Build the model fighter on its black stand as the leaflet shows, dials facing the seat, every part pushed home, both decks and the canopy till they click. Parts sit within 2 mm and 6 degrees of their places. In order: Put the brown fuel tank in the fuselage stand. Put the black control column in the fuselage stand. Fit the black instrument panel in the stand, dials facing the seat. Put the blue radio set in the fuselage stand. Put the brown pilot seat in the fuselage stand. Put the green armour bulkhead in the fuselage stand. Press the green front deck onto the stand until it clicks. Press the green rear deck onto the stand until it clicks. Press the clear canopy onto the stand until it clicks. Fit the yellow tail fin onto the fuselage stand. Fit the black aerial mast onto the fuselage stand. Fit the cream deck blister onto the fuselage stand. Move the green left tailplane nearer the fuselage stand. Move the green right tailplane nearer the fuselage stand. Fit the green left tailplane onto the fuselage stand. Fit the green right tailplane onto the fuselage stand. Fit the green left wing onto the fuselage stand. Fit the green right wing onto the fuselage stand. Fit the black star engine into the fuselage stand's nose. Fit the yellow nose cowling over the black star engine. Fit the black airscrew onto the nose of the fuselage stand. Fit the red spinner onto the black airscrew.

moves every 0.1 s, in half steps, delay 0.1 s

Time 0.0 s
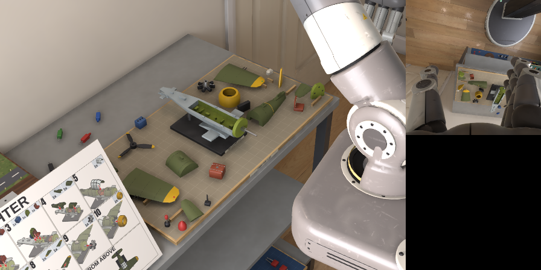C542 R595694543500600500446500416152t500408676i530590678m500590678r470590678e524592483

hold
Ri500503499r500503499
Ri500513494r500513494
Ri500520490r500520490
Ri500528483r500528483
Ri500522485r500522485
Ri500512491r500512491
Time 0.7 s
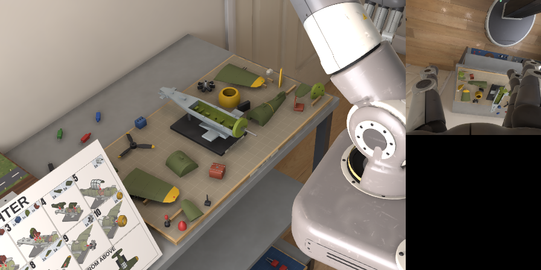C542 R595694543500600500446500416152t500407676i530615665m500590678r470615665e524592483

Ri500506494r500506494
hold
Rt500501500m500499500
R490498497t500509500m500491500
R473494490500498500500t500512500m500488500
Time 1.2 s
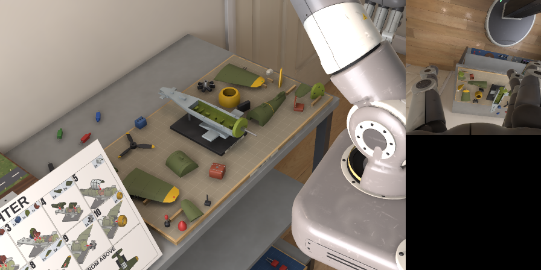C542 R595694543500600500446500416152t500408676i530619662m500589678r470619662e524592483

R446508480500490500500t500511500m500489500
R423532471500480500500t500509499m500490499
R408548467500466500500t500508499m500489499
R403552469500454500500t500507500m500489500
R405554469500448500500t500506500m500488500
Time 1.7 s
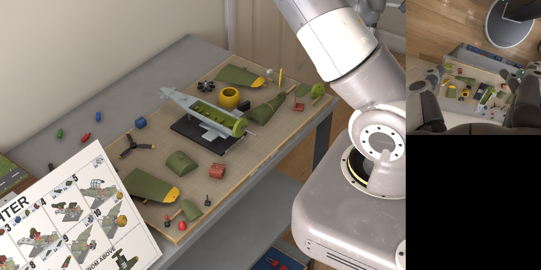C542 R576701536500600500465500406122t500424676i530619662m500570678r470619662e515590473

R407554469500444500500t500507500m500488500
R409554469500442500500t500508500m500488500
R409554469498442500500t500508500m500488500e492490467
R409554469500444502500t500509499m500488498e494492471
R408554467500444502500t500509500m500488494e487498474
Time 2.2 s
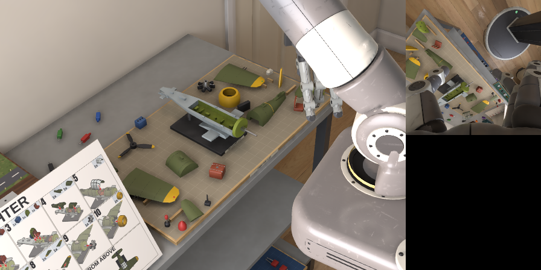C542 R550717528501600500519500402095t500434676i530619662m500552678r470619662e509589461

R406556467500444500500t500510500m500488488
R407558469500442500500t500510500m500487484
R409556469500442502500t500510500m500489488
R409554469500444502500t500509499m500497494
R407554469500446502500t500511491m500498498
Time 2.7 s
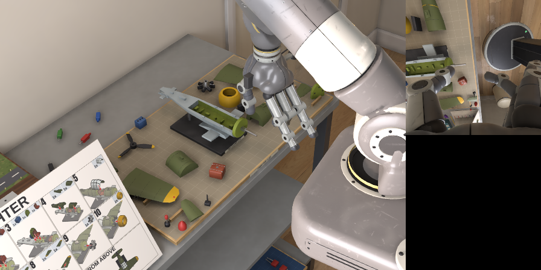C542 R524733519501600500569499427062t500447676i530619662m500532661r470619662e504591455

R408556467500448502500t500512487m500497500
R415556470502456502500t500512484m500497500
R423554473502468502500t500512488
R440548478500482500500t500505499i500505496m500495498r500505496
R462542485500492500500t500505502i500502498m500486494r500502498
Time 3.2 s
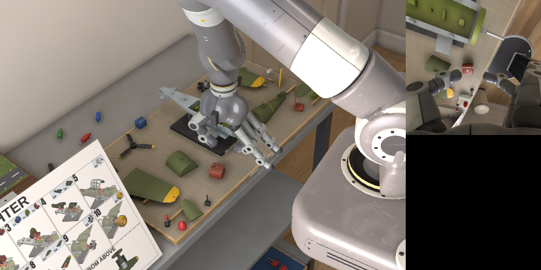C542 R501748511501600500592499461041t500465659i530619662m500530660r470619662e496598453

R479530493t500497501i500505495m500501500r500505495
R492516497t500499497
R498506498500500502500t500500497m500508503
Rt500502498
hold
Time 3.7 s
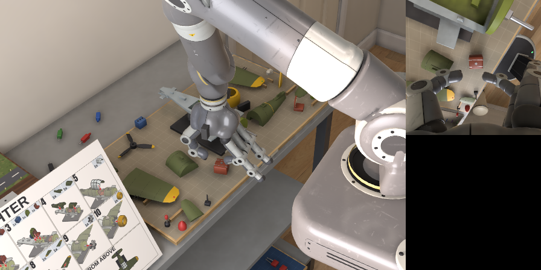C542 R496754509500600500593500463039t500466658i530619662m500529660r470619662e492604453

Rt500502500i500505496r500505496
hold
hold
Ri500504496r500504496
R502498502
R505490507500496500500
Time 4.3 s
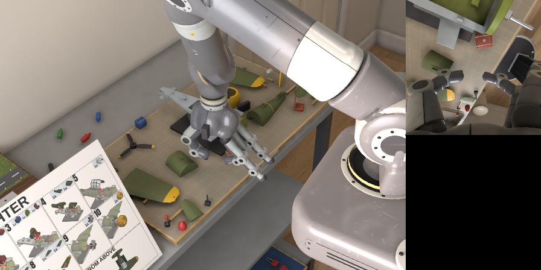C542 R496754509500600500593500463038t500468658i530623659m500529660r470623659e492604453

R511484512500490500500i500504496r500504496
R519492521500482500500
R523504525500478502500
R517514521500482502500
R513518512500488500500
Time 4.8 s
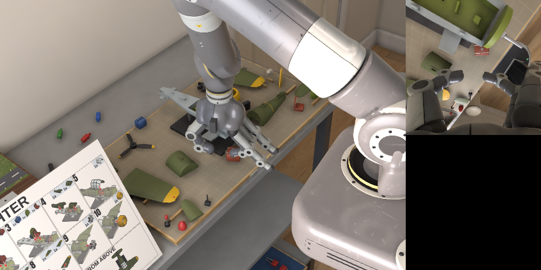C542 R500753513500600500597500475038t500468658i530622660m500529660r470622660e495602458

R506516503
R500510500
hold
R500502500
hold
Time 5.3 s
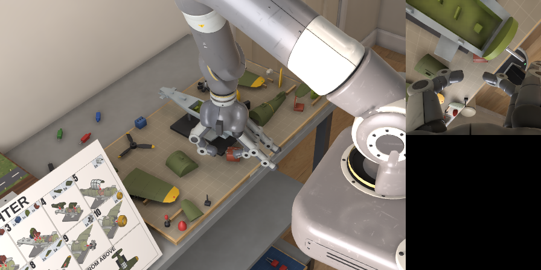C542 R502756515500600500598500480038t500468658i530622660m500529660r470622660e496604462

hold
hold
R502478500
R502454500502500500500
R502426500508498499500
R502406500512498498500
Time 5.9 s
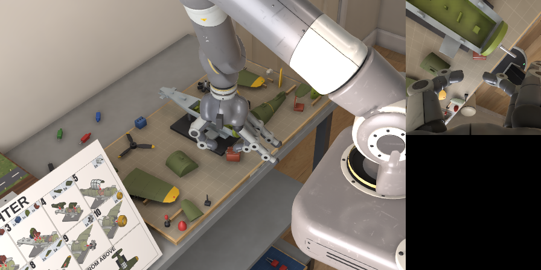C542 R502749515500600502598501480038t500468658i530622660m500529660r470622660e497600459

R502398498521500495500
R505400497527498494500e544434401
R505406497529498494500e556438413
R506414501527498494500e552452418
R506468503527498492500e514486443
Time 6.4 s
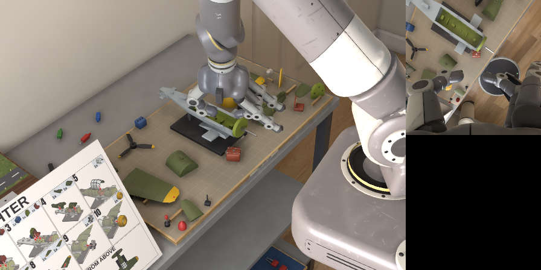C542 R503722515503597524598501482038t500468658i530622660m500529660r470622660e509582436

R507546505529498492500
R505594507531498494500
R508604503533498494500
R510598497529500496500
R506592497521500497500
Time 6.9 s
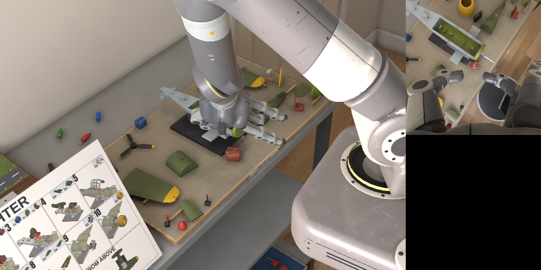C542 R505738517508587549599500484038t500468658i530622660m500529660r470622660e501589434

R504580503510498497500
R503560505504498501500
R505538505e485530532
R504520503e492518515
R500508502e497506510
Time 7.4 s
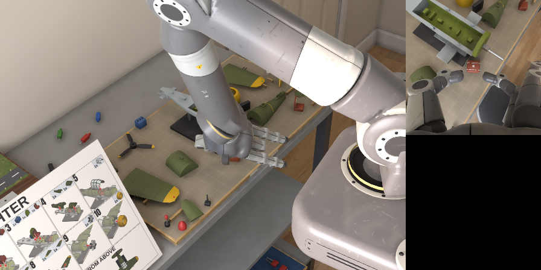C542 R506754518508583556599500485038t500468658i530622660m500529660r470622660e489604445

R500502502e499500506
Re502500502
hold
hold
hold
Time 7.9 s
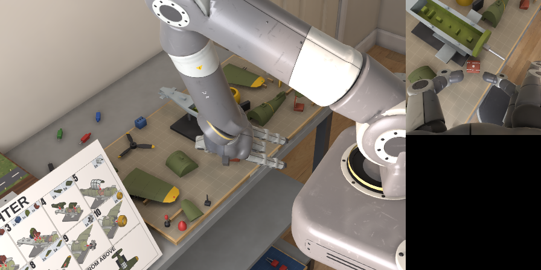C542 R506755518508583556599501485038t500468658i530622660m500529660r470622660e489605446

R500502500
R501512506
R502522514500502498500
R502526516498502498500
R502522514
R503514510
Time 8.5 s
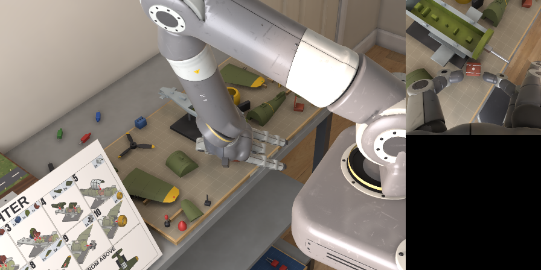C542 R506759520509583555599499484038t500468658i530622660m500529660r470622660e487609449

R501508506
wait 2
R500500500
hold
Rt500504500i500503497m500496500r500503497
Rt500505500m500495500
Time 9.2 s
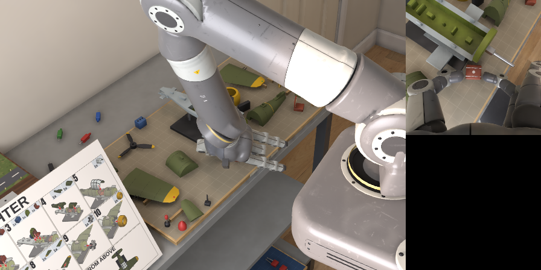C542 R507761522509583555599499484038t500468658i530622660m500529660r470622660e487611451

Rt500505500
Rt500504500m500495500
Rt500499499m500499499
Rt500500498i500502498m500496498r500502498
Rt500502498i500498502m500493497r500498502
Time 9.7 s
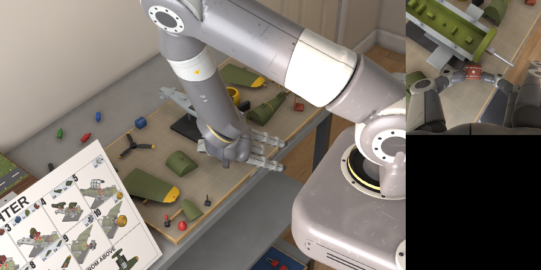C542 R507761522509583555599499484030t500472658i530621660m500525660r470621660e487611451

Rt500504498i500494505m500492497r500494505
Rt500506498i500492506m500492497r500492506
Ri500492506r500492506
Rt500506498i500494504m500492497r500494505
R501494496t500506498i500494504r500494504
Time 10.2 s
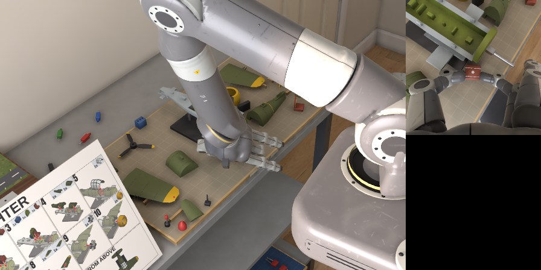C542 R507761522509583555599499484027t500472657i530612668m500523659r470612668e487611451

R499488492i500495503m500491497r500497502
R498480488t500506498i500495503
R498476484i500495503
R500482488
R499490494t500507497i500496502m500491497r500502498
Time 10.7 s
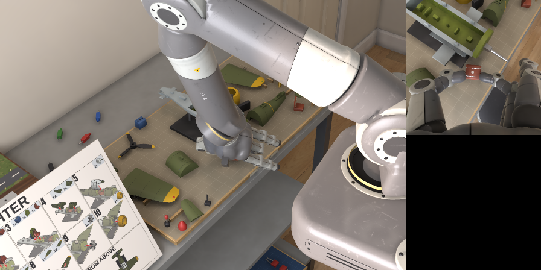C542 R506757519509583555599500484026t500473658i530604672m500522659r470605672e488608447

R500496498t500505498m500494498
Rt500503498m500497499r500503498
Rt500503499r500507496
Rr500508495
R500496500i500501499r500507495
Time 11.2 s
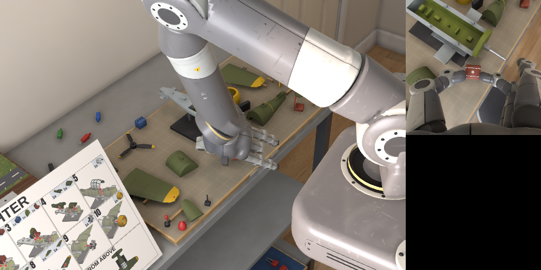C542 R506756518509583555599499484026t500473658i530601674m500523660r470606671e488606446

R499478496
R499456490
R502426488
R503402494t500503498m500496498
R502394500t500504498i500498501m500495498r500504497
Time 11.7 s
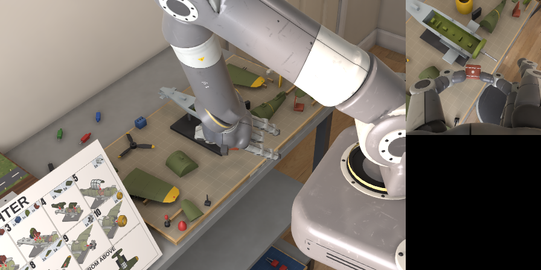C542 R506743517509583555599500484026t500473658i530602673m500523660r470607671e493598438

R501394506500500500500t500505498i500496502m500493498r500503498
R500402514500486502500i500495502m500492497r500502499
R503412521500470500500t500506497i500495502m500491496
R508434527500468500500r500501499
R504462527500472500500t500507497i500498501m500490496
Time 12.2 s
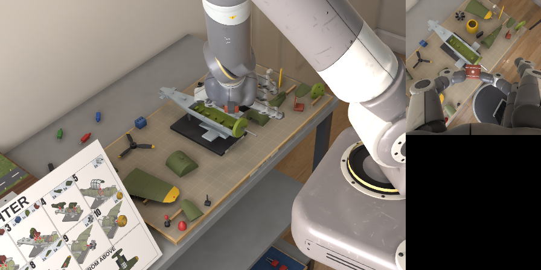C542 R507716520500584555600501499026t500473658i530596675m500523660r470608670e511580424

R500482528500474500500r500499500
R502486529500476500500r500497502e558472560
R504484529500476502500r500495503e555478552
R503492523500478502500
R502506518500482500500
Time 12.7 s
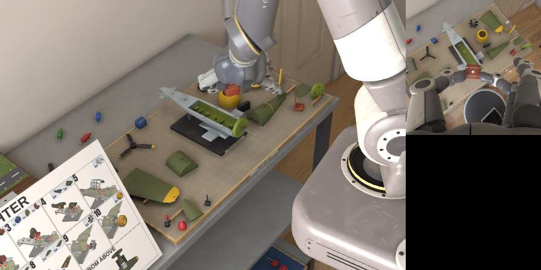C542 R507711527486584553597501523026t500474658i530595676m500523660r470604672e530569439

R500516514500484500500
R500520512500484502500r500498501
R502518512500484502500
R502518512498484502500e513506540
R501518510498484500500
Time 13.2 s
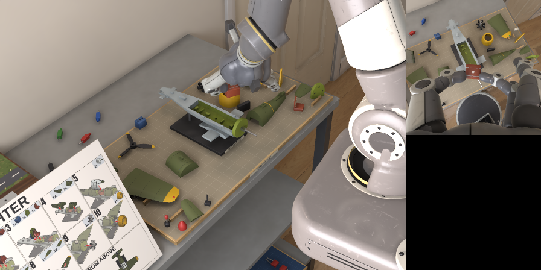C542 R507716531478584550592501538026t500474658i530595676m500523660r470602674e537569453

R501520510500482500500r500498501
R502536512500472502500e506520559
R502554512498460502500e501534579
R501568508498454500500e507544594
R501576508498456502500
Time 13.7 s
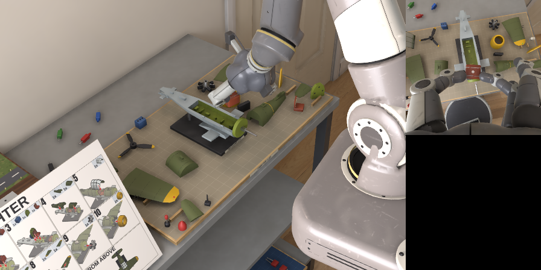C542 R507727534466584541578501563026t500474658i530595676m500523660r470600675e537575467

R503576505498464502500
R504564503500478502500
R500546500
R500526500
R502512500i500499500r500499500
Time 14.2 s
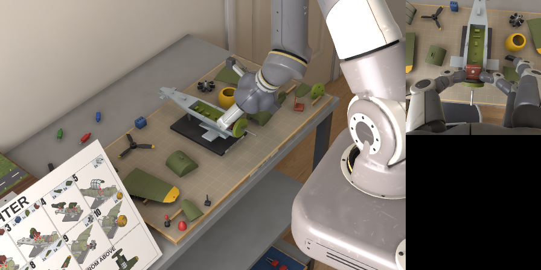C542 R507743535456584532562502578026t500474658i530595676m500523660r470600675e536589488

Rt500504498m500494497
Ri500502499
Rt500503499i500504499m500495498r500499500
Rt500504498i500504498m500494497r500500499
Rt500505498i500501500m500493497r500499500
Ri500499501m500492497r500499501
Rt500506497i500498501m500491496r500498501
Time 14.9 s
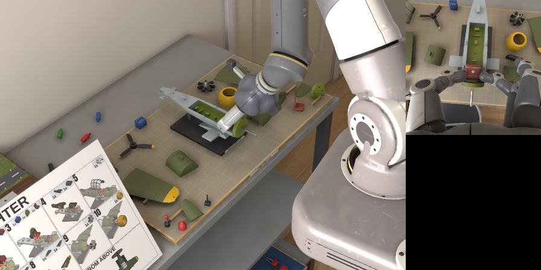C542 R507744535456584532562502578026t500474658i530598675m500523660r470598675e536590489

Rm500490495
Rt500507497i500498501m500489495r500498501
R500500502498500498500
R502498502497500495500
R502498502t500506497i500499500m500491496r500499500
Rt500504498m500494497
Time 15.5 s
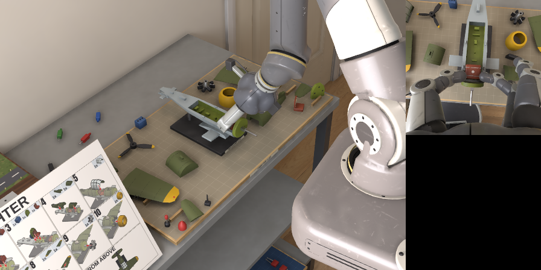C542 R508744535458585531562502578026t500473658i530595676m500523660r470595676e536589489

Ri500502499m500495498r500502499
Ri500505498r500505498
Ri500506497r500506498
Ri500505497r500505498
hold
hold
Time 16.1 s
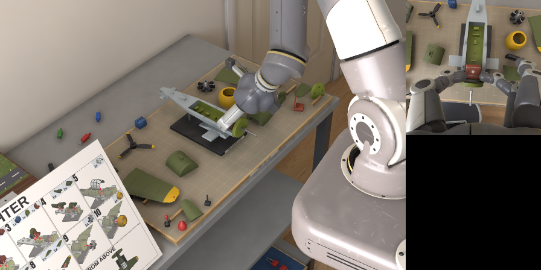C542 R508744535458585531562502578026t500474658i530600674m500523660r470601674e536589489

hold
R500502500498502500500
R500504500
R500506500498500500500
R500508500m500494497
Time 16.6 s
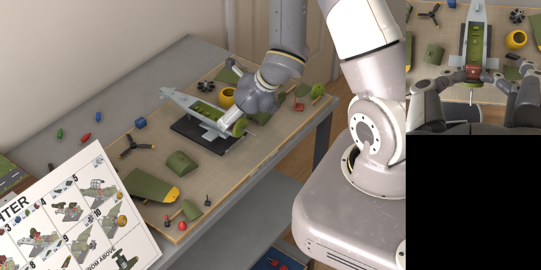C542 R508744535458586531563503578026t500474658i530601673m500523660r470601674e536589489

R500508502i500497502m500493497r500498501
Rt500505498i500496502m500492497r500497501
R498506502t500506498i500495503m500491497
Ri500496502m500490497r500497501
Rt500507497r500497501
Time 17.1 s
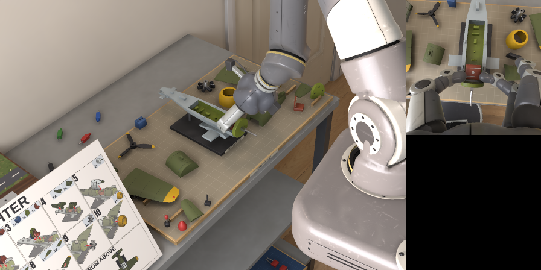C542 R508745535458586530563503578026t500473658i530597675m500523659r470598675e537590489

Ri500498501r500497501
hold
Rm500489496
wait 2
R500500500
R500496500
R498494502495502495500t500506498m500491497r500499501
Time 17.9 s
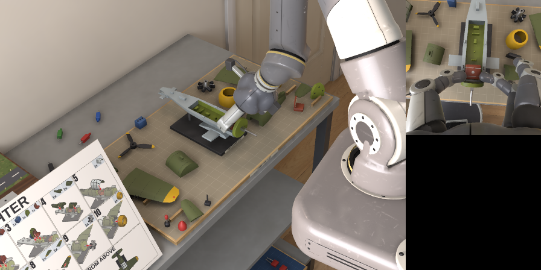C542 R508744535458586530563503578026t500473658i530595676m500523660r470595676e537589489

R498494502491502491500t500504499m500494498
R500498502493500491500i500502499r500502499
Ri500503498m500495498r500503498
Ri500505498r500505498
R500498500i500505498r500505498
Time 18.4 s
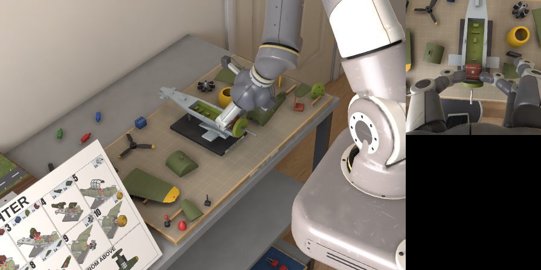C542 R508744535463589526564504577026t500473658i530597675m500523660r470597675e539588488

Ri500504498r500504498
hold
hold
R500500500496500497500
R500502500495502495500e508498501
R500502500497500495500
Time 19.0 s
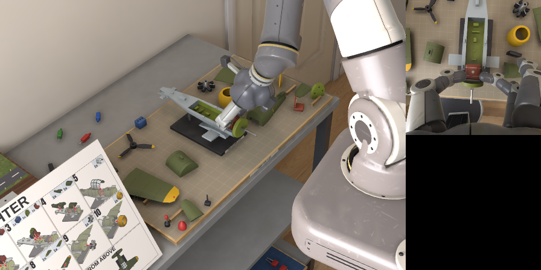C542 R508744535465590525564504577026t500474658i530601673m500523660r470601673e540587488

R500504500
R500506500
Ri500501500m500494498r500501500
R500506500t500504498i500498501m500493497r500499501
R500506500t500505498i500496502m500492497r500496502
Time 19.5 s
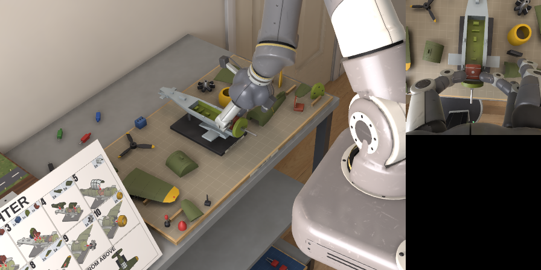C542 R508744535466591524564504577026t500474658i530602673m500523660r470602673e540588489

Ri500495502m500491497r500494503
Rt500506497i500496502m500491496
Rt500507497i500497502m500490496r500497502
Ri500497501r500498501
Ri500498501
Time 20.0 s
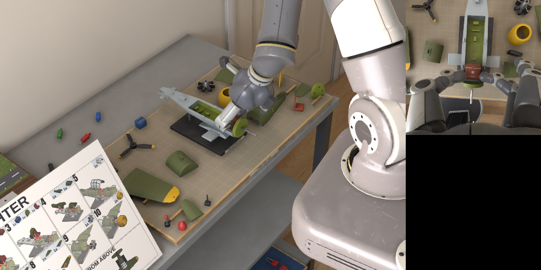C542 R508745535466591524564504577026t500473658i530596676m500522660r470596676e540588489

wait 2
R500500500
R500494500
R500494500496502499500t500506497m500491497r500499500
Rt500504498m500494498
Ri500502499m500495498r500503499
R500500500498500500500i500505498r500505498
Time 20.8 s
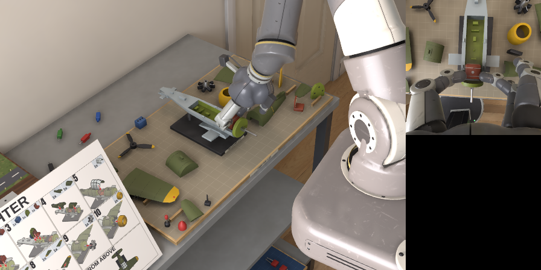C542 R508744535466591523564505576025t500473659i530595676m500522660r470594676e542587489

Ri500506497r500506497
Rr500504498
hold
hold
R500500500498500498500i500502499r500501499
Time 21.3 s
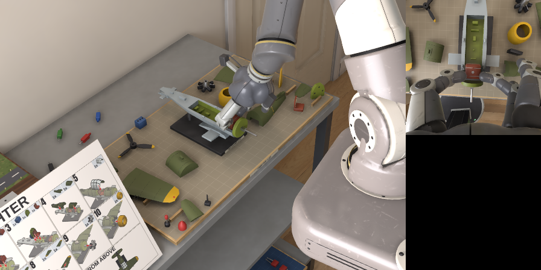C542 R508744535467592522565505576026t500473659i530601673m500522660r470601673e544587489

R500502502497500495500e507500505
R498504502
R498506498
R500506498
R500508500i500499500m500494498
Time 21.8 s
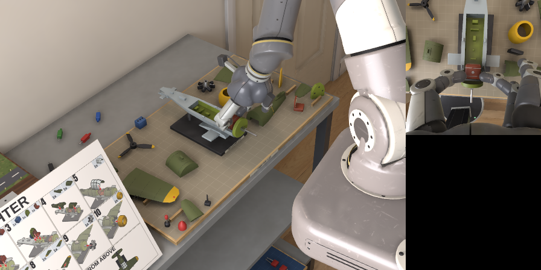C542 R508744535468593521565505576026t500473658i530602673m500523660r470602673e544587490

Rt500505498i500496502m500493498r500497502
Ri500495502m500492498r500495503
Rt500506497i500495502m500491497r500495503
Rt500507497i500496502r500496502
Rm500490496r500497501
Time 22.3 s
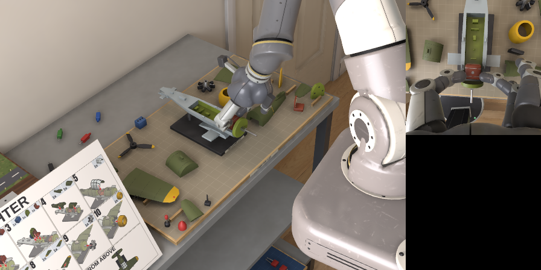C542 R508745535468593521565505576026t500473658i530597675m500522660r470598675e544588490

hold
Ri500499501
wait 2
R500500500
R500496500498500500500
R500496498496500497500i500499500m500492497e518496504
R500496500495500495500t500505498m500495499e514498504
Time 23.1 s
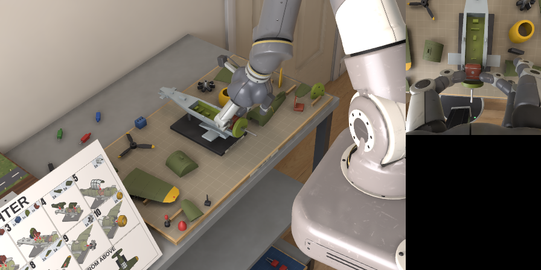C542 R508745535469593520565506576026t500473658i530595676m500522660r470595676e545588491

R497498504495500493500t500504498i500503499m500496499r500503499e479500491
R498498502495498493500i500505497r500505498e441500474
R496498497497498494500i500506497m500494498r500505498
Rm500495498r500504498
Ri500503498r500503498
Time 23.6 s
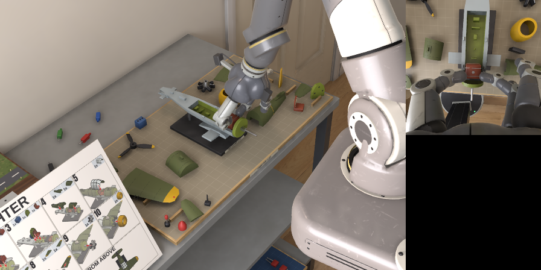C542 R507744535473595516564505577026t500474658i530598674m500523660r470599675e538587487

Ri500502499
Ri500502499r500502499
hold
R502500500
hold
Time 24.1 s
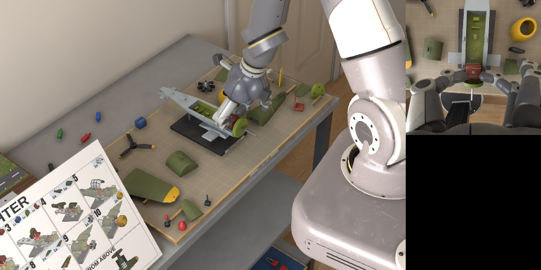C542 R507744535474595516564505576026t500474658i530602672m500523661r470602672e538587487

hold
R501504496e466504485
R500502498500502498500e434508469
Re448506471
R498500500501500496500
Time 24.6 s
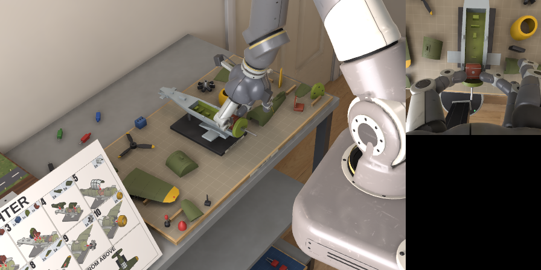C542 R508744535474595516565505576026t500474658i530602672m500523661r470603672e531588484

hold
R502502500502500498500
hold
R500502498
hold
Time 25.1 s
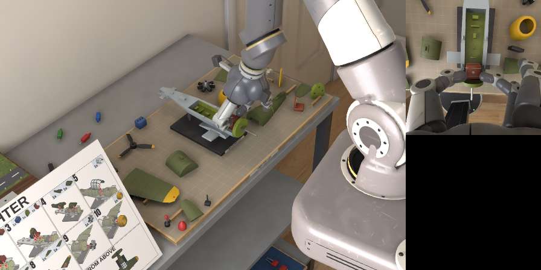C542 R508744535476596517565503576026t500474658i530602672m500523661r470603672e528588482

Rm500494497
Rt500503499i500499501r500498501
Rr500499500
R500498500
R500496500
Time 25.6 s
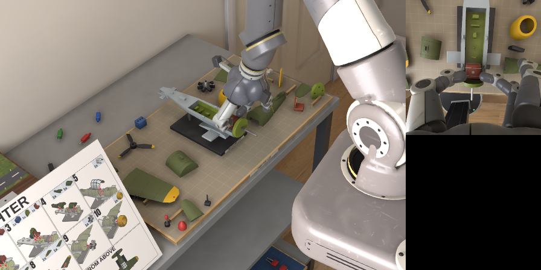C542 R508745535476596517565503576026t500474658i530602673m500523660r470601673e528589482

R500496500i500501499m500495498r500501500
hold
R500498500
hold
hold
hold
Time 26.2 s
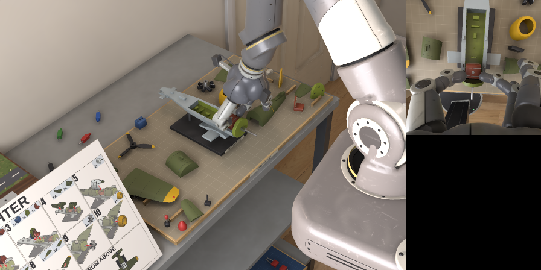C542 R508744535476596517565503576026t500474659i530603672m500523660r470602673e528588481

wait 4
R500500500503500506500
R502500500507500509500
R504500501507500507500m500494498e519496511
Rm500495498
R500498500500500500500
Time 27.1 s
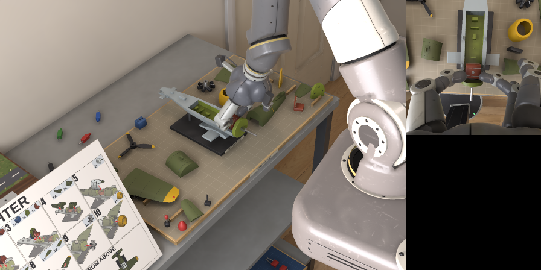C542 R508744535472594521565503576026t500474659i530603672m500523660r470602673e531588484

hold
hold
hold
R500500498
R501502496
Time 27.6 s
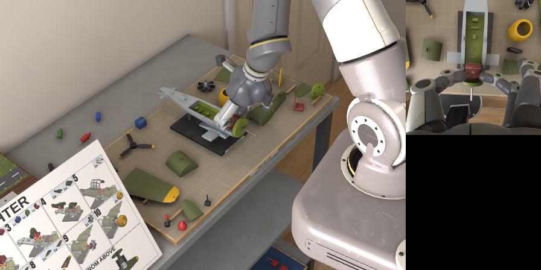C542 R508744535472594521565503576026t500474659i530603672m500523660r470602673e532587484

hold
R500502498
R500502500
R500502500
R500502500
R500504500
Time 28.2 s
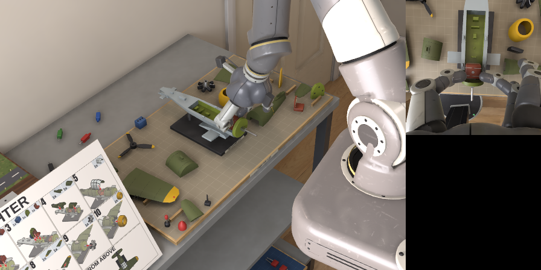C542 R508744535472594521565503576026t500474659i530603672m500523660r470602673e531588484

R498504502
R498504502
hold
R498502502
hold
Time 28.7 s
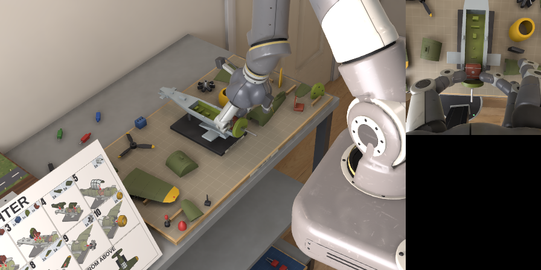C542 R508745535472594520565503576026t500474659i530603672m500523660r470602673e531588484

hold
hold
hold
hold
R500502500
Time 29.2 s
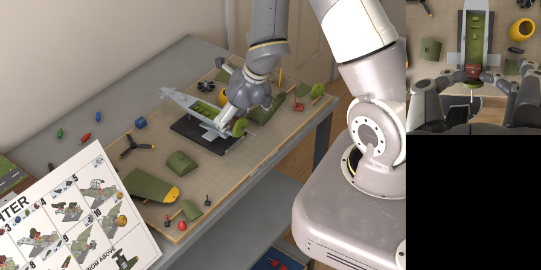C542 R508746535472594520565503576026t500474659i530603672m500523660r470602673e531589485

R502504500
R502506500
R502508500t500504498i500499501m500494498r500499500
Ri500496502m500493497r500496502
Rt500505498i500494503m500492497r500495502
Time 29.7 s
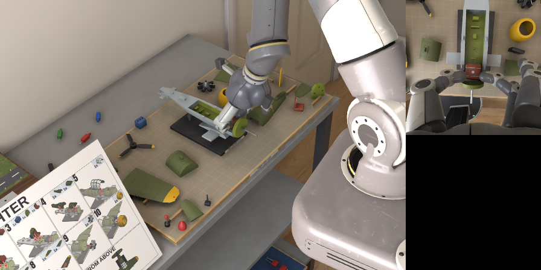C542 R508746535472594521565503576026t500473658i530602673m500523660r470601673e530589485

Rt500506498m500491497r500495502
Rt500507497i500496502m500490496r500496502
hold
Ri500498501
hold
Rr500499500
Rt500505498m500492497
R502502500t500502499m500497499
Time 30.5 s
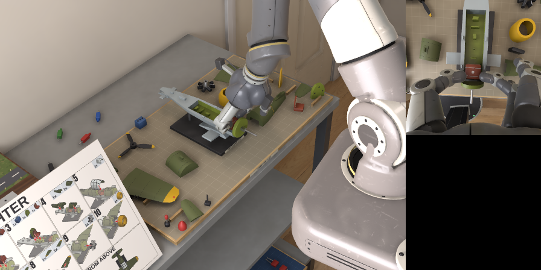C542 R508746535472594521565503576026t500473658i530595676m500523660r470594676e531589485

R500500500t500499500m500501500r500501500
R500500500t500498500m500502500
Rt500496500m500504500
Rt500495500m500505500
R500496500t500497500i500507497r500507497
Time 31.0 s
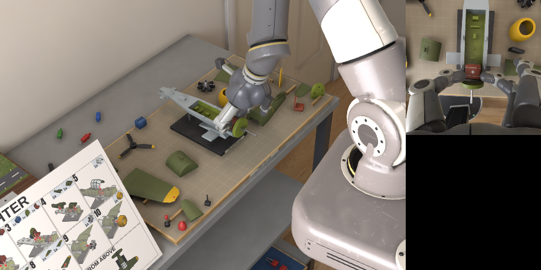C542 R508746535472594520565503576031t500471658i530595676m500525660r470596676e531589485

R502476498502502502500i500516491m500503500r500517491
R501456492506502503500i500519489r500520488
R488448468510504489500i500516489r500518487
R471450444512506473500i500514489r500513490
R463462430512504469500i500510492r500509493
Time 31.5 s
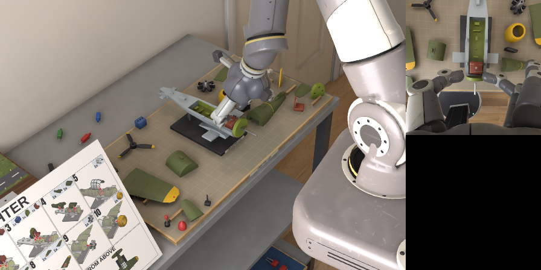C542 R506737531477594526567496574037t500469658i530615664m500529660r470617663e532582477

R462482426510500469500i500507494e469482433
R464496426508492469500r500502498e476494456
R472498440506466471500i500502499e491496481
R482500455500438472500
R488502470498424473500r500503497
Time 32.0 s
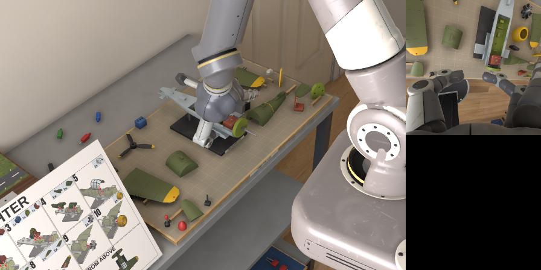C542 R497732513498594533548472583037t500469658i530625657m500529660r470622659e527577461

R489504478498422473500
R487502478495422475500
R487502480495422475500r500504496
R490502483495422475500
R491502481495422477500
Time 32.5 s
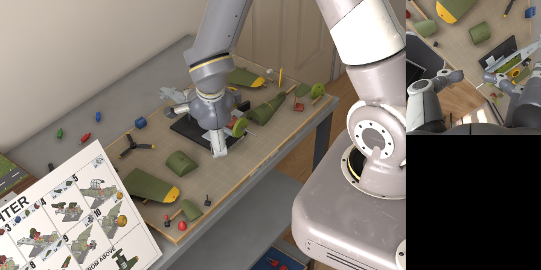C542 R494733506498596529470472591037t500469658i530625657m500529660r470622659e530576465

R491500479495420479500e521502525
R491500479495420479500e521504527
R489502480495422479500e515506522
R487502478495422479500
R489500478495420481500
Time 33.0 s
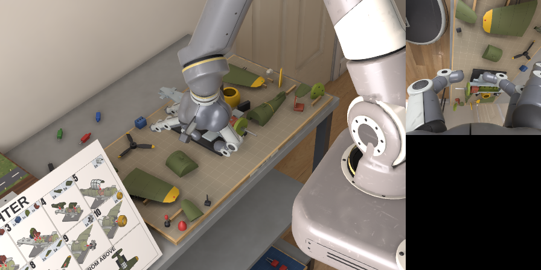C542 R491733500499597523411488544037t500469658i530625657m500529660r470622659e535577471

R489502480494420483500
R488504482494420483500
R487504480494420483500
R487502480496420485500
R489502480496420487500e510512528
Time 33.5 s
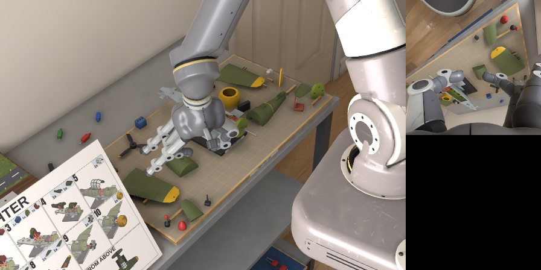C542 R488734495499598517406505467037t500469658i530625657m500529660r470622659e537579476

R489504480494420487500e512516532
R488506482494420487500e506516527
R487506480495418489500e505516525
R487504480495418489500
R489504480495420489500
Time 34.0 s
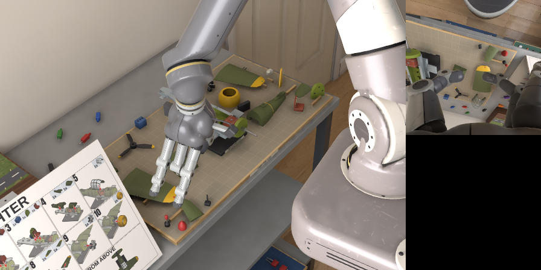C542 R484735489499599512458511410037t500469658i530625657m500529660r470622659e539583483

R486506482493420491500
R486506482493418493500
R483508479493418495500
R474518470490426497500e491536535
R463530461488436496500e476550539
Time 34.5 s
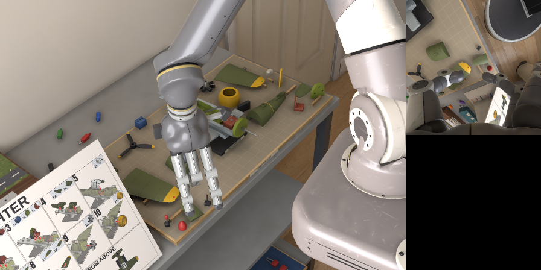C542 R480737483500600505535505407037t500469658i530625657m500529660r470622659e540589490

R456546454492460499500e452554528
R453558449496486499500
R461556458
R472546472
R486528484
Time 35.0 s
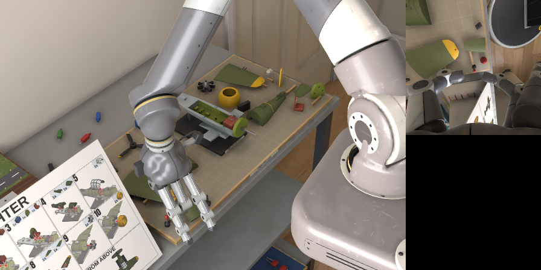C542 R468752470501600500557499418037t500469658i530625657m500529660r470622659e523605496

R493512491
R499504496
hold
R500500500
hold
hold
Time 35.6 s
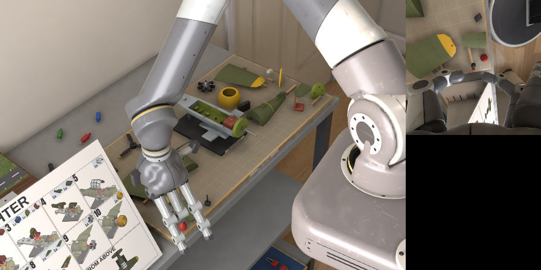C542 R467753469501600500557500418037t500469658i530625657m500529660r470622659e521606495

hold
R500514498500500502500t500505500m500495500r500503498
R500526498
R500530498t500505500
R502526500t500503500m500495500
R502518498t500503500
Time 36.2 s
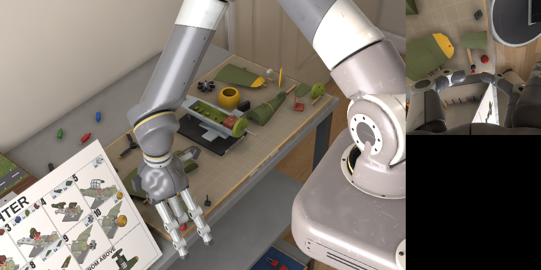C542 R467758469500600500557500418028t500473658i530625657m500524660r470624657e519609496

R500510498
R500504500t500500499m500498499
Rt500504498i500497503m500493497r500495504
Rt500500499i500499500m500499499r500500501
Rt500503499i500498502m500495499r500496503
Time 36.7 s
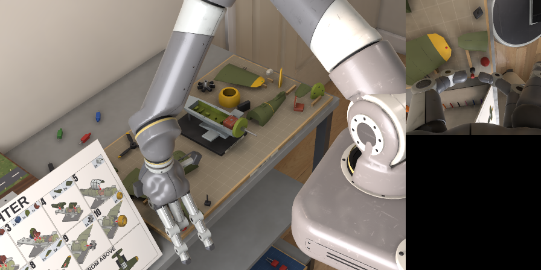C542 R467761469500600500557500418021t500475658i530624657m500519659r470624658e517611496

Rt500500501i500502498m500504502r500503498
hold
hold
Rt500504500m500496501
R498502498t500506500m500496500
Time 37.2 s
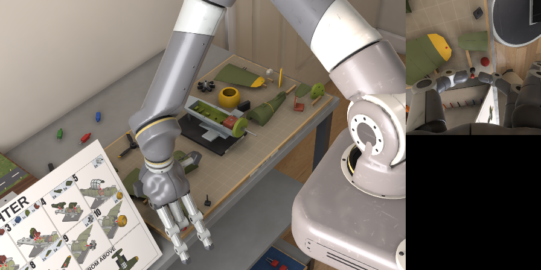C542 R467761469500600500557500418020t500477658i530622659m500520660r470625657e517610496

Rm500495500
Rt500504500m500495500
Rt500503500m500495500
Rt500503500m500495500
Rt500504500m500495500
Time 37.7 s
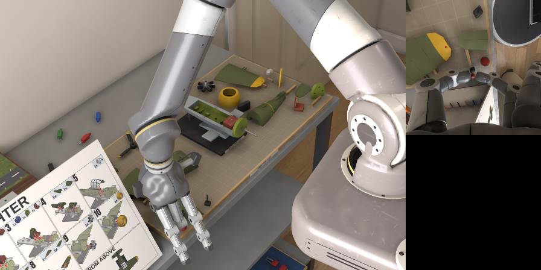C542 R467761468500600500557500418008t500482658i530622660m500514660r470625657e517611496

R500498500t500499500m500499500
R500494500t500502498i500502498m500495497r500498501
R500486502t500505496i500498502m500490493r500494505
R500474502t500508495i500494505m500487492r500491507
R502464500i500492506r500492506
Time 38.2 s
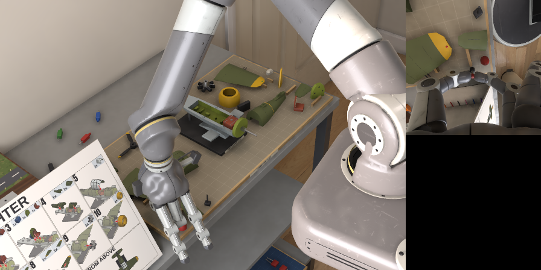C542 R467760469500600500557500418003t500484658i530620661m500511659r470620661e518610495

R502464498t500508496i500491506m500488494r500495504
R502470498i500493505r500498501
R500480500i500492505r500499500e516492504
R498490502i500492505e511500506
R500496502e504500503
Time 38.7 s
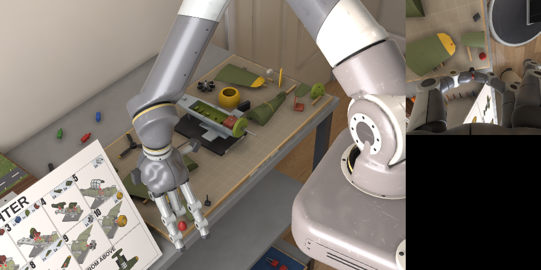C542 R467751468499600500557500418002t500485657i530609669m500510659r470606671e523604495

Ri500494503m500487493e502500500
hold
Ri500496502
R502498502i500496502
R505484509
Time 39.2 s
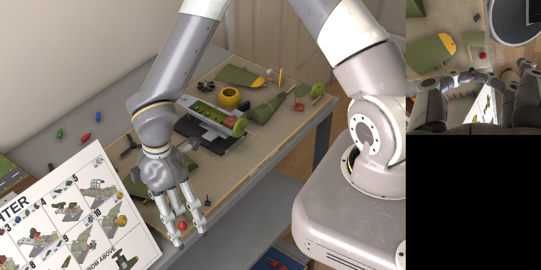C542 R467751469500600500557500418002t500485657i530600674m500510659r470602674e523604495

R509470523500502500500
R519468553498508500500i500497501r500506496
R530472579498512500500
R536480592498516500500
R540486594496520497500
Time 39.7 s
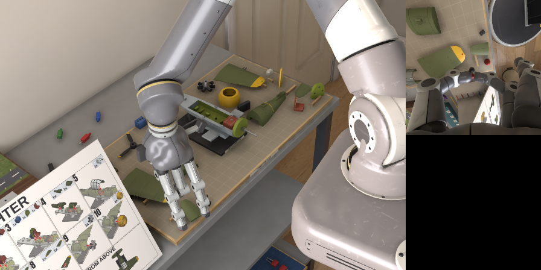C542 R471744480500600500553500415002t500485657i530595676m500510659r470603674e534599497

R539490596496524497500
R537492598498524500500e559508528
R537492596498522500500
R538492594498522500500
R536490594498522498500
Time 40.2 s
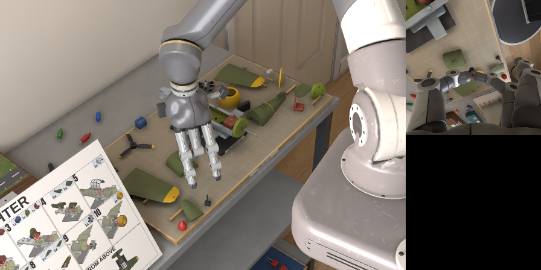C542 R482741506500600496534497406002t500485657i530595676m500510659r470603673e551600504

R534488593498522498500
R534490593498522500500
R534494591498520500500
R533502583498516500500
R528510573500510500500e526528520
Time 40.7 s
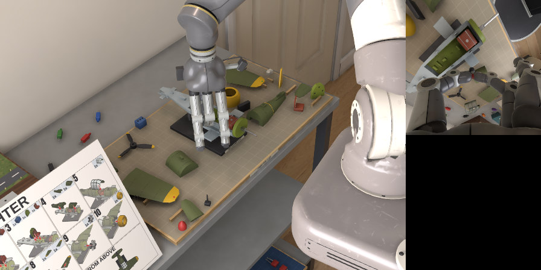C542 R492738532500600494513494401002t500485657i530595676m500510659r470603673e561604509

R520522547
R511530522
R503524506
R498512500
hold
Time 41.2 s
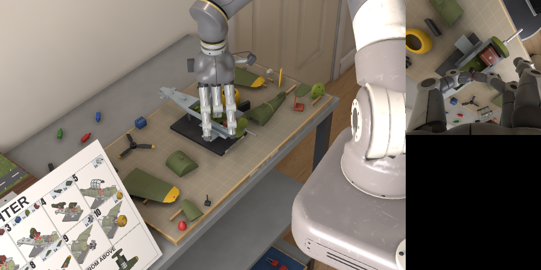C542 R497744544499600493509493401002t500485657i530595676m500510659r470603673e564611513

hold
R500500500
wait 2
R500500500502502500500
R500500500504502501500
hold
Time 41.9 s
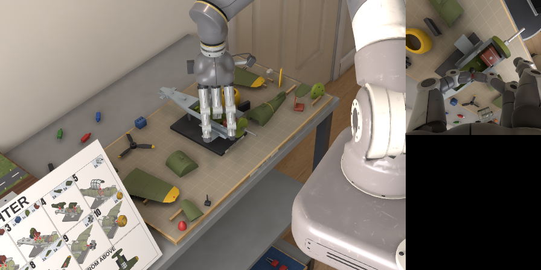C542 R497744544499600494508494401002t500485657i530595676m500510659r470603673e564611513

R500502500
hold
R500502500
R500502500
R500504500
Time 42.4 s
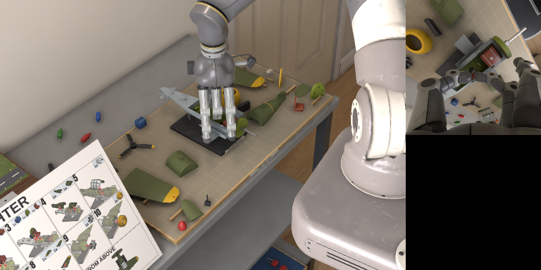C542 R497745544499600495508495400002t500485657i530595676m500510659r470603673e563610513

R500504500
R500504500
hold
hold
hold
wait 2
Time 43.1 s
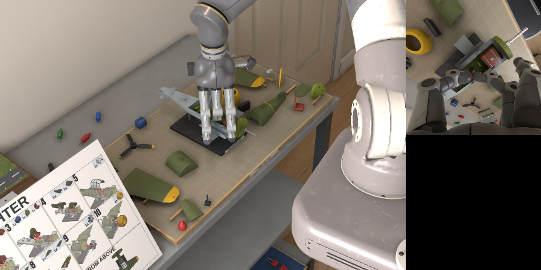C542 R497746544499600495508495400002t500485657i530595676m500510659r470603673e563611513

R500502500
R500504500
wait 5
R498502500500516500500
R498502498500532500500
R498502498500538500500
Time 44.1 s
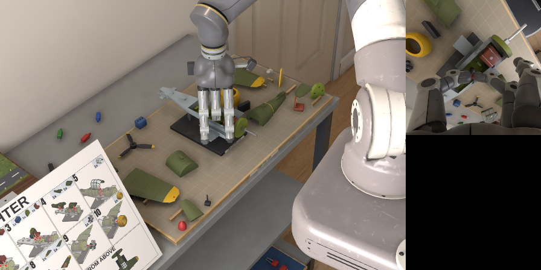C542 R496746544499600496499496400002t500485657i530595676m500510659r470603673e563611513

R500502500500538500500
R500502500500538500500
R500502500500534500500
R500502500500520500500
hold
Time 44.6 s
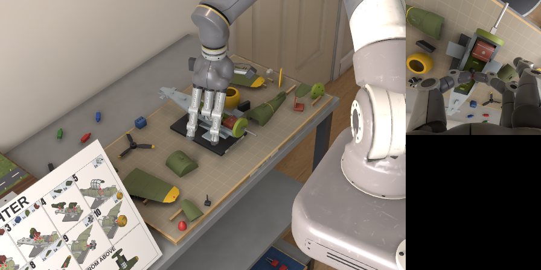C542 R496746544497600496466496406002t500485657i530595676m500510659r470603673e561609512

hold
R500502500498516500500
R500502500498532500500
R500502500500536500500
R500502500500536500500
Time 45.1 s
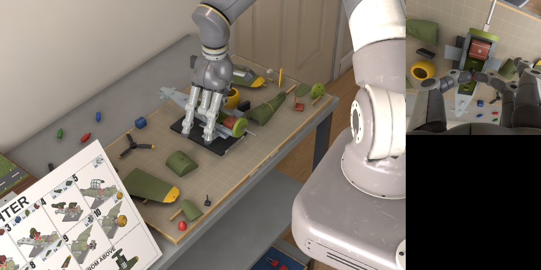C542 R496746544497600496451495413002t500485657i530595676m500510659r470603673e560608511

R500500500500534500500
R500498500500530500500
R500498500500520500500e500498498
R500500500500510500500
hold
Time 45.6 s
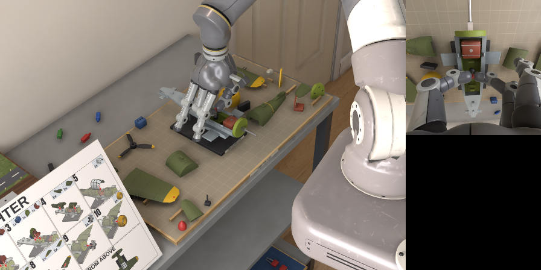C542 R496746544496600497429495430002t500485657i530595676m500510659r470603673e559607510

Rt500507497m500487492
hold
hold
R498502502
hold
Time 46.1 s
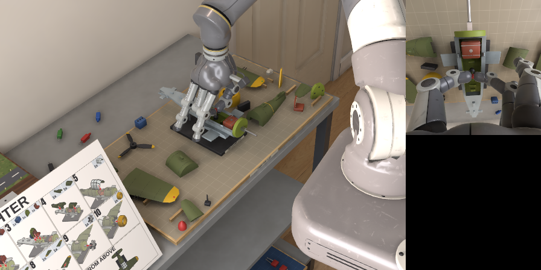C542 R496746544496600497429495430002t500485657i530595676m500510659r470603673e559606510

R498502500
R500502500
hold
hold
hold
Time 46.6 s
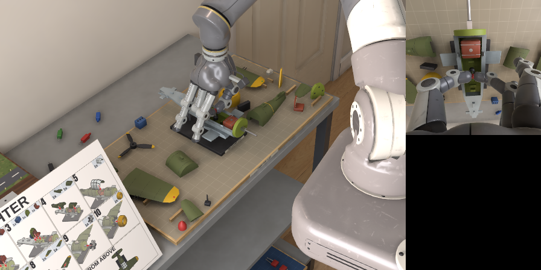C542 R496747544496600497429495430002t500485657i530595676m500510659r470603673e558607510

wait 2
R500502500
R500504498
R500504498
hold
R500504500
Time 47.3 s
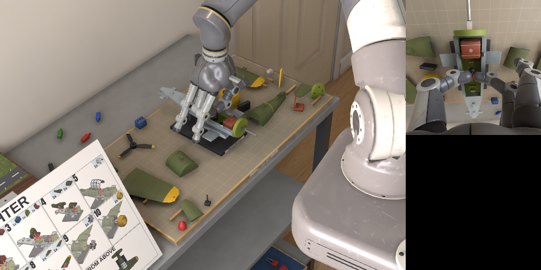C542 R496747544496600497429495430002t500485657i530595676m500510659r470603673e558607510

hold
hold
hold
hold
R500502498500514500500
R500502498500528500500
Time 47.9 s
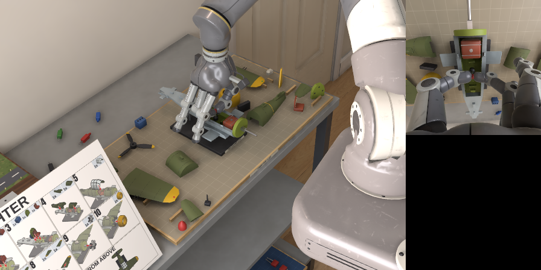C542 R496747544496600497428495431002t500485657i530595676m500510659r470603673e558607510

R500502498500532500500
R498502500500530500500
R498502500500518500500
hold
R500502498500492500500
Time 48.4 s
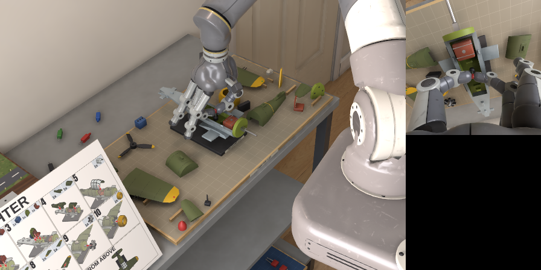C542 R496747544495600499414495449002t500485657i530595676m500510659r470603673e556606509

R501502496500482500500
R501502496500482500500
R501502496500488500500
R500502498500494500500
hold
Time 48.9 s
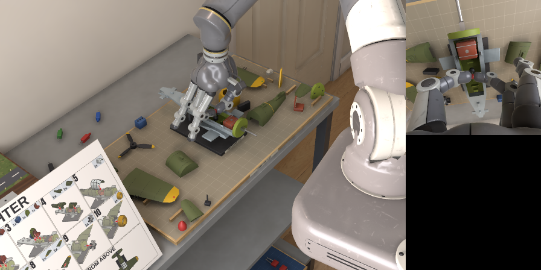C542 R496747544495600498421495439002t500485657i530595676m500510659r470603673e557606509

hold
Rt500504499m500493497r500503499
Rt500500501m500499500r500501500
R500500498t500498500m500501500
Rt500497500m500502500
Rt500496499m500503499
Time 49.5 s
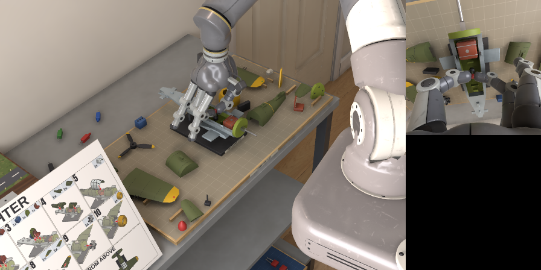C542 R496747544495600498421495439004t500483658i530595676m500511660r470604673e557606509

Rt500494500i500508496m500507500r500506496
Ri500517491m500507500r500508495
Rt500498501i500517490m500505501r500515489
Ri500516489m500503501r500511492
Ri500514489r500514489
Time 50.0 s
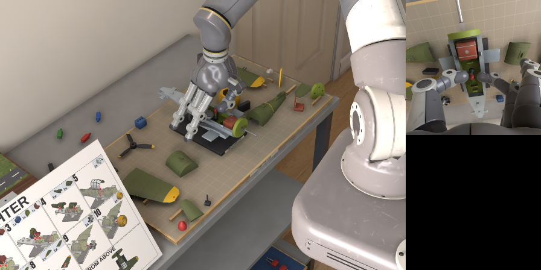C542 R496747544495600498421495439017t500478657i530609669m500518659r470609670e557606509

Ri500511492r500512490
Ri500507495
Ri500503497r500508493
Ri500501499r500505496
R498488500i500501499r500505496
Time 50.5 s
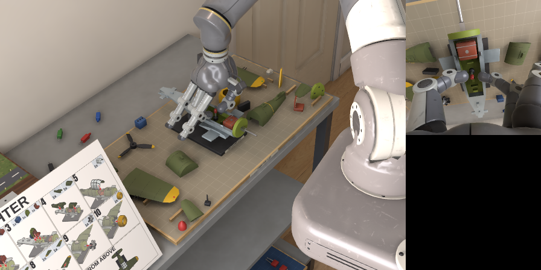C542 R496747544495600498421495439018t500478658i530624658m500519660r470620661e557606509

R498466500i500504496
R505458507500516500500
R516468518498542500500
R521484525498560500500i500502498r500502498e505488493
R519498525500566500500e497494495
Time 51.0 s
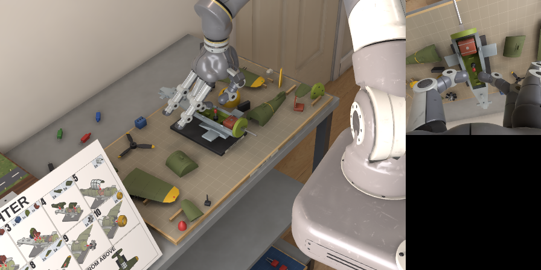C542 R497740546495600499413495452018t500478658i530622659m500519660r470623659e558601506

R516506518500568500500i500503497
R512508516500566500500
R512508518500566500500r500503497
R514508518500566500500i500503497
R514508518500564500500
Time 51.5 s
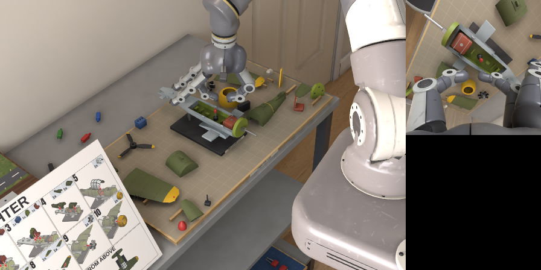C542 R502741551495600501401495515018t500478658i530621660m500519660r470623659e555600505

R514508516500564500500
R514508516500566500500i500503497
R514508518500566500500
R512508518500566500500i500503497
R514508516502566500500i500503497e482504498
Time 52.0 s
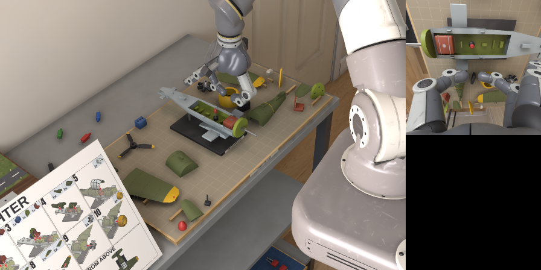C542 R506743556497600504430495572018t500478658i530619662m500519660r470622659e549600503

R514508516502566500500i500506495e482504498
R514508516500564500500
R512510518500564500500i500508493
R512510518500566500500i500503497
R512508518500566500500
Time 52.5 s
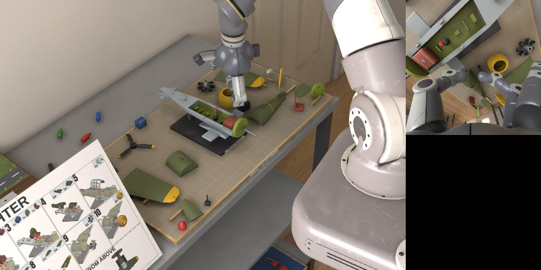C542 R509746561500600505488495599018t500478658i530624658m500519660r470622659e543602503

R512510518502566500500
R512512516502566500500
R512510518500564500500
R514512518500562500500
R514518516502558500500
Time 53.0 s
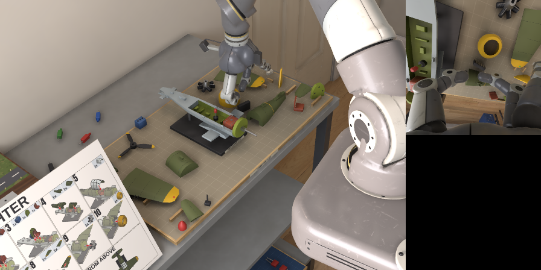C542 R513749566502600504551495586018t500478658i530624657m500519660r470622659e536605503

R512520514502548500500
R509522511500536500500
R505520507500522500500
R504516503500510500500
R500510500
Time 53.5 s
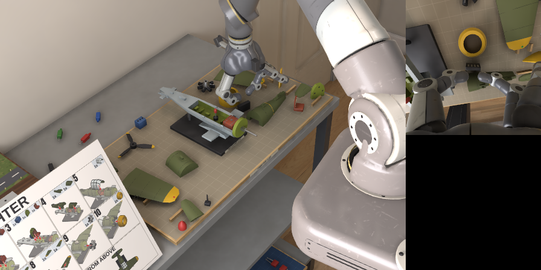C542 R516754570504600503581495558018t500478658i530624657m500519660r470622659e532611505

hold
hold
hold
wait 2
Rt500492500m500509500
Rt500489501m500512500
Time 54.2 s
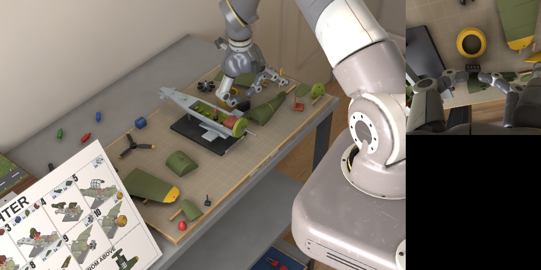C542 R516756570504600503582495557018t500478658i530624657m500520660r470622659e532612505

Rm500510500
Rt500494500
hold
hold
hold
hold
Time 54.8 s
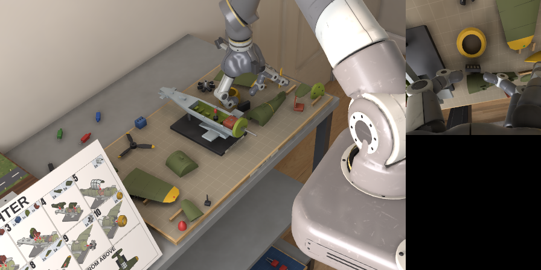C542 R516756570504600503582495557040t500467658i530624657m500531660r470622659e532612505

R502508498
R502522498502500498500
R500524498
R498516500
R500506502
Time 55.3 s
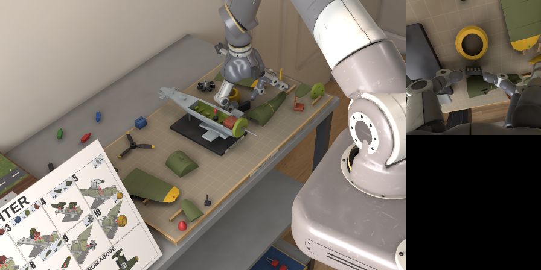C542 R516760569505600504582494557041t500467658i530624657m500531660r470622659e530614506

hold
R500500500500498500500
hold
hold
Rt500507500m500495500r500502498
hold
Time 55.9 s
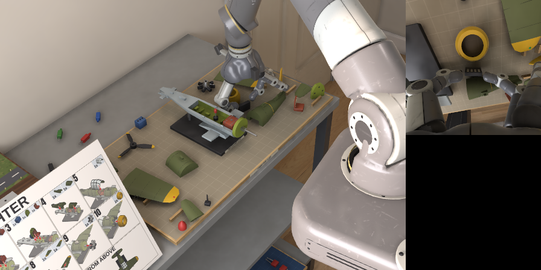C542 R516760570505600504581494558040t500467658i530624657m500531660r470622659e530615506

Rm500495500
Rm500495500
Rt500498500m500499500
Rt500500498i500498502m500496498r500502498
Ri500494505m500495497r500499500
Rt500503499i500493506m500494498r500498502
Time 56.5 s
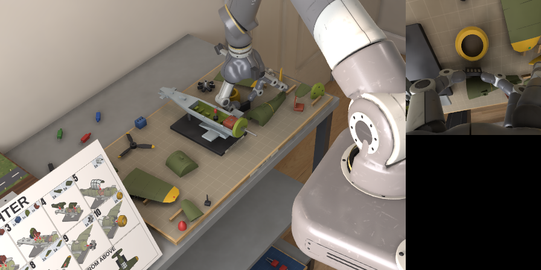C542 R516760570505600504581494558030t500472658i530624658m500525660r470621661e530615506

Rt500503499i500492506r500498502
Rt500504499i500492506m500494498r500498501
Rt500505498i500492506m500492497r500497502
Ri500492505r500495503
Rt500506498i500492505m500491496r500492506
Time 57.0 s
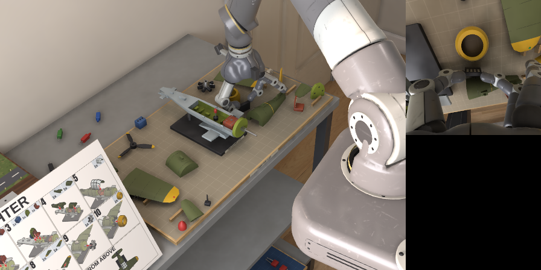C542 R516760570505600504581494558030t500472658i530613666m500525660r470617664e530615506

Ri500492505m500490496
R500496498i500492505r500492505e508496503
R500490498i500492504r500492505
R500480498r500492505
R498470498i500496502r500492505
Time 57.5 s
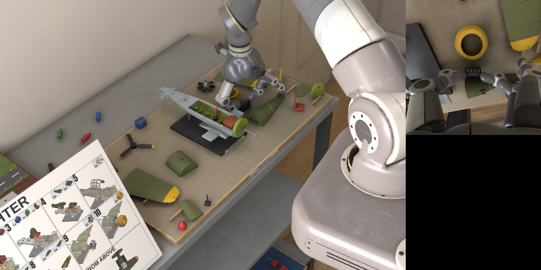C542 R516759570505600504581494558029t500472658i530601674m500525660r470610668e531614506

R498470500t500507497i500496502r500492505
R498480500
R498490500
R500498500
hold
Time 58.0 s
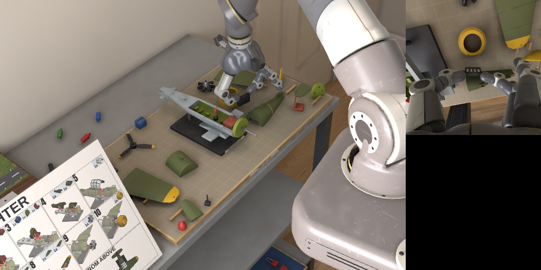C542 R516753569504600504581494558029t500472658i530595676m500525660r470601674e532610504

hold
hold
R497480494
R494460485500496500500
R481442461500488500500
R468438437498482500500
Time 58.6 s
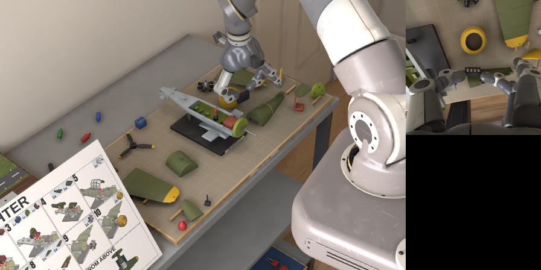C542 R515749568504600504580494559029t500472658i530595676m500525660r470600674e532606502

R456454423498478498500
R451474417498478498500
R451486417498480498500
R460494426498484498500
R476514454498490500500
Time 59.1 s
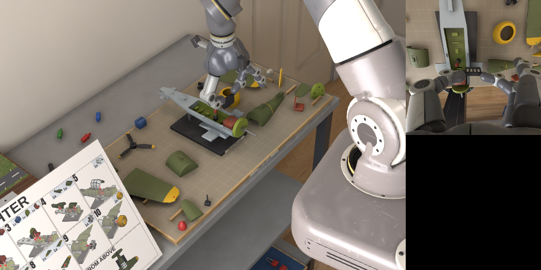C542 R504738547505600504568494573029t500472658i530595676m500525660r470600674e528592488

R493532481e495514509
R501530496e498516514
R502516500500500500500e499510508
hold
R500500498
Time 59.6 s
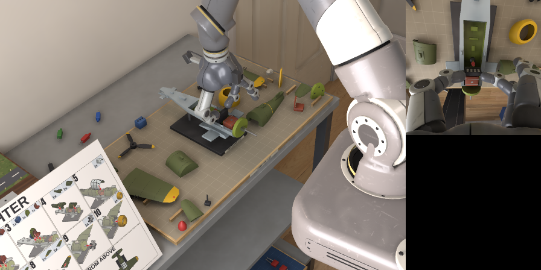C542 R501743541505600504564494576029t500472658i530595676m500525660r470600674e526594487

hold
hold
hold
R500500500502500502500
R502502500501500506500
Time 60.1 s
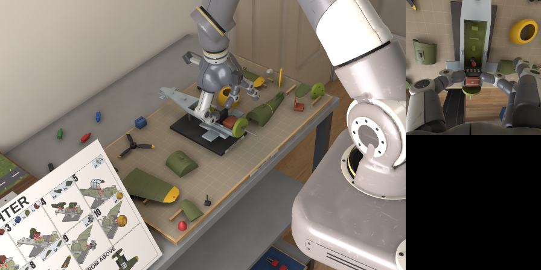C542 R501743541505600504564494576029t500472658i530595676m500525660r470600674e526594487

R502504500
R500504500
R498506498
hold
R500502500
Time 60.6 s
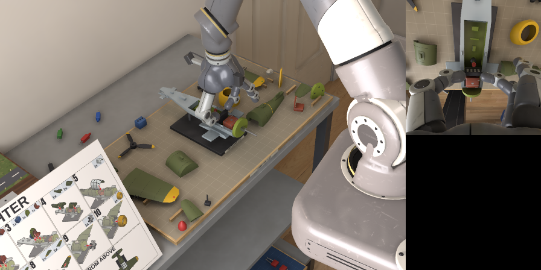C542 R501744541502600505564495576030t500472658i530595676m500525660r470600674e527594488

hold
hold
R500500500
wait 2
R500504500
R500506500
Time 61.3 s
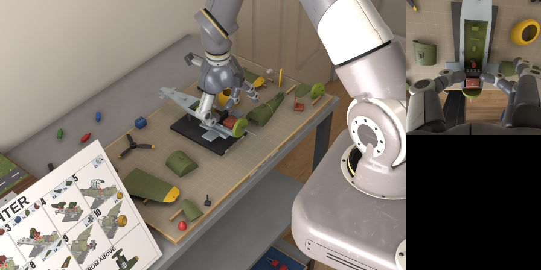C542 R501745541502600505564495576029t500472658i530595676m500525660r470600674e527594488

R500506500
R500504500
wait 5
Rt500503499m500494498
R502502500t500500501m500499500
Rt500498500m500502500
Rt500497500m500503500
Rt500495500m500505500
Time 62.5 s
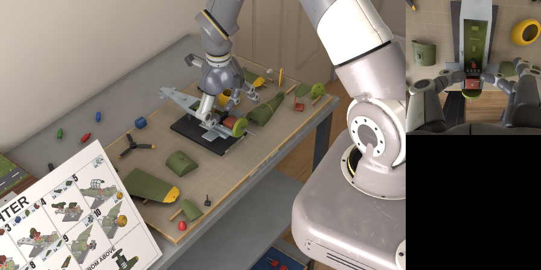C542 R501746541502600505564495576031t500471658i530595676m500526660r470600674e527595489

R498496500m500504500
R492478501500498500500i500512494m500503500r500510494
R481464505500492500500t500499500i500519490r500515491
R452474514500472500500i500519489r500519487
R422494522500452498500i500513491r500512491
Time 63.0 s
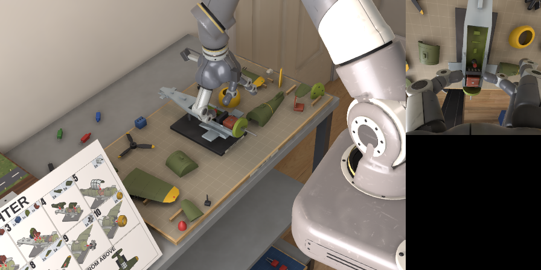C542 R498740542501600505560495580040t500467658i530609669m500530660r470611668e527593487

R418510525500440498500i500506495r500508493
R426514522502436500500i500506495r500506494
R434514523502436500500
R430516523502436500500i500506495r500504497
R426520522502436500500
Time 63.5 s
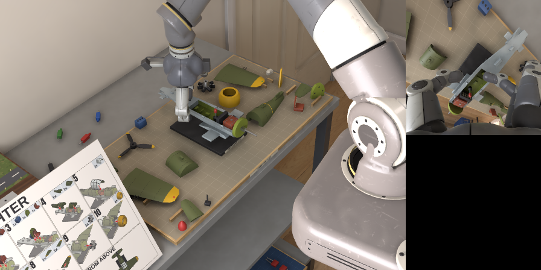C542 R477743548500600506505494600040t500467658i530616664m500530660r470623658e523602492

R429520520502436500500i500505496
R431518521504436501500i500505496
R432518523504436503500i500505496
R433520521502440502500i500505495
R435524519502448502500e487562524
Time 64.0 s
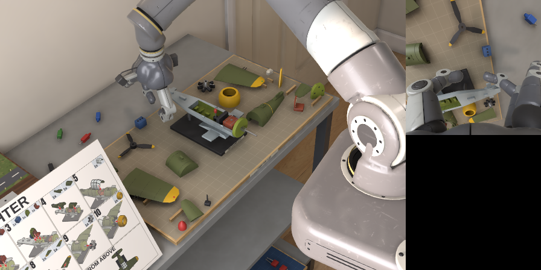C542 R456749554496600506445492583040t500467658i530621660m500530660r470625657e518616499

R445528515502466502500i500504496e483558518
R460530509502482500500e483548508
R477522503e489532505
R492514503502498502500e496514501
Ri500505496
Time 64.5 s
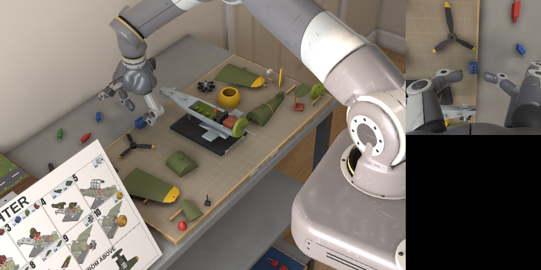C542 R445756557494600506427492568040t500467658i530621660m500530660r470625657e514630503

hold
Ri500503497
hold
hold
R500510500t500506500m500495500
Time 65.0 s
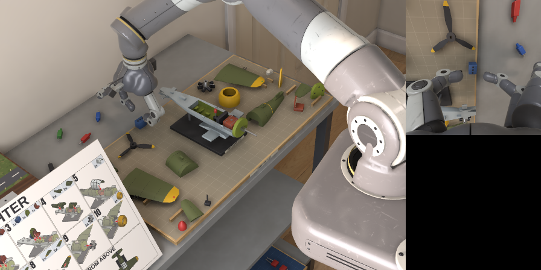C542 R445756557493600506427491568040t500467658i530625657m500530660r470625657e514631503

R500520502
R500524502m500495500
R500520500t500503500m500495500
R500514498t500502500
R500506500t500503500
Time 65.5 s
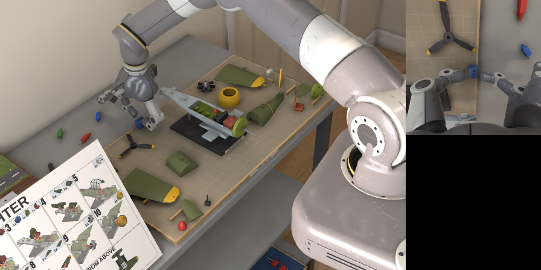C542 R445761557494600506427491568028t500473658i530625656m500524660r470625657e513634504

Rt500500499i500499501m500497499r500499500
Rt500503498i500494505m500493497r500497503
Rt500501500i500500501m500501500r500500499
Ri500501499m500502501
Rt500503501m500498502
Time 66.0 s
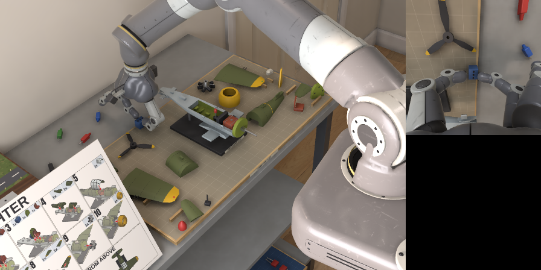C542 R445761558493600506427491568022t500475657i530622659m500520659r470623659e513635504

Rt500505500
Rt500505500m500495500
Rt500505500m500494500
Rt500504500m500494500
Rt500500499m500497498
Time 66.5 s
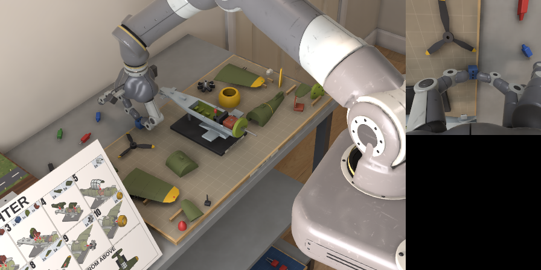C542 R445761558493600506427491568014t500480658i530624657m500517661r470619662e513635504

R500502500t500501498i500496504m500495496r500503498
Ri500493506r500501499
Rt500504498m500494498r500499501
Ri500495504r500497502
Rt500505498i500494505m500494498r500495504
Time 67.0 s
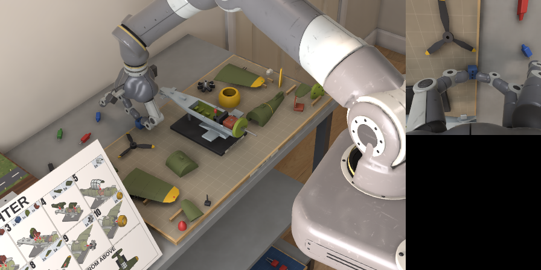C542 R445761558493600506427491568013t500479658i530618663m500515660r470620661e513635504

Ri500492506m500493497r500495504
Rt500506498i500494505m500492497r500493505
hold
R500500500t500506497i500497502m500491496r500494504
R500494500m500490495r500493504
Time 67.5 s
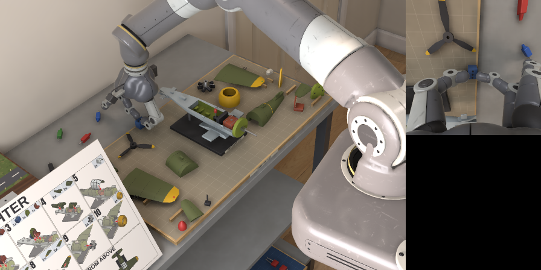C542 R445761558493600506427491568012t500480658i530611668m500515660r470611668e513635504

R500486500t500506496r500493504
R500476500i500497502r500493504
R500470500i500496502r500493504
R500478500
R500488500
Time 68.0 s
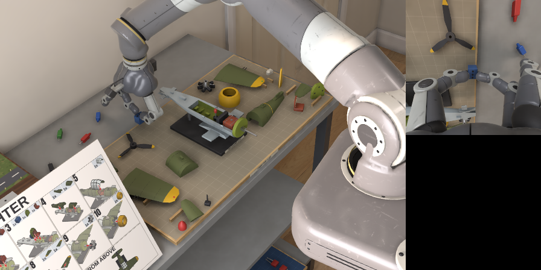C542 R445756558493600506427491568012t500480658i530605672m500515660r470601674e514631503

R500496500i500496502r500497501
R500498500i500495503
hold
Ri500496502r500497501
R500496500
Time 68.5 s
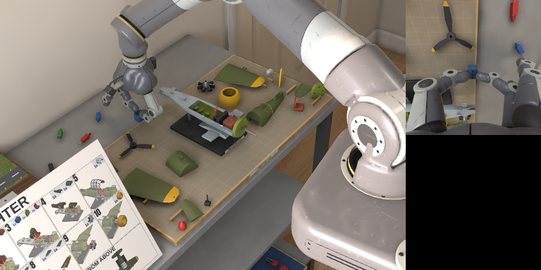C542 R445755558493600506427491568012t500480658i530600675m500515660r470597675e514630503

R504482501
R512464500
R535448497i500499500
R559440494500498500500
R577450495500496500500i500498501
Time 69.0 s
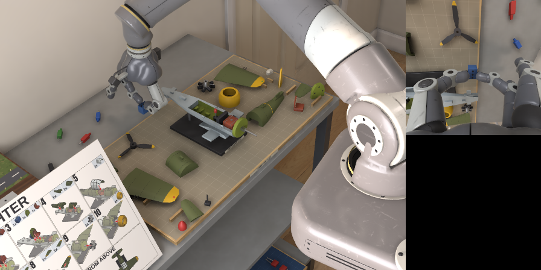C542 R451746557493600507427491568012t500480658i530597676m500515660r470595676e517623502

R587466496
R592480494498496498500
R594486495
R588492494500498498500
R576502492
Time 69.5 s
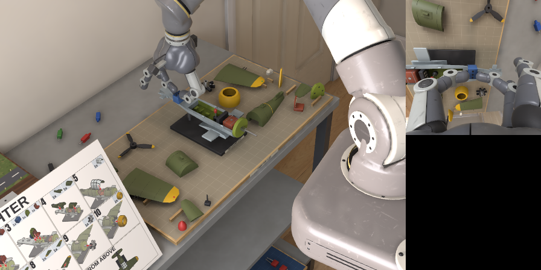C542 R475739556493600507425490565012t500480658i530596676m500515660r470595676e533605501

R547518496e529496510
R518530500e510516517
R504526501e496516512
R498516500e495510505
Re498504502
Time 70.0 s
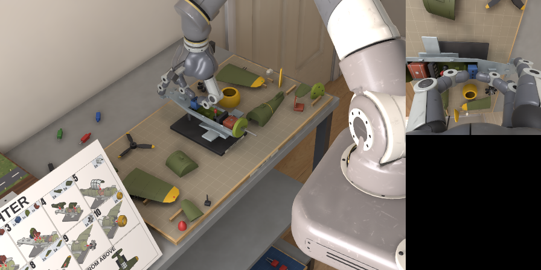C542 R484744555494600507424491565012t500480658i530596676m500515660r470595676e539604503

hold
hold
hold
hold
R502500500498498502500
R502502502
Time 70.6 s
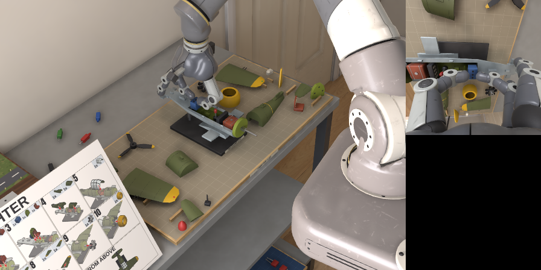C542 R484744555494600507424491565012t500480658i530596676m500515660r470595676e538604503

R502504502
R500506502
R500506500
R500506500
hold
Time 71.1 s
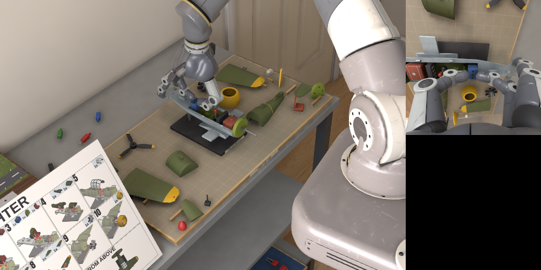C542 R484745555493600506424491564012t500480658i530596676m500515660r470595676e539605504

hold
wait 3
R500502500
R500504500
R500506498
hold
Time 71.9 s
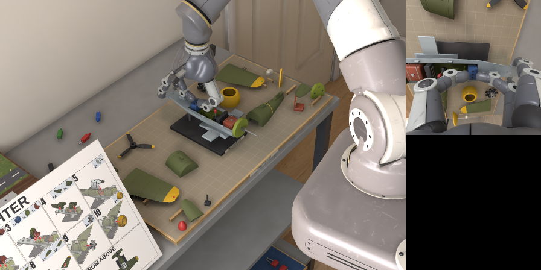C542 R484746555493600506424491564012t500480658i530596676m500515660r470595676e539606505

R500502500
R500502500
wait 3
Rt500503498m500495498
R500500500t500499500m500499500
Rt500498500m500501500
Rt500497500m500503500
Rt500497500m500504500
R500496500t500499500m500503500
R504478501i500511494m500503500r500511494
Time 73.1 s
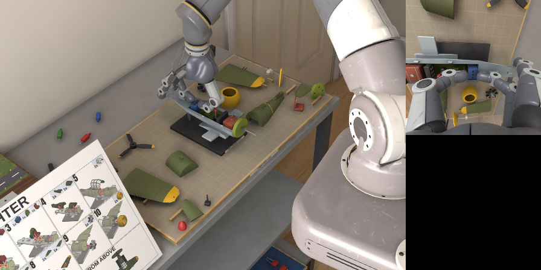C542 R484747555493600506424491564018t500477658i530596676m500518660r470595676e539606505

R518462502500504502500i500517490r500517491
R559468514498520500500t500501500i500520487m500501500r500517491
R599488526496536497500i500516489r500515490
R615502530496550497500i500513490r500513490
R615508528494560497500i500509493r500511491
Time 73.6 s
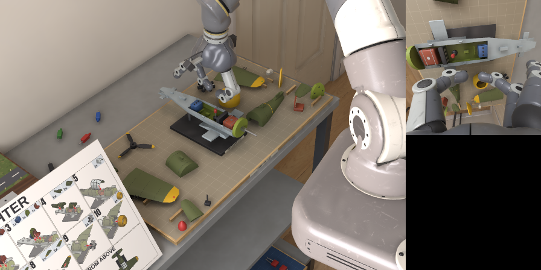C542 R499741559495600506438492578019t500478658i530617663m500520660r470615665e545600503

R614512526494564497500
R613512530494566497500
R613512530494564497500i500501499
R613516528494562499500r500501499
R604520522494554499500
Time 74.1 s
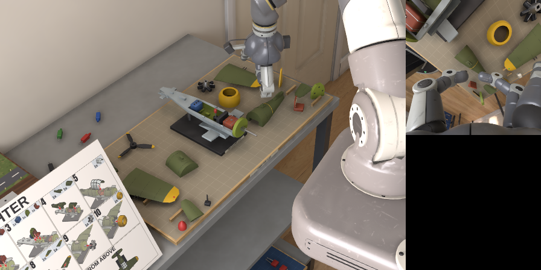C542 R531744567499600502496498600019t500478658i530624657m500520660r470624658e555600505

R591524517496542499500
R565528513498526500500
R542530506500512500500
R522524503500506498500
R508514499
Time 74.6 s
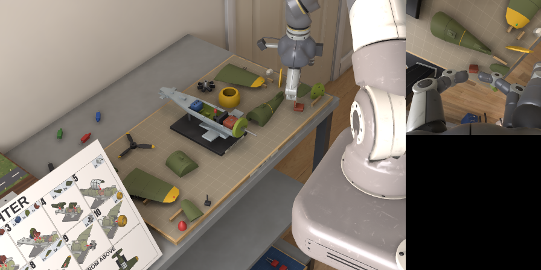C542 R551751570499600499525501597019t500478658i530625657m500520660r470624657e563605509

R500506500
hold
hold
hold
hold
R502510498502500500500t500495500m500505500
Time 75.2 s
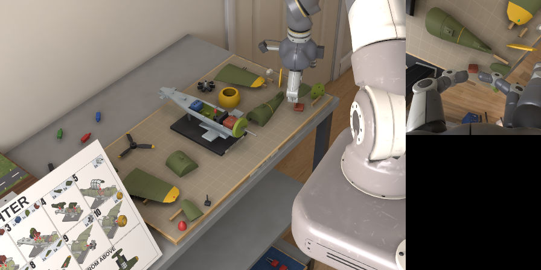C542 R551753571500600499525501597019t500478658i530625657m500520660r470624657e563606510

R504518499
R504522499
R502520498
R500516498
R500508500
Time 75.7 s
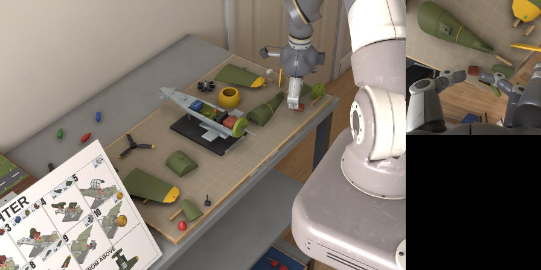C542 R552758570500600500525500597028t500473658i530625657m500525660r470624657e563609512

hold
hold
Rt500505500m500495499
Rt500506500
Rm500495500
Rm500495500
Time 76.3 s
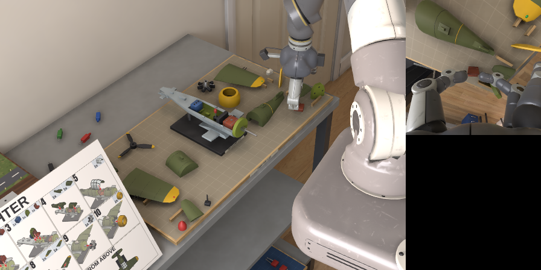C542 R552758570500600500525500597021t500477658i530625657m500521660r470624657e563609512

Rt500498500m500499500
Rt500500499i500497503m500496498r500497503
Ri500493506m500496497r500494505
Rt500503499m500495498r500493506
R500500500i500495504m500496499r500492506
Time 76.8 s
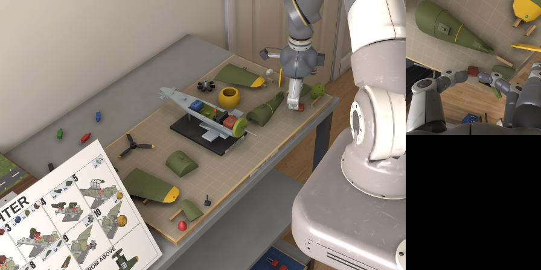C542 R552758570500600500525500597019t500477657i530621661m500519659r470621660e563609512

Ri500495504r500492506
Rt500504498i500493505m500495498r500492506
Rt500505498i500493505m500494498r500492505
R500500500i500494504m500493498r500493505
R500494500i500493504m500492497r500493504
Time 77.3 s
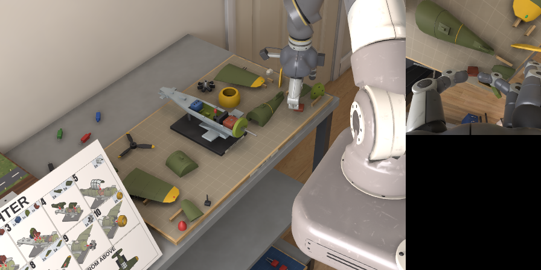C542 R552758570500600500525500597018t500477658i530612667m500519659r470609669e563609512

R498486500t500506497i500493504m500491496r500493504
R498476500t500507497i500492505m500490496r500494503
R500472500i500492505r500494503
R502478500i500493504r500494503
R500488500
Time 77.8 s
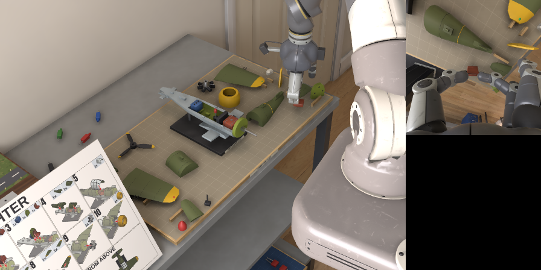C542 R552753570500600501525500597018t500478658i530601674m500519660r470600674e563606510

hold
Ri500498501m500490495r500497501
hold
hold
R500480500
R494458497500502500500
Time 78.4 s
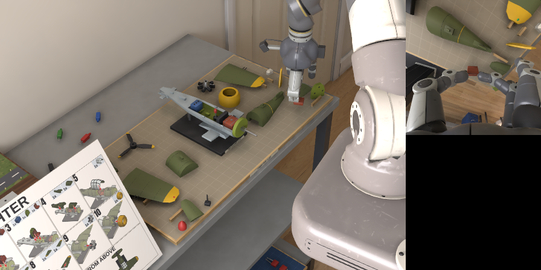C542 R552752570500600500525500597018t500478658i530597676m500519660r470594676e563605510

R481434493500506500500e496456469
R465420487500510500500e487448460
R446428480500514498500e470454457
R427446474500518498500
R413464472500520498500
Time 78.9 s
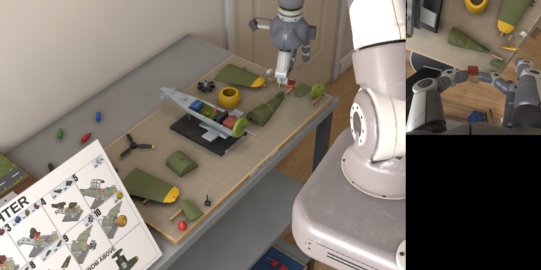C542 R542734567500600501534499594018t500478658i530597676m500519660r470594676e559594501

R409476475500518500500
R405486475500518500500
R403492472500518498500
R403498471500518498500
R403500469500518500500
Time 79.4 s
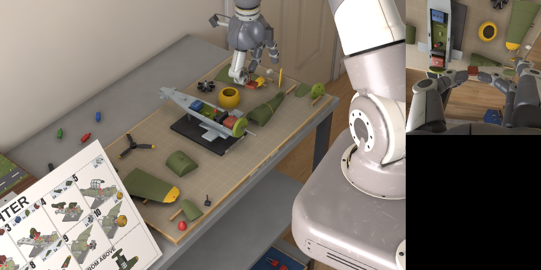C542 R516728559502600502551498586018t500478658i530597676m500519660r470594676e544590493

R407504469500518500500
R409510471500516498500
R423526475500512500500
R442538480500508500500
R471542488
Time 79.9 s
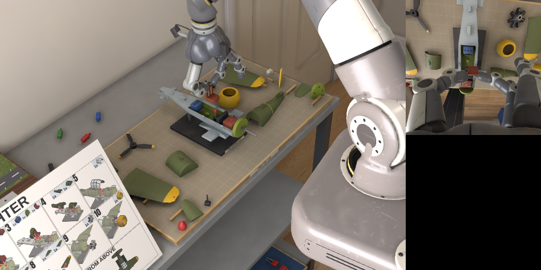C542 R492733551503600501563497577018t500478658i530597676m500519660r470594676e528594489

R492540497
R500528500
R500514500
hold
hold
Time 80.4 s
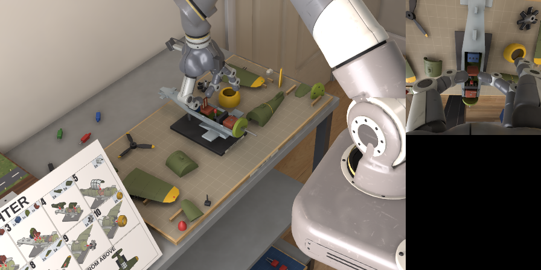C542 R490740551503600501564497577018t500478658i530597676m500519660r470594676e524600491

R500500500
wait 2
R500502500500502500500
R500504500
R500506500
R502508498
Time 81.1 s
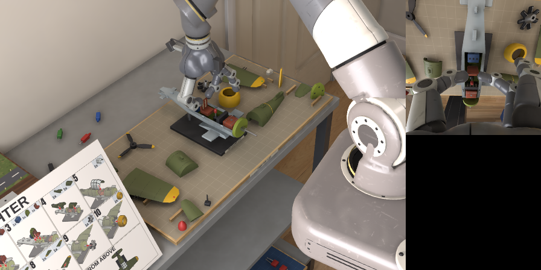C542 R489741551503600501564497576018t500478658i530597676m500519660r470594676e524600492

R502508498
R500506500e501504506
Re503504506
hold
hold
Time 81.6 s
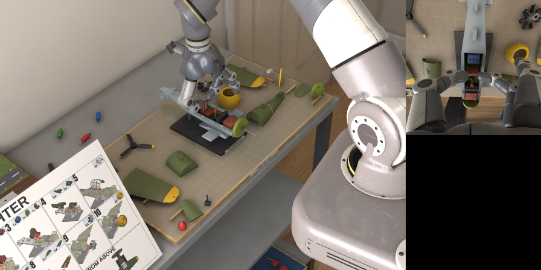C542 R490743551503600501565497576018t500478658i530597676m500519660r470594676e524601493

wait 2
R500502500
R500506500
R500506500
R500506500
hold
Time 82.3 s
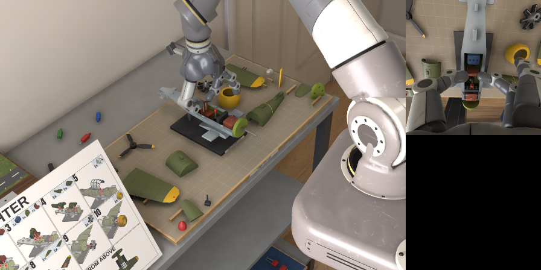C542 R490743551503600501564497576018t500478658i530597676m500519660r470594676e524601493

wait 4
Rt500503499m500495498
Rt500500501m500499500
Rt500498500m500501500
Rt500497500m500503500
R500502498t500495500m500505500
Rt500492500i500508496m500509500r500509496
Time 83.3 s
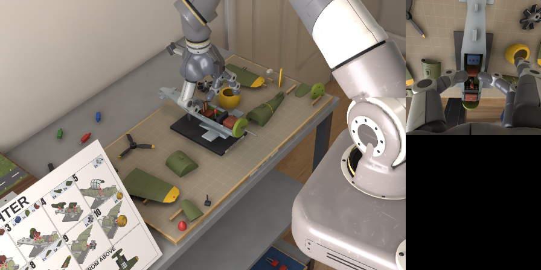C542 R490744551503600501564497576020t500476658i530597676m500520660r470594676e524602493

Rt500489500i500516491m500512500r500519490
Ri500516490r500520489
Ri500513491r500517488
Rt500498500i500511492m500502500r500512490
Ri500511491r500509492
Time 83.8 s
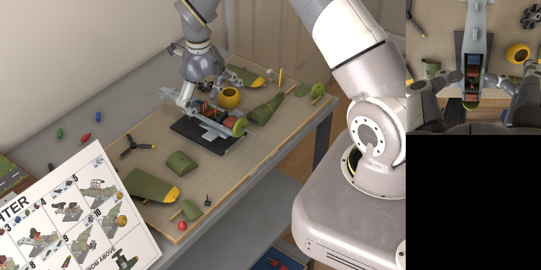C542 R490744550503600501564497576044t500465658i530613666m500533660r470615665e523602493

hold
Ri500505496r500504497
hold
R502490500
R506472503
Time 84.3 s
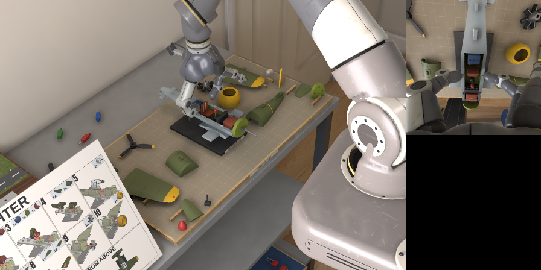C542 R490744550503600501564497576045t500465658i530625657m500533660r470625657e523602493

R531466512500502498500
R567478525500506500500
R592494537498512502500
R599506542498514502500
R597510542500516500500
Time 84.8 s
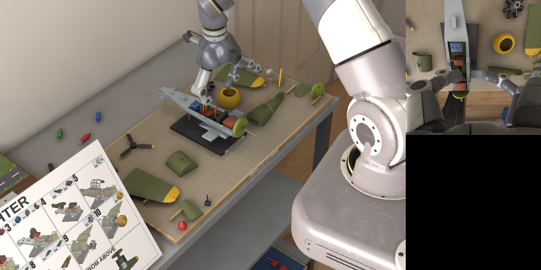C542 R503738555503600501568497573045t500465658i530625657m500533660r470625657e531597494

R596512537500518500500
R598512538500518502500
R599514540500520502500e556510530
R597514540500520502500
R596512539500518502500
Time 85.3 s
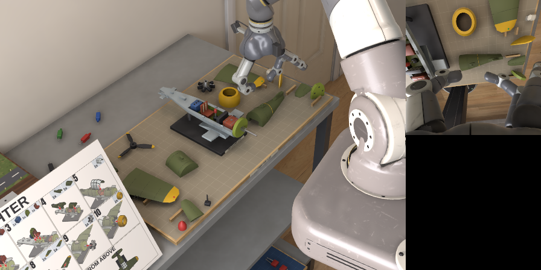C542 R530741567501600500580499560045t500465658i530625657m500533660r470625657e544599502

R596514539500518500500
R597514542502518500500
R594516539502516502500
R586518534502512502500
R569524526500508500500
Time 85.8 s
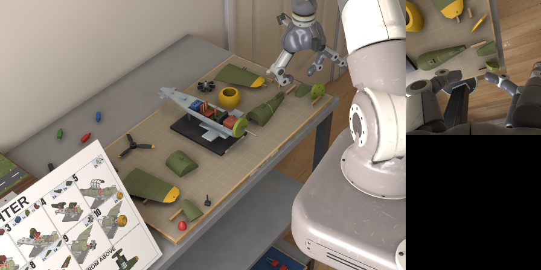C542 R557745578500600500589500546045t500465658i530625657m500533660r470625657e558605509

R546528518
R527524510
R512516504
R504508501
hold
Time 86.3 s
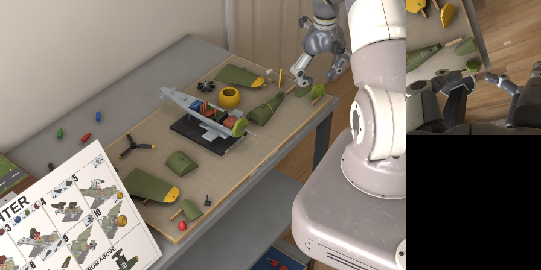C542 R569752582500600499590501543045t500465658i530625657m500533660r470625657e564612513

hold
hold
hold
hold
R500516500502502500500
R500532500
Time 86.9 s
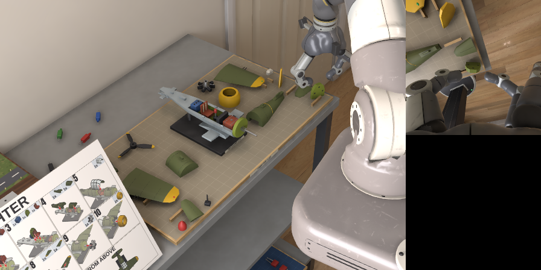C542 R569753582500600500590500543045t500465658i530625657m500533660r470625657e564612514

R500538500
R500534500
R500522498
R500510498
hold
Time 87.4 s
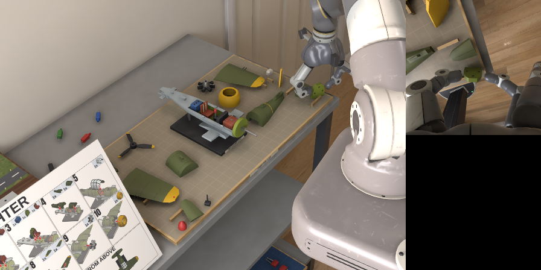C542 R569761582500600501591500542045t500465658i530625657m500533660r470625657e564617516

R498502500
hold
hold
Rt500502500m500496500
Rt500503500m500495500
Rt500505500m500495500
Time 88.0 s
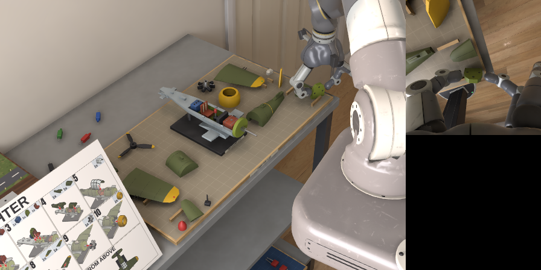C542 R568761582500600501591500542044t500465658i530625657m500533660r470625657e564618516

Rt500506500m500495500
Rt500505500m500495500
Rt500499500m500499500
Rt500501499i500499501m500496498r500498502
Rt500503498i500495504m500492496r500493506
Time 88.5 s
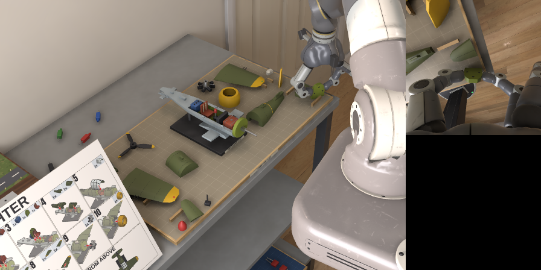C542 R568761582500600501591500542035t500469658i530625657m500528661r470625657e564618516

Rt500506497i500492506m500490495r500493506
Ri500493506m500491496r500492506
Rt500507498i500492506m500491497r500492506
Rt500506498i500492506r500492506
Ri500492506r500492505
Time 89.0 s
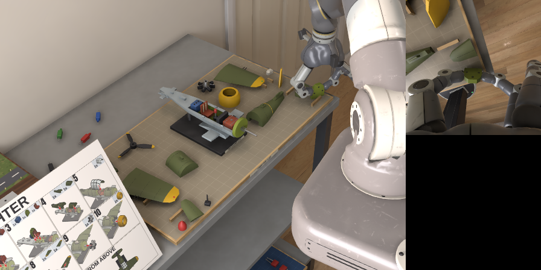C542 R568761582500600501591500542032t500470658i530615665m500526659r470614665e564618516

Ri500492505r500492505
Ri500492505r500492505
Ri500495503r500492505
R500498500i500495503r500492505
R500492500
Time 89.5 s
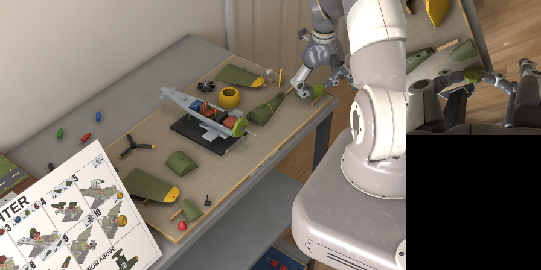C542 R568761582500600501591500542032t500470658i530604672m500526660r470602673e564618516

R500484500
R500476500
R500472500
R500478500
R500488500
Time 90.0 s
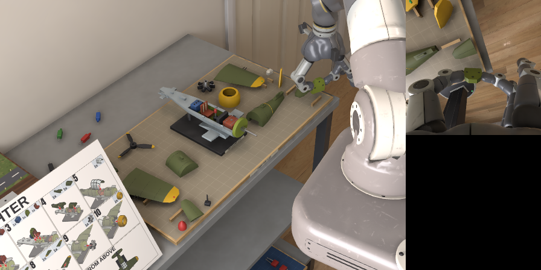C542 R568756582500600501591500542032t500470658i530601674m500526660r470598676e564614515

R500494500
hold
hold
hold
R500476498e505484493
R496448497e503464480
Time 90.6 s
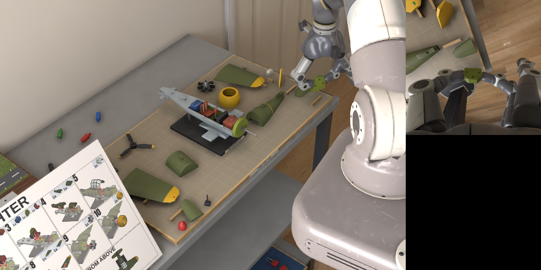C542 R568755582500600501591500542032t500470658i530601674m500526660r470598676e564613514

R485416494e492446469
R467398489498498500500e482436457
R444398482498494500500e472436452
R423414469498488500500e466442451
R406432463498484500500e462450452
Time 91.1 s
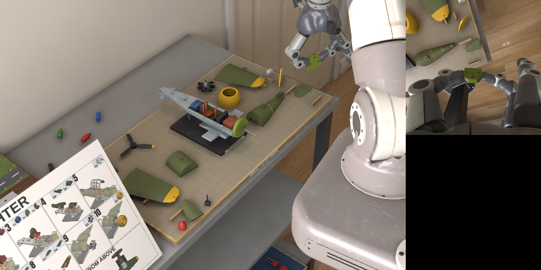C542 R561732580499600501590500544032t500470658i530601674m500526660r470598676e561598504

R393448459498480500500e459462458
R385466456498478500500e457474464
R383480456498478500500e456482470
R383490456498476500500e457490476
R383500456498476500500e456498482
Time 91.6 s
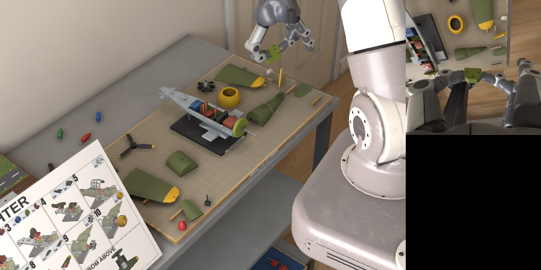C542 R532719568500600501580500560032t500470658i530601674m500526660r470598676e550588493

R385510458500478502500
R384520460500480502500
R390534461500486500500
R400550462500492500500
R425566470
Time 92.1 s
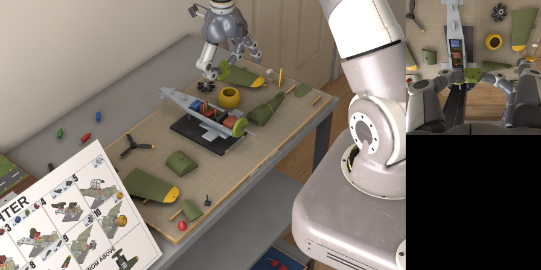C542 R500724557500600500567500574032t500470658i530601674m500526660r470598676e536591490

R452574479
R475570489500500502500
R492556497
R500536500
R506534497
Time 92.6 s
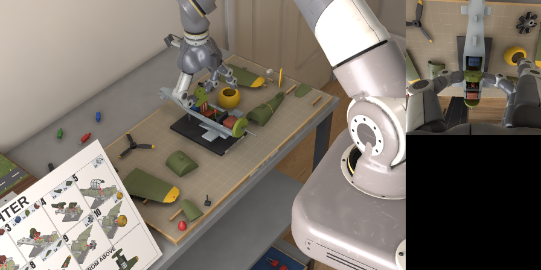C542 R487740552499600500566500576033t500470657i530601674m500527658r470598676e526601494

hold
R504504499i500499500m500488496r500501499
hold
hold
Ri500497501r500498500
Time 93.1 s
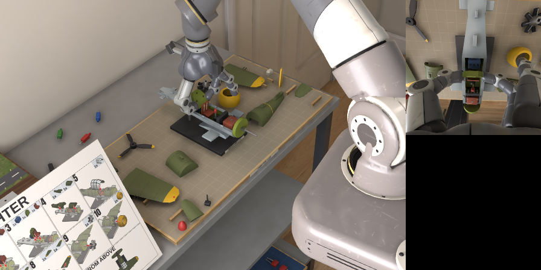C542 R488744552499600500566501575034t500469658i530600674m500527660r470598675e525603495

hold
Ri500496502r500497501
hold
hold
R502502500
R502504502500498500500
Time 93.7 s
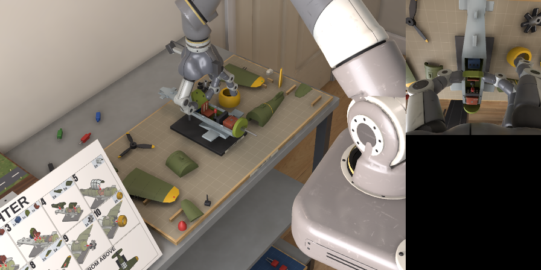C542 R488744552499600500566501575034t500469658i530596676m500527660r470595676e525603495

R500506502
R500506502
R500506500
R502504500
R502504500
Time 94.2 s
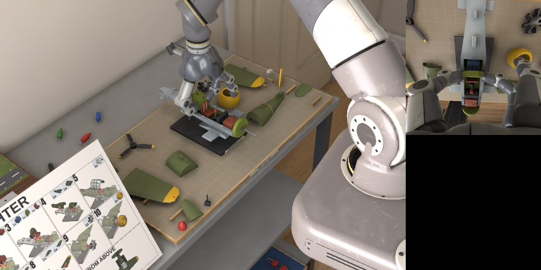C542 R488746552499600500565501576034t500469658i530595676m500527660r470595676e525604496

R500502500
hold
hold
hold
R502502500
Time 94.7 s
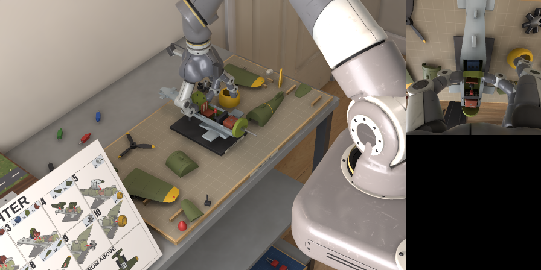C542 R488746552499600500565501576034t500469658i530595676m500527660r470595676e525604496

R502506500
R500506500
R500504500
R500506498
hold
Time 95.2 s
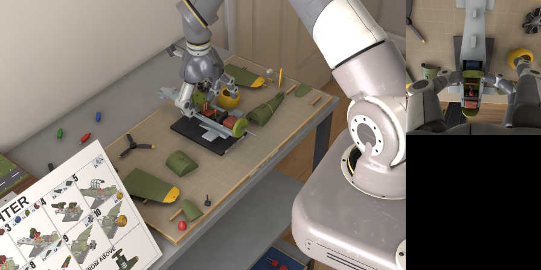C542 R488747553499600500565501576034t500469658i530595676m500527660r470595676e525605496

hold
hold
hold
hold
hold
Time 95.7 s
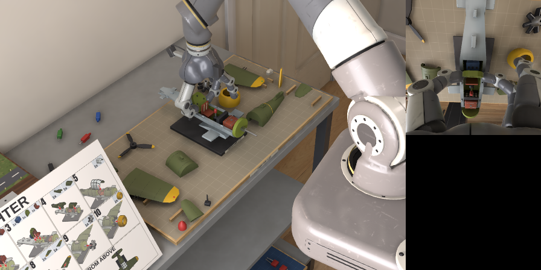C542 R488747552499600500565501576034t500469658i530595676m500527659r470595676e525605496

hold
hold
hold
hold
hold
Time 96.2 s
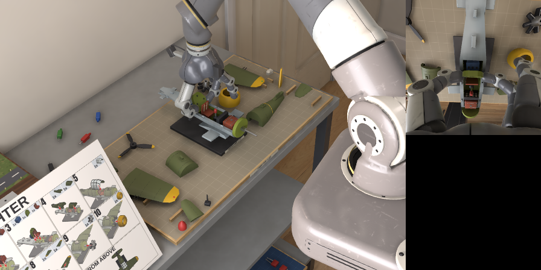C542 R488747552499600500565501576034t500469658i530595676m500527659r470595676e525605496

hold
hold
hold
hold
hold
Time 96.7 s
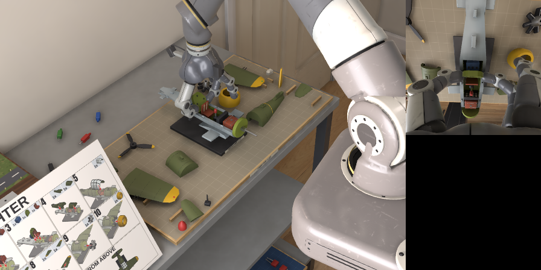C542 R488747552499600500565501576034t500469658i530595676m500527659r470595676e525605496

hold
hold
hold
hold
hold
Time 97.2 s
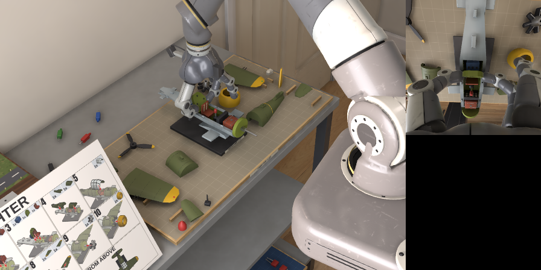C542 R488747552499600500565501576034t500469658i530595676m500527659r470595676e525605496

hold
hold
hold
hold
hold
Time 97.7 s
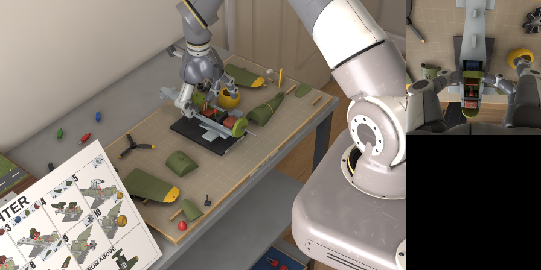C542 R488747552499600500565501576034t500469658i530595676m500527659r470595676e525605496

hold
hold
hold
hold
hold
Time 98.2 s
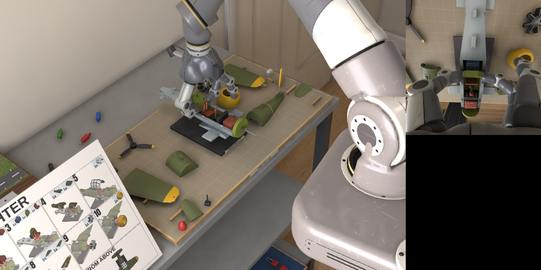C542 R488747552499600500565501576034t500469658i530595676m500527659r470595676e525605496

hold
hold
hold
hold
hold
hold
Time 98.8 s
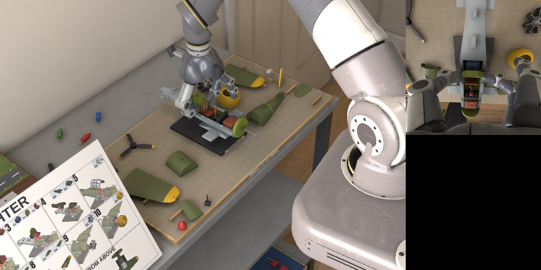C542 R488747552499600500565501576034t500469658i530595676m500527659r470595676e525605496

hold
hold
R500500500
R498494500
R498490500
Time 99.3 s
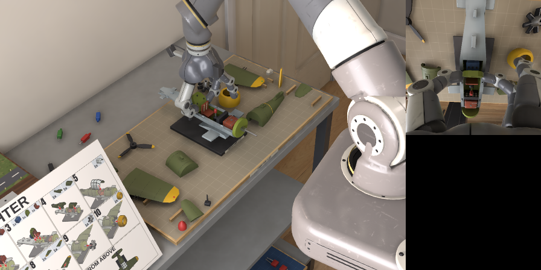C542 R488747552499600500565501576034t500469658i530595676m500527660r470595676e525605496

R496486499
R496482499
R496478501e510488497
R498476502
R500474502
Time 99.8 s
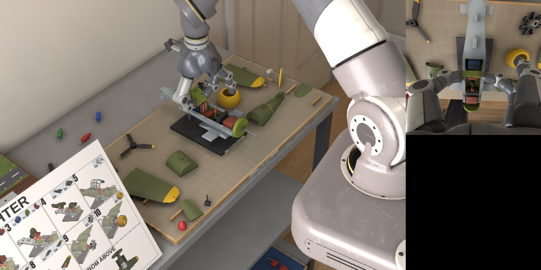C542 R487742553499600500565501576034t500469658i530595676m500527660r470595676e526603495

R500476500
R500478500
R502484500
R502490500
hold
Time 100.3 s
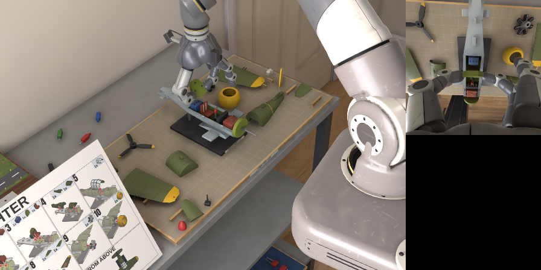C542 R487736553499600500565501576034t500469658i530595676m500527660r470595676e527599493

hold
hold
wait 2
R498484500
R498468500500496500500
R506462489502482502500
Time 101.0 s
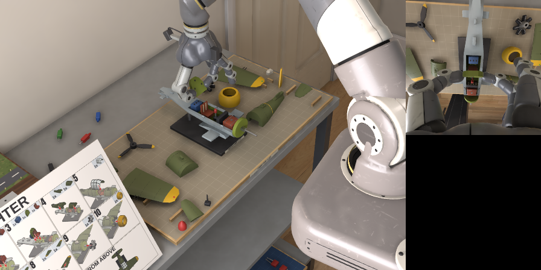C542 R487734553499600500565501576034t500469658i530595676m500527660r470595676e528598493

R514468474502466502500
R519480466502448502500
R519494464501438506500
R517500468501434508500
R516500472501432508500
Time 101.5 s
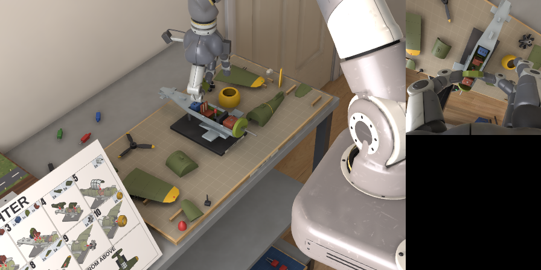C542 R491728545495600501525501597034t500469658i530595676m500527660r470595676e536590489

R516498474501434510500
R516500474499434510500
R515502476497434510500e559504526
R513504478495434509500e558512530
R513502478493434509500e551516527
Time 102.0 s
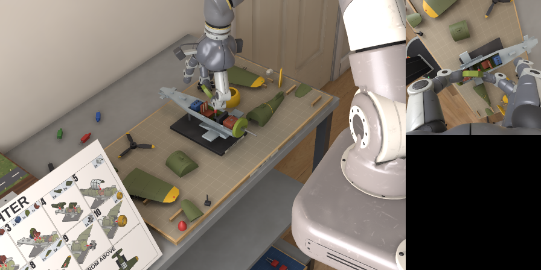C542 R495728538487599495461500592034t500469658i530595676m500527660r470595676e550588493

R513502476493434509500e545518526
R513502476491434509500e539520526
R513502478489434507500
R511504479489432505500
R511506477489432505500
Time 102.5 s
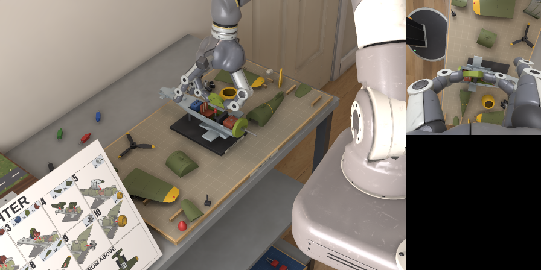C542 R498729531488597479413500549034t500469658i530595676m500527660r470595676e561593500

R509506477490434503500
R509506477490434501500
R507508477488434500500
R509510477488434498500
R509510477490432497500
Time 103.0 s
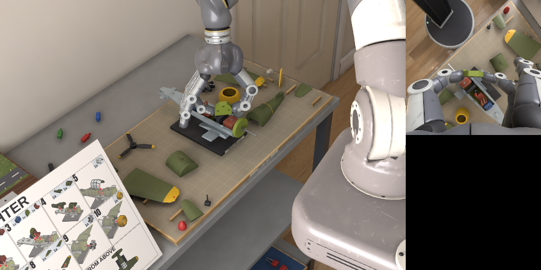C542 R502731523507593465402500479034t500469658i530595676m500527660r470595676e559601506

R507512477491432495500
R505514476491434493500e456522508
R505516476491434491500e455520504
R507516477493434491500
R505518476495432491500
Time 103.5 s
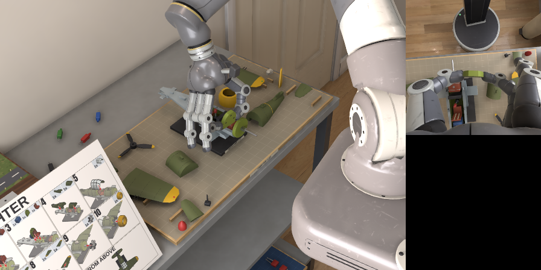C542 R504734518532590469430500428034t500469658i530595676m500527660r470595676e550606508

R505520476495432489500
R505522480496432487500
R504524482498434488500
R504526484499434490500e448504481
R504526484501432490500e451502477
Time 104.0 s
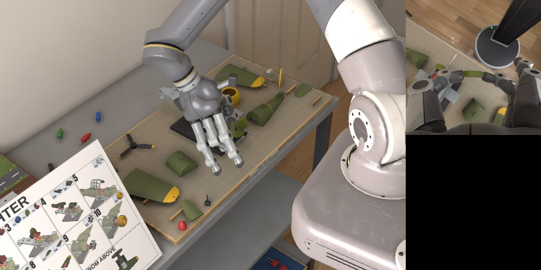C542 R506741513554584497495500400034t500469658i530595676m500527660r470595676e533608503

R504526484503432490500e451502473
R502530484505432491500e451500471
R504532486505434493500e453502471
R506536489505438495500e457506476
R506538489503446494500e460512480
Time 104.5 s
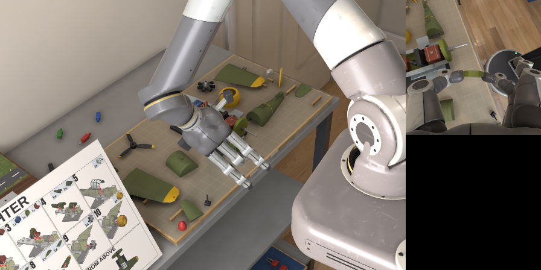C542 R507749510552579532551501414034t500469658i530595676m500527660r470595676e522608497

R505546491502460498500e465522489
R505550495502472500500e472532498
R502544498500486500500
R500534500500496500500
R498522500
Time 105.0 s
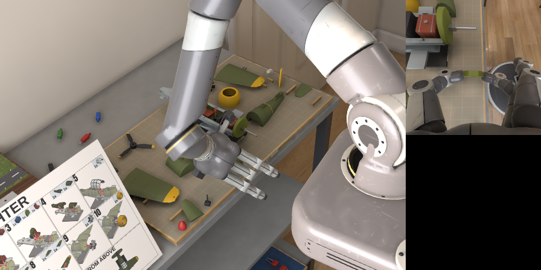C542 R508761509543578546573500432034t500469658i530595676m500527660r470595676e513615495

R500512500
hold
hold
R500500500
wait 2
R500502500498500500500
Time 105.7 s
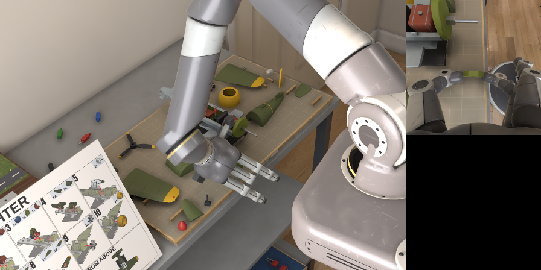C542 R508763509543578547573501432034t500469658i530595676m500527660r470595676e512618496

R500504500
R500506500498500500500
R500506500
R500504500
R500504500
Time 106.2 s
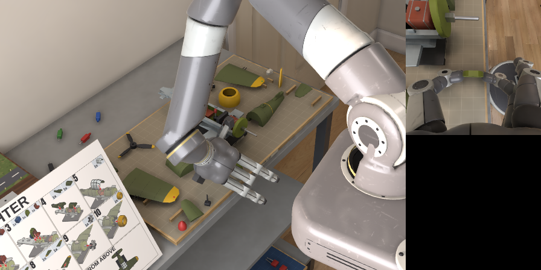C542 R508765509543578545573499432034t500469658i530595676m500527660r470595676e512619496

R500504500
R500504498
hold
R500504498
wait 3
Rt500503499m500494498
R500502500t500499500m500499500
Rt500498500m500501500
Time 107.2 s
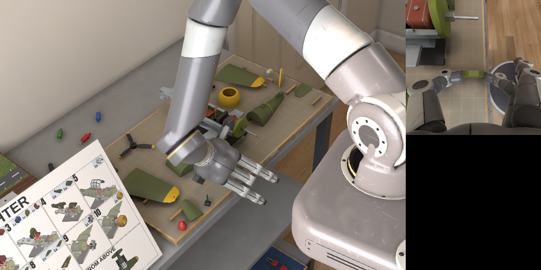C542 R508765509543578546573500432035t500469657i530595676m500527660r470595676e512619496

Rt500497500m500503500
Rt500496500m500504500
Rt500494502i500508496m500507500r500508496
Rt500494503i500517491m500507500r500517491
Rt500494504i500517490m500507501r500517490
Rt500494504i500514490r500516489
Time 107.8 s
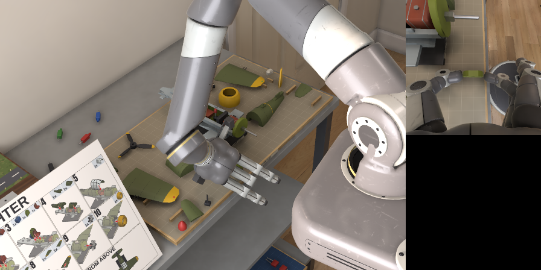C542 R508765509543578545573500432044t500466657i530603673m500533660r470602673e512619496

Rt500493503i500507494m500500501r500514489
Rt500493504i500508494m500498500
Rt500493504
Rt500492504i500507494r500504498
R497500504498500500500i500505496
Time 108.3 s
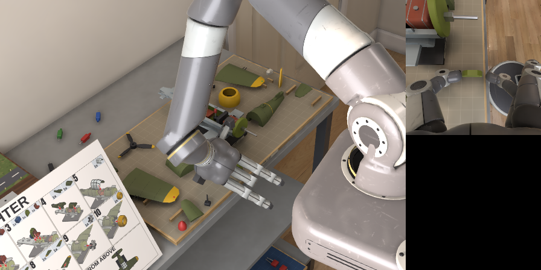C542 R508765509542578546573500432047t500464658i530616665m500535660r470622659e512619496

R497494504495500503500t500492504i500505496r500502499
R499492504489500509500t500493503
R501492504482500516500t500498501i500505496
R501492504477498521500t500503497i500504496e580468535
R502492502473498522500t500506496e594468537
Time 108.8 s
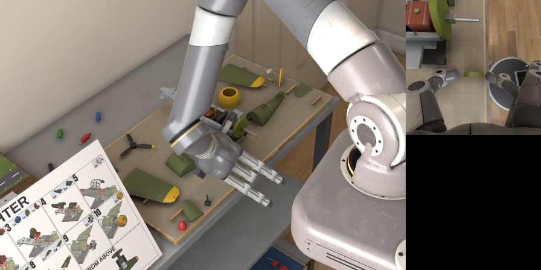C542 R508763510537584539574500432054t500457662i530621660m500535660r470625657e519614499

R502490502472498524500e598470534
R502490502472498526500
R502494502472498526500
R502498500472498524500t500501499
R502498500475498523500
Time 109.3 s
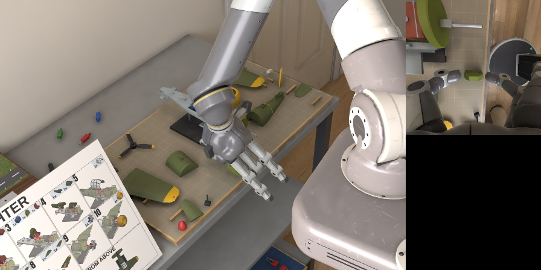C542 R508761509515597517575500434049t500463659i530624657m500535660r470625657e544608507

R500500502479498519500
R500500502486500514500
R500500502491500509500
R500500500495500505500
hold
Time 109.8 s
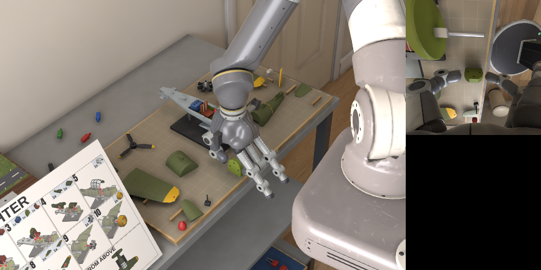C542 R507761509501600501576500435048t500463658i530624657m500535660r470625657e561609512

hold
hold
hold
R502500500500498500500t500504500m500495500
R504500499
Rm500495500
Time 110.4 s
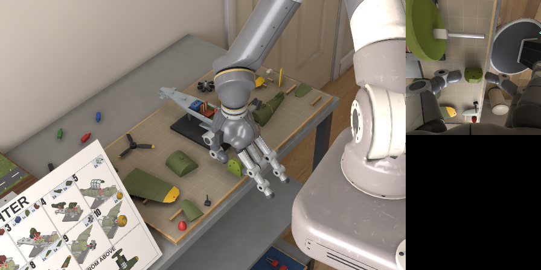C542 R508761509499600500576501435044t500465658i530624657m500533660r470625657e562609512

R500500500t500505500m500495500
Rt500506500m500495500
Rm500495500
Rt500499500m500499499
Rt500501499i500498502m500495498r500498501
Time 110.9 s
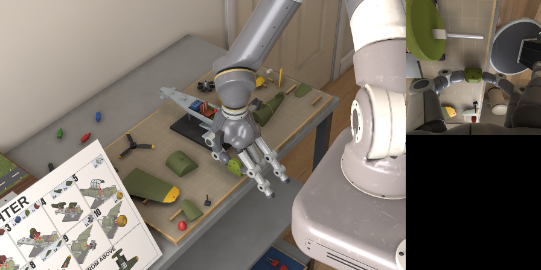C542 R508761509499600500576501435034t500470658i530624657m500528661r470625657e562609512

Rt500503498i500493506m500492496r500494505
R500500500t500505498m500490496r500493506
R500494500t500505498i500492506r500492506
R500486500t500506498i500492506m500491497r500492506
R500476500t500507498i500492506m500491497r500492506
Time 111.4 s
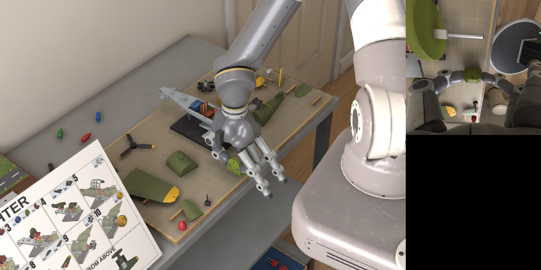C542 R508760509499600500576501435033t500469658i530616664m500526659r470616664e562608511

R500472500i500492505r500492505
R500478500i500492505r500492505
R498488498i500492505m500490496r500492505e510498499
R500494500i500492505r500492505e508502501
Ri500492504r500492504
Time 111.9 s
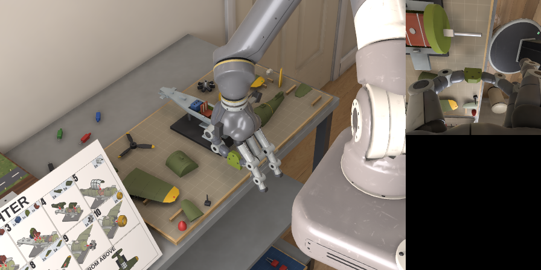C542 R508755509499600500576501435032t500470658i530604672m500526660r470605672e564605509

hold
R498500500i500496502
Ri500496502r500496501
hold
R499488504498502500500
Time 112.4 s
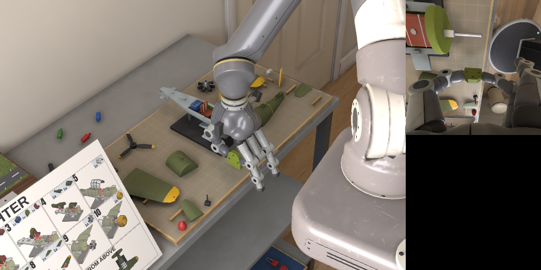C542 R507755509499600500576501435032t500470658i530596676m500526660r470596676e565605509

R497468510498508500500
R491454523500524500500
R483448538500546500500
R477452549500560500500
R475462551500564500500
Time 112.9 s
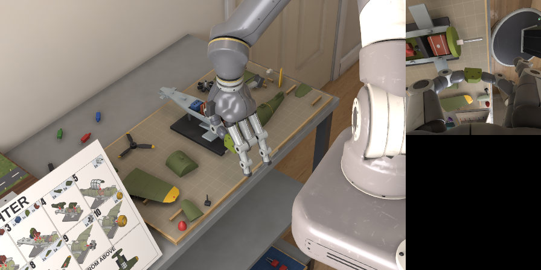C542 R505744516499600500557500418032t500470658i530595677m500526660r470594676e568600506

R475470551500564500500e494498497
R475474551502564500500e490502501
R475480553502564500500
R474484557500564500500
R474486559500564498500
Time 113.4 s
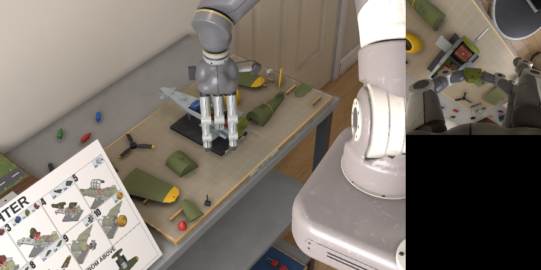C542 R498737531499600501497501400032t500470658i530595677m500526660r470594676e566599505

R472486559502562498500
R470486556502560500500
R470486554502556500500
R475492553502544500500
R478502545502526500500e482528516
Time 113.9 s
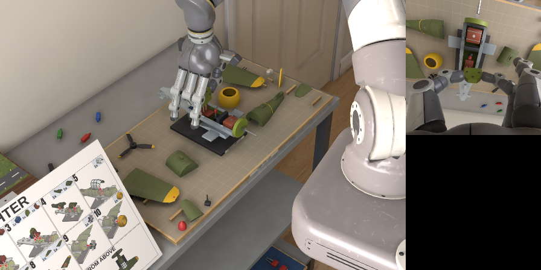C542 R490733547501600501443501418032t500470658i530595677m500526660r470594676e557602507

R486510528500512500500
R494512511
R500508502
hold
R500500500502500500500t500507497m500491497
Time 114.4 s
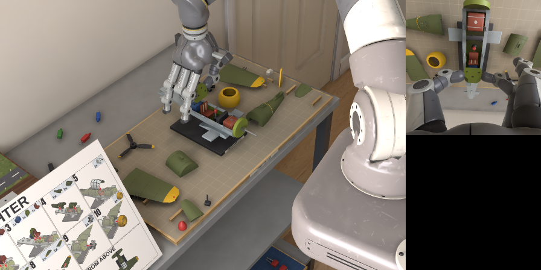C542 R487735552501600501436501423032t500470658i530595677m500526660r470594676e555607510

hold
hold
hold
R502508500500500498500
R502520500
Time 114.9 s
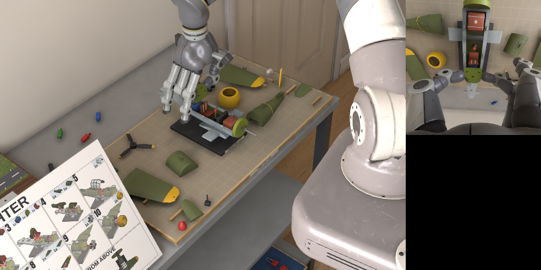C542 R487736552501600502436502423032t500470658i530595677m500526660r470594676e554607510

R500526500
R498528500
R498526500
R500520502500500500500
R500514500
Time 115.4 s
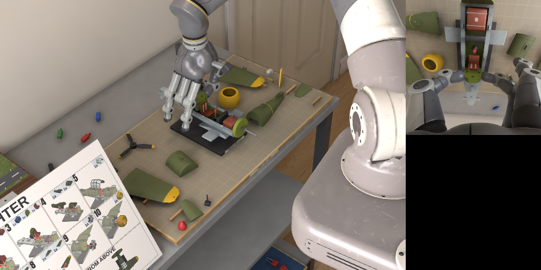C542 R487742552502600502436502423032t500470658i530595677m500526660r470594676e552611511

R500508500
hold
hold
R502500500
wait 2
R500502498498500500500
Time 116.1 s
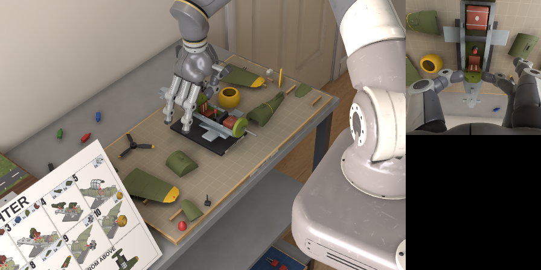C542 R487744552502600501436502424032t500470658i530595677m500526660r470594676e552612512

R500504498
R500504498498500500500
R500506500
R500506500
R500506500
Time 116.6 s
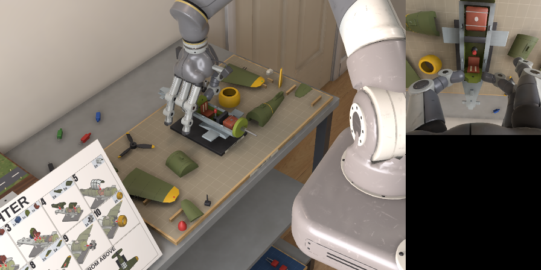C542 R487745552502600500436501424032t500470658i530595677m500526660r470594676e552613513

hold
hold
hold
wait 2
R500504500
R500506500
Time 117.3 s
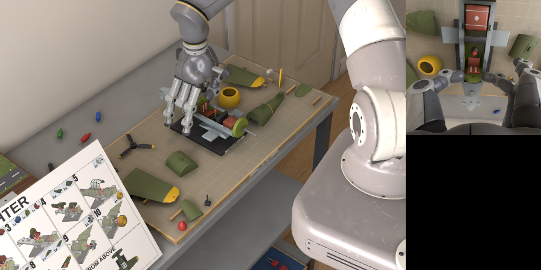C542 R487746552502600500436501423032t500470658i530595677m500526660r470594676e552614513

R500506498
R500504498
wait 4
R500504500
hold
hold
Rt500503499m500495499
Rt500500501m500499500
Rt500498500m500501500
Rt500497500m500503500
Rt500496500m500504500
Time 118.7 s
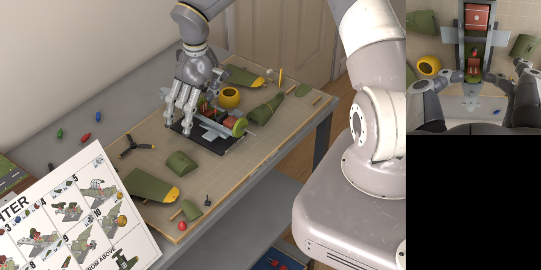C542 R487747552502600500436501423034t500470658i530595677m500527660r470594676e551614513

Rt500494501i500509496m500506500r500509496
Rt500495500i500517491r500519490
Rt500498500i500517490r500518490
Ri500515490m500501500r500516490
Ri500513490r500513491
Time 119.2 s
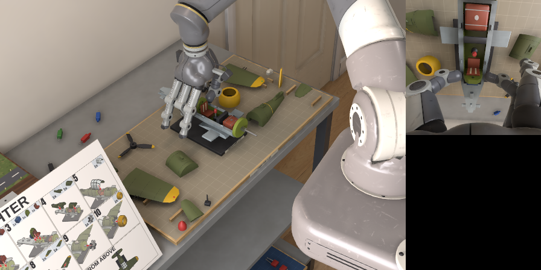C542 R487747552502600500436501423046t500464658i530608670m500533660r470610668e551615513

Ri500512491r500511492
Ri500508493
hold
Ri500502498r500502498
R500488500
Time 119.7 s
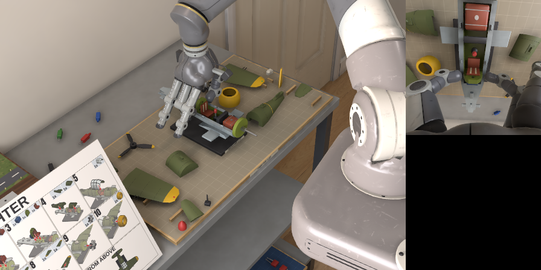C542 R487747552502600500436501423046t500464658i530623658m500534660r470623659e551615513

R500470500
R494458483500502500500
R484458451500504500500r500503497
R476470424500508500500
R472486411500512500500e485468476
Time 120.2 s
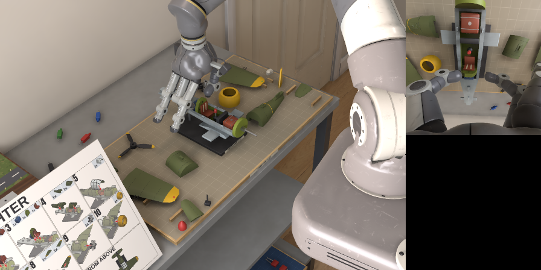C542 R486739547502600500434501425046t500464658i530624657m500534660r470623659e552608510

R468506409500514502500
R468524413498516502500
R470538423498514502500
R476548438500512502500
R484550455500508500500
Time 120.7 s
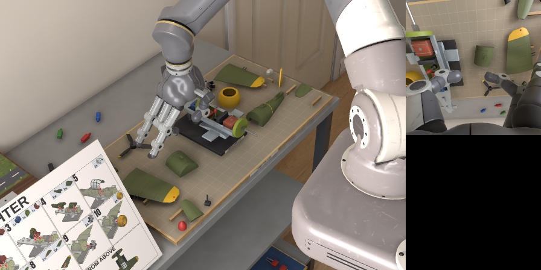C542 R477742523501600500425500434046t500464658i530624657m500534660r470622659e544603504

R489546474
R494534487
R499520496500500502500
R500508498
R502504500
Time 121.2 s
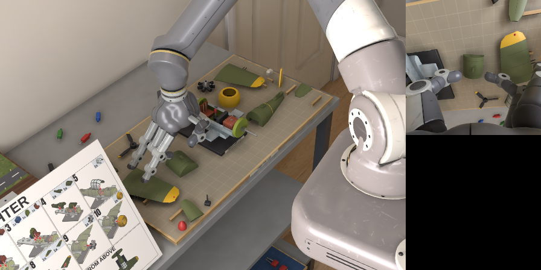C542 R474753517501600500422500437046t500464658i530624657m500534660r470622659e536608505

hold
R500500500
hold
hold
Rt500507500m500491500r500502498
Rt500510500m500488500
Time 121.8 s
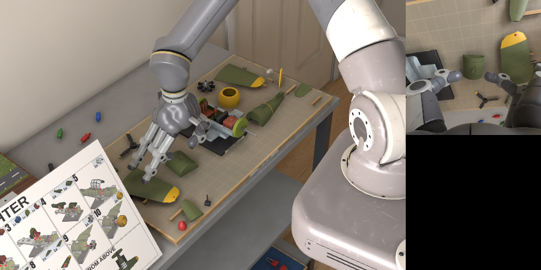C542 R475754516500600500422500437045t500464658i530624657m500533660r470622659e536608505

Rt500511500m500488500
Rt500511500m500489500r500503497
Rt500509500m500495500
Rt500501500m500499500
Rt500500498i500497502m500492496r500502498
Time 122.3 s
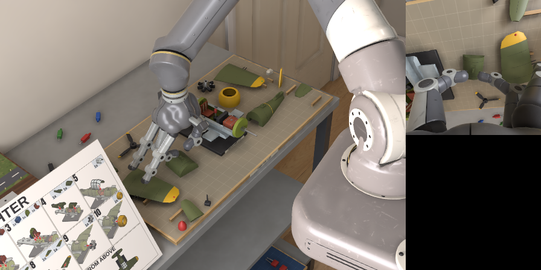C542 R475754517500600500422500437016t500479658i530624657m500518660r470621660e536608505

Rt500500499i500501500m500498500r500504496
Rt500504500r500504496
Rt500502499i500501500m500497499r500504496
Rt500508496i500494505m500488493r500501499
Rt500501499i500499501m500498499r500504496
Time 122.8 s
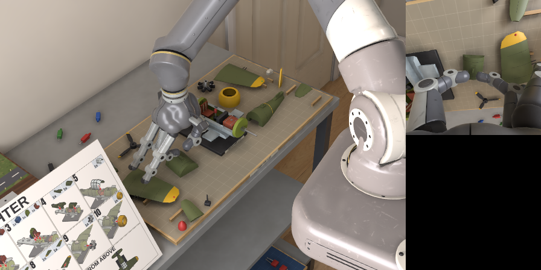C542 R475754517500600500422500437010t500480657i530625657m500514659r470620661e536608505

Rt500501501i500501499m500505502
Rr500505496
R500504502
R499514504r500505496
R500520502m500500501r500504496
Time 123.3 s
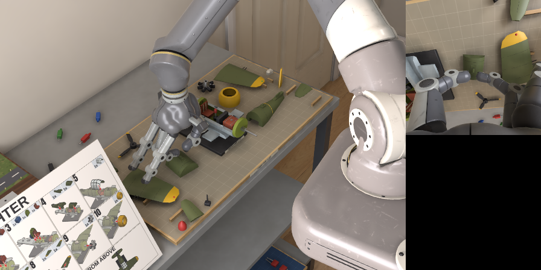C542 R475754517500600500422500437011t500482657i530624657m500516659r470621660e536609505

R500520502
R498516502
R500510500
hold
hold
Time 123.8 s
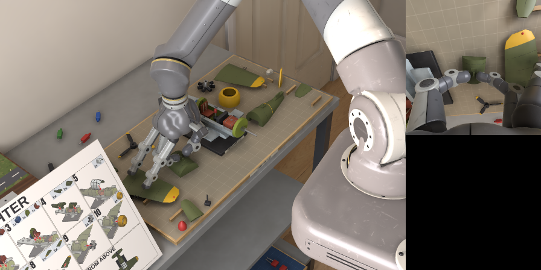C542 R474759517500600500422500437011t500482658i530624657m500516660r470625657e534612506

hold
Rt500505500m500495500
hold
Rm500495500
Rt500504500m500501499
Rt500503500m500503500
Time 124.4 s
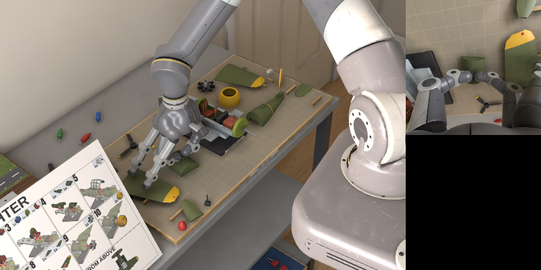C542 R474759517500600500422500437002t500486658i530624657m500512660r470625657e534612506

Rt500504500m500503500
Rt500500499i500499501m500496499r500499501
Rt500502498i500494505m500490496r500494505
Rt500504496i500493506m500486493r500493506
Rt500506496i500492506m500487493r500492506
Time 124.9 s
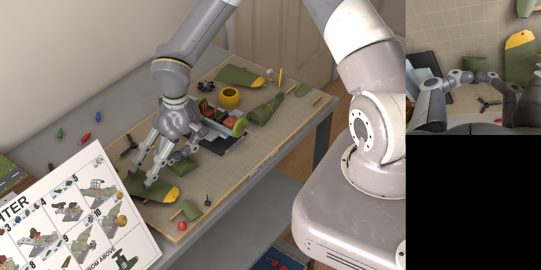C542 R474759517500600500422500437000t500489657i530623658m500510659r470623658e535612506

Ri500492506r500492506
Ri500492506r500492506
R500496500t500507496i500492505r500492505
R498490500i500492505r500492505
R498480500i500492505r500492505
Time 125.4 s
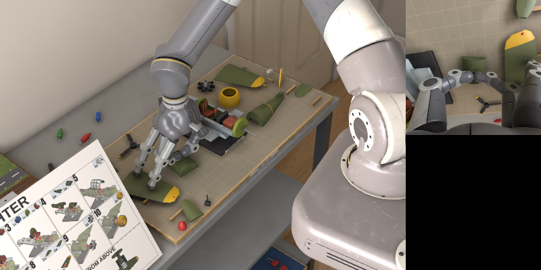C542 R474758517500600500422500437000t500488657i530611668m500509659r470611667e535612506

R500472500i500492505r500492505
R500474500i500492505r500492505
R500484500i500494503r500491504e512494502
R500492500
hold
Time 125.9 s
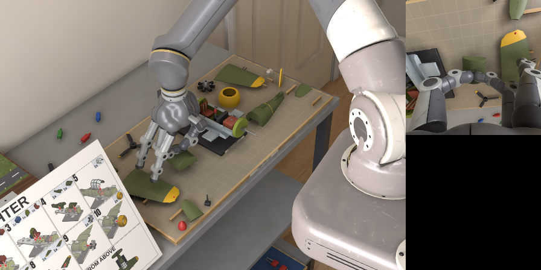C542 R474753517500600500422500437000t500488657i530599675m500509659r470599674e537608505

Ri500497501r500499501
hold
hold
R506482503
R513460508
R533442521500496500500
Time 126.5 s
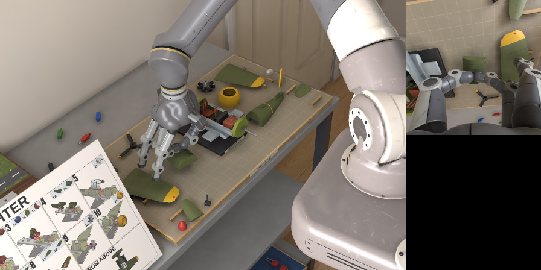C542 R475751517500600500422500437000t500488657i530595676m500509659r470595676e538607505

R552436535500490498500
R563434543500488498500
R562436545500486498500
R567438543500484498500
R567442543500486498500
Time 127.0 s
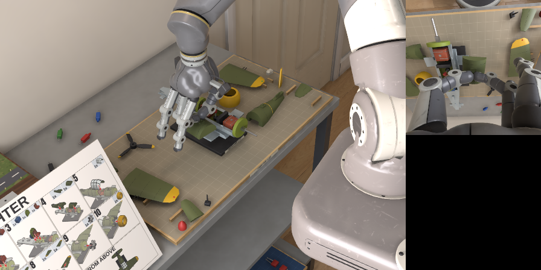C542 R488734527501600501428501430000t500488657i530595676m500509659r470595676e554595501

R568454546500490498500
R565474543500494498500e549490493
R539522528500496498500e522514515
R513562512e494534531
R498566502
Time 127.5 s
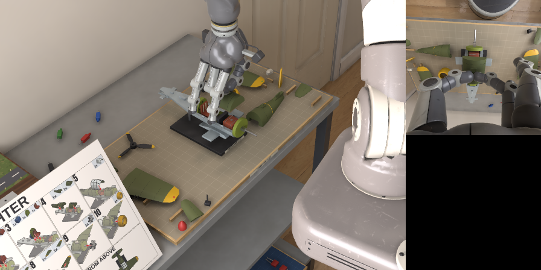C542 R505726537501600502435502424000t500488657i530595676m500509659r470595676e567591499

R496550497
R501528496
R502514498
hold
hold
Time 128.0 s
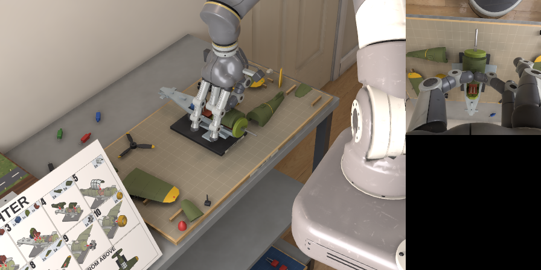C542 R505738538502600502435503424000t500488657i530595676m500509659r470595676e564598504

hold
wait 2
R500502498
R501502494
R501502496
R500504500
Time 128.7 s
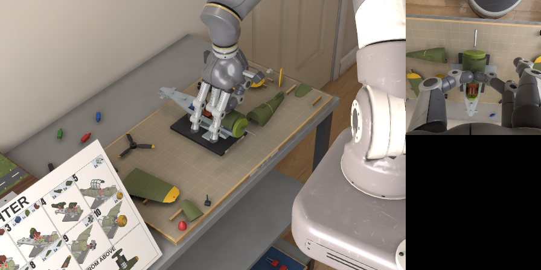C542 R505738537502600502435503424000t500488657i530595676m500509659r470595676e564597504

R500506500
R500506500
R500506498
R500504498
hold
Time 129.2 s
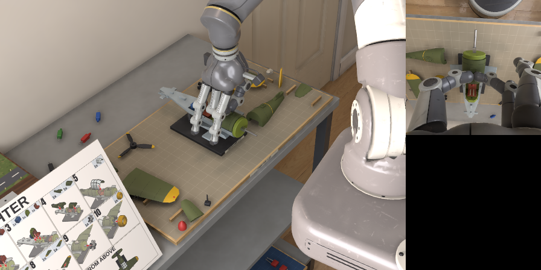C542 R505740537502600502435503424000t500488657i530595676m500509659r470595676e563598504

R500500500
hold
hold
R500500500
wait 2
R500502500
R500504500
R498506500
R498508500
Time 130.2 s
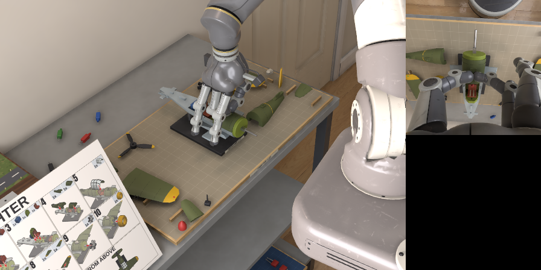C542 R505741537502600502435503424000t500488657i530595676m500509659r470595676e563599505

hold
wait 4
R500502500
R500500500
R498498500
R498496500
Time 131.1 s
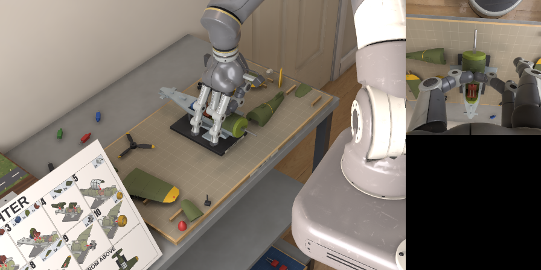C542 R505741537502600502435503424000t500488657i530595676m500509659r470595676e563599505

hold
hold
Rt500508495m500488493
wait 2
Rt500504498m500494497
R500498502t500500499m500500499
Rt500498500m500502500
Rt500497500m500503500
R500500500500502498500t500489500i500514492m500511500r500514492
Rt500482500i500520489m500519500r500517491
Rt500479500i500522486m500521500r500517490
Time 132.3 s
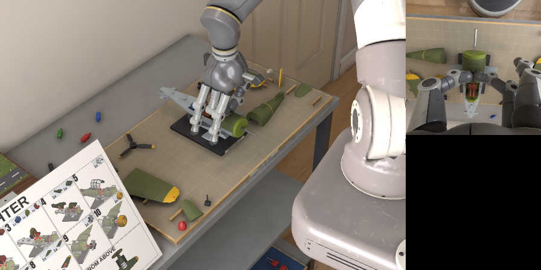C542 R505740537503600502435503424005t500484658i530597675m500513660r470597675e563598505

Ri500516488r500516489
Ri500510492m500508500r500512490
Ri500507495r500510492
Ri500504497
Rr500503497
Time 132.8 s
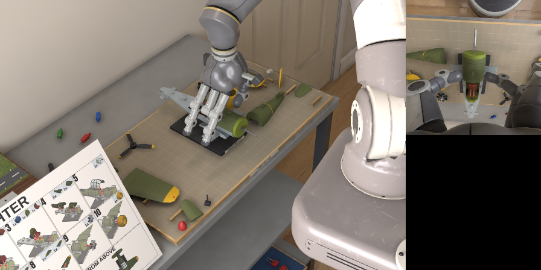C542 R505740537503600502435503424046t500464657i530623658m500533660r470621660e562598505

hold
hold
R502490500500504500500
R503470505500510500500
R509466511500526500500
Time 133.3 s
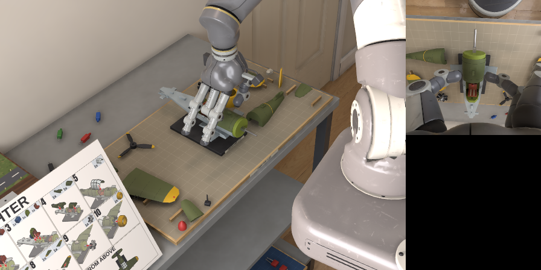C542 R505739537503600502434503425047t500463658i530624657m500534660r470624657e563598504

R516482518500550500500
R519500521500564500500
R515506520500568502500e500502502
R514506518500568502500e499504504
R514506516500568500500e494502501
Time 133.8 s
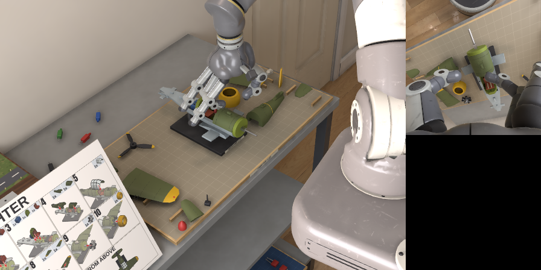C542 R509736542503600500407503464047t500463658i530624657m500534660r470624657e563595502

R513508512500568500500e492500501
R513508512500566500500
R512506514500566500500
R512506514500568500500
R512506514502568500500
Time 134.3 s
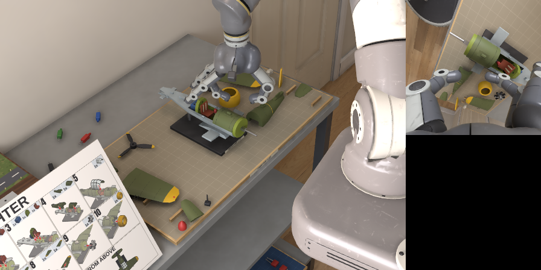C542 R512738546502600498404503529047t500463658i530624657m500534660r470624657e561596502

R512506514502566500500
R512504514500566502500
R512506514500568502500
R514506514502568500500e494502499
R514506512502566500500e494502499
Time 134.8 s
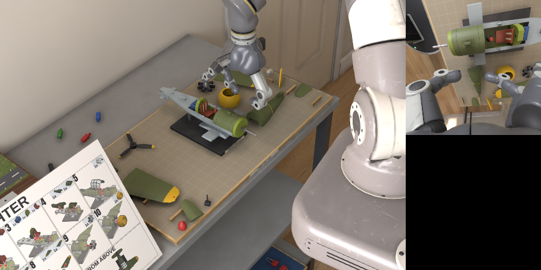C542 R516739549500600498443502582047t500463658i530624657m500534660r470624657e557595502

R513506512500566500500
R510506514500568500500
R510508514500568500500
R511508512502566500500
R513506512502566500500
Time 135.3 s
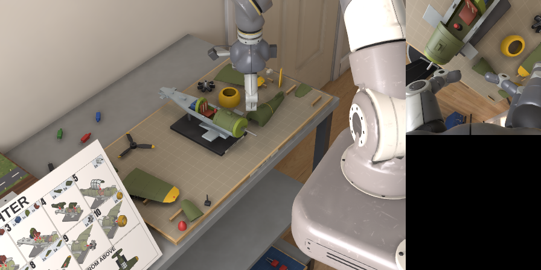C542 R519741553499600498506502600047t500463658i530624657m500534660r470624657e554596502

R512506514500566500500
R512506514500568500500
R512508514500568498500
R512506514502566498500e484504500
R511504512502566500500
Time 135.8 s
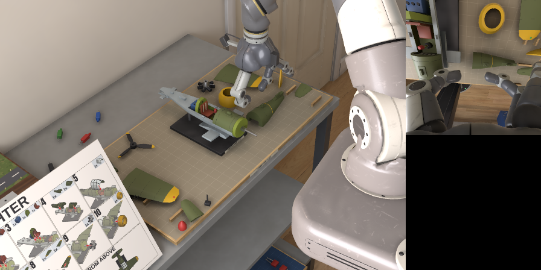C542 R523743557499600499567501574047t500463658i530624657m500534660r470624657e548597501

R513506512500568500500
R510506514500568500500
R508508513500566498500
R512508514500566498500
R512508514500568500500
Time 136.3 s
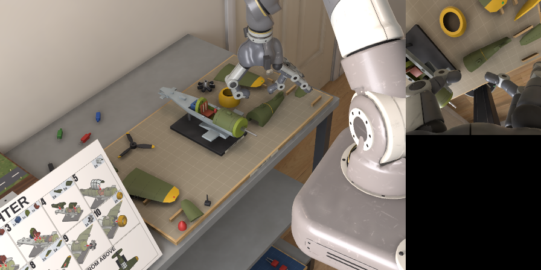C542 R526745561499600500598501518047t500463658i530624657m500534660r470624657e543599501

R512510514500568500500
R512512514500564498500
R510514514500558498500e485516504
R511518512502548500500e491516507
R511520512502538500500e491518509
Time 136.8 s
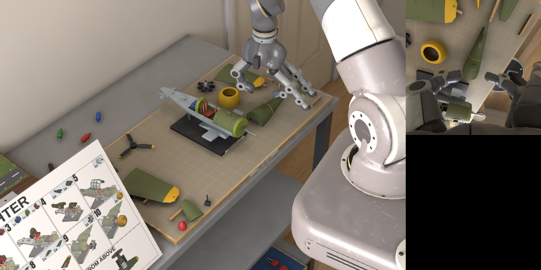C542 R529748565500600500590500455047t500463658i530624657m500534660r470624657e537603502

R505518507500524500500e493516509
R504516503500510500500
R502510500
R502504498500500500500
hold
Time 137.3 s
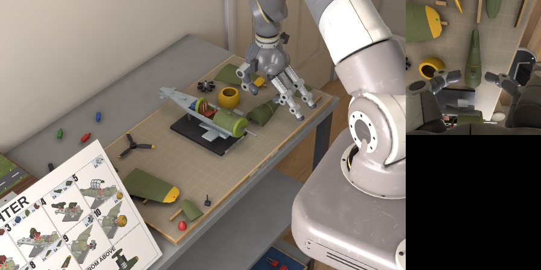C542 R530753566500600500579500438047t500463658i530624657m500534660r470624657e535607504

R500500500
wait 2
R500512500
R500526500500502498500
R500538500
R500542502
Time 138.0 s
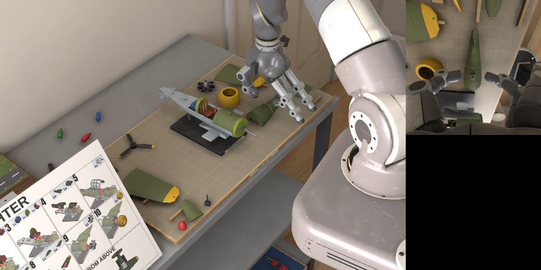C542 R531756566500600500578500438047t500463658i530624657m500534660r470624657e535609505

R502538500
R502528500
R500516502
R498508500
hold
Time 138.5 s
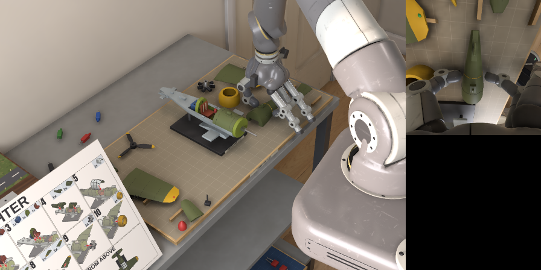C542 R531765567501600500578500437047t500463658i530624657m500534660r470624657e534616508

R500500500
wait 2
Rt500504500m500496500
Rm500495500
Rt500504500m500495500
Rt500506500m500495500
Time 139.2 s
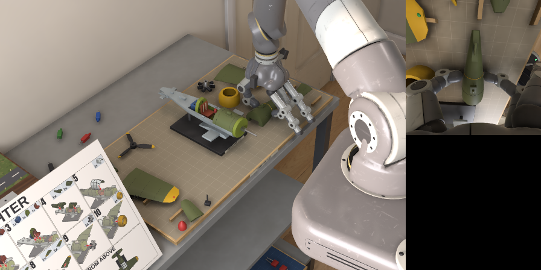C542 R531765567500600500578500437040t500466658i530624657m500530660r470624657e534616508

R500500500t500506500m500501500
Rt500502500m500501500
Rt500502499i500498501m500494498r500498502
Rt500505497i500493506m500487495r500495504
Rt500508496i500493506m500483493r500493506
Ri500492506r500492506
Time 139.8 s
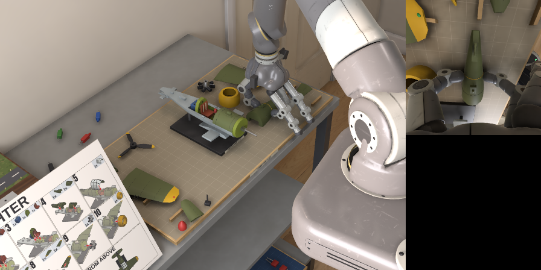C542 R531765567500600500578500437037t500469658i530621660m500529660r470621659e534616508

Rt500509496i500492506r500492506
Ri500492506r500492506
Ri500492505r500492505
Ri500492505r500492505
Ri500492505r500492505
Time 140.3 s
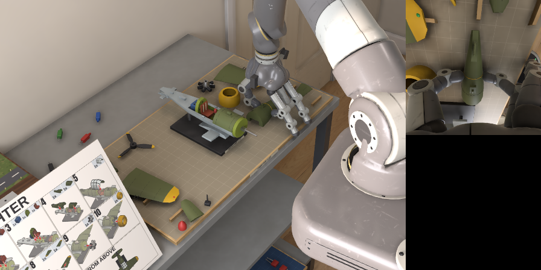C542 R531765566501600500578499437036t500469658i530613666m500529660r470612666e533616508

R496494501i500492505r500492505
R496486501
R498476502i500492505r500492505
R500472500i500492505r500492504
R500476500i500491504m500485494r500492504
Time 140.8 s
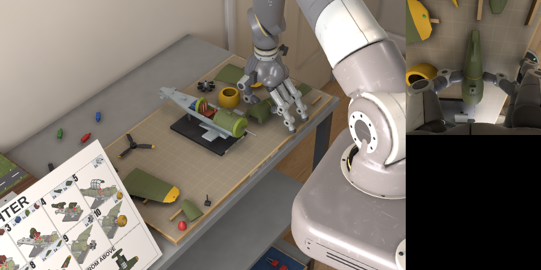C542 R530761567501600500578499437036t500469658i530604672m500528660r470603672e533614507

R500486500r500493504
R500494500
Ri500498501r500497502
hold
hold
R488480500500496500500
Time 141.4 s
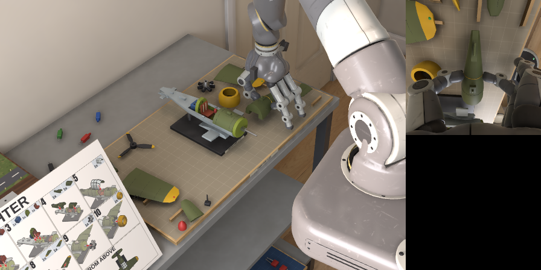C542 R531759567501600500578500437036t500469658i530595676m500528660r470595676e534611506

R474460498500488500500
R450450495500466500500
R431450490500446500500e495470477
R424454494500436500500
R428458494500434500500
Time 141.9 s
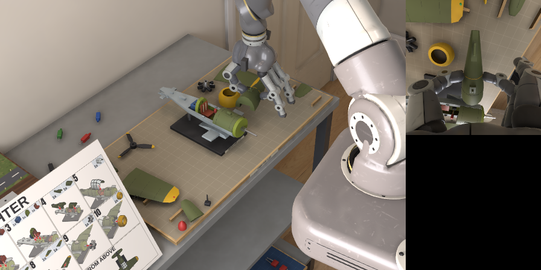C542 R520749566500600501591500459036t500469658i530595676m500528660r470595677e532605501

R428462494500434502500
R428460496500436502500
R432462495500436500500
R432462495500434502500
R430460494500434502500
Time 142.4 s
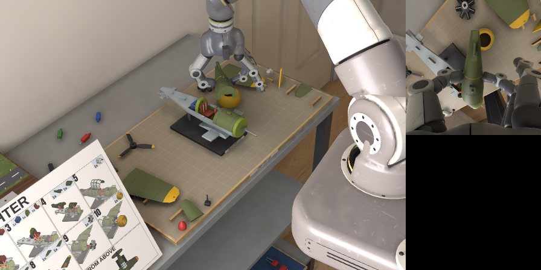C542 R500738564500600501598500522036t500469658i530595676m500528660r470595677e530601497

R428460498500436502500
R416462496500440502500
R414474496500448500500e483520504
R442522498500470500500
R480570501
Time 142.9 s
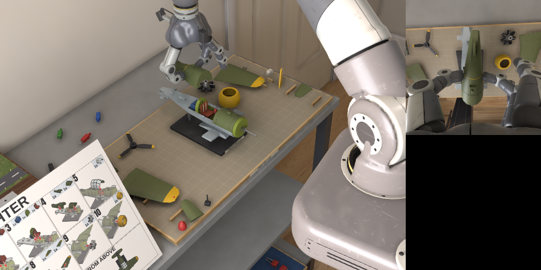C542 R478728563498600500568501573036t500469658i530595676m500528660r470595677e527603496

R498576502500500502500
R502558498
R501534496
R501518496
R500508500
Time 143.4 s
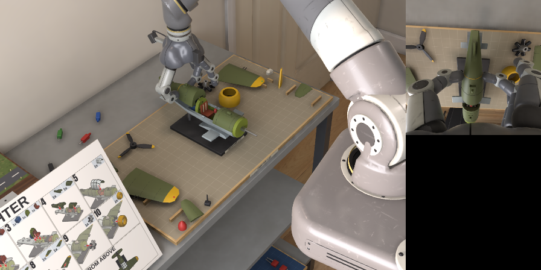C542 R475743563498600500565502576036t500469658i530595676m500528660r470595677e524613501

hold
hold
hold
hold
R503500496
R505502495
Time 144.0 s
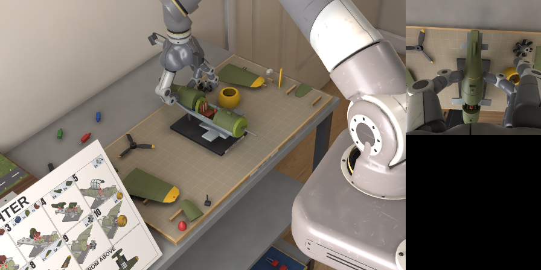C542 R475745563498600500565501576036t500469658i530595676m500528660r470595677e523613501

R503502496
R500502500
R500504500
R500506500
R500506500
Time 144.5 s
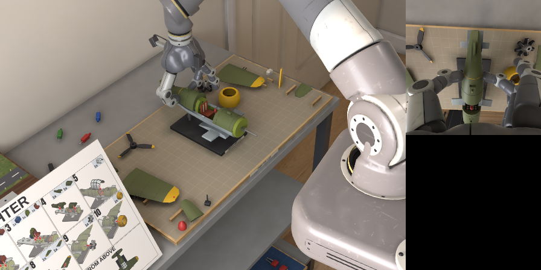C542 R476746562498600500565501576036t500469658i530595676m500528660r470595677e523613501

R500504498
hold
hold
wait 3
R500504498
R500506498
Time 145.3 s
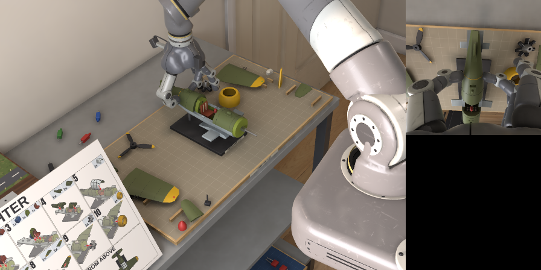C542 R476746562498600500565501576036t500469658i530595676m500528660r470595677e523614501

R500508498
R500510498
hold
R502508498500500498500
hold
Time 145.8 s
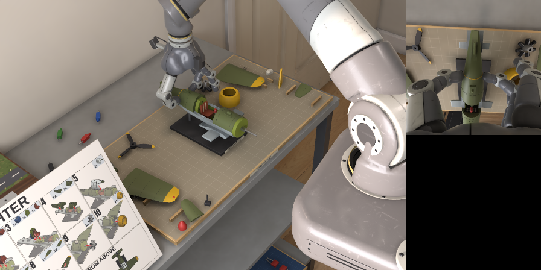C542 R476747562498600500566501576036t500469658i530595676m500529660r470595677e523614502

R500508498500500500500
hold
hold
R500504498
R500500498
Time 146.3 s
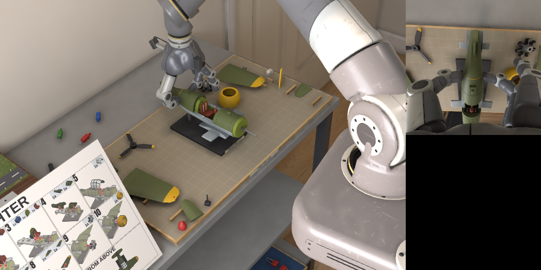C542 R476747562498600501566501575036t500468658i530595676m500528660r470595677e523614501

R500498498
hold
R502498498
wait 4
Rt500505498m500493498
R500500498t500499500m500499500
Rt500498500m500501500
Rt500497500m500503500
Rt500496500m500504500
R500498500t500495500i500508496m500505500r500509496
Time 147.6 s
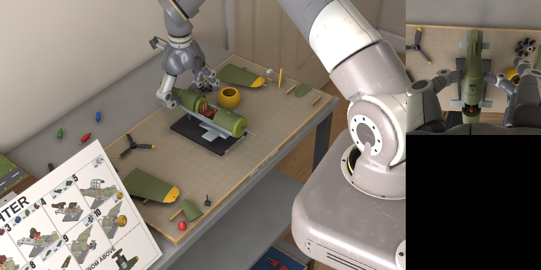C542 R476747562498600500566501575039t500467658i530595676m500530660r470595677e523614501

R500488500t500497500i500517491r500517491
R500478500i500517491r500518489
R500474500i500516490r500514491
R500480498i500514489r500512491
R500488500i500511491r500511491
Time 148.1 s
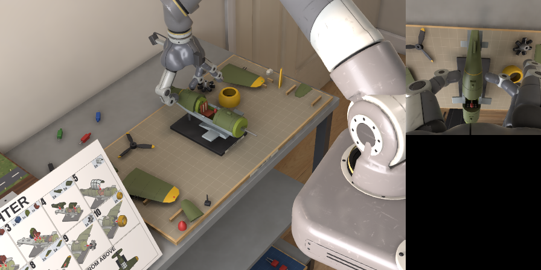C542 R476743562498600501566501575048t500463658i530613667m500534660r470613666e523612500

Rr500506495
Ri500504497r500505496
Rr500505496
hold
Rt500494507m500507506
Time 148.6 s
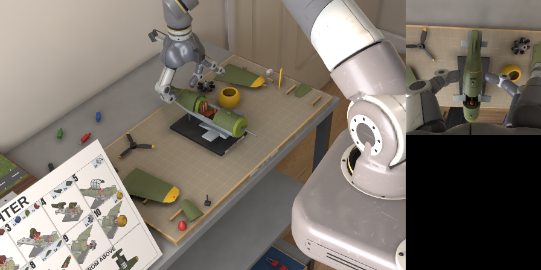C542 R476742562498600500566501575048t500463658i530625657m500535660r470622659e524611500

Rt500478517m500524516
Rt500461519m500543518
Rt500453512m500546511
Rt500468504
Rt500483499m500514499
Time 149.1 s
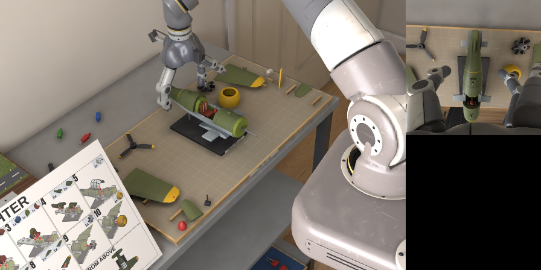C542 R476742562498600500566501575124t500428678i530625657m500576679r470624657e524611500

Rt500492498m500504499
hold
R498498498t500501499m500497500
R495484495t500510499m500488500
R487466488t500510499
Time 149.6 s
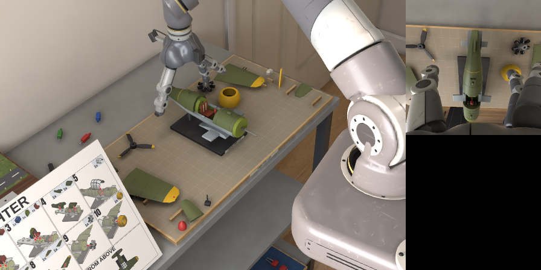C542 R476742562498600500566501575152t500409677i530625657m500589678r470624657e524611500

R468452471500502500500t500510499m500490499
R446448454500504500500t500508499m500490499
R433456444500506498500t500507500m500489500e475476464
R429466442500508498500t500506500m500488500
R427476442498508500500t500507500m500488500
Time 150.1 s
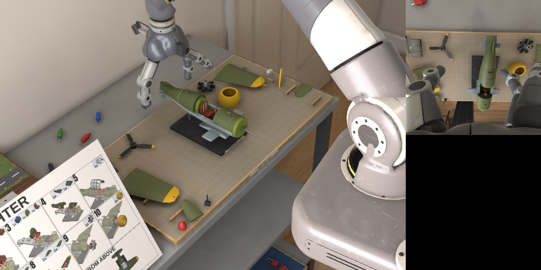C542 R465730552498600501568500573123t500424676i530625657m500571678r470624657e520604492

R425484441498508500500t500507500m500488500
R426498439500508498500t500508500m500488500
R428510440500510498500t500508500m500488500
R428520440498510500500t500509500m500488500
R429528442500508500500t500509500m500495500
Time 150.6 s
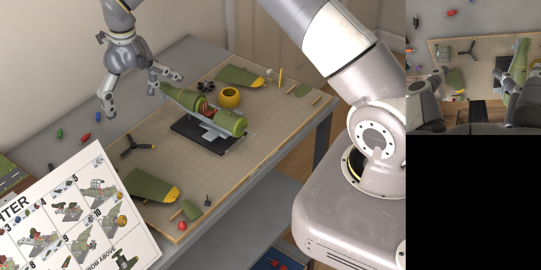C542 R444727536500600501574500567096t500434676i530625657m500553678r470624657e508605482

R433542444500508500500t500509500m500495500
R437554447500508500500t500510500
R449558457500506500500t500510500
R460556464t500509500
R473546476500502502500t500502499m500494499r500499500e482536500
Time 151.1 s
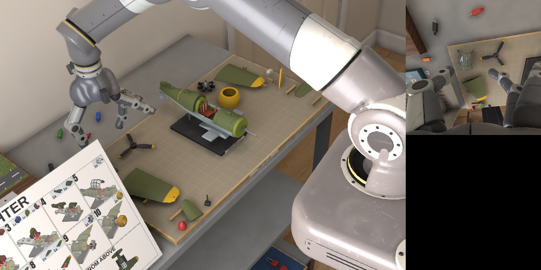C542 R426740521501600500579499561075t500446676i530625657m500545678r470624657e495616476

R484536486t500509499i500497503m500482497r500496503e489526505
R495524495t500502500i500500499m500497500r500501499
R498514498t500502500i500500499m500506501
Ri500502498
hold
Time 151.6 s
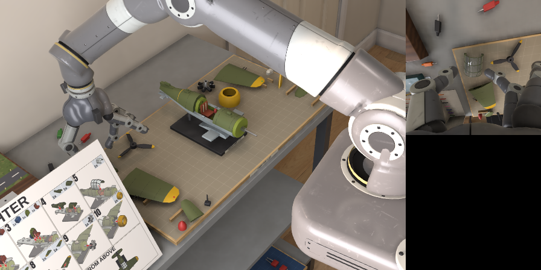C542 R422749517500600500580500560061t500453676i530623658m500538678r470624657e492623476

hold
hold
R500500500
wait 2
R500512502
R499526504
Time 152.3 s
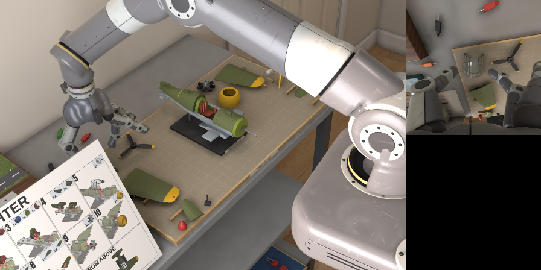C542 R422749517500600500580500560068t500453676i530625657m500544678r470625657e492623476

R499538504
R500540502502500500500
R500536500
R500528500
R502516500
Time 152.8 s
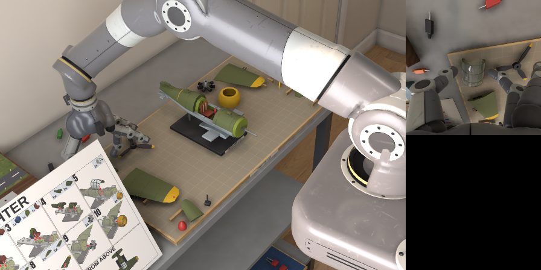C542 R422759518500600501580500561068t500453676i530625657m500544678r470625657e490630477

R500508500
hold
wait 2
Rt500504500m500496500
Rt500505500m500495500
Rt500505500m500495500
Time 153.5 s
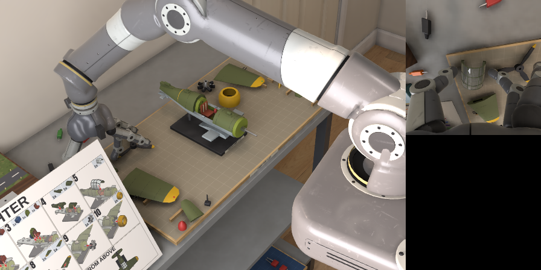C542 R422761518500600501580500560067t500453676i530625657m500544678r470625657e489631477

Rt500505500m500495500
Rt500505500m500495500
Rt500505500m500495500
Rt500505500m500495500
Rt500501500m500499500
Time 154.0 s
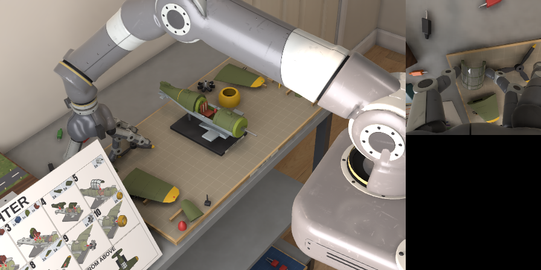C542 R422761518500600501580500560052t500461676i530625657m500536678r470625657e489631477

Rt500505499i500498502m500492498r500498502
Rt500511497i500493506m500483495r500493506
Rt500515496i500493506m500477493r500493506
Ri500492506r500492506
Rt500515497i500492506m500478494r500492506
Ri500492506r500492506
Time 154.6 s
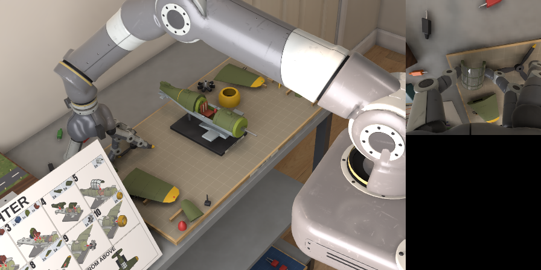C542 R422761518500600501580500560048t500462675i530618663m500534677r470618663e489631477

Ri500492505r500492505
Ri500492505m500477494r500492505
Ri500492505r500492505
Ri500492505r500492505
Ri500492504r500492505
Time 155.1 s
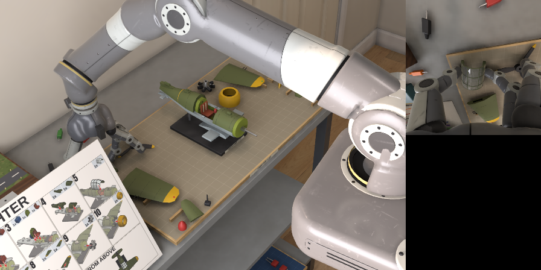C542 R422761518500600501580500560048t500463676i530606671m500534678r470606671e489631477

R500492500
R500484500
R500476500i500496502r500499500
R500472498
R500478498
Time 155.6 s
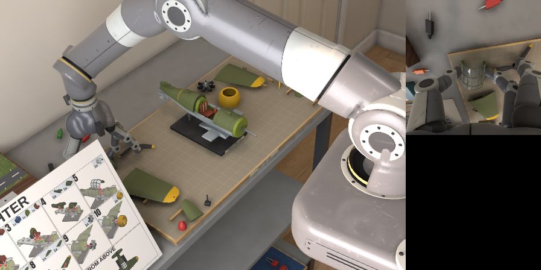C542 R422757518500600501580500560048t500463676i530597675m500534678r470598675e490629477

R500486500r500498501
hold
hold
hold
R510482503
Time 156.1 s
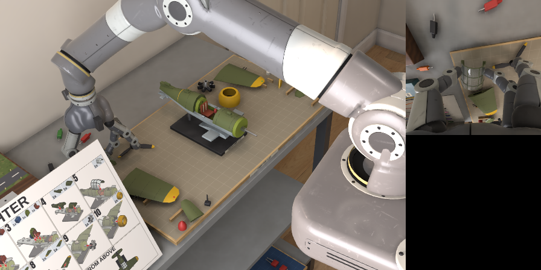C542 R422754518500600501580500560048t500463676i530594677m500534678r470596676e491627476

R523464511
R547454523500498500500
R570452532498496500500
R582454537498494500500e555438526
R588458538500490498500e557444524
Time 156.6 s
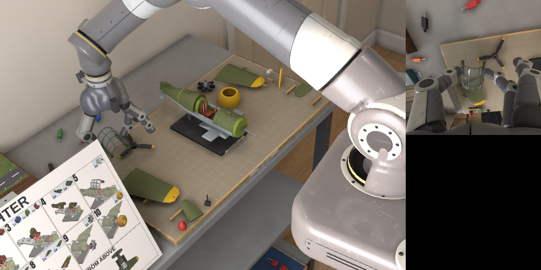C542 R434744524499600500578500562048t500463676i530594677m500534678r470596676e497616478

R588460538500490498500
R586458536498490498500
R588458538498490498500
R587458540498490498500
R587460540498490498500
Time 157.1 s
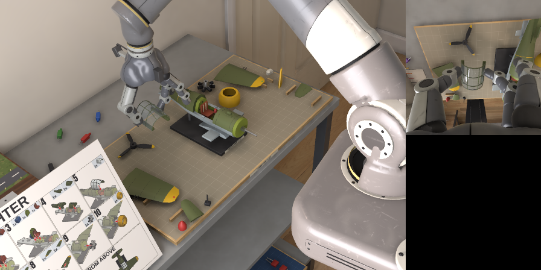C542 R459732534500600501572500570048t500463676i530594677m500534678r470596676e513600483

R590460539500492498500
R590462539500492498500
R586466538498492498500
R584484538
R576506535498498500500
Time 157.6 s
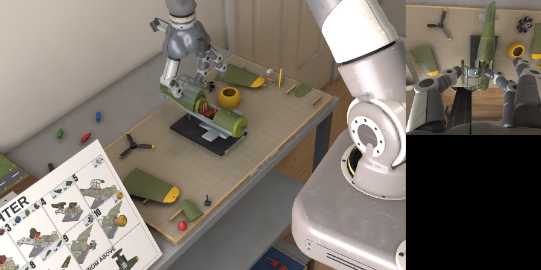C542 R483722545501600500566499575048t500463676i530594677m500534678r470596676e529590485

R546542520e518514529
R513570506500500498500e493532533
R498568500
R496548499
R500526500
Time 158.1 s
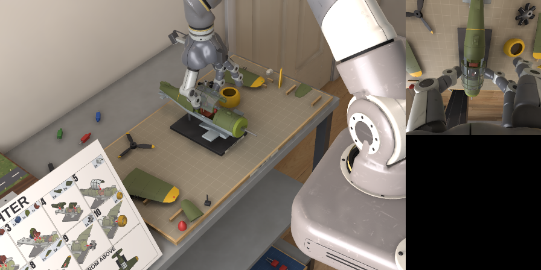C542 R491735549501600499565499576048t500463676i530594677m500534678r470596676e532595492

R500512500
hold
hold
hold
R500500500
hold
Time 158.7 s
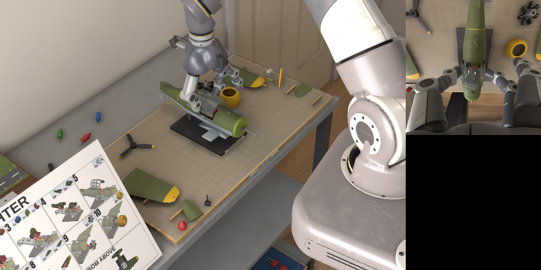C542 R491738549501600500565499576048t500463676i530594677m500534678r470596676e531597494

hold
R500500502
R500502502
R502504502
R502504502
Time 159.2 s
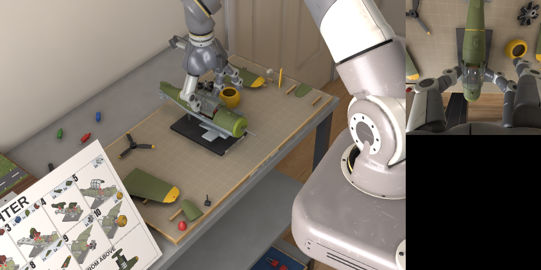C542 R491738549501600500565499576048t500463676i530594677m500534678r470596676e530597494

R500504500
R500506500
R500506500
hold
hold
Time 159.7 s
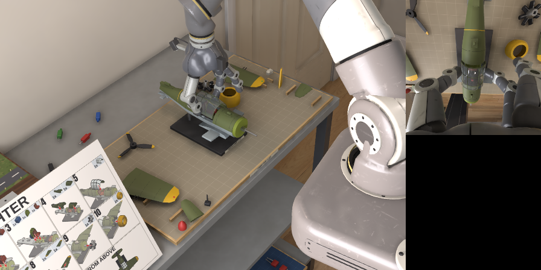C542 R491740549501600500565499576048t500463676i530594677m500534678r470596676e530598495

R500500498
hold
R500500500
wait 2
R500502500
R500506500
R500508500
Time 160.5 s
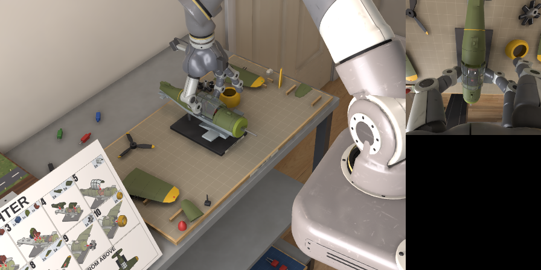C542 R491740549501600500565499576048t500463676i530594677m500534678r470596676e530599495

R500510500
R500510500
R500510500
R500512500
R500512500
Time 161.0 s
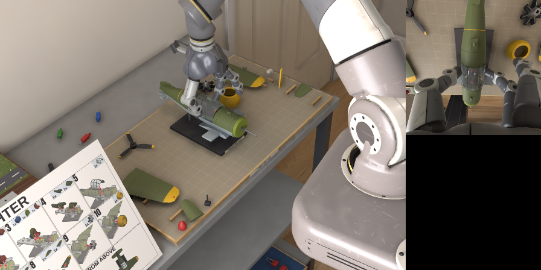C542 R491742549501600500565499576048t500463676i530594677m500534678r470596676e529600495

R500506500
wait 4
R500504500
R500502500
R500500500
R500498500
hold
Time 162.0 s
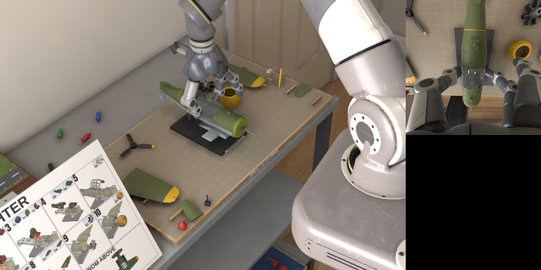C542 R491743549501600500565499576048t500463676i530594677m500534678r470596676e529600496

R500498500502500500500
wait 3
R500500502t500508498m500489497
Rt500501500m500500501
Rt500498500m500501500
Rt500497500m500503500
Rt500496500m500503500
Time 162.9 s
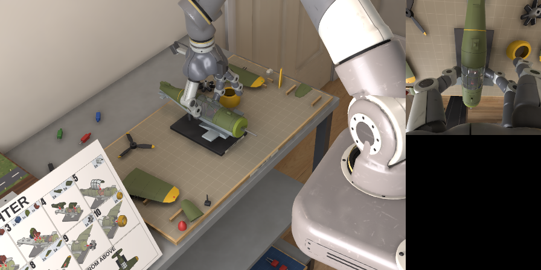C542 R491742549501600501565499576051t500461676i530594677m500536678r470596676e529600495

R500498500t500494500i500509496m500507500r500508496
R500478498t500494500i500517491r500517490
R506456503500502500500t500497500i500517490r500521487
R530446528500512500500i500515490r500519487
R559450557500524500500i500513490r500513490
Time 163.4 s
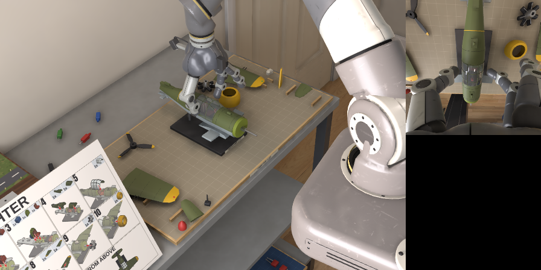C542 R491738550501600501566499575064t500455676i530608670m500542678r470610668e530597493

R578466577500540500500i500512491r500507494
R585484584500550498500i500508493r500503497
R587494585501554496500r500505496e526524532
R586498582503554496500i500502498
R587502585502554498500r500504496
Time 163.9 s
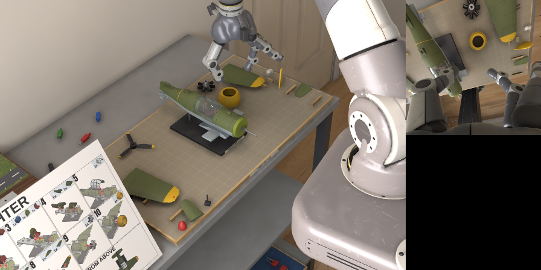C542 R512729570503600501590497544064t500455676i530623658m500543678r470621660e538598498

R585508584502554498500r500501499
R583516584501552496500
R578526581501550496500
R569542568503544496500
R557556552502534498500
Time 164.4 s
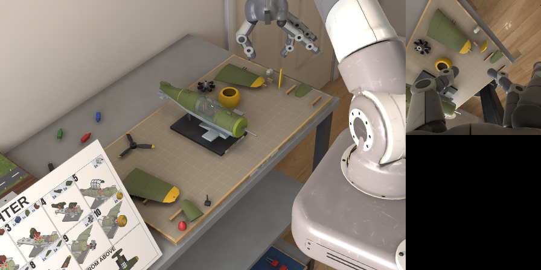C542 R536733593506600499600494494064t500455676i530625657m500543678r470625657e543613510

R536556531502520498500
R516550514502508500500
R504532503502502500500
R500516500
hold
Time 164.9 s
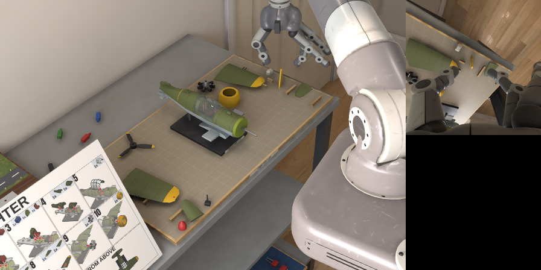C542 R545746601506600498597494476064t500455676i530625657m500543678r470625657e546627517

hold
hold
hold
hold
Rt500508500m500492500
Rt500512500m500488500
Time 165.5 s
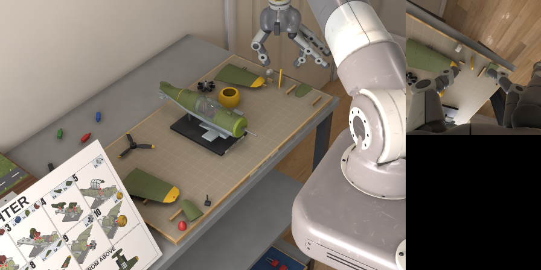C542 R544747601506600498597494476064t500455676i530625657m500543678r470625657e546627517

Rt500512500m500488500
Rt500512500m500488500
Rt500505500m500497500
Rt500508498i500497502m500488497r500497502
Rt500503500i500501500m500496500r500500499
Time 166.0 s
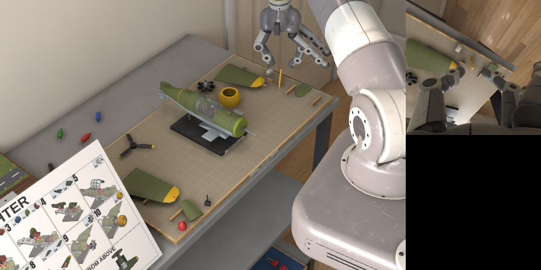C542 R544747601506600498597494476035t500469676i530624657m500528678r470625657e546627517

Rt500505500m500496500r500501499
Ri500502499
Rt500509497i500497503m500485495r500498502
Rt500502500i500499501m500499500r500500501
Rt500507498i500498502m500491497r500497503
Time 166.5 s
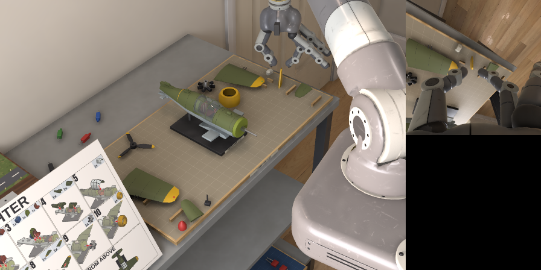C542 R544747601506600498597494476016t500477675i530624658m500517676r470624658e546627517

Rt500498502i500501499m500507503r500501499
Ri500501499
R500506498500502500500
R498516498i500502498
R498528498500502498500t500499500m500501500
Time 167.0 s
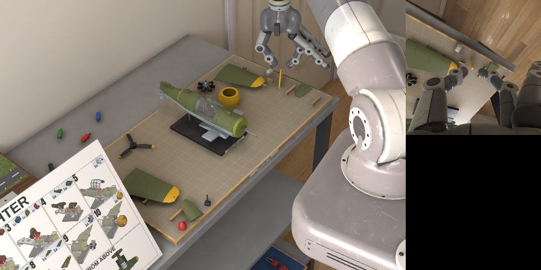C542 R544748601506600498597494475022t500476676i530623659m500522678r470624657e546628517

R498538500e501524508
R498540500i500503497
R498532500
R498520500
R498510500
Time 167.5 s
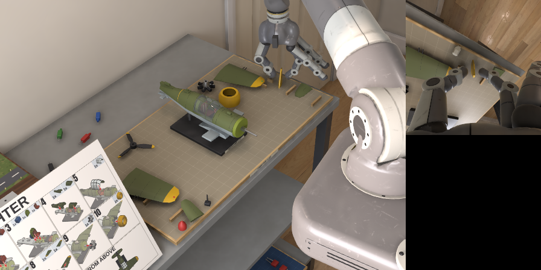C542 R544757601507600498596493475023t500476676i530622659m500522678r470624657e545634519

R500504500
Rt500499500
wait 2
Rt500504500i500502498m500495500
hold
Rm500495500
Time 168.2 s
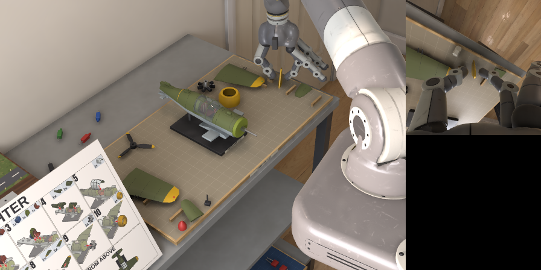C542 R544758601507600499597493475020t500477676i530622660m500520678r470624657e545634519

Rt500504500i500503497m500495500
Rt500504501m500495500
Rm500495500
Rt500504500m500495500
Rt500505500m500495500
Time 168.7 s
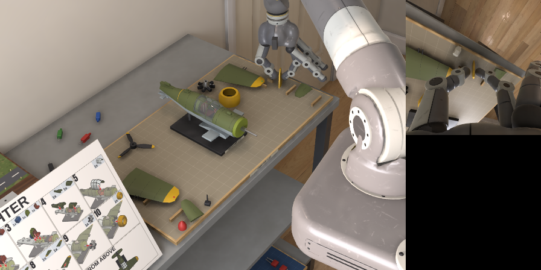C542 R544758601507600499597493475009t500482676i530621660m500514678r470624657e545634519

Rt500506500m500494500
Rt500502499m500497498
Rt500505497i500502499m500490495r500496504
Rt500508495i500497502m500483491r500493506
Rt500510495i500493505m500482491r500493506
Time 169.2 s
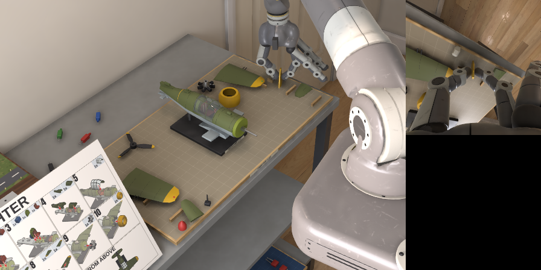C542 R544758601507600498596493475003t500485676i530621660m500511678r470624657e545635519

Rt500510496i500492506r500492506
Ri500492506m500483492r500492506
Ri500492505r500492506
Ri500492505r500492505
Ri500492505r500492505
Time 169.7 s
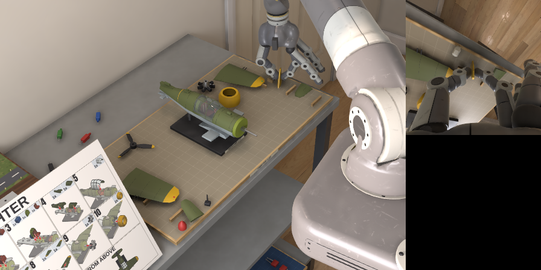C542 R544758601507600498596493475001t500485675i530611668m500510677r470612667e545635519

Ri500492505r500492505
Ri500492505r500492505
R500496500
R500488498
R500480498
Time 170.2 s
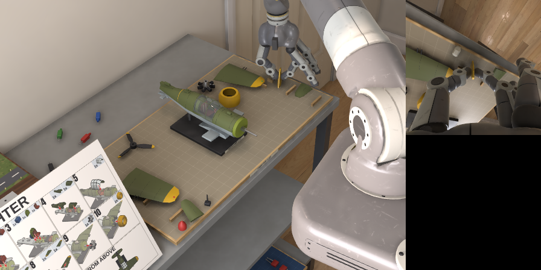C542 R544758601507600498596493475001t500485675i530599675m500510677r470601674e545634519

R500470500
R500472500
R500482500
hold
hold
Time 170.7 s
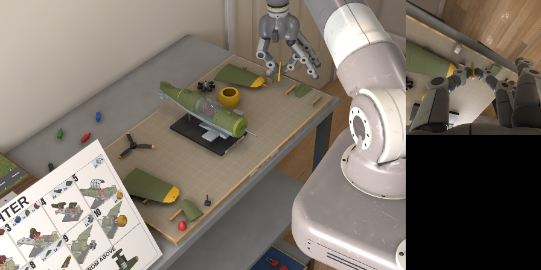C542 R544752600507600499597493475001t500485675i530598675m500510677r470599675e545630518

R502500500
hold
hold
R486482496
R467464489500494500500
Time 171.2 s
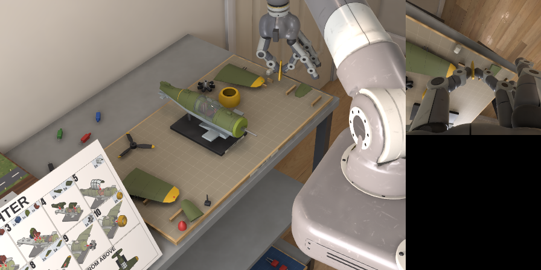C542 R544751600507600498596493475001t500485675i530598675m500510677r470599675e545630518

R432458479500480500500
R402462466500468500500
R388466460500456500500
R389468458498448500500
R389470458498446500500e465476473
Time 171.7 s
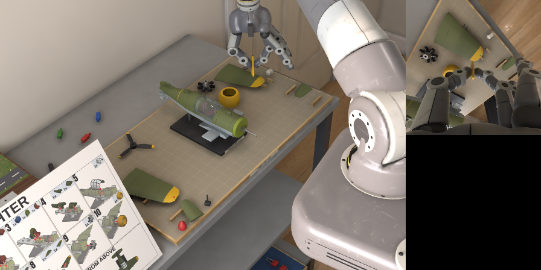C542 R521741593507600501600493503001t500485675i530598675m500510677r470599675e536620511

R388472460500446500500e469480478
R386474460498446500500
R384472460498448500500
R384472460498448502500
R388472462498448502500
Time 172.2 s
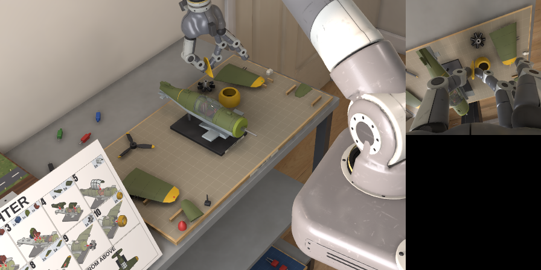C542 R489733582506600503585493553001t500485675i530598676m500510677r470599675e526615504

R398478462498458500500
R410486465500472500500
R435502477500484500500
R459516486500492502500
R482520496500498502500
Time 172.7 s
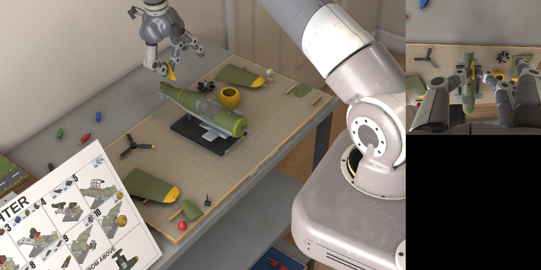C542 R465730573505600504565493576001t500485675i530598676m500510677r470599675e516618499

R494514499
hold
hold
R502500500
hold
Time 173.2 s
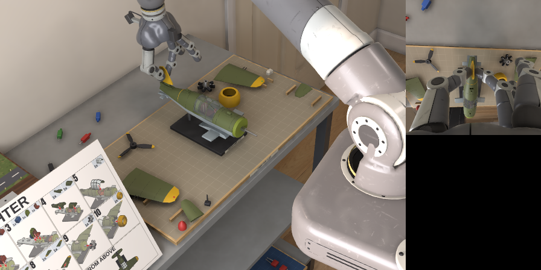C542 R463732573505600504565494576001t500485675i530598676m500510677r470599675e515620499

hold
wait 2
R502502498498500498500
R502504498
R500508500
R500508500
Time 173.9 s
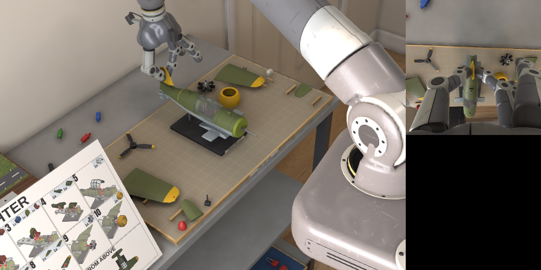C542 R464733573505600503565494576001t500485675i530598676m500510677r470599675e514621499

R500508500
hold
R500508500
hold
hold
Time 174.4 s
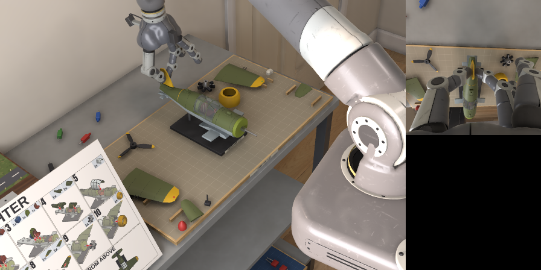C542 R464734573506600503565494576001t500485675i530598676m500510677r470599675e514622500

hold
hold
R500502500
R502506500
R502506500
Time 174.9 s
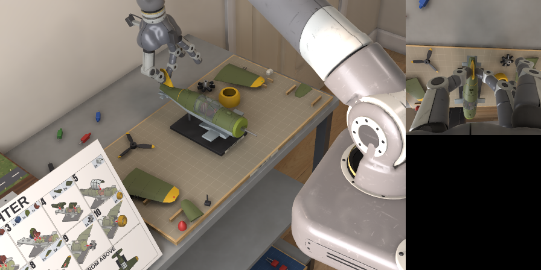C542 R464734573505600503565494576001t500485675i530598676m500510677r470599675e514622500

R500504500
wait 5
Rt500505498m500491496
Rt500499500m500499500
Rt500498500m500501500
R502502500t500497500m500503500
Rt500496500m500504500
Rt500495500i500508496m500507500r500507496
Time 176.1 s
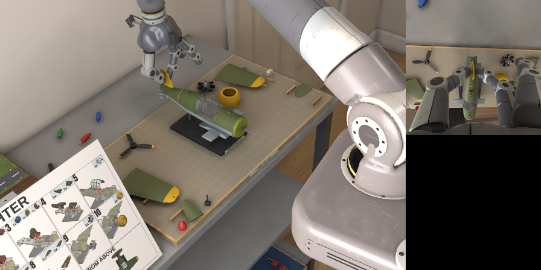C542 R464735573505600503565494576005t500483675i530598676m500512678r470599675e514622500

Rt500495500i500515491r500514491
Rt500498500i500514491r500519487
Ri500516488m500502500r500517488
Ri500513490r500512491
Ri500510492r500507494
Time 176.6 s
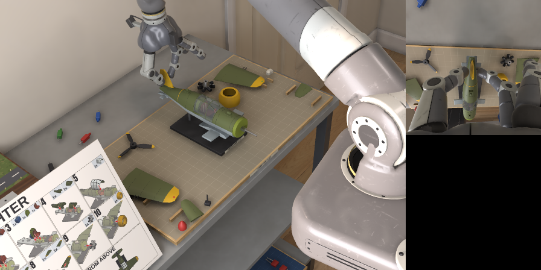C542 R464735573505600503565494576017t500478675i530616664m500519678r470620661e514622500

Ri500505495
hold
Ri500502498r500504496
R500494500i500503497
R500484498i500503497
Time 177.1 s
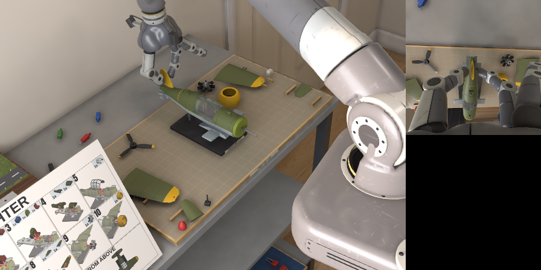C542 R464735573505600503565494576017t500478675i530620661m500519678r470621660e514622500

R500472498i500505496
R500460498
R500460498i500505496
R500468500i500504496
R502482500i500502498
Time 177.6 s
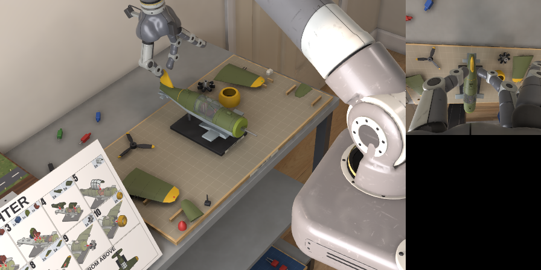C542 R464727572505600504565494576017t500478675i530623659m500519678r470622660e515618498

hold
hold
R500500500
hold
Rt500496502m500504502
Rt500481507m500521506
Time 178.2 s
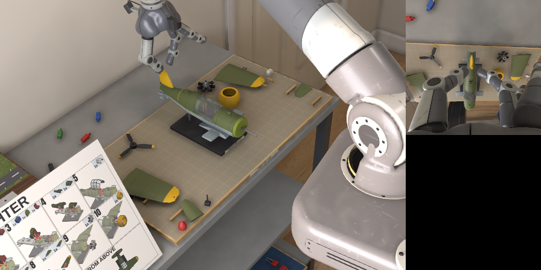C542 R464725572505600503565494576017t500478675i530625657m500519678r470622660e515617498

Rt500454507m500545506
Rt500441501m500556500
Rt500448495m500552494
hold
Rt500482495
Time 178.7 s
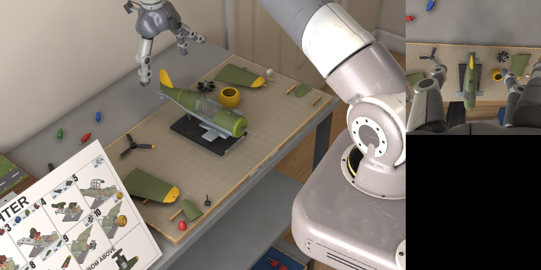C542 R464725572505600503565494576146t500416679i530625657m500586680r470622660e515617498

Rt500490496
Rt500494498
R503494492t500506499m500491500r500503497
R507486479t500511500m500488500
R513488451500496500500t500511500m500489500
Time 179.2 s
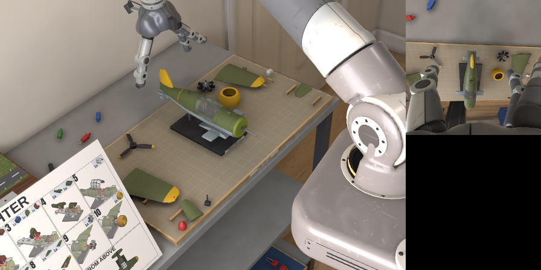C542 R464724571505600503565494576150t500412677i530625657m500585679r470621660e515616497

R521502420500494500500t500509499m500489499
R527516405500492502500t500507499m500489500e525430463
R532522401498488502500t500507500m500489500
R532522401498486502500t500507500m500488500
R530520401498484502500t500507500m500488500
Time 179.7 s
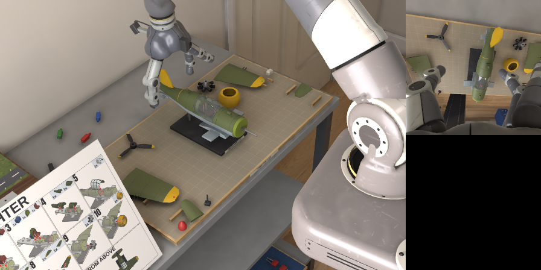C542 R471727548504600504558495581119t500425676i530625657m500567678r470621661e521599488

R530516401498484500500t500508500m500488500
R530516401496486499500t500508499m500488500
R528518401496486501500t500508499m500488499
R529522405498484502500t500509500m500488494
R529528405498484500500t500509500m500488488
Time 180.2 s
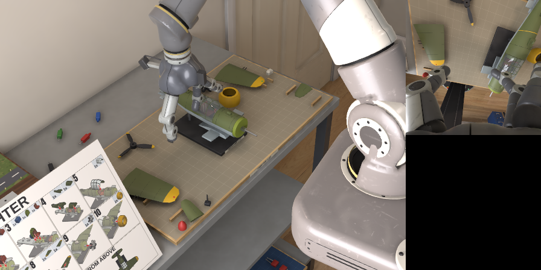C542 R479732521501600503545497589089t500436676i530625657m500549677r470621661e525587478

R527534405496486499500t500510500m500487484
R527540407496486501500t500510500m500489488
R531548409496486501500t500510499m500489493
R528552417498488502500t500512492m500490498
R522552430498490500500t500512488m500487500
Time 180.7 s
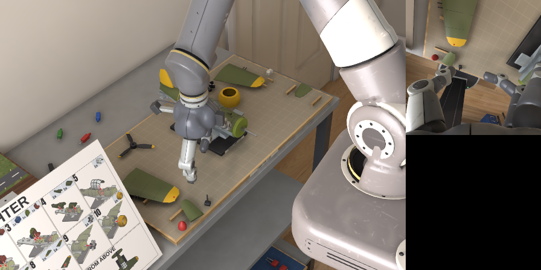C542 R487743495500600501532499595057t500449676i530625657m500530660r470621661e523584472

R515548448498494500500t500512484m500489500
R509540465t500512488m500495500
R505530480t500509493m500497500
R501520492t500507498m500499500
R500510498t500505500
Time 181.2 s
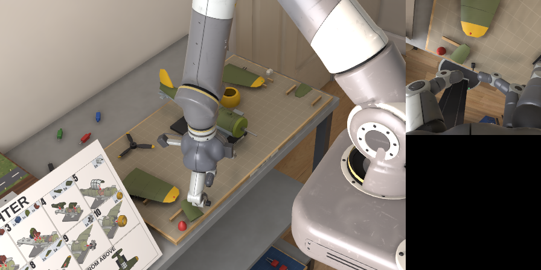C542 R490754484500600500529500596027t500468658i530625657m500518660r470621661e514590471

Rt500505501
Rt500507500
Rt500506500
Rt500506500
Rt500505500
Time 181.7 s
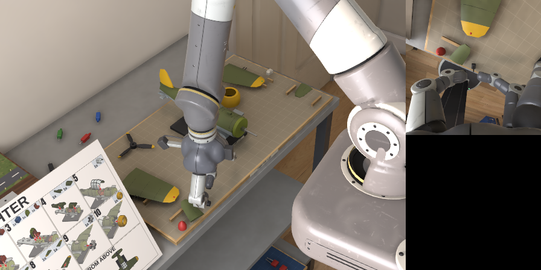C542 R490755484500600500529500596019t500476658i530625657m500518660r470621661e513591471

Rt500501499i500499501m500497499
Rt500503498i500495504m500493497r500501499
Rt500501499i500499500m500498499r500504496
R500506500500498500500t500502500i500501499m500502500
R500516502
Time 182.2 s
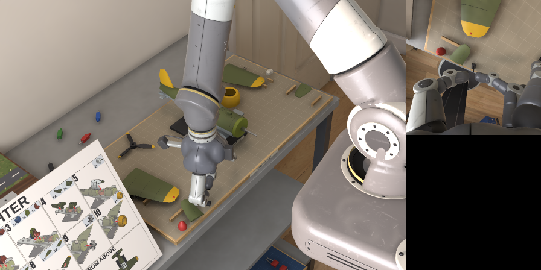C542 R490755484500600500529500596011t500479657i530622659m500514659r470620661e513591471

R500526502502498500500m500503501r500503497
R500532502
R500532498
R500526498r500503497
R500520500r500506494
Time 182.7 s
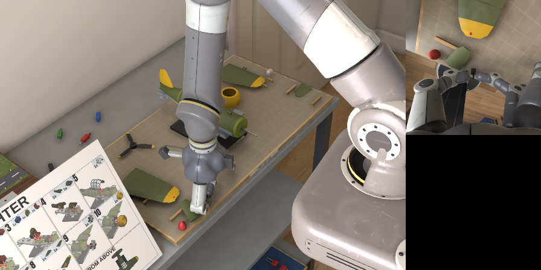C542 R490763484500600500527500596014t500480658i530625657m500517660r470618663e508596473

R500512500
hold
R500500500
hold
hold
Rt500505500m500495500
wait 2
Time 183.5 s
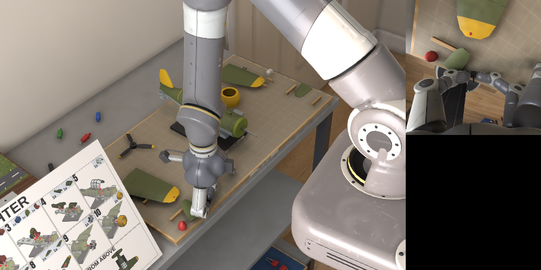C542 R490765484500600501527499596010t500482658i530625657m500515660r470619662e506599473

Rt500504500m500495500
Rt500500499i500499501m500498499r500505495
Rt500501498i500494505m500495497r500503498
Ri500493506m500496497r500500499
Rt500503499i500492506m500495498r500498501
Ri500492506m500496499r500496503
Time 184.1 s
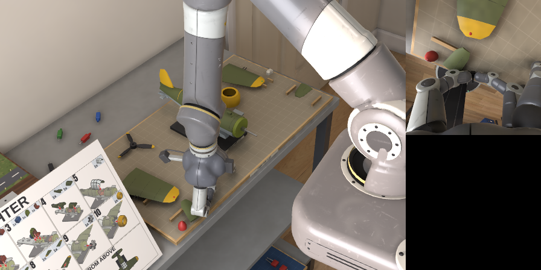C542 R490765484500600501527499596005t500484657i530621660m500512659r470620662e506599473

Ri500492506r500492505
Ri500493505r500492506
Ri500494504r500493505
hold
hold
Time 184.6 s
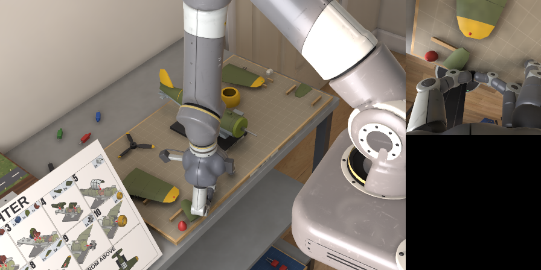C542 R490765484500600501527499596004t500484658i530613666m500512660r470613666e506599473

R500500498
R500494498t500504499i500495503m500495498r500495503
R500484498t500504498i500493504m500494497r500494504
R500474500t500505498i500492505m500493497r500493504
R502474500t500505497i500492504m500492496r500493504
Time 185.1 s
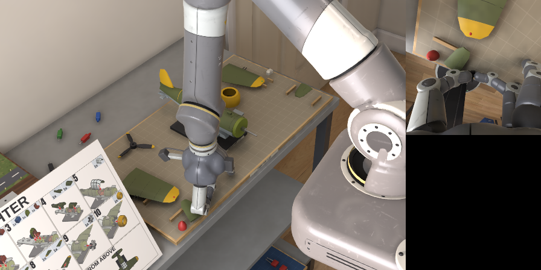C542 R490763484500600501527499596004t500485658i530607669m500512660r470608669e507597472

R502484502i500492504r500494503
R500492500i500493503r500493503
R500496500
Ri500497502r500495502
hold
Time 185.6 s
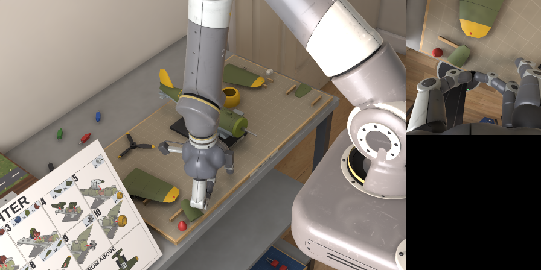C542 R490759484500600501527499596003t500485658i530597675m500512660r470598674e510593471

hold
R499482506
R498458516500502500500e540470505
R495436536500506500500e561458510
R494422558498510500500e568456507
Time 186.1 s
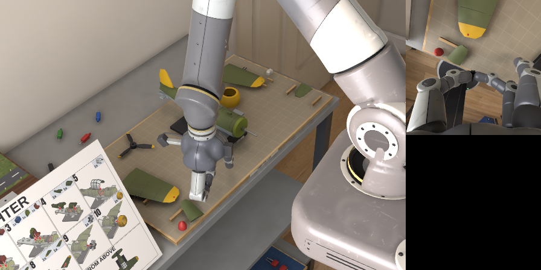C542 R490752486500600501528499596003t500485658i530595676m500512660r470596675e514590472

R490422571498514500500e564462507
R487428579498516500500e553474509
R484440589498518500500
R483452597498518502500
R482466602498516502500
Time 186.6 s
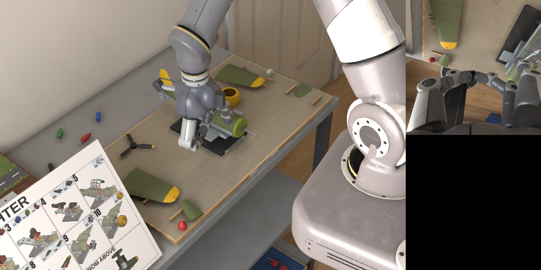C542 R487733508500600500542500591003t500485658i530595676m500512660r470596675e530582474

R484476605500516500500
R484486605500518500500
R482494602500518500500
R484500605500518502500
R486504603500516502500
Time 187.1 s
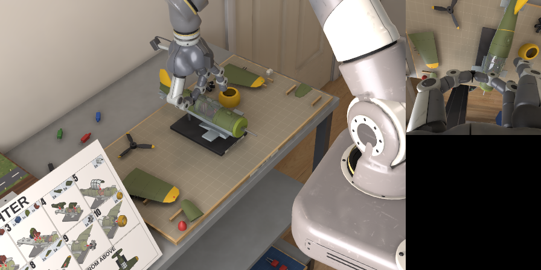C542 R482728537499600499557502582003t500485658i530595676m500512660r470596675e530589484

R487510597500512500500
R488516585502508500500
R492526557e497542534
R496530530
R498522512
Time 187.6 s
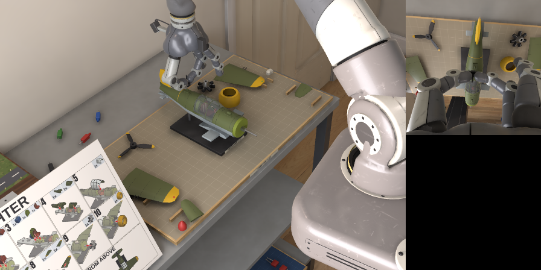C542 R479733559499600498564502577003t500485658i530595676m500512660r470596675e527603497

R498512502
hold
R500502500
hold
R500500500
hold
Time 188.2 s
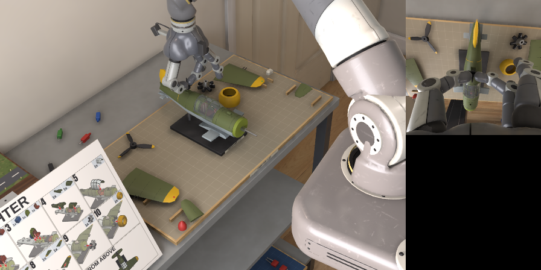C542 R479736560499600499564502577003t500485658i530595676m500512660r470596675e527606498

hold
R500502500500502500500
R500506500
R500506500
R502506500
hold
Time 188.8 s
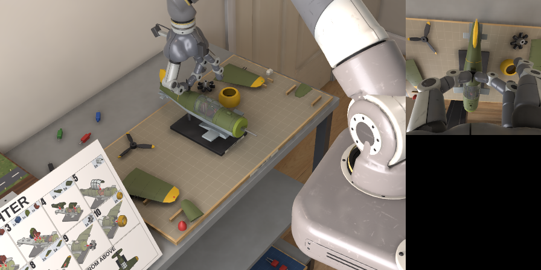C542 R479736560499600499564502577003t500485658i530595676m500512660r470596675e526606498

hold
hold
hold
R500500500
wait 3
R500502500
R500504500
R500504500
hold
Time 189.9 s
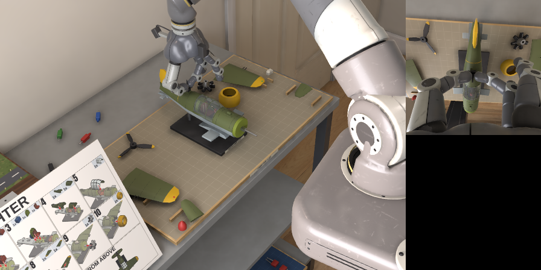C542 R479737560498600499564502577003t500485658i530595676m500512660r470596675e526607499

hold
hold
hold
hold
R500506500
R500508500
hold
R500508500
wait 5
R500510500
R500512500
hold
Ri500499500m500493497r500499501
R500510498498500500500
hold
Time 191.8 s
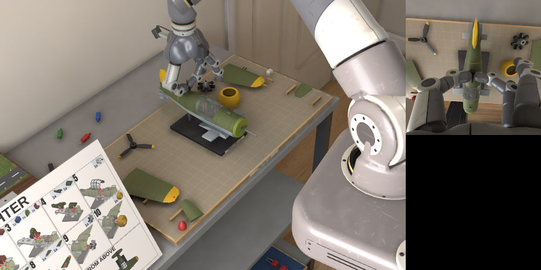C542 R479738560498600499564502577004t500484657i530594676m500512659r470595676e526607499

hold
R500512500
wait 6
R500506500t500503499m500496499
R500502500t500501500m500499500
R500500498t500498500m500501500
Rt500497500m500503500
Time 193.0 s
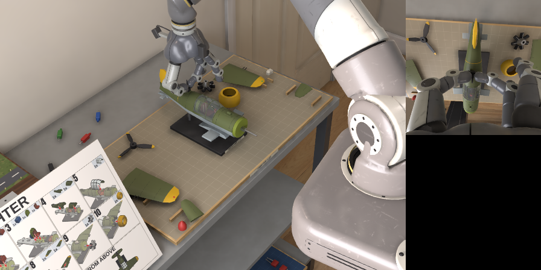C542 R479738560498600498564502577004t500484658i530594676m500512659r470595676e526607499

hold
R498498500
R498478500i500511494m500502500r500511494
R501458504i500520489r500517491
R521452521500494500500i500520489m500502501r500520488
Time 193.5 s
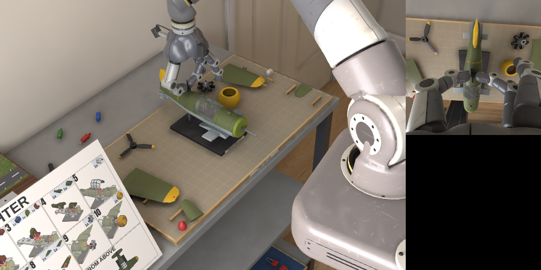C542 R479736560498600498564502577010t500482658i530596675m500515659r470596676e527606498

R547464541500486500500i500515490r500516489
R566496560500468500500i500512491r500513490
R577524569500450500500i500509493r500510492
R577538569500442500500i500507495
R577540569500438500500
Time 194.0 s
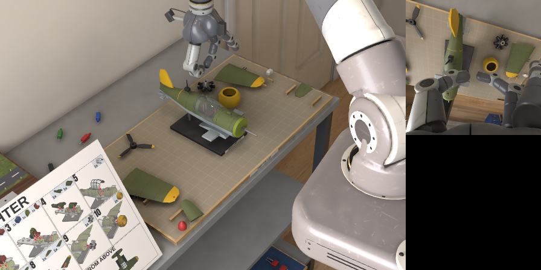C542 R492731572499600498544502590011t500481658i530622659m500516660r470622660e536606503

R575542569502436500500
R577542569502436500500i500502498e555554544
R578542567502438500500e555558542
R577544569504438501500
R576544567504436501500
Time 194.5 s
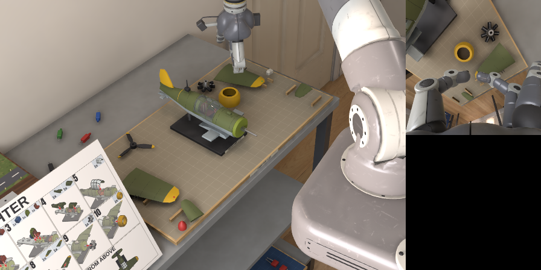C542 R514742591500600498484502599011t500481658i530623659m500516660r470624657e550622516

R574542567502438500500
R572542564502448500500
R563544555502460500500
R543540540502476500500
R527534526502490500500
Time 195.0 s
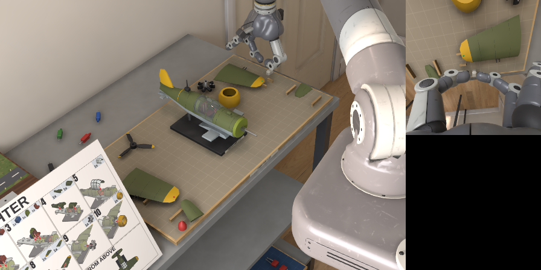C542 R534755609500600499436501577012t500481658i530623659m500516660r470624657e559644524

R513524512502496500500
R503514505
hold
R498500500
hold
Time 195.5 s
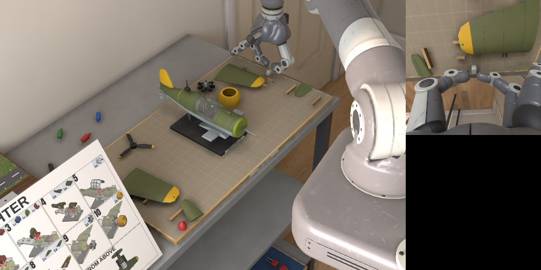C542 R538760613499600500432500573012t500481658i530623659m500516660r470624657e560652525

hold
hold
R500514502500498498500t500498500m500502500
R497528504502496498500
R498526502
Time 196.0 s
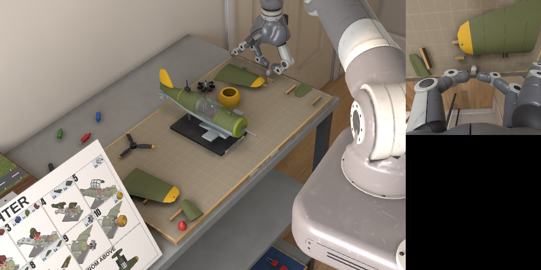C542 R538762613500600500431500573013t500481658i530623659m500517660r470624657e559654525

R500510502
R500502500500500500500
hold
hold
hold
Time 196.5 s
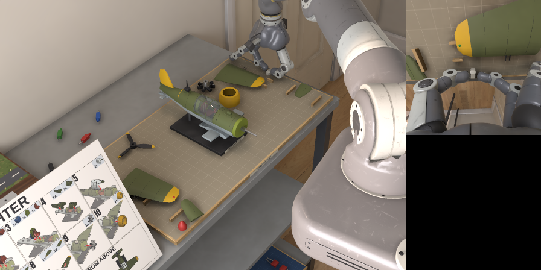C542 R537765613500600500431500572015t500480658i530623659m500518660r470624657e559657525

Rt500505500i500502498m500496500
Rm500495500
Rt500505500m500495500
Rt500504500m500495500
Rt500499500m500498499
Rt500501498i500501499m500496497r500497502
Ri500498502m500495497r500493506
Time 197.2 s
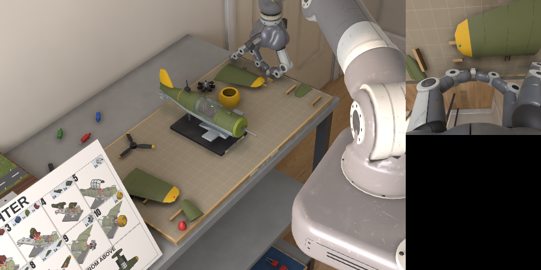C542 R537765613500600501431500572007t500483658i530622659m500514661r470624657e559657525

Rt500503498i500496503m500495498r500492506
Ri500496503r500493506
Rt500504499i500496503m500495498r500492506
R500500498t500504498i500497502m500494497r500492505
R500494498t500505498i500496503m500493497r500492505
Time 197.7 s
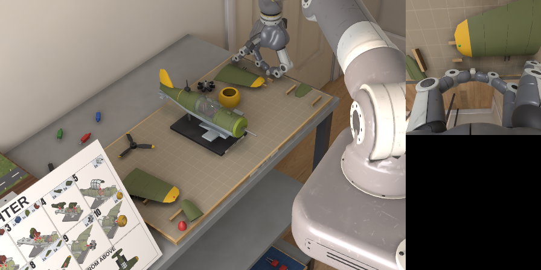C542 R537765613500600501431499572006t500483658i530615665m500513660r470613666e559657525

R500486500i500496503r500492505
R500476502i500497502r500492505
R500470502t500505497i500499501r500492505
R500476500r500492504
R500488498
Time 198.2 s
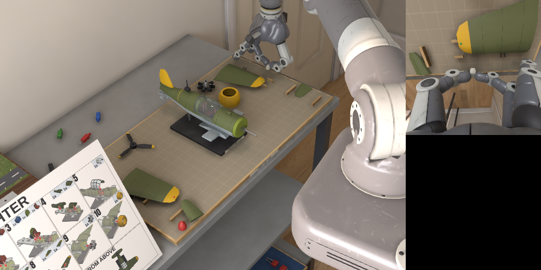C542 R537759613500600501431500572005t500484658i530608671m500513660r470601674e559652524

R500494500
Ri500499500r500497501
hold
Ri500498501
R498496498i500495503
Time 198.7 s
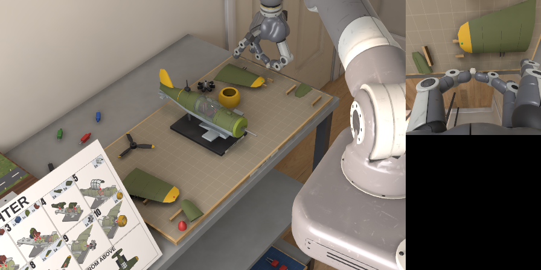C542 R537758613500600500431500572005t500484658i530607671m500513660r470595676e559651524

R494480487500502500500i500494503
R488464472500508500500
R479460449500520500500i500496502
R473466430500532498500i500496502e505402478
R469470419498540498500
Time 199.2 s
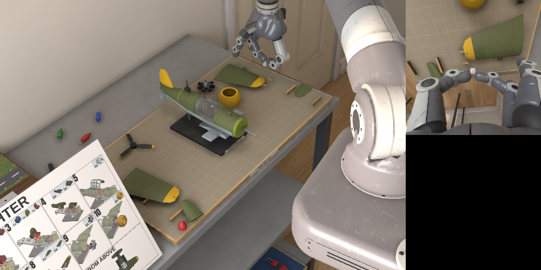C542 R534752605501600501439500580005t500484658i530600674m500513660r470595676e560637523

R460468408498554500500
R456468397498566498500i500497501
R456468391498568498500
R456470393498568498500
R458468395496570497500
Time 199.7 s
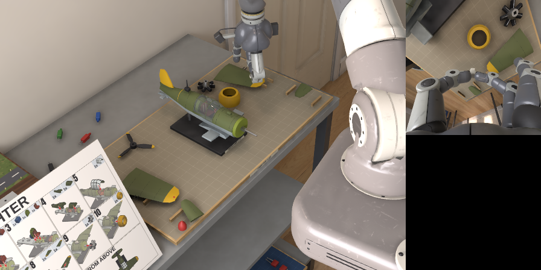C542 R522743578502600501492500600005t500484658i530595676m500513660r470595676e554611512

R456470395496570497500
R456472395496568497500
R458474397496564499500e467450445
R461478402496552499500e475456448
R465488414496538499500e476468456
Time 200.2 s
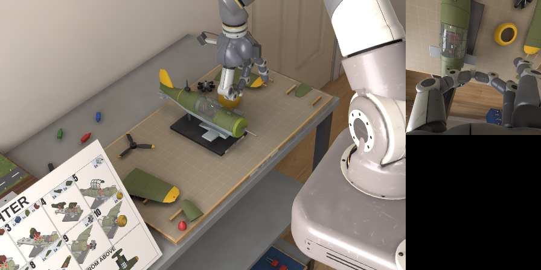C542 R511735549503600497554501584005t500484658i530595676m500513660r470595676e542593495

R474508440498520500500e479488477
R483522465498508500500
R494520487
R498512500
hold
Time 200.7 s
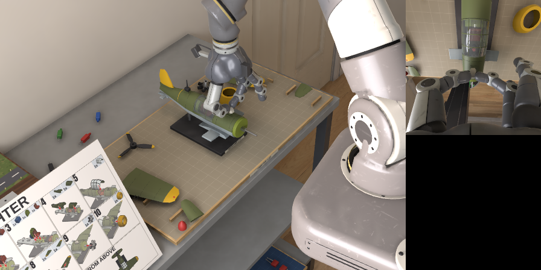C542 R505738537502600496565502576005t500484658i530595676m500513660r470595676e537590489

R500502500
hold
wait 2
R502500498500498500500
R502502498498496502500
R502504498
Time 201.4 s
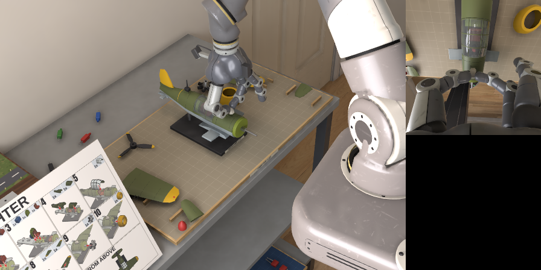C542 R506738537502600495564502577005t500484658i530595676m500513660r470595676e537590490

R500506500
R500506500
R500508500
R500508500
hold
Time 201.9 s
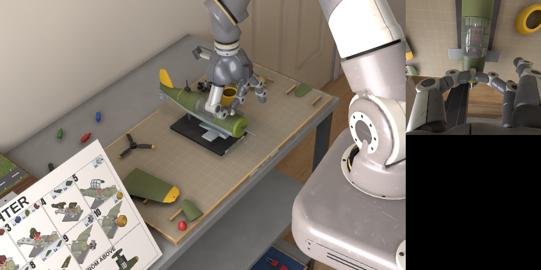C542 R506739537501600495564503577006t500484657i530595676m500513660r470595676e537591491

hold
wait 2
R500500500
R498494500
R498494500498498498500
R498498500499498496500
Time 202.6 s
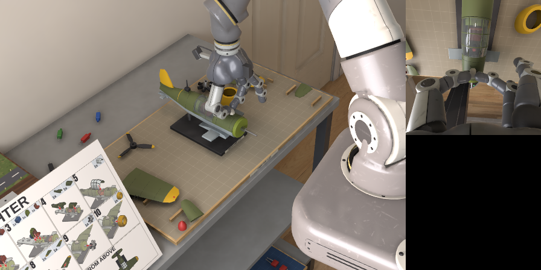C542 R506739537501600495564503577006t500484658i530595676m500513660r470595676e537590491

R498500500
hold
hold
hold
hold
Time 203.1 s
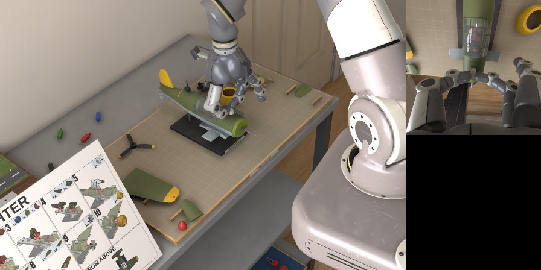C542 R506738537503600494563502577006t500484658i530595676m500513660r470595676e536591490

R502502502496498499500
R502502502494498499500
R502504500
R500506498498500500500
R500506498
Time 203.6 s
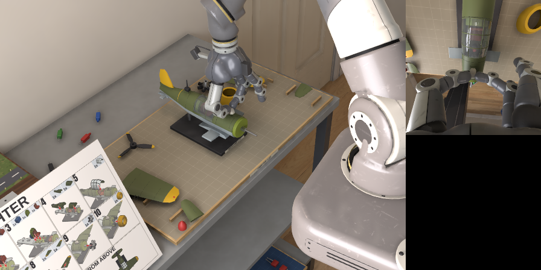C542 R506739537504600491563504578006t500484658i530595676m500513660r470595676e537592492

R500508498
hold
hold
hold
hold
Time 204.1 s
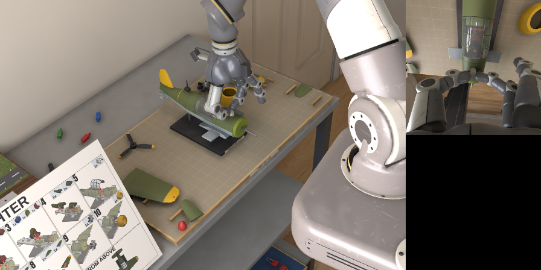C542 R506740537504600491563505578006t500484657i530595676m500513660r470595676e536593492

hold
R500504498
R500506498
hold
hold
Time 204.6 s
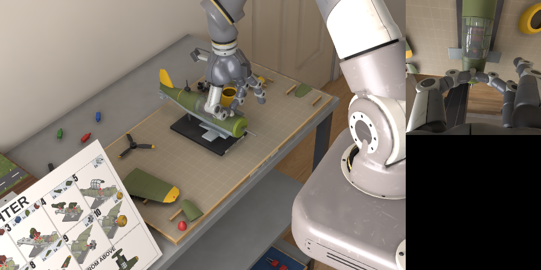C542 R506740537504600491563505578006t500484658i530595676m500513660r470595676e536593493

hold
hold
hold
R502506498
R502508498
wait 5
Rt500503499m500497499
R500504498t500501500m500499500
Rt500498500m500501500
Rt500497500m500503500
Rt500495500m500504500
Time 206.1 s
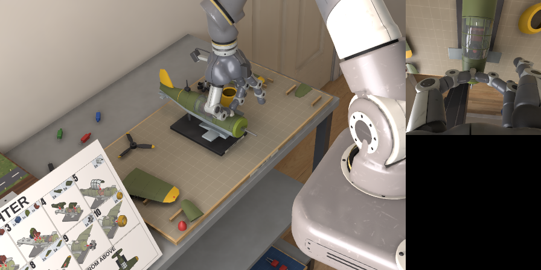C542 R506740537504600491563505578006t500483657i530595676m500513659r470595676e536593493

R500498500t500491501i500508496m500510500r500509496
R502478502t500484500i500517491m500517500r500519490
R505460509t500481505i500517490m500521506r500520488
R528460532t500485505i500516489r500516489
R555470558i500514489r500513490
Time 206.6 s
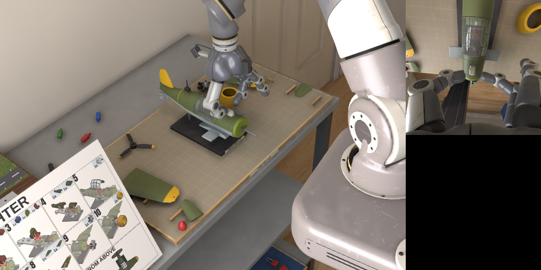C542 R506736537504600491563505578037t500469658i530609669m500529661r470610668e537591491

R569484572502498500500i500511491
R571496572504498503500i500507494r500506495e545512528
R571500570504498503500e546516531
R575504573504498503500i500502499e542518530
R575510573506498503500e538522531
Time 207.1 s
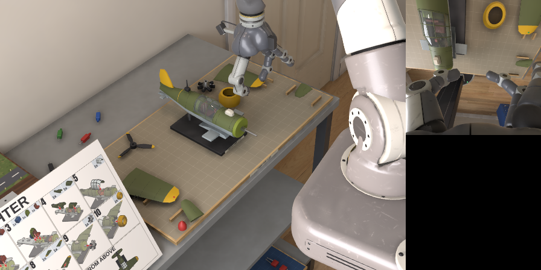C542 R524732556503600493561504579055t500460663i530623657m500538665r470624658e548592497

R571518570506496501500e538528533
R569526568506496501500
R570538566506498503500
R566550562506498503500
R557560554506498503500
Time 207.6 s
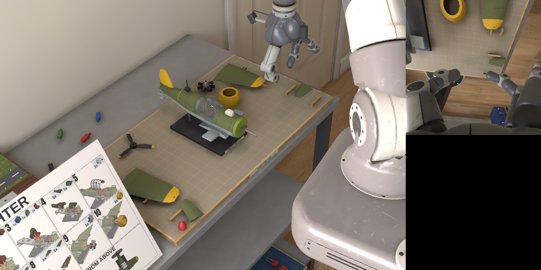C542 R544738575501600497559502581055t500460663i530625657m500538665r470624657e559602507

R548566547
R541564540504500501500
R527556526
R516544514
R505526507
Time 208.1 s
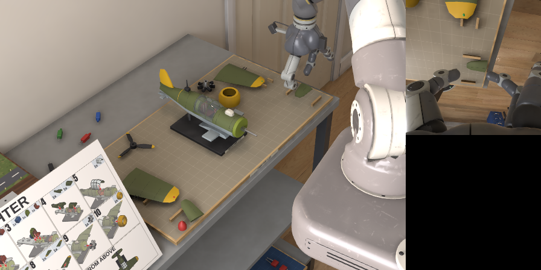C542 R557755588499600499558501582055t500460663i530625657m500538665r470624657e566618517

R502512502
R500504500
hold
hold
hold
hold
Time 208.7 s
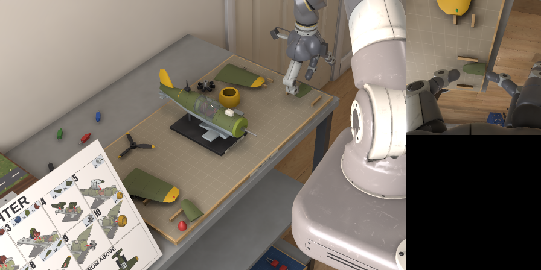C542 R558759589500600500558500582055t500460663i530625657m500538665r470624657e566621518

R500512500502500500500
R500522502
R502524500
R500520500
R500514498
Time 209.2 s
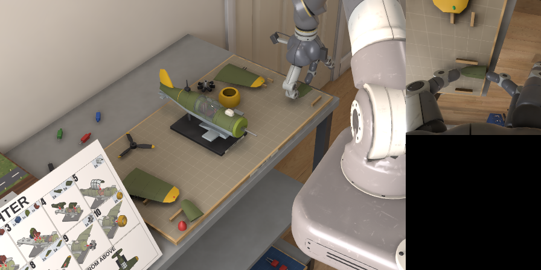C542 R558763589499600501558500582055t500460663i530625657m500538665r470624657e566623519

R500506500500500498500
R500506500t500499501
hold
Rt500499502
hold
Rt500502499m500496495
Rt500505496m500495495
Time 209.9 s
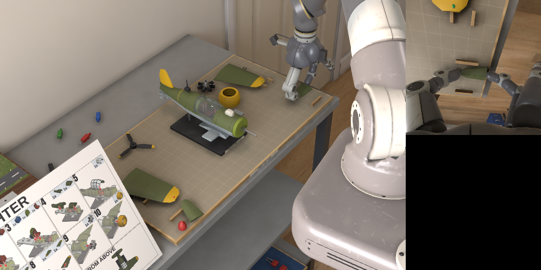C542 R558764589500600501558500582054t500460662i530625657m500538665r470624657e566625519

R502508502m500495496
R502508502m500496499
R502506502t500499502m500499500
R502506502t500500503i500499501m500495498r500498502
R502506500t500502503i500496503m500494498r500494505
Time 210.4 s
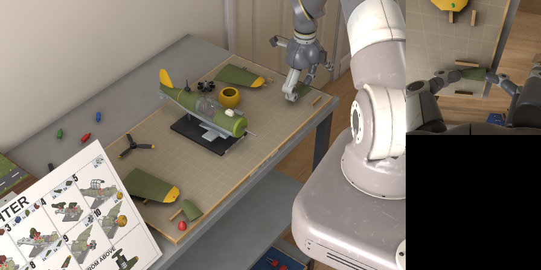C542 R558765589500600501558499582048t500462659i530625657m500533660r470624657e565625520

R502508500i500495505m500495498r500493506
R502510500i500495504m500496499r500494505
Ri500493505r500494505
Ri500494505
R502504500i500494505r500497502
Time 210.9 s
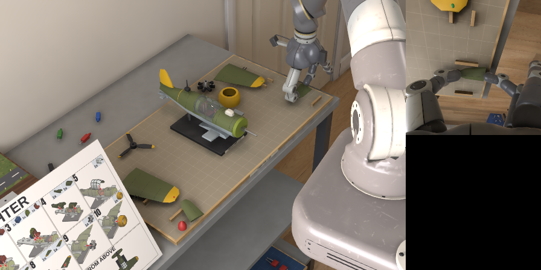C542 R558765589500600501558500582046t500462660i530618662m500532659r470617664e566625520

R502496500i500495503r500500499
R500484500t500504498i500499500m500496500r500501499
R500472500t500505497i500501499m500495500r500497502
R500474500t500505496i500496502m500494499r500493504
R500486500t500505497i500493504m500492498r500493505
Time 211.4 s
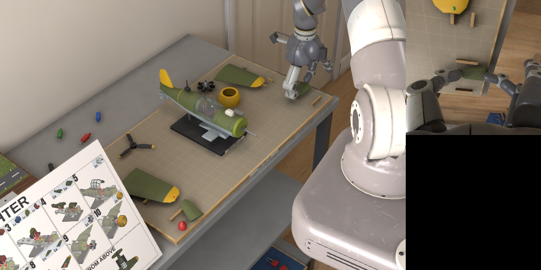C542 R558762589500600501558499582046t500463661i530613666m500532660r470614665e565623518

R500494502t500506497i500492505m500491497r500493504
Ri500493504m500490496r500493504
Rt500507497i500493504m500489496r500493504
Ri500492504r500492504
hold
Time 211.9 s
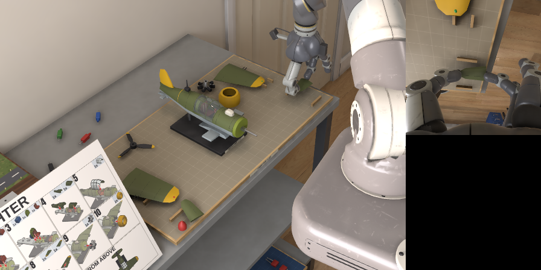C542 R558760589500600501558499582046t500463660i530603672m500532661r470603672e565621518

Ri500495502r500495502
R500498498
R501484494i500498501r500497501
R500470486e510470487
R495464461500504502500
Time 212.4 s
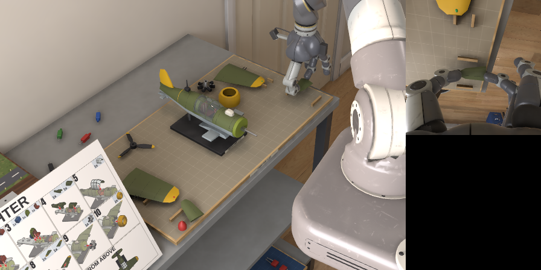C542 R558758588500600501558499582046t500463660i530596675m500532661r470596675e565620517

R493466432500508502500
R493476416500508500500
R496488413500508500500
R496498415500510502500
R495508423498508502500
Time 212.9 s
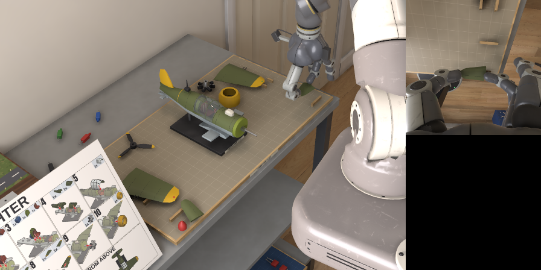C542 R557751570500600502563499578046t500463660i530595676m500532661r470595676e565604509

R497534447
R499556476
R501558492
R502542500
R500524498
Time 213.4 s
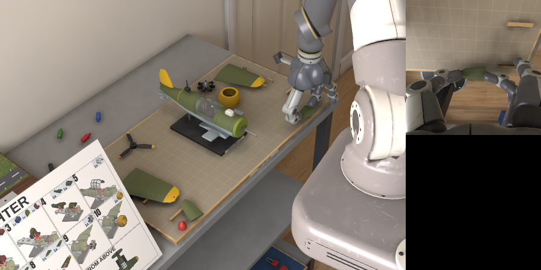C542 R556761558499600501566500576046t500463660i530595676m500532661r470595676e564605510

R500514498
R500512500498502502500
hold
hold
hold
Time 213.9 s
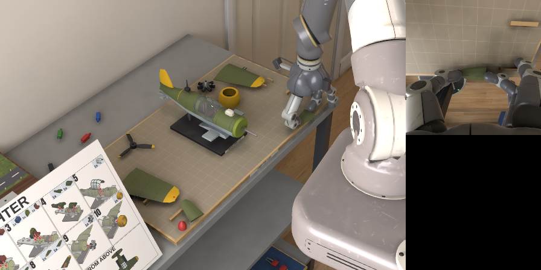C542 R556764558500600504566497575046t500463660i530597675m500532661r470595676e563607510

hold
R502510498495500505500
R504512499495500507500
R504514499
hold
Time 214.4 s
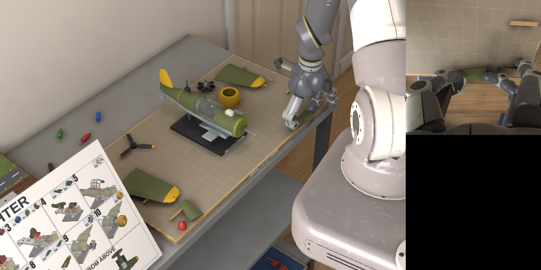C542 R556764558498600506566497575046t500463660i530597675m500532661r470595676e564607511

R502514498
hold
hold
R504510499t500505498m500491497
R504508499t500502499i500499501m500497499
Rt500499501i500500501m500501500
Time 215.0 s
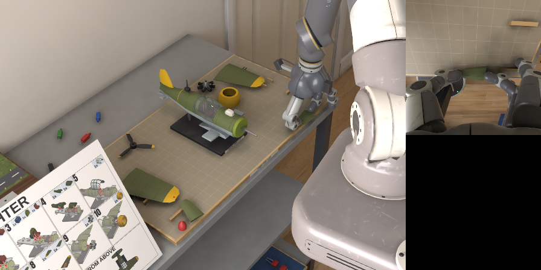C542 R556764558498600507566496575046t500463660i530598674m500532661r470595676e564607510

Rt500498503i500499500m500502500
Rt500496506i500499500m500504501
R502506500t500498503i500499500m500504502
R500486498t500500501i500501500m500504503r500502499
R493464491494500503500t500500499
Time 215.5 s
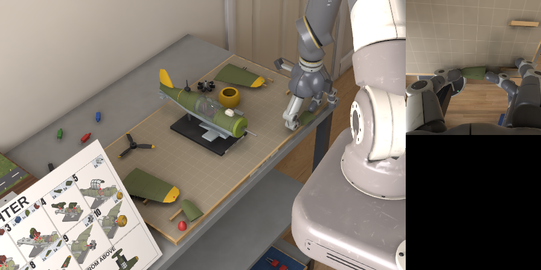C542 R556764558498600505565498576051t500461663i530598674m500535662r470595676e565607510

R472442468495494503500i500505498m500502503r500505498
R445432442498486502500i500513493r500514493
R429436430502474498500t500499500i500519488m500500501r500517490
R425444425505464497500i500518488r500516490e464440441
R428448423505458497500i500513490r500514490
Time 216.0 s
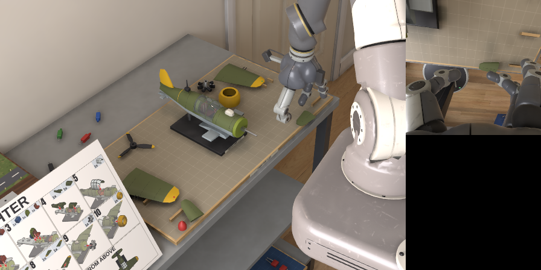C542 R546749547496600504557499582054t500461663i530610668m500539665r470607670e561593500

R430450424505456497500i500507494r500510493
R426450421506454497500i500504496r500508494
R424450421508454499500r500505496
R426450423508454499500
R426450423508454499500
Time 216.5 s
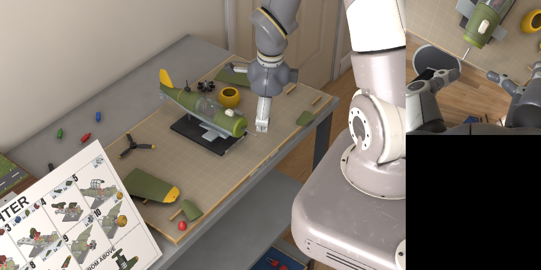C542 R525735526496599510517490598055t500460663i530624657m500539665r470623658e551578480

R424452423508454501500i500501500
R426454423508454501500
R430454424508456503500
R428452423507456505500
R428452423506456503500
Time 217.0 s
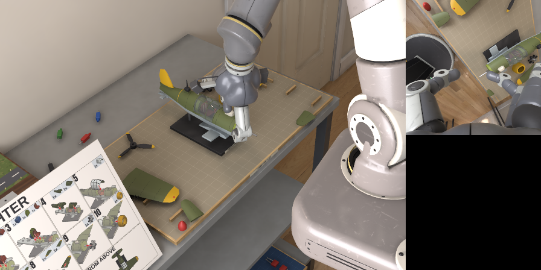C542 R504721504489598517473481594055t500460663i530625656m500538665r470624657e548568458

R426456423506460503500
R431460428503468505500
R438466435500478502500
R453480449498488502500
R464496465
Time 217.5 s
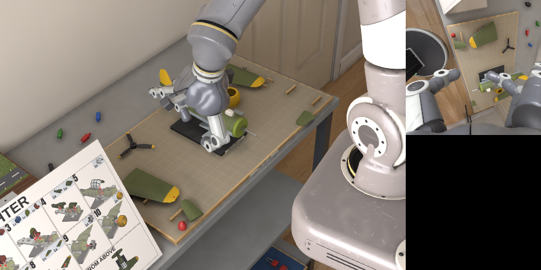C542 R485709484481597517444475579055t500460663i530625657m500538665r470624657e552564444

R478504481
R491508493500498500500
R498506498
hold
hold
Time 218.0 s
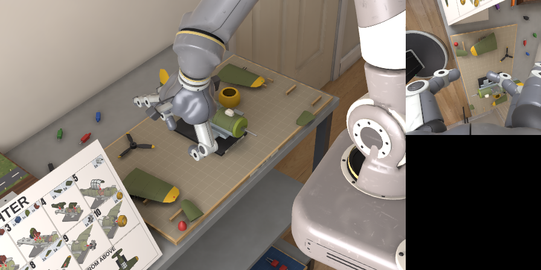C542 R480709479480597516442475577055t500460663i530625657m500538665r470624657e549564444

hold
R500506500e503506508
R500518500e503518508
R500528502e500528502
R500538500e498536500
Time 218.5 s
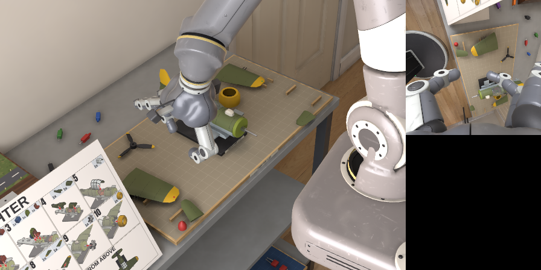C542 R480713479480597516442475577055t500460663i530625657m500538665r470624657e550568445

R500548500e495542503
R500552500e493546505
R500546500e498542502
R500540500e500540498
R500538500e502540498
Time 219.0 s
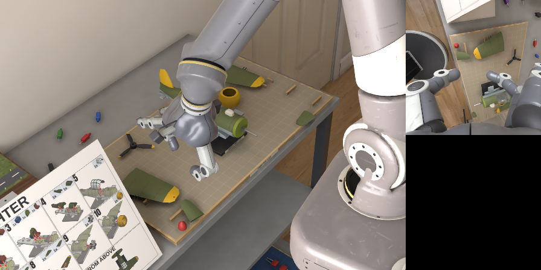C542 R480726479480597516442475577055t500460663i530625657m500538665r470624657e548580446

R500540500e502540500
R500540500e500540500
R500540500e500540500
R500540500e500540500
R500540500e500540500
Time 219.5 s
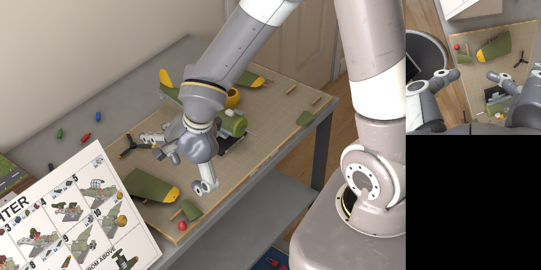C542 R480736479480597516442475577055t500460663i530625657m500538665r470624657e548589446

R500538500e500540498
R500540500e500540500
R500540500e500540500
R500538500e502540498
R500538500e502540498
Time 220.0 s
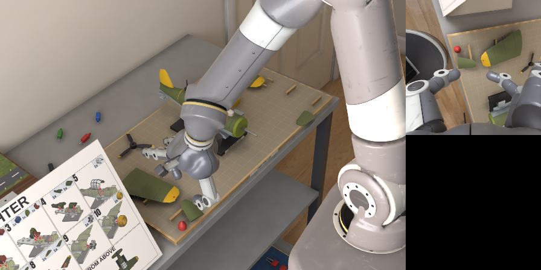C542 R480747479480597516442475577055t500460663i530625657m500538665r470624657e548600446

R500534500e505538497
R500526500e509534493
R502512500e507520495
Re502506498
R500502500
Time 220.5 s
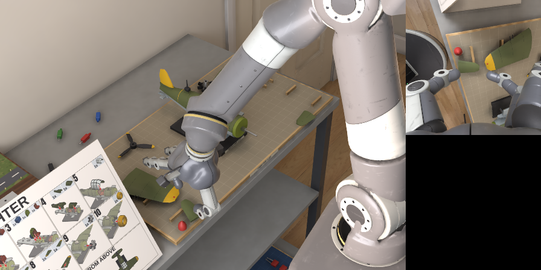C542 R480754479480597516442475577055t500460663i530625657m500538665r470624657e550609445

hold
hold
hold
R502508498
R502518498
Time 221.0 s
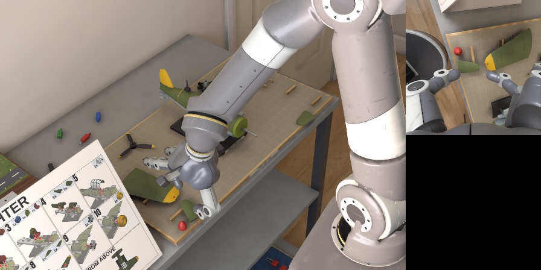C542 R480754479480597516442475577055t500460663i530625657m500539665r470624657e550609445

R503526496500500498500
R502530498502500498500
R500526500
R496518501
R497512504
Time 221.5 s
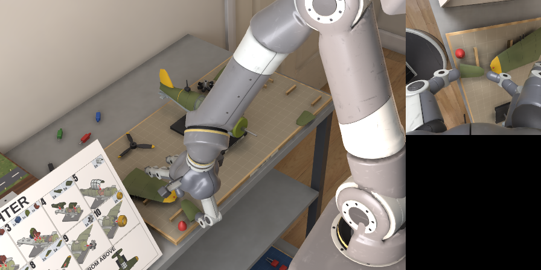C542 R480761478481597517441475577055t500460663i530625657m500538665r470624657e544611448

hold
R499504504
Rt500499501
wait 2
R500504502t500504496m500495495
R500506502
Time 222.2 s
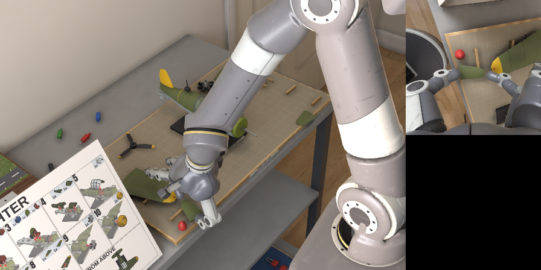C542 R480762478482597517442476577053t500461662i530625657m500537664r470624657e542612449

Rt500504496m500495496
R500504500t500502498m500496498
R500504500t500498503m500498499
R498504500t500500504i500497503m500495499r500495504
R500504500i500495504r500493506
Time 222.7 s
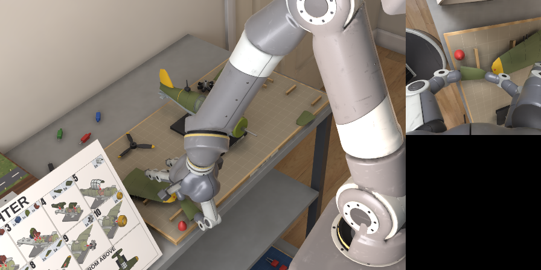C542 R480763478481597517441475577047t500463659i530624657m500534661r470623658e541612449

Rt500502501i500494505m500494498r500493506
Ri500495504r500492506
Rt500501500i500494505r500495504
R500500502
R500492502r500497502
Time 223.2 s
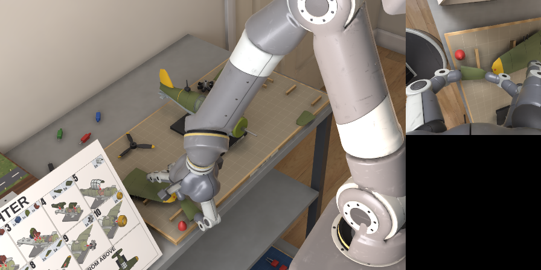C542 R480763478481597517441476577047t500464659i530616664m500535661r470614666e541612449

R500480500i500499500r500498501
R500472498t500503498i500501499
R500476500t500504497i500500499m500495498r500498501
R498486500t500505497i500495503m500494498r500496502
R498492500i500493504m500493498r500494504
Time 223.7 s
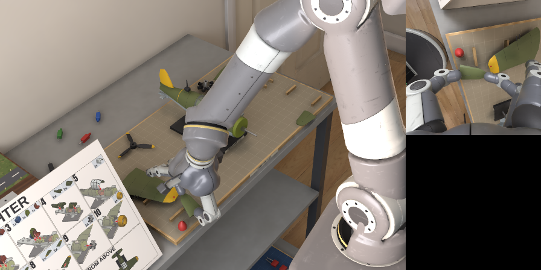C542 R480758478481597517441475577046t500463659i530614665m500533660r470611667e546610447

Ri500492505m500492498r500494504
Rt500506497i500492505m500491497r500493504
Ri500493504m500490497r500494503
Rt500507497i500492504r500494503
Ri500493504r500494503
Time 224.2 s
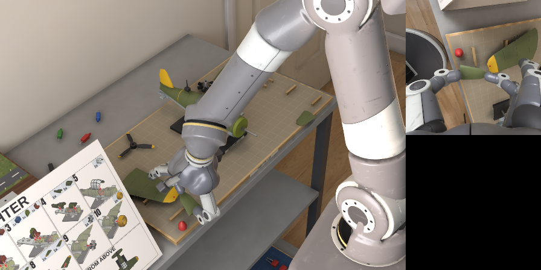C542 R480757478481597517442475577046t500463659i530603672m500533660r470602673e547610446

R500496500
R502478502i500496502r500496502
R507454507500506500500
R525432526498518498500
R544424546497530495500
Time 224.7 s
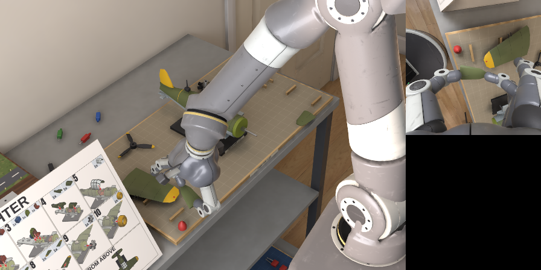C542 R481750480482597518444475579046t500464659i530595676m500533661r470596676e551608443

R560438565493542495500
R570458576491552495500
R575474583489556494500
R577484585489558494500
R579492586489558494500
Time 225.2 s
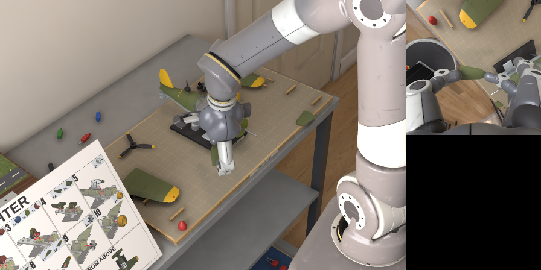C542 R499737499493599515484484597046t500464659i530595676m500533661r470596676e561606436

R581496584489556494500
R583500584488556496500
R585504584490558499500
R585512584490556501500
R583520584490554501500
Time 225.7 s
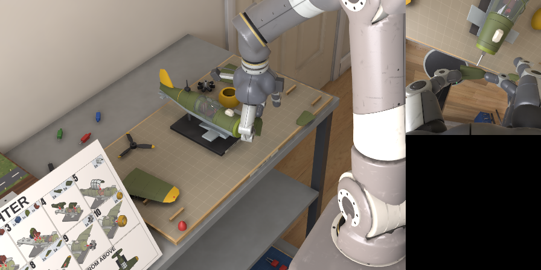C542 R522737522501600505538495592046t500464659i530595676m500533661r470596676e560608447

R578538577494546501500
R568558566498536502500e506526575
R541574542500522500500
R514582518500510500500
R500572502
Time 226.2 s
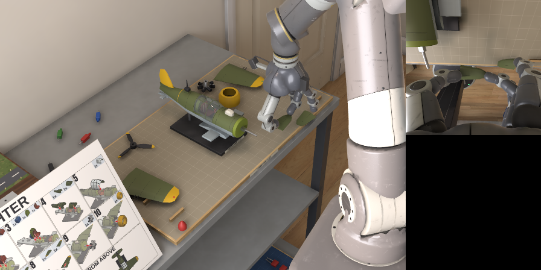C542 R539752539500600498567501574046t500464659i530595676m500533661r470596676e560615468

R500554498
R500532498
R498516498
R498506498
hold
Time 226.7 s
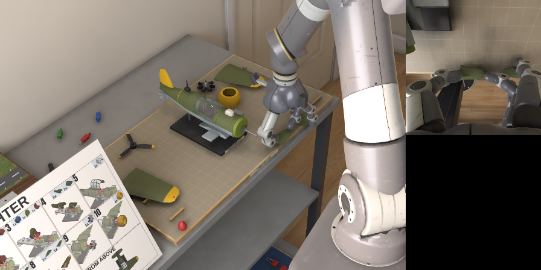C542 R539762539500600499567501574046t500464659i530596676m500533661r470596676e558619476

hold
hold
hold
R498506500
R498510500
R498512500
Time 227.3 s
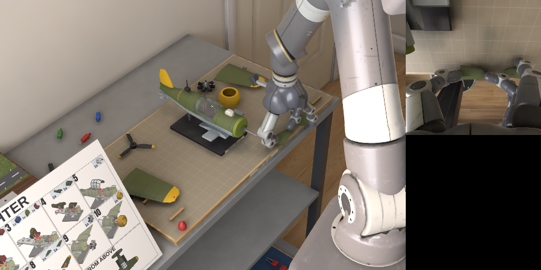C542 R539763539500600500568500574046t500464659i530597675m500533661r470596676e557619476

R498514498
hold
hold
hold
Rt500503499i500498501m500494498
R502508502t500499500i500500501m500499500
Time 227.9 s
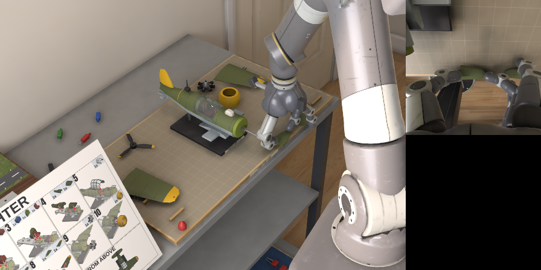C542 R539763538501600502568498574046t500464659i530598674m500533661r470596676e556619476

Rt500498502i500500501m500502500
Rt500497504i500500499m500503502
Rt500498505i500501499m500505504
Rt500499502i500500499m500503503
Ri500499501
hold
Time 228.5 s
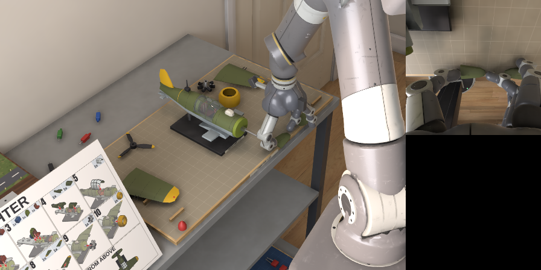C542 R539763539501600502567498574053t500461663i530599673m500538664r470596676e556619476

hold
Ri500498501
hold
Ri500498501
Rt500500501i500498502
hold
R500498500494502503500i500497502
R500484502494506503500
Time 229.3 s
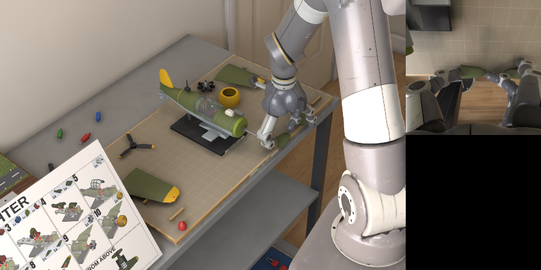C542 R539763539501600502567498574053t500461663i530599674m500537664r470596676e556619476

R500482502494520503500i500498501
R500488500495542505500i500506497m500502502r500507497
R500496500495556505500t500499500i500516491m500501502r500516491
R500500500495562507500i500516490r500517490
R502500500495562507500i500515490r500515490
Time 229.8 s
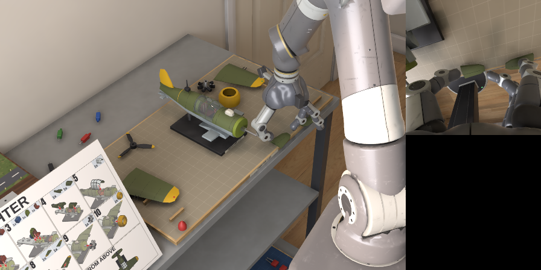C542 R539760539497600498589504546055t500460664i530607670m500539666r470605671e556618475

R504498499497560508500i500512491r500512491
R502498500499560508500i500510493r500510492
R502500500501560508500i500507495r500508494e507494491
R502500500501560506500r500505496
R504500499501560506500i500502498
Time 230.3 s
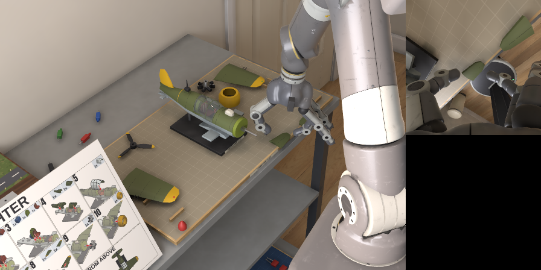C542 R539760539489599501599511487055t500460664i530624658m500539666r470623658e557618473

R502500498503558506500
R500500498503554506500i500503497r500503497
R500500498503544505500
R500500498502532502500
R500500500502522500500
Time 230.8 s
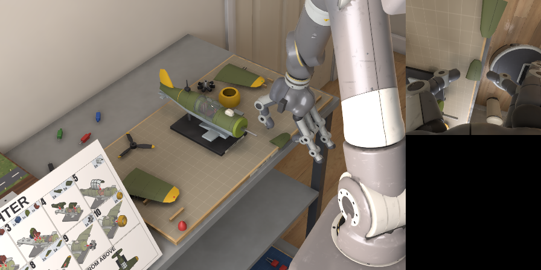C542 R540760539486599510580517442055t500460664i530622659m500539666r470621660e555616469

R500502500502512500500r500505496
R500502498500506500500
Rr500503497
hold
hold
hold
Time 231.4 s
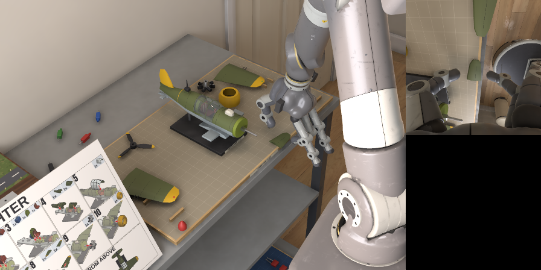C542 R540760539487598512574518435055t500460664i530622659m500539666r470625656e554616468

hold
Rt500505494i500503497m500495494r500499501
hold
Rm500495495
Ri500503497m500496499
Rm500496500
Rt500501500
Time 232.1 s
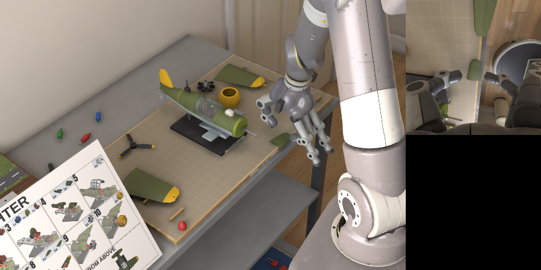C542 R540760539487598512574518435044t500465658i530621660m500533660r470624657e554616468

Rt500502501
hold
Rt500502500
Rt500502500i500505496
R502500500502500498500
R502502500507502495500
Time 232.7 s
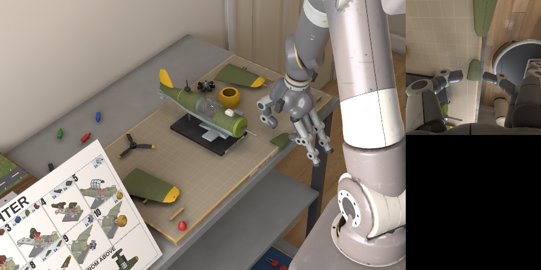C542 R540760539487598512574517435039t500467658i530622660m500530660r470624657e554616468

R502506500509504491500i500501499
R500510500512504487500
R500514500512504489500
R500518500
R500516500
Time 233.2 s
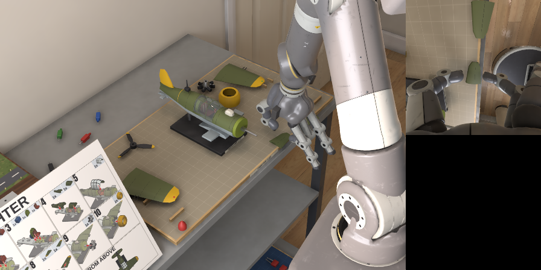C542 R540762539495598520573517434038t500468658i530625657m500529660r470624657e550616466

R502510502
R500504500
hold
hold
hold
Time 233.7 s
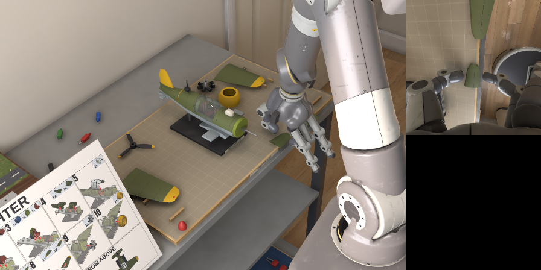C542 R540765539495598521573517434038t500468658i530625657m500529660r470624657e549617468

R500500500t500505500m500495500
R500502500
Rt500505500m500495500
Rm500495500
Rt500503500m500495500
Rt500503500m500495500
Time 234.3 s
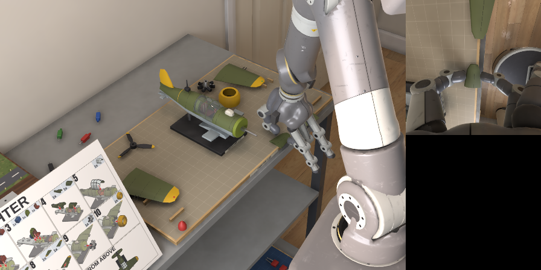C542 R540765539495598521573517434027t500473658i530625657m500523660r470624657e549617468

Rt500504500m500495500
Rt500504500m500495500
Rt500501498i500499501m500496498
Rt500502498i500496504m500495497r500496504
Ri500495504r500494505
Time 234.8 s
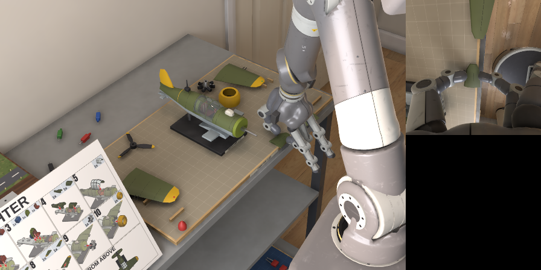C542 R540765539495598521573518434022t500474658i530625657m500520661r470624657e549617468

R500502500t500505498i500495504m500493497r500494505
Ri500496503m500492497r500495504
R500504500i500499500r500494504
Rt500506498i500501499m500491496r500494504
Ri500502499m500490496r500494504
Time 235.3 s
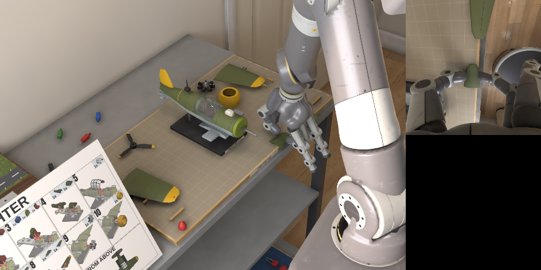C542 R540765539495598521573518434021t500475658i530613667m500520660r470615665e549617468

Rm500489495r500493504
Rt500507497i500502498r500493504
Ri500499500m500488494r500494504
Rt500508497i500497502m500487494r500495503
R500500500i500493504m500486493r500496503
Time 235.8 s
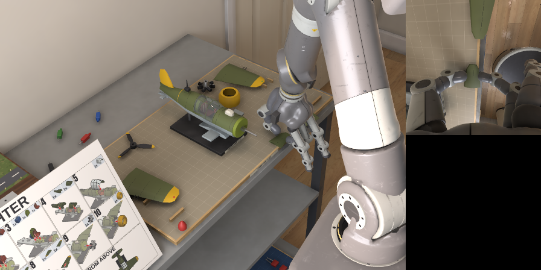C542 R540765539495598521573518434021t500475658i530613666m500519660r470606670e549617468

R500494500t500509497i500492505r500496502
R500486500t500509496i500493505m500485492r500496502
R500474500t500510496i500492504m500486493r500495502
R500474500t500507497i500494503m500491496r500496502
R502482500t500506499i500497502m500494499r500496502
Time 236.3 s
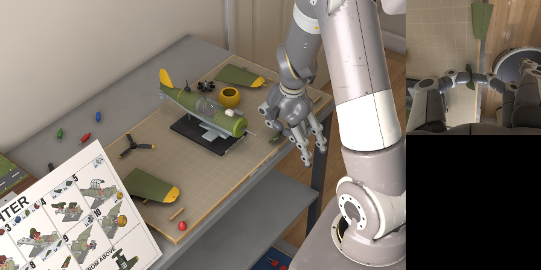C542 R540760539495598521573518434000t500483655i530601674m500506654r470599674e550615465

R500490500t500506498i500495502m500494499r500497502
Rt500505499r500497502
Rt500507498i500497501m500492497r500498501
Rt500503503i500528481m500502505r500528481
Rt500503503r500529481
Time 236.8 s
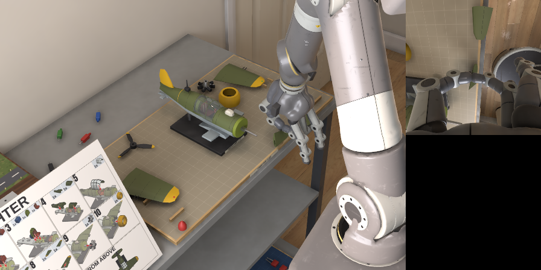C542 R540759539495598521573517434000t500486656i530597675m500504656r470596676e550614463

Rt500504501
Rt500502499i500508494m500499500
Rt500503497i500499501m500495497r500499501
Rt500504497i500494505m500494497r500495504
Rm500495498
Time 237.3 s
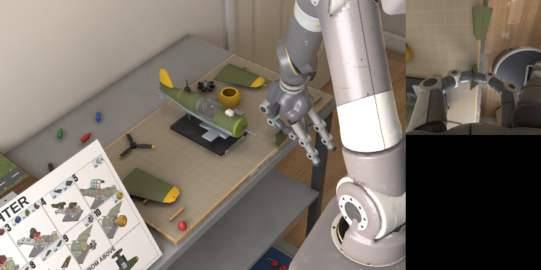C542 R540759539495598521573517434000t500487658i530622659m500506659r470622659e550614464

R498498502t500498499i500498502m500503500r500498501
R497498504t500488500i500503498m500515501r500503497
Rt500482500i500505496m500522501r500506495
R500498500t500484501m500520501
R501490504i500502498
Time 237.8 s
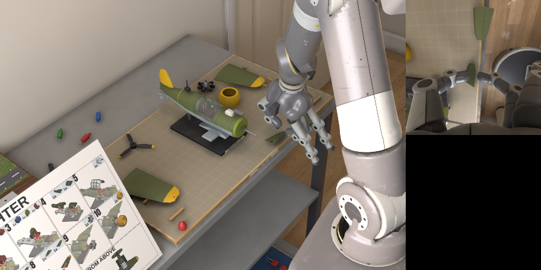C542 R540759540495598521573517434022t500476658i530623658m500521660r470623658e549614464

R505484509t500495500
R512486516498500502500
R523494523497500504500i500503498
R538500535495500505500
R546502545493498507500i500502498e530514543
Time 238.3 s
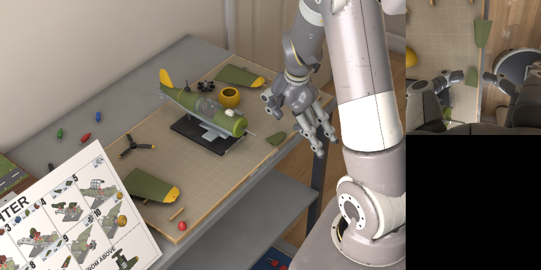C542 R544756544494598519573518434038t500468658i530623658m500530660r470625656e551614464

R550504547493498507500e532518549
R551508543493500505500e526520546
R538510533493500505500
R527508522
R518504515498500502500
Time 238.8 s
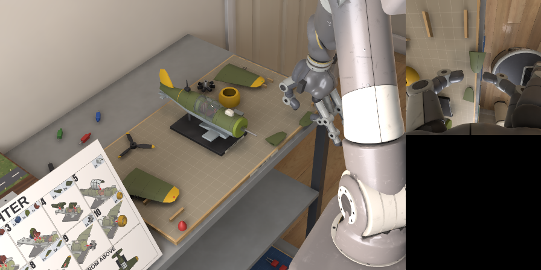C542 R556758555488599512573517433038t500468658i530625657m500530660r470625656e558619477

R509502507500500502500
hold
hold
hold
hold
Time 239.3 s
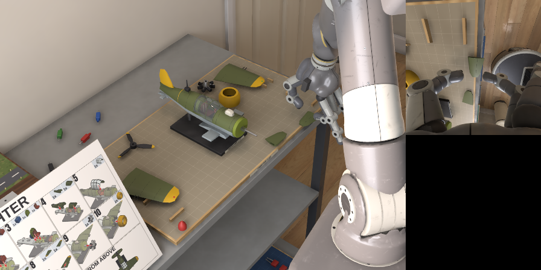C542 R558759556487598512573517433038t500468658i530625657m500530660r470625656e560621479

hold
R498514498
R496526497
R496532499
R498530500
R498520498
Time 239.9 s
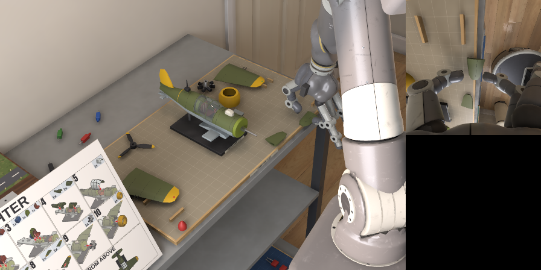C542 R557764556487598512572517433038t500468658i530625657m500530660r470625656e559622482

R500508498500500500500
hold
hold
hold
R500500500t500506500m500495500
R500500500498500498500
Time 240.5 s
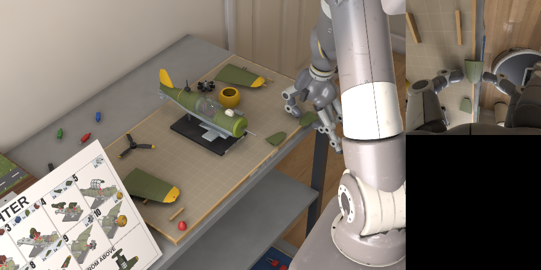C542 R557766556487598512572517433038t500468658i530625657m500530660r470625656e559623483

R500502500497500495500m500495500
R500502500497500495500t500503500m500495500
R502502500496500497500t500502500m500495500
R502502500496500497500t500502500m500495500
Rt500503500m500495500
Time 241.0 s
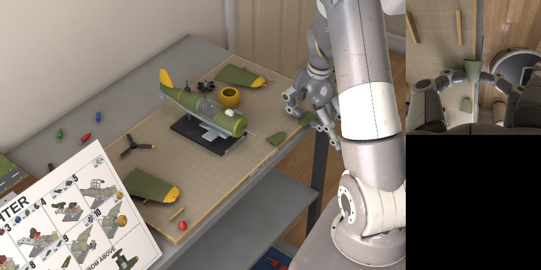C542 R557766556490599509573514433026t500473658i530625657m500522660r470625656e557624484

R502504498t500500499m500498499r500499501
Rt500503498i500495504m500493496r500495505
Rt500502498i500493506m500496497r500493506
Rt500504499i500493506m500496498
Ri500494505
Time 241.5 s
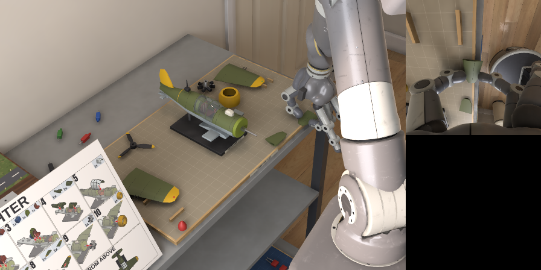C542 R557766556490599509573513433022t500473657i530621660m500519659r470621660e557624484

R502496500m500497500r500496503
R502488500i500497502
R502478500m500497500r500497502
R500470500t500503499m500496499
R500476500t500503499m500495498r500499501
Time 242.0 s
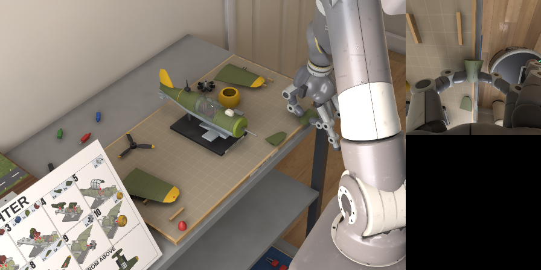C542 R558764556491599509573513433020t500475657i530615665m500519660r470615665e557623482

R500486500
R500494500
hold
hold
hold
R485484506498496498500
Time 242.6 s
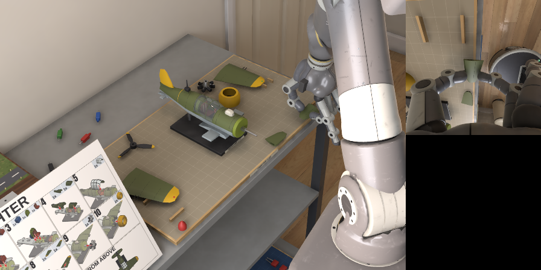C542 R557760556491599508573513433020t500475658i530615665m500518660r470615665e557622480

R466468513498486498500
R444468523500464500500
R431478529500442500500
R435488529498434498500
R444492525498432498500
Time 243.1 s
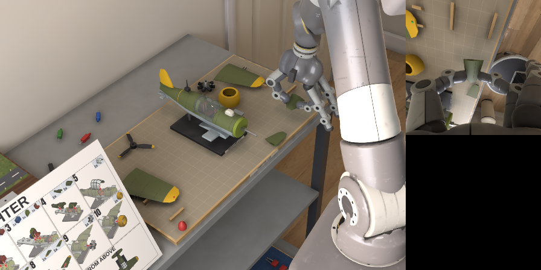C542 R546754561490599505588511455020t500475658i530615665m500518660r470614665e554622480

R448494523498432498500
R450496523498434498500e500522528
R448496523500434498500
R450494523500434498500
R449496521500432498500
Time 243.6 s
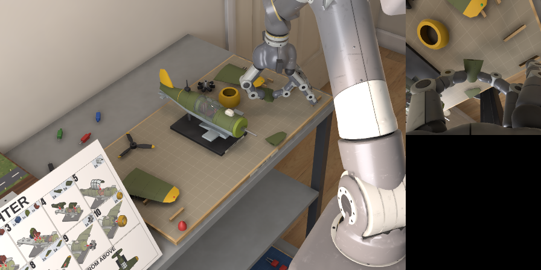C542 R532752567492600498598508518020t500475658i530615665m500518660r470614665e552628488

R447500521502432498500
R449500521502434498500
R449498519502434498500
R451498521502432498500
R451498521504432499500
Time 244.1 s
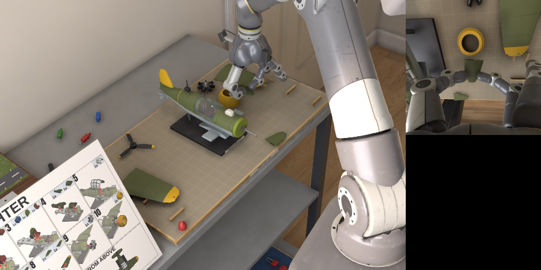C542 R517752573497600495566506575020t500475658i530615665m500518660r470614665e548635495

R451498519504434499500
R451498519504434499500
R449498521504432499500
R449500521504432501500e491528521
R449498521504434501500e491528521
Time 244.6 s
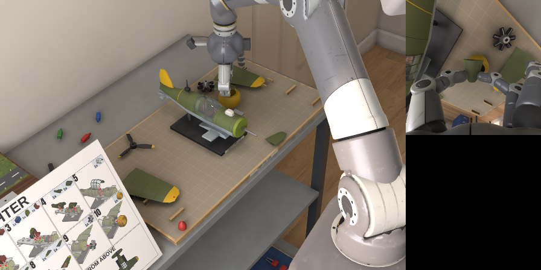C542 R504751579501600498506502600020t500475658i530615665m500518660r470614665e544642500

R453496522504434501500
R447496519504432501500
R445496519504434503500
R436496522504438503500
R431496521502448500500
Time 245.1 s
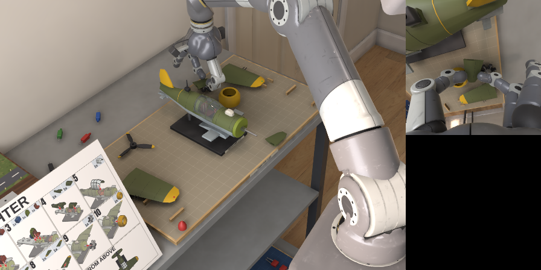C542 R489750585500600502443499582020t500475658i530615665m500518660r470614665e540651505

R434498507502466500500
R450498495502482500500
R471496490
R487500492
R497502495500500502500
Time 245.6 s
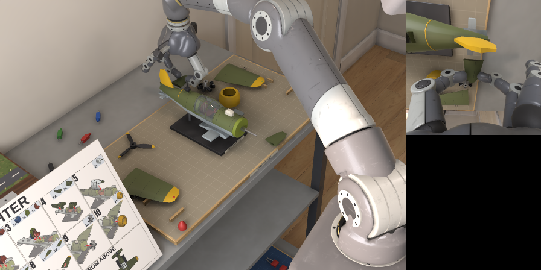C542 R474749586500600503422498563020t500475658i530615665m500518660r470614665e532660507

hold
hold
hold
hold
R500500498502500498500
R502500498505500497500
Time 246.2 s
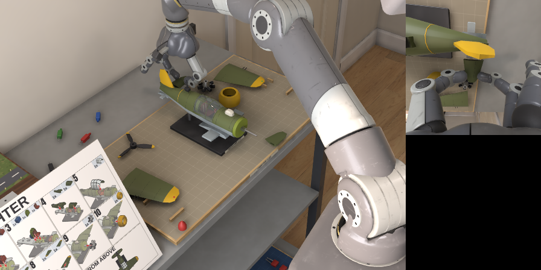C542 R473750586499600503422497562020t500475658i530615665m500518660r470614665e532659506

hold
hold
hold
R500500498
hold
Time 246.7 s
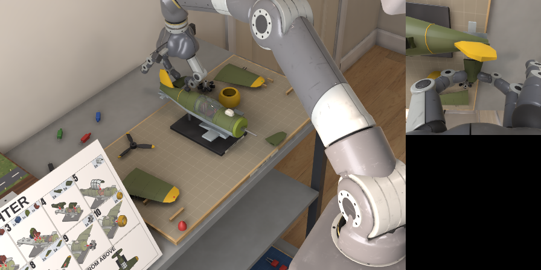C542 R474750586500600505422497562020t500475658i530615665m500518660r470614665e532658506

hold
hold
R498502498503500496500
R499502494
R497500494
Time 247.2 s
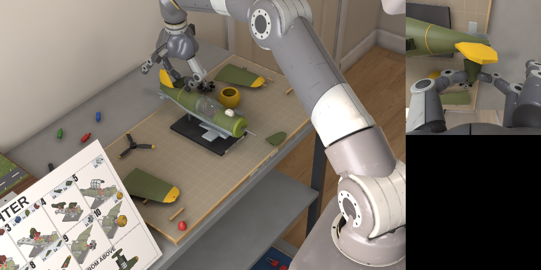C542 R474750585502600506422498562020t500475658i530615665m500518660r470614665e531657505

R499500496500500498500
R497500495
R493500495
R493498493
R493500493
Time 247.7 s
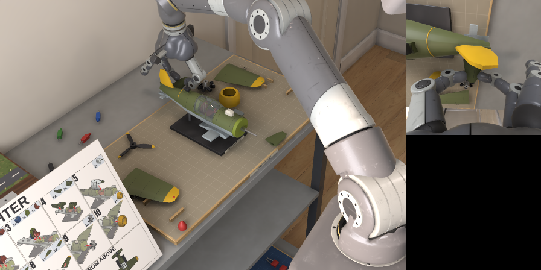C542 R474750585503600506422499563020t500475658i530615665m500518660r470614665e530657505

R493500493
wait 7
R495500495
hold
R494500497
hold
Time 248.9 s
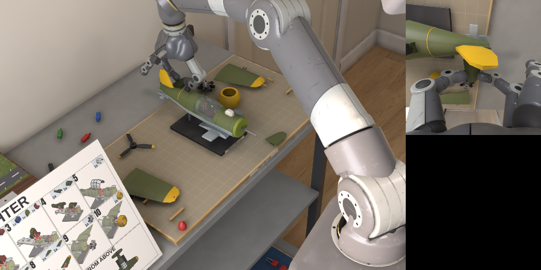C542 R474750584503600506422499563020t500475658i530615665m500518660r470614665e530657504

hold
hold
R494500497
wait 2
R497498495
hold
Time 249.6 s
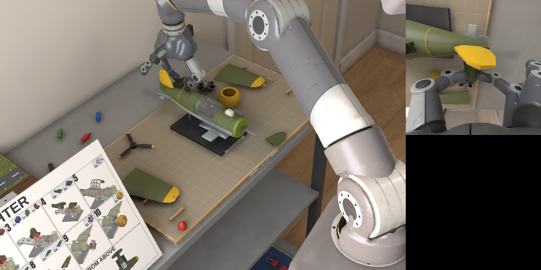C542 R473750585503600506422498562020t500475658i530615665m500518660r470614665e530657505

hold
hold
hold
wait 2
R498500498
R496502497498500502500
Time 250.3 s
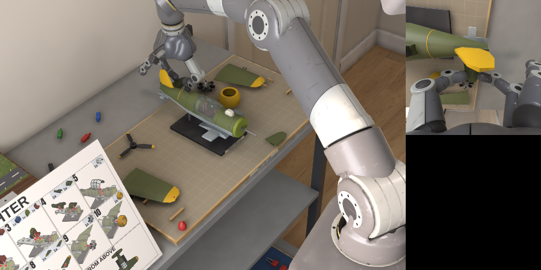C542 R473750584503600506422499562020t500475658i530615665m500518660r470614665e530657504

R495502495
R495502493498502502500
R493502491
R493502493
R493500493
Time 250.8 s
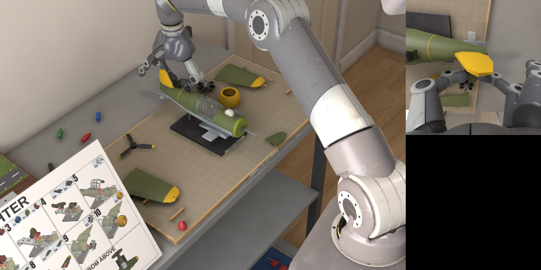C542 R472750583501600504422499563020t500475658i530615665m500518660r470614665e530657505

R495500495
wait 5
Rt500502500m500497499r500501499
Rt500495503i500504497m500506502r500505496
Rt500488505i500509493m500516505r500509493
Rt500486504i500510492m500520505r500509492
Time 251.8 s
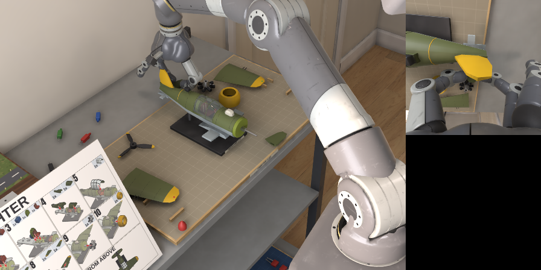C542 R471750582501600504422499563020t500475658i530615665m500519660r470616664e530657504

Rt500489502
hold
hold
hold
hold
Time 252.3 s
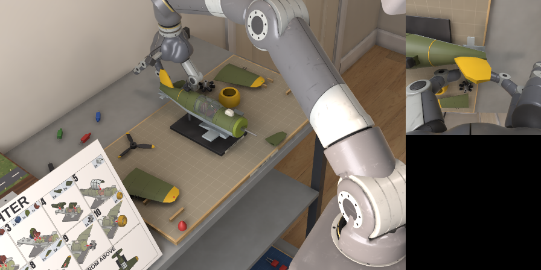C542 R470750582502600504422499563054t500461662i530625657m500538665r470624657e529657504

hold
R502488500
R502466498
R522450487500512498500
R555452467503528496500
R577462452505542495500e548412456
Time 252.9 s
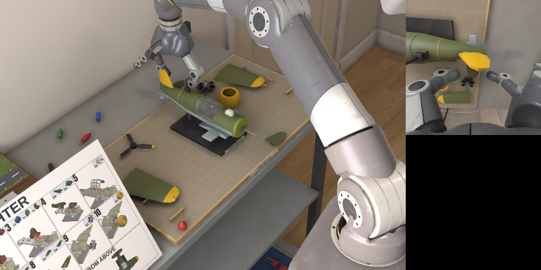C542 R472744581502600504425499566054t500461662i530625657m500538665r470625657e531653502

R584478445505556491500
R582492445506564487500
R581498442504566484500
R582496445502566482500
R584500447500566482500
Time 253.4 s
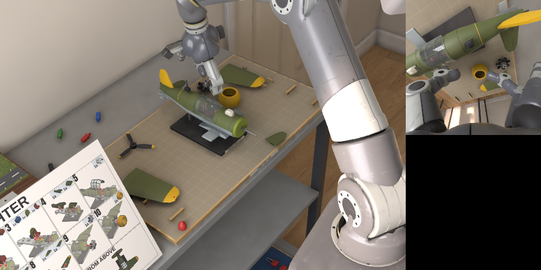C542 R495738566514599506469499595054t500461662i530625657m500538665r470625657e539632488

R582504447498566482500
R582508447496568483500
R582512449494568483500
R583518453492566483500
R581526455492562485500e516504512
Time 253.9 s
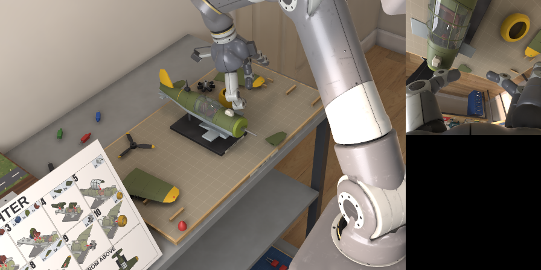C542 R519740551528595491533499594054t500461662i530625657m500538665r470625657e541626481

R577542456491554491500e520506517
R561552464493542495500e511510520
R535554479497524495500e503514523
R513546492498510498500
R504530499
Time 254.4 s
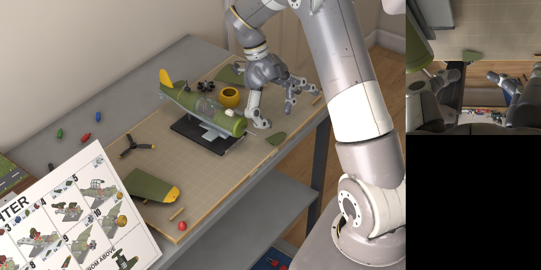C542 R537751540528592472571500571054t500461662i530625657m500538665r470625657e544628485

R502514500
hold
hold
hold
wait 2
R500506500
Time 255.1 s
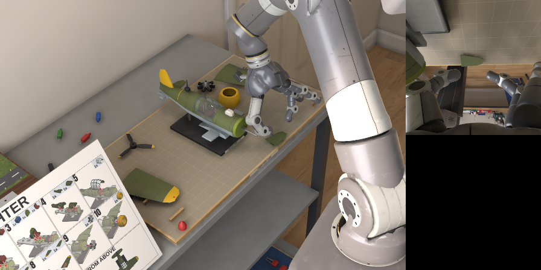C542 R537755540528592472571500570054t500461662i530625657m500538665r470625657e544630487

R500512500
R500514498502502502500
R500514498
R500518498
R498526500
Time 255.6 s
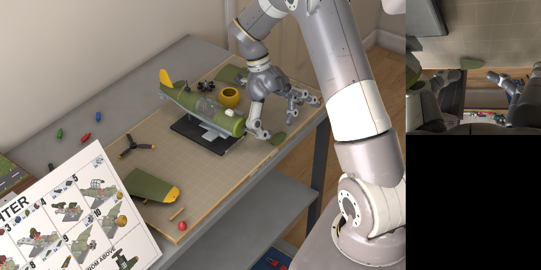C542 R537759540526592472572500569054t500461662i530625657m500538665r470625657e544630488

R498526498
R499520496
R498512498
R498508500
hold
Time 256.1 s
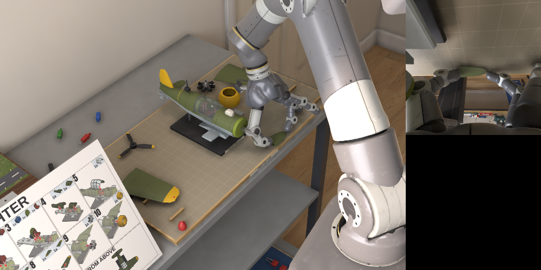C542 R537764539527592472572500569054t500461662i530625656m500538665r470625657e543633490

hold
Rt500499501i500499501m500499501
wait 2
R498508500t500504496m500495495
R498510500
R498510502m500495496
R498508502m500496499
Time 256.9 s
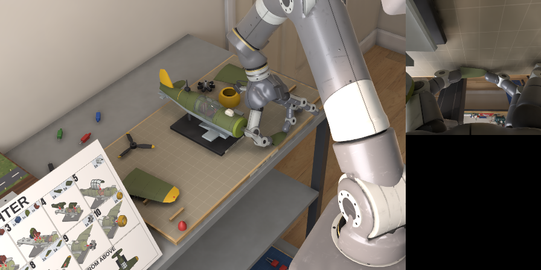C542 R536764539527592473572499569047t500464659i530626655m500534661r470625657e542633490

R500508502t500498503m500498500r500499501
R500508502t500501503i500495505m500494498r500497503
R500508502t500501503i500491507m500495498r500495505
Rt500501502i500491508r500493505
R500512500t500502500r500492506
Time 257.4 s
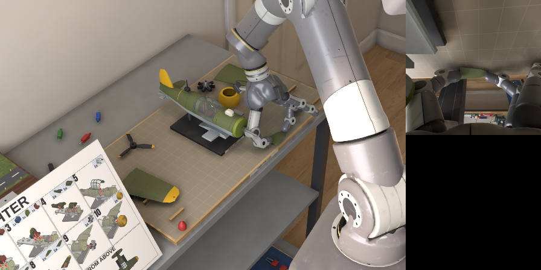C542 R536764540527593474573499569047t500463660i530625657m500533661r470621660e542633490

Rt500504497i500493506m500495498r500492506
R500508498t500504498m500494498
R500502498r500495503
R500492498
R498480498i500493506r500497502
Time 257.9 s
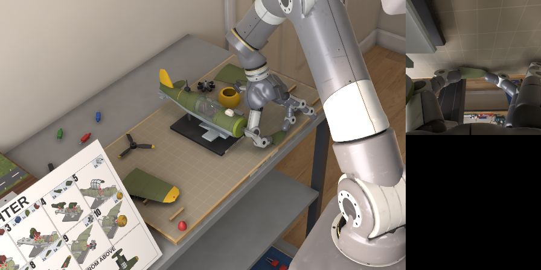C542 R536764540527593474572498569046t500463659i530622659m500533660r470611667e542633490

R498464498i500495504m500493497r500497502
R498452498t500505498i500497502m500492497r500496503
R498454498i500498501m500491497r500494504
R500462500t500506498i500499501m500490496r500493504
R502476502m500489496r500493504
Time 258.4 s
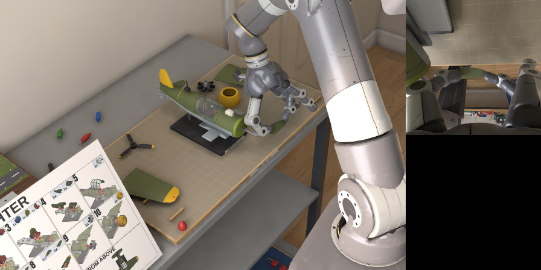C542 R536754539526593473572500569046t500463659i530609670m500533660r470605671e544629486

R502488500i500501499r500493504
hold
R500500500i500499500r500495502
hold
hold
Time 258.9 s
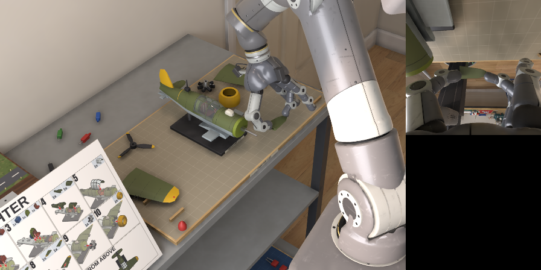C542 R536751539526592472572500569046t500463659i530604673m500533660r470596676e544627484

R502488502504496503500
R501478504511494508500
R503480505518492517500
R503486505523490521500
R505492507525490524500
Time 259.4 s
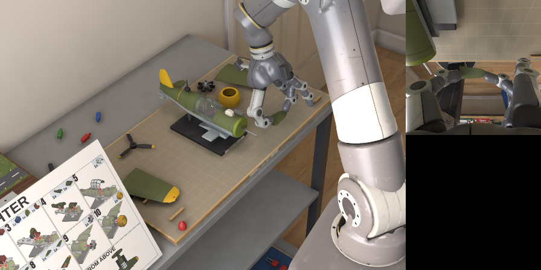C542 R537748541520597483568499573046t500463659i530602674m500533660r470595676e548623479

R505494505527492524500
R505496505527492524500
R505498505527492526500
R505500505527492526500
R505500505525492526500
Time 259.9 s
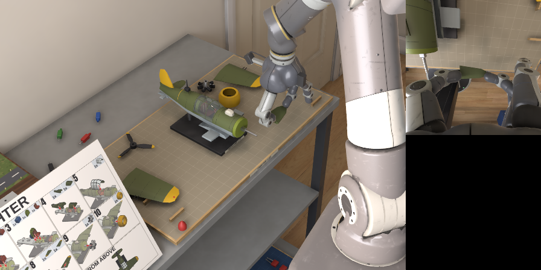C542 R537747543497600509562495578046t500463659i530602674m500533660r470595676e558614466

R503500505525492526500
R505500505523492525500
R505500505519494523500
R505502505518496519500
R503502505516496516500
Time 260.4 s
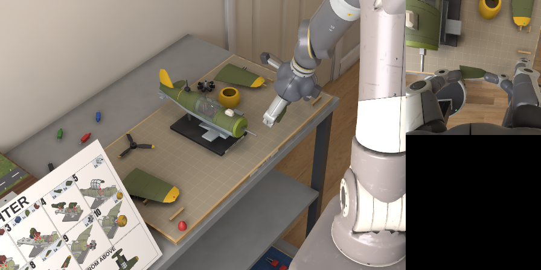C542 R538747545475593528558491581046t500463659i530602674m500533660r470595676e568611459

R502502502514494518500
R502502502514494518500
R501502504514496516500
R501502504514496516500e549510509
R501502504514496518500
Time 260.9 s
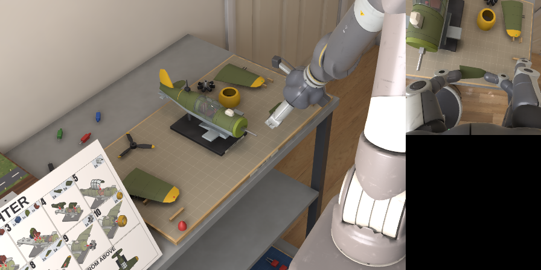C542 R538747546461583539556488582046t500463659i530602674m500533660r470595676e579611460

R501502504514494518500
R503502505516494518500
R501504504517494521500e539518524
R501504508521492525500e529522536
R503506508522492527500e532530549
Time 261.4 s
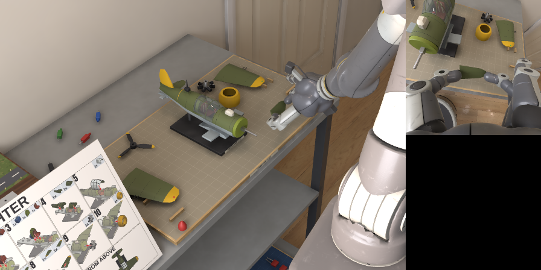C542 R538748547445569547554486583046t500463659i530602674m500533660r470595676e592616464

R505510507524492528500e537540556
R505510507524492528500e542550560
R503510506522492529500e552560560
R503512506522492529500e556568562
R503514505522490529500e558578561
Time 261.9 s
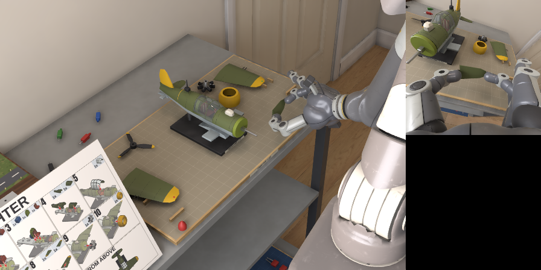C542 R539750549427540555552481583046t500463659i530602674m500533660r470595676e603627479

R501516504521490527500e553582558
R504520503517490525500e552584550
R500528502511490520500e547580541
R500534502506492513500
R498530502
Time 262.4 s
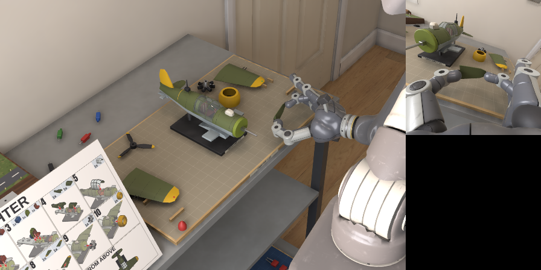C542 R539756551416514552548479585046t500463659i530602674m500533660r470595676e618652494

R498518500
R500508500502500500500
R500502500
hold
hold
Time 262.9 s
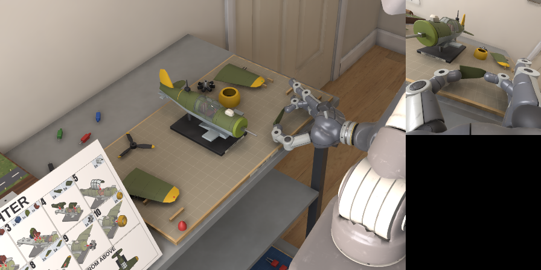C542 R539758551415513552548478585046t500463659i530602674m500533660r470595676e620655496

hold
hold
R500504500
R500508500
R500510500
R500508500
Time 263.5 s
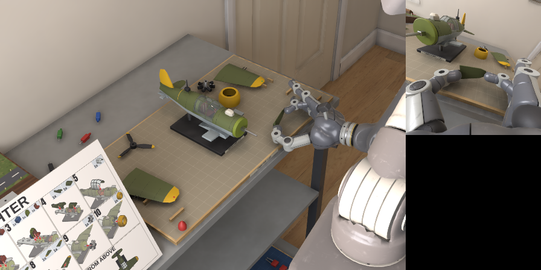C542 R539759551415513552548479585046t500463659i530602674m500533660r470595676e620656496

R502504498
R502502498
R504502499
R506504497
R506504497
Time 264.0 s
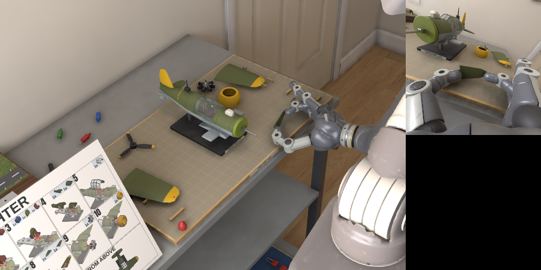C542 R540760551415513552548479585046t500463659i530602674m500533660r470595676e621657496

R509504495
R509506495
R509506495
hold
R506504497
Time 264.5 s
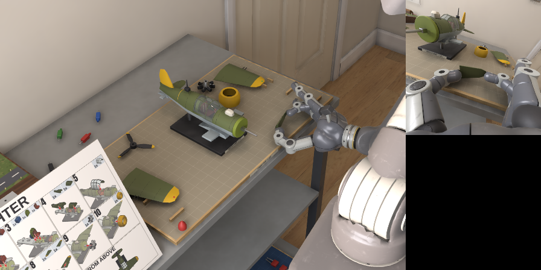C542 R541761550415512552549479585046t500463659i530602674m500533660r470595676e622658496

hold
hold
hold
R502498498
R498492502498500498500
R491488505493502489500
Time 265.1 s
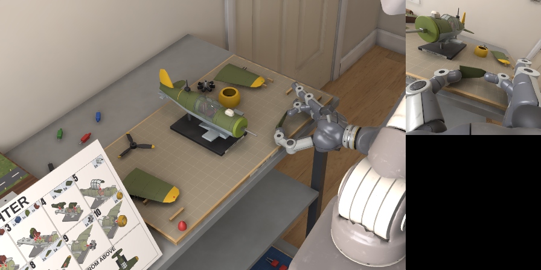C542 R541760550415513552549479585046t500463659i530602674m500533660r470595676e622657496

R487490506491506477500
R487494508490508472500
R487496508487508474500
R491500509489506478500
R493502505492504483500
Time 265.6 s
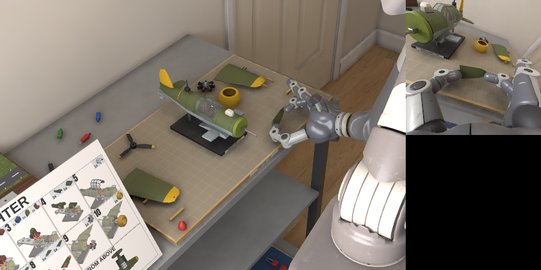C542 R538759552422532554549478584046t500463659i530602674m500533660r470595676e607641493

R498504502
R500506502
R500508500500500498500
hold
R500504498
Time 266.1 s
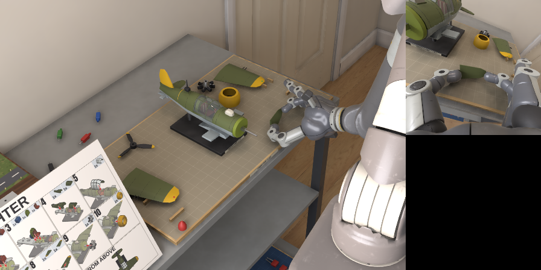C542 R538760553426540554549477584046t500463659i530602674m500533660r470595676e602638492

R503504496
R505502495
R507502493
R509502493
R511502493
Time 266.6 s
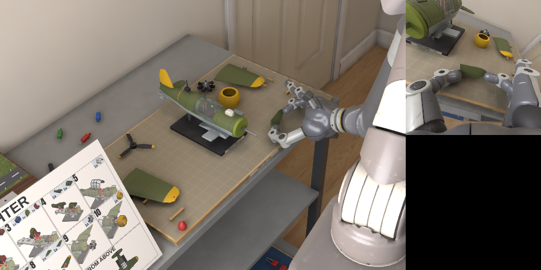C542 R539761552426540554549477584046t500463659i530602674m500533660r470595676e602637492

R511504493
R511504493
R511504495
R509504495
hold
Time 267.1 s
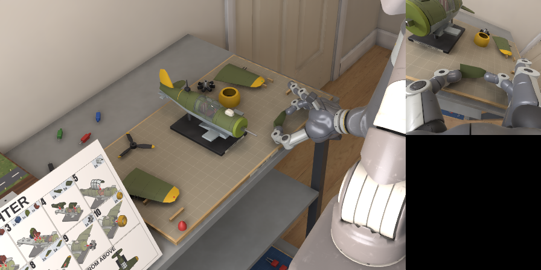C542 R541761551426540554549477584046t500463659i530602674m500533660r470595676e603638491

hold
hold
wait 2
R503496496
R500486498500498500500e504492488
R496480501507496511500
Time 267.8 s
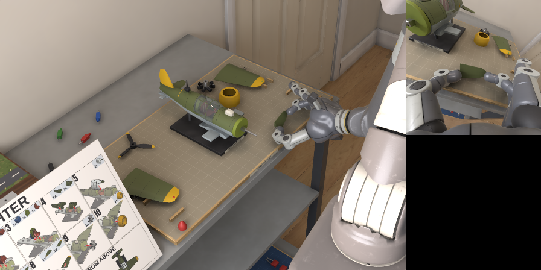C542 R541760551426540554549477584046t500463659i530602674m500533660r470595676e603637491

R496482501511494520500
R498490502515492524500
R498494502517492526500
R496500501518492529500
R496504501518492529500i500506496m500489495r500499501e551586529
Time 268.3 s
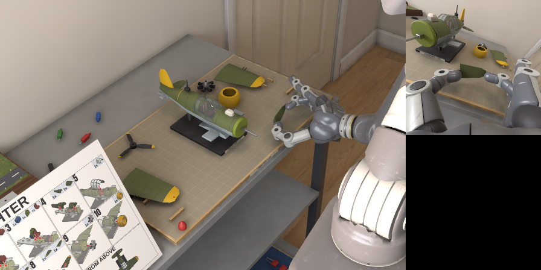C542 R540756551417518553548476584046t500463659i530602674m500533660r470595676e614646493

R498506502517494527500e532580531
R498508500513494524500
R498510500510496517500
R500510500505498509500
R498504500501500504500
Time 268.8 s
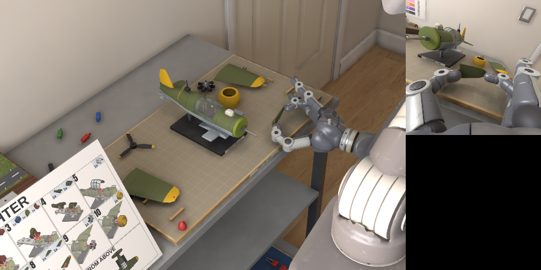C542 R539758551413495549549475584046t500463659i530603673m500532660r470594677e624667499

hold
hold
hold
hold
R513500492t500503499i500503499m500494498
R525500483t500501500i500501500m500499500e501494496
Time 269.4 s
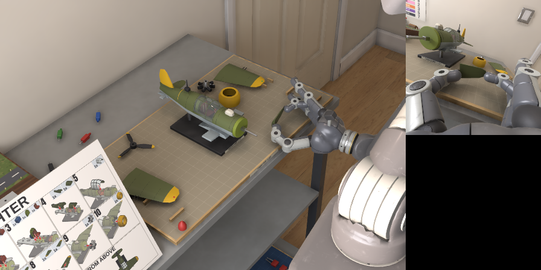C542 R539758551413493549549476584046t500463659i530603673m500532660r470594677e625669499

R531498482t500498502m500502500e490488501
R528496484t500497504m500503502e494488497
R526490485t500495507i500501500m500506505r500502499e506488489
R522484485i500509494m500507509r500516491e497484494
R516480488i500515489r500517491e482476500
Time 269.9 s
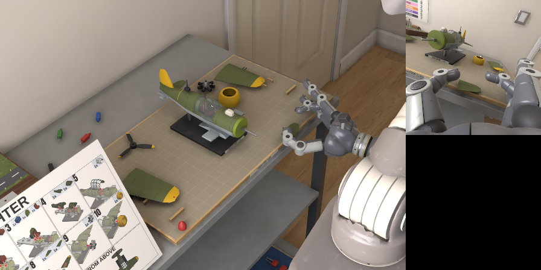C542 R547756546413494550550476583054t500459664i530603673m500537663r470595676e626665497

R509478493i500511492r500517490e484476498
R505486497t500499501i500510492r500516489e495488495
R504494499t500501499i500509492r500513490e500498498
Ri500508493r500509492
Rt500501499r500504496
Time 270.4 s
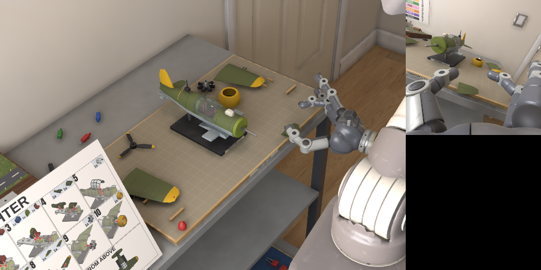C542 R549752545413494549549476583060t500457668i530621660m500541669r470622660e623660497

R498500500r500504496
Rr500503497
Rr500503497
Rr500503497
R500496500t500502497m500496493r500505495
R500480500498500498500t500511491m500489491
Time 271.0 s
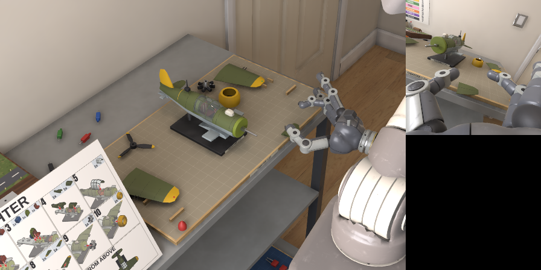C542 R549752545413494549549476584059t500458667i530624657m500540669r470619662e623660497

R500464502495500493500t500509497i500498502m500492499r500505496
R500472502486500484500t500499500i500501500m500499497r500506495
R498490502479500477500t500503496m500499497
R497496504478502473500m500500496
R497498504476502470500t500500496m500498498
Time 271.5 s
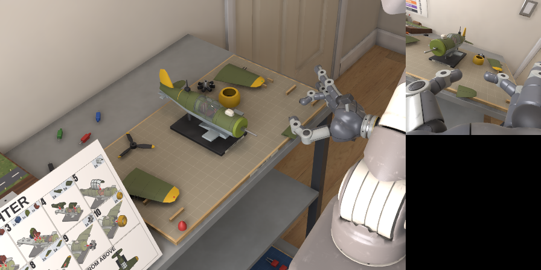C542 R549748545414511549546480586043t500466660i530624658m500532661r470624658e612645493

R498500502476500470500t500499500m500498500
R498500502476500472500t500500501
R497498504476502472500t500504500m500497499
R497500504476504470500t500502500i500502498m500499500
R496500501476506470500
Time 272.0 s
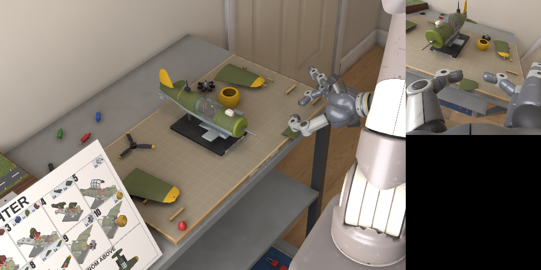C542 R549748546422544544544489589038t500468658i530623659m500529660r470625657e592627484

R496500501476508472500
R496500501475514474500i500503497
R496502501477518477500
R496500501479522479500
R496500501481524479500
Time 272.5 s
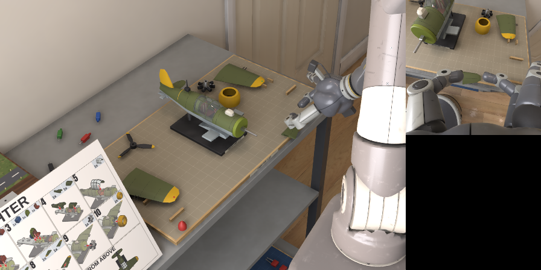C542 R548750546440570539553499585038t500468658i530623659m500529660r470625657e577616472

R498500502480526481500
R496502501478526485500
R496502501478526487500
R498502502480528487500
R498502500479528489500
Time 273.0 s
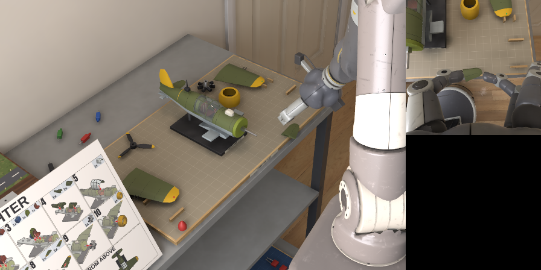C542 R548750547461585535573505568038t500468658i530622659m500529660r470625657e568612464

R498502500479526491500
R497502504477526491500
R497504504475528492500
R498504502477530493500
R498504502476528495500
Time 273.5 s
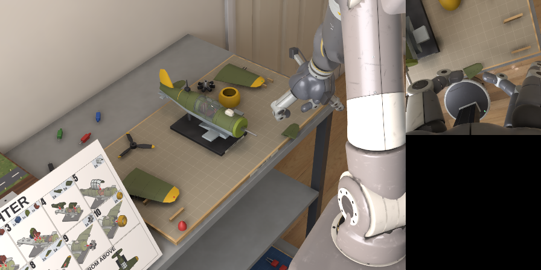C542 R548751547476594524589511545038t500468658i530622659m500529660r470625657e560613464

R498504502476528497500
R500504502478530497500
R500504502478530499500
R500504502480530501500
R499504504484532502500
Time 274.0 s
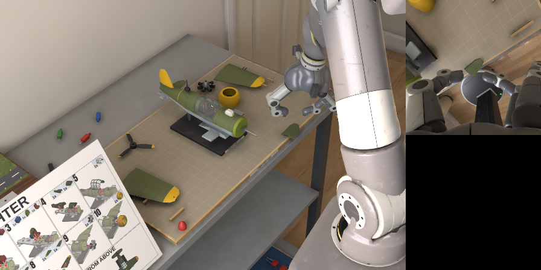C542 R548752547482598509598516515038t500468658i530622659m500529660r470625657e551616469

R500504502488534502500
R500504500490534503500
R500504500492534501500
R498504500496536501500
R498506498498536502500
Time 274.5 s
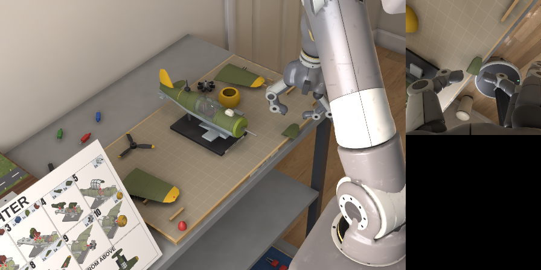C542 R548753548483598505596518480038t500468658i530622659m500529660r470625657e547619472

R500508498498534500500
R500512500500530500500
R498522500500520500500
R500530500500510500500
R500524502500504500500
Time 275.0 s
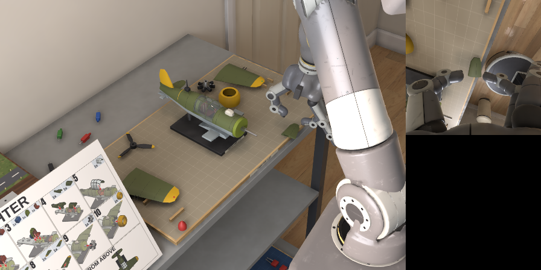C542 R547757547484598508587518455038t500468658i530622659m500529660r470625657e543620472

R500512500
R500504500
hold
R500500500
hold
hold
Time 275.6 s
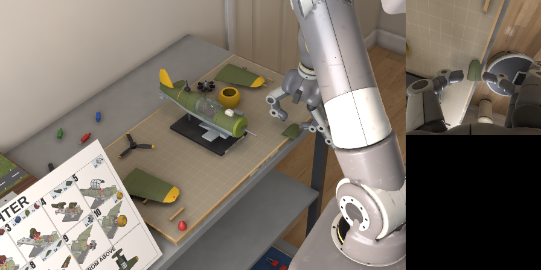C542 R547760547484598508587518454038t500468658i530622659m500529660r470625657e542622475

R500510500502500498500
R500522500
R500526500
R500522500
R502514500
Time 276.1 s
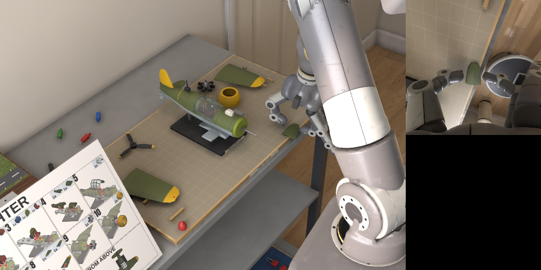C542 R547765548485598509587518454038t500468658i530622659m500529660r470625657e542623477

R500506500
R500502500
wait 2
Rt500505500i500502498m500495500
R500502500
Rt500505500m500495500
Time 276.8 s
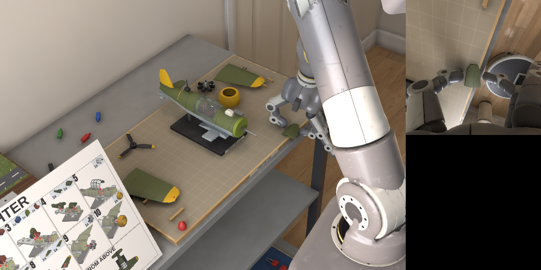C542 R547766548485598509587518454037t500468658i530622659m500529660r470625657e541624478

Rt500504500m500495500
Rm500495500
Rt500503500m500495500
Rt500499500m500499500
Rt500502498i500502498m500495497r500499501
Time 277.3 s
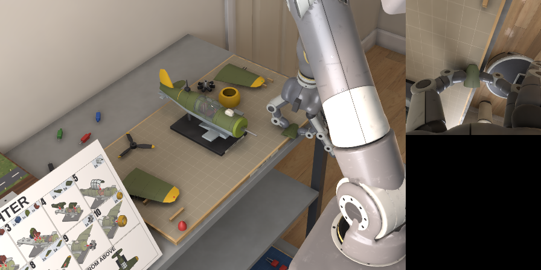C542 R547766548485598509587518454024t500474658i530621660m500522660r470625657e541624478

Rt500506496i500498501m500490494r500495504
Rt500509495i500494504m500486493r500491508
Rt500508496i500493505m500489495
R500502500t500506497i500496503m500492498r500492506
R498504500t500503499i500501499m500496500
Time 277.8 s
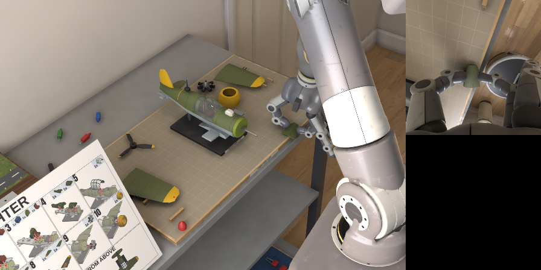C542 R548766548485598509587518454020t500475657i530611668m500519658r470618663e541624478

R498506500t500502500i500506495m500498501r500498501
Ri500508494r500499500
hold
Rt500503499i500509493
Rr500501499
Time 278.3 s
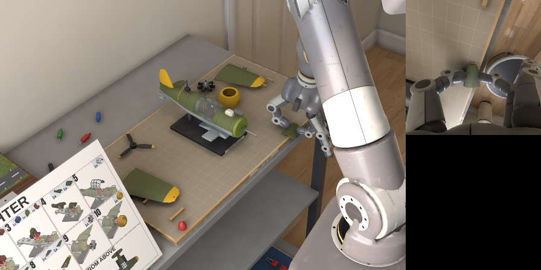C542 R548766548485598509587518454021t500474658i530611668m500519658r470612667e541624478

hold
hold
R498502500
R498496500
R498486500
R500474498t500503499m500496500r500501500
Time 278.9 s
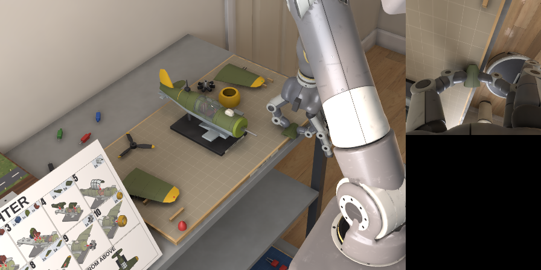C542 R547766548485598509587518454020t500475657i530613666m500519659r470613666e541624478

R500472500m500495498
R500480500
Rt500503499m500495498
R500498500
Rm500497499
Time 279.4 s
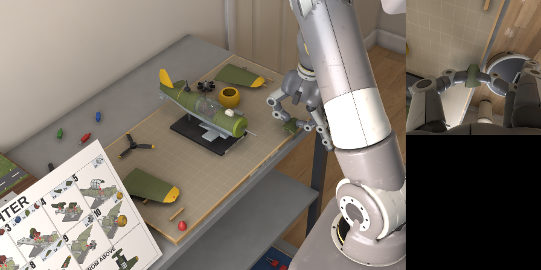C542 R547760547485598509587518454016t500477657i530613666m500516659r470614666e542621474

Rt500503499m500497499
Rm500497499
Rt500503499m500497499r500499501
Rt500502500m500498500
R500486500t500502500m500497500r500499500
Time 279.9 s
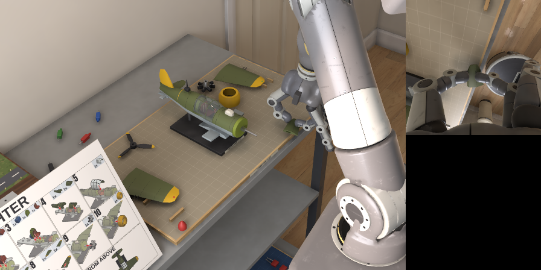C542 R547760547485598509587518454010t500480656i530613666m500513658r470614666e542621474

R498464500500498500500t500502500m500497499r500501499
R490436501498490500500t500503499m500495498r500501499
R477406503498476498500t500504499i500504497r500499501
R469392504498460498500m500495498r500497502
R461392503498444498500t500503500i500503498m500494498
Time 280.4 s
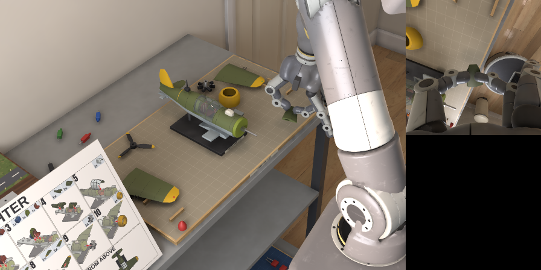C542 R545747548484599507591517462006t500482656i530614666m500511659r470614666e544617466

R451402503499434496500t500503500i500500499m500494497r500497502
R439414504497432494500t500504499i500499501m500493496r500497502
R429430504497432494500t500504500i500497502m500493496r500496502
R419446505499430496500t500504500i500494504m500492496r500496502
R410458506499430496500t500504499i500497502m500492495r500496502
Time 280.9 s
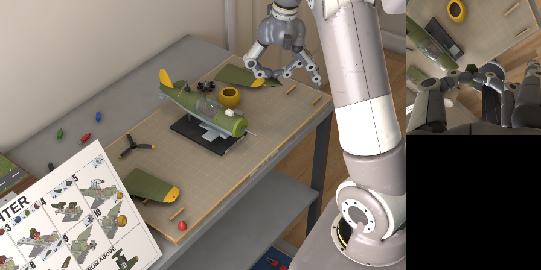C542 R530721548488599498597512520000t500487655i530616664m500508659r470609669e547613459

R402466507499432496500t500505499i500501499m500490494r500496502
R398476506501432496500m500489494r500496503
R398484508503432496500t500505498i500503498m500489493r500495503
R398490508503434496500t500506498m500488492r500495503
R400498506502434498500i500502498m500487492
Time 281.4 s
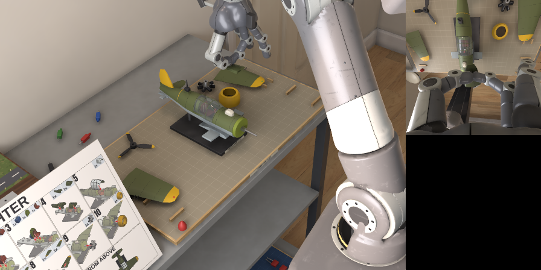C542 R504712550496600493564508576000t500489655i530608671m500507659r470603673e538618465

R404506507504432499500t500507497i500501499m500486491r500496502
R406512507504434499500r500496502
R404520507504434501500i500502498
R406530507506434501500r500497501
R412540506506434501500
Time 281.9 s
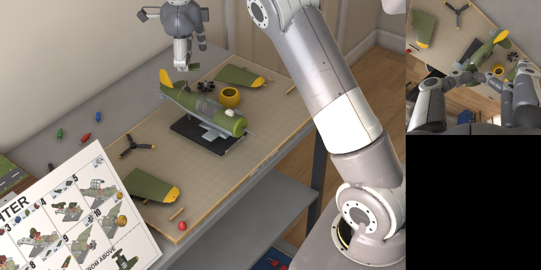C542 R477714552502600495504505600000t500489655i530604673m500507660r470597676e526628473

R417552503506432501500
R425568504506434503500
R433584503504438503500
R449592507504450503500
R466596511502466502500
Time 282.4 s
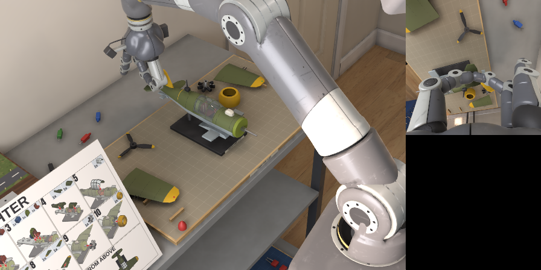C542 R455731553503600501444501583000t500489655i530602674m500507660r470595676e515640480

R489580519502480502500
R513554526502492502500
R519526523502498502500i500506496
R514508514
R507502507
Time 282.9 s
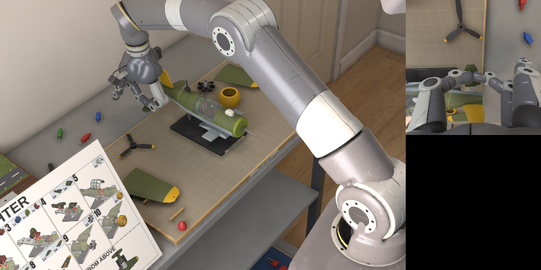C542 R452749559502600502429500571000t500489655i530602674m500507660r470595676e512649486

hold
hold
hold
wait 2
R492490485
R488476470500504500500
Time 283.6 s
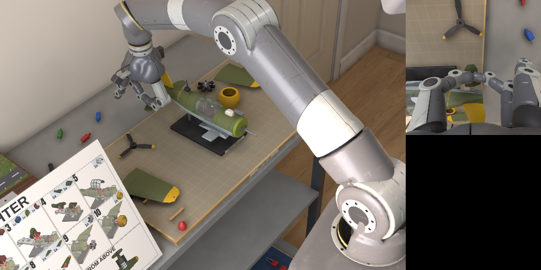C542 R453749560502600502429499571000t500489655i530603674m500507660r470595676e513649486

R512444471500518500500
R547416482500532500500
R566408493500548502500
R567418497498562500500
R565434499498568500500
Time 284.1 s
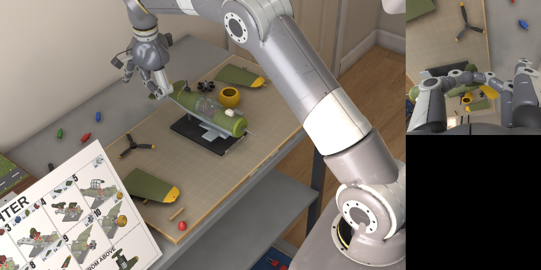C542 R460733554501600503448498585000t500489655i530603674m500507660r470595676e519636478

R565444499498568500500
R571448500498568500500
R573454500498568500500
R573464500498568498500
R577470498498568498500
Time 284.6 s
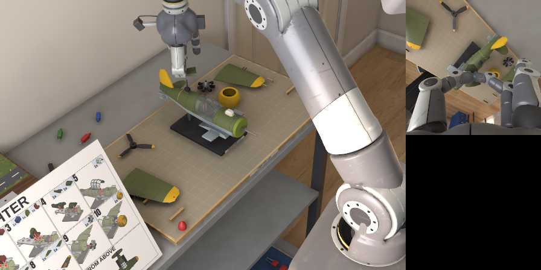C542 R479717553501600501511499599000t500489655i530603674m500507660r470595676e527626470

R579480499498568500500
R581490499500568500500
R581502501500566500500
R579514499500566500500
R579524499498566500500
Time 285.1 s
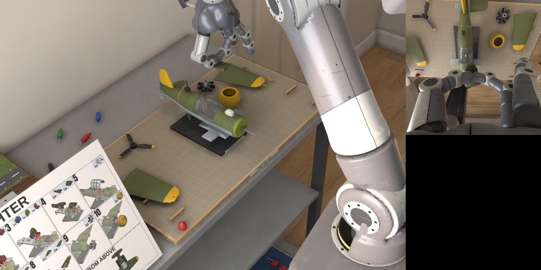C542 R501713553501600500570500571000t500489655i530603674m500507660r470595676e535619464

R577530498498566500500
R573540500500568498500e514496500
R567546499500568498500
R565550497500566500500
R559556496502566500500
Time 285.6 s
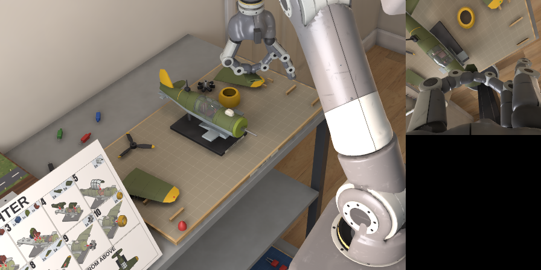C542 R522723553500600499599500513000t500489655i530603674m500507660r470595676e538617463

R555558497502568498500
R553562497500568498500
R555572499500566500500
R557580500500562500500
R552586501502550498500
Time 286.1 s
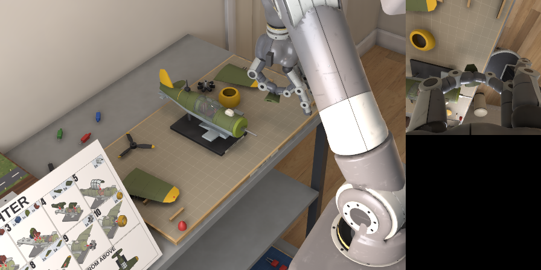C542 R537740552499600499586500449000t500489655i530603674m500507660r470595676e535621468

R544586500502534498500
R531572498502518500500
R516552498
R506532499
R502516500
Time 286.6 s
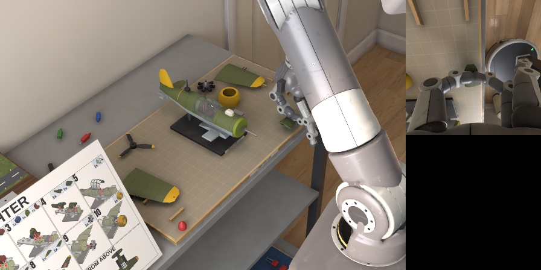C542 R548761552499600500568500427000t500489655i530603674m500507660r470595676e531629478

R500506500
hold
hold
hold
hold
R500504500
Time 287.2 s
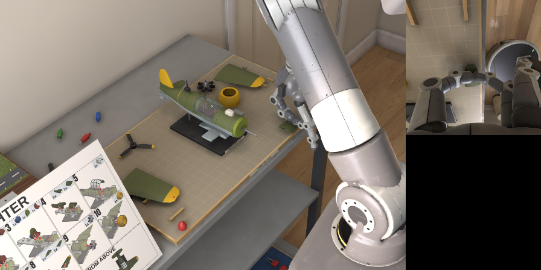C542 R548763552499600500568501427000t500489655i530603674m500507660r470595676e531630479

R500508500
R498508500
hold
R500502500
hold
hold
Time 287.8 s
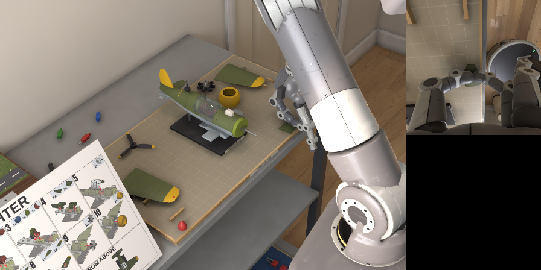C542 R548765552499600500568501427000t500489655i530603674m500507659r470595676e530630480

hold
Rt500499500m500495495r500508496
Rt500487502i500513491m500513499r500520489
Rt500478504i500521484m500525501r500522487
Rt500477504m500526501r500520487
Rt500481503i500513490m500522501r500513489
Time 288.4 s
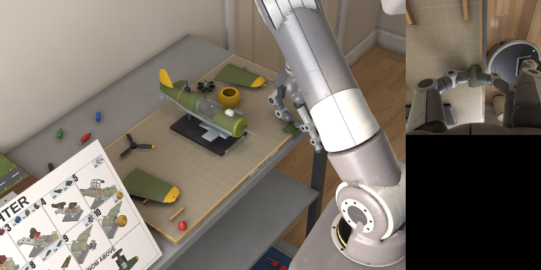C542 R548765552499600500568501427027t500473658i530616665m500524658r470617664e530630480

Rt500491501m500517501r500508493
Ri500508493m500513501
R500502498t500500501i500505496m500510502
Rt500501499m500508503
Rm500506504
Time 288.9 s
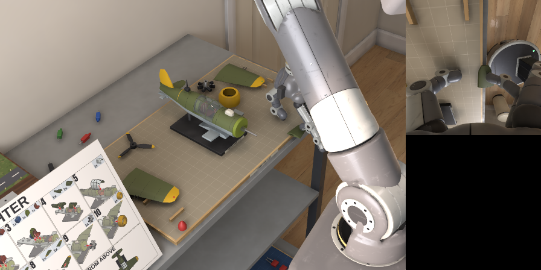C542 R548765552499600500568501427048t500464659i530624657m500536657r470624657e530630480

hold
Rm500505505
Rm500505505
Rm500505505
Rm500504505
R500504498498500500500m500504505
Rm500504505
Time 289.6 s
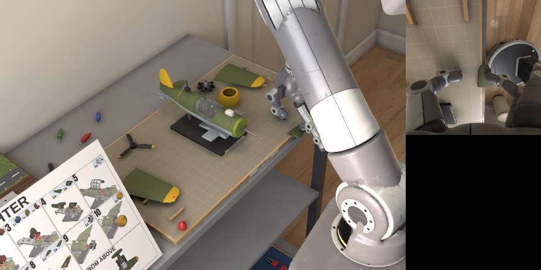C542 R548764552499600500568501427045t500465658i530625657m500534659r470624657e530630480

hold
Rm500505505
Rm500505505
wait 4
Rm500505504
hold
hold
R498502500t500506500m500496501
R498496502m500495500
R498494502t500506500m500494500
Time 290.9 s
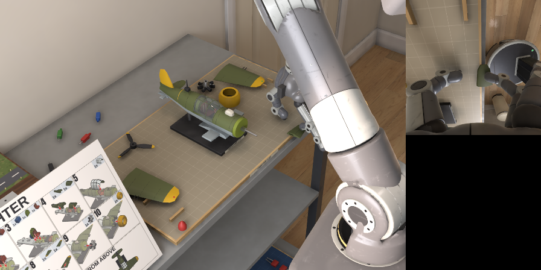C542 R548764552500600499568500427043t500466658i530625657m500533660r470624657e530630480

R498496502t500504500m500494500
R500496500t500503500m500494500
Rm500495500
Rt500503500m500494500
Rt500503500m500494500
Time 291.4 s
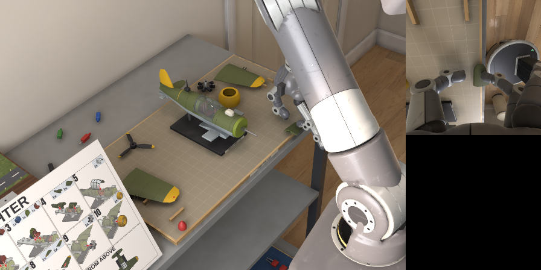C542 R548763552499600499568500427028t500472658i530625657m500524661r470624657e530630479

Rt500504500m500494500
Rt500504499m500494499
Rt500504499m500494499
Rt500504500m500495500
Rt500504500m500495500
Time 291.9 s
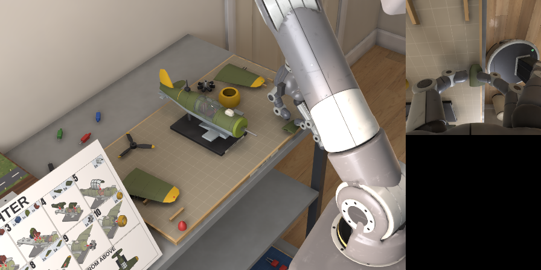C542 R548763552499600499568500427015t500477658i530625657m500516660r470624657e530630479

Rt500504500m500495500
Rt500505500m500495500
Rt500505500m500495500
Rt500505499
Rt500505500
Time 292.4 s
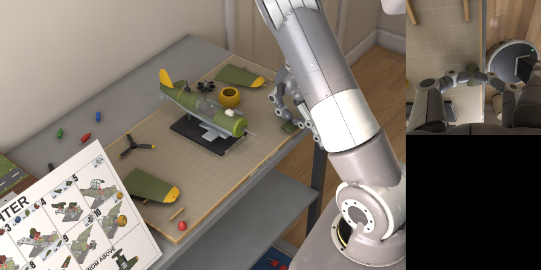C542 R548763552499600499568500427004t500483658i530625657m500510661r470624657e530630479

Rt500505500
Rt500504500
Rt500488507m500500499
Rt500488508m500500499
Rt500500506
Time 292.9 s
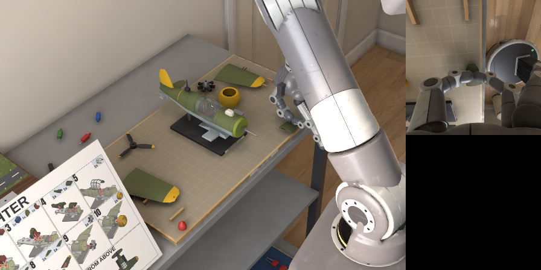C542 R548763552499600499568500427000t500487659i530625657m500509662r470624657e530630479

Rt500504504m500498498
Rt500504504
Rt500504504m500496498
Rt500504504m500497499
Rt500506502
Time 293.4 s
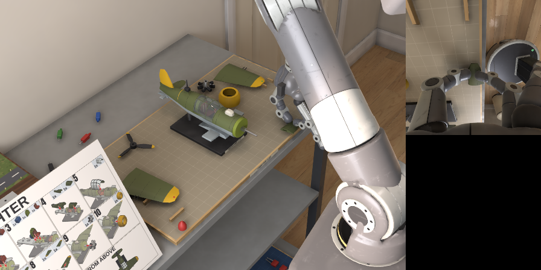C542 R548763552499600499568500427006t500483668i530625657m500513664r470624657e530630479

hold
hold
R502504498
hold
hold
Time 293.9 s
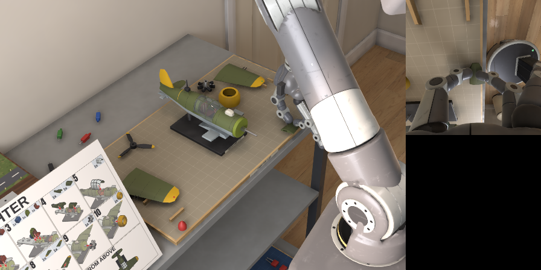C542 R547762552499600500569500427005t500487670i530625657m500515666r470624657e530629479

R503502496t500501500m500498499
R503498496t500499501m500500499
R502494498t500497501m500502500
R499490504t500495501m500503499
R500488518500502500500t500494500m500504500
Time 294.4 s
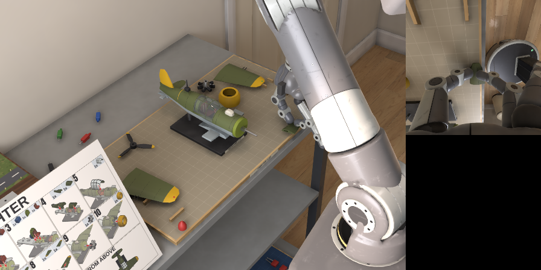C542 R548762552499600499569500427005t500487670i530625657m500516666r470624657e531629478

R505488535502506500500t500492496m500506498
R515492551502508502500t500488493m500512495
R524498564503510505500t500484490m500518493
R529500571503512505500t500488492m500517494
R529500569503514505500t500493495m500512496
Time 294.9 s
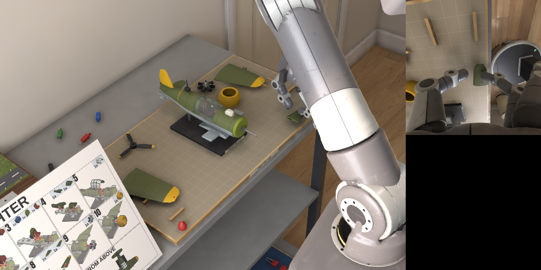C542 R551759563498600501564502423029t500475664i530625657m500528661r470624657e532633484

R529500569503514505500t500497498
R527500568506512503500t500499499m500502499
R522502558506510503500m500499500
R519504541504508503500m500497501
R513510524m500496502
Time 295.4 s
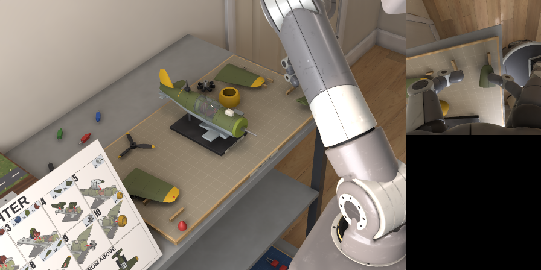C542 R558759582495600504554506416048t500468658i530625657m500539657r470624657e535642496

R509516511m500495502
R503514505m500495502
R500510502m500495501
R500506502m500496501
R500502500
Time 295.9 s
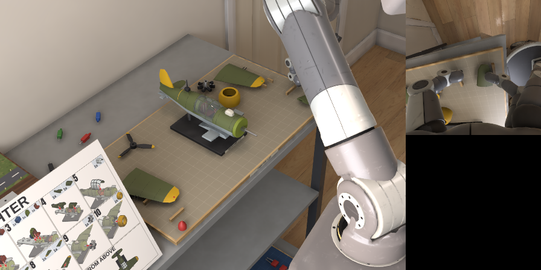C542 R560763585494600505553507415041t500468658i530625657m500533660r470624657e537646500

hold
hold
hold
R500502500
R502504498m500501500
R505506497
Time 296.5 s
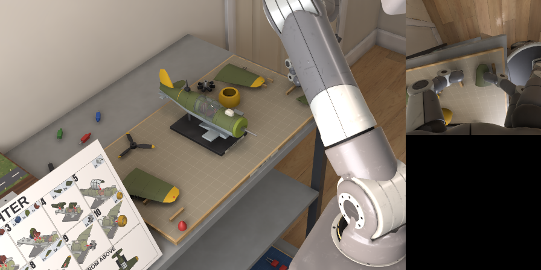C542 R560763585494600505553507415039t500468658i530625657m500530660r470624657e537646500

R505504497
R506504497
R509502495m500503501
R509502493
R507502493m500505502
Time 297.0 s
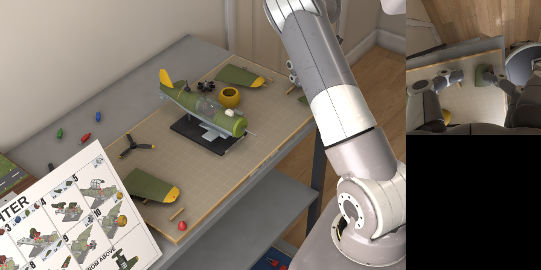C542 R561764585495600505553507415037t500468658i530625657m500529659r470624657e537646500

R507504493
R509504495m500506503
R509504493m500507504
R509504491m500509504
R509504493m500511504
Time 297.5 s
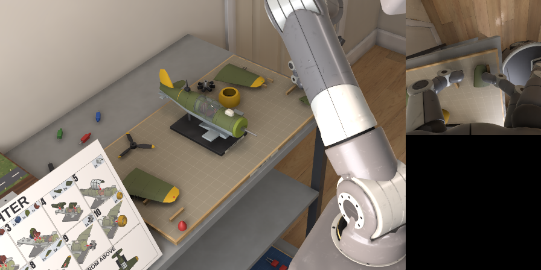C542 R562763583494600505553507415034t500468658i530625657m500526658r470624657e537645499

R509504493m500513505
Rm500514505
Rm500516505
Rm500517506
Rm500519506
Rm500520506
Rm500521506
Rm500523506
Rm500524506
Rm500525506
R513504492m500525506
R514504490m500526506
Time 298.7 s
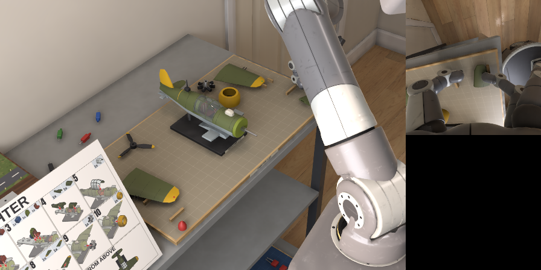C542 R562763583494600505553507416035t500468658i530625657m500527658r470624657e537645499

R516502488m500527507
R518502488m500529507
R520502487m500529506
R520502485m500530506
R522502485m500531506
R520502487m500532506
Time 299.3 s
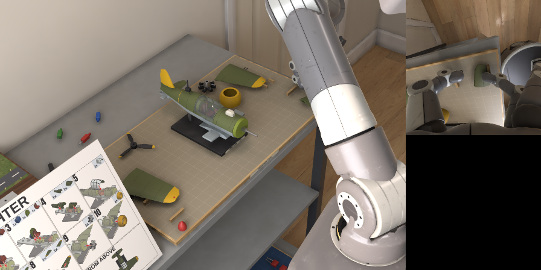C542 R563763583494600505553508415036t500468658i530625657m500528659r470624657e538644499

Rm500532505
hold
Rm500533505
hold
Rm500533505
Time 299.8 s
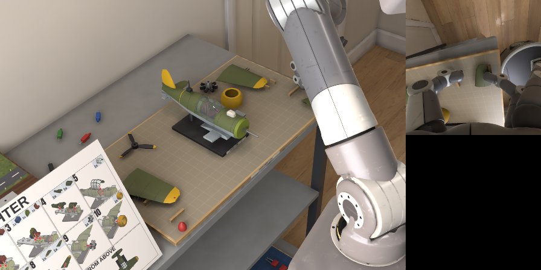C542 R563763582494600506553508415038t500468658i530625657m500530660r470624657e538643499

hold
hold
Rm500527504
Rm500524503
Rm500521503
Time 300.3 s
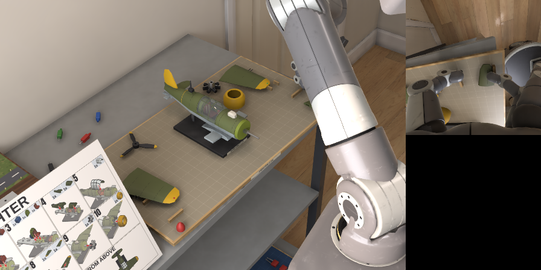C542 R564763582494600505553507415047t500468658i530625657m500539662r470624657e538643499

Rm500518503
Rm500514503
Rm500511503
Rm500509503
Rm500506503
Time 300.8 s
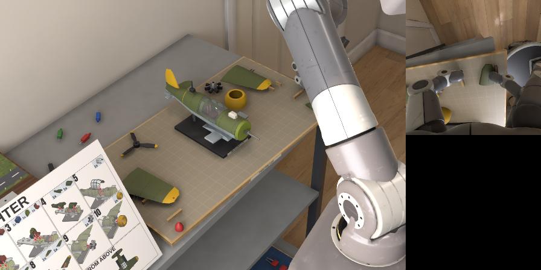C542 R565763581495600505552507415050t500468658i530625657m500542662r470624657e538643499

R506506501m500504503
R501504506m500503502
R497500510m500501502
R493496509m500498501
R486488502m500495500
R479482491m500492498
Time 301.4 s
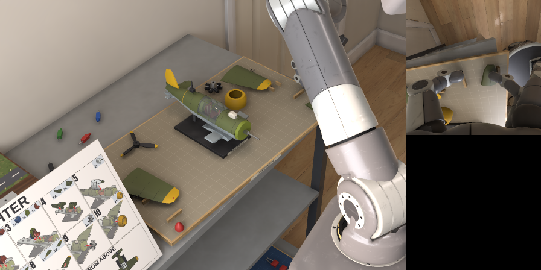C542 R564762583495600505553507415050t500468658i530625657m500542664r470624657e538644499

R476486472500496500500m500489497
R472494454500490500500m500491497e494466467
R469498447500486500500
R471500446500486500500
R473502446498488500500
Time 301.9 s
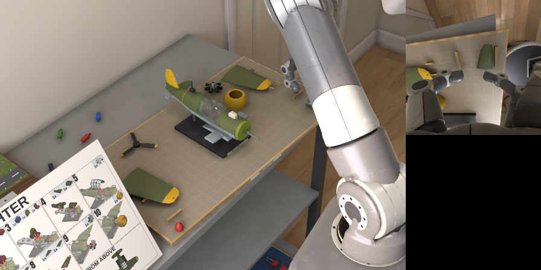C542 R556760572494600505559507420039t500468658i530625657m500530661r470624657e536637491

R473502446498488500500
R476506456498490500500
R480512471
R488514484
R495512493
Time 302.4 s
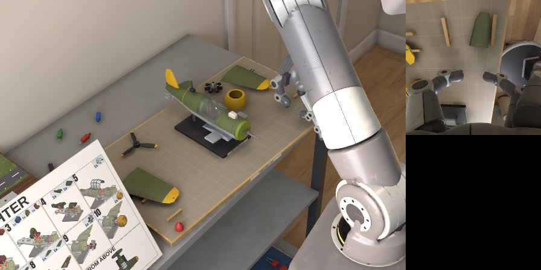C542 R550762561494600504566507425038t500468658i530625657m500530661r470624657e534631484

R500506500500500500500
hold
R500500500
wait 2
R500498500500498500500
R504484503500490500500t500494503m500508505
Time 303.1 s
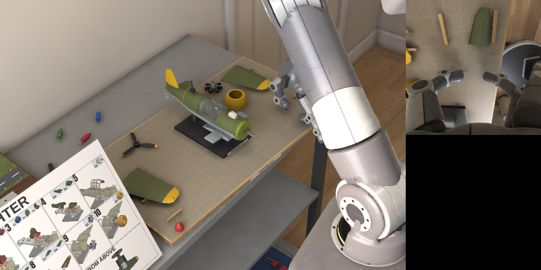C542 R549763561494600504566507425038t500468658i530625657m500530661r470624657e533632484

R507470507500476500500t500492505
R514468512500456498500
R522474517498440498500
R528484520498436498500
R530490520499434496500
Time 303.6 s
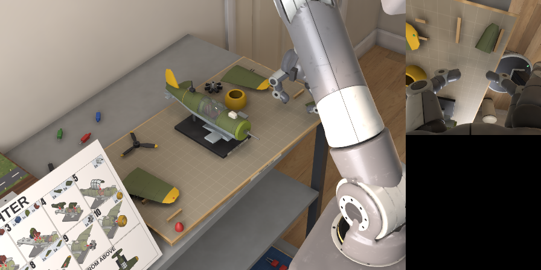C542 R552756563494600502586506450053t500461663i530625657m500537665r470624657e539629484

R530496520501434496500
R529498522500434498500
R529500522500434498500
R527500522503436496500
R526502520503440496500
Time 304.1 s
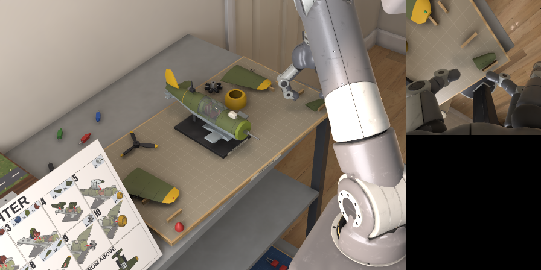C542 R561755569498600499599503512054t500460663i530625657m500538665r470624657e547631489

R524506517502446498500
R520514515502458500500
R515522508502470500500
R505520505500484498500
R502514502500494498500
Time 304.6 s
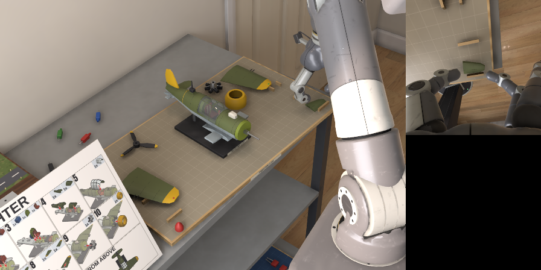C542 R567758573499600500583501556054t500460663i530625657m500538665r470624657e553633493

R500508500
hold
hold
hold
hold
R500512500
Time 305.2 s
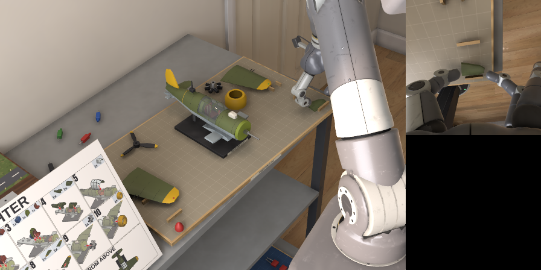C542 R567760574500600500581500558054t500460663i530625657m500538665r470624657e553634494

R500524500500500502500
R500522500
R500512500
hold
R498504498
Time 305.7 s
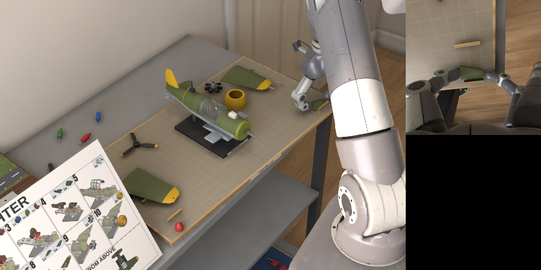C542 R567764574499600500581501558054t500460663i530625657m500538665r470624657e553635496

hold
hold
R498506500t500505495m500495495
hold
R500508500m500495496
Rt500501500m500501500
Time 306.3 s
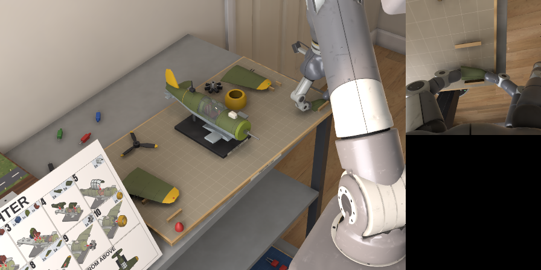C542 R567765574499600500581501558047t500464659i530625657m500534661r470624657e553636496

R500504500t500500503i500498502m500497500r500498502
R500506500i500495504m500496500r500495505
Rt500501502i500494505r500493506
Ri500495504r500492506
R498508500i500493505r500496503
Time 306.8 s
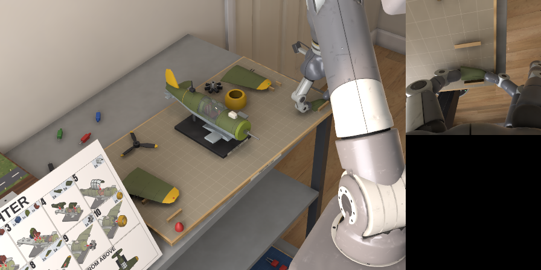C542 R567765574499600500581501558048t500463660i530620661m500534661r470619662e553636497

Ri500493505r500495504
R498502500i500494505r500495504
R498494498
R500482498t500503498i500497502m500495497r500499501
R500472500i500501499
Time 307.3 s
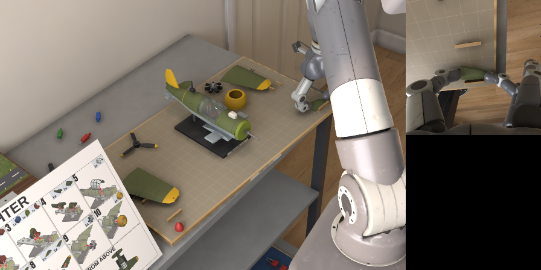C542 R567764574499600500581501558047t500463661i530613667m500533661r470612667e553635496

R500474500t500504496m500494497
R500484500t500503497i500498501r500501499
Rt500500499i500512490m500499502r500512490
Rt500506500m500497502
hold
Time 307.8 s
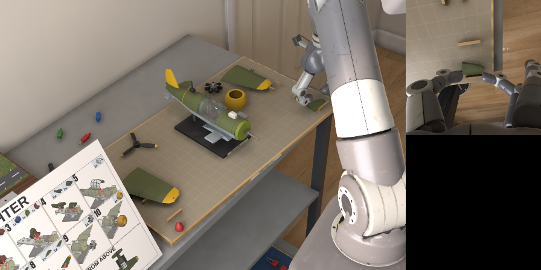C542 R567759574499600500581501558037t500467657i530617663m500527659r470619662e553633494

Rm500495500
Rt500504500m500495500r500501499
Rt500503500m500495500
Rt500503500m500495500
Rt500494500m500509500
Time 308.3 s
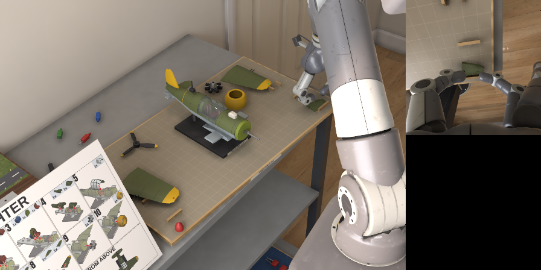C542 R567759574499600500581501558024t500473658i530624657m500521660r470625657e553633494

R500506500t500489502m500516502
R500508500t500489502m500515502
R500506500
hold
hold
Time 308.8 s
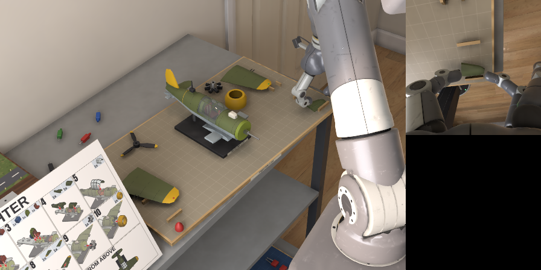C542 R567761574499600500581501558048t500463660i530624657m500535662r470625657e553634495

hold
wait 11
R500504498
R500510498500502498500
R498514500
R498516500
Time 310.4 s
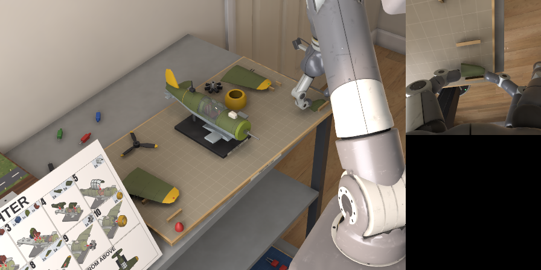C542 R567762573500600500582500557050t500462660i530624657m500536662r470625657e553634495

R500514500
R502512498
R500506498
hold
R500502500
hold
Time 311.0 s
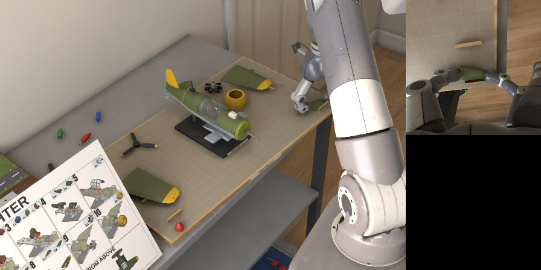C542 R567765573500600500582500557050t500462660i530624657m500536662r470625657e552636496

hold
Rt500506498
R500504498
R498504500t500500499m500499500
R498504500t500501499i500498502m500494499r500498502
Ri500495505m500493498r500495504
Ri500493506r500494505
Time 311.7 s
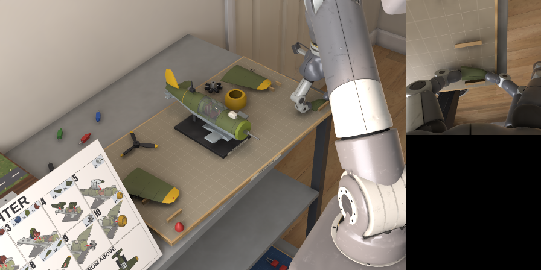C542 R567765573500600500582499557048t500464659i530624658m500536661r470624658e552636496

Ri500492506r500495504
Rt500502499i500496503m500495499r500493505
Ri500495504r500493505
Ri500495504r500494504
Ri500495503r500496503
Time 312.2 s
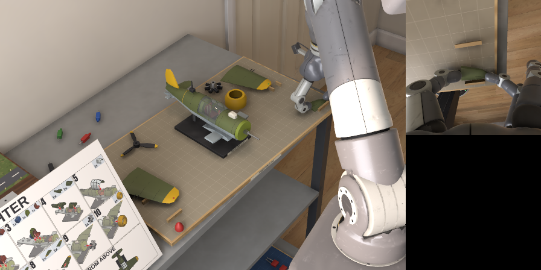C542 R567765573500600500582500557048t500464658i530615665m500535661r470614665e552636496

hold
Rt500502500
hold
R498498498i500501500r500501499
Ri500501499
R500500500t500503499
Rm500494499
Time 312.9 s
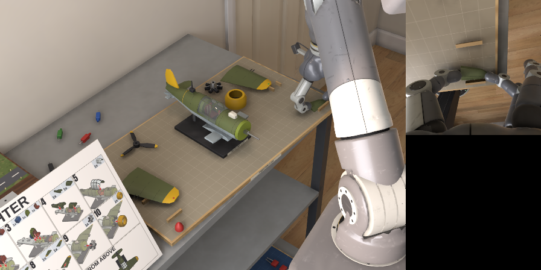C542 R567765573500600500582500557047t500463659i530612667m500534661r470611667e552635496

Ri500499501m500494498r500498501
Ri500498502r500497502
hold
Rt500504499i500497502r500498502
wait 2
R500494500
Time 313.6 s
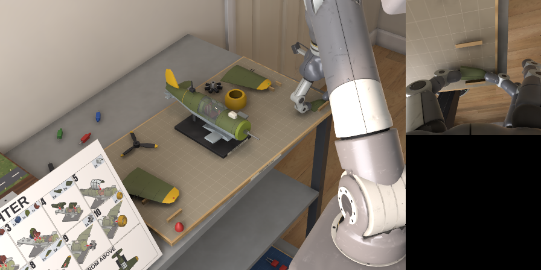C542 R567765573500600500582500557047t500463659i530609669m500534661r470609669e552635496

R500486500
R500476500
R500470500
R500476502i500498501m500493498r500499500
R500486502t500505498i500497502m500492497
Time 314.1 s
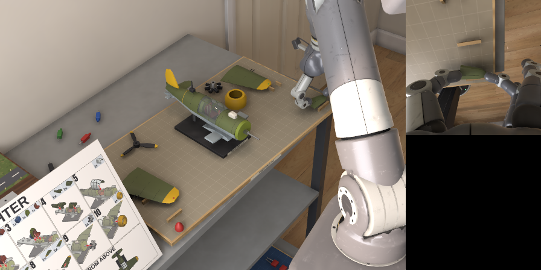C542 R567760573500600500582500557046t500464659i530608669m500534661r470608669e552633494

R500494500500500500500i500496502m500491497r500497501
Rt500506498i500496502r500496502
Ri500496502m500490497r500495503
Rt500507497i500496502m500489496r500494503
Ri500495503m500488496r500494503
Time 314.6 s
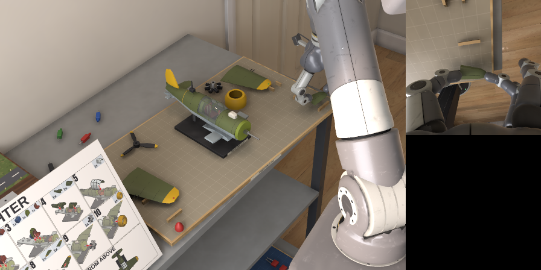C542 R567758573500600500582500557046t500464659i530603672m500534661r470604671e553633493

Rt500508497i500495503r500495503
R500498498i500495503r500496502
R497486494
R490474484500498500500i500497501r500497501e505480478
R475474458500494500500
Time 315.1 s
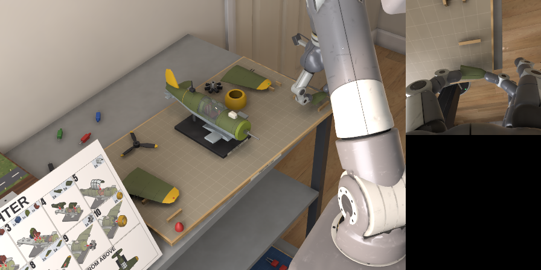C542 R566757573500600500582500557046t500464659i530597676m500534661r470597675e553632492

R463484434500490500500
R454494423498486500500
R454500423498484498500
R454506425498484498500
R452512425498486500500
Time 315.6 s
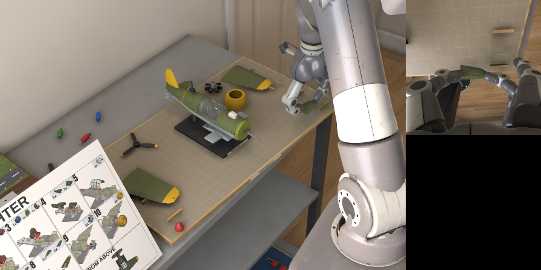C542 R557754556501600500575499566046t500464659i530595676m500534661r470595676e551622479

R459520432498490500500
R469528445498492500500
R482534469498496500500
R493534489
R498524498
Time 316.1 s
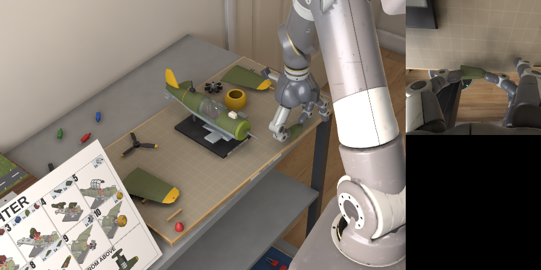C542 R547761540501600500569499572046t500464659i530595676m500534661r470595676e548620474

R500512500
hold
hold
hold
hold
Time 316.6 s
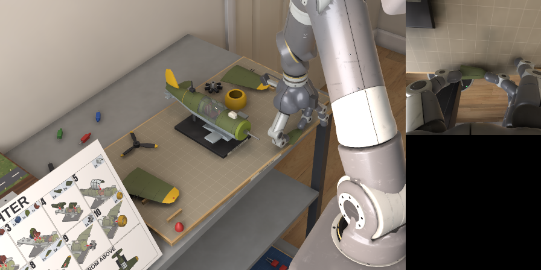C542 R546763540502600501569498572046t500464659i530596675m500534661r470595676e547620474

hold
R504510501493500507500
R504514501492500511500
R504516501
R504518501
R502518500
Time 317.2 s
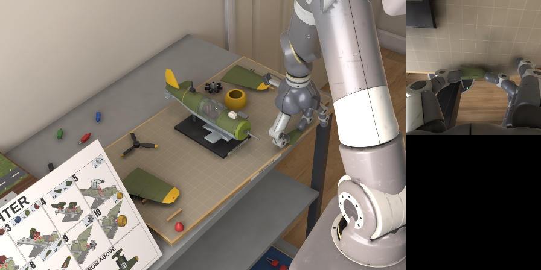C542 R547763540499600502569499572046t500464659i530597675m500534661r470595676e549619474

R504516501487500504500
hold
hold
R504512503t500506498m500490497
R504510503t500502499i500499501m500497499
Rt500499501i500500501m500501501
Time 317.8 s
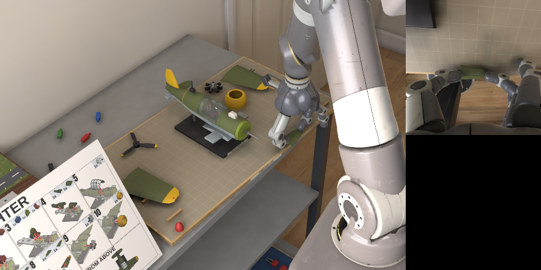C542 R546763539499600503569498572046t500464659i530598674m500534661r470595676e549619474

Rt500498504i500501500m500502504
Rt500497505i500500499m500504506
Rt500497506i500499500m500503506
R504508501m500502503
R504500501t500499502
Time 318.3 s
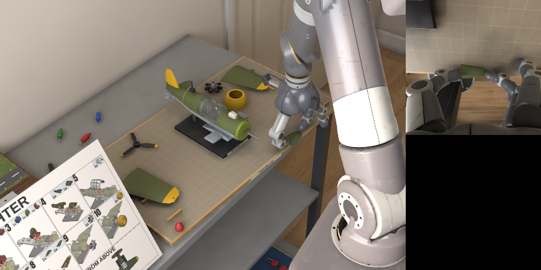C542 R546763539499600502569499572053t500461663i530598673m500537667r470595676e549619474

R504486503i500499501
R504474503
R504474503t500500499i500502500r500502499
R502480500t500499500i500514493m500501501r500514493
R500490500i500519489m500501500r500520489
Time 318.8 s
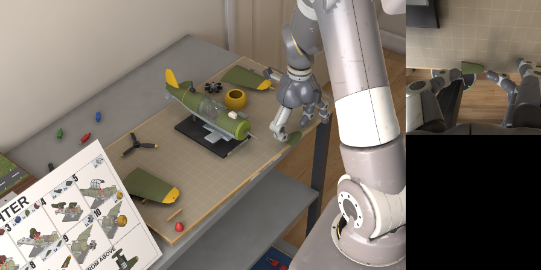C542 R547759540498600498569503572054t500460666i530598674m500538668r470595676e551618472

Rt500498500i500518488m500501500
Ri500514490m500501500r500515489
Ri500509493r500511491
R500500500500502500500t500502498i500506495m500497494r500509492
R500496500500512500500t500505492m500490492
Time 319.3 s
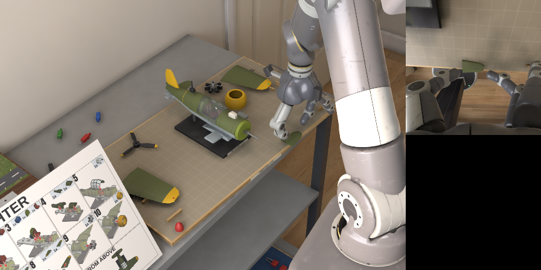C542 R547757540497600497569504572057t500458666i530622659m500539668r470619661e551618472

R500494500500524502500m500496493r500503498
R500496500498540502500m500497497
R502498500495554503500m500497499
R502502502495558503500t500501500m500497500
R502504502497558504500t500502501
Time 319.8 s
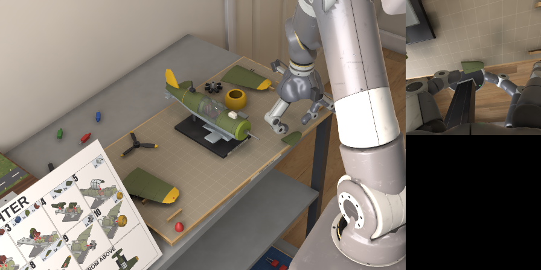C542 R547756540495600497588506548045t500464657i530624657m500532660r470626656e550618471

R500504500497558506500t500503501
R500504498499560506500t500503500
R500504498499560506500t500503500
R500502498499558506500
R502504500501558504500e501496492
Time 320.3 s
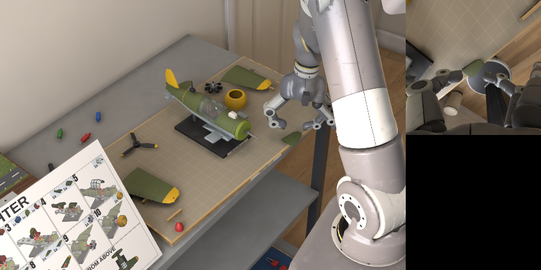C542 R547758540488599499599511491040t500467658i530625657m500530660r470625657e548618471

R500504500501558504500
R500504500503554505500
R500504498504548503500
R500502498502538502500
R500502500500526502500
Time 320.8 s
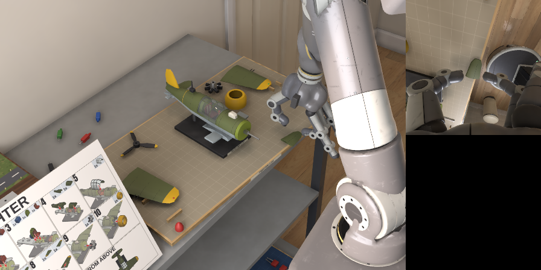C542 R547759540486599508580516442038t500468658i530625657m500530660r470625657e547617469

R500502502500516500500
R498502500502508500500
hold
R500500500500500500500
hold
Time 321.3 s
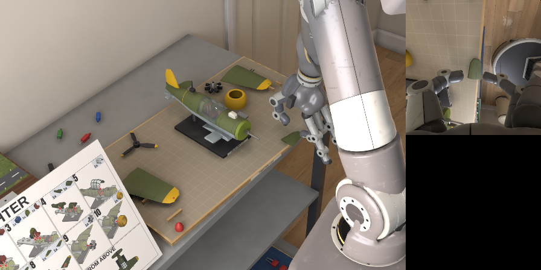C542 R547759540486599511570517431038t500468658i530625657m500530660r470625657e546617468

hold
hold
R502508498502502498500
R502516498
R502522498502500498500
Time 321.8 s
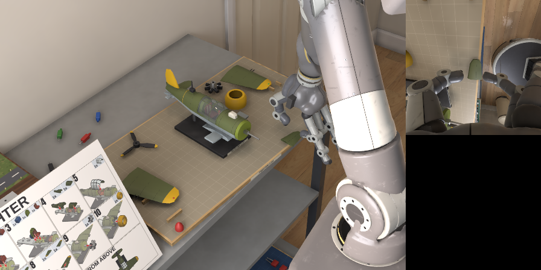C542 R547760540487599511570517431038t500468658i530625657m500530660r470625657e545617468

R502526498
R502524498
R502516500
R500510500
R498506500
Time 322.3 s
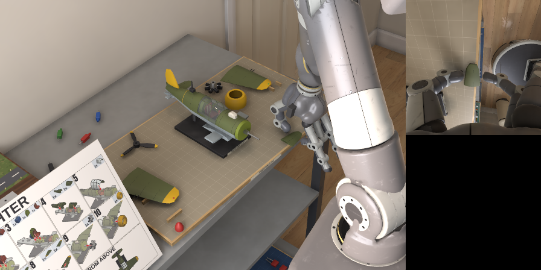C542 R548766540488599512570517431038t500468658i530625657m500530660r470625657e544620472

hold
hold
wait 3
R502500498t500505500m500495500
R505500497
R505500497m500495500
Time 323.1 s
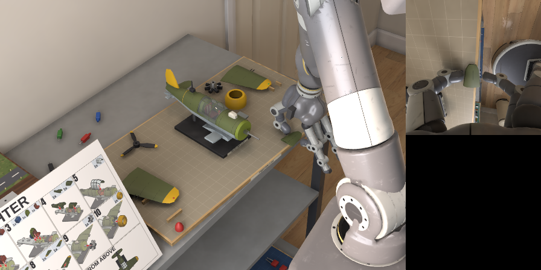C542 R548767539488599512570517431035t500470658i530625657m500528660r470625657e544620472

R505500497t500503500m500495500
Rt500503500m500495500
Rt500503500m500495500
Rt500504500m500495500
Rt500500499m500499499
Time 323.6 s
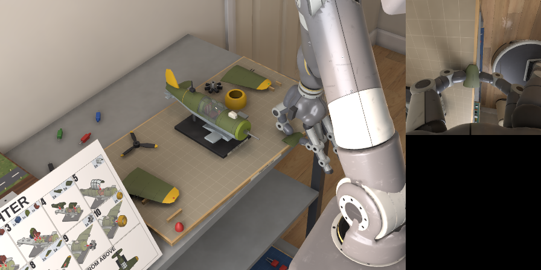C542 R548766539488598512570517431024t500473658i530625657m500521660r470625657e545619472

Rt500501499i500497503m500497498r500498502
Rt500503498i500493506m500495497r500493506
Ri500493506r500491508
Rt500504498i500492506m500495498r500491507
Rt500504499i500492506m500496499r500492506
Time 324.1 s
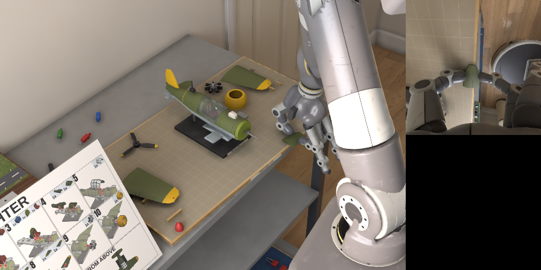C542 R549767539488599512570517431023t500473658i530618662m500519659r470618663e545620472

Ri500492506r500494504
Rt500503499i500492505m500497500r500494504
Rm500496499r500495503
Rr500494503
Ri500496502
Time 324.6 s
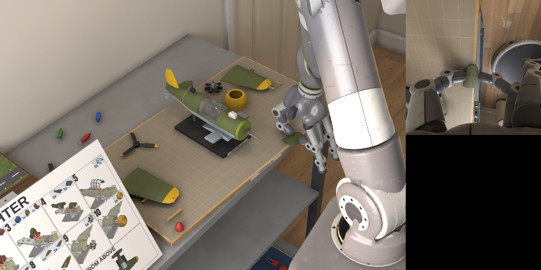C542 R549766539488599512570517431022t500474658i530607670m500519659r470608669e545620472

Ri500496502r500496502
hold
R498498500
hold
R498496500t500504499r500499501
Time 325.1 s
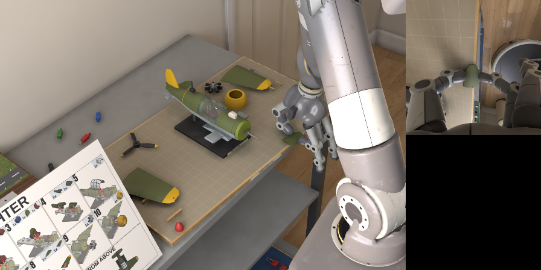C542 R548766539488599512570517431022t500474658i530603672m500519659r470604672e545619472

Rm500496499
R498496500t500504499
R498494502m500496499
R497490504
R495486503
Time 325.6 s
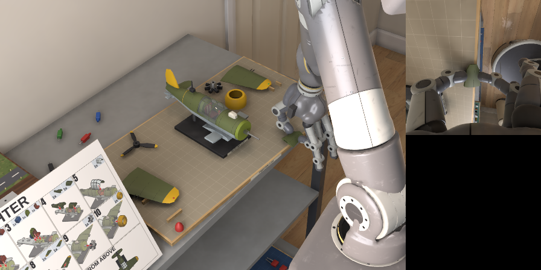C542 R548765539488599512570517431020t500475658i530603672m500519660r470603673e545619471

R493482505
R493482509
R490484511
R493488507
R495494503
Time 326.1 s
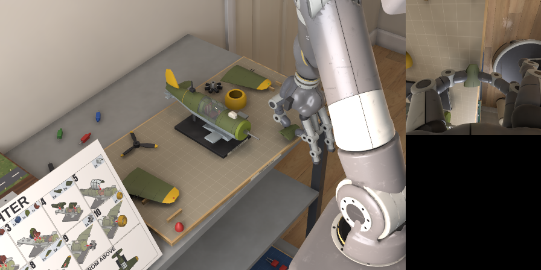C542 R546760541488599512570517431020t500475658i530603672m500519660r470603673e544618468

R498498502
hold
hold
R494476501i500501499m500495498r500502499
R483450504500494500500i500504498r500504497
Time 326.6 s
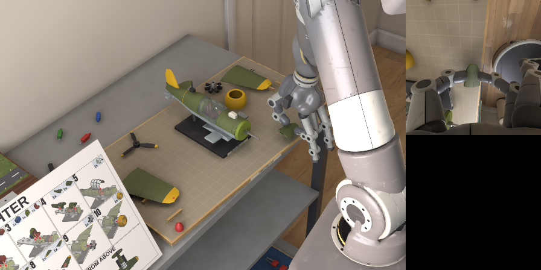C542 R546759541488599512570517431020t500475658i530603672m500519660r470603673e544618468

R464422509500476500500i500505497r500505497
R452406514498458498500i500506497r500505497
R448408513496444497500r500504497
R448420509496436497500i500503498r500503498
R449434507498434498500
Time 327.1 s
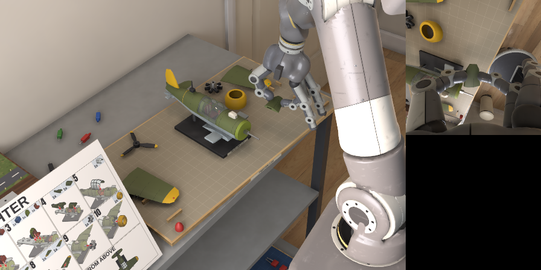C542 R534737544486599507590515460020t500475658i530610668m500519660r470609669e547613458

R449444507499434496500
R444448508499432496500
R438450508498432498500
R436452507499434496500
R434456509499434496500
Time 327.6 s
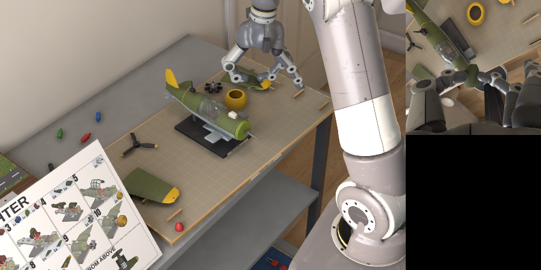C542 R519721546489599498597511523019t500475658i530611668m500518660r470611668e546613458

R430464511500434498500
R428474510500436498500
R426482512503436496500
R424492512503434496500
R424502510502434498500
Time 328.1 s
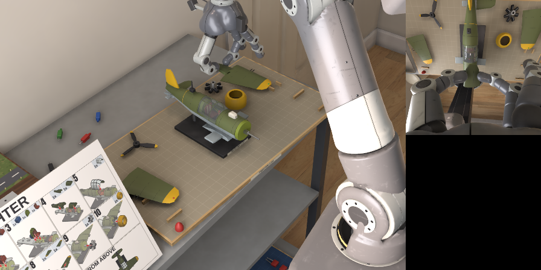C542 R499713549496600494564507576019t500476658i530611667m500518660r470611668e539617464

R424512510504434501500
R426522508504436501500
R430530507504436501500
R434536507504434501500
R438542510506434501500
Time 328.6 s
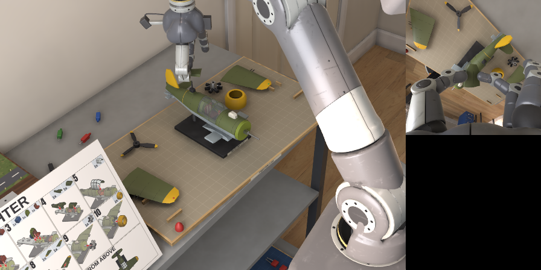C542 R479719551501600496505504600019t500476658i530611667m500518660r470611668e530625472

R440550508506436503500
R443556506504436503500
R442564508504434503500
R442572512504438503500
R445578515504452503500
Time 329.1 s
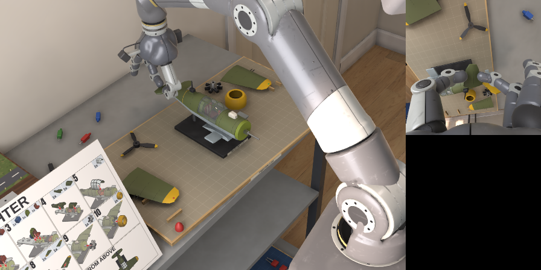C542 R462734554501600499444501583019t500476658i530611667m500518660r470611668e522635480

R455576518502466502500
R477558523502482502500
R498536526502494502500
R509514519
R508504513
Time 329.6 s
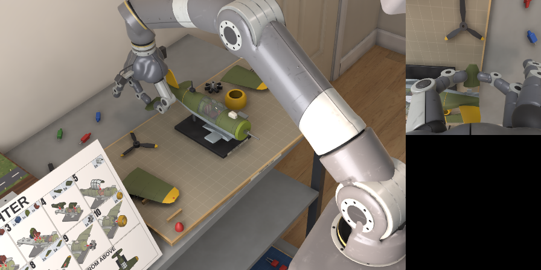C542 R455750559501600500427500568019t500476658i530611667m500518660r470611668e515648488

R505498507
hold
hold
hold
hold
R500500502502500500500
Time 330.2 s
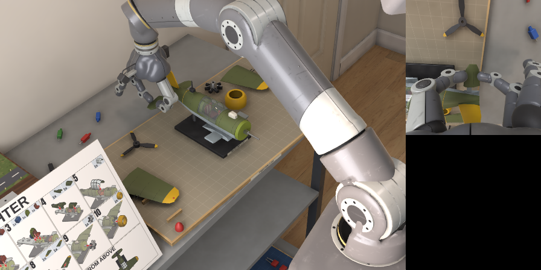C542 R456750561500600501427499569019t500476658i530611667m500518660r470611668e516648489

R502500502
R502500502502502500500
R504500503
R504500503
R503500505
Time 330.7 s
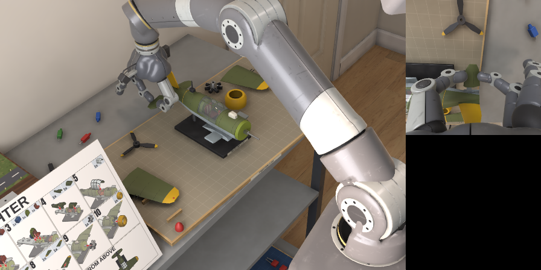C542 R456750562500600502428498569019t500476658i530611667m500518660r470611668e516648489

R503500505
hold
R504498503
hold
hold
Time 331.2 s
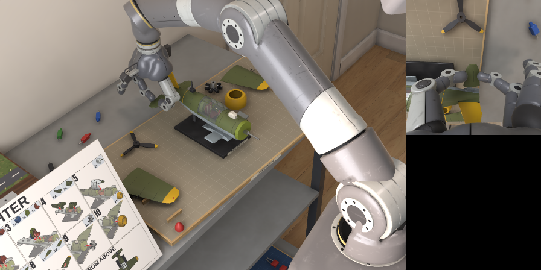C542 R457750562500600502428498569019t500476658i530611667m500518660r470611668e517648489

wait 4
R502498502
R506498503
R507500505
R507498507
R507498507
R507498505
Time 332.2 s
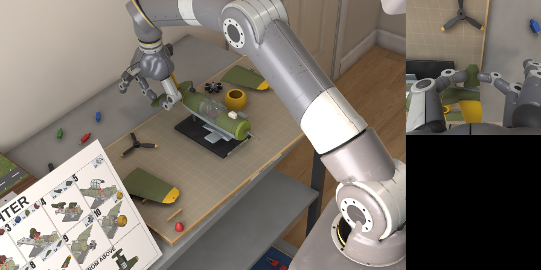C542 R458750563500600502428498569019t500476658i530611667m500518660r470611668e517648489

R504498503
hold
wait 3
Rt500501500m500498499
Rt500500499m500499500
Rt500498500m500502500
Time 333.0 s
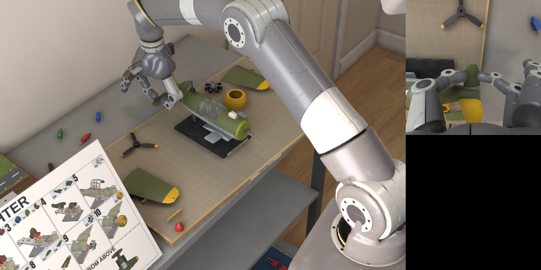C542 R459750564500600502428498569019t500476658i530611667m500518660r470611668e518648490

Rt500497500m500503500
Rt500495500m500505500
Rt500491502i500504497m500511500r500504497
Rt500487504i500509494m500517504r500509494
Rt500489504i500510492m500515505r500511492
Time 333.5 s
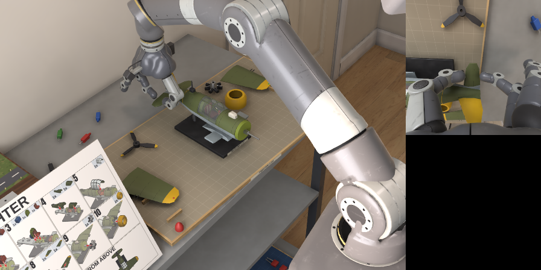C542 R459750564500600502428498569033t500469659i530612666m500526661r470613666e518648490

Ri500509493r500509493
Ri500506495
Rr500503497
Rr500503497
hold
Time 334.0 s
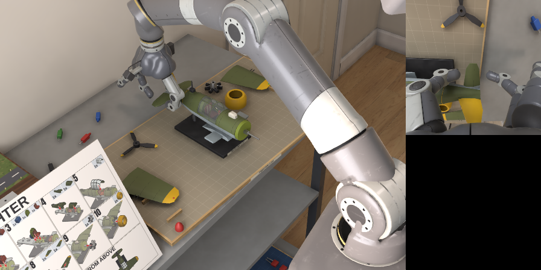C542 R459750564500600502428498569054t500460663i530624657m500538665r470622659e518648490

Rt500500501r500504496
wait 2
R501490496
R501472490
R505468464500510500500
R507480422500526500500
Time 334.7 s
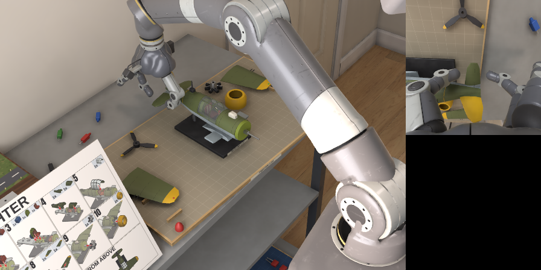C542 R459747563500600502428498569055t500460664i530624657m500538665r470622660e518646489

R508496396500542500500
R510506394498554500500
R512512399498560500500
R512512399498562500500e510458441
R510510396498562500500
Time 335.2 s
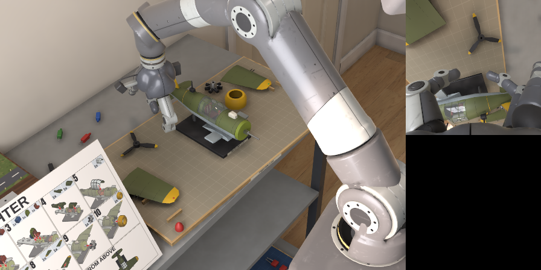C542 R462746538500600502463498593055t500460664i530624657m500538665r470622660e520631471

R510510400498560500500
R510512400498560500500
R512512397498562502500
R514514401498556502500
R515520409498546500500
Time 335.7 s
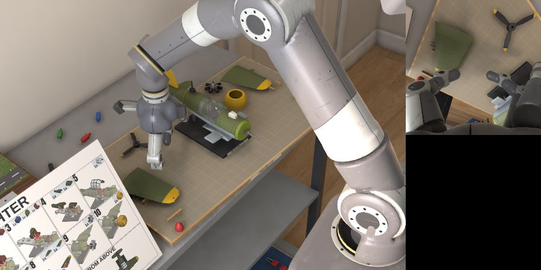C542 R465750509499600501522499598055t500460664i530624657m500538665r470622660e523621455

R510526427498532500500
R505528448498518500500
R502524470
R498518486
R499510494500500500500
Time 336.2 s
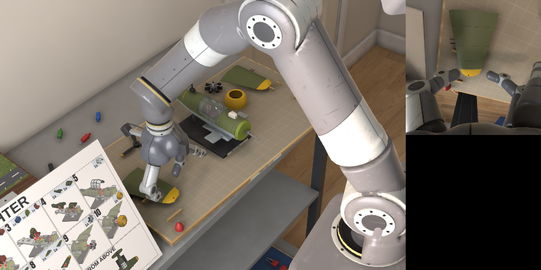C542 R467756491500600500547500588055t500460664i530624657m500538665r470622660e524619447

R500504498
hold
hold
hold
hold
R500514498
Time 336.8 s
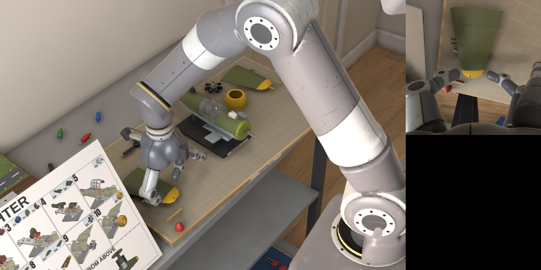C542 R467758490500600500547500588055t500460664i530624657m500538665r470622660e523619447

R503528494498498500500
R503524496
R500512498
hold
R500500500
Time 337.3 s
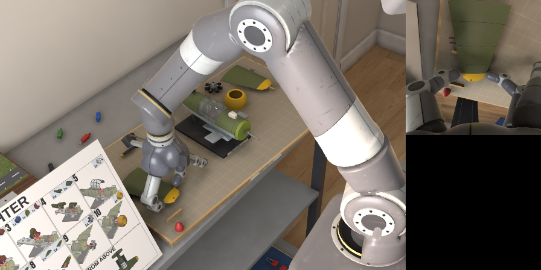C542 R467762490500600499547501588055t500460664i530624657m500538665r470622660e520621448

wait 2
R500500500t500505494m500495495r500503497
R500502500
R500504500
R500504500m500497498
R500504500m500497499
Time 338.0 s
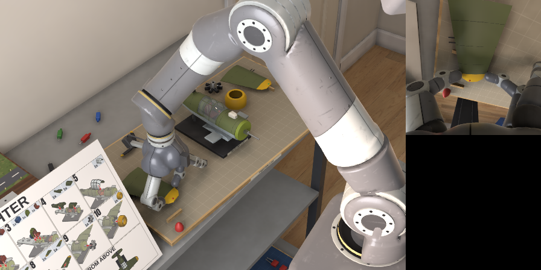C542 R467763490500600500547501588045t500465658i530624657m500533661r470621660e520621448

R500504500t500498503m500494499
Rt500497504
hold
Rm500494500
hold
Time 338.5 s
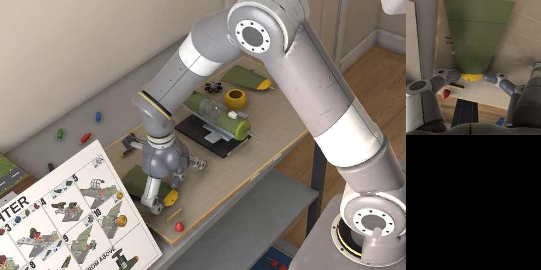C542 R467763490500600500547501588045t500461661i530624657m500530661r470621660e520621448

R500494500m500494499
R500488500m500493499
R500478500
R500470502m500493499
R500474500m500493498
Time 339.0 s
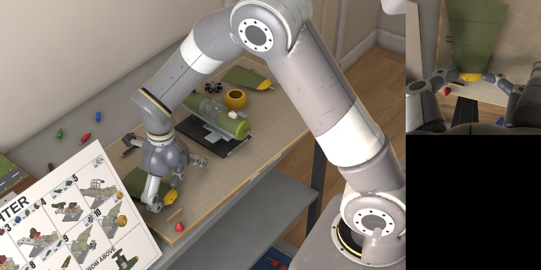C542 R467761490500600500547501588044t500459662i530624657m500527662r470621660e521620448

R500486500m500492498
R498494500
hold
Rm500492498
hold
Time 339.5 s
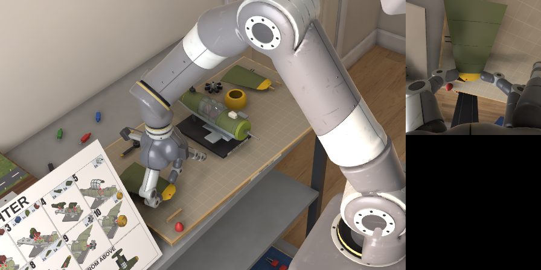C542 R467757490500600500547500588044t500457662i530624657m500525662r470621660e523619447

R502496502m500492498
R507480507m500491497
R514460514500498500500
R526442532500492500500m500491497
R539430552500484500500
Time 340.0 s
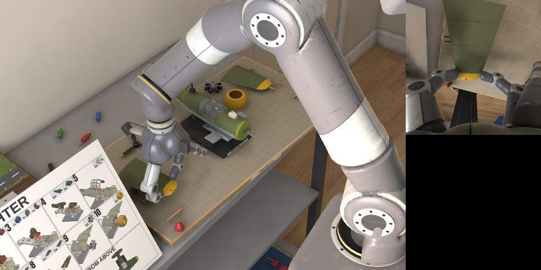C542 R468752491500600500546500589043t500456663i530624657m500523663r470621660e526617446

R548428563498478498500m500491497
R551432568498472498500
R553442570498466498500t500509496m500492496
R557450572496464497500t500514494i500495504m500486492r500501499
R558458579496464497500t500518492i500493506m500479487r500497503
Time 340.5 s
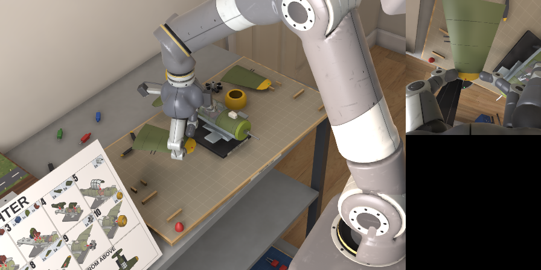C542 R482734508501600499524501597043t500456663i530624657m500523663r470621660e539612448

R560464581499464496500t500519492i500492506m500476486r500493505
R562474581499464496500t500517493i500492506m500477487r500493506
R562482581499464496500i500492506r500493505
R562490581499464496500t500518493i500492505m500476486r500492505
R562496579499464496500i500492505r500492505
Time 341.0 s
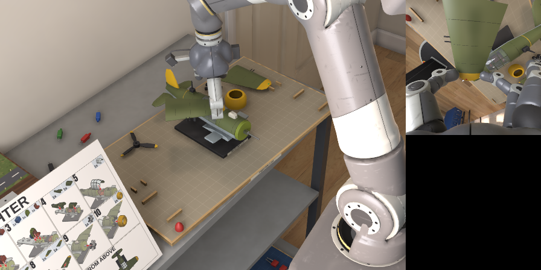C542 R498725530504600497488503599042t500458661i530614666m500524663r470613667e542614456

R562504579501464496500i500492505m500477487r500493504
R563512581501462496500t500515494i500492505m500480489r500494503
R565524582501464496500t500512496m500484492r500497502
R564534579500464498500t500509497i500500499m500488494r500500499
R562540575500464498500t500508497i500506496m500489495r500506496
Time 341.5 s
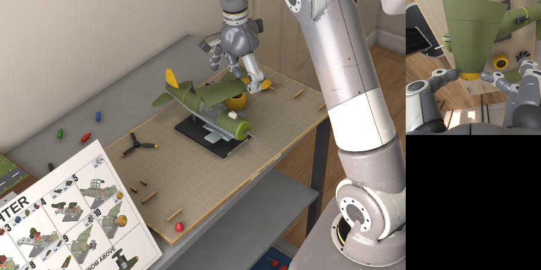C542 R516727553508600498454505589042t500458661i530602673m500524663r470602673e541619469

R561544573503466496500i500510494r500508495
R557552570502470498500i500509495r500509495
R551558568502476498500i500507496r500507496
R543562556502484498500
R529558540502490500500
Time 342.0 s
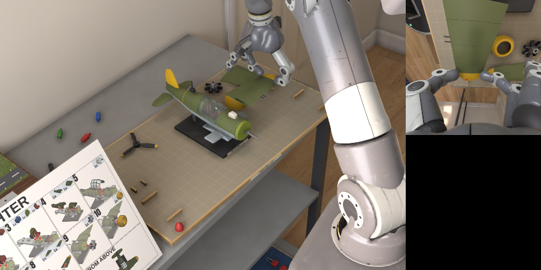C542 R533741573511599501430507571042t500458661i530612667m500524663r470612667e543629486

R505538511
R484518486i500501499r500501499
R481506479
R490502486
R497500495
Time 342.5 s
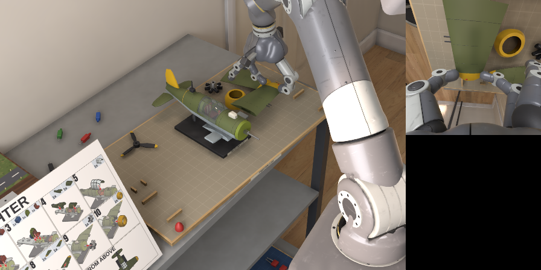C542 R534750576511599502427507568042t500458661i530614665m500524663r470614665e543633490

hold
hold
hold
hold
R501498496506502501500
R501498492510502501500
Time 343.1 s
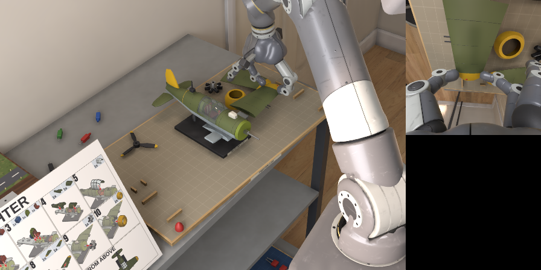C542 R534750575511599502427506568042t500458661i530614665m500524663r470615665e543632490

R501498492508502501500
hold
R502500500
hold
hold
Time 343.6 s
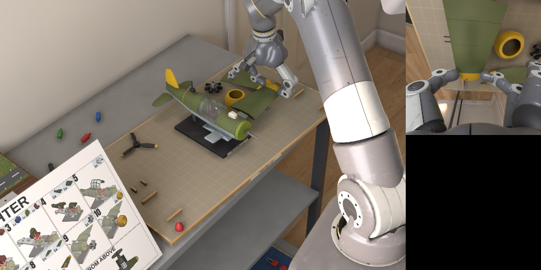C542 R534750574510599507428502569042t500458661i530615665m500524663r470615665e543630487

hold
hold
R498500498
R497500495
R497500495
R496500497
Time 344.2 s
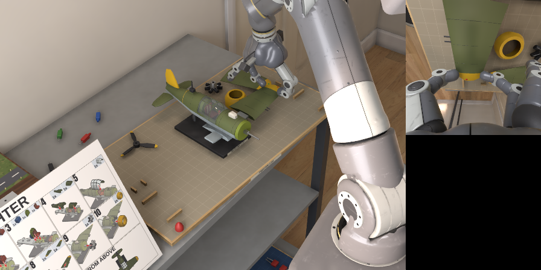C542 R534750574510599507428502569042t500458661i530615665m500524663r470615665e543630486

R496500497
hold
hold
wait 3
R495500495
R491500491
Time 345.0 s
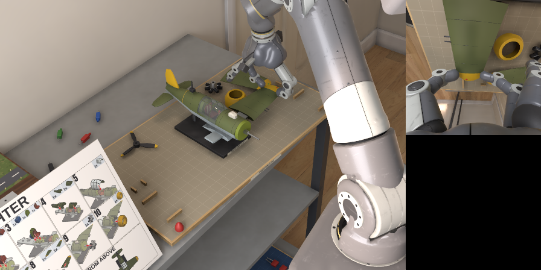C542 R533750573510599507428502569043t500458661i530615665m500524663r470615665e542629486

R488500486
R488500486
R488502486
R487500488
R487500488
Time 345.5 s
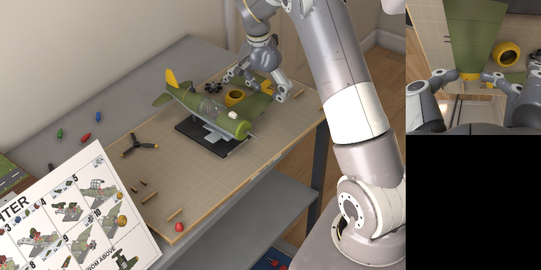C542 R530751570510599507428502569043t500458661i530615665m500524663r470615665e541628484

R488500486
R487500488
R491500493
hold
R495500493
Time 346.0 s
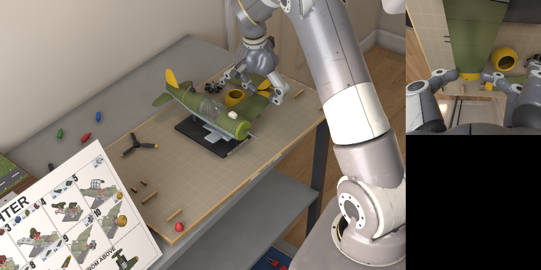C542 R528751568510599508427502569043t500458661i530615665m500524663r470615665e540628483

R495500493
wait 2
R497500495t500507499i500501499m500491496r500501499
R498500498t500504507i500505496m500502505r500505496
Rt500497512i500509493m500515511r500508493
R501500496t500495511i500509493m500521512r500509493
R503504496t500494508m500520509
R502504498t500496504m500510504
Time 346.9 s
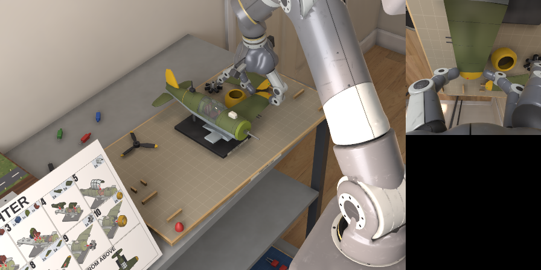C542 R527750567510599507427503569056t500456670i530622659m500536673r470622659e540627482

R502500498t500499501m500503501
R503498496t500501499
R505500497t500501499
R505500497
hold
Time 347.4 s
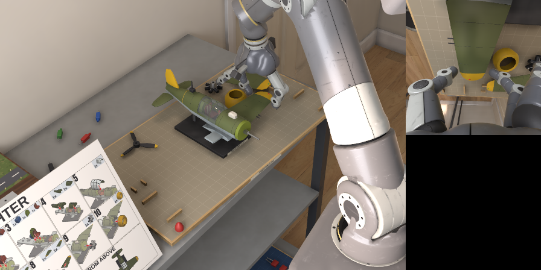C542 R528751566510599507428502569070t500453675i530624657m500546677r470625657e541627482

hold
hold
R500476500
R502456502500504500500
R503454521500526500500
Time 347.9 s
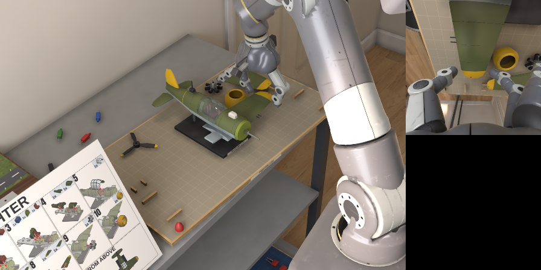C542 R528747566510599507428502569070t500452675i530624657m500546677r470625657e541626481

R504466543500548500500
R503484553498560502500
R505496551500562502500
R507504549500562502500
R506508547502562502500
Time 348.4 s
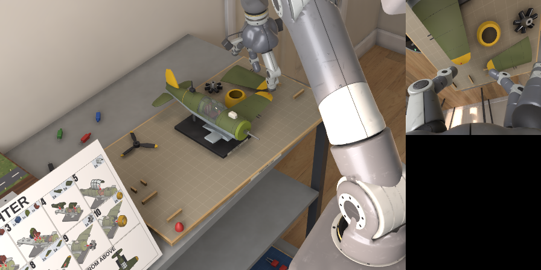C542 R530741578511599501470502595070t500452675i530624657m500546677r470625657e538632487

R506514547502562502500
R504518545502560502500
R504526541502560502500
R505532537504560503500
R504534531504556503500
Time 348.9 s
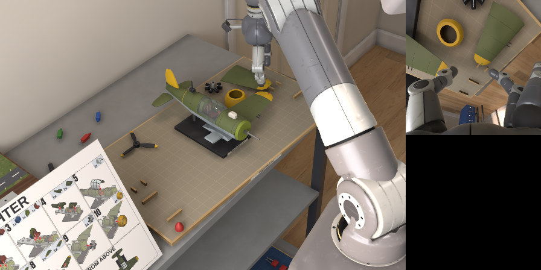C542 R531747590508600496530502595070t500452675i530624657m500546677r470625657e534646499

R503534523502550502500
R502536516502538500500
R502536512502526500500
R499526506502514500500
R499514504
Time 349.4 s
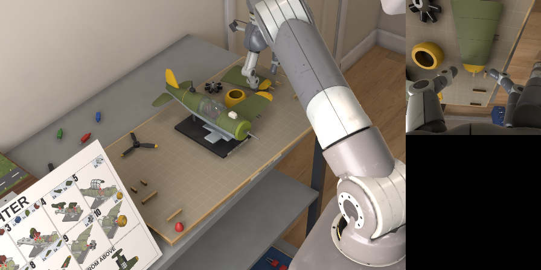C542 R532756595506600494563501577070t500452675i530624657m500546677r470625657e533656505

R500506500
R500502500
hold
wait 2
Rt500505493m500495493
hold
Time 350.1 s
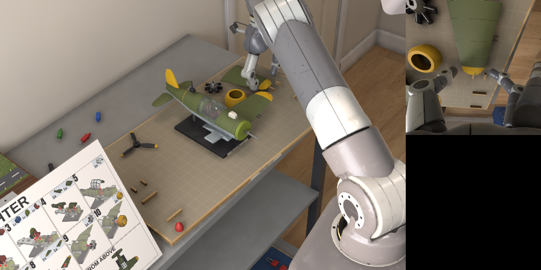C542 R532758596506600495564500577070t500452675i530624657m500546677r470625657e533657506

Rt500504493m500496493
Rt500504493m500497494
Rt500505500i500498502m500492499r500498501
Rt500499500i500500499m500499497r500499500
Rt500501499m500498499
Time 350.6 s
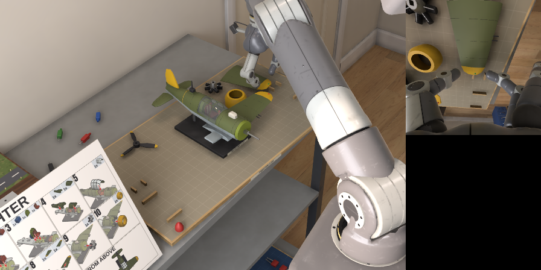C542 R532758596506600495564500577052t500461666i530624658m500536668r470623658e533657506

Rt500505500i500498502m500490496r500497503
Rt500498500i500503497m500502499r500502499
Rt500500499i500504496m500500499r500501500
R498504502t500497497i500505496m500507500r500502498
R494514503502500500500i500503497
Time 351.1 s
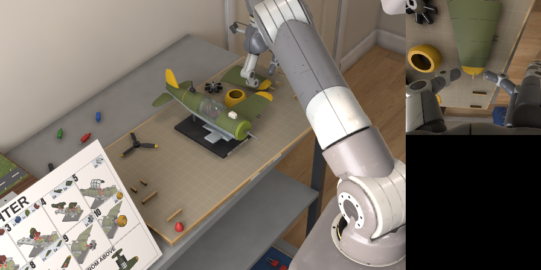C542 R532758596506600495564500577050t500462665i530621661m500535665r470624657e533657506

R494520503t500498499i500504496
R496522501i500502498
R498518500
R500512500
hold
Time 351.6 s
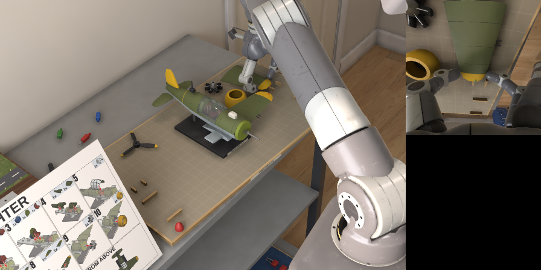C542 R531763596506600495564500577055t500460663i530625656m500538665r470625657e532660507

hold
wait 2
Rt500505495m500495495
R498500500
Rm500495496
Rm500496499
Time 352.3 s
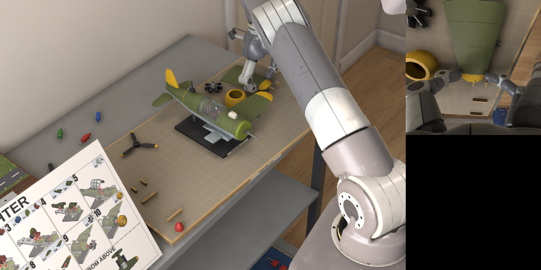C542 R530763596506600496564500577046t500464659i530625656m500534661r470625657e532660507

R500502500t500501499m500495500
Rm500499500
R500502500t500503500
Rt500504500m500500499
hold
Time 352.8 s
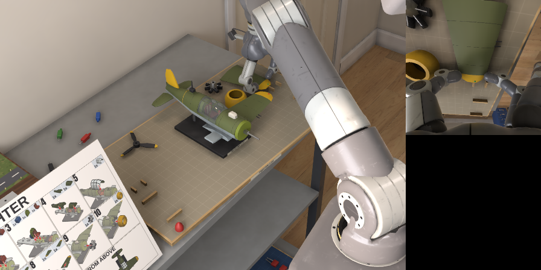C542 R530763596506600496564500577045t500464658i530625656m500533661r470625657e532660507

hold
Rm500499500
hold
R502500500t500507500
R500494498
R500484498m500500499
R498472498t500506499m500499500
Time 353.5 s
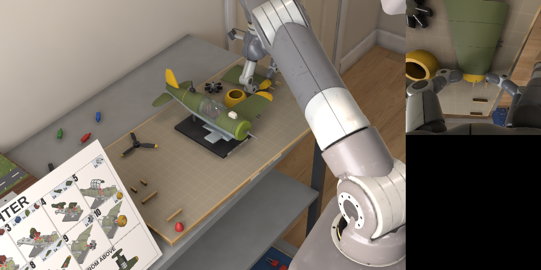C542 R530763596506600496564500577045t500467659i530625656m500536661r470625657e532660507

R500470500
R500480500
R500490500
hold
Rt500503497i500497502m500490498r500497502
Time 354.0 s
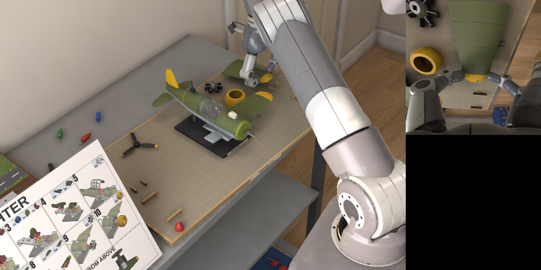C542 R530757596506600496564500577045t500470659i530625656m500539662r470625657e532657505

Rt500507496i500493506m500483495r500493506
Rt500511494i500493506m500476492r500493506
R497488495i500492506r500492506
R488470484502504500500i500492506r500492506
R475450464502518500500i500492506r500492506
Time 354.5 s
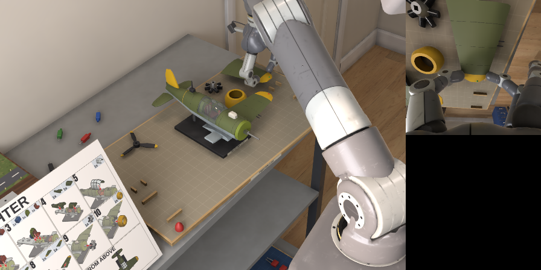C542 R530757596506600495564500577044t500470659i530618663m500537662r470617663e532657505

R458436442500540500500i500492505r500492505
R447434430500556500500i500492505r500492505
R445440428500564500500i500492505r500492505
R445446430498566500500i500492505r500492505
R445452430498568500500i500492504r500492504
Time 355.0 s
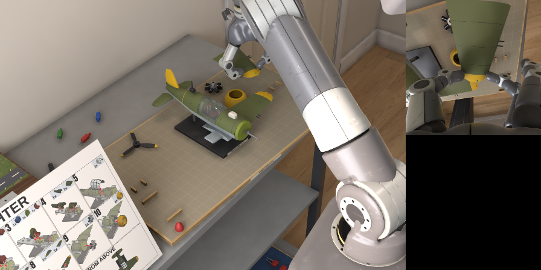C542 R518741580503600495589499546044t500470659i530606671m500537662r470606671e525642490

R443456428498568498500i500493503r500493503
R446458426496568497500
R448464424496568499500i500496502r500497502
R448468422498568500500
R445472418498568498500
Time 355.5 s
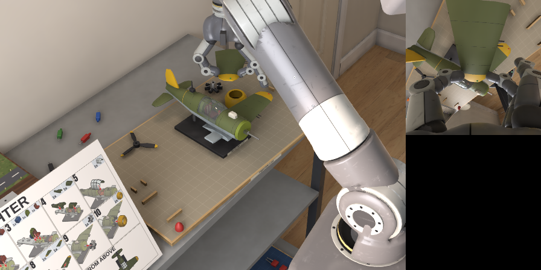C542 R504729561500600493598499482044t500470659i530596675m500537662r470596675e517633471

R441482413498566498500
R438496407498552498500
R437508400496532497500
R435520400496516497500
R437534402
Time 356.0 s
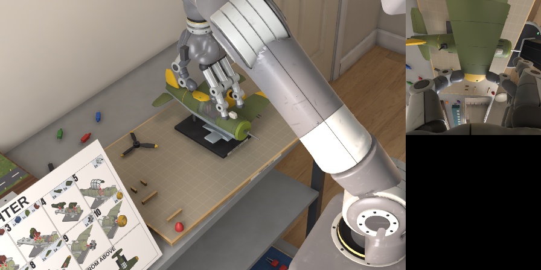C542 R487726535497600493576498435043t500470659i530594677m500536662r470595677e512627449

R438550405
R444560409
R448566420
R455568429
R472558452
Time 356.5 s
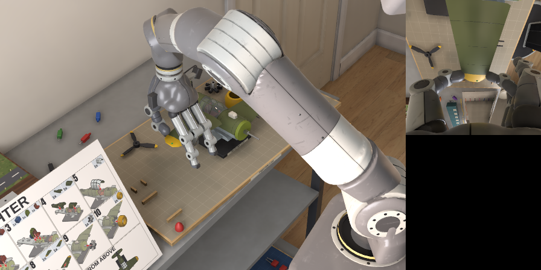C542 R469742508498600492574496433043t500470659i530594677m500536662r470595677e505629432

R494542483
R510526503
R511512512
R507504509
hold
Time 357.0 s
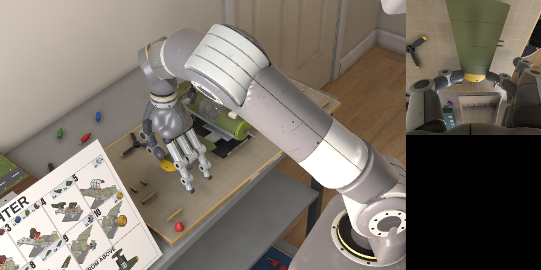C542 R468751505498600492574496433043t500470659i530594677m500536662r470595677e503631432

hold
R500498500
hold
hold
R500498500498502498500
R502500500494502497500
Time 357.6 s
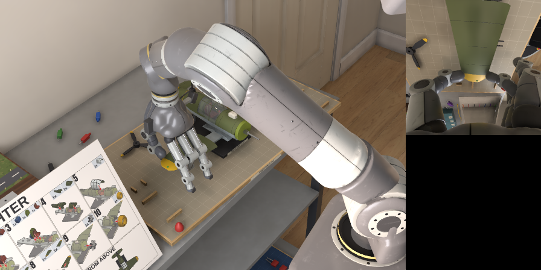C542 R469751505498600492574496433043t500470659i530594677m500536662r470595677e503631433

R502500502
R503500505
R504500503
R504500503
R503500505
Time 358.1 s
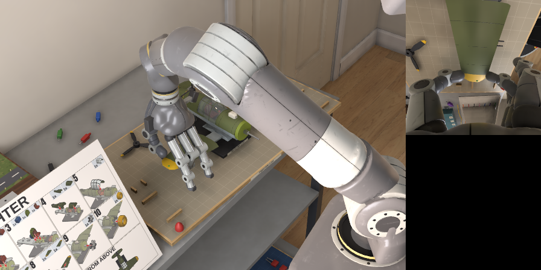C542 R469751506499599489574494433043t500470659i530594677m500536662r470595677e502632434

R505500505
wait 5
R500500500
R497498495
R497498494502500502500
R501500496501500504500
R502500498
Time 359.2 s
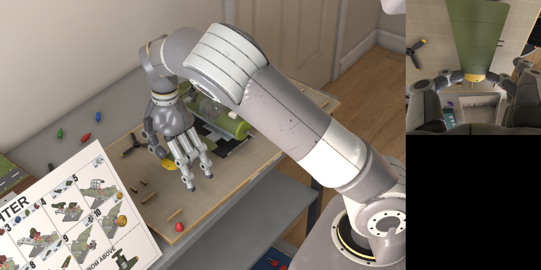C542 R469751505498599490573494432043t500470659i530594677m500536662r470595677e503632434

hold
hold
hold
hold
hold
R502500500502498500500
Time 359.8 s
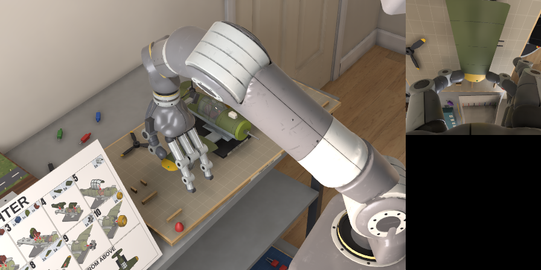C542 R469751505497599490574495432043t500470659i530594677m500536662r470595677e503631434

R504500503
R504498503
R505500505
R505500505
hold
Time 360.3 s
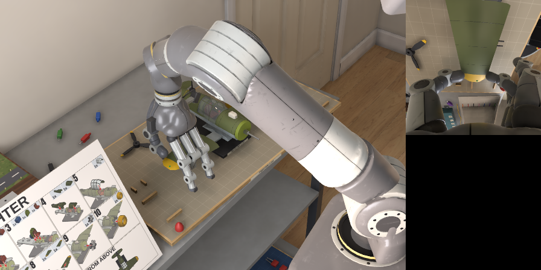C542 R470751506497600491574496433043t500470659i530594677m500536662r470595677e504631434

R500500502
hold
hold
hold
R504500503
R507500507
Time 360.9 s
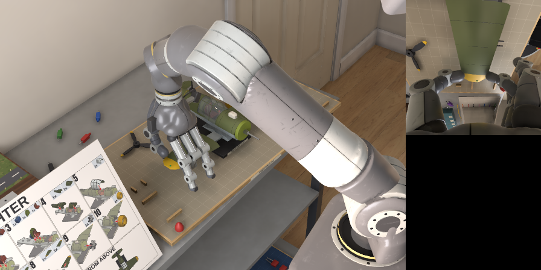C542 R470751506497600491574496433043t500470659i530594677m500536662r470595677e504631434

R511500512
R513502512
R514502512
R514500512
R512500514
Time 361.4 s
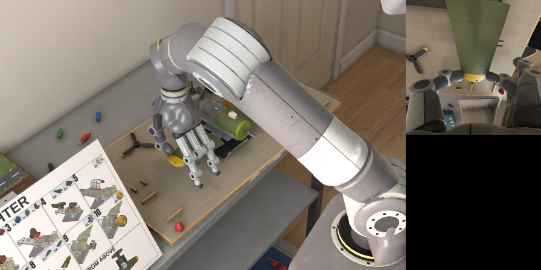C542 R473751509497600491574496433043t500469659i530594677m500536662r470595677e504631436

R510502514
R509500511
R507500507
R503500505
hold
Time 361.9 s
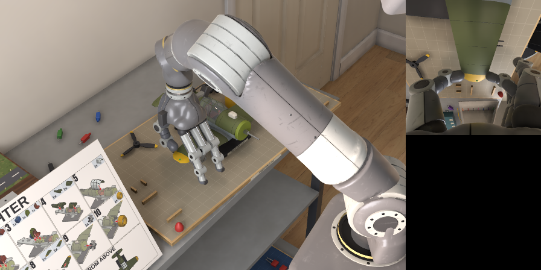C542 R476752512497600491574496433043t500469659i530594677m500536662r470595677e504631438

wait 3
Rt500510496i500503498m500481494r500503498
Rt500501507i500515492m500491505r500514492
R502498500t500487515i500521488m500501511r500522487
Rt500483515i500520488m500507512r500517490
Rt500480511i500516489m500511510r500516489
R500508500500500500500t500486505i500512491m500515509r500511491
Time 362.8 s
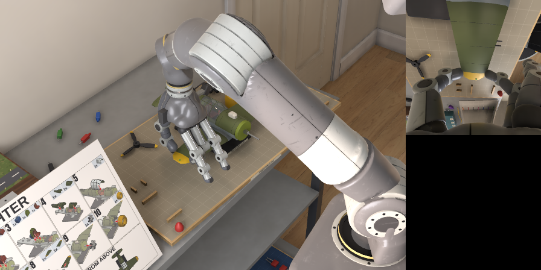C542 R476750512497600491574496433053t500461671i530613666m500537672r470614666e504631438

R500502500t500494502m500509505
Rt500499500m500502501
Rt500503498i500502498
hold
Rm500499499
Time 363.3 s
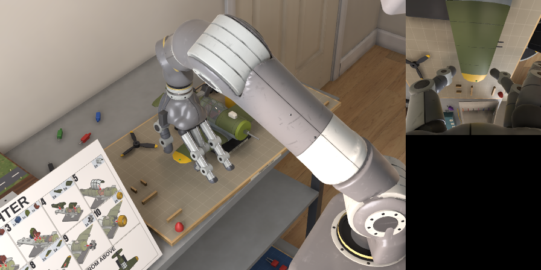C542 R476752512497600491574496433075t500450676i530623658m500548679r470625657e504631438

hold
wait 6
R500486500
R502464500
R506442517500490500500
R510424546500472500500
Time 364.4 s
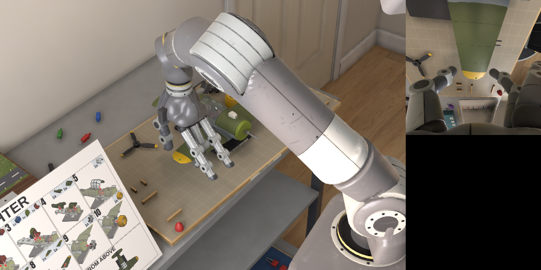C542 R476748512497600491574496433074t500450676i530623659m500547678r470625657e506629437

R511428564500456500500
R511446564500442500500
R510464556500436500500
R511474552502436500500
R511478550502436500500
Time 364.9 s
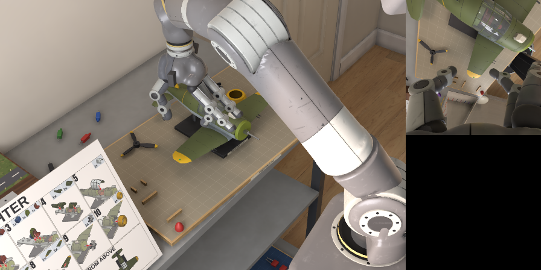C542 R479732527501600491596497472074t500450676i530623659m500548678r470625657e512626448

R511478550502436500500
R511480550502436502500
R513482550502436502500
R513486550502436502500
R511490550502436502500
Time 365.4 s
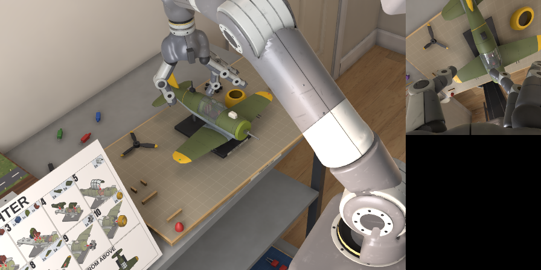C542 R483726541505600494594497534074t500450676i530623659m500548678r470625657e516627458

R511494550502436502500
R513498552502436502500
R515502555502436502500
R515506555502436502500
R513510552501436504500
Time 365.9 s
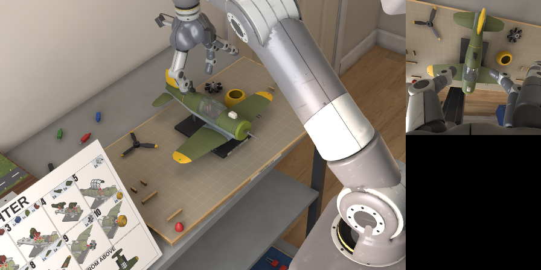C542 R486724556505600498556498583074t500450676i530623659m500548678r470625657e519630469

R511516552500436502500
R511520550500436502500
R510522548499436504500
R512524548501436504500
R512530546502434502500
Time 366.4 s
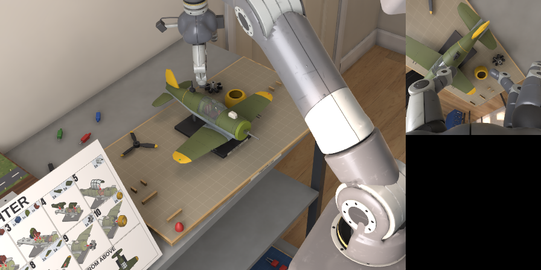C542 R489729570503600500496500600074t500450676i530623659m500548678r470625657e523635481

R508532544500436502500
R506534541498436502500
R508538542500436502500
R512542542500436502500
R514550542500440502500
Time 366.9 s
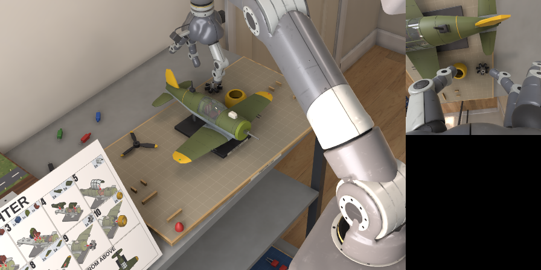C542 R492739582501600500437500578074t500450676i530623659m500548678r470625657e527644494

R514560544500446502500
R511562540500458500500
R506554529502476500500
R502538516502488500500
R501520508
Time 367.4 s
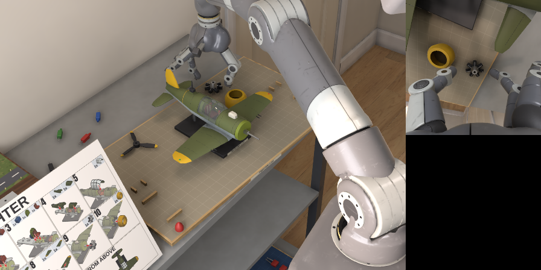C542 R495754593500600499409501542074t500450676i530623659m500548678r470625657e530658505

R501510504
R500504500
hold
hold
hold
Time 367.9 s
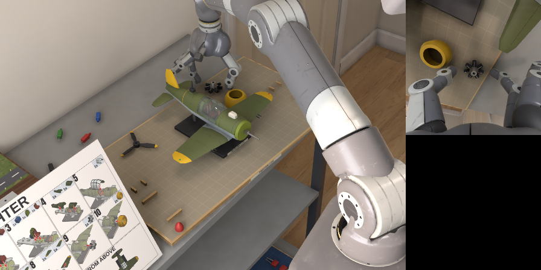C542 R495757594500600500409500541074t500450676i530623659m500548678r470625657e530660506

hold
Rt500507492i500502498m500492489
Rt500511486m500488483
Rt500512489m500493496
Rt500511496i500499500m500487498r500497502
Rt500499499i500503497m500499496r500500499
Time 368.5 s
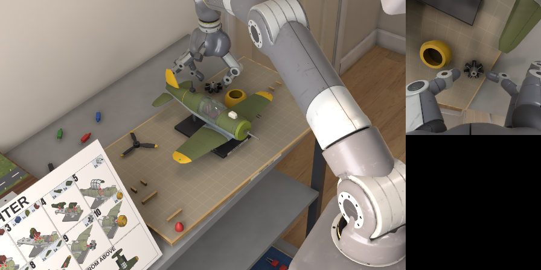C542 R495757594500600500409500541052t500462665i530622660m500537668r470625657e530660506

Rt500498498r500501499
Rt500497496
Rt500501497i500504496m500500499r500501500
Rt500506499i500501499m500487495r500494505
Rt500498501i500504496m500501500r500499500
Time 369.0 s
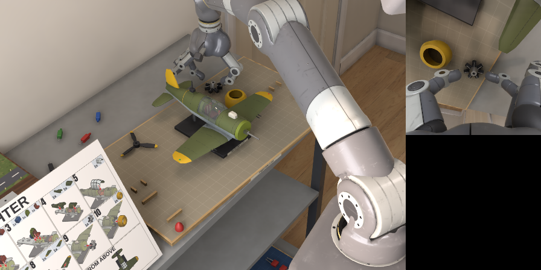C542 R495757594500600500409500541047t500464660i530620661m500534662r470625656e530660506

Rt500498499i500503497r500502498
Rr500503497
R500508500i500503497r500503497
R498522502i500503497m500501500r500505496
R498532502500500502500i500503497r500505496
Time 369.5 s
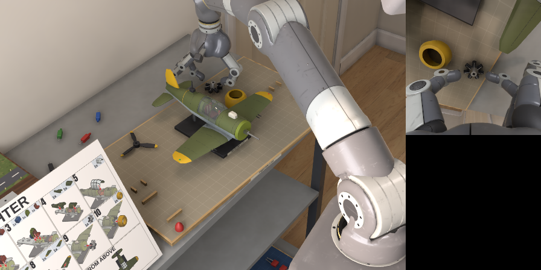C542 R495758594500600500409500541049t500463659i530618663m500535662r470618663e530660506

R500532502i500503497r500508493
R500522500i500504497r500504496
R500514500
hold
R500502498i500505496
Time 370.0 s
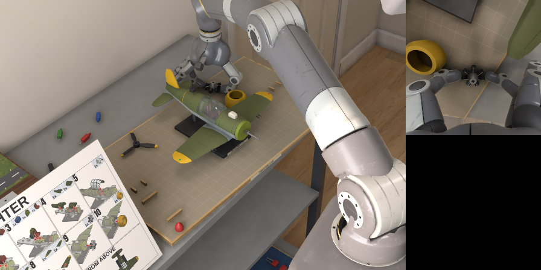C542 R495765595500600500409500541049t500463659i530619662m500535662r470625657e530664508

Ri500505496
Ri500504496
hold
Ri500503497
Ri500503497
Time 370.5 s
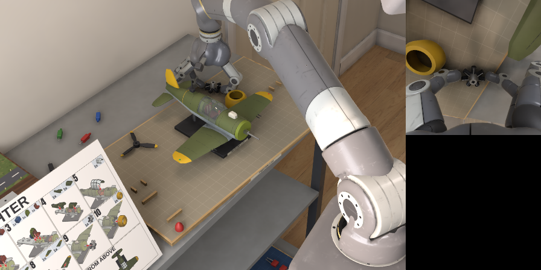C542 R495765594499600500409500541049t500463659i530621660m500535662r470625656e530663508

Rt500505498m500495498
hold
Rt500504499
Rm500495500
Rt500507500m500495500
Rm500495500
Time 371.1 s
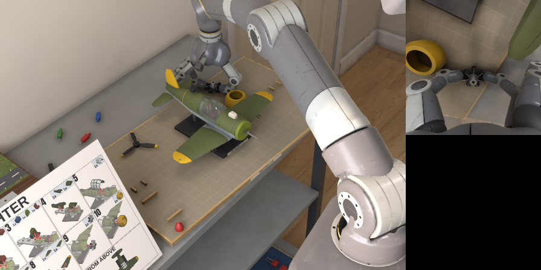C542 R495765594499600500409500541039t500467658i530621661m500529660r470625656e530663508

Rt500501500m500499500
Rt500501499i500503497m500495498r500498502
Rt500504498i500499501m500490496r500493506
Rt500507497i500495504m500487495r500493506
Rt500505498i500493506m500492497r500492506
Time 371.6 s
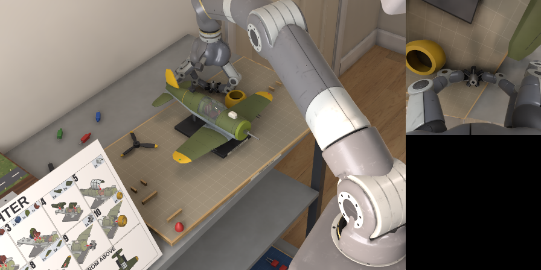C542 R495765594499600500409500541035t500469658i530619662m500527660r470621660e530663508

Rt500504498i500492506m500495498r500492506
Rr500492506
Rr500492505
R500496500r500492505
R500490500t500503499i500501499r500492505
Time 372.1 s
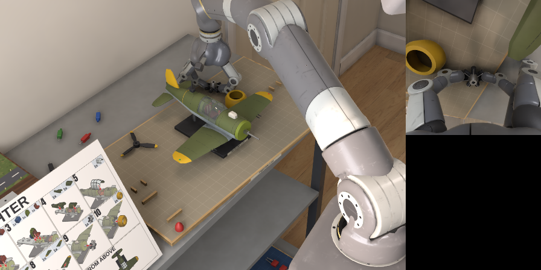C542 R495765594499600500409500541034t500470658i530608670m500527660r470609668e530663508

R500480500r500492505
R500470500r500492504
R498472502
R498482502
R500492500
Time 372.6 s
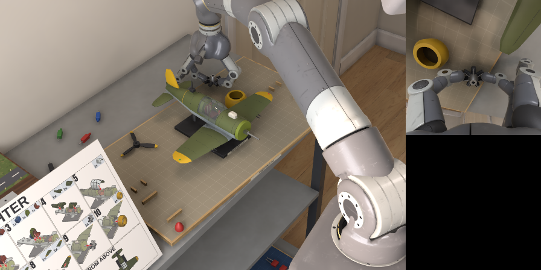C542 R494759595499600500409499541034t500469658i530605672m500527660r470598674e530661507

hold
hold
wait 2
R500496500
R500488500e494488497
R500478500e494476497
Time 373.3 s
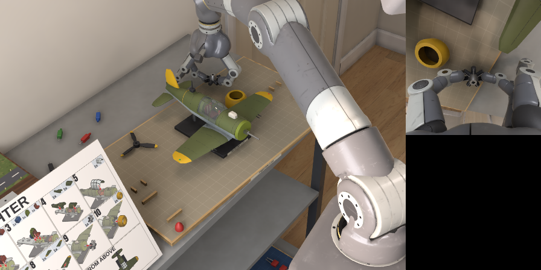C542 R495758595499600500409500541034t500469658i530605672m500527660r470598675e530661507

R500470500e498468500
R500464500e502464500
R500454500e502458500
R500446500e500454498
R500448500e500454498
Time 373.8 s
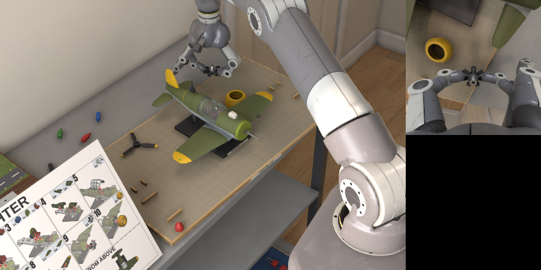C542 R494749595499600500409500541034t500469658i530605672m500527660r470598675e530652506

R500456498e500458500
R500460500e500460500
R500460500e500460500
R500460500e500460500
R500462500e500460500
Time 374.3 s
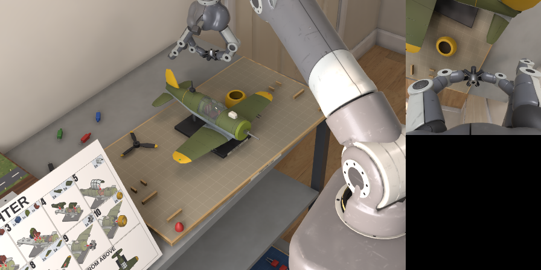C542 R494736595499600500409499541034t500469658i530605672m500527660r470598675e530640506

R500456500e500458500
R500456500e500458500
R500458500e500458500
R500458498e500458500
R500460500e500460500
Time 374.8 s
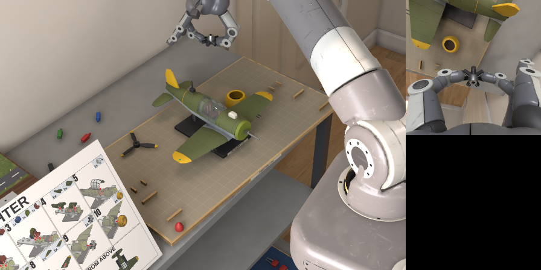C542 R494724595499600500409500541034t500469658i530605672m500527660r470598675e530628506

R500462500e500462500
R500460500e500460500
R500458500e500458500
R500458500e500458500
R500460500e500458500
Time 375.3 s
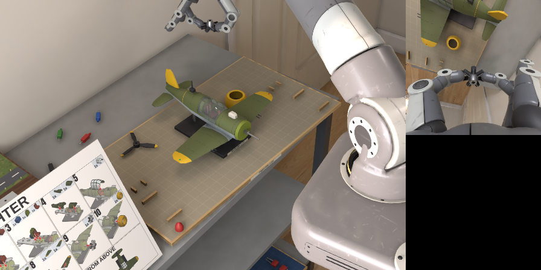C542 R494711595499600500409500541034t500469658i530605672m500527660r470598675e530614506

R500456500e500456500
R500456498e500456500
R502458498e500458500
R500462500e500460500
R500460500e500460500
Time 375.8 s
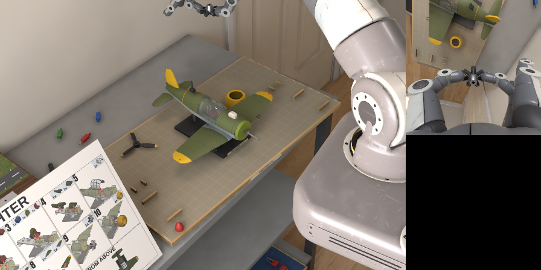C542 R495701594499600500409500541034t500469658i530605672m500527660r470598675e530605506

R500462500e500462500
R500466500e500464502
R500476500e500470502
R500486500e500482502
Rt500504498m500496499
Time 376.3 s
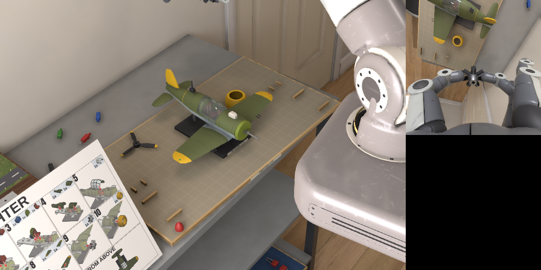C542 R494692595499600500409500541034t500469658i530605672m500527660r470598675e530595506

hold
hold
hold
hold
R502512482498500498500
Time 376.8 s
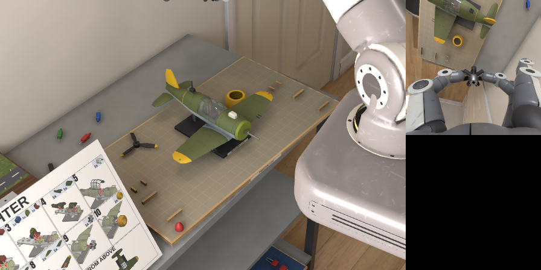C542 R494691595499600500409500541034t500470658i530605672m500527660r470598675e530594507

R505530464497500495500
R511548447499504492500
R523560439505508491500
R533562438515510496500i500504497m500494498r500499501
R538558443522512499500t500505498m500492497r500498501
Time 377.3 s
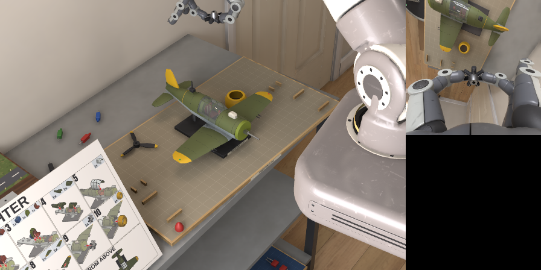C542 R498703583505600502411504545034t500470658i530605672m500527660r470598675e527588502

R543556449526516504500i500503498m500491497
R545556454527518510500t500506497m500490496r500498501
R544554456526518514500t500507497m500489496
R545552454524518517500r500499501
R544548456519520521500t500508497m500488495
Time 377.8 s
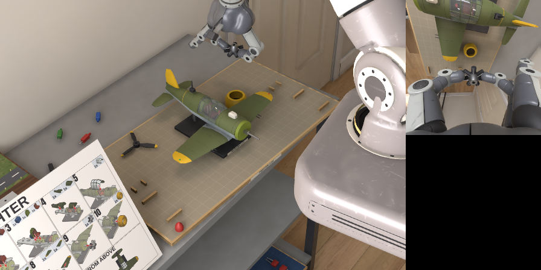C542 R511721568498596527421482559033t500470657i530605672m500526660r470596676e529575492

R542546457517520523500r500499500
R540542461515520524500
R538538461512520528500
R536534460512518528500
R531532462510518530500
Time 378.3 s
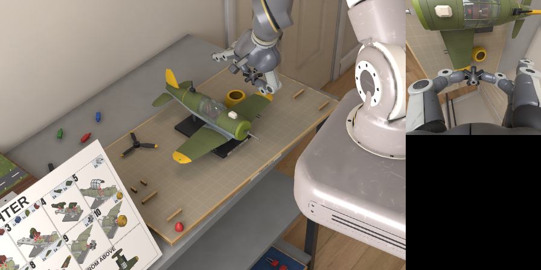C542 R521731558485590541439459568033t500470658i530605672m500526660r470594676e544575500

R524532461506518531500
R521528463506518531500
R522524461504518531500
R520522460504518533500
R515522462504516533500
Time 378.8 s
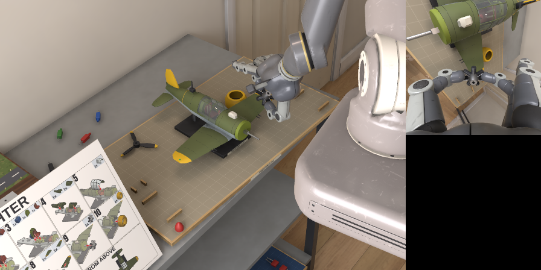C542 R528738547469581550467442574033t500470658i530605672m500526660r470595676e572585511

R513522463502516533500
R511518465499516534500e616582506
R511518465499516534500
R511516465502514533500
R509514465502514533500
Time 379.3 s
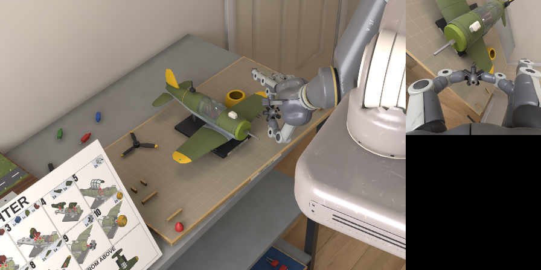C542 R531743537455569557499436576033t500470658i530605672m500526660r470595676e601606515

R507512467499514534500
R505512466499514534500
R502510468501512535500
R502508470503510535500e559582464
R502508470503510535500e541576469
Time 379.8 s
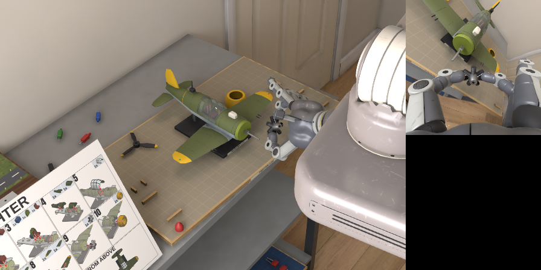C542 R532746528444552564529440574032t500470658i530605672m500526660r470595676e625629507

R500508470503510535500e525572477
R498506471503508535500e515570480
R496504473506506533500e508566483
R496504473510504534500t500507497m500490496e502570484
R496506471511502534500t500508497m500488496e496574485
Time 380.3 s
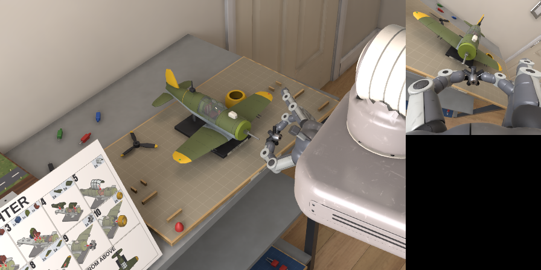C542 R531746520436529571553450569032t500471658i530605672m500526660r470595676e632649500

R492504471512500532500m500488495e487572488
R486502472512496528500e478562495
R482502485511496520500m500487495e468542510
R477500507507496509500t500507497m500489496e467520518
R478500515t500505498m500493497r500499501e480506513
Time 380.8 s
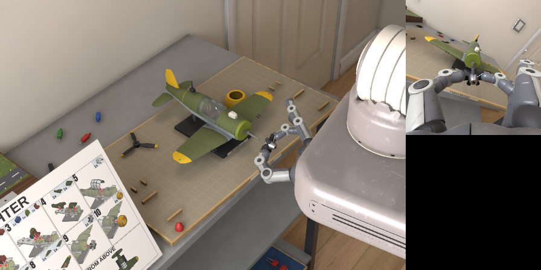C542 R527747514430505571563458565032t500471658i530605672m500526660r470595676e628666499

R486500512t500504499m500494498r500501500e489500509
R495500507500500500500i500504497
Rr500502499
Rt500504498r500502499
hold
hold
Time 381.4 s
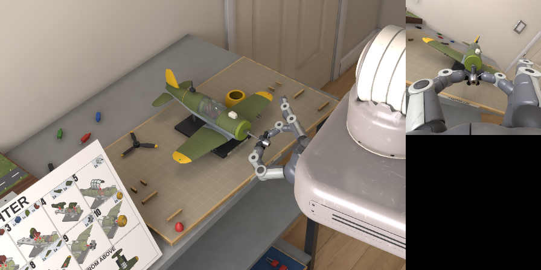C542 R525747517429504571563458565032t500471658i530604673m500526661r470596676e625666501

R496502501497506495500
R491502505493512493500
R494502503495510495500
hold
hold
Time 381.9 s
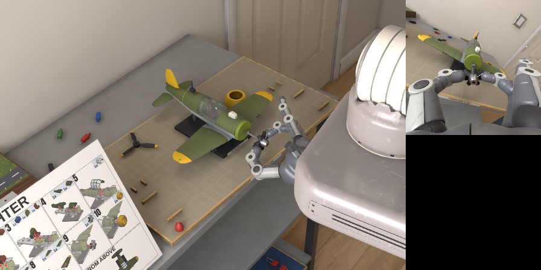C542 R524747517434509575565458563032t500471658i530604673m500527661r470597675e625667501

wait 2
R500498502
R500498502500500498500
R497500504
R495500503
R495500503
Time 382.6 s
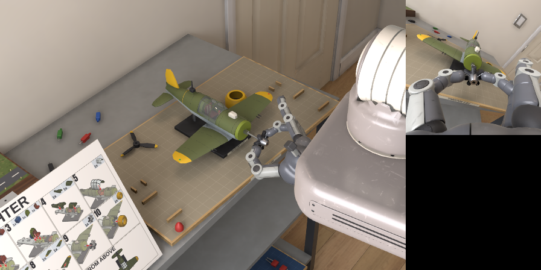C542 R524747518434509575565457563032t500471658i530604673m500527661r470597675e625667501

R495500503
R498500502
hold
hold
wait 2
R498500502
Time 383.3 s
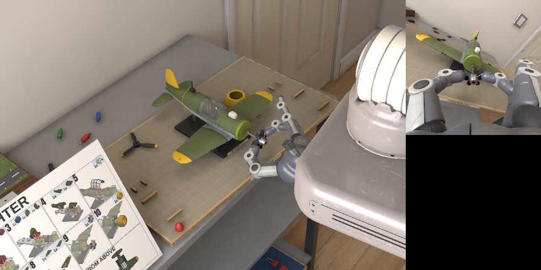C542 R523747518434509575565457563032t500471658i530604673m500527661r470597675e624667501

R495500503
R493500507
R491500509
R491498507
R493498505
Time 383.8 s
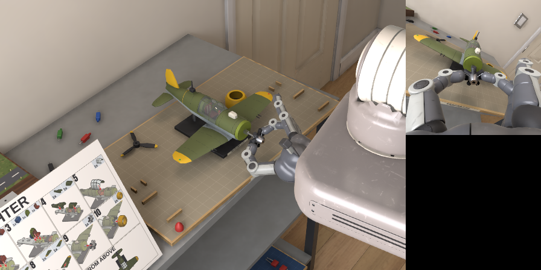C542 R521747520434509575565457563032t500471658i530604673m500527661r470597675e623667502

hold
hold
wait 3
R493500505
R489502509
R488500511
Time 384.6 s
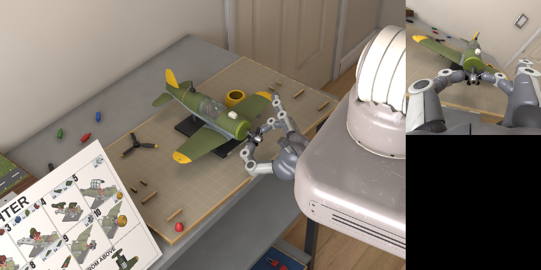C542 R520747521434509575565457563032t500471658i530604673m500527661r470597675e623667502

R490498511
R493500507
R494502503
hold
hold
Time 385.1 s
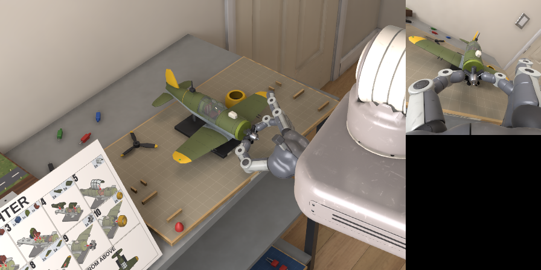C542 R517747523434509575565457563032t500471658i530604673m500527661r470597675e621667503

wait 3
R500500502
R497500504
R495500503
R495500503
R495500505t500504499m500492497
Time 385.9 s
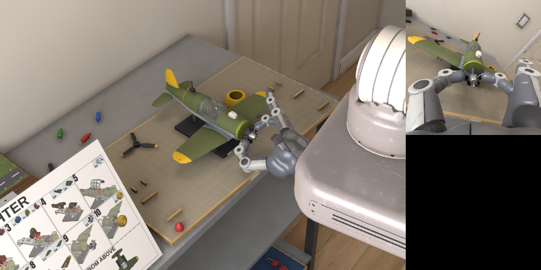C542 R517747524434510575565457563032t500471658i530604673m500527661r470597675e621667504

R495500507m500491496r500499500
Rt500505499i500505497m500490496
hold
Rt500506498i500504497m500489495r500499501
Rt500507497m500488495
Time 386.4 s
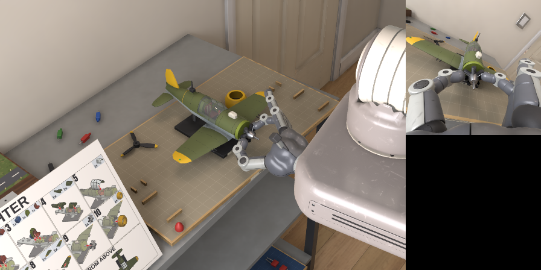C542 R516747525434509575565457563032t500471658i530606672m500527661r470596675e620667504

hold
Rt500508497i500497502m500487494
Ri500495503
hold
Ri500498501
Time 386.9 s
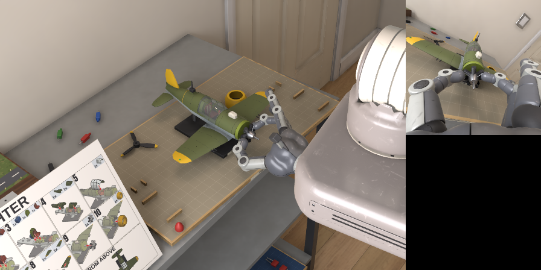C542 R516747525434509575565457563032t500471658i530605672m500526660r470595676e620667504

R498500502i500498501
R495500503
R493500505
R493500507i500498501
R493500505
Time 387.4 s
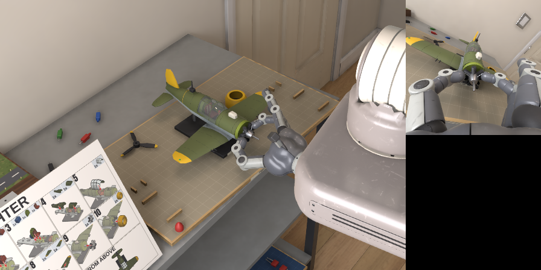C542 R515747526434509575565457563032t500471658i530602674m500526660r470595676e620667504

R495500503
hold
Ri500498501
hold
hold
hold
R495500503
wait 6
R498500502t500504499m500493498
R500500500t500499500m500499500
Rt500498500m500501500
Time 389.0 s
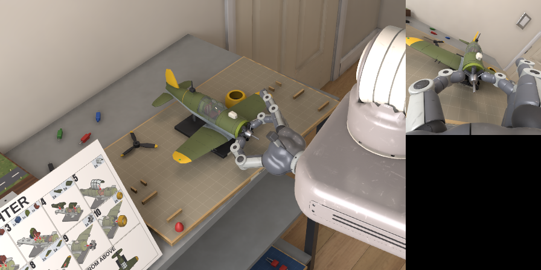C542 R515747526434509575565457563032t500471658i530599675m500526660r470595676e619667505

Rt500497500m500503500
Rt500496500m500504500
R500500500t500492502i500507496m500509502r500508496
R507500493t500488508i500515491m500514508r500517491
R516500484t500491507i500516490m500511508r500520488
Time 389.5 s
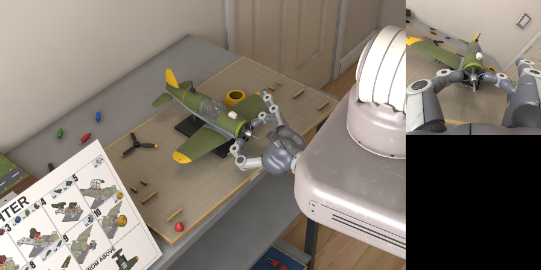C542 R515747526434509575565457563041t500467658i530600674m500531661r470596676e619667504

R519500482t500495505i500514490m500504504r500519487
R516500484i500510492
Ri500509492r500509492
Rr500505495
R500500500t500501499i500504496r500504497
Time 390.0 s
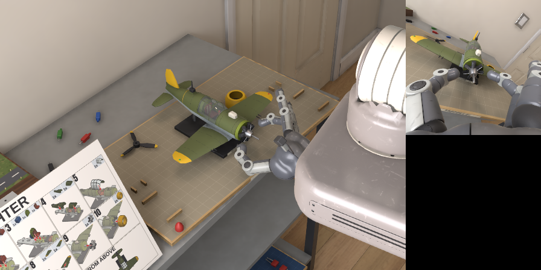C542 R519747522434510575565457563059t500458666i530620661m500540667r470621660e622667503

hold
Rt500500499
Rt500493505i500496504m500506505r500495504
Rt500476512i500485512m500522511r500484512
Rt500464513i500474518m500539511r500474517
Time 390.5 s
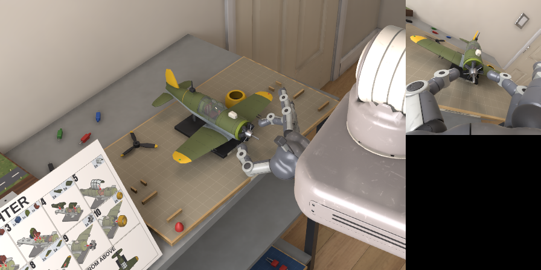C542 R519747522434509575565457563061t500457666i530624657m500541668r470624658e622667503

Rt500457506i500472517m500537506r500472516
Ri500479511r500480511
Rm500511499
Rt500493498m500507499r500496502
Rt500497499
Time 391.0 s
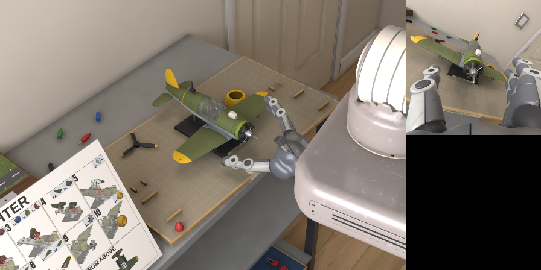C542 R519747522434509575565457563152t500410677i530592678m500585679r470592678e622667503

R500498498498500500500t500503499i500495500m500496499r500495500
R506494497492498497500t500512500i500488500m500488500r500488500
R513488496485492494500i500489500m500489500r500489500
R514480502482484485500t500510499i500489499m500489499r500490499e502398531
R513474508481478477500t500508499i500489499m500489499r500490499e502370529
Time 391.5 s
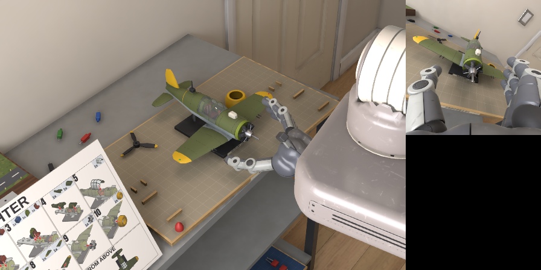C542 R520746521433516572562460567138t500417677i530580679m500579678r470580679e623661505

R509472511482474471500t500507500i500489500m500489500r500489500e484352530
R506474513484474470500t500506500i500488500m500487500r500488500
R502474514484476468500t500507499i500487500m500487500r500488500
R500474518487480464500t500508499i500488500m500488500r500488500
R501472520489482464500t500509499i500488500m500488500r500488500
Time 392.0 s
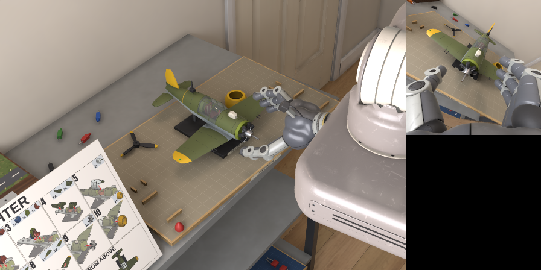C542 R522740524427545551535460585110t500427676i530563678m500561678r470564678e614622513

R498470526489486462500t500509500i500488500m500489500r500488500
R495468534487490460500t500510500i500495500m500495500r500490500
R492468541488494458500t500511500i500495500m500496500r500495500
R489468553488502456500t500511500i500497500r500497500
R485470565486512458500t500511500
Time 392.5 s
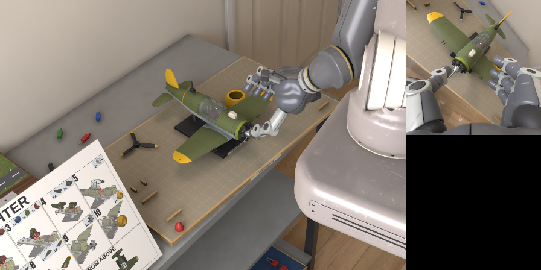C542 R522732532443574536510462592085t500440676i530549678m500549678r470548678e587586510

R482476572481522461500t500502500i500497500m500497500r500497500
R479486576478530467500t500502500i500499500m500499500r500499500
R479496578478536473500t500504500i500498500m500498500r500498500
R479506576477540477500t500513499i500494500m500494500r500494500
R480516572476542481500t500501500i500499500m500499500r500499500
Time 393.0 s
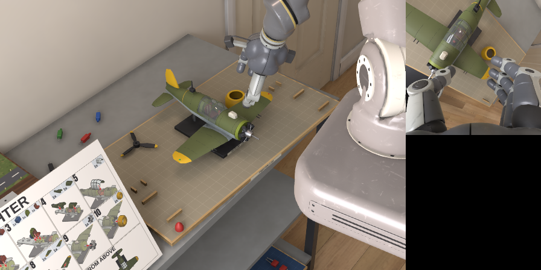C542 R519728551478593528520476595075t500448676i530546678m500546678r470546678e555572500

R483528568476544485500t500500501i500502500m500502500r500502500
R487538565475544489500t500497500
R488544559477544491500t500499500
R487556553478538495500i500501500r500501500
R486564546482532498500
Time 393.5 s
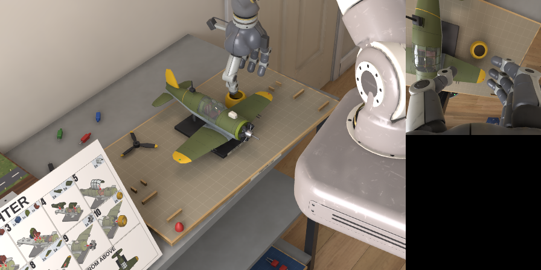C542 R515736569498600509556494583071t500451676i530546678m500546678r470546678e536588506

R487560537490520499500
R487548524498508500500
R490530513
R495516507502502502500
hold
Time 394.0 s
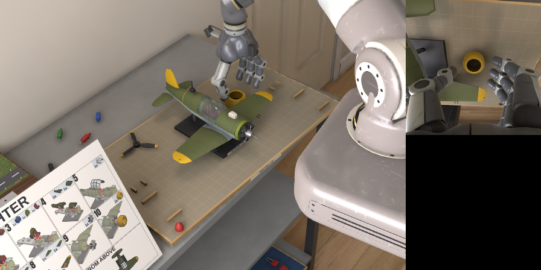C542 R511750577500600499569501573071t500451676i530546678m500546678r470546678e532608514

hold
hold
hold
hold
R498516500500498498500
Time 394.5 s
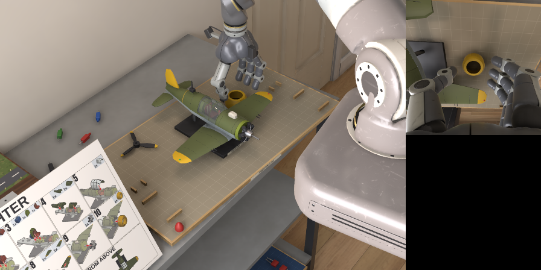C542 R511751577499600500569501572071t500451676i530546678m500546678r470546678e532609514

R498532498502498498500
R499540496
R500534498
R500522498
R500512498
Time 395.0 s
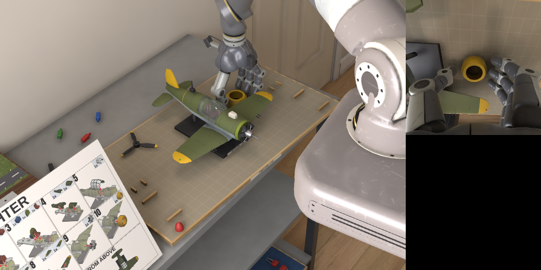C542 R511758577500600500569500573071t500451676i530546678m500546678r470546678e531615515

hold
hold
hold
Rt500505500i500495500m500495500r500495500
hold
Rt500505500i500495500m500495500r500495500
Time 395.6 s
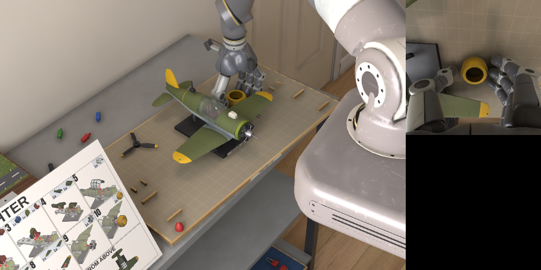C542 R511760577500600501569500573070t500452676i530546678m500546678r470546678e531616515

Rt500505500i500495500m500495500r500495500
Rt500505500i500495500m500495500r500495500
Rt500505500i500495500m500495500r500495500
Rt500505500i500495500m500495500r500495500
Rt500499500i500495500m500501500r500495500
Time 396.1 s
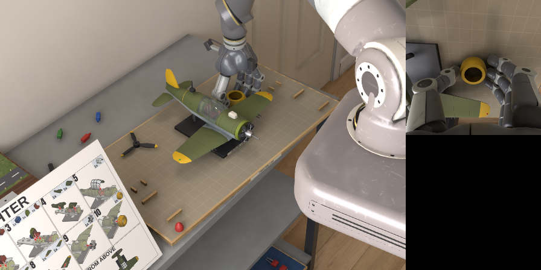C542 R511760577500600501569500573057t500459676i530538678m500539678r470538678e531616515

Rt500499500i500495500r500495500
Ri500495500r500495500
Ri500495500m500499500r500495500
Ri500495500r500495500
Ri500495500r500495500
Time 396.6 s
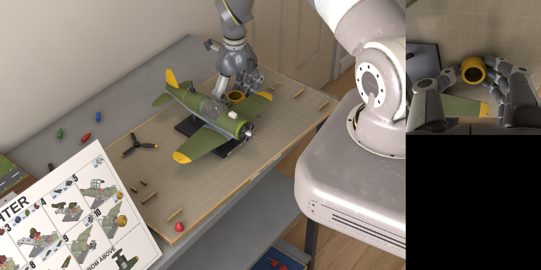C542 R511760577500600501569500573058t500458676i530531678m500540678r470531678e531616515

Ri500495500r500495500
R500496500i500495500r500495500
R500490500i500495500r500495500
R500480502i500501500r500495500
R500470502i500501500r500495500
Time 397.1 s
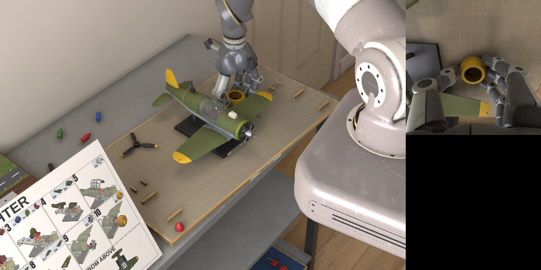C542 R511759577500600501569500573058t500458676i530525678m500539678r470524678e531615515

R500470502t500501500i500498500r500499500
R500482498t500507499i500495499m500496500r500498499
Rt500513498i500492498m500494499r500495498
R500498500t500516496i500492497m500492498r500492497
hold
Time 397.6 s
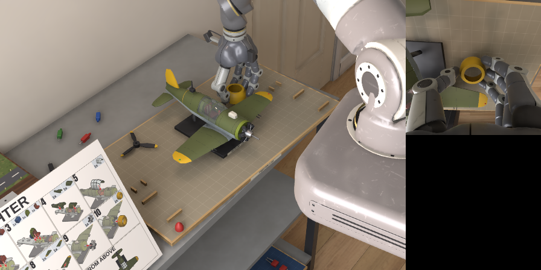C542 R511753577500600501569500573055t500459676i530524678m500538678r470522678e531610514

Rt500515497i500491498m500491499r500492498
Ri500492498m500490499r500492498
R498488498502498500500
R499464496506498501500m500490498
R506448489514494500500
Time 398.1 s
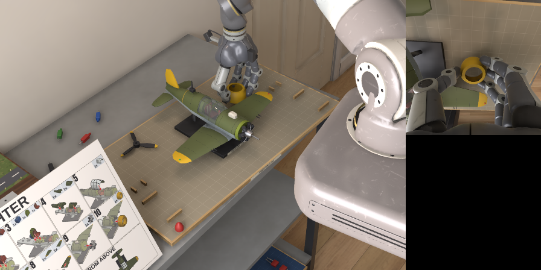C542 R511752577500600501568499573054t500461676i530521678m500538678r470519678e531609514

R519448478526488502500
R529454468532486504500
R538466459533486507500
R543480453531488510500
R545490450528490514500
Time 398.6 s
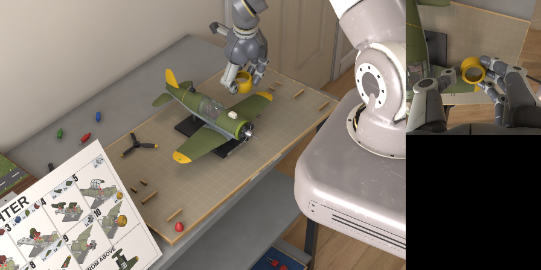C542 R516740571495597525561483577054t500461676i530521678m500538678r470519678e534588505

R546494448528490518500
R546498442527490522500e596492523
R545504436525492526500e605512531
R540510429522496531500e620536539
R539514425519498537500e635560543
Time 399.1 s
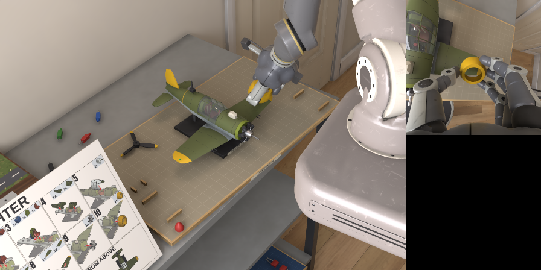C542 R529738555476584548558473577054t500460676i530522678m500538678r470520678e556582508

R535516424516502543500e646584542
R527520423514504546500
R519524424516506547500e644634526
R512522429518508547500e615648516
R507518434517508549500e594652503
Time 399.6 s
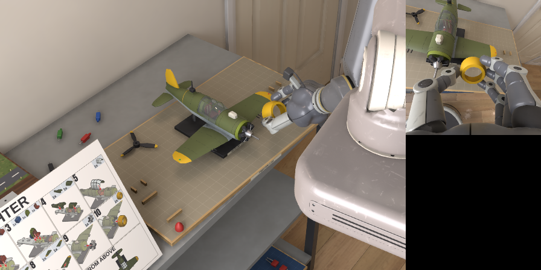C542 R536742534450561561569485571054t500460676i530522678m500538678r470520678e592606518

R502518444518508545500e593652485
R501520450523508541500
R494520453527504538500
R488520454529500536500
R479522459528496528500e520628456
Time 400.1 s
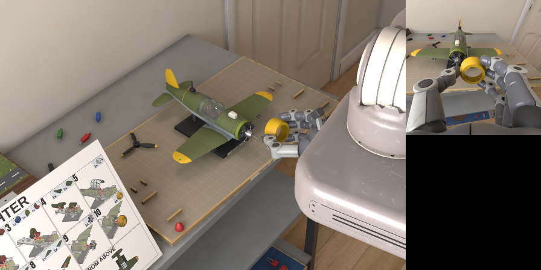C542 R536745519437525574576501565054t500460676i530522678m500538678r470521678e617647512

R469522474524490517500i500494498
R463520491517488508500
R466512510
R475504519502498500500
R477500521
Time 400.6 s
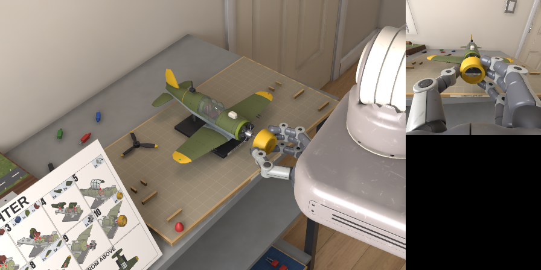C542 R528748515431501572572500569054t500460676i530522678m500538678r470521678e616668507

R477500521
R481500518500500498500
R488500513
R493500507
hold
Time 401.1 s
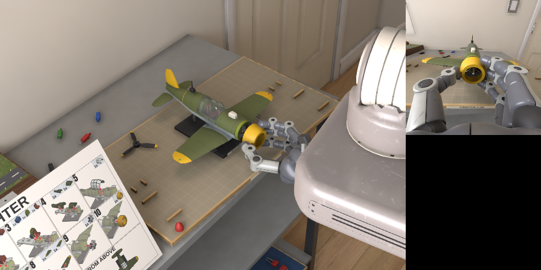C542 R523749520430500572572499570054t500460676i530522678m500538678r470521678e612667509

hold
R500500500
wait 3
R500500502498500500500
R497500504496500499500
R497500504
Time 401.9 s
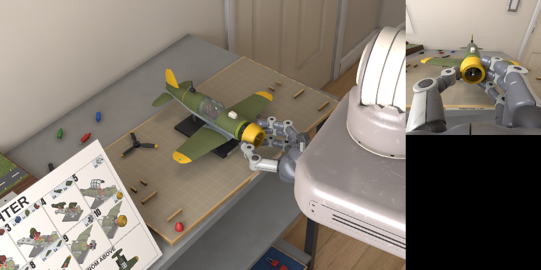C542 R522749520430501572572500570054t500460676i530522678m500538678r470521678e612667509

R497498504
R495498505
R495500505
R495502505
R495500503
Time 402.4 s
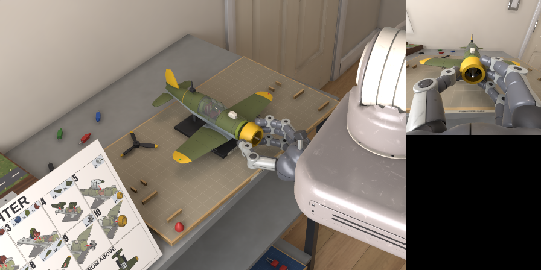C542 R521749522430502572572500570054t500460676i530522678m500538678r470521678e611666510

R498500502
hold
hold
Ri500495499r500492497
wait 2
R497500504
R493500507
R489500509e487496508
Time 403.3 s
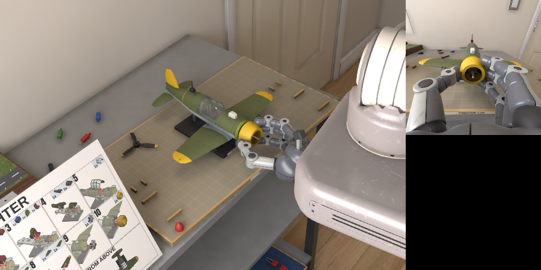C542 R520749522430502572572500570054t500460676i530522678m500538678r470521678e611666510

R488500511
R490500511
R493500507
hold
hold
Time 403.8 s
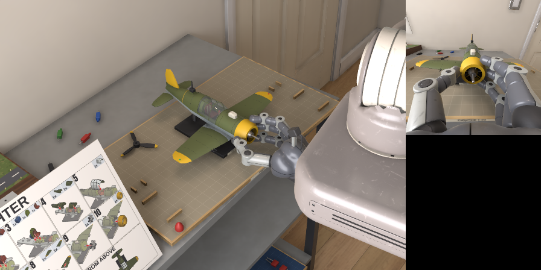C542 R518749524430502572572500570054t500460676i530522678m500538678r470521678e608666511

R497500504
hold
hold
hold
R495500505
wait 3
R497500504t500508499i500497500m500495499r500496499
Rt500501500i500499500m500499500r500499500
R500500502t500499500i500502500m500502500r500502500
Rt500497500i500503500m500503500r500503500
R498500502t500497500i500504500m500504500r500504500
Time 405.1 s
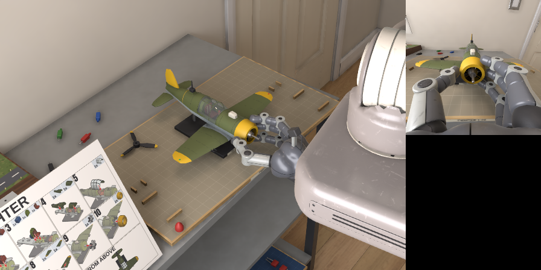C542 R518749525430502572572500570057t500458676i530523678m500539678r470522678e609666511

R500500500t500493500i500512500m500508500r500512500
R511500491t500488500i500520500m500510500r500520500
R521498481t500492500i500520500m500506500r500522500
R523498477t500497500i500513500m500501500r500514500
R519500480t500503500i500505500
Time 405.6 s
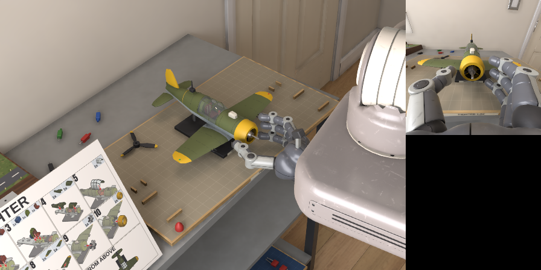C542 R521749522430502572572500570076t500448676i530544678m500548678r470543678e610666510

R510502489500500500500
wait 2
R500500500
Rt500500499i500501500r500501500
Rt500494502i500511501m500506502r500511501
Rt500479504i500533500m500520503r500533500
Rt500465502i500556492m500530502r500556492
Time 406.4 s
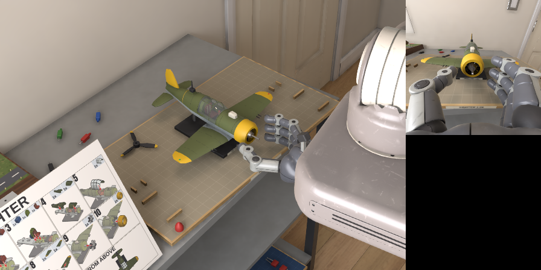C542 R523749520430502572572500570078t500448677i530552679m500550679r470552679e612666509

Rt500463498i500562481m500532499r500562481
Ri500538485m500526497r500538485
Rt500487497i500520488r500520488
Rt500494498i500511491r500511491
Ri500509493r500509493
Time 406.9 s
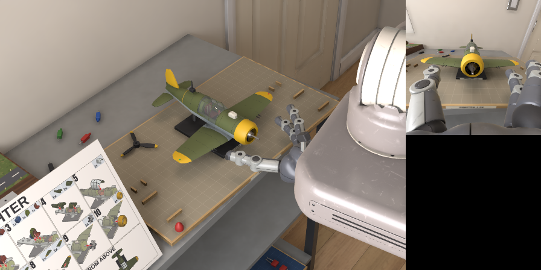C542 R523749520430502572572500570152t500410677i530616664m500589679r470616664e612666509

R500496498t500502500m500496500
R504482488495502503500t500511500m500488500
R501464480491502505500t500512500
R477440489500488500500t500510499m500490499e484440528
R453422506511472491500t500508499m500490499e446400553
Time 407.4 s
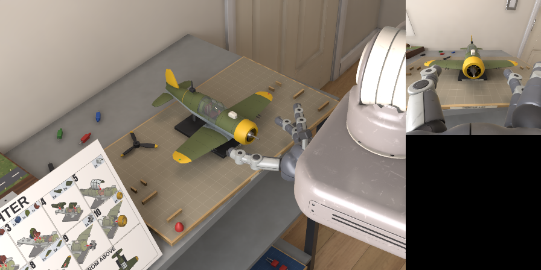C542 R523745518431503572572504569139t500417677i530625657m500580679r470625657e614664509

R445432519515468478500t500507500m500489500e421376558
R451450521519470466500t500506500m500488500
R459464521520472460500t500507500m500488500
R463474521520474458500t500507500m500488500
R469482522520476456500t500508499m500488500
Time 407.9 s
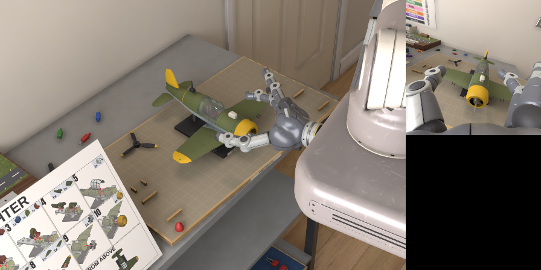C542 R510729521416514552549478584113t500427676i530625657m500564678r470625657e593631522

R471486520520476456500t500508499m500488500
R471488518522476457500t500508500m500488498
R470490516524476457500t500509500m500488492
R471494518524476459500t500510500m500488486e390416461
R471496518524474461500t500510500m500488485
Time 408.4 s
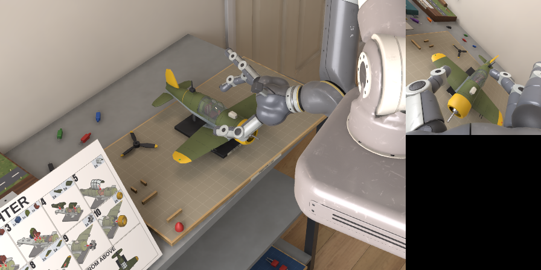C542 R502726526416540538512447584083t500438676i530625657m500545675r470625657e564602519

R467496518524472461500t500510500m500489490
R463498517524474461500t500510495m500489495
R461500517524474461500t500512490m500491498
R462502515522472461500t500512485
R462502515522470461500t500513486m500495500
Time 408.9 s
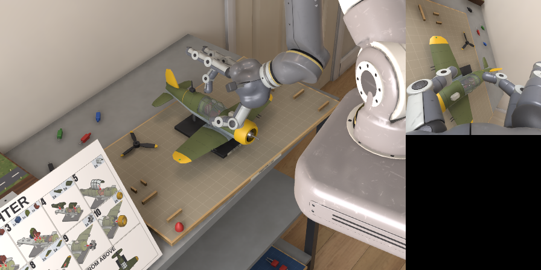C542 R493726531426561528469432567050t500454672i530625657m500527660r470625657e538585505

R460502515522468461500t500510490m500496500
R454504514520468460500t500508495
R450510513517468462500t500506499e430490438
R448514511515466462500t500505501
R448516509513466461500t500507501
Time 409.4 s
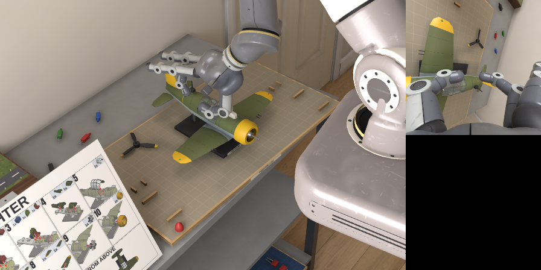C542 R481728535444580521429441537029t500469657i530625657m500522660r470625657e518579488

R449520507511468465500t500504500i500499501m500496499r500499501e441518458
R449526505509470467500t500503500i500500499m500501500r500499500e430532454
R449530503506470469500t500501499i500499501m500497499e424544449
R449532503504472470500t500502500i500501499m500502500r500501499e421558445
R447536501502472470500r500503497e423570445
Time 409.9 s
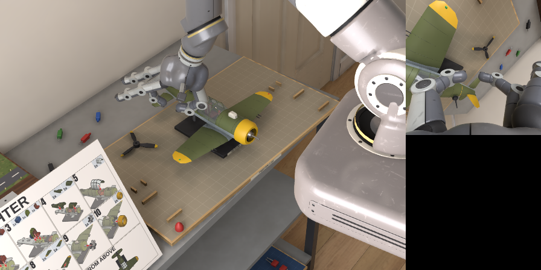C542 R467735537467593515406466505022t500475658i530624657m500520660r470621660e501586476

R439544500498468467500r500503497e424590447
R434550497494464467500r500505496e431608456
R434554497492468471500e452610479
R438556498489474476500r500505496
R455554502490484484500r500504496
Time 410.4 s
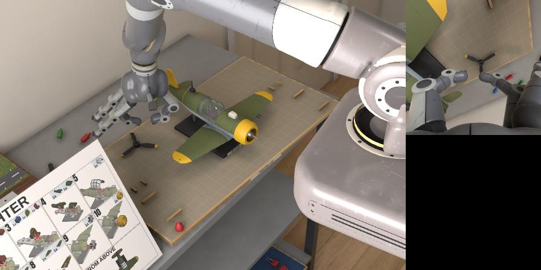C542 R451747536493600505403494475022t500476658i530625657m500522660r470622660e482611465

R473552506495492493500r500502498
R485538504
R496520501500500502500
hold
R500502500
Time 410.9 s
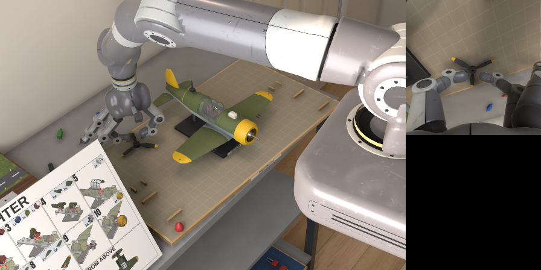C542 R444759537501600500406501467022t500476658i530625657m500522660r470625656e481629469

hold
hold
hold
R502508502
R501516504500498502500
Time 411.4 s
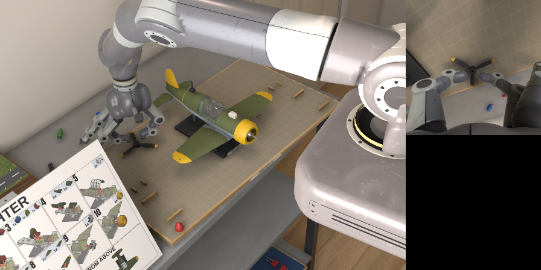C542 R444759537500600500405500467022t500476658i530625657m500522660r470625656e481629469

R501520504
R500518502
R500512500
R500506500
hold
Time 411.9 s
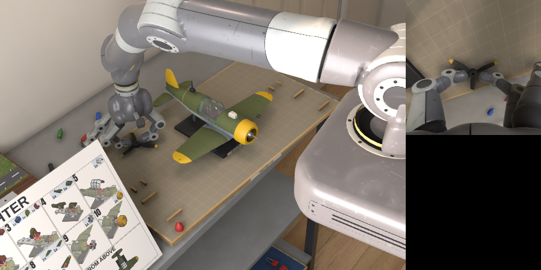C542 R444764538499600500406499467022t500476658i530625657m500522660r470625656e482632470

hold
hold
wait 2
Rt500505500m500495500
hold
hold
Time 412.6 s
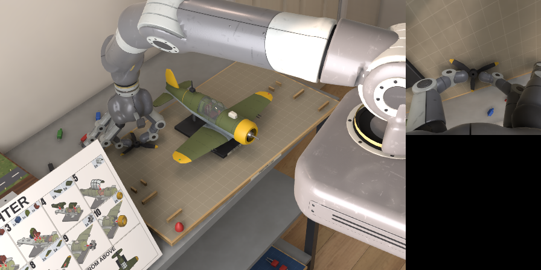C542 R444764538499600500406499467018t500478658i530625657m500520660r470625656e482633470

Rt500503500m500495500
Rt500503500m500496500
Rt500503500m500495500
Rt500499500m500499500
Rt500501498i500497502m500496497r500497502
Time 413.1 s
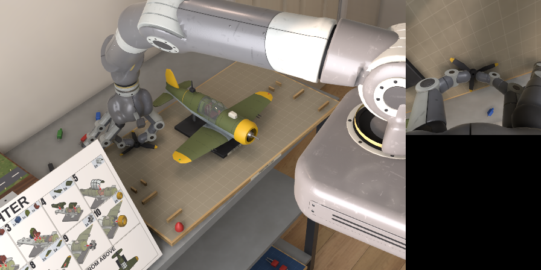C542 R444764538499600500406499467009t500482658i530625657m500515660r470625656e482633470

R502498500t500502498i500493506m500495497r500493506
R502490502t500503498i500493506m500495498r500493506
R500480502t500504498i500493505m500495498r500493505
R498470498i500492506m500494498r500492506
R498470498t500505498i500492506m500493497r500492506
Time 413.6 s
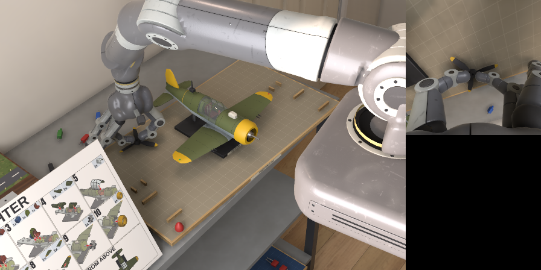C542 R444761538499600500406499467009t500481658i530616664m500514660r470616664e482631470

R500482498t500506497i500493505m500492496r500493505
R500492500i500492505m500491496r500492505
hold
Rt500507497i500493504m500490495r500493504
Rt500508496i500493504m500489494r500492504
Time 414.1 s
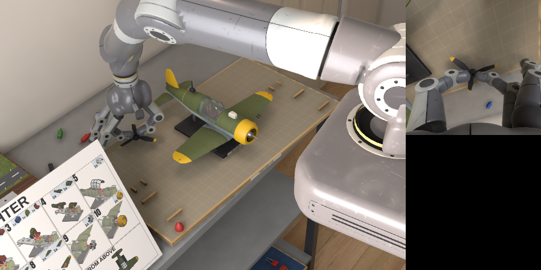C542 R444757538499600500406499467009t500482658i530606671m500514660r470606671e481627469

Ri500493504m500488494r500492504
R507492495496502499500i500494503r500493503
R519478482492508501500
R536466475483516506500i500497501
R551456469470526512500
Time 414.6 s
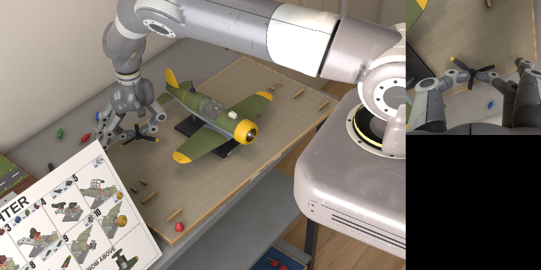C542 R447754535498600495404497471009t500482658i530597675m500514660r470596675e482624469

R560454472461532517500
R560460478459534519500i500499501r500499501
R557466482459534521500
R559468480461534523500
R565470481463536523500
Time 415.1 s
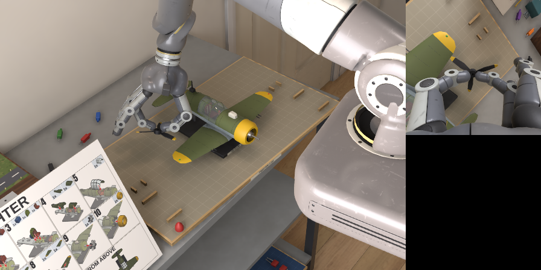C542 R462743527476591466403476505009t500482658i530595676m500514660r470595676e495608484

R569470481462536523500
R569472479464536525500
R571476480466538526500
R573480480466540526500
R571484480468540526500
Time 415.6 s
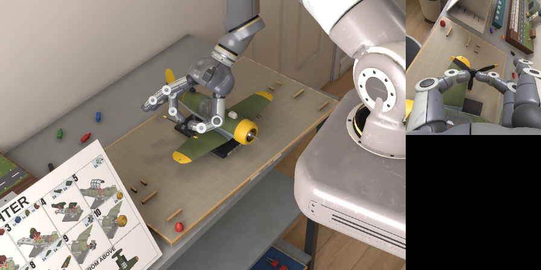C542 R480735521443569455420464547009t500482658i530595677m500514660r470595676e517601503

R569488479470542524500
R569490481472542524500
R569492483474542525500
R567498485476544525500
R563502482479546523500
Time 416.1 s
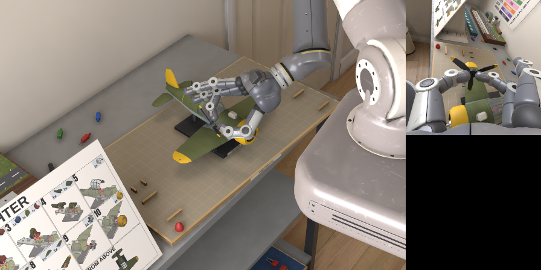C542 R498732516414542471455466582009t500482658i530595677m500514660r470595676e545605517

R559504482481546524500
R555508483481546524500
R553514485483546522500
R550518487485548520500
R546520486487548520500
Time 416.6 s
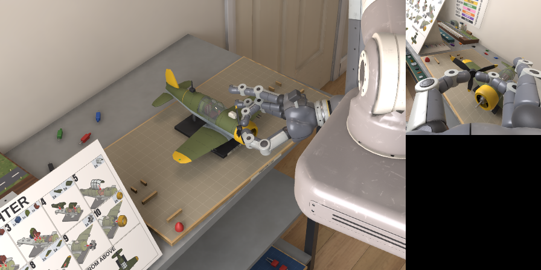C542 R513733513402520508503477597009t500482658i530595677m500514660r470595676e576620524

R544524488491550521500
R542528492493550519500
R537532495496550518500
R535540499500552516500
R528542502503546510500e567614441
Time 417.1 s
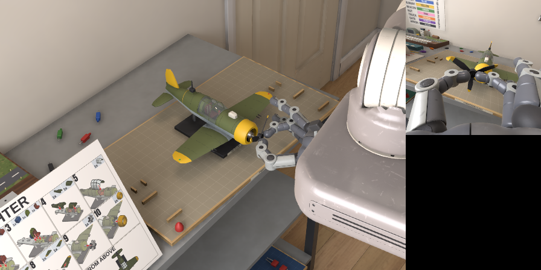C542 R525741512415505552551488585009t500482658i530595677m500514660r470595676e608647516

R515542508505534505500
R502532512506520501500
R492514515504508501500
R488502513
R488498511
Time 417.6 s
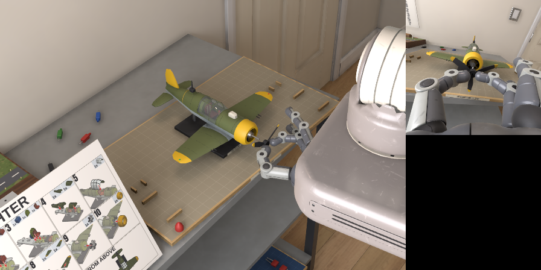C542 R527748515428499570569487571009t500482658i530595677m500514660r470595676e617668506

R493498509
hold
R498500502
hold
R500500500
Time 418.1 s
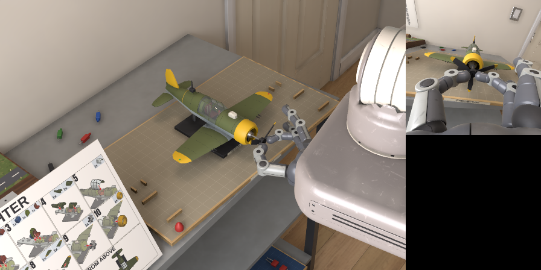C542 R526748517428499570569488571009t500482658i530595677m500514660r470595676e616667507

hold
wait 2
R500502502
R500504502500498500500
R497502504
R497500504
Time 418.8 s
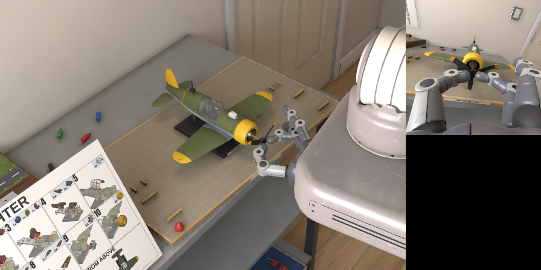C542 R526749517428499569569488572009t500482658i530595677m500514660r470595676e616667507

R495500503
R495500505
R495500505
hold
R495498503
hold
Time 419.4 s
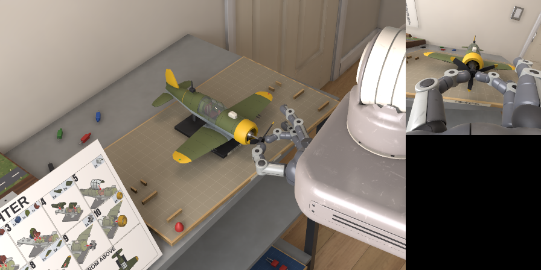C542 R525749518428499569569488572009t500482658i530595677m500514660r470595676e615667507

hold
hold
hold
R498498502
R500498500
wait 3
R498498502
hold
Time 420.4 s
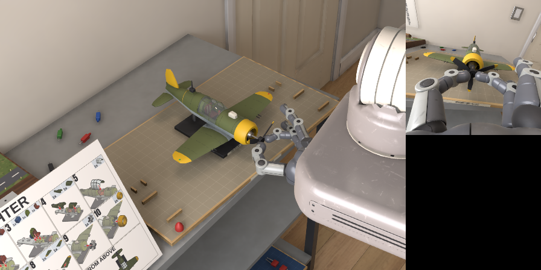C542 R525748518428499569569488572009t500482658i530595677m500514660r470595676e615667507

hold
hold
R500500502
hold
hold
R500500500
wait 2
R498500502
R495500503
R495500505
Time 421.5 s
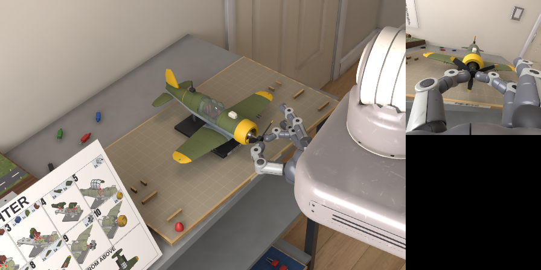C542 R524748519428499569569488572009t500482658i530595677m500514660r470595676e615667507

R493502505
R493502507
R493500507
R493500507
R493500507
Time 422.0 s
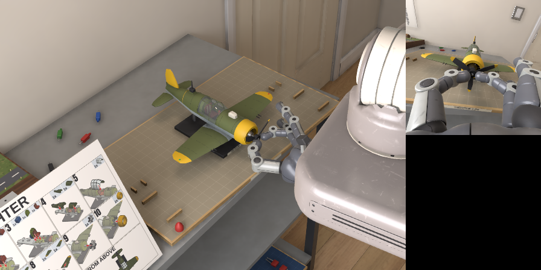C542 R522748520428499569569488572009t500482658i530595677m500514660r470595676e614667508

R495500507
R495500507
R495500505
R497500506
R497500504
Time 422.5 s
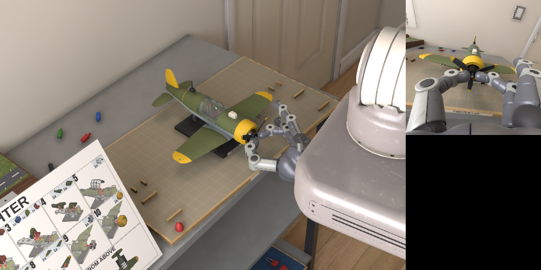C542 R521748522428499569569488572009t500482658i530595677m500514660r470595676e613667509

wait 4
R500502500t500504498m500494497
R502502500t500499500m500499500
Rt500498500m500502500
Rt500497500m500503500
Rt500496500m500505500
R500498498t500492500i500510495m500510500r500510495
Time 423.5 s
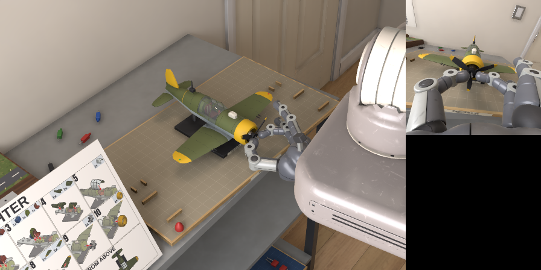C542 R521749522428499569569488572012t500479659i530595677m500515660r470595676e613667509

R507498491t500494500i500517491r500519490
R516498484498502500500i500517490r500523486
R519498478493506505500i500513491
R515500476487512508500t500499500i500507495e521518479
R511502475481520509500i500508494r500505496e524526473
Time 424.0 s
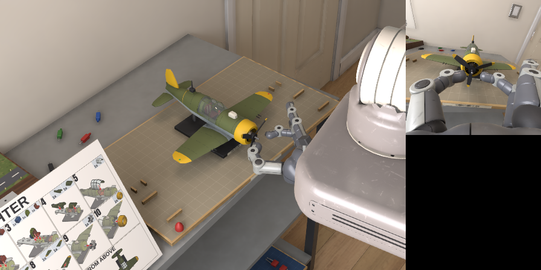C542 R525748519430500572571492570028t500473658i530611668m500524660r470617664e616667507

R507502477474524511500i500507495r500505496
R501502476470528514500i500505496r500505496
R495502479466530513500i500505495r500505496
R488502482462528511500i500506494
R482500487458524508500i500506495e508512487
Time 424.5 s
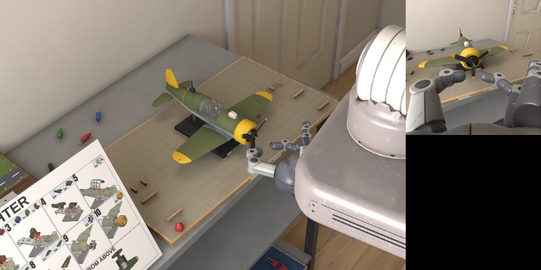C542 R525749513449516585586518548029t500473658i530620661m500525660r470623659e624676497

R475500492457518504500r500502498e488492514
R466504495454512496500e485480524
R460508499456504486500e482472530
R454508496457496478500r500503497e471468536
R448506493459494474500e460474539
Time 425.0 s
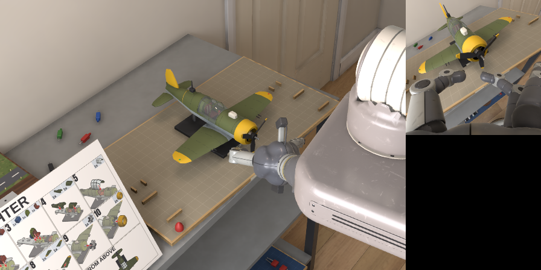C542 R517752511462552576592529526029t500473658i530625657m500525660r470622659e622674499

R447504489463494473500e450486538
R446500480465496473500
R445498472465500475500
R445500460463504479500e422520528
R444504450460508480500e397494542
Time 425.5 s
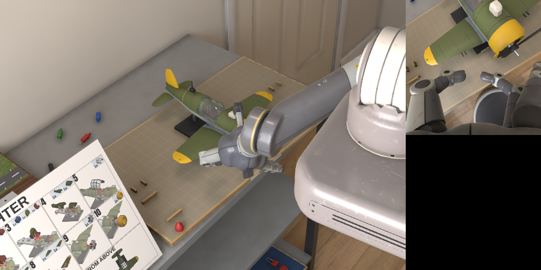C542 R502753505476582552597515521029t500473658i530625657m500525660r470622659e608673508

R443502442460512480500
R441498431458516482500e386478537
R442496421458518486500e389470531
R444500422459518488500e407488513
R448508422465514491500e416490507
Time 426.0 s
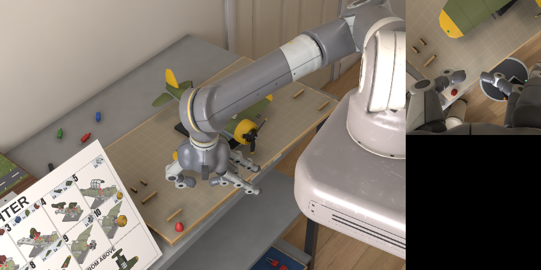C542 R485753483496599515600504502029t500473658i530625657m500525660r470622659e574670519

R450512426473506494500e421486505
R458514438482500496500e431490501
R468516451492496499500e441484500
R480516469496494499500e462486501
R490514484
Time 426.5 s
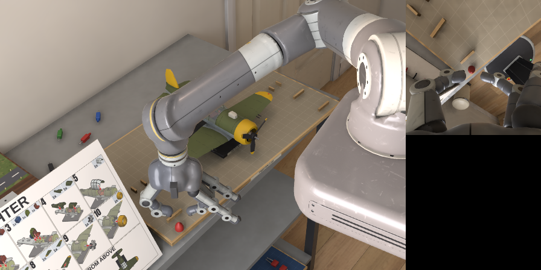C542 R474756467500600500600500502029t500473658i530625657m500525660r470622659e555665519

R497510494
R500506498
hold
hold
hold
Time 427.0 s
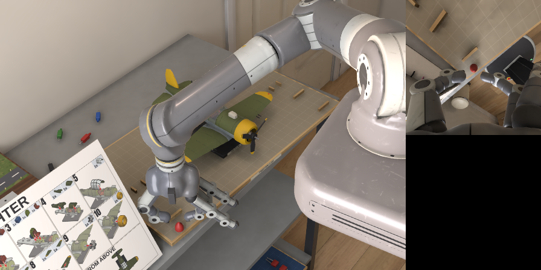C542 R474758466500600500600500502029t500473658i530625657m500525660r470622659e554666519

R502514500e496494501
R502528498500498502500e492486503
R502530500e496494501
R502526500e501512496
R500518498e501514496
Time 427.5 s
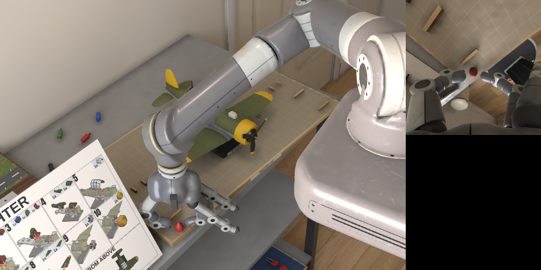C542 R474763466500600500600500503029t500473658i530625657m500525660r470622659e553665519

R498510500
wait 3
R500500500
hold
hold
Rt500505500m500494500r500503498
hold
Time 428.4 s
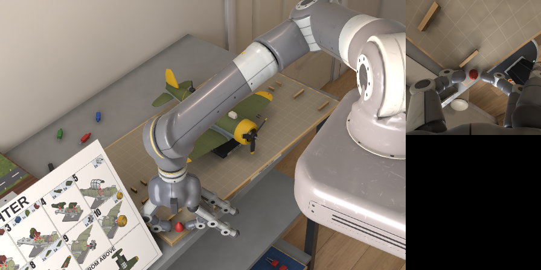C542 R474765466499600500600501503028t500473658i530625657m500525660r470622659e553667519

Rt500505500
Rt500504499m500494499
Rm500494500
Rt500503500
Rt500500499m500499499
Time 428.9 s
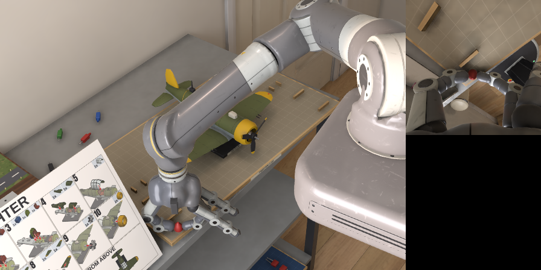C542 R474765466499600500600501503015t500478658i530625657m500517661r470624657e553667519

Rt500501498i500497502m500496497r500496504
Rt500503497i500493506m500493495r500493506
Ri500493506r500493506
Rt500505498i500492506m500493497r500492506
Ri500492506r500492506
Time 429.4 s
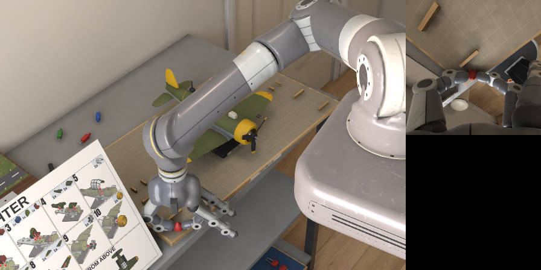C542 R474765466499600500600501503013t500478657i530619662m500515659r470618662e553667519

Ri500492506r500492506
Ri500492505m500493497r500492505
Ri500492505r500492505
Ri500492505r500492505
Ri500492505r500492505
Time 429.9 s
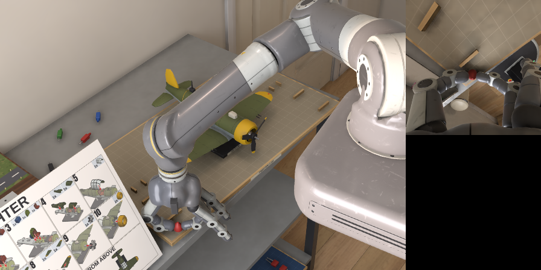C542 R474765466499600500600501503013t500479657i530606671m500515660r470606671e553667519

hold
R500496500
R500490500
R500480498
R500470498
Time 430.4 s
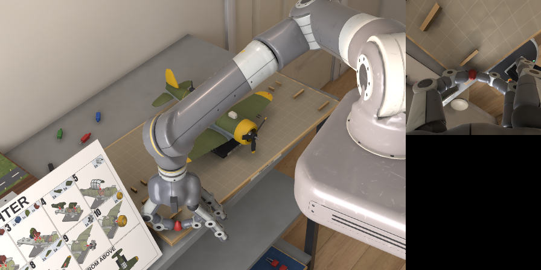C542 R474764466499600500600501503013t500479657i530599675m500515660r470600675e553666519

R500472500e501486504
R502482502e504492503
R502492500
hold
hold
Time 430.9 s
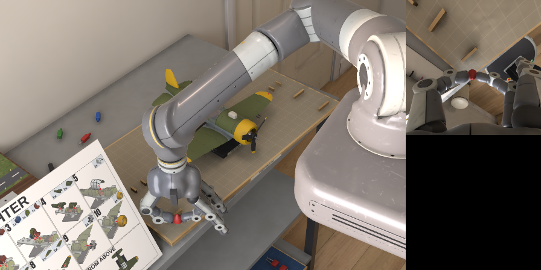C542 R474759466499600500600501503013t500479657i530599675m500515660r470599675e553662520

R516490514506498501500
R534484531516494502500e523472511
R547488551530486502500e524466513
R558496564542478502500e520464513
R564500575548478505500e525468509
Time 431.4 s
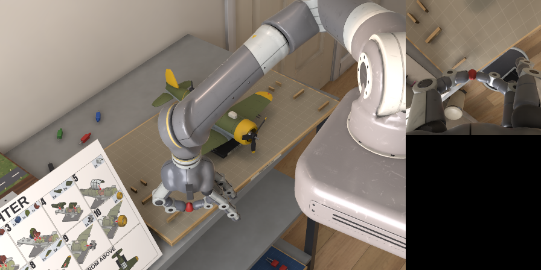C542 R482756475497599516599501511013t500479657i530599675m500515660r470599675e557657522

R572500581549482509500e533474507
R577496583549486511500e546480506
R582492582547492512500e556488504
R586494580546496516500e564496501
R587496574548496521500e569508497
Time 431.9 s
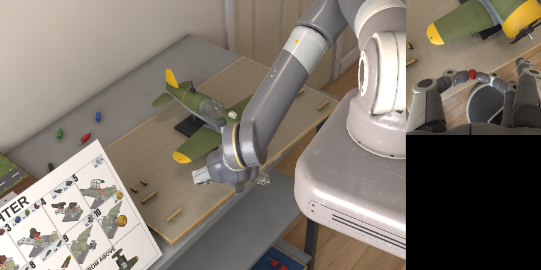C542 R505755500481578559597503526013t500479657i530599675m500515659r470599675e573650524

R589490561547494525500
R588482546547492527500
R579478529547488529500
R564480517545484528500
R546486506543476524500
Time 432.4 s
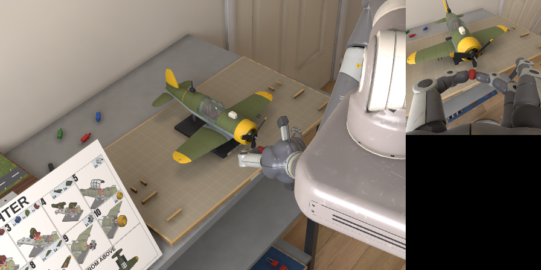C542 R525750512461544581592513537012t500479657i530599675m500515659r470599675e589654521

R530494500542470520500e512536489
R516500504541464514500
R501502510537462507500
R488506516530470504500
R479510519520480501500
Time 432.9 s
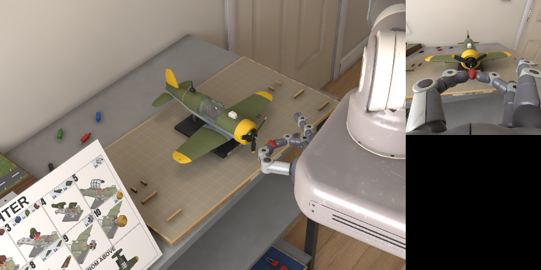C542 R530747514432508573574506568012t500479657i530599675m500515659r470599675e591661519

R479506517510490497500
R486502514
R493500509500500500500
R497500504
hold
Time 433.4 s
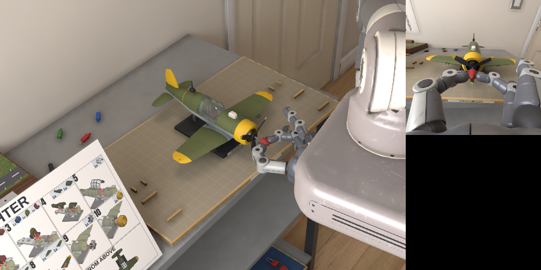C542 R525749518427504569569501573012t500479657i530599675m500515659r470599675e585661520

hold
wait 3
R498500502505502505500
R495502505511502508500
R495502505507502505500
R495500503
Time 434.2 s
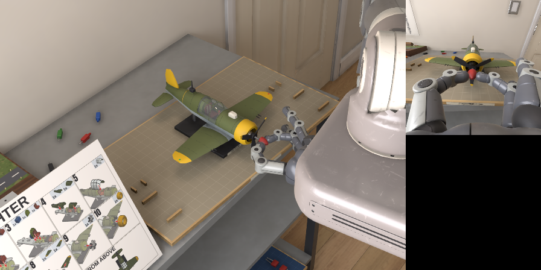C542 R525749518428498570570499572012t500479657i530599675m500515659r470599675e587665519

R495500503
R495498505
R495498505
R495500503
hold
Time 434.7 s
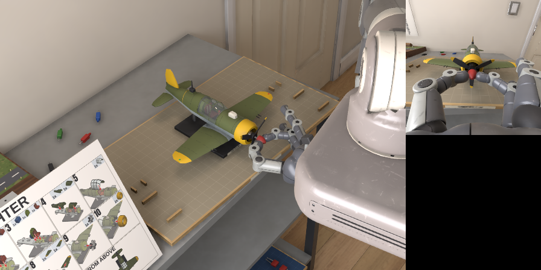C542 R524749520428498570570500572012t500479657i530599675m500515659r470599675e587665519

hold
hold
hold
hold
R498500502
R495500505
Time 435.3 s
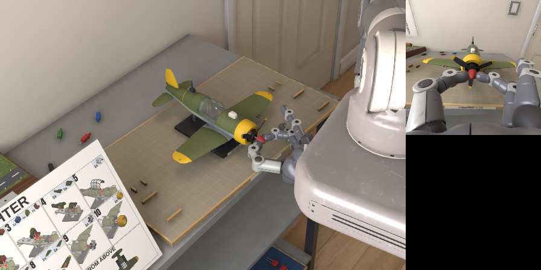C542 R523749520428498570570500572012t500479657i530599675m500515659r470599675e587665519

R493500507
R493500505
R493500505e488498502
hold
R498500502
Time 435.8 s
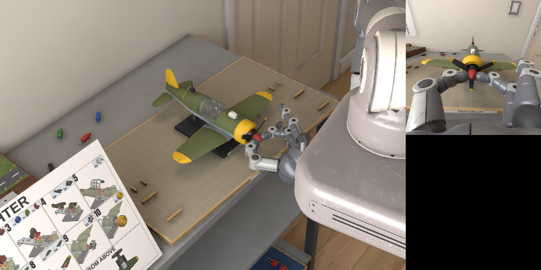C542 R521749521428497570570500572012t500479657i530599675m500515659r470599675e585664519

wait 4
R500500502
R498500502
hold
R497500504
hold
hold
hold
R500500502t500502499m500496498
R500500500t500501500m500499500
Rt500498500m500501500
Rt500497500m500503500
Rt500496500m500504500
R500500500t500492500i500507496m500510500r500507496
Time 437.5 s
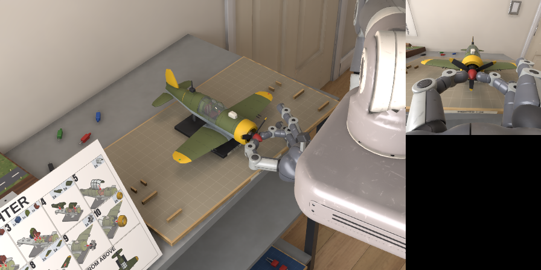C542 R522749521428498570570500572015t500477657i530599675m500516659r470599675e584664519

R507500493t500485502i500514491m500518501r500514491
R516500484t500488502i500515491m500516502r500515491
R526498473i500514490r500514490
R535496466i500512490m500504501r500512490
R542484461i500510492r500510492
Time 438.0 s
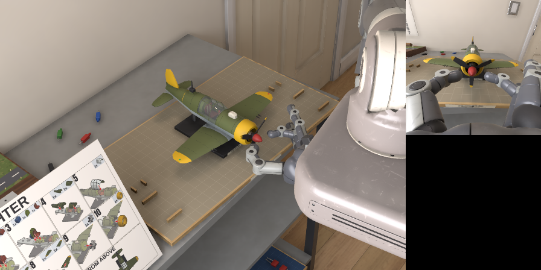C542 R525748518429498570570500571047t500464659i530614666m500534661r470614666e588665519

R544470460e535494493
R533464468
R519464480
R509472491e525482497
R505482495i500501499r500501499e523488497
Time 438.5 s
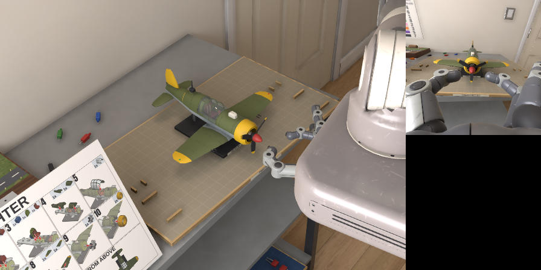C542 R534741509429498570570500571049t500462659i530624658m500535661r470624658e596662517

R503490496
hold
hold
hold
hold
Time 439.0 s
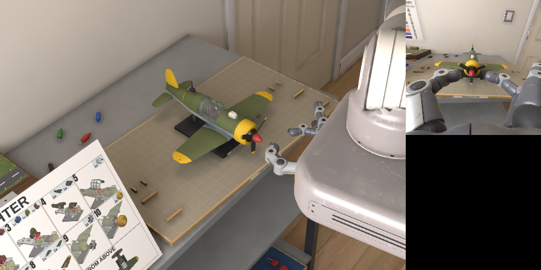C542 R535738508428498570570500572049t500463659i530624658m500535661r470623658e599661517

hold
hold
hold
hold
hold
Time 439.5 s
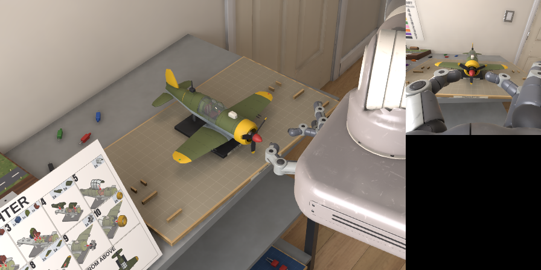C542 R535738508428498570570500572049t500463659i530624658m500535661r470623658e599661517

hold
hold
hold
hold
hold
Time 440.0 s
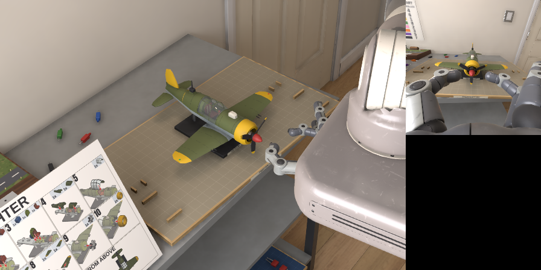C542 R535738508428498570570500572049t500463659i530624658m500535661r470623658e599661517

done
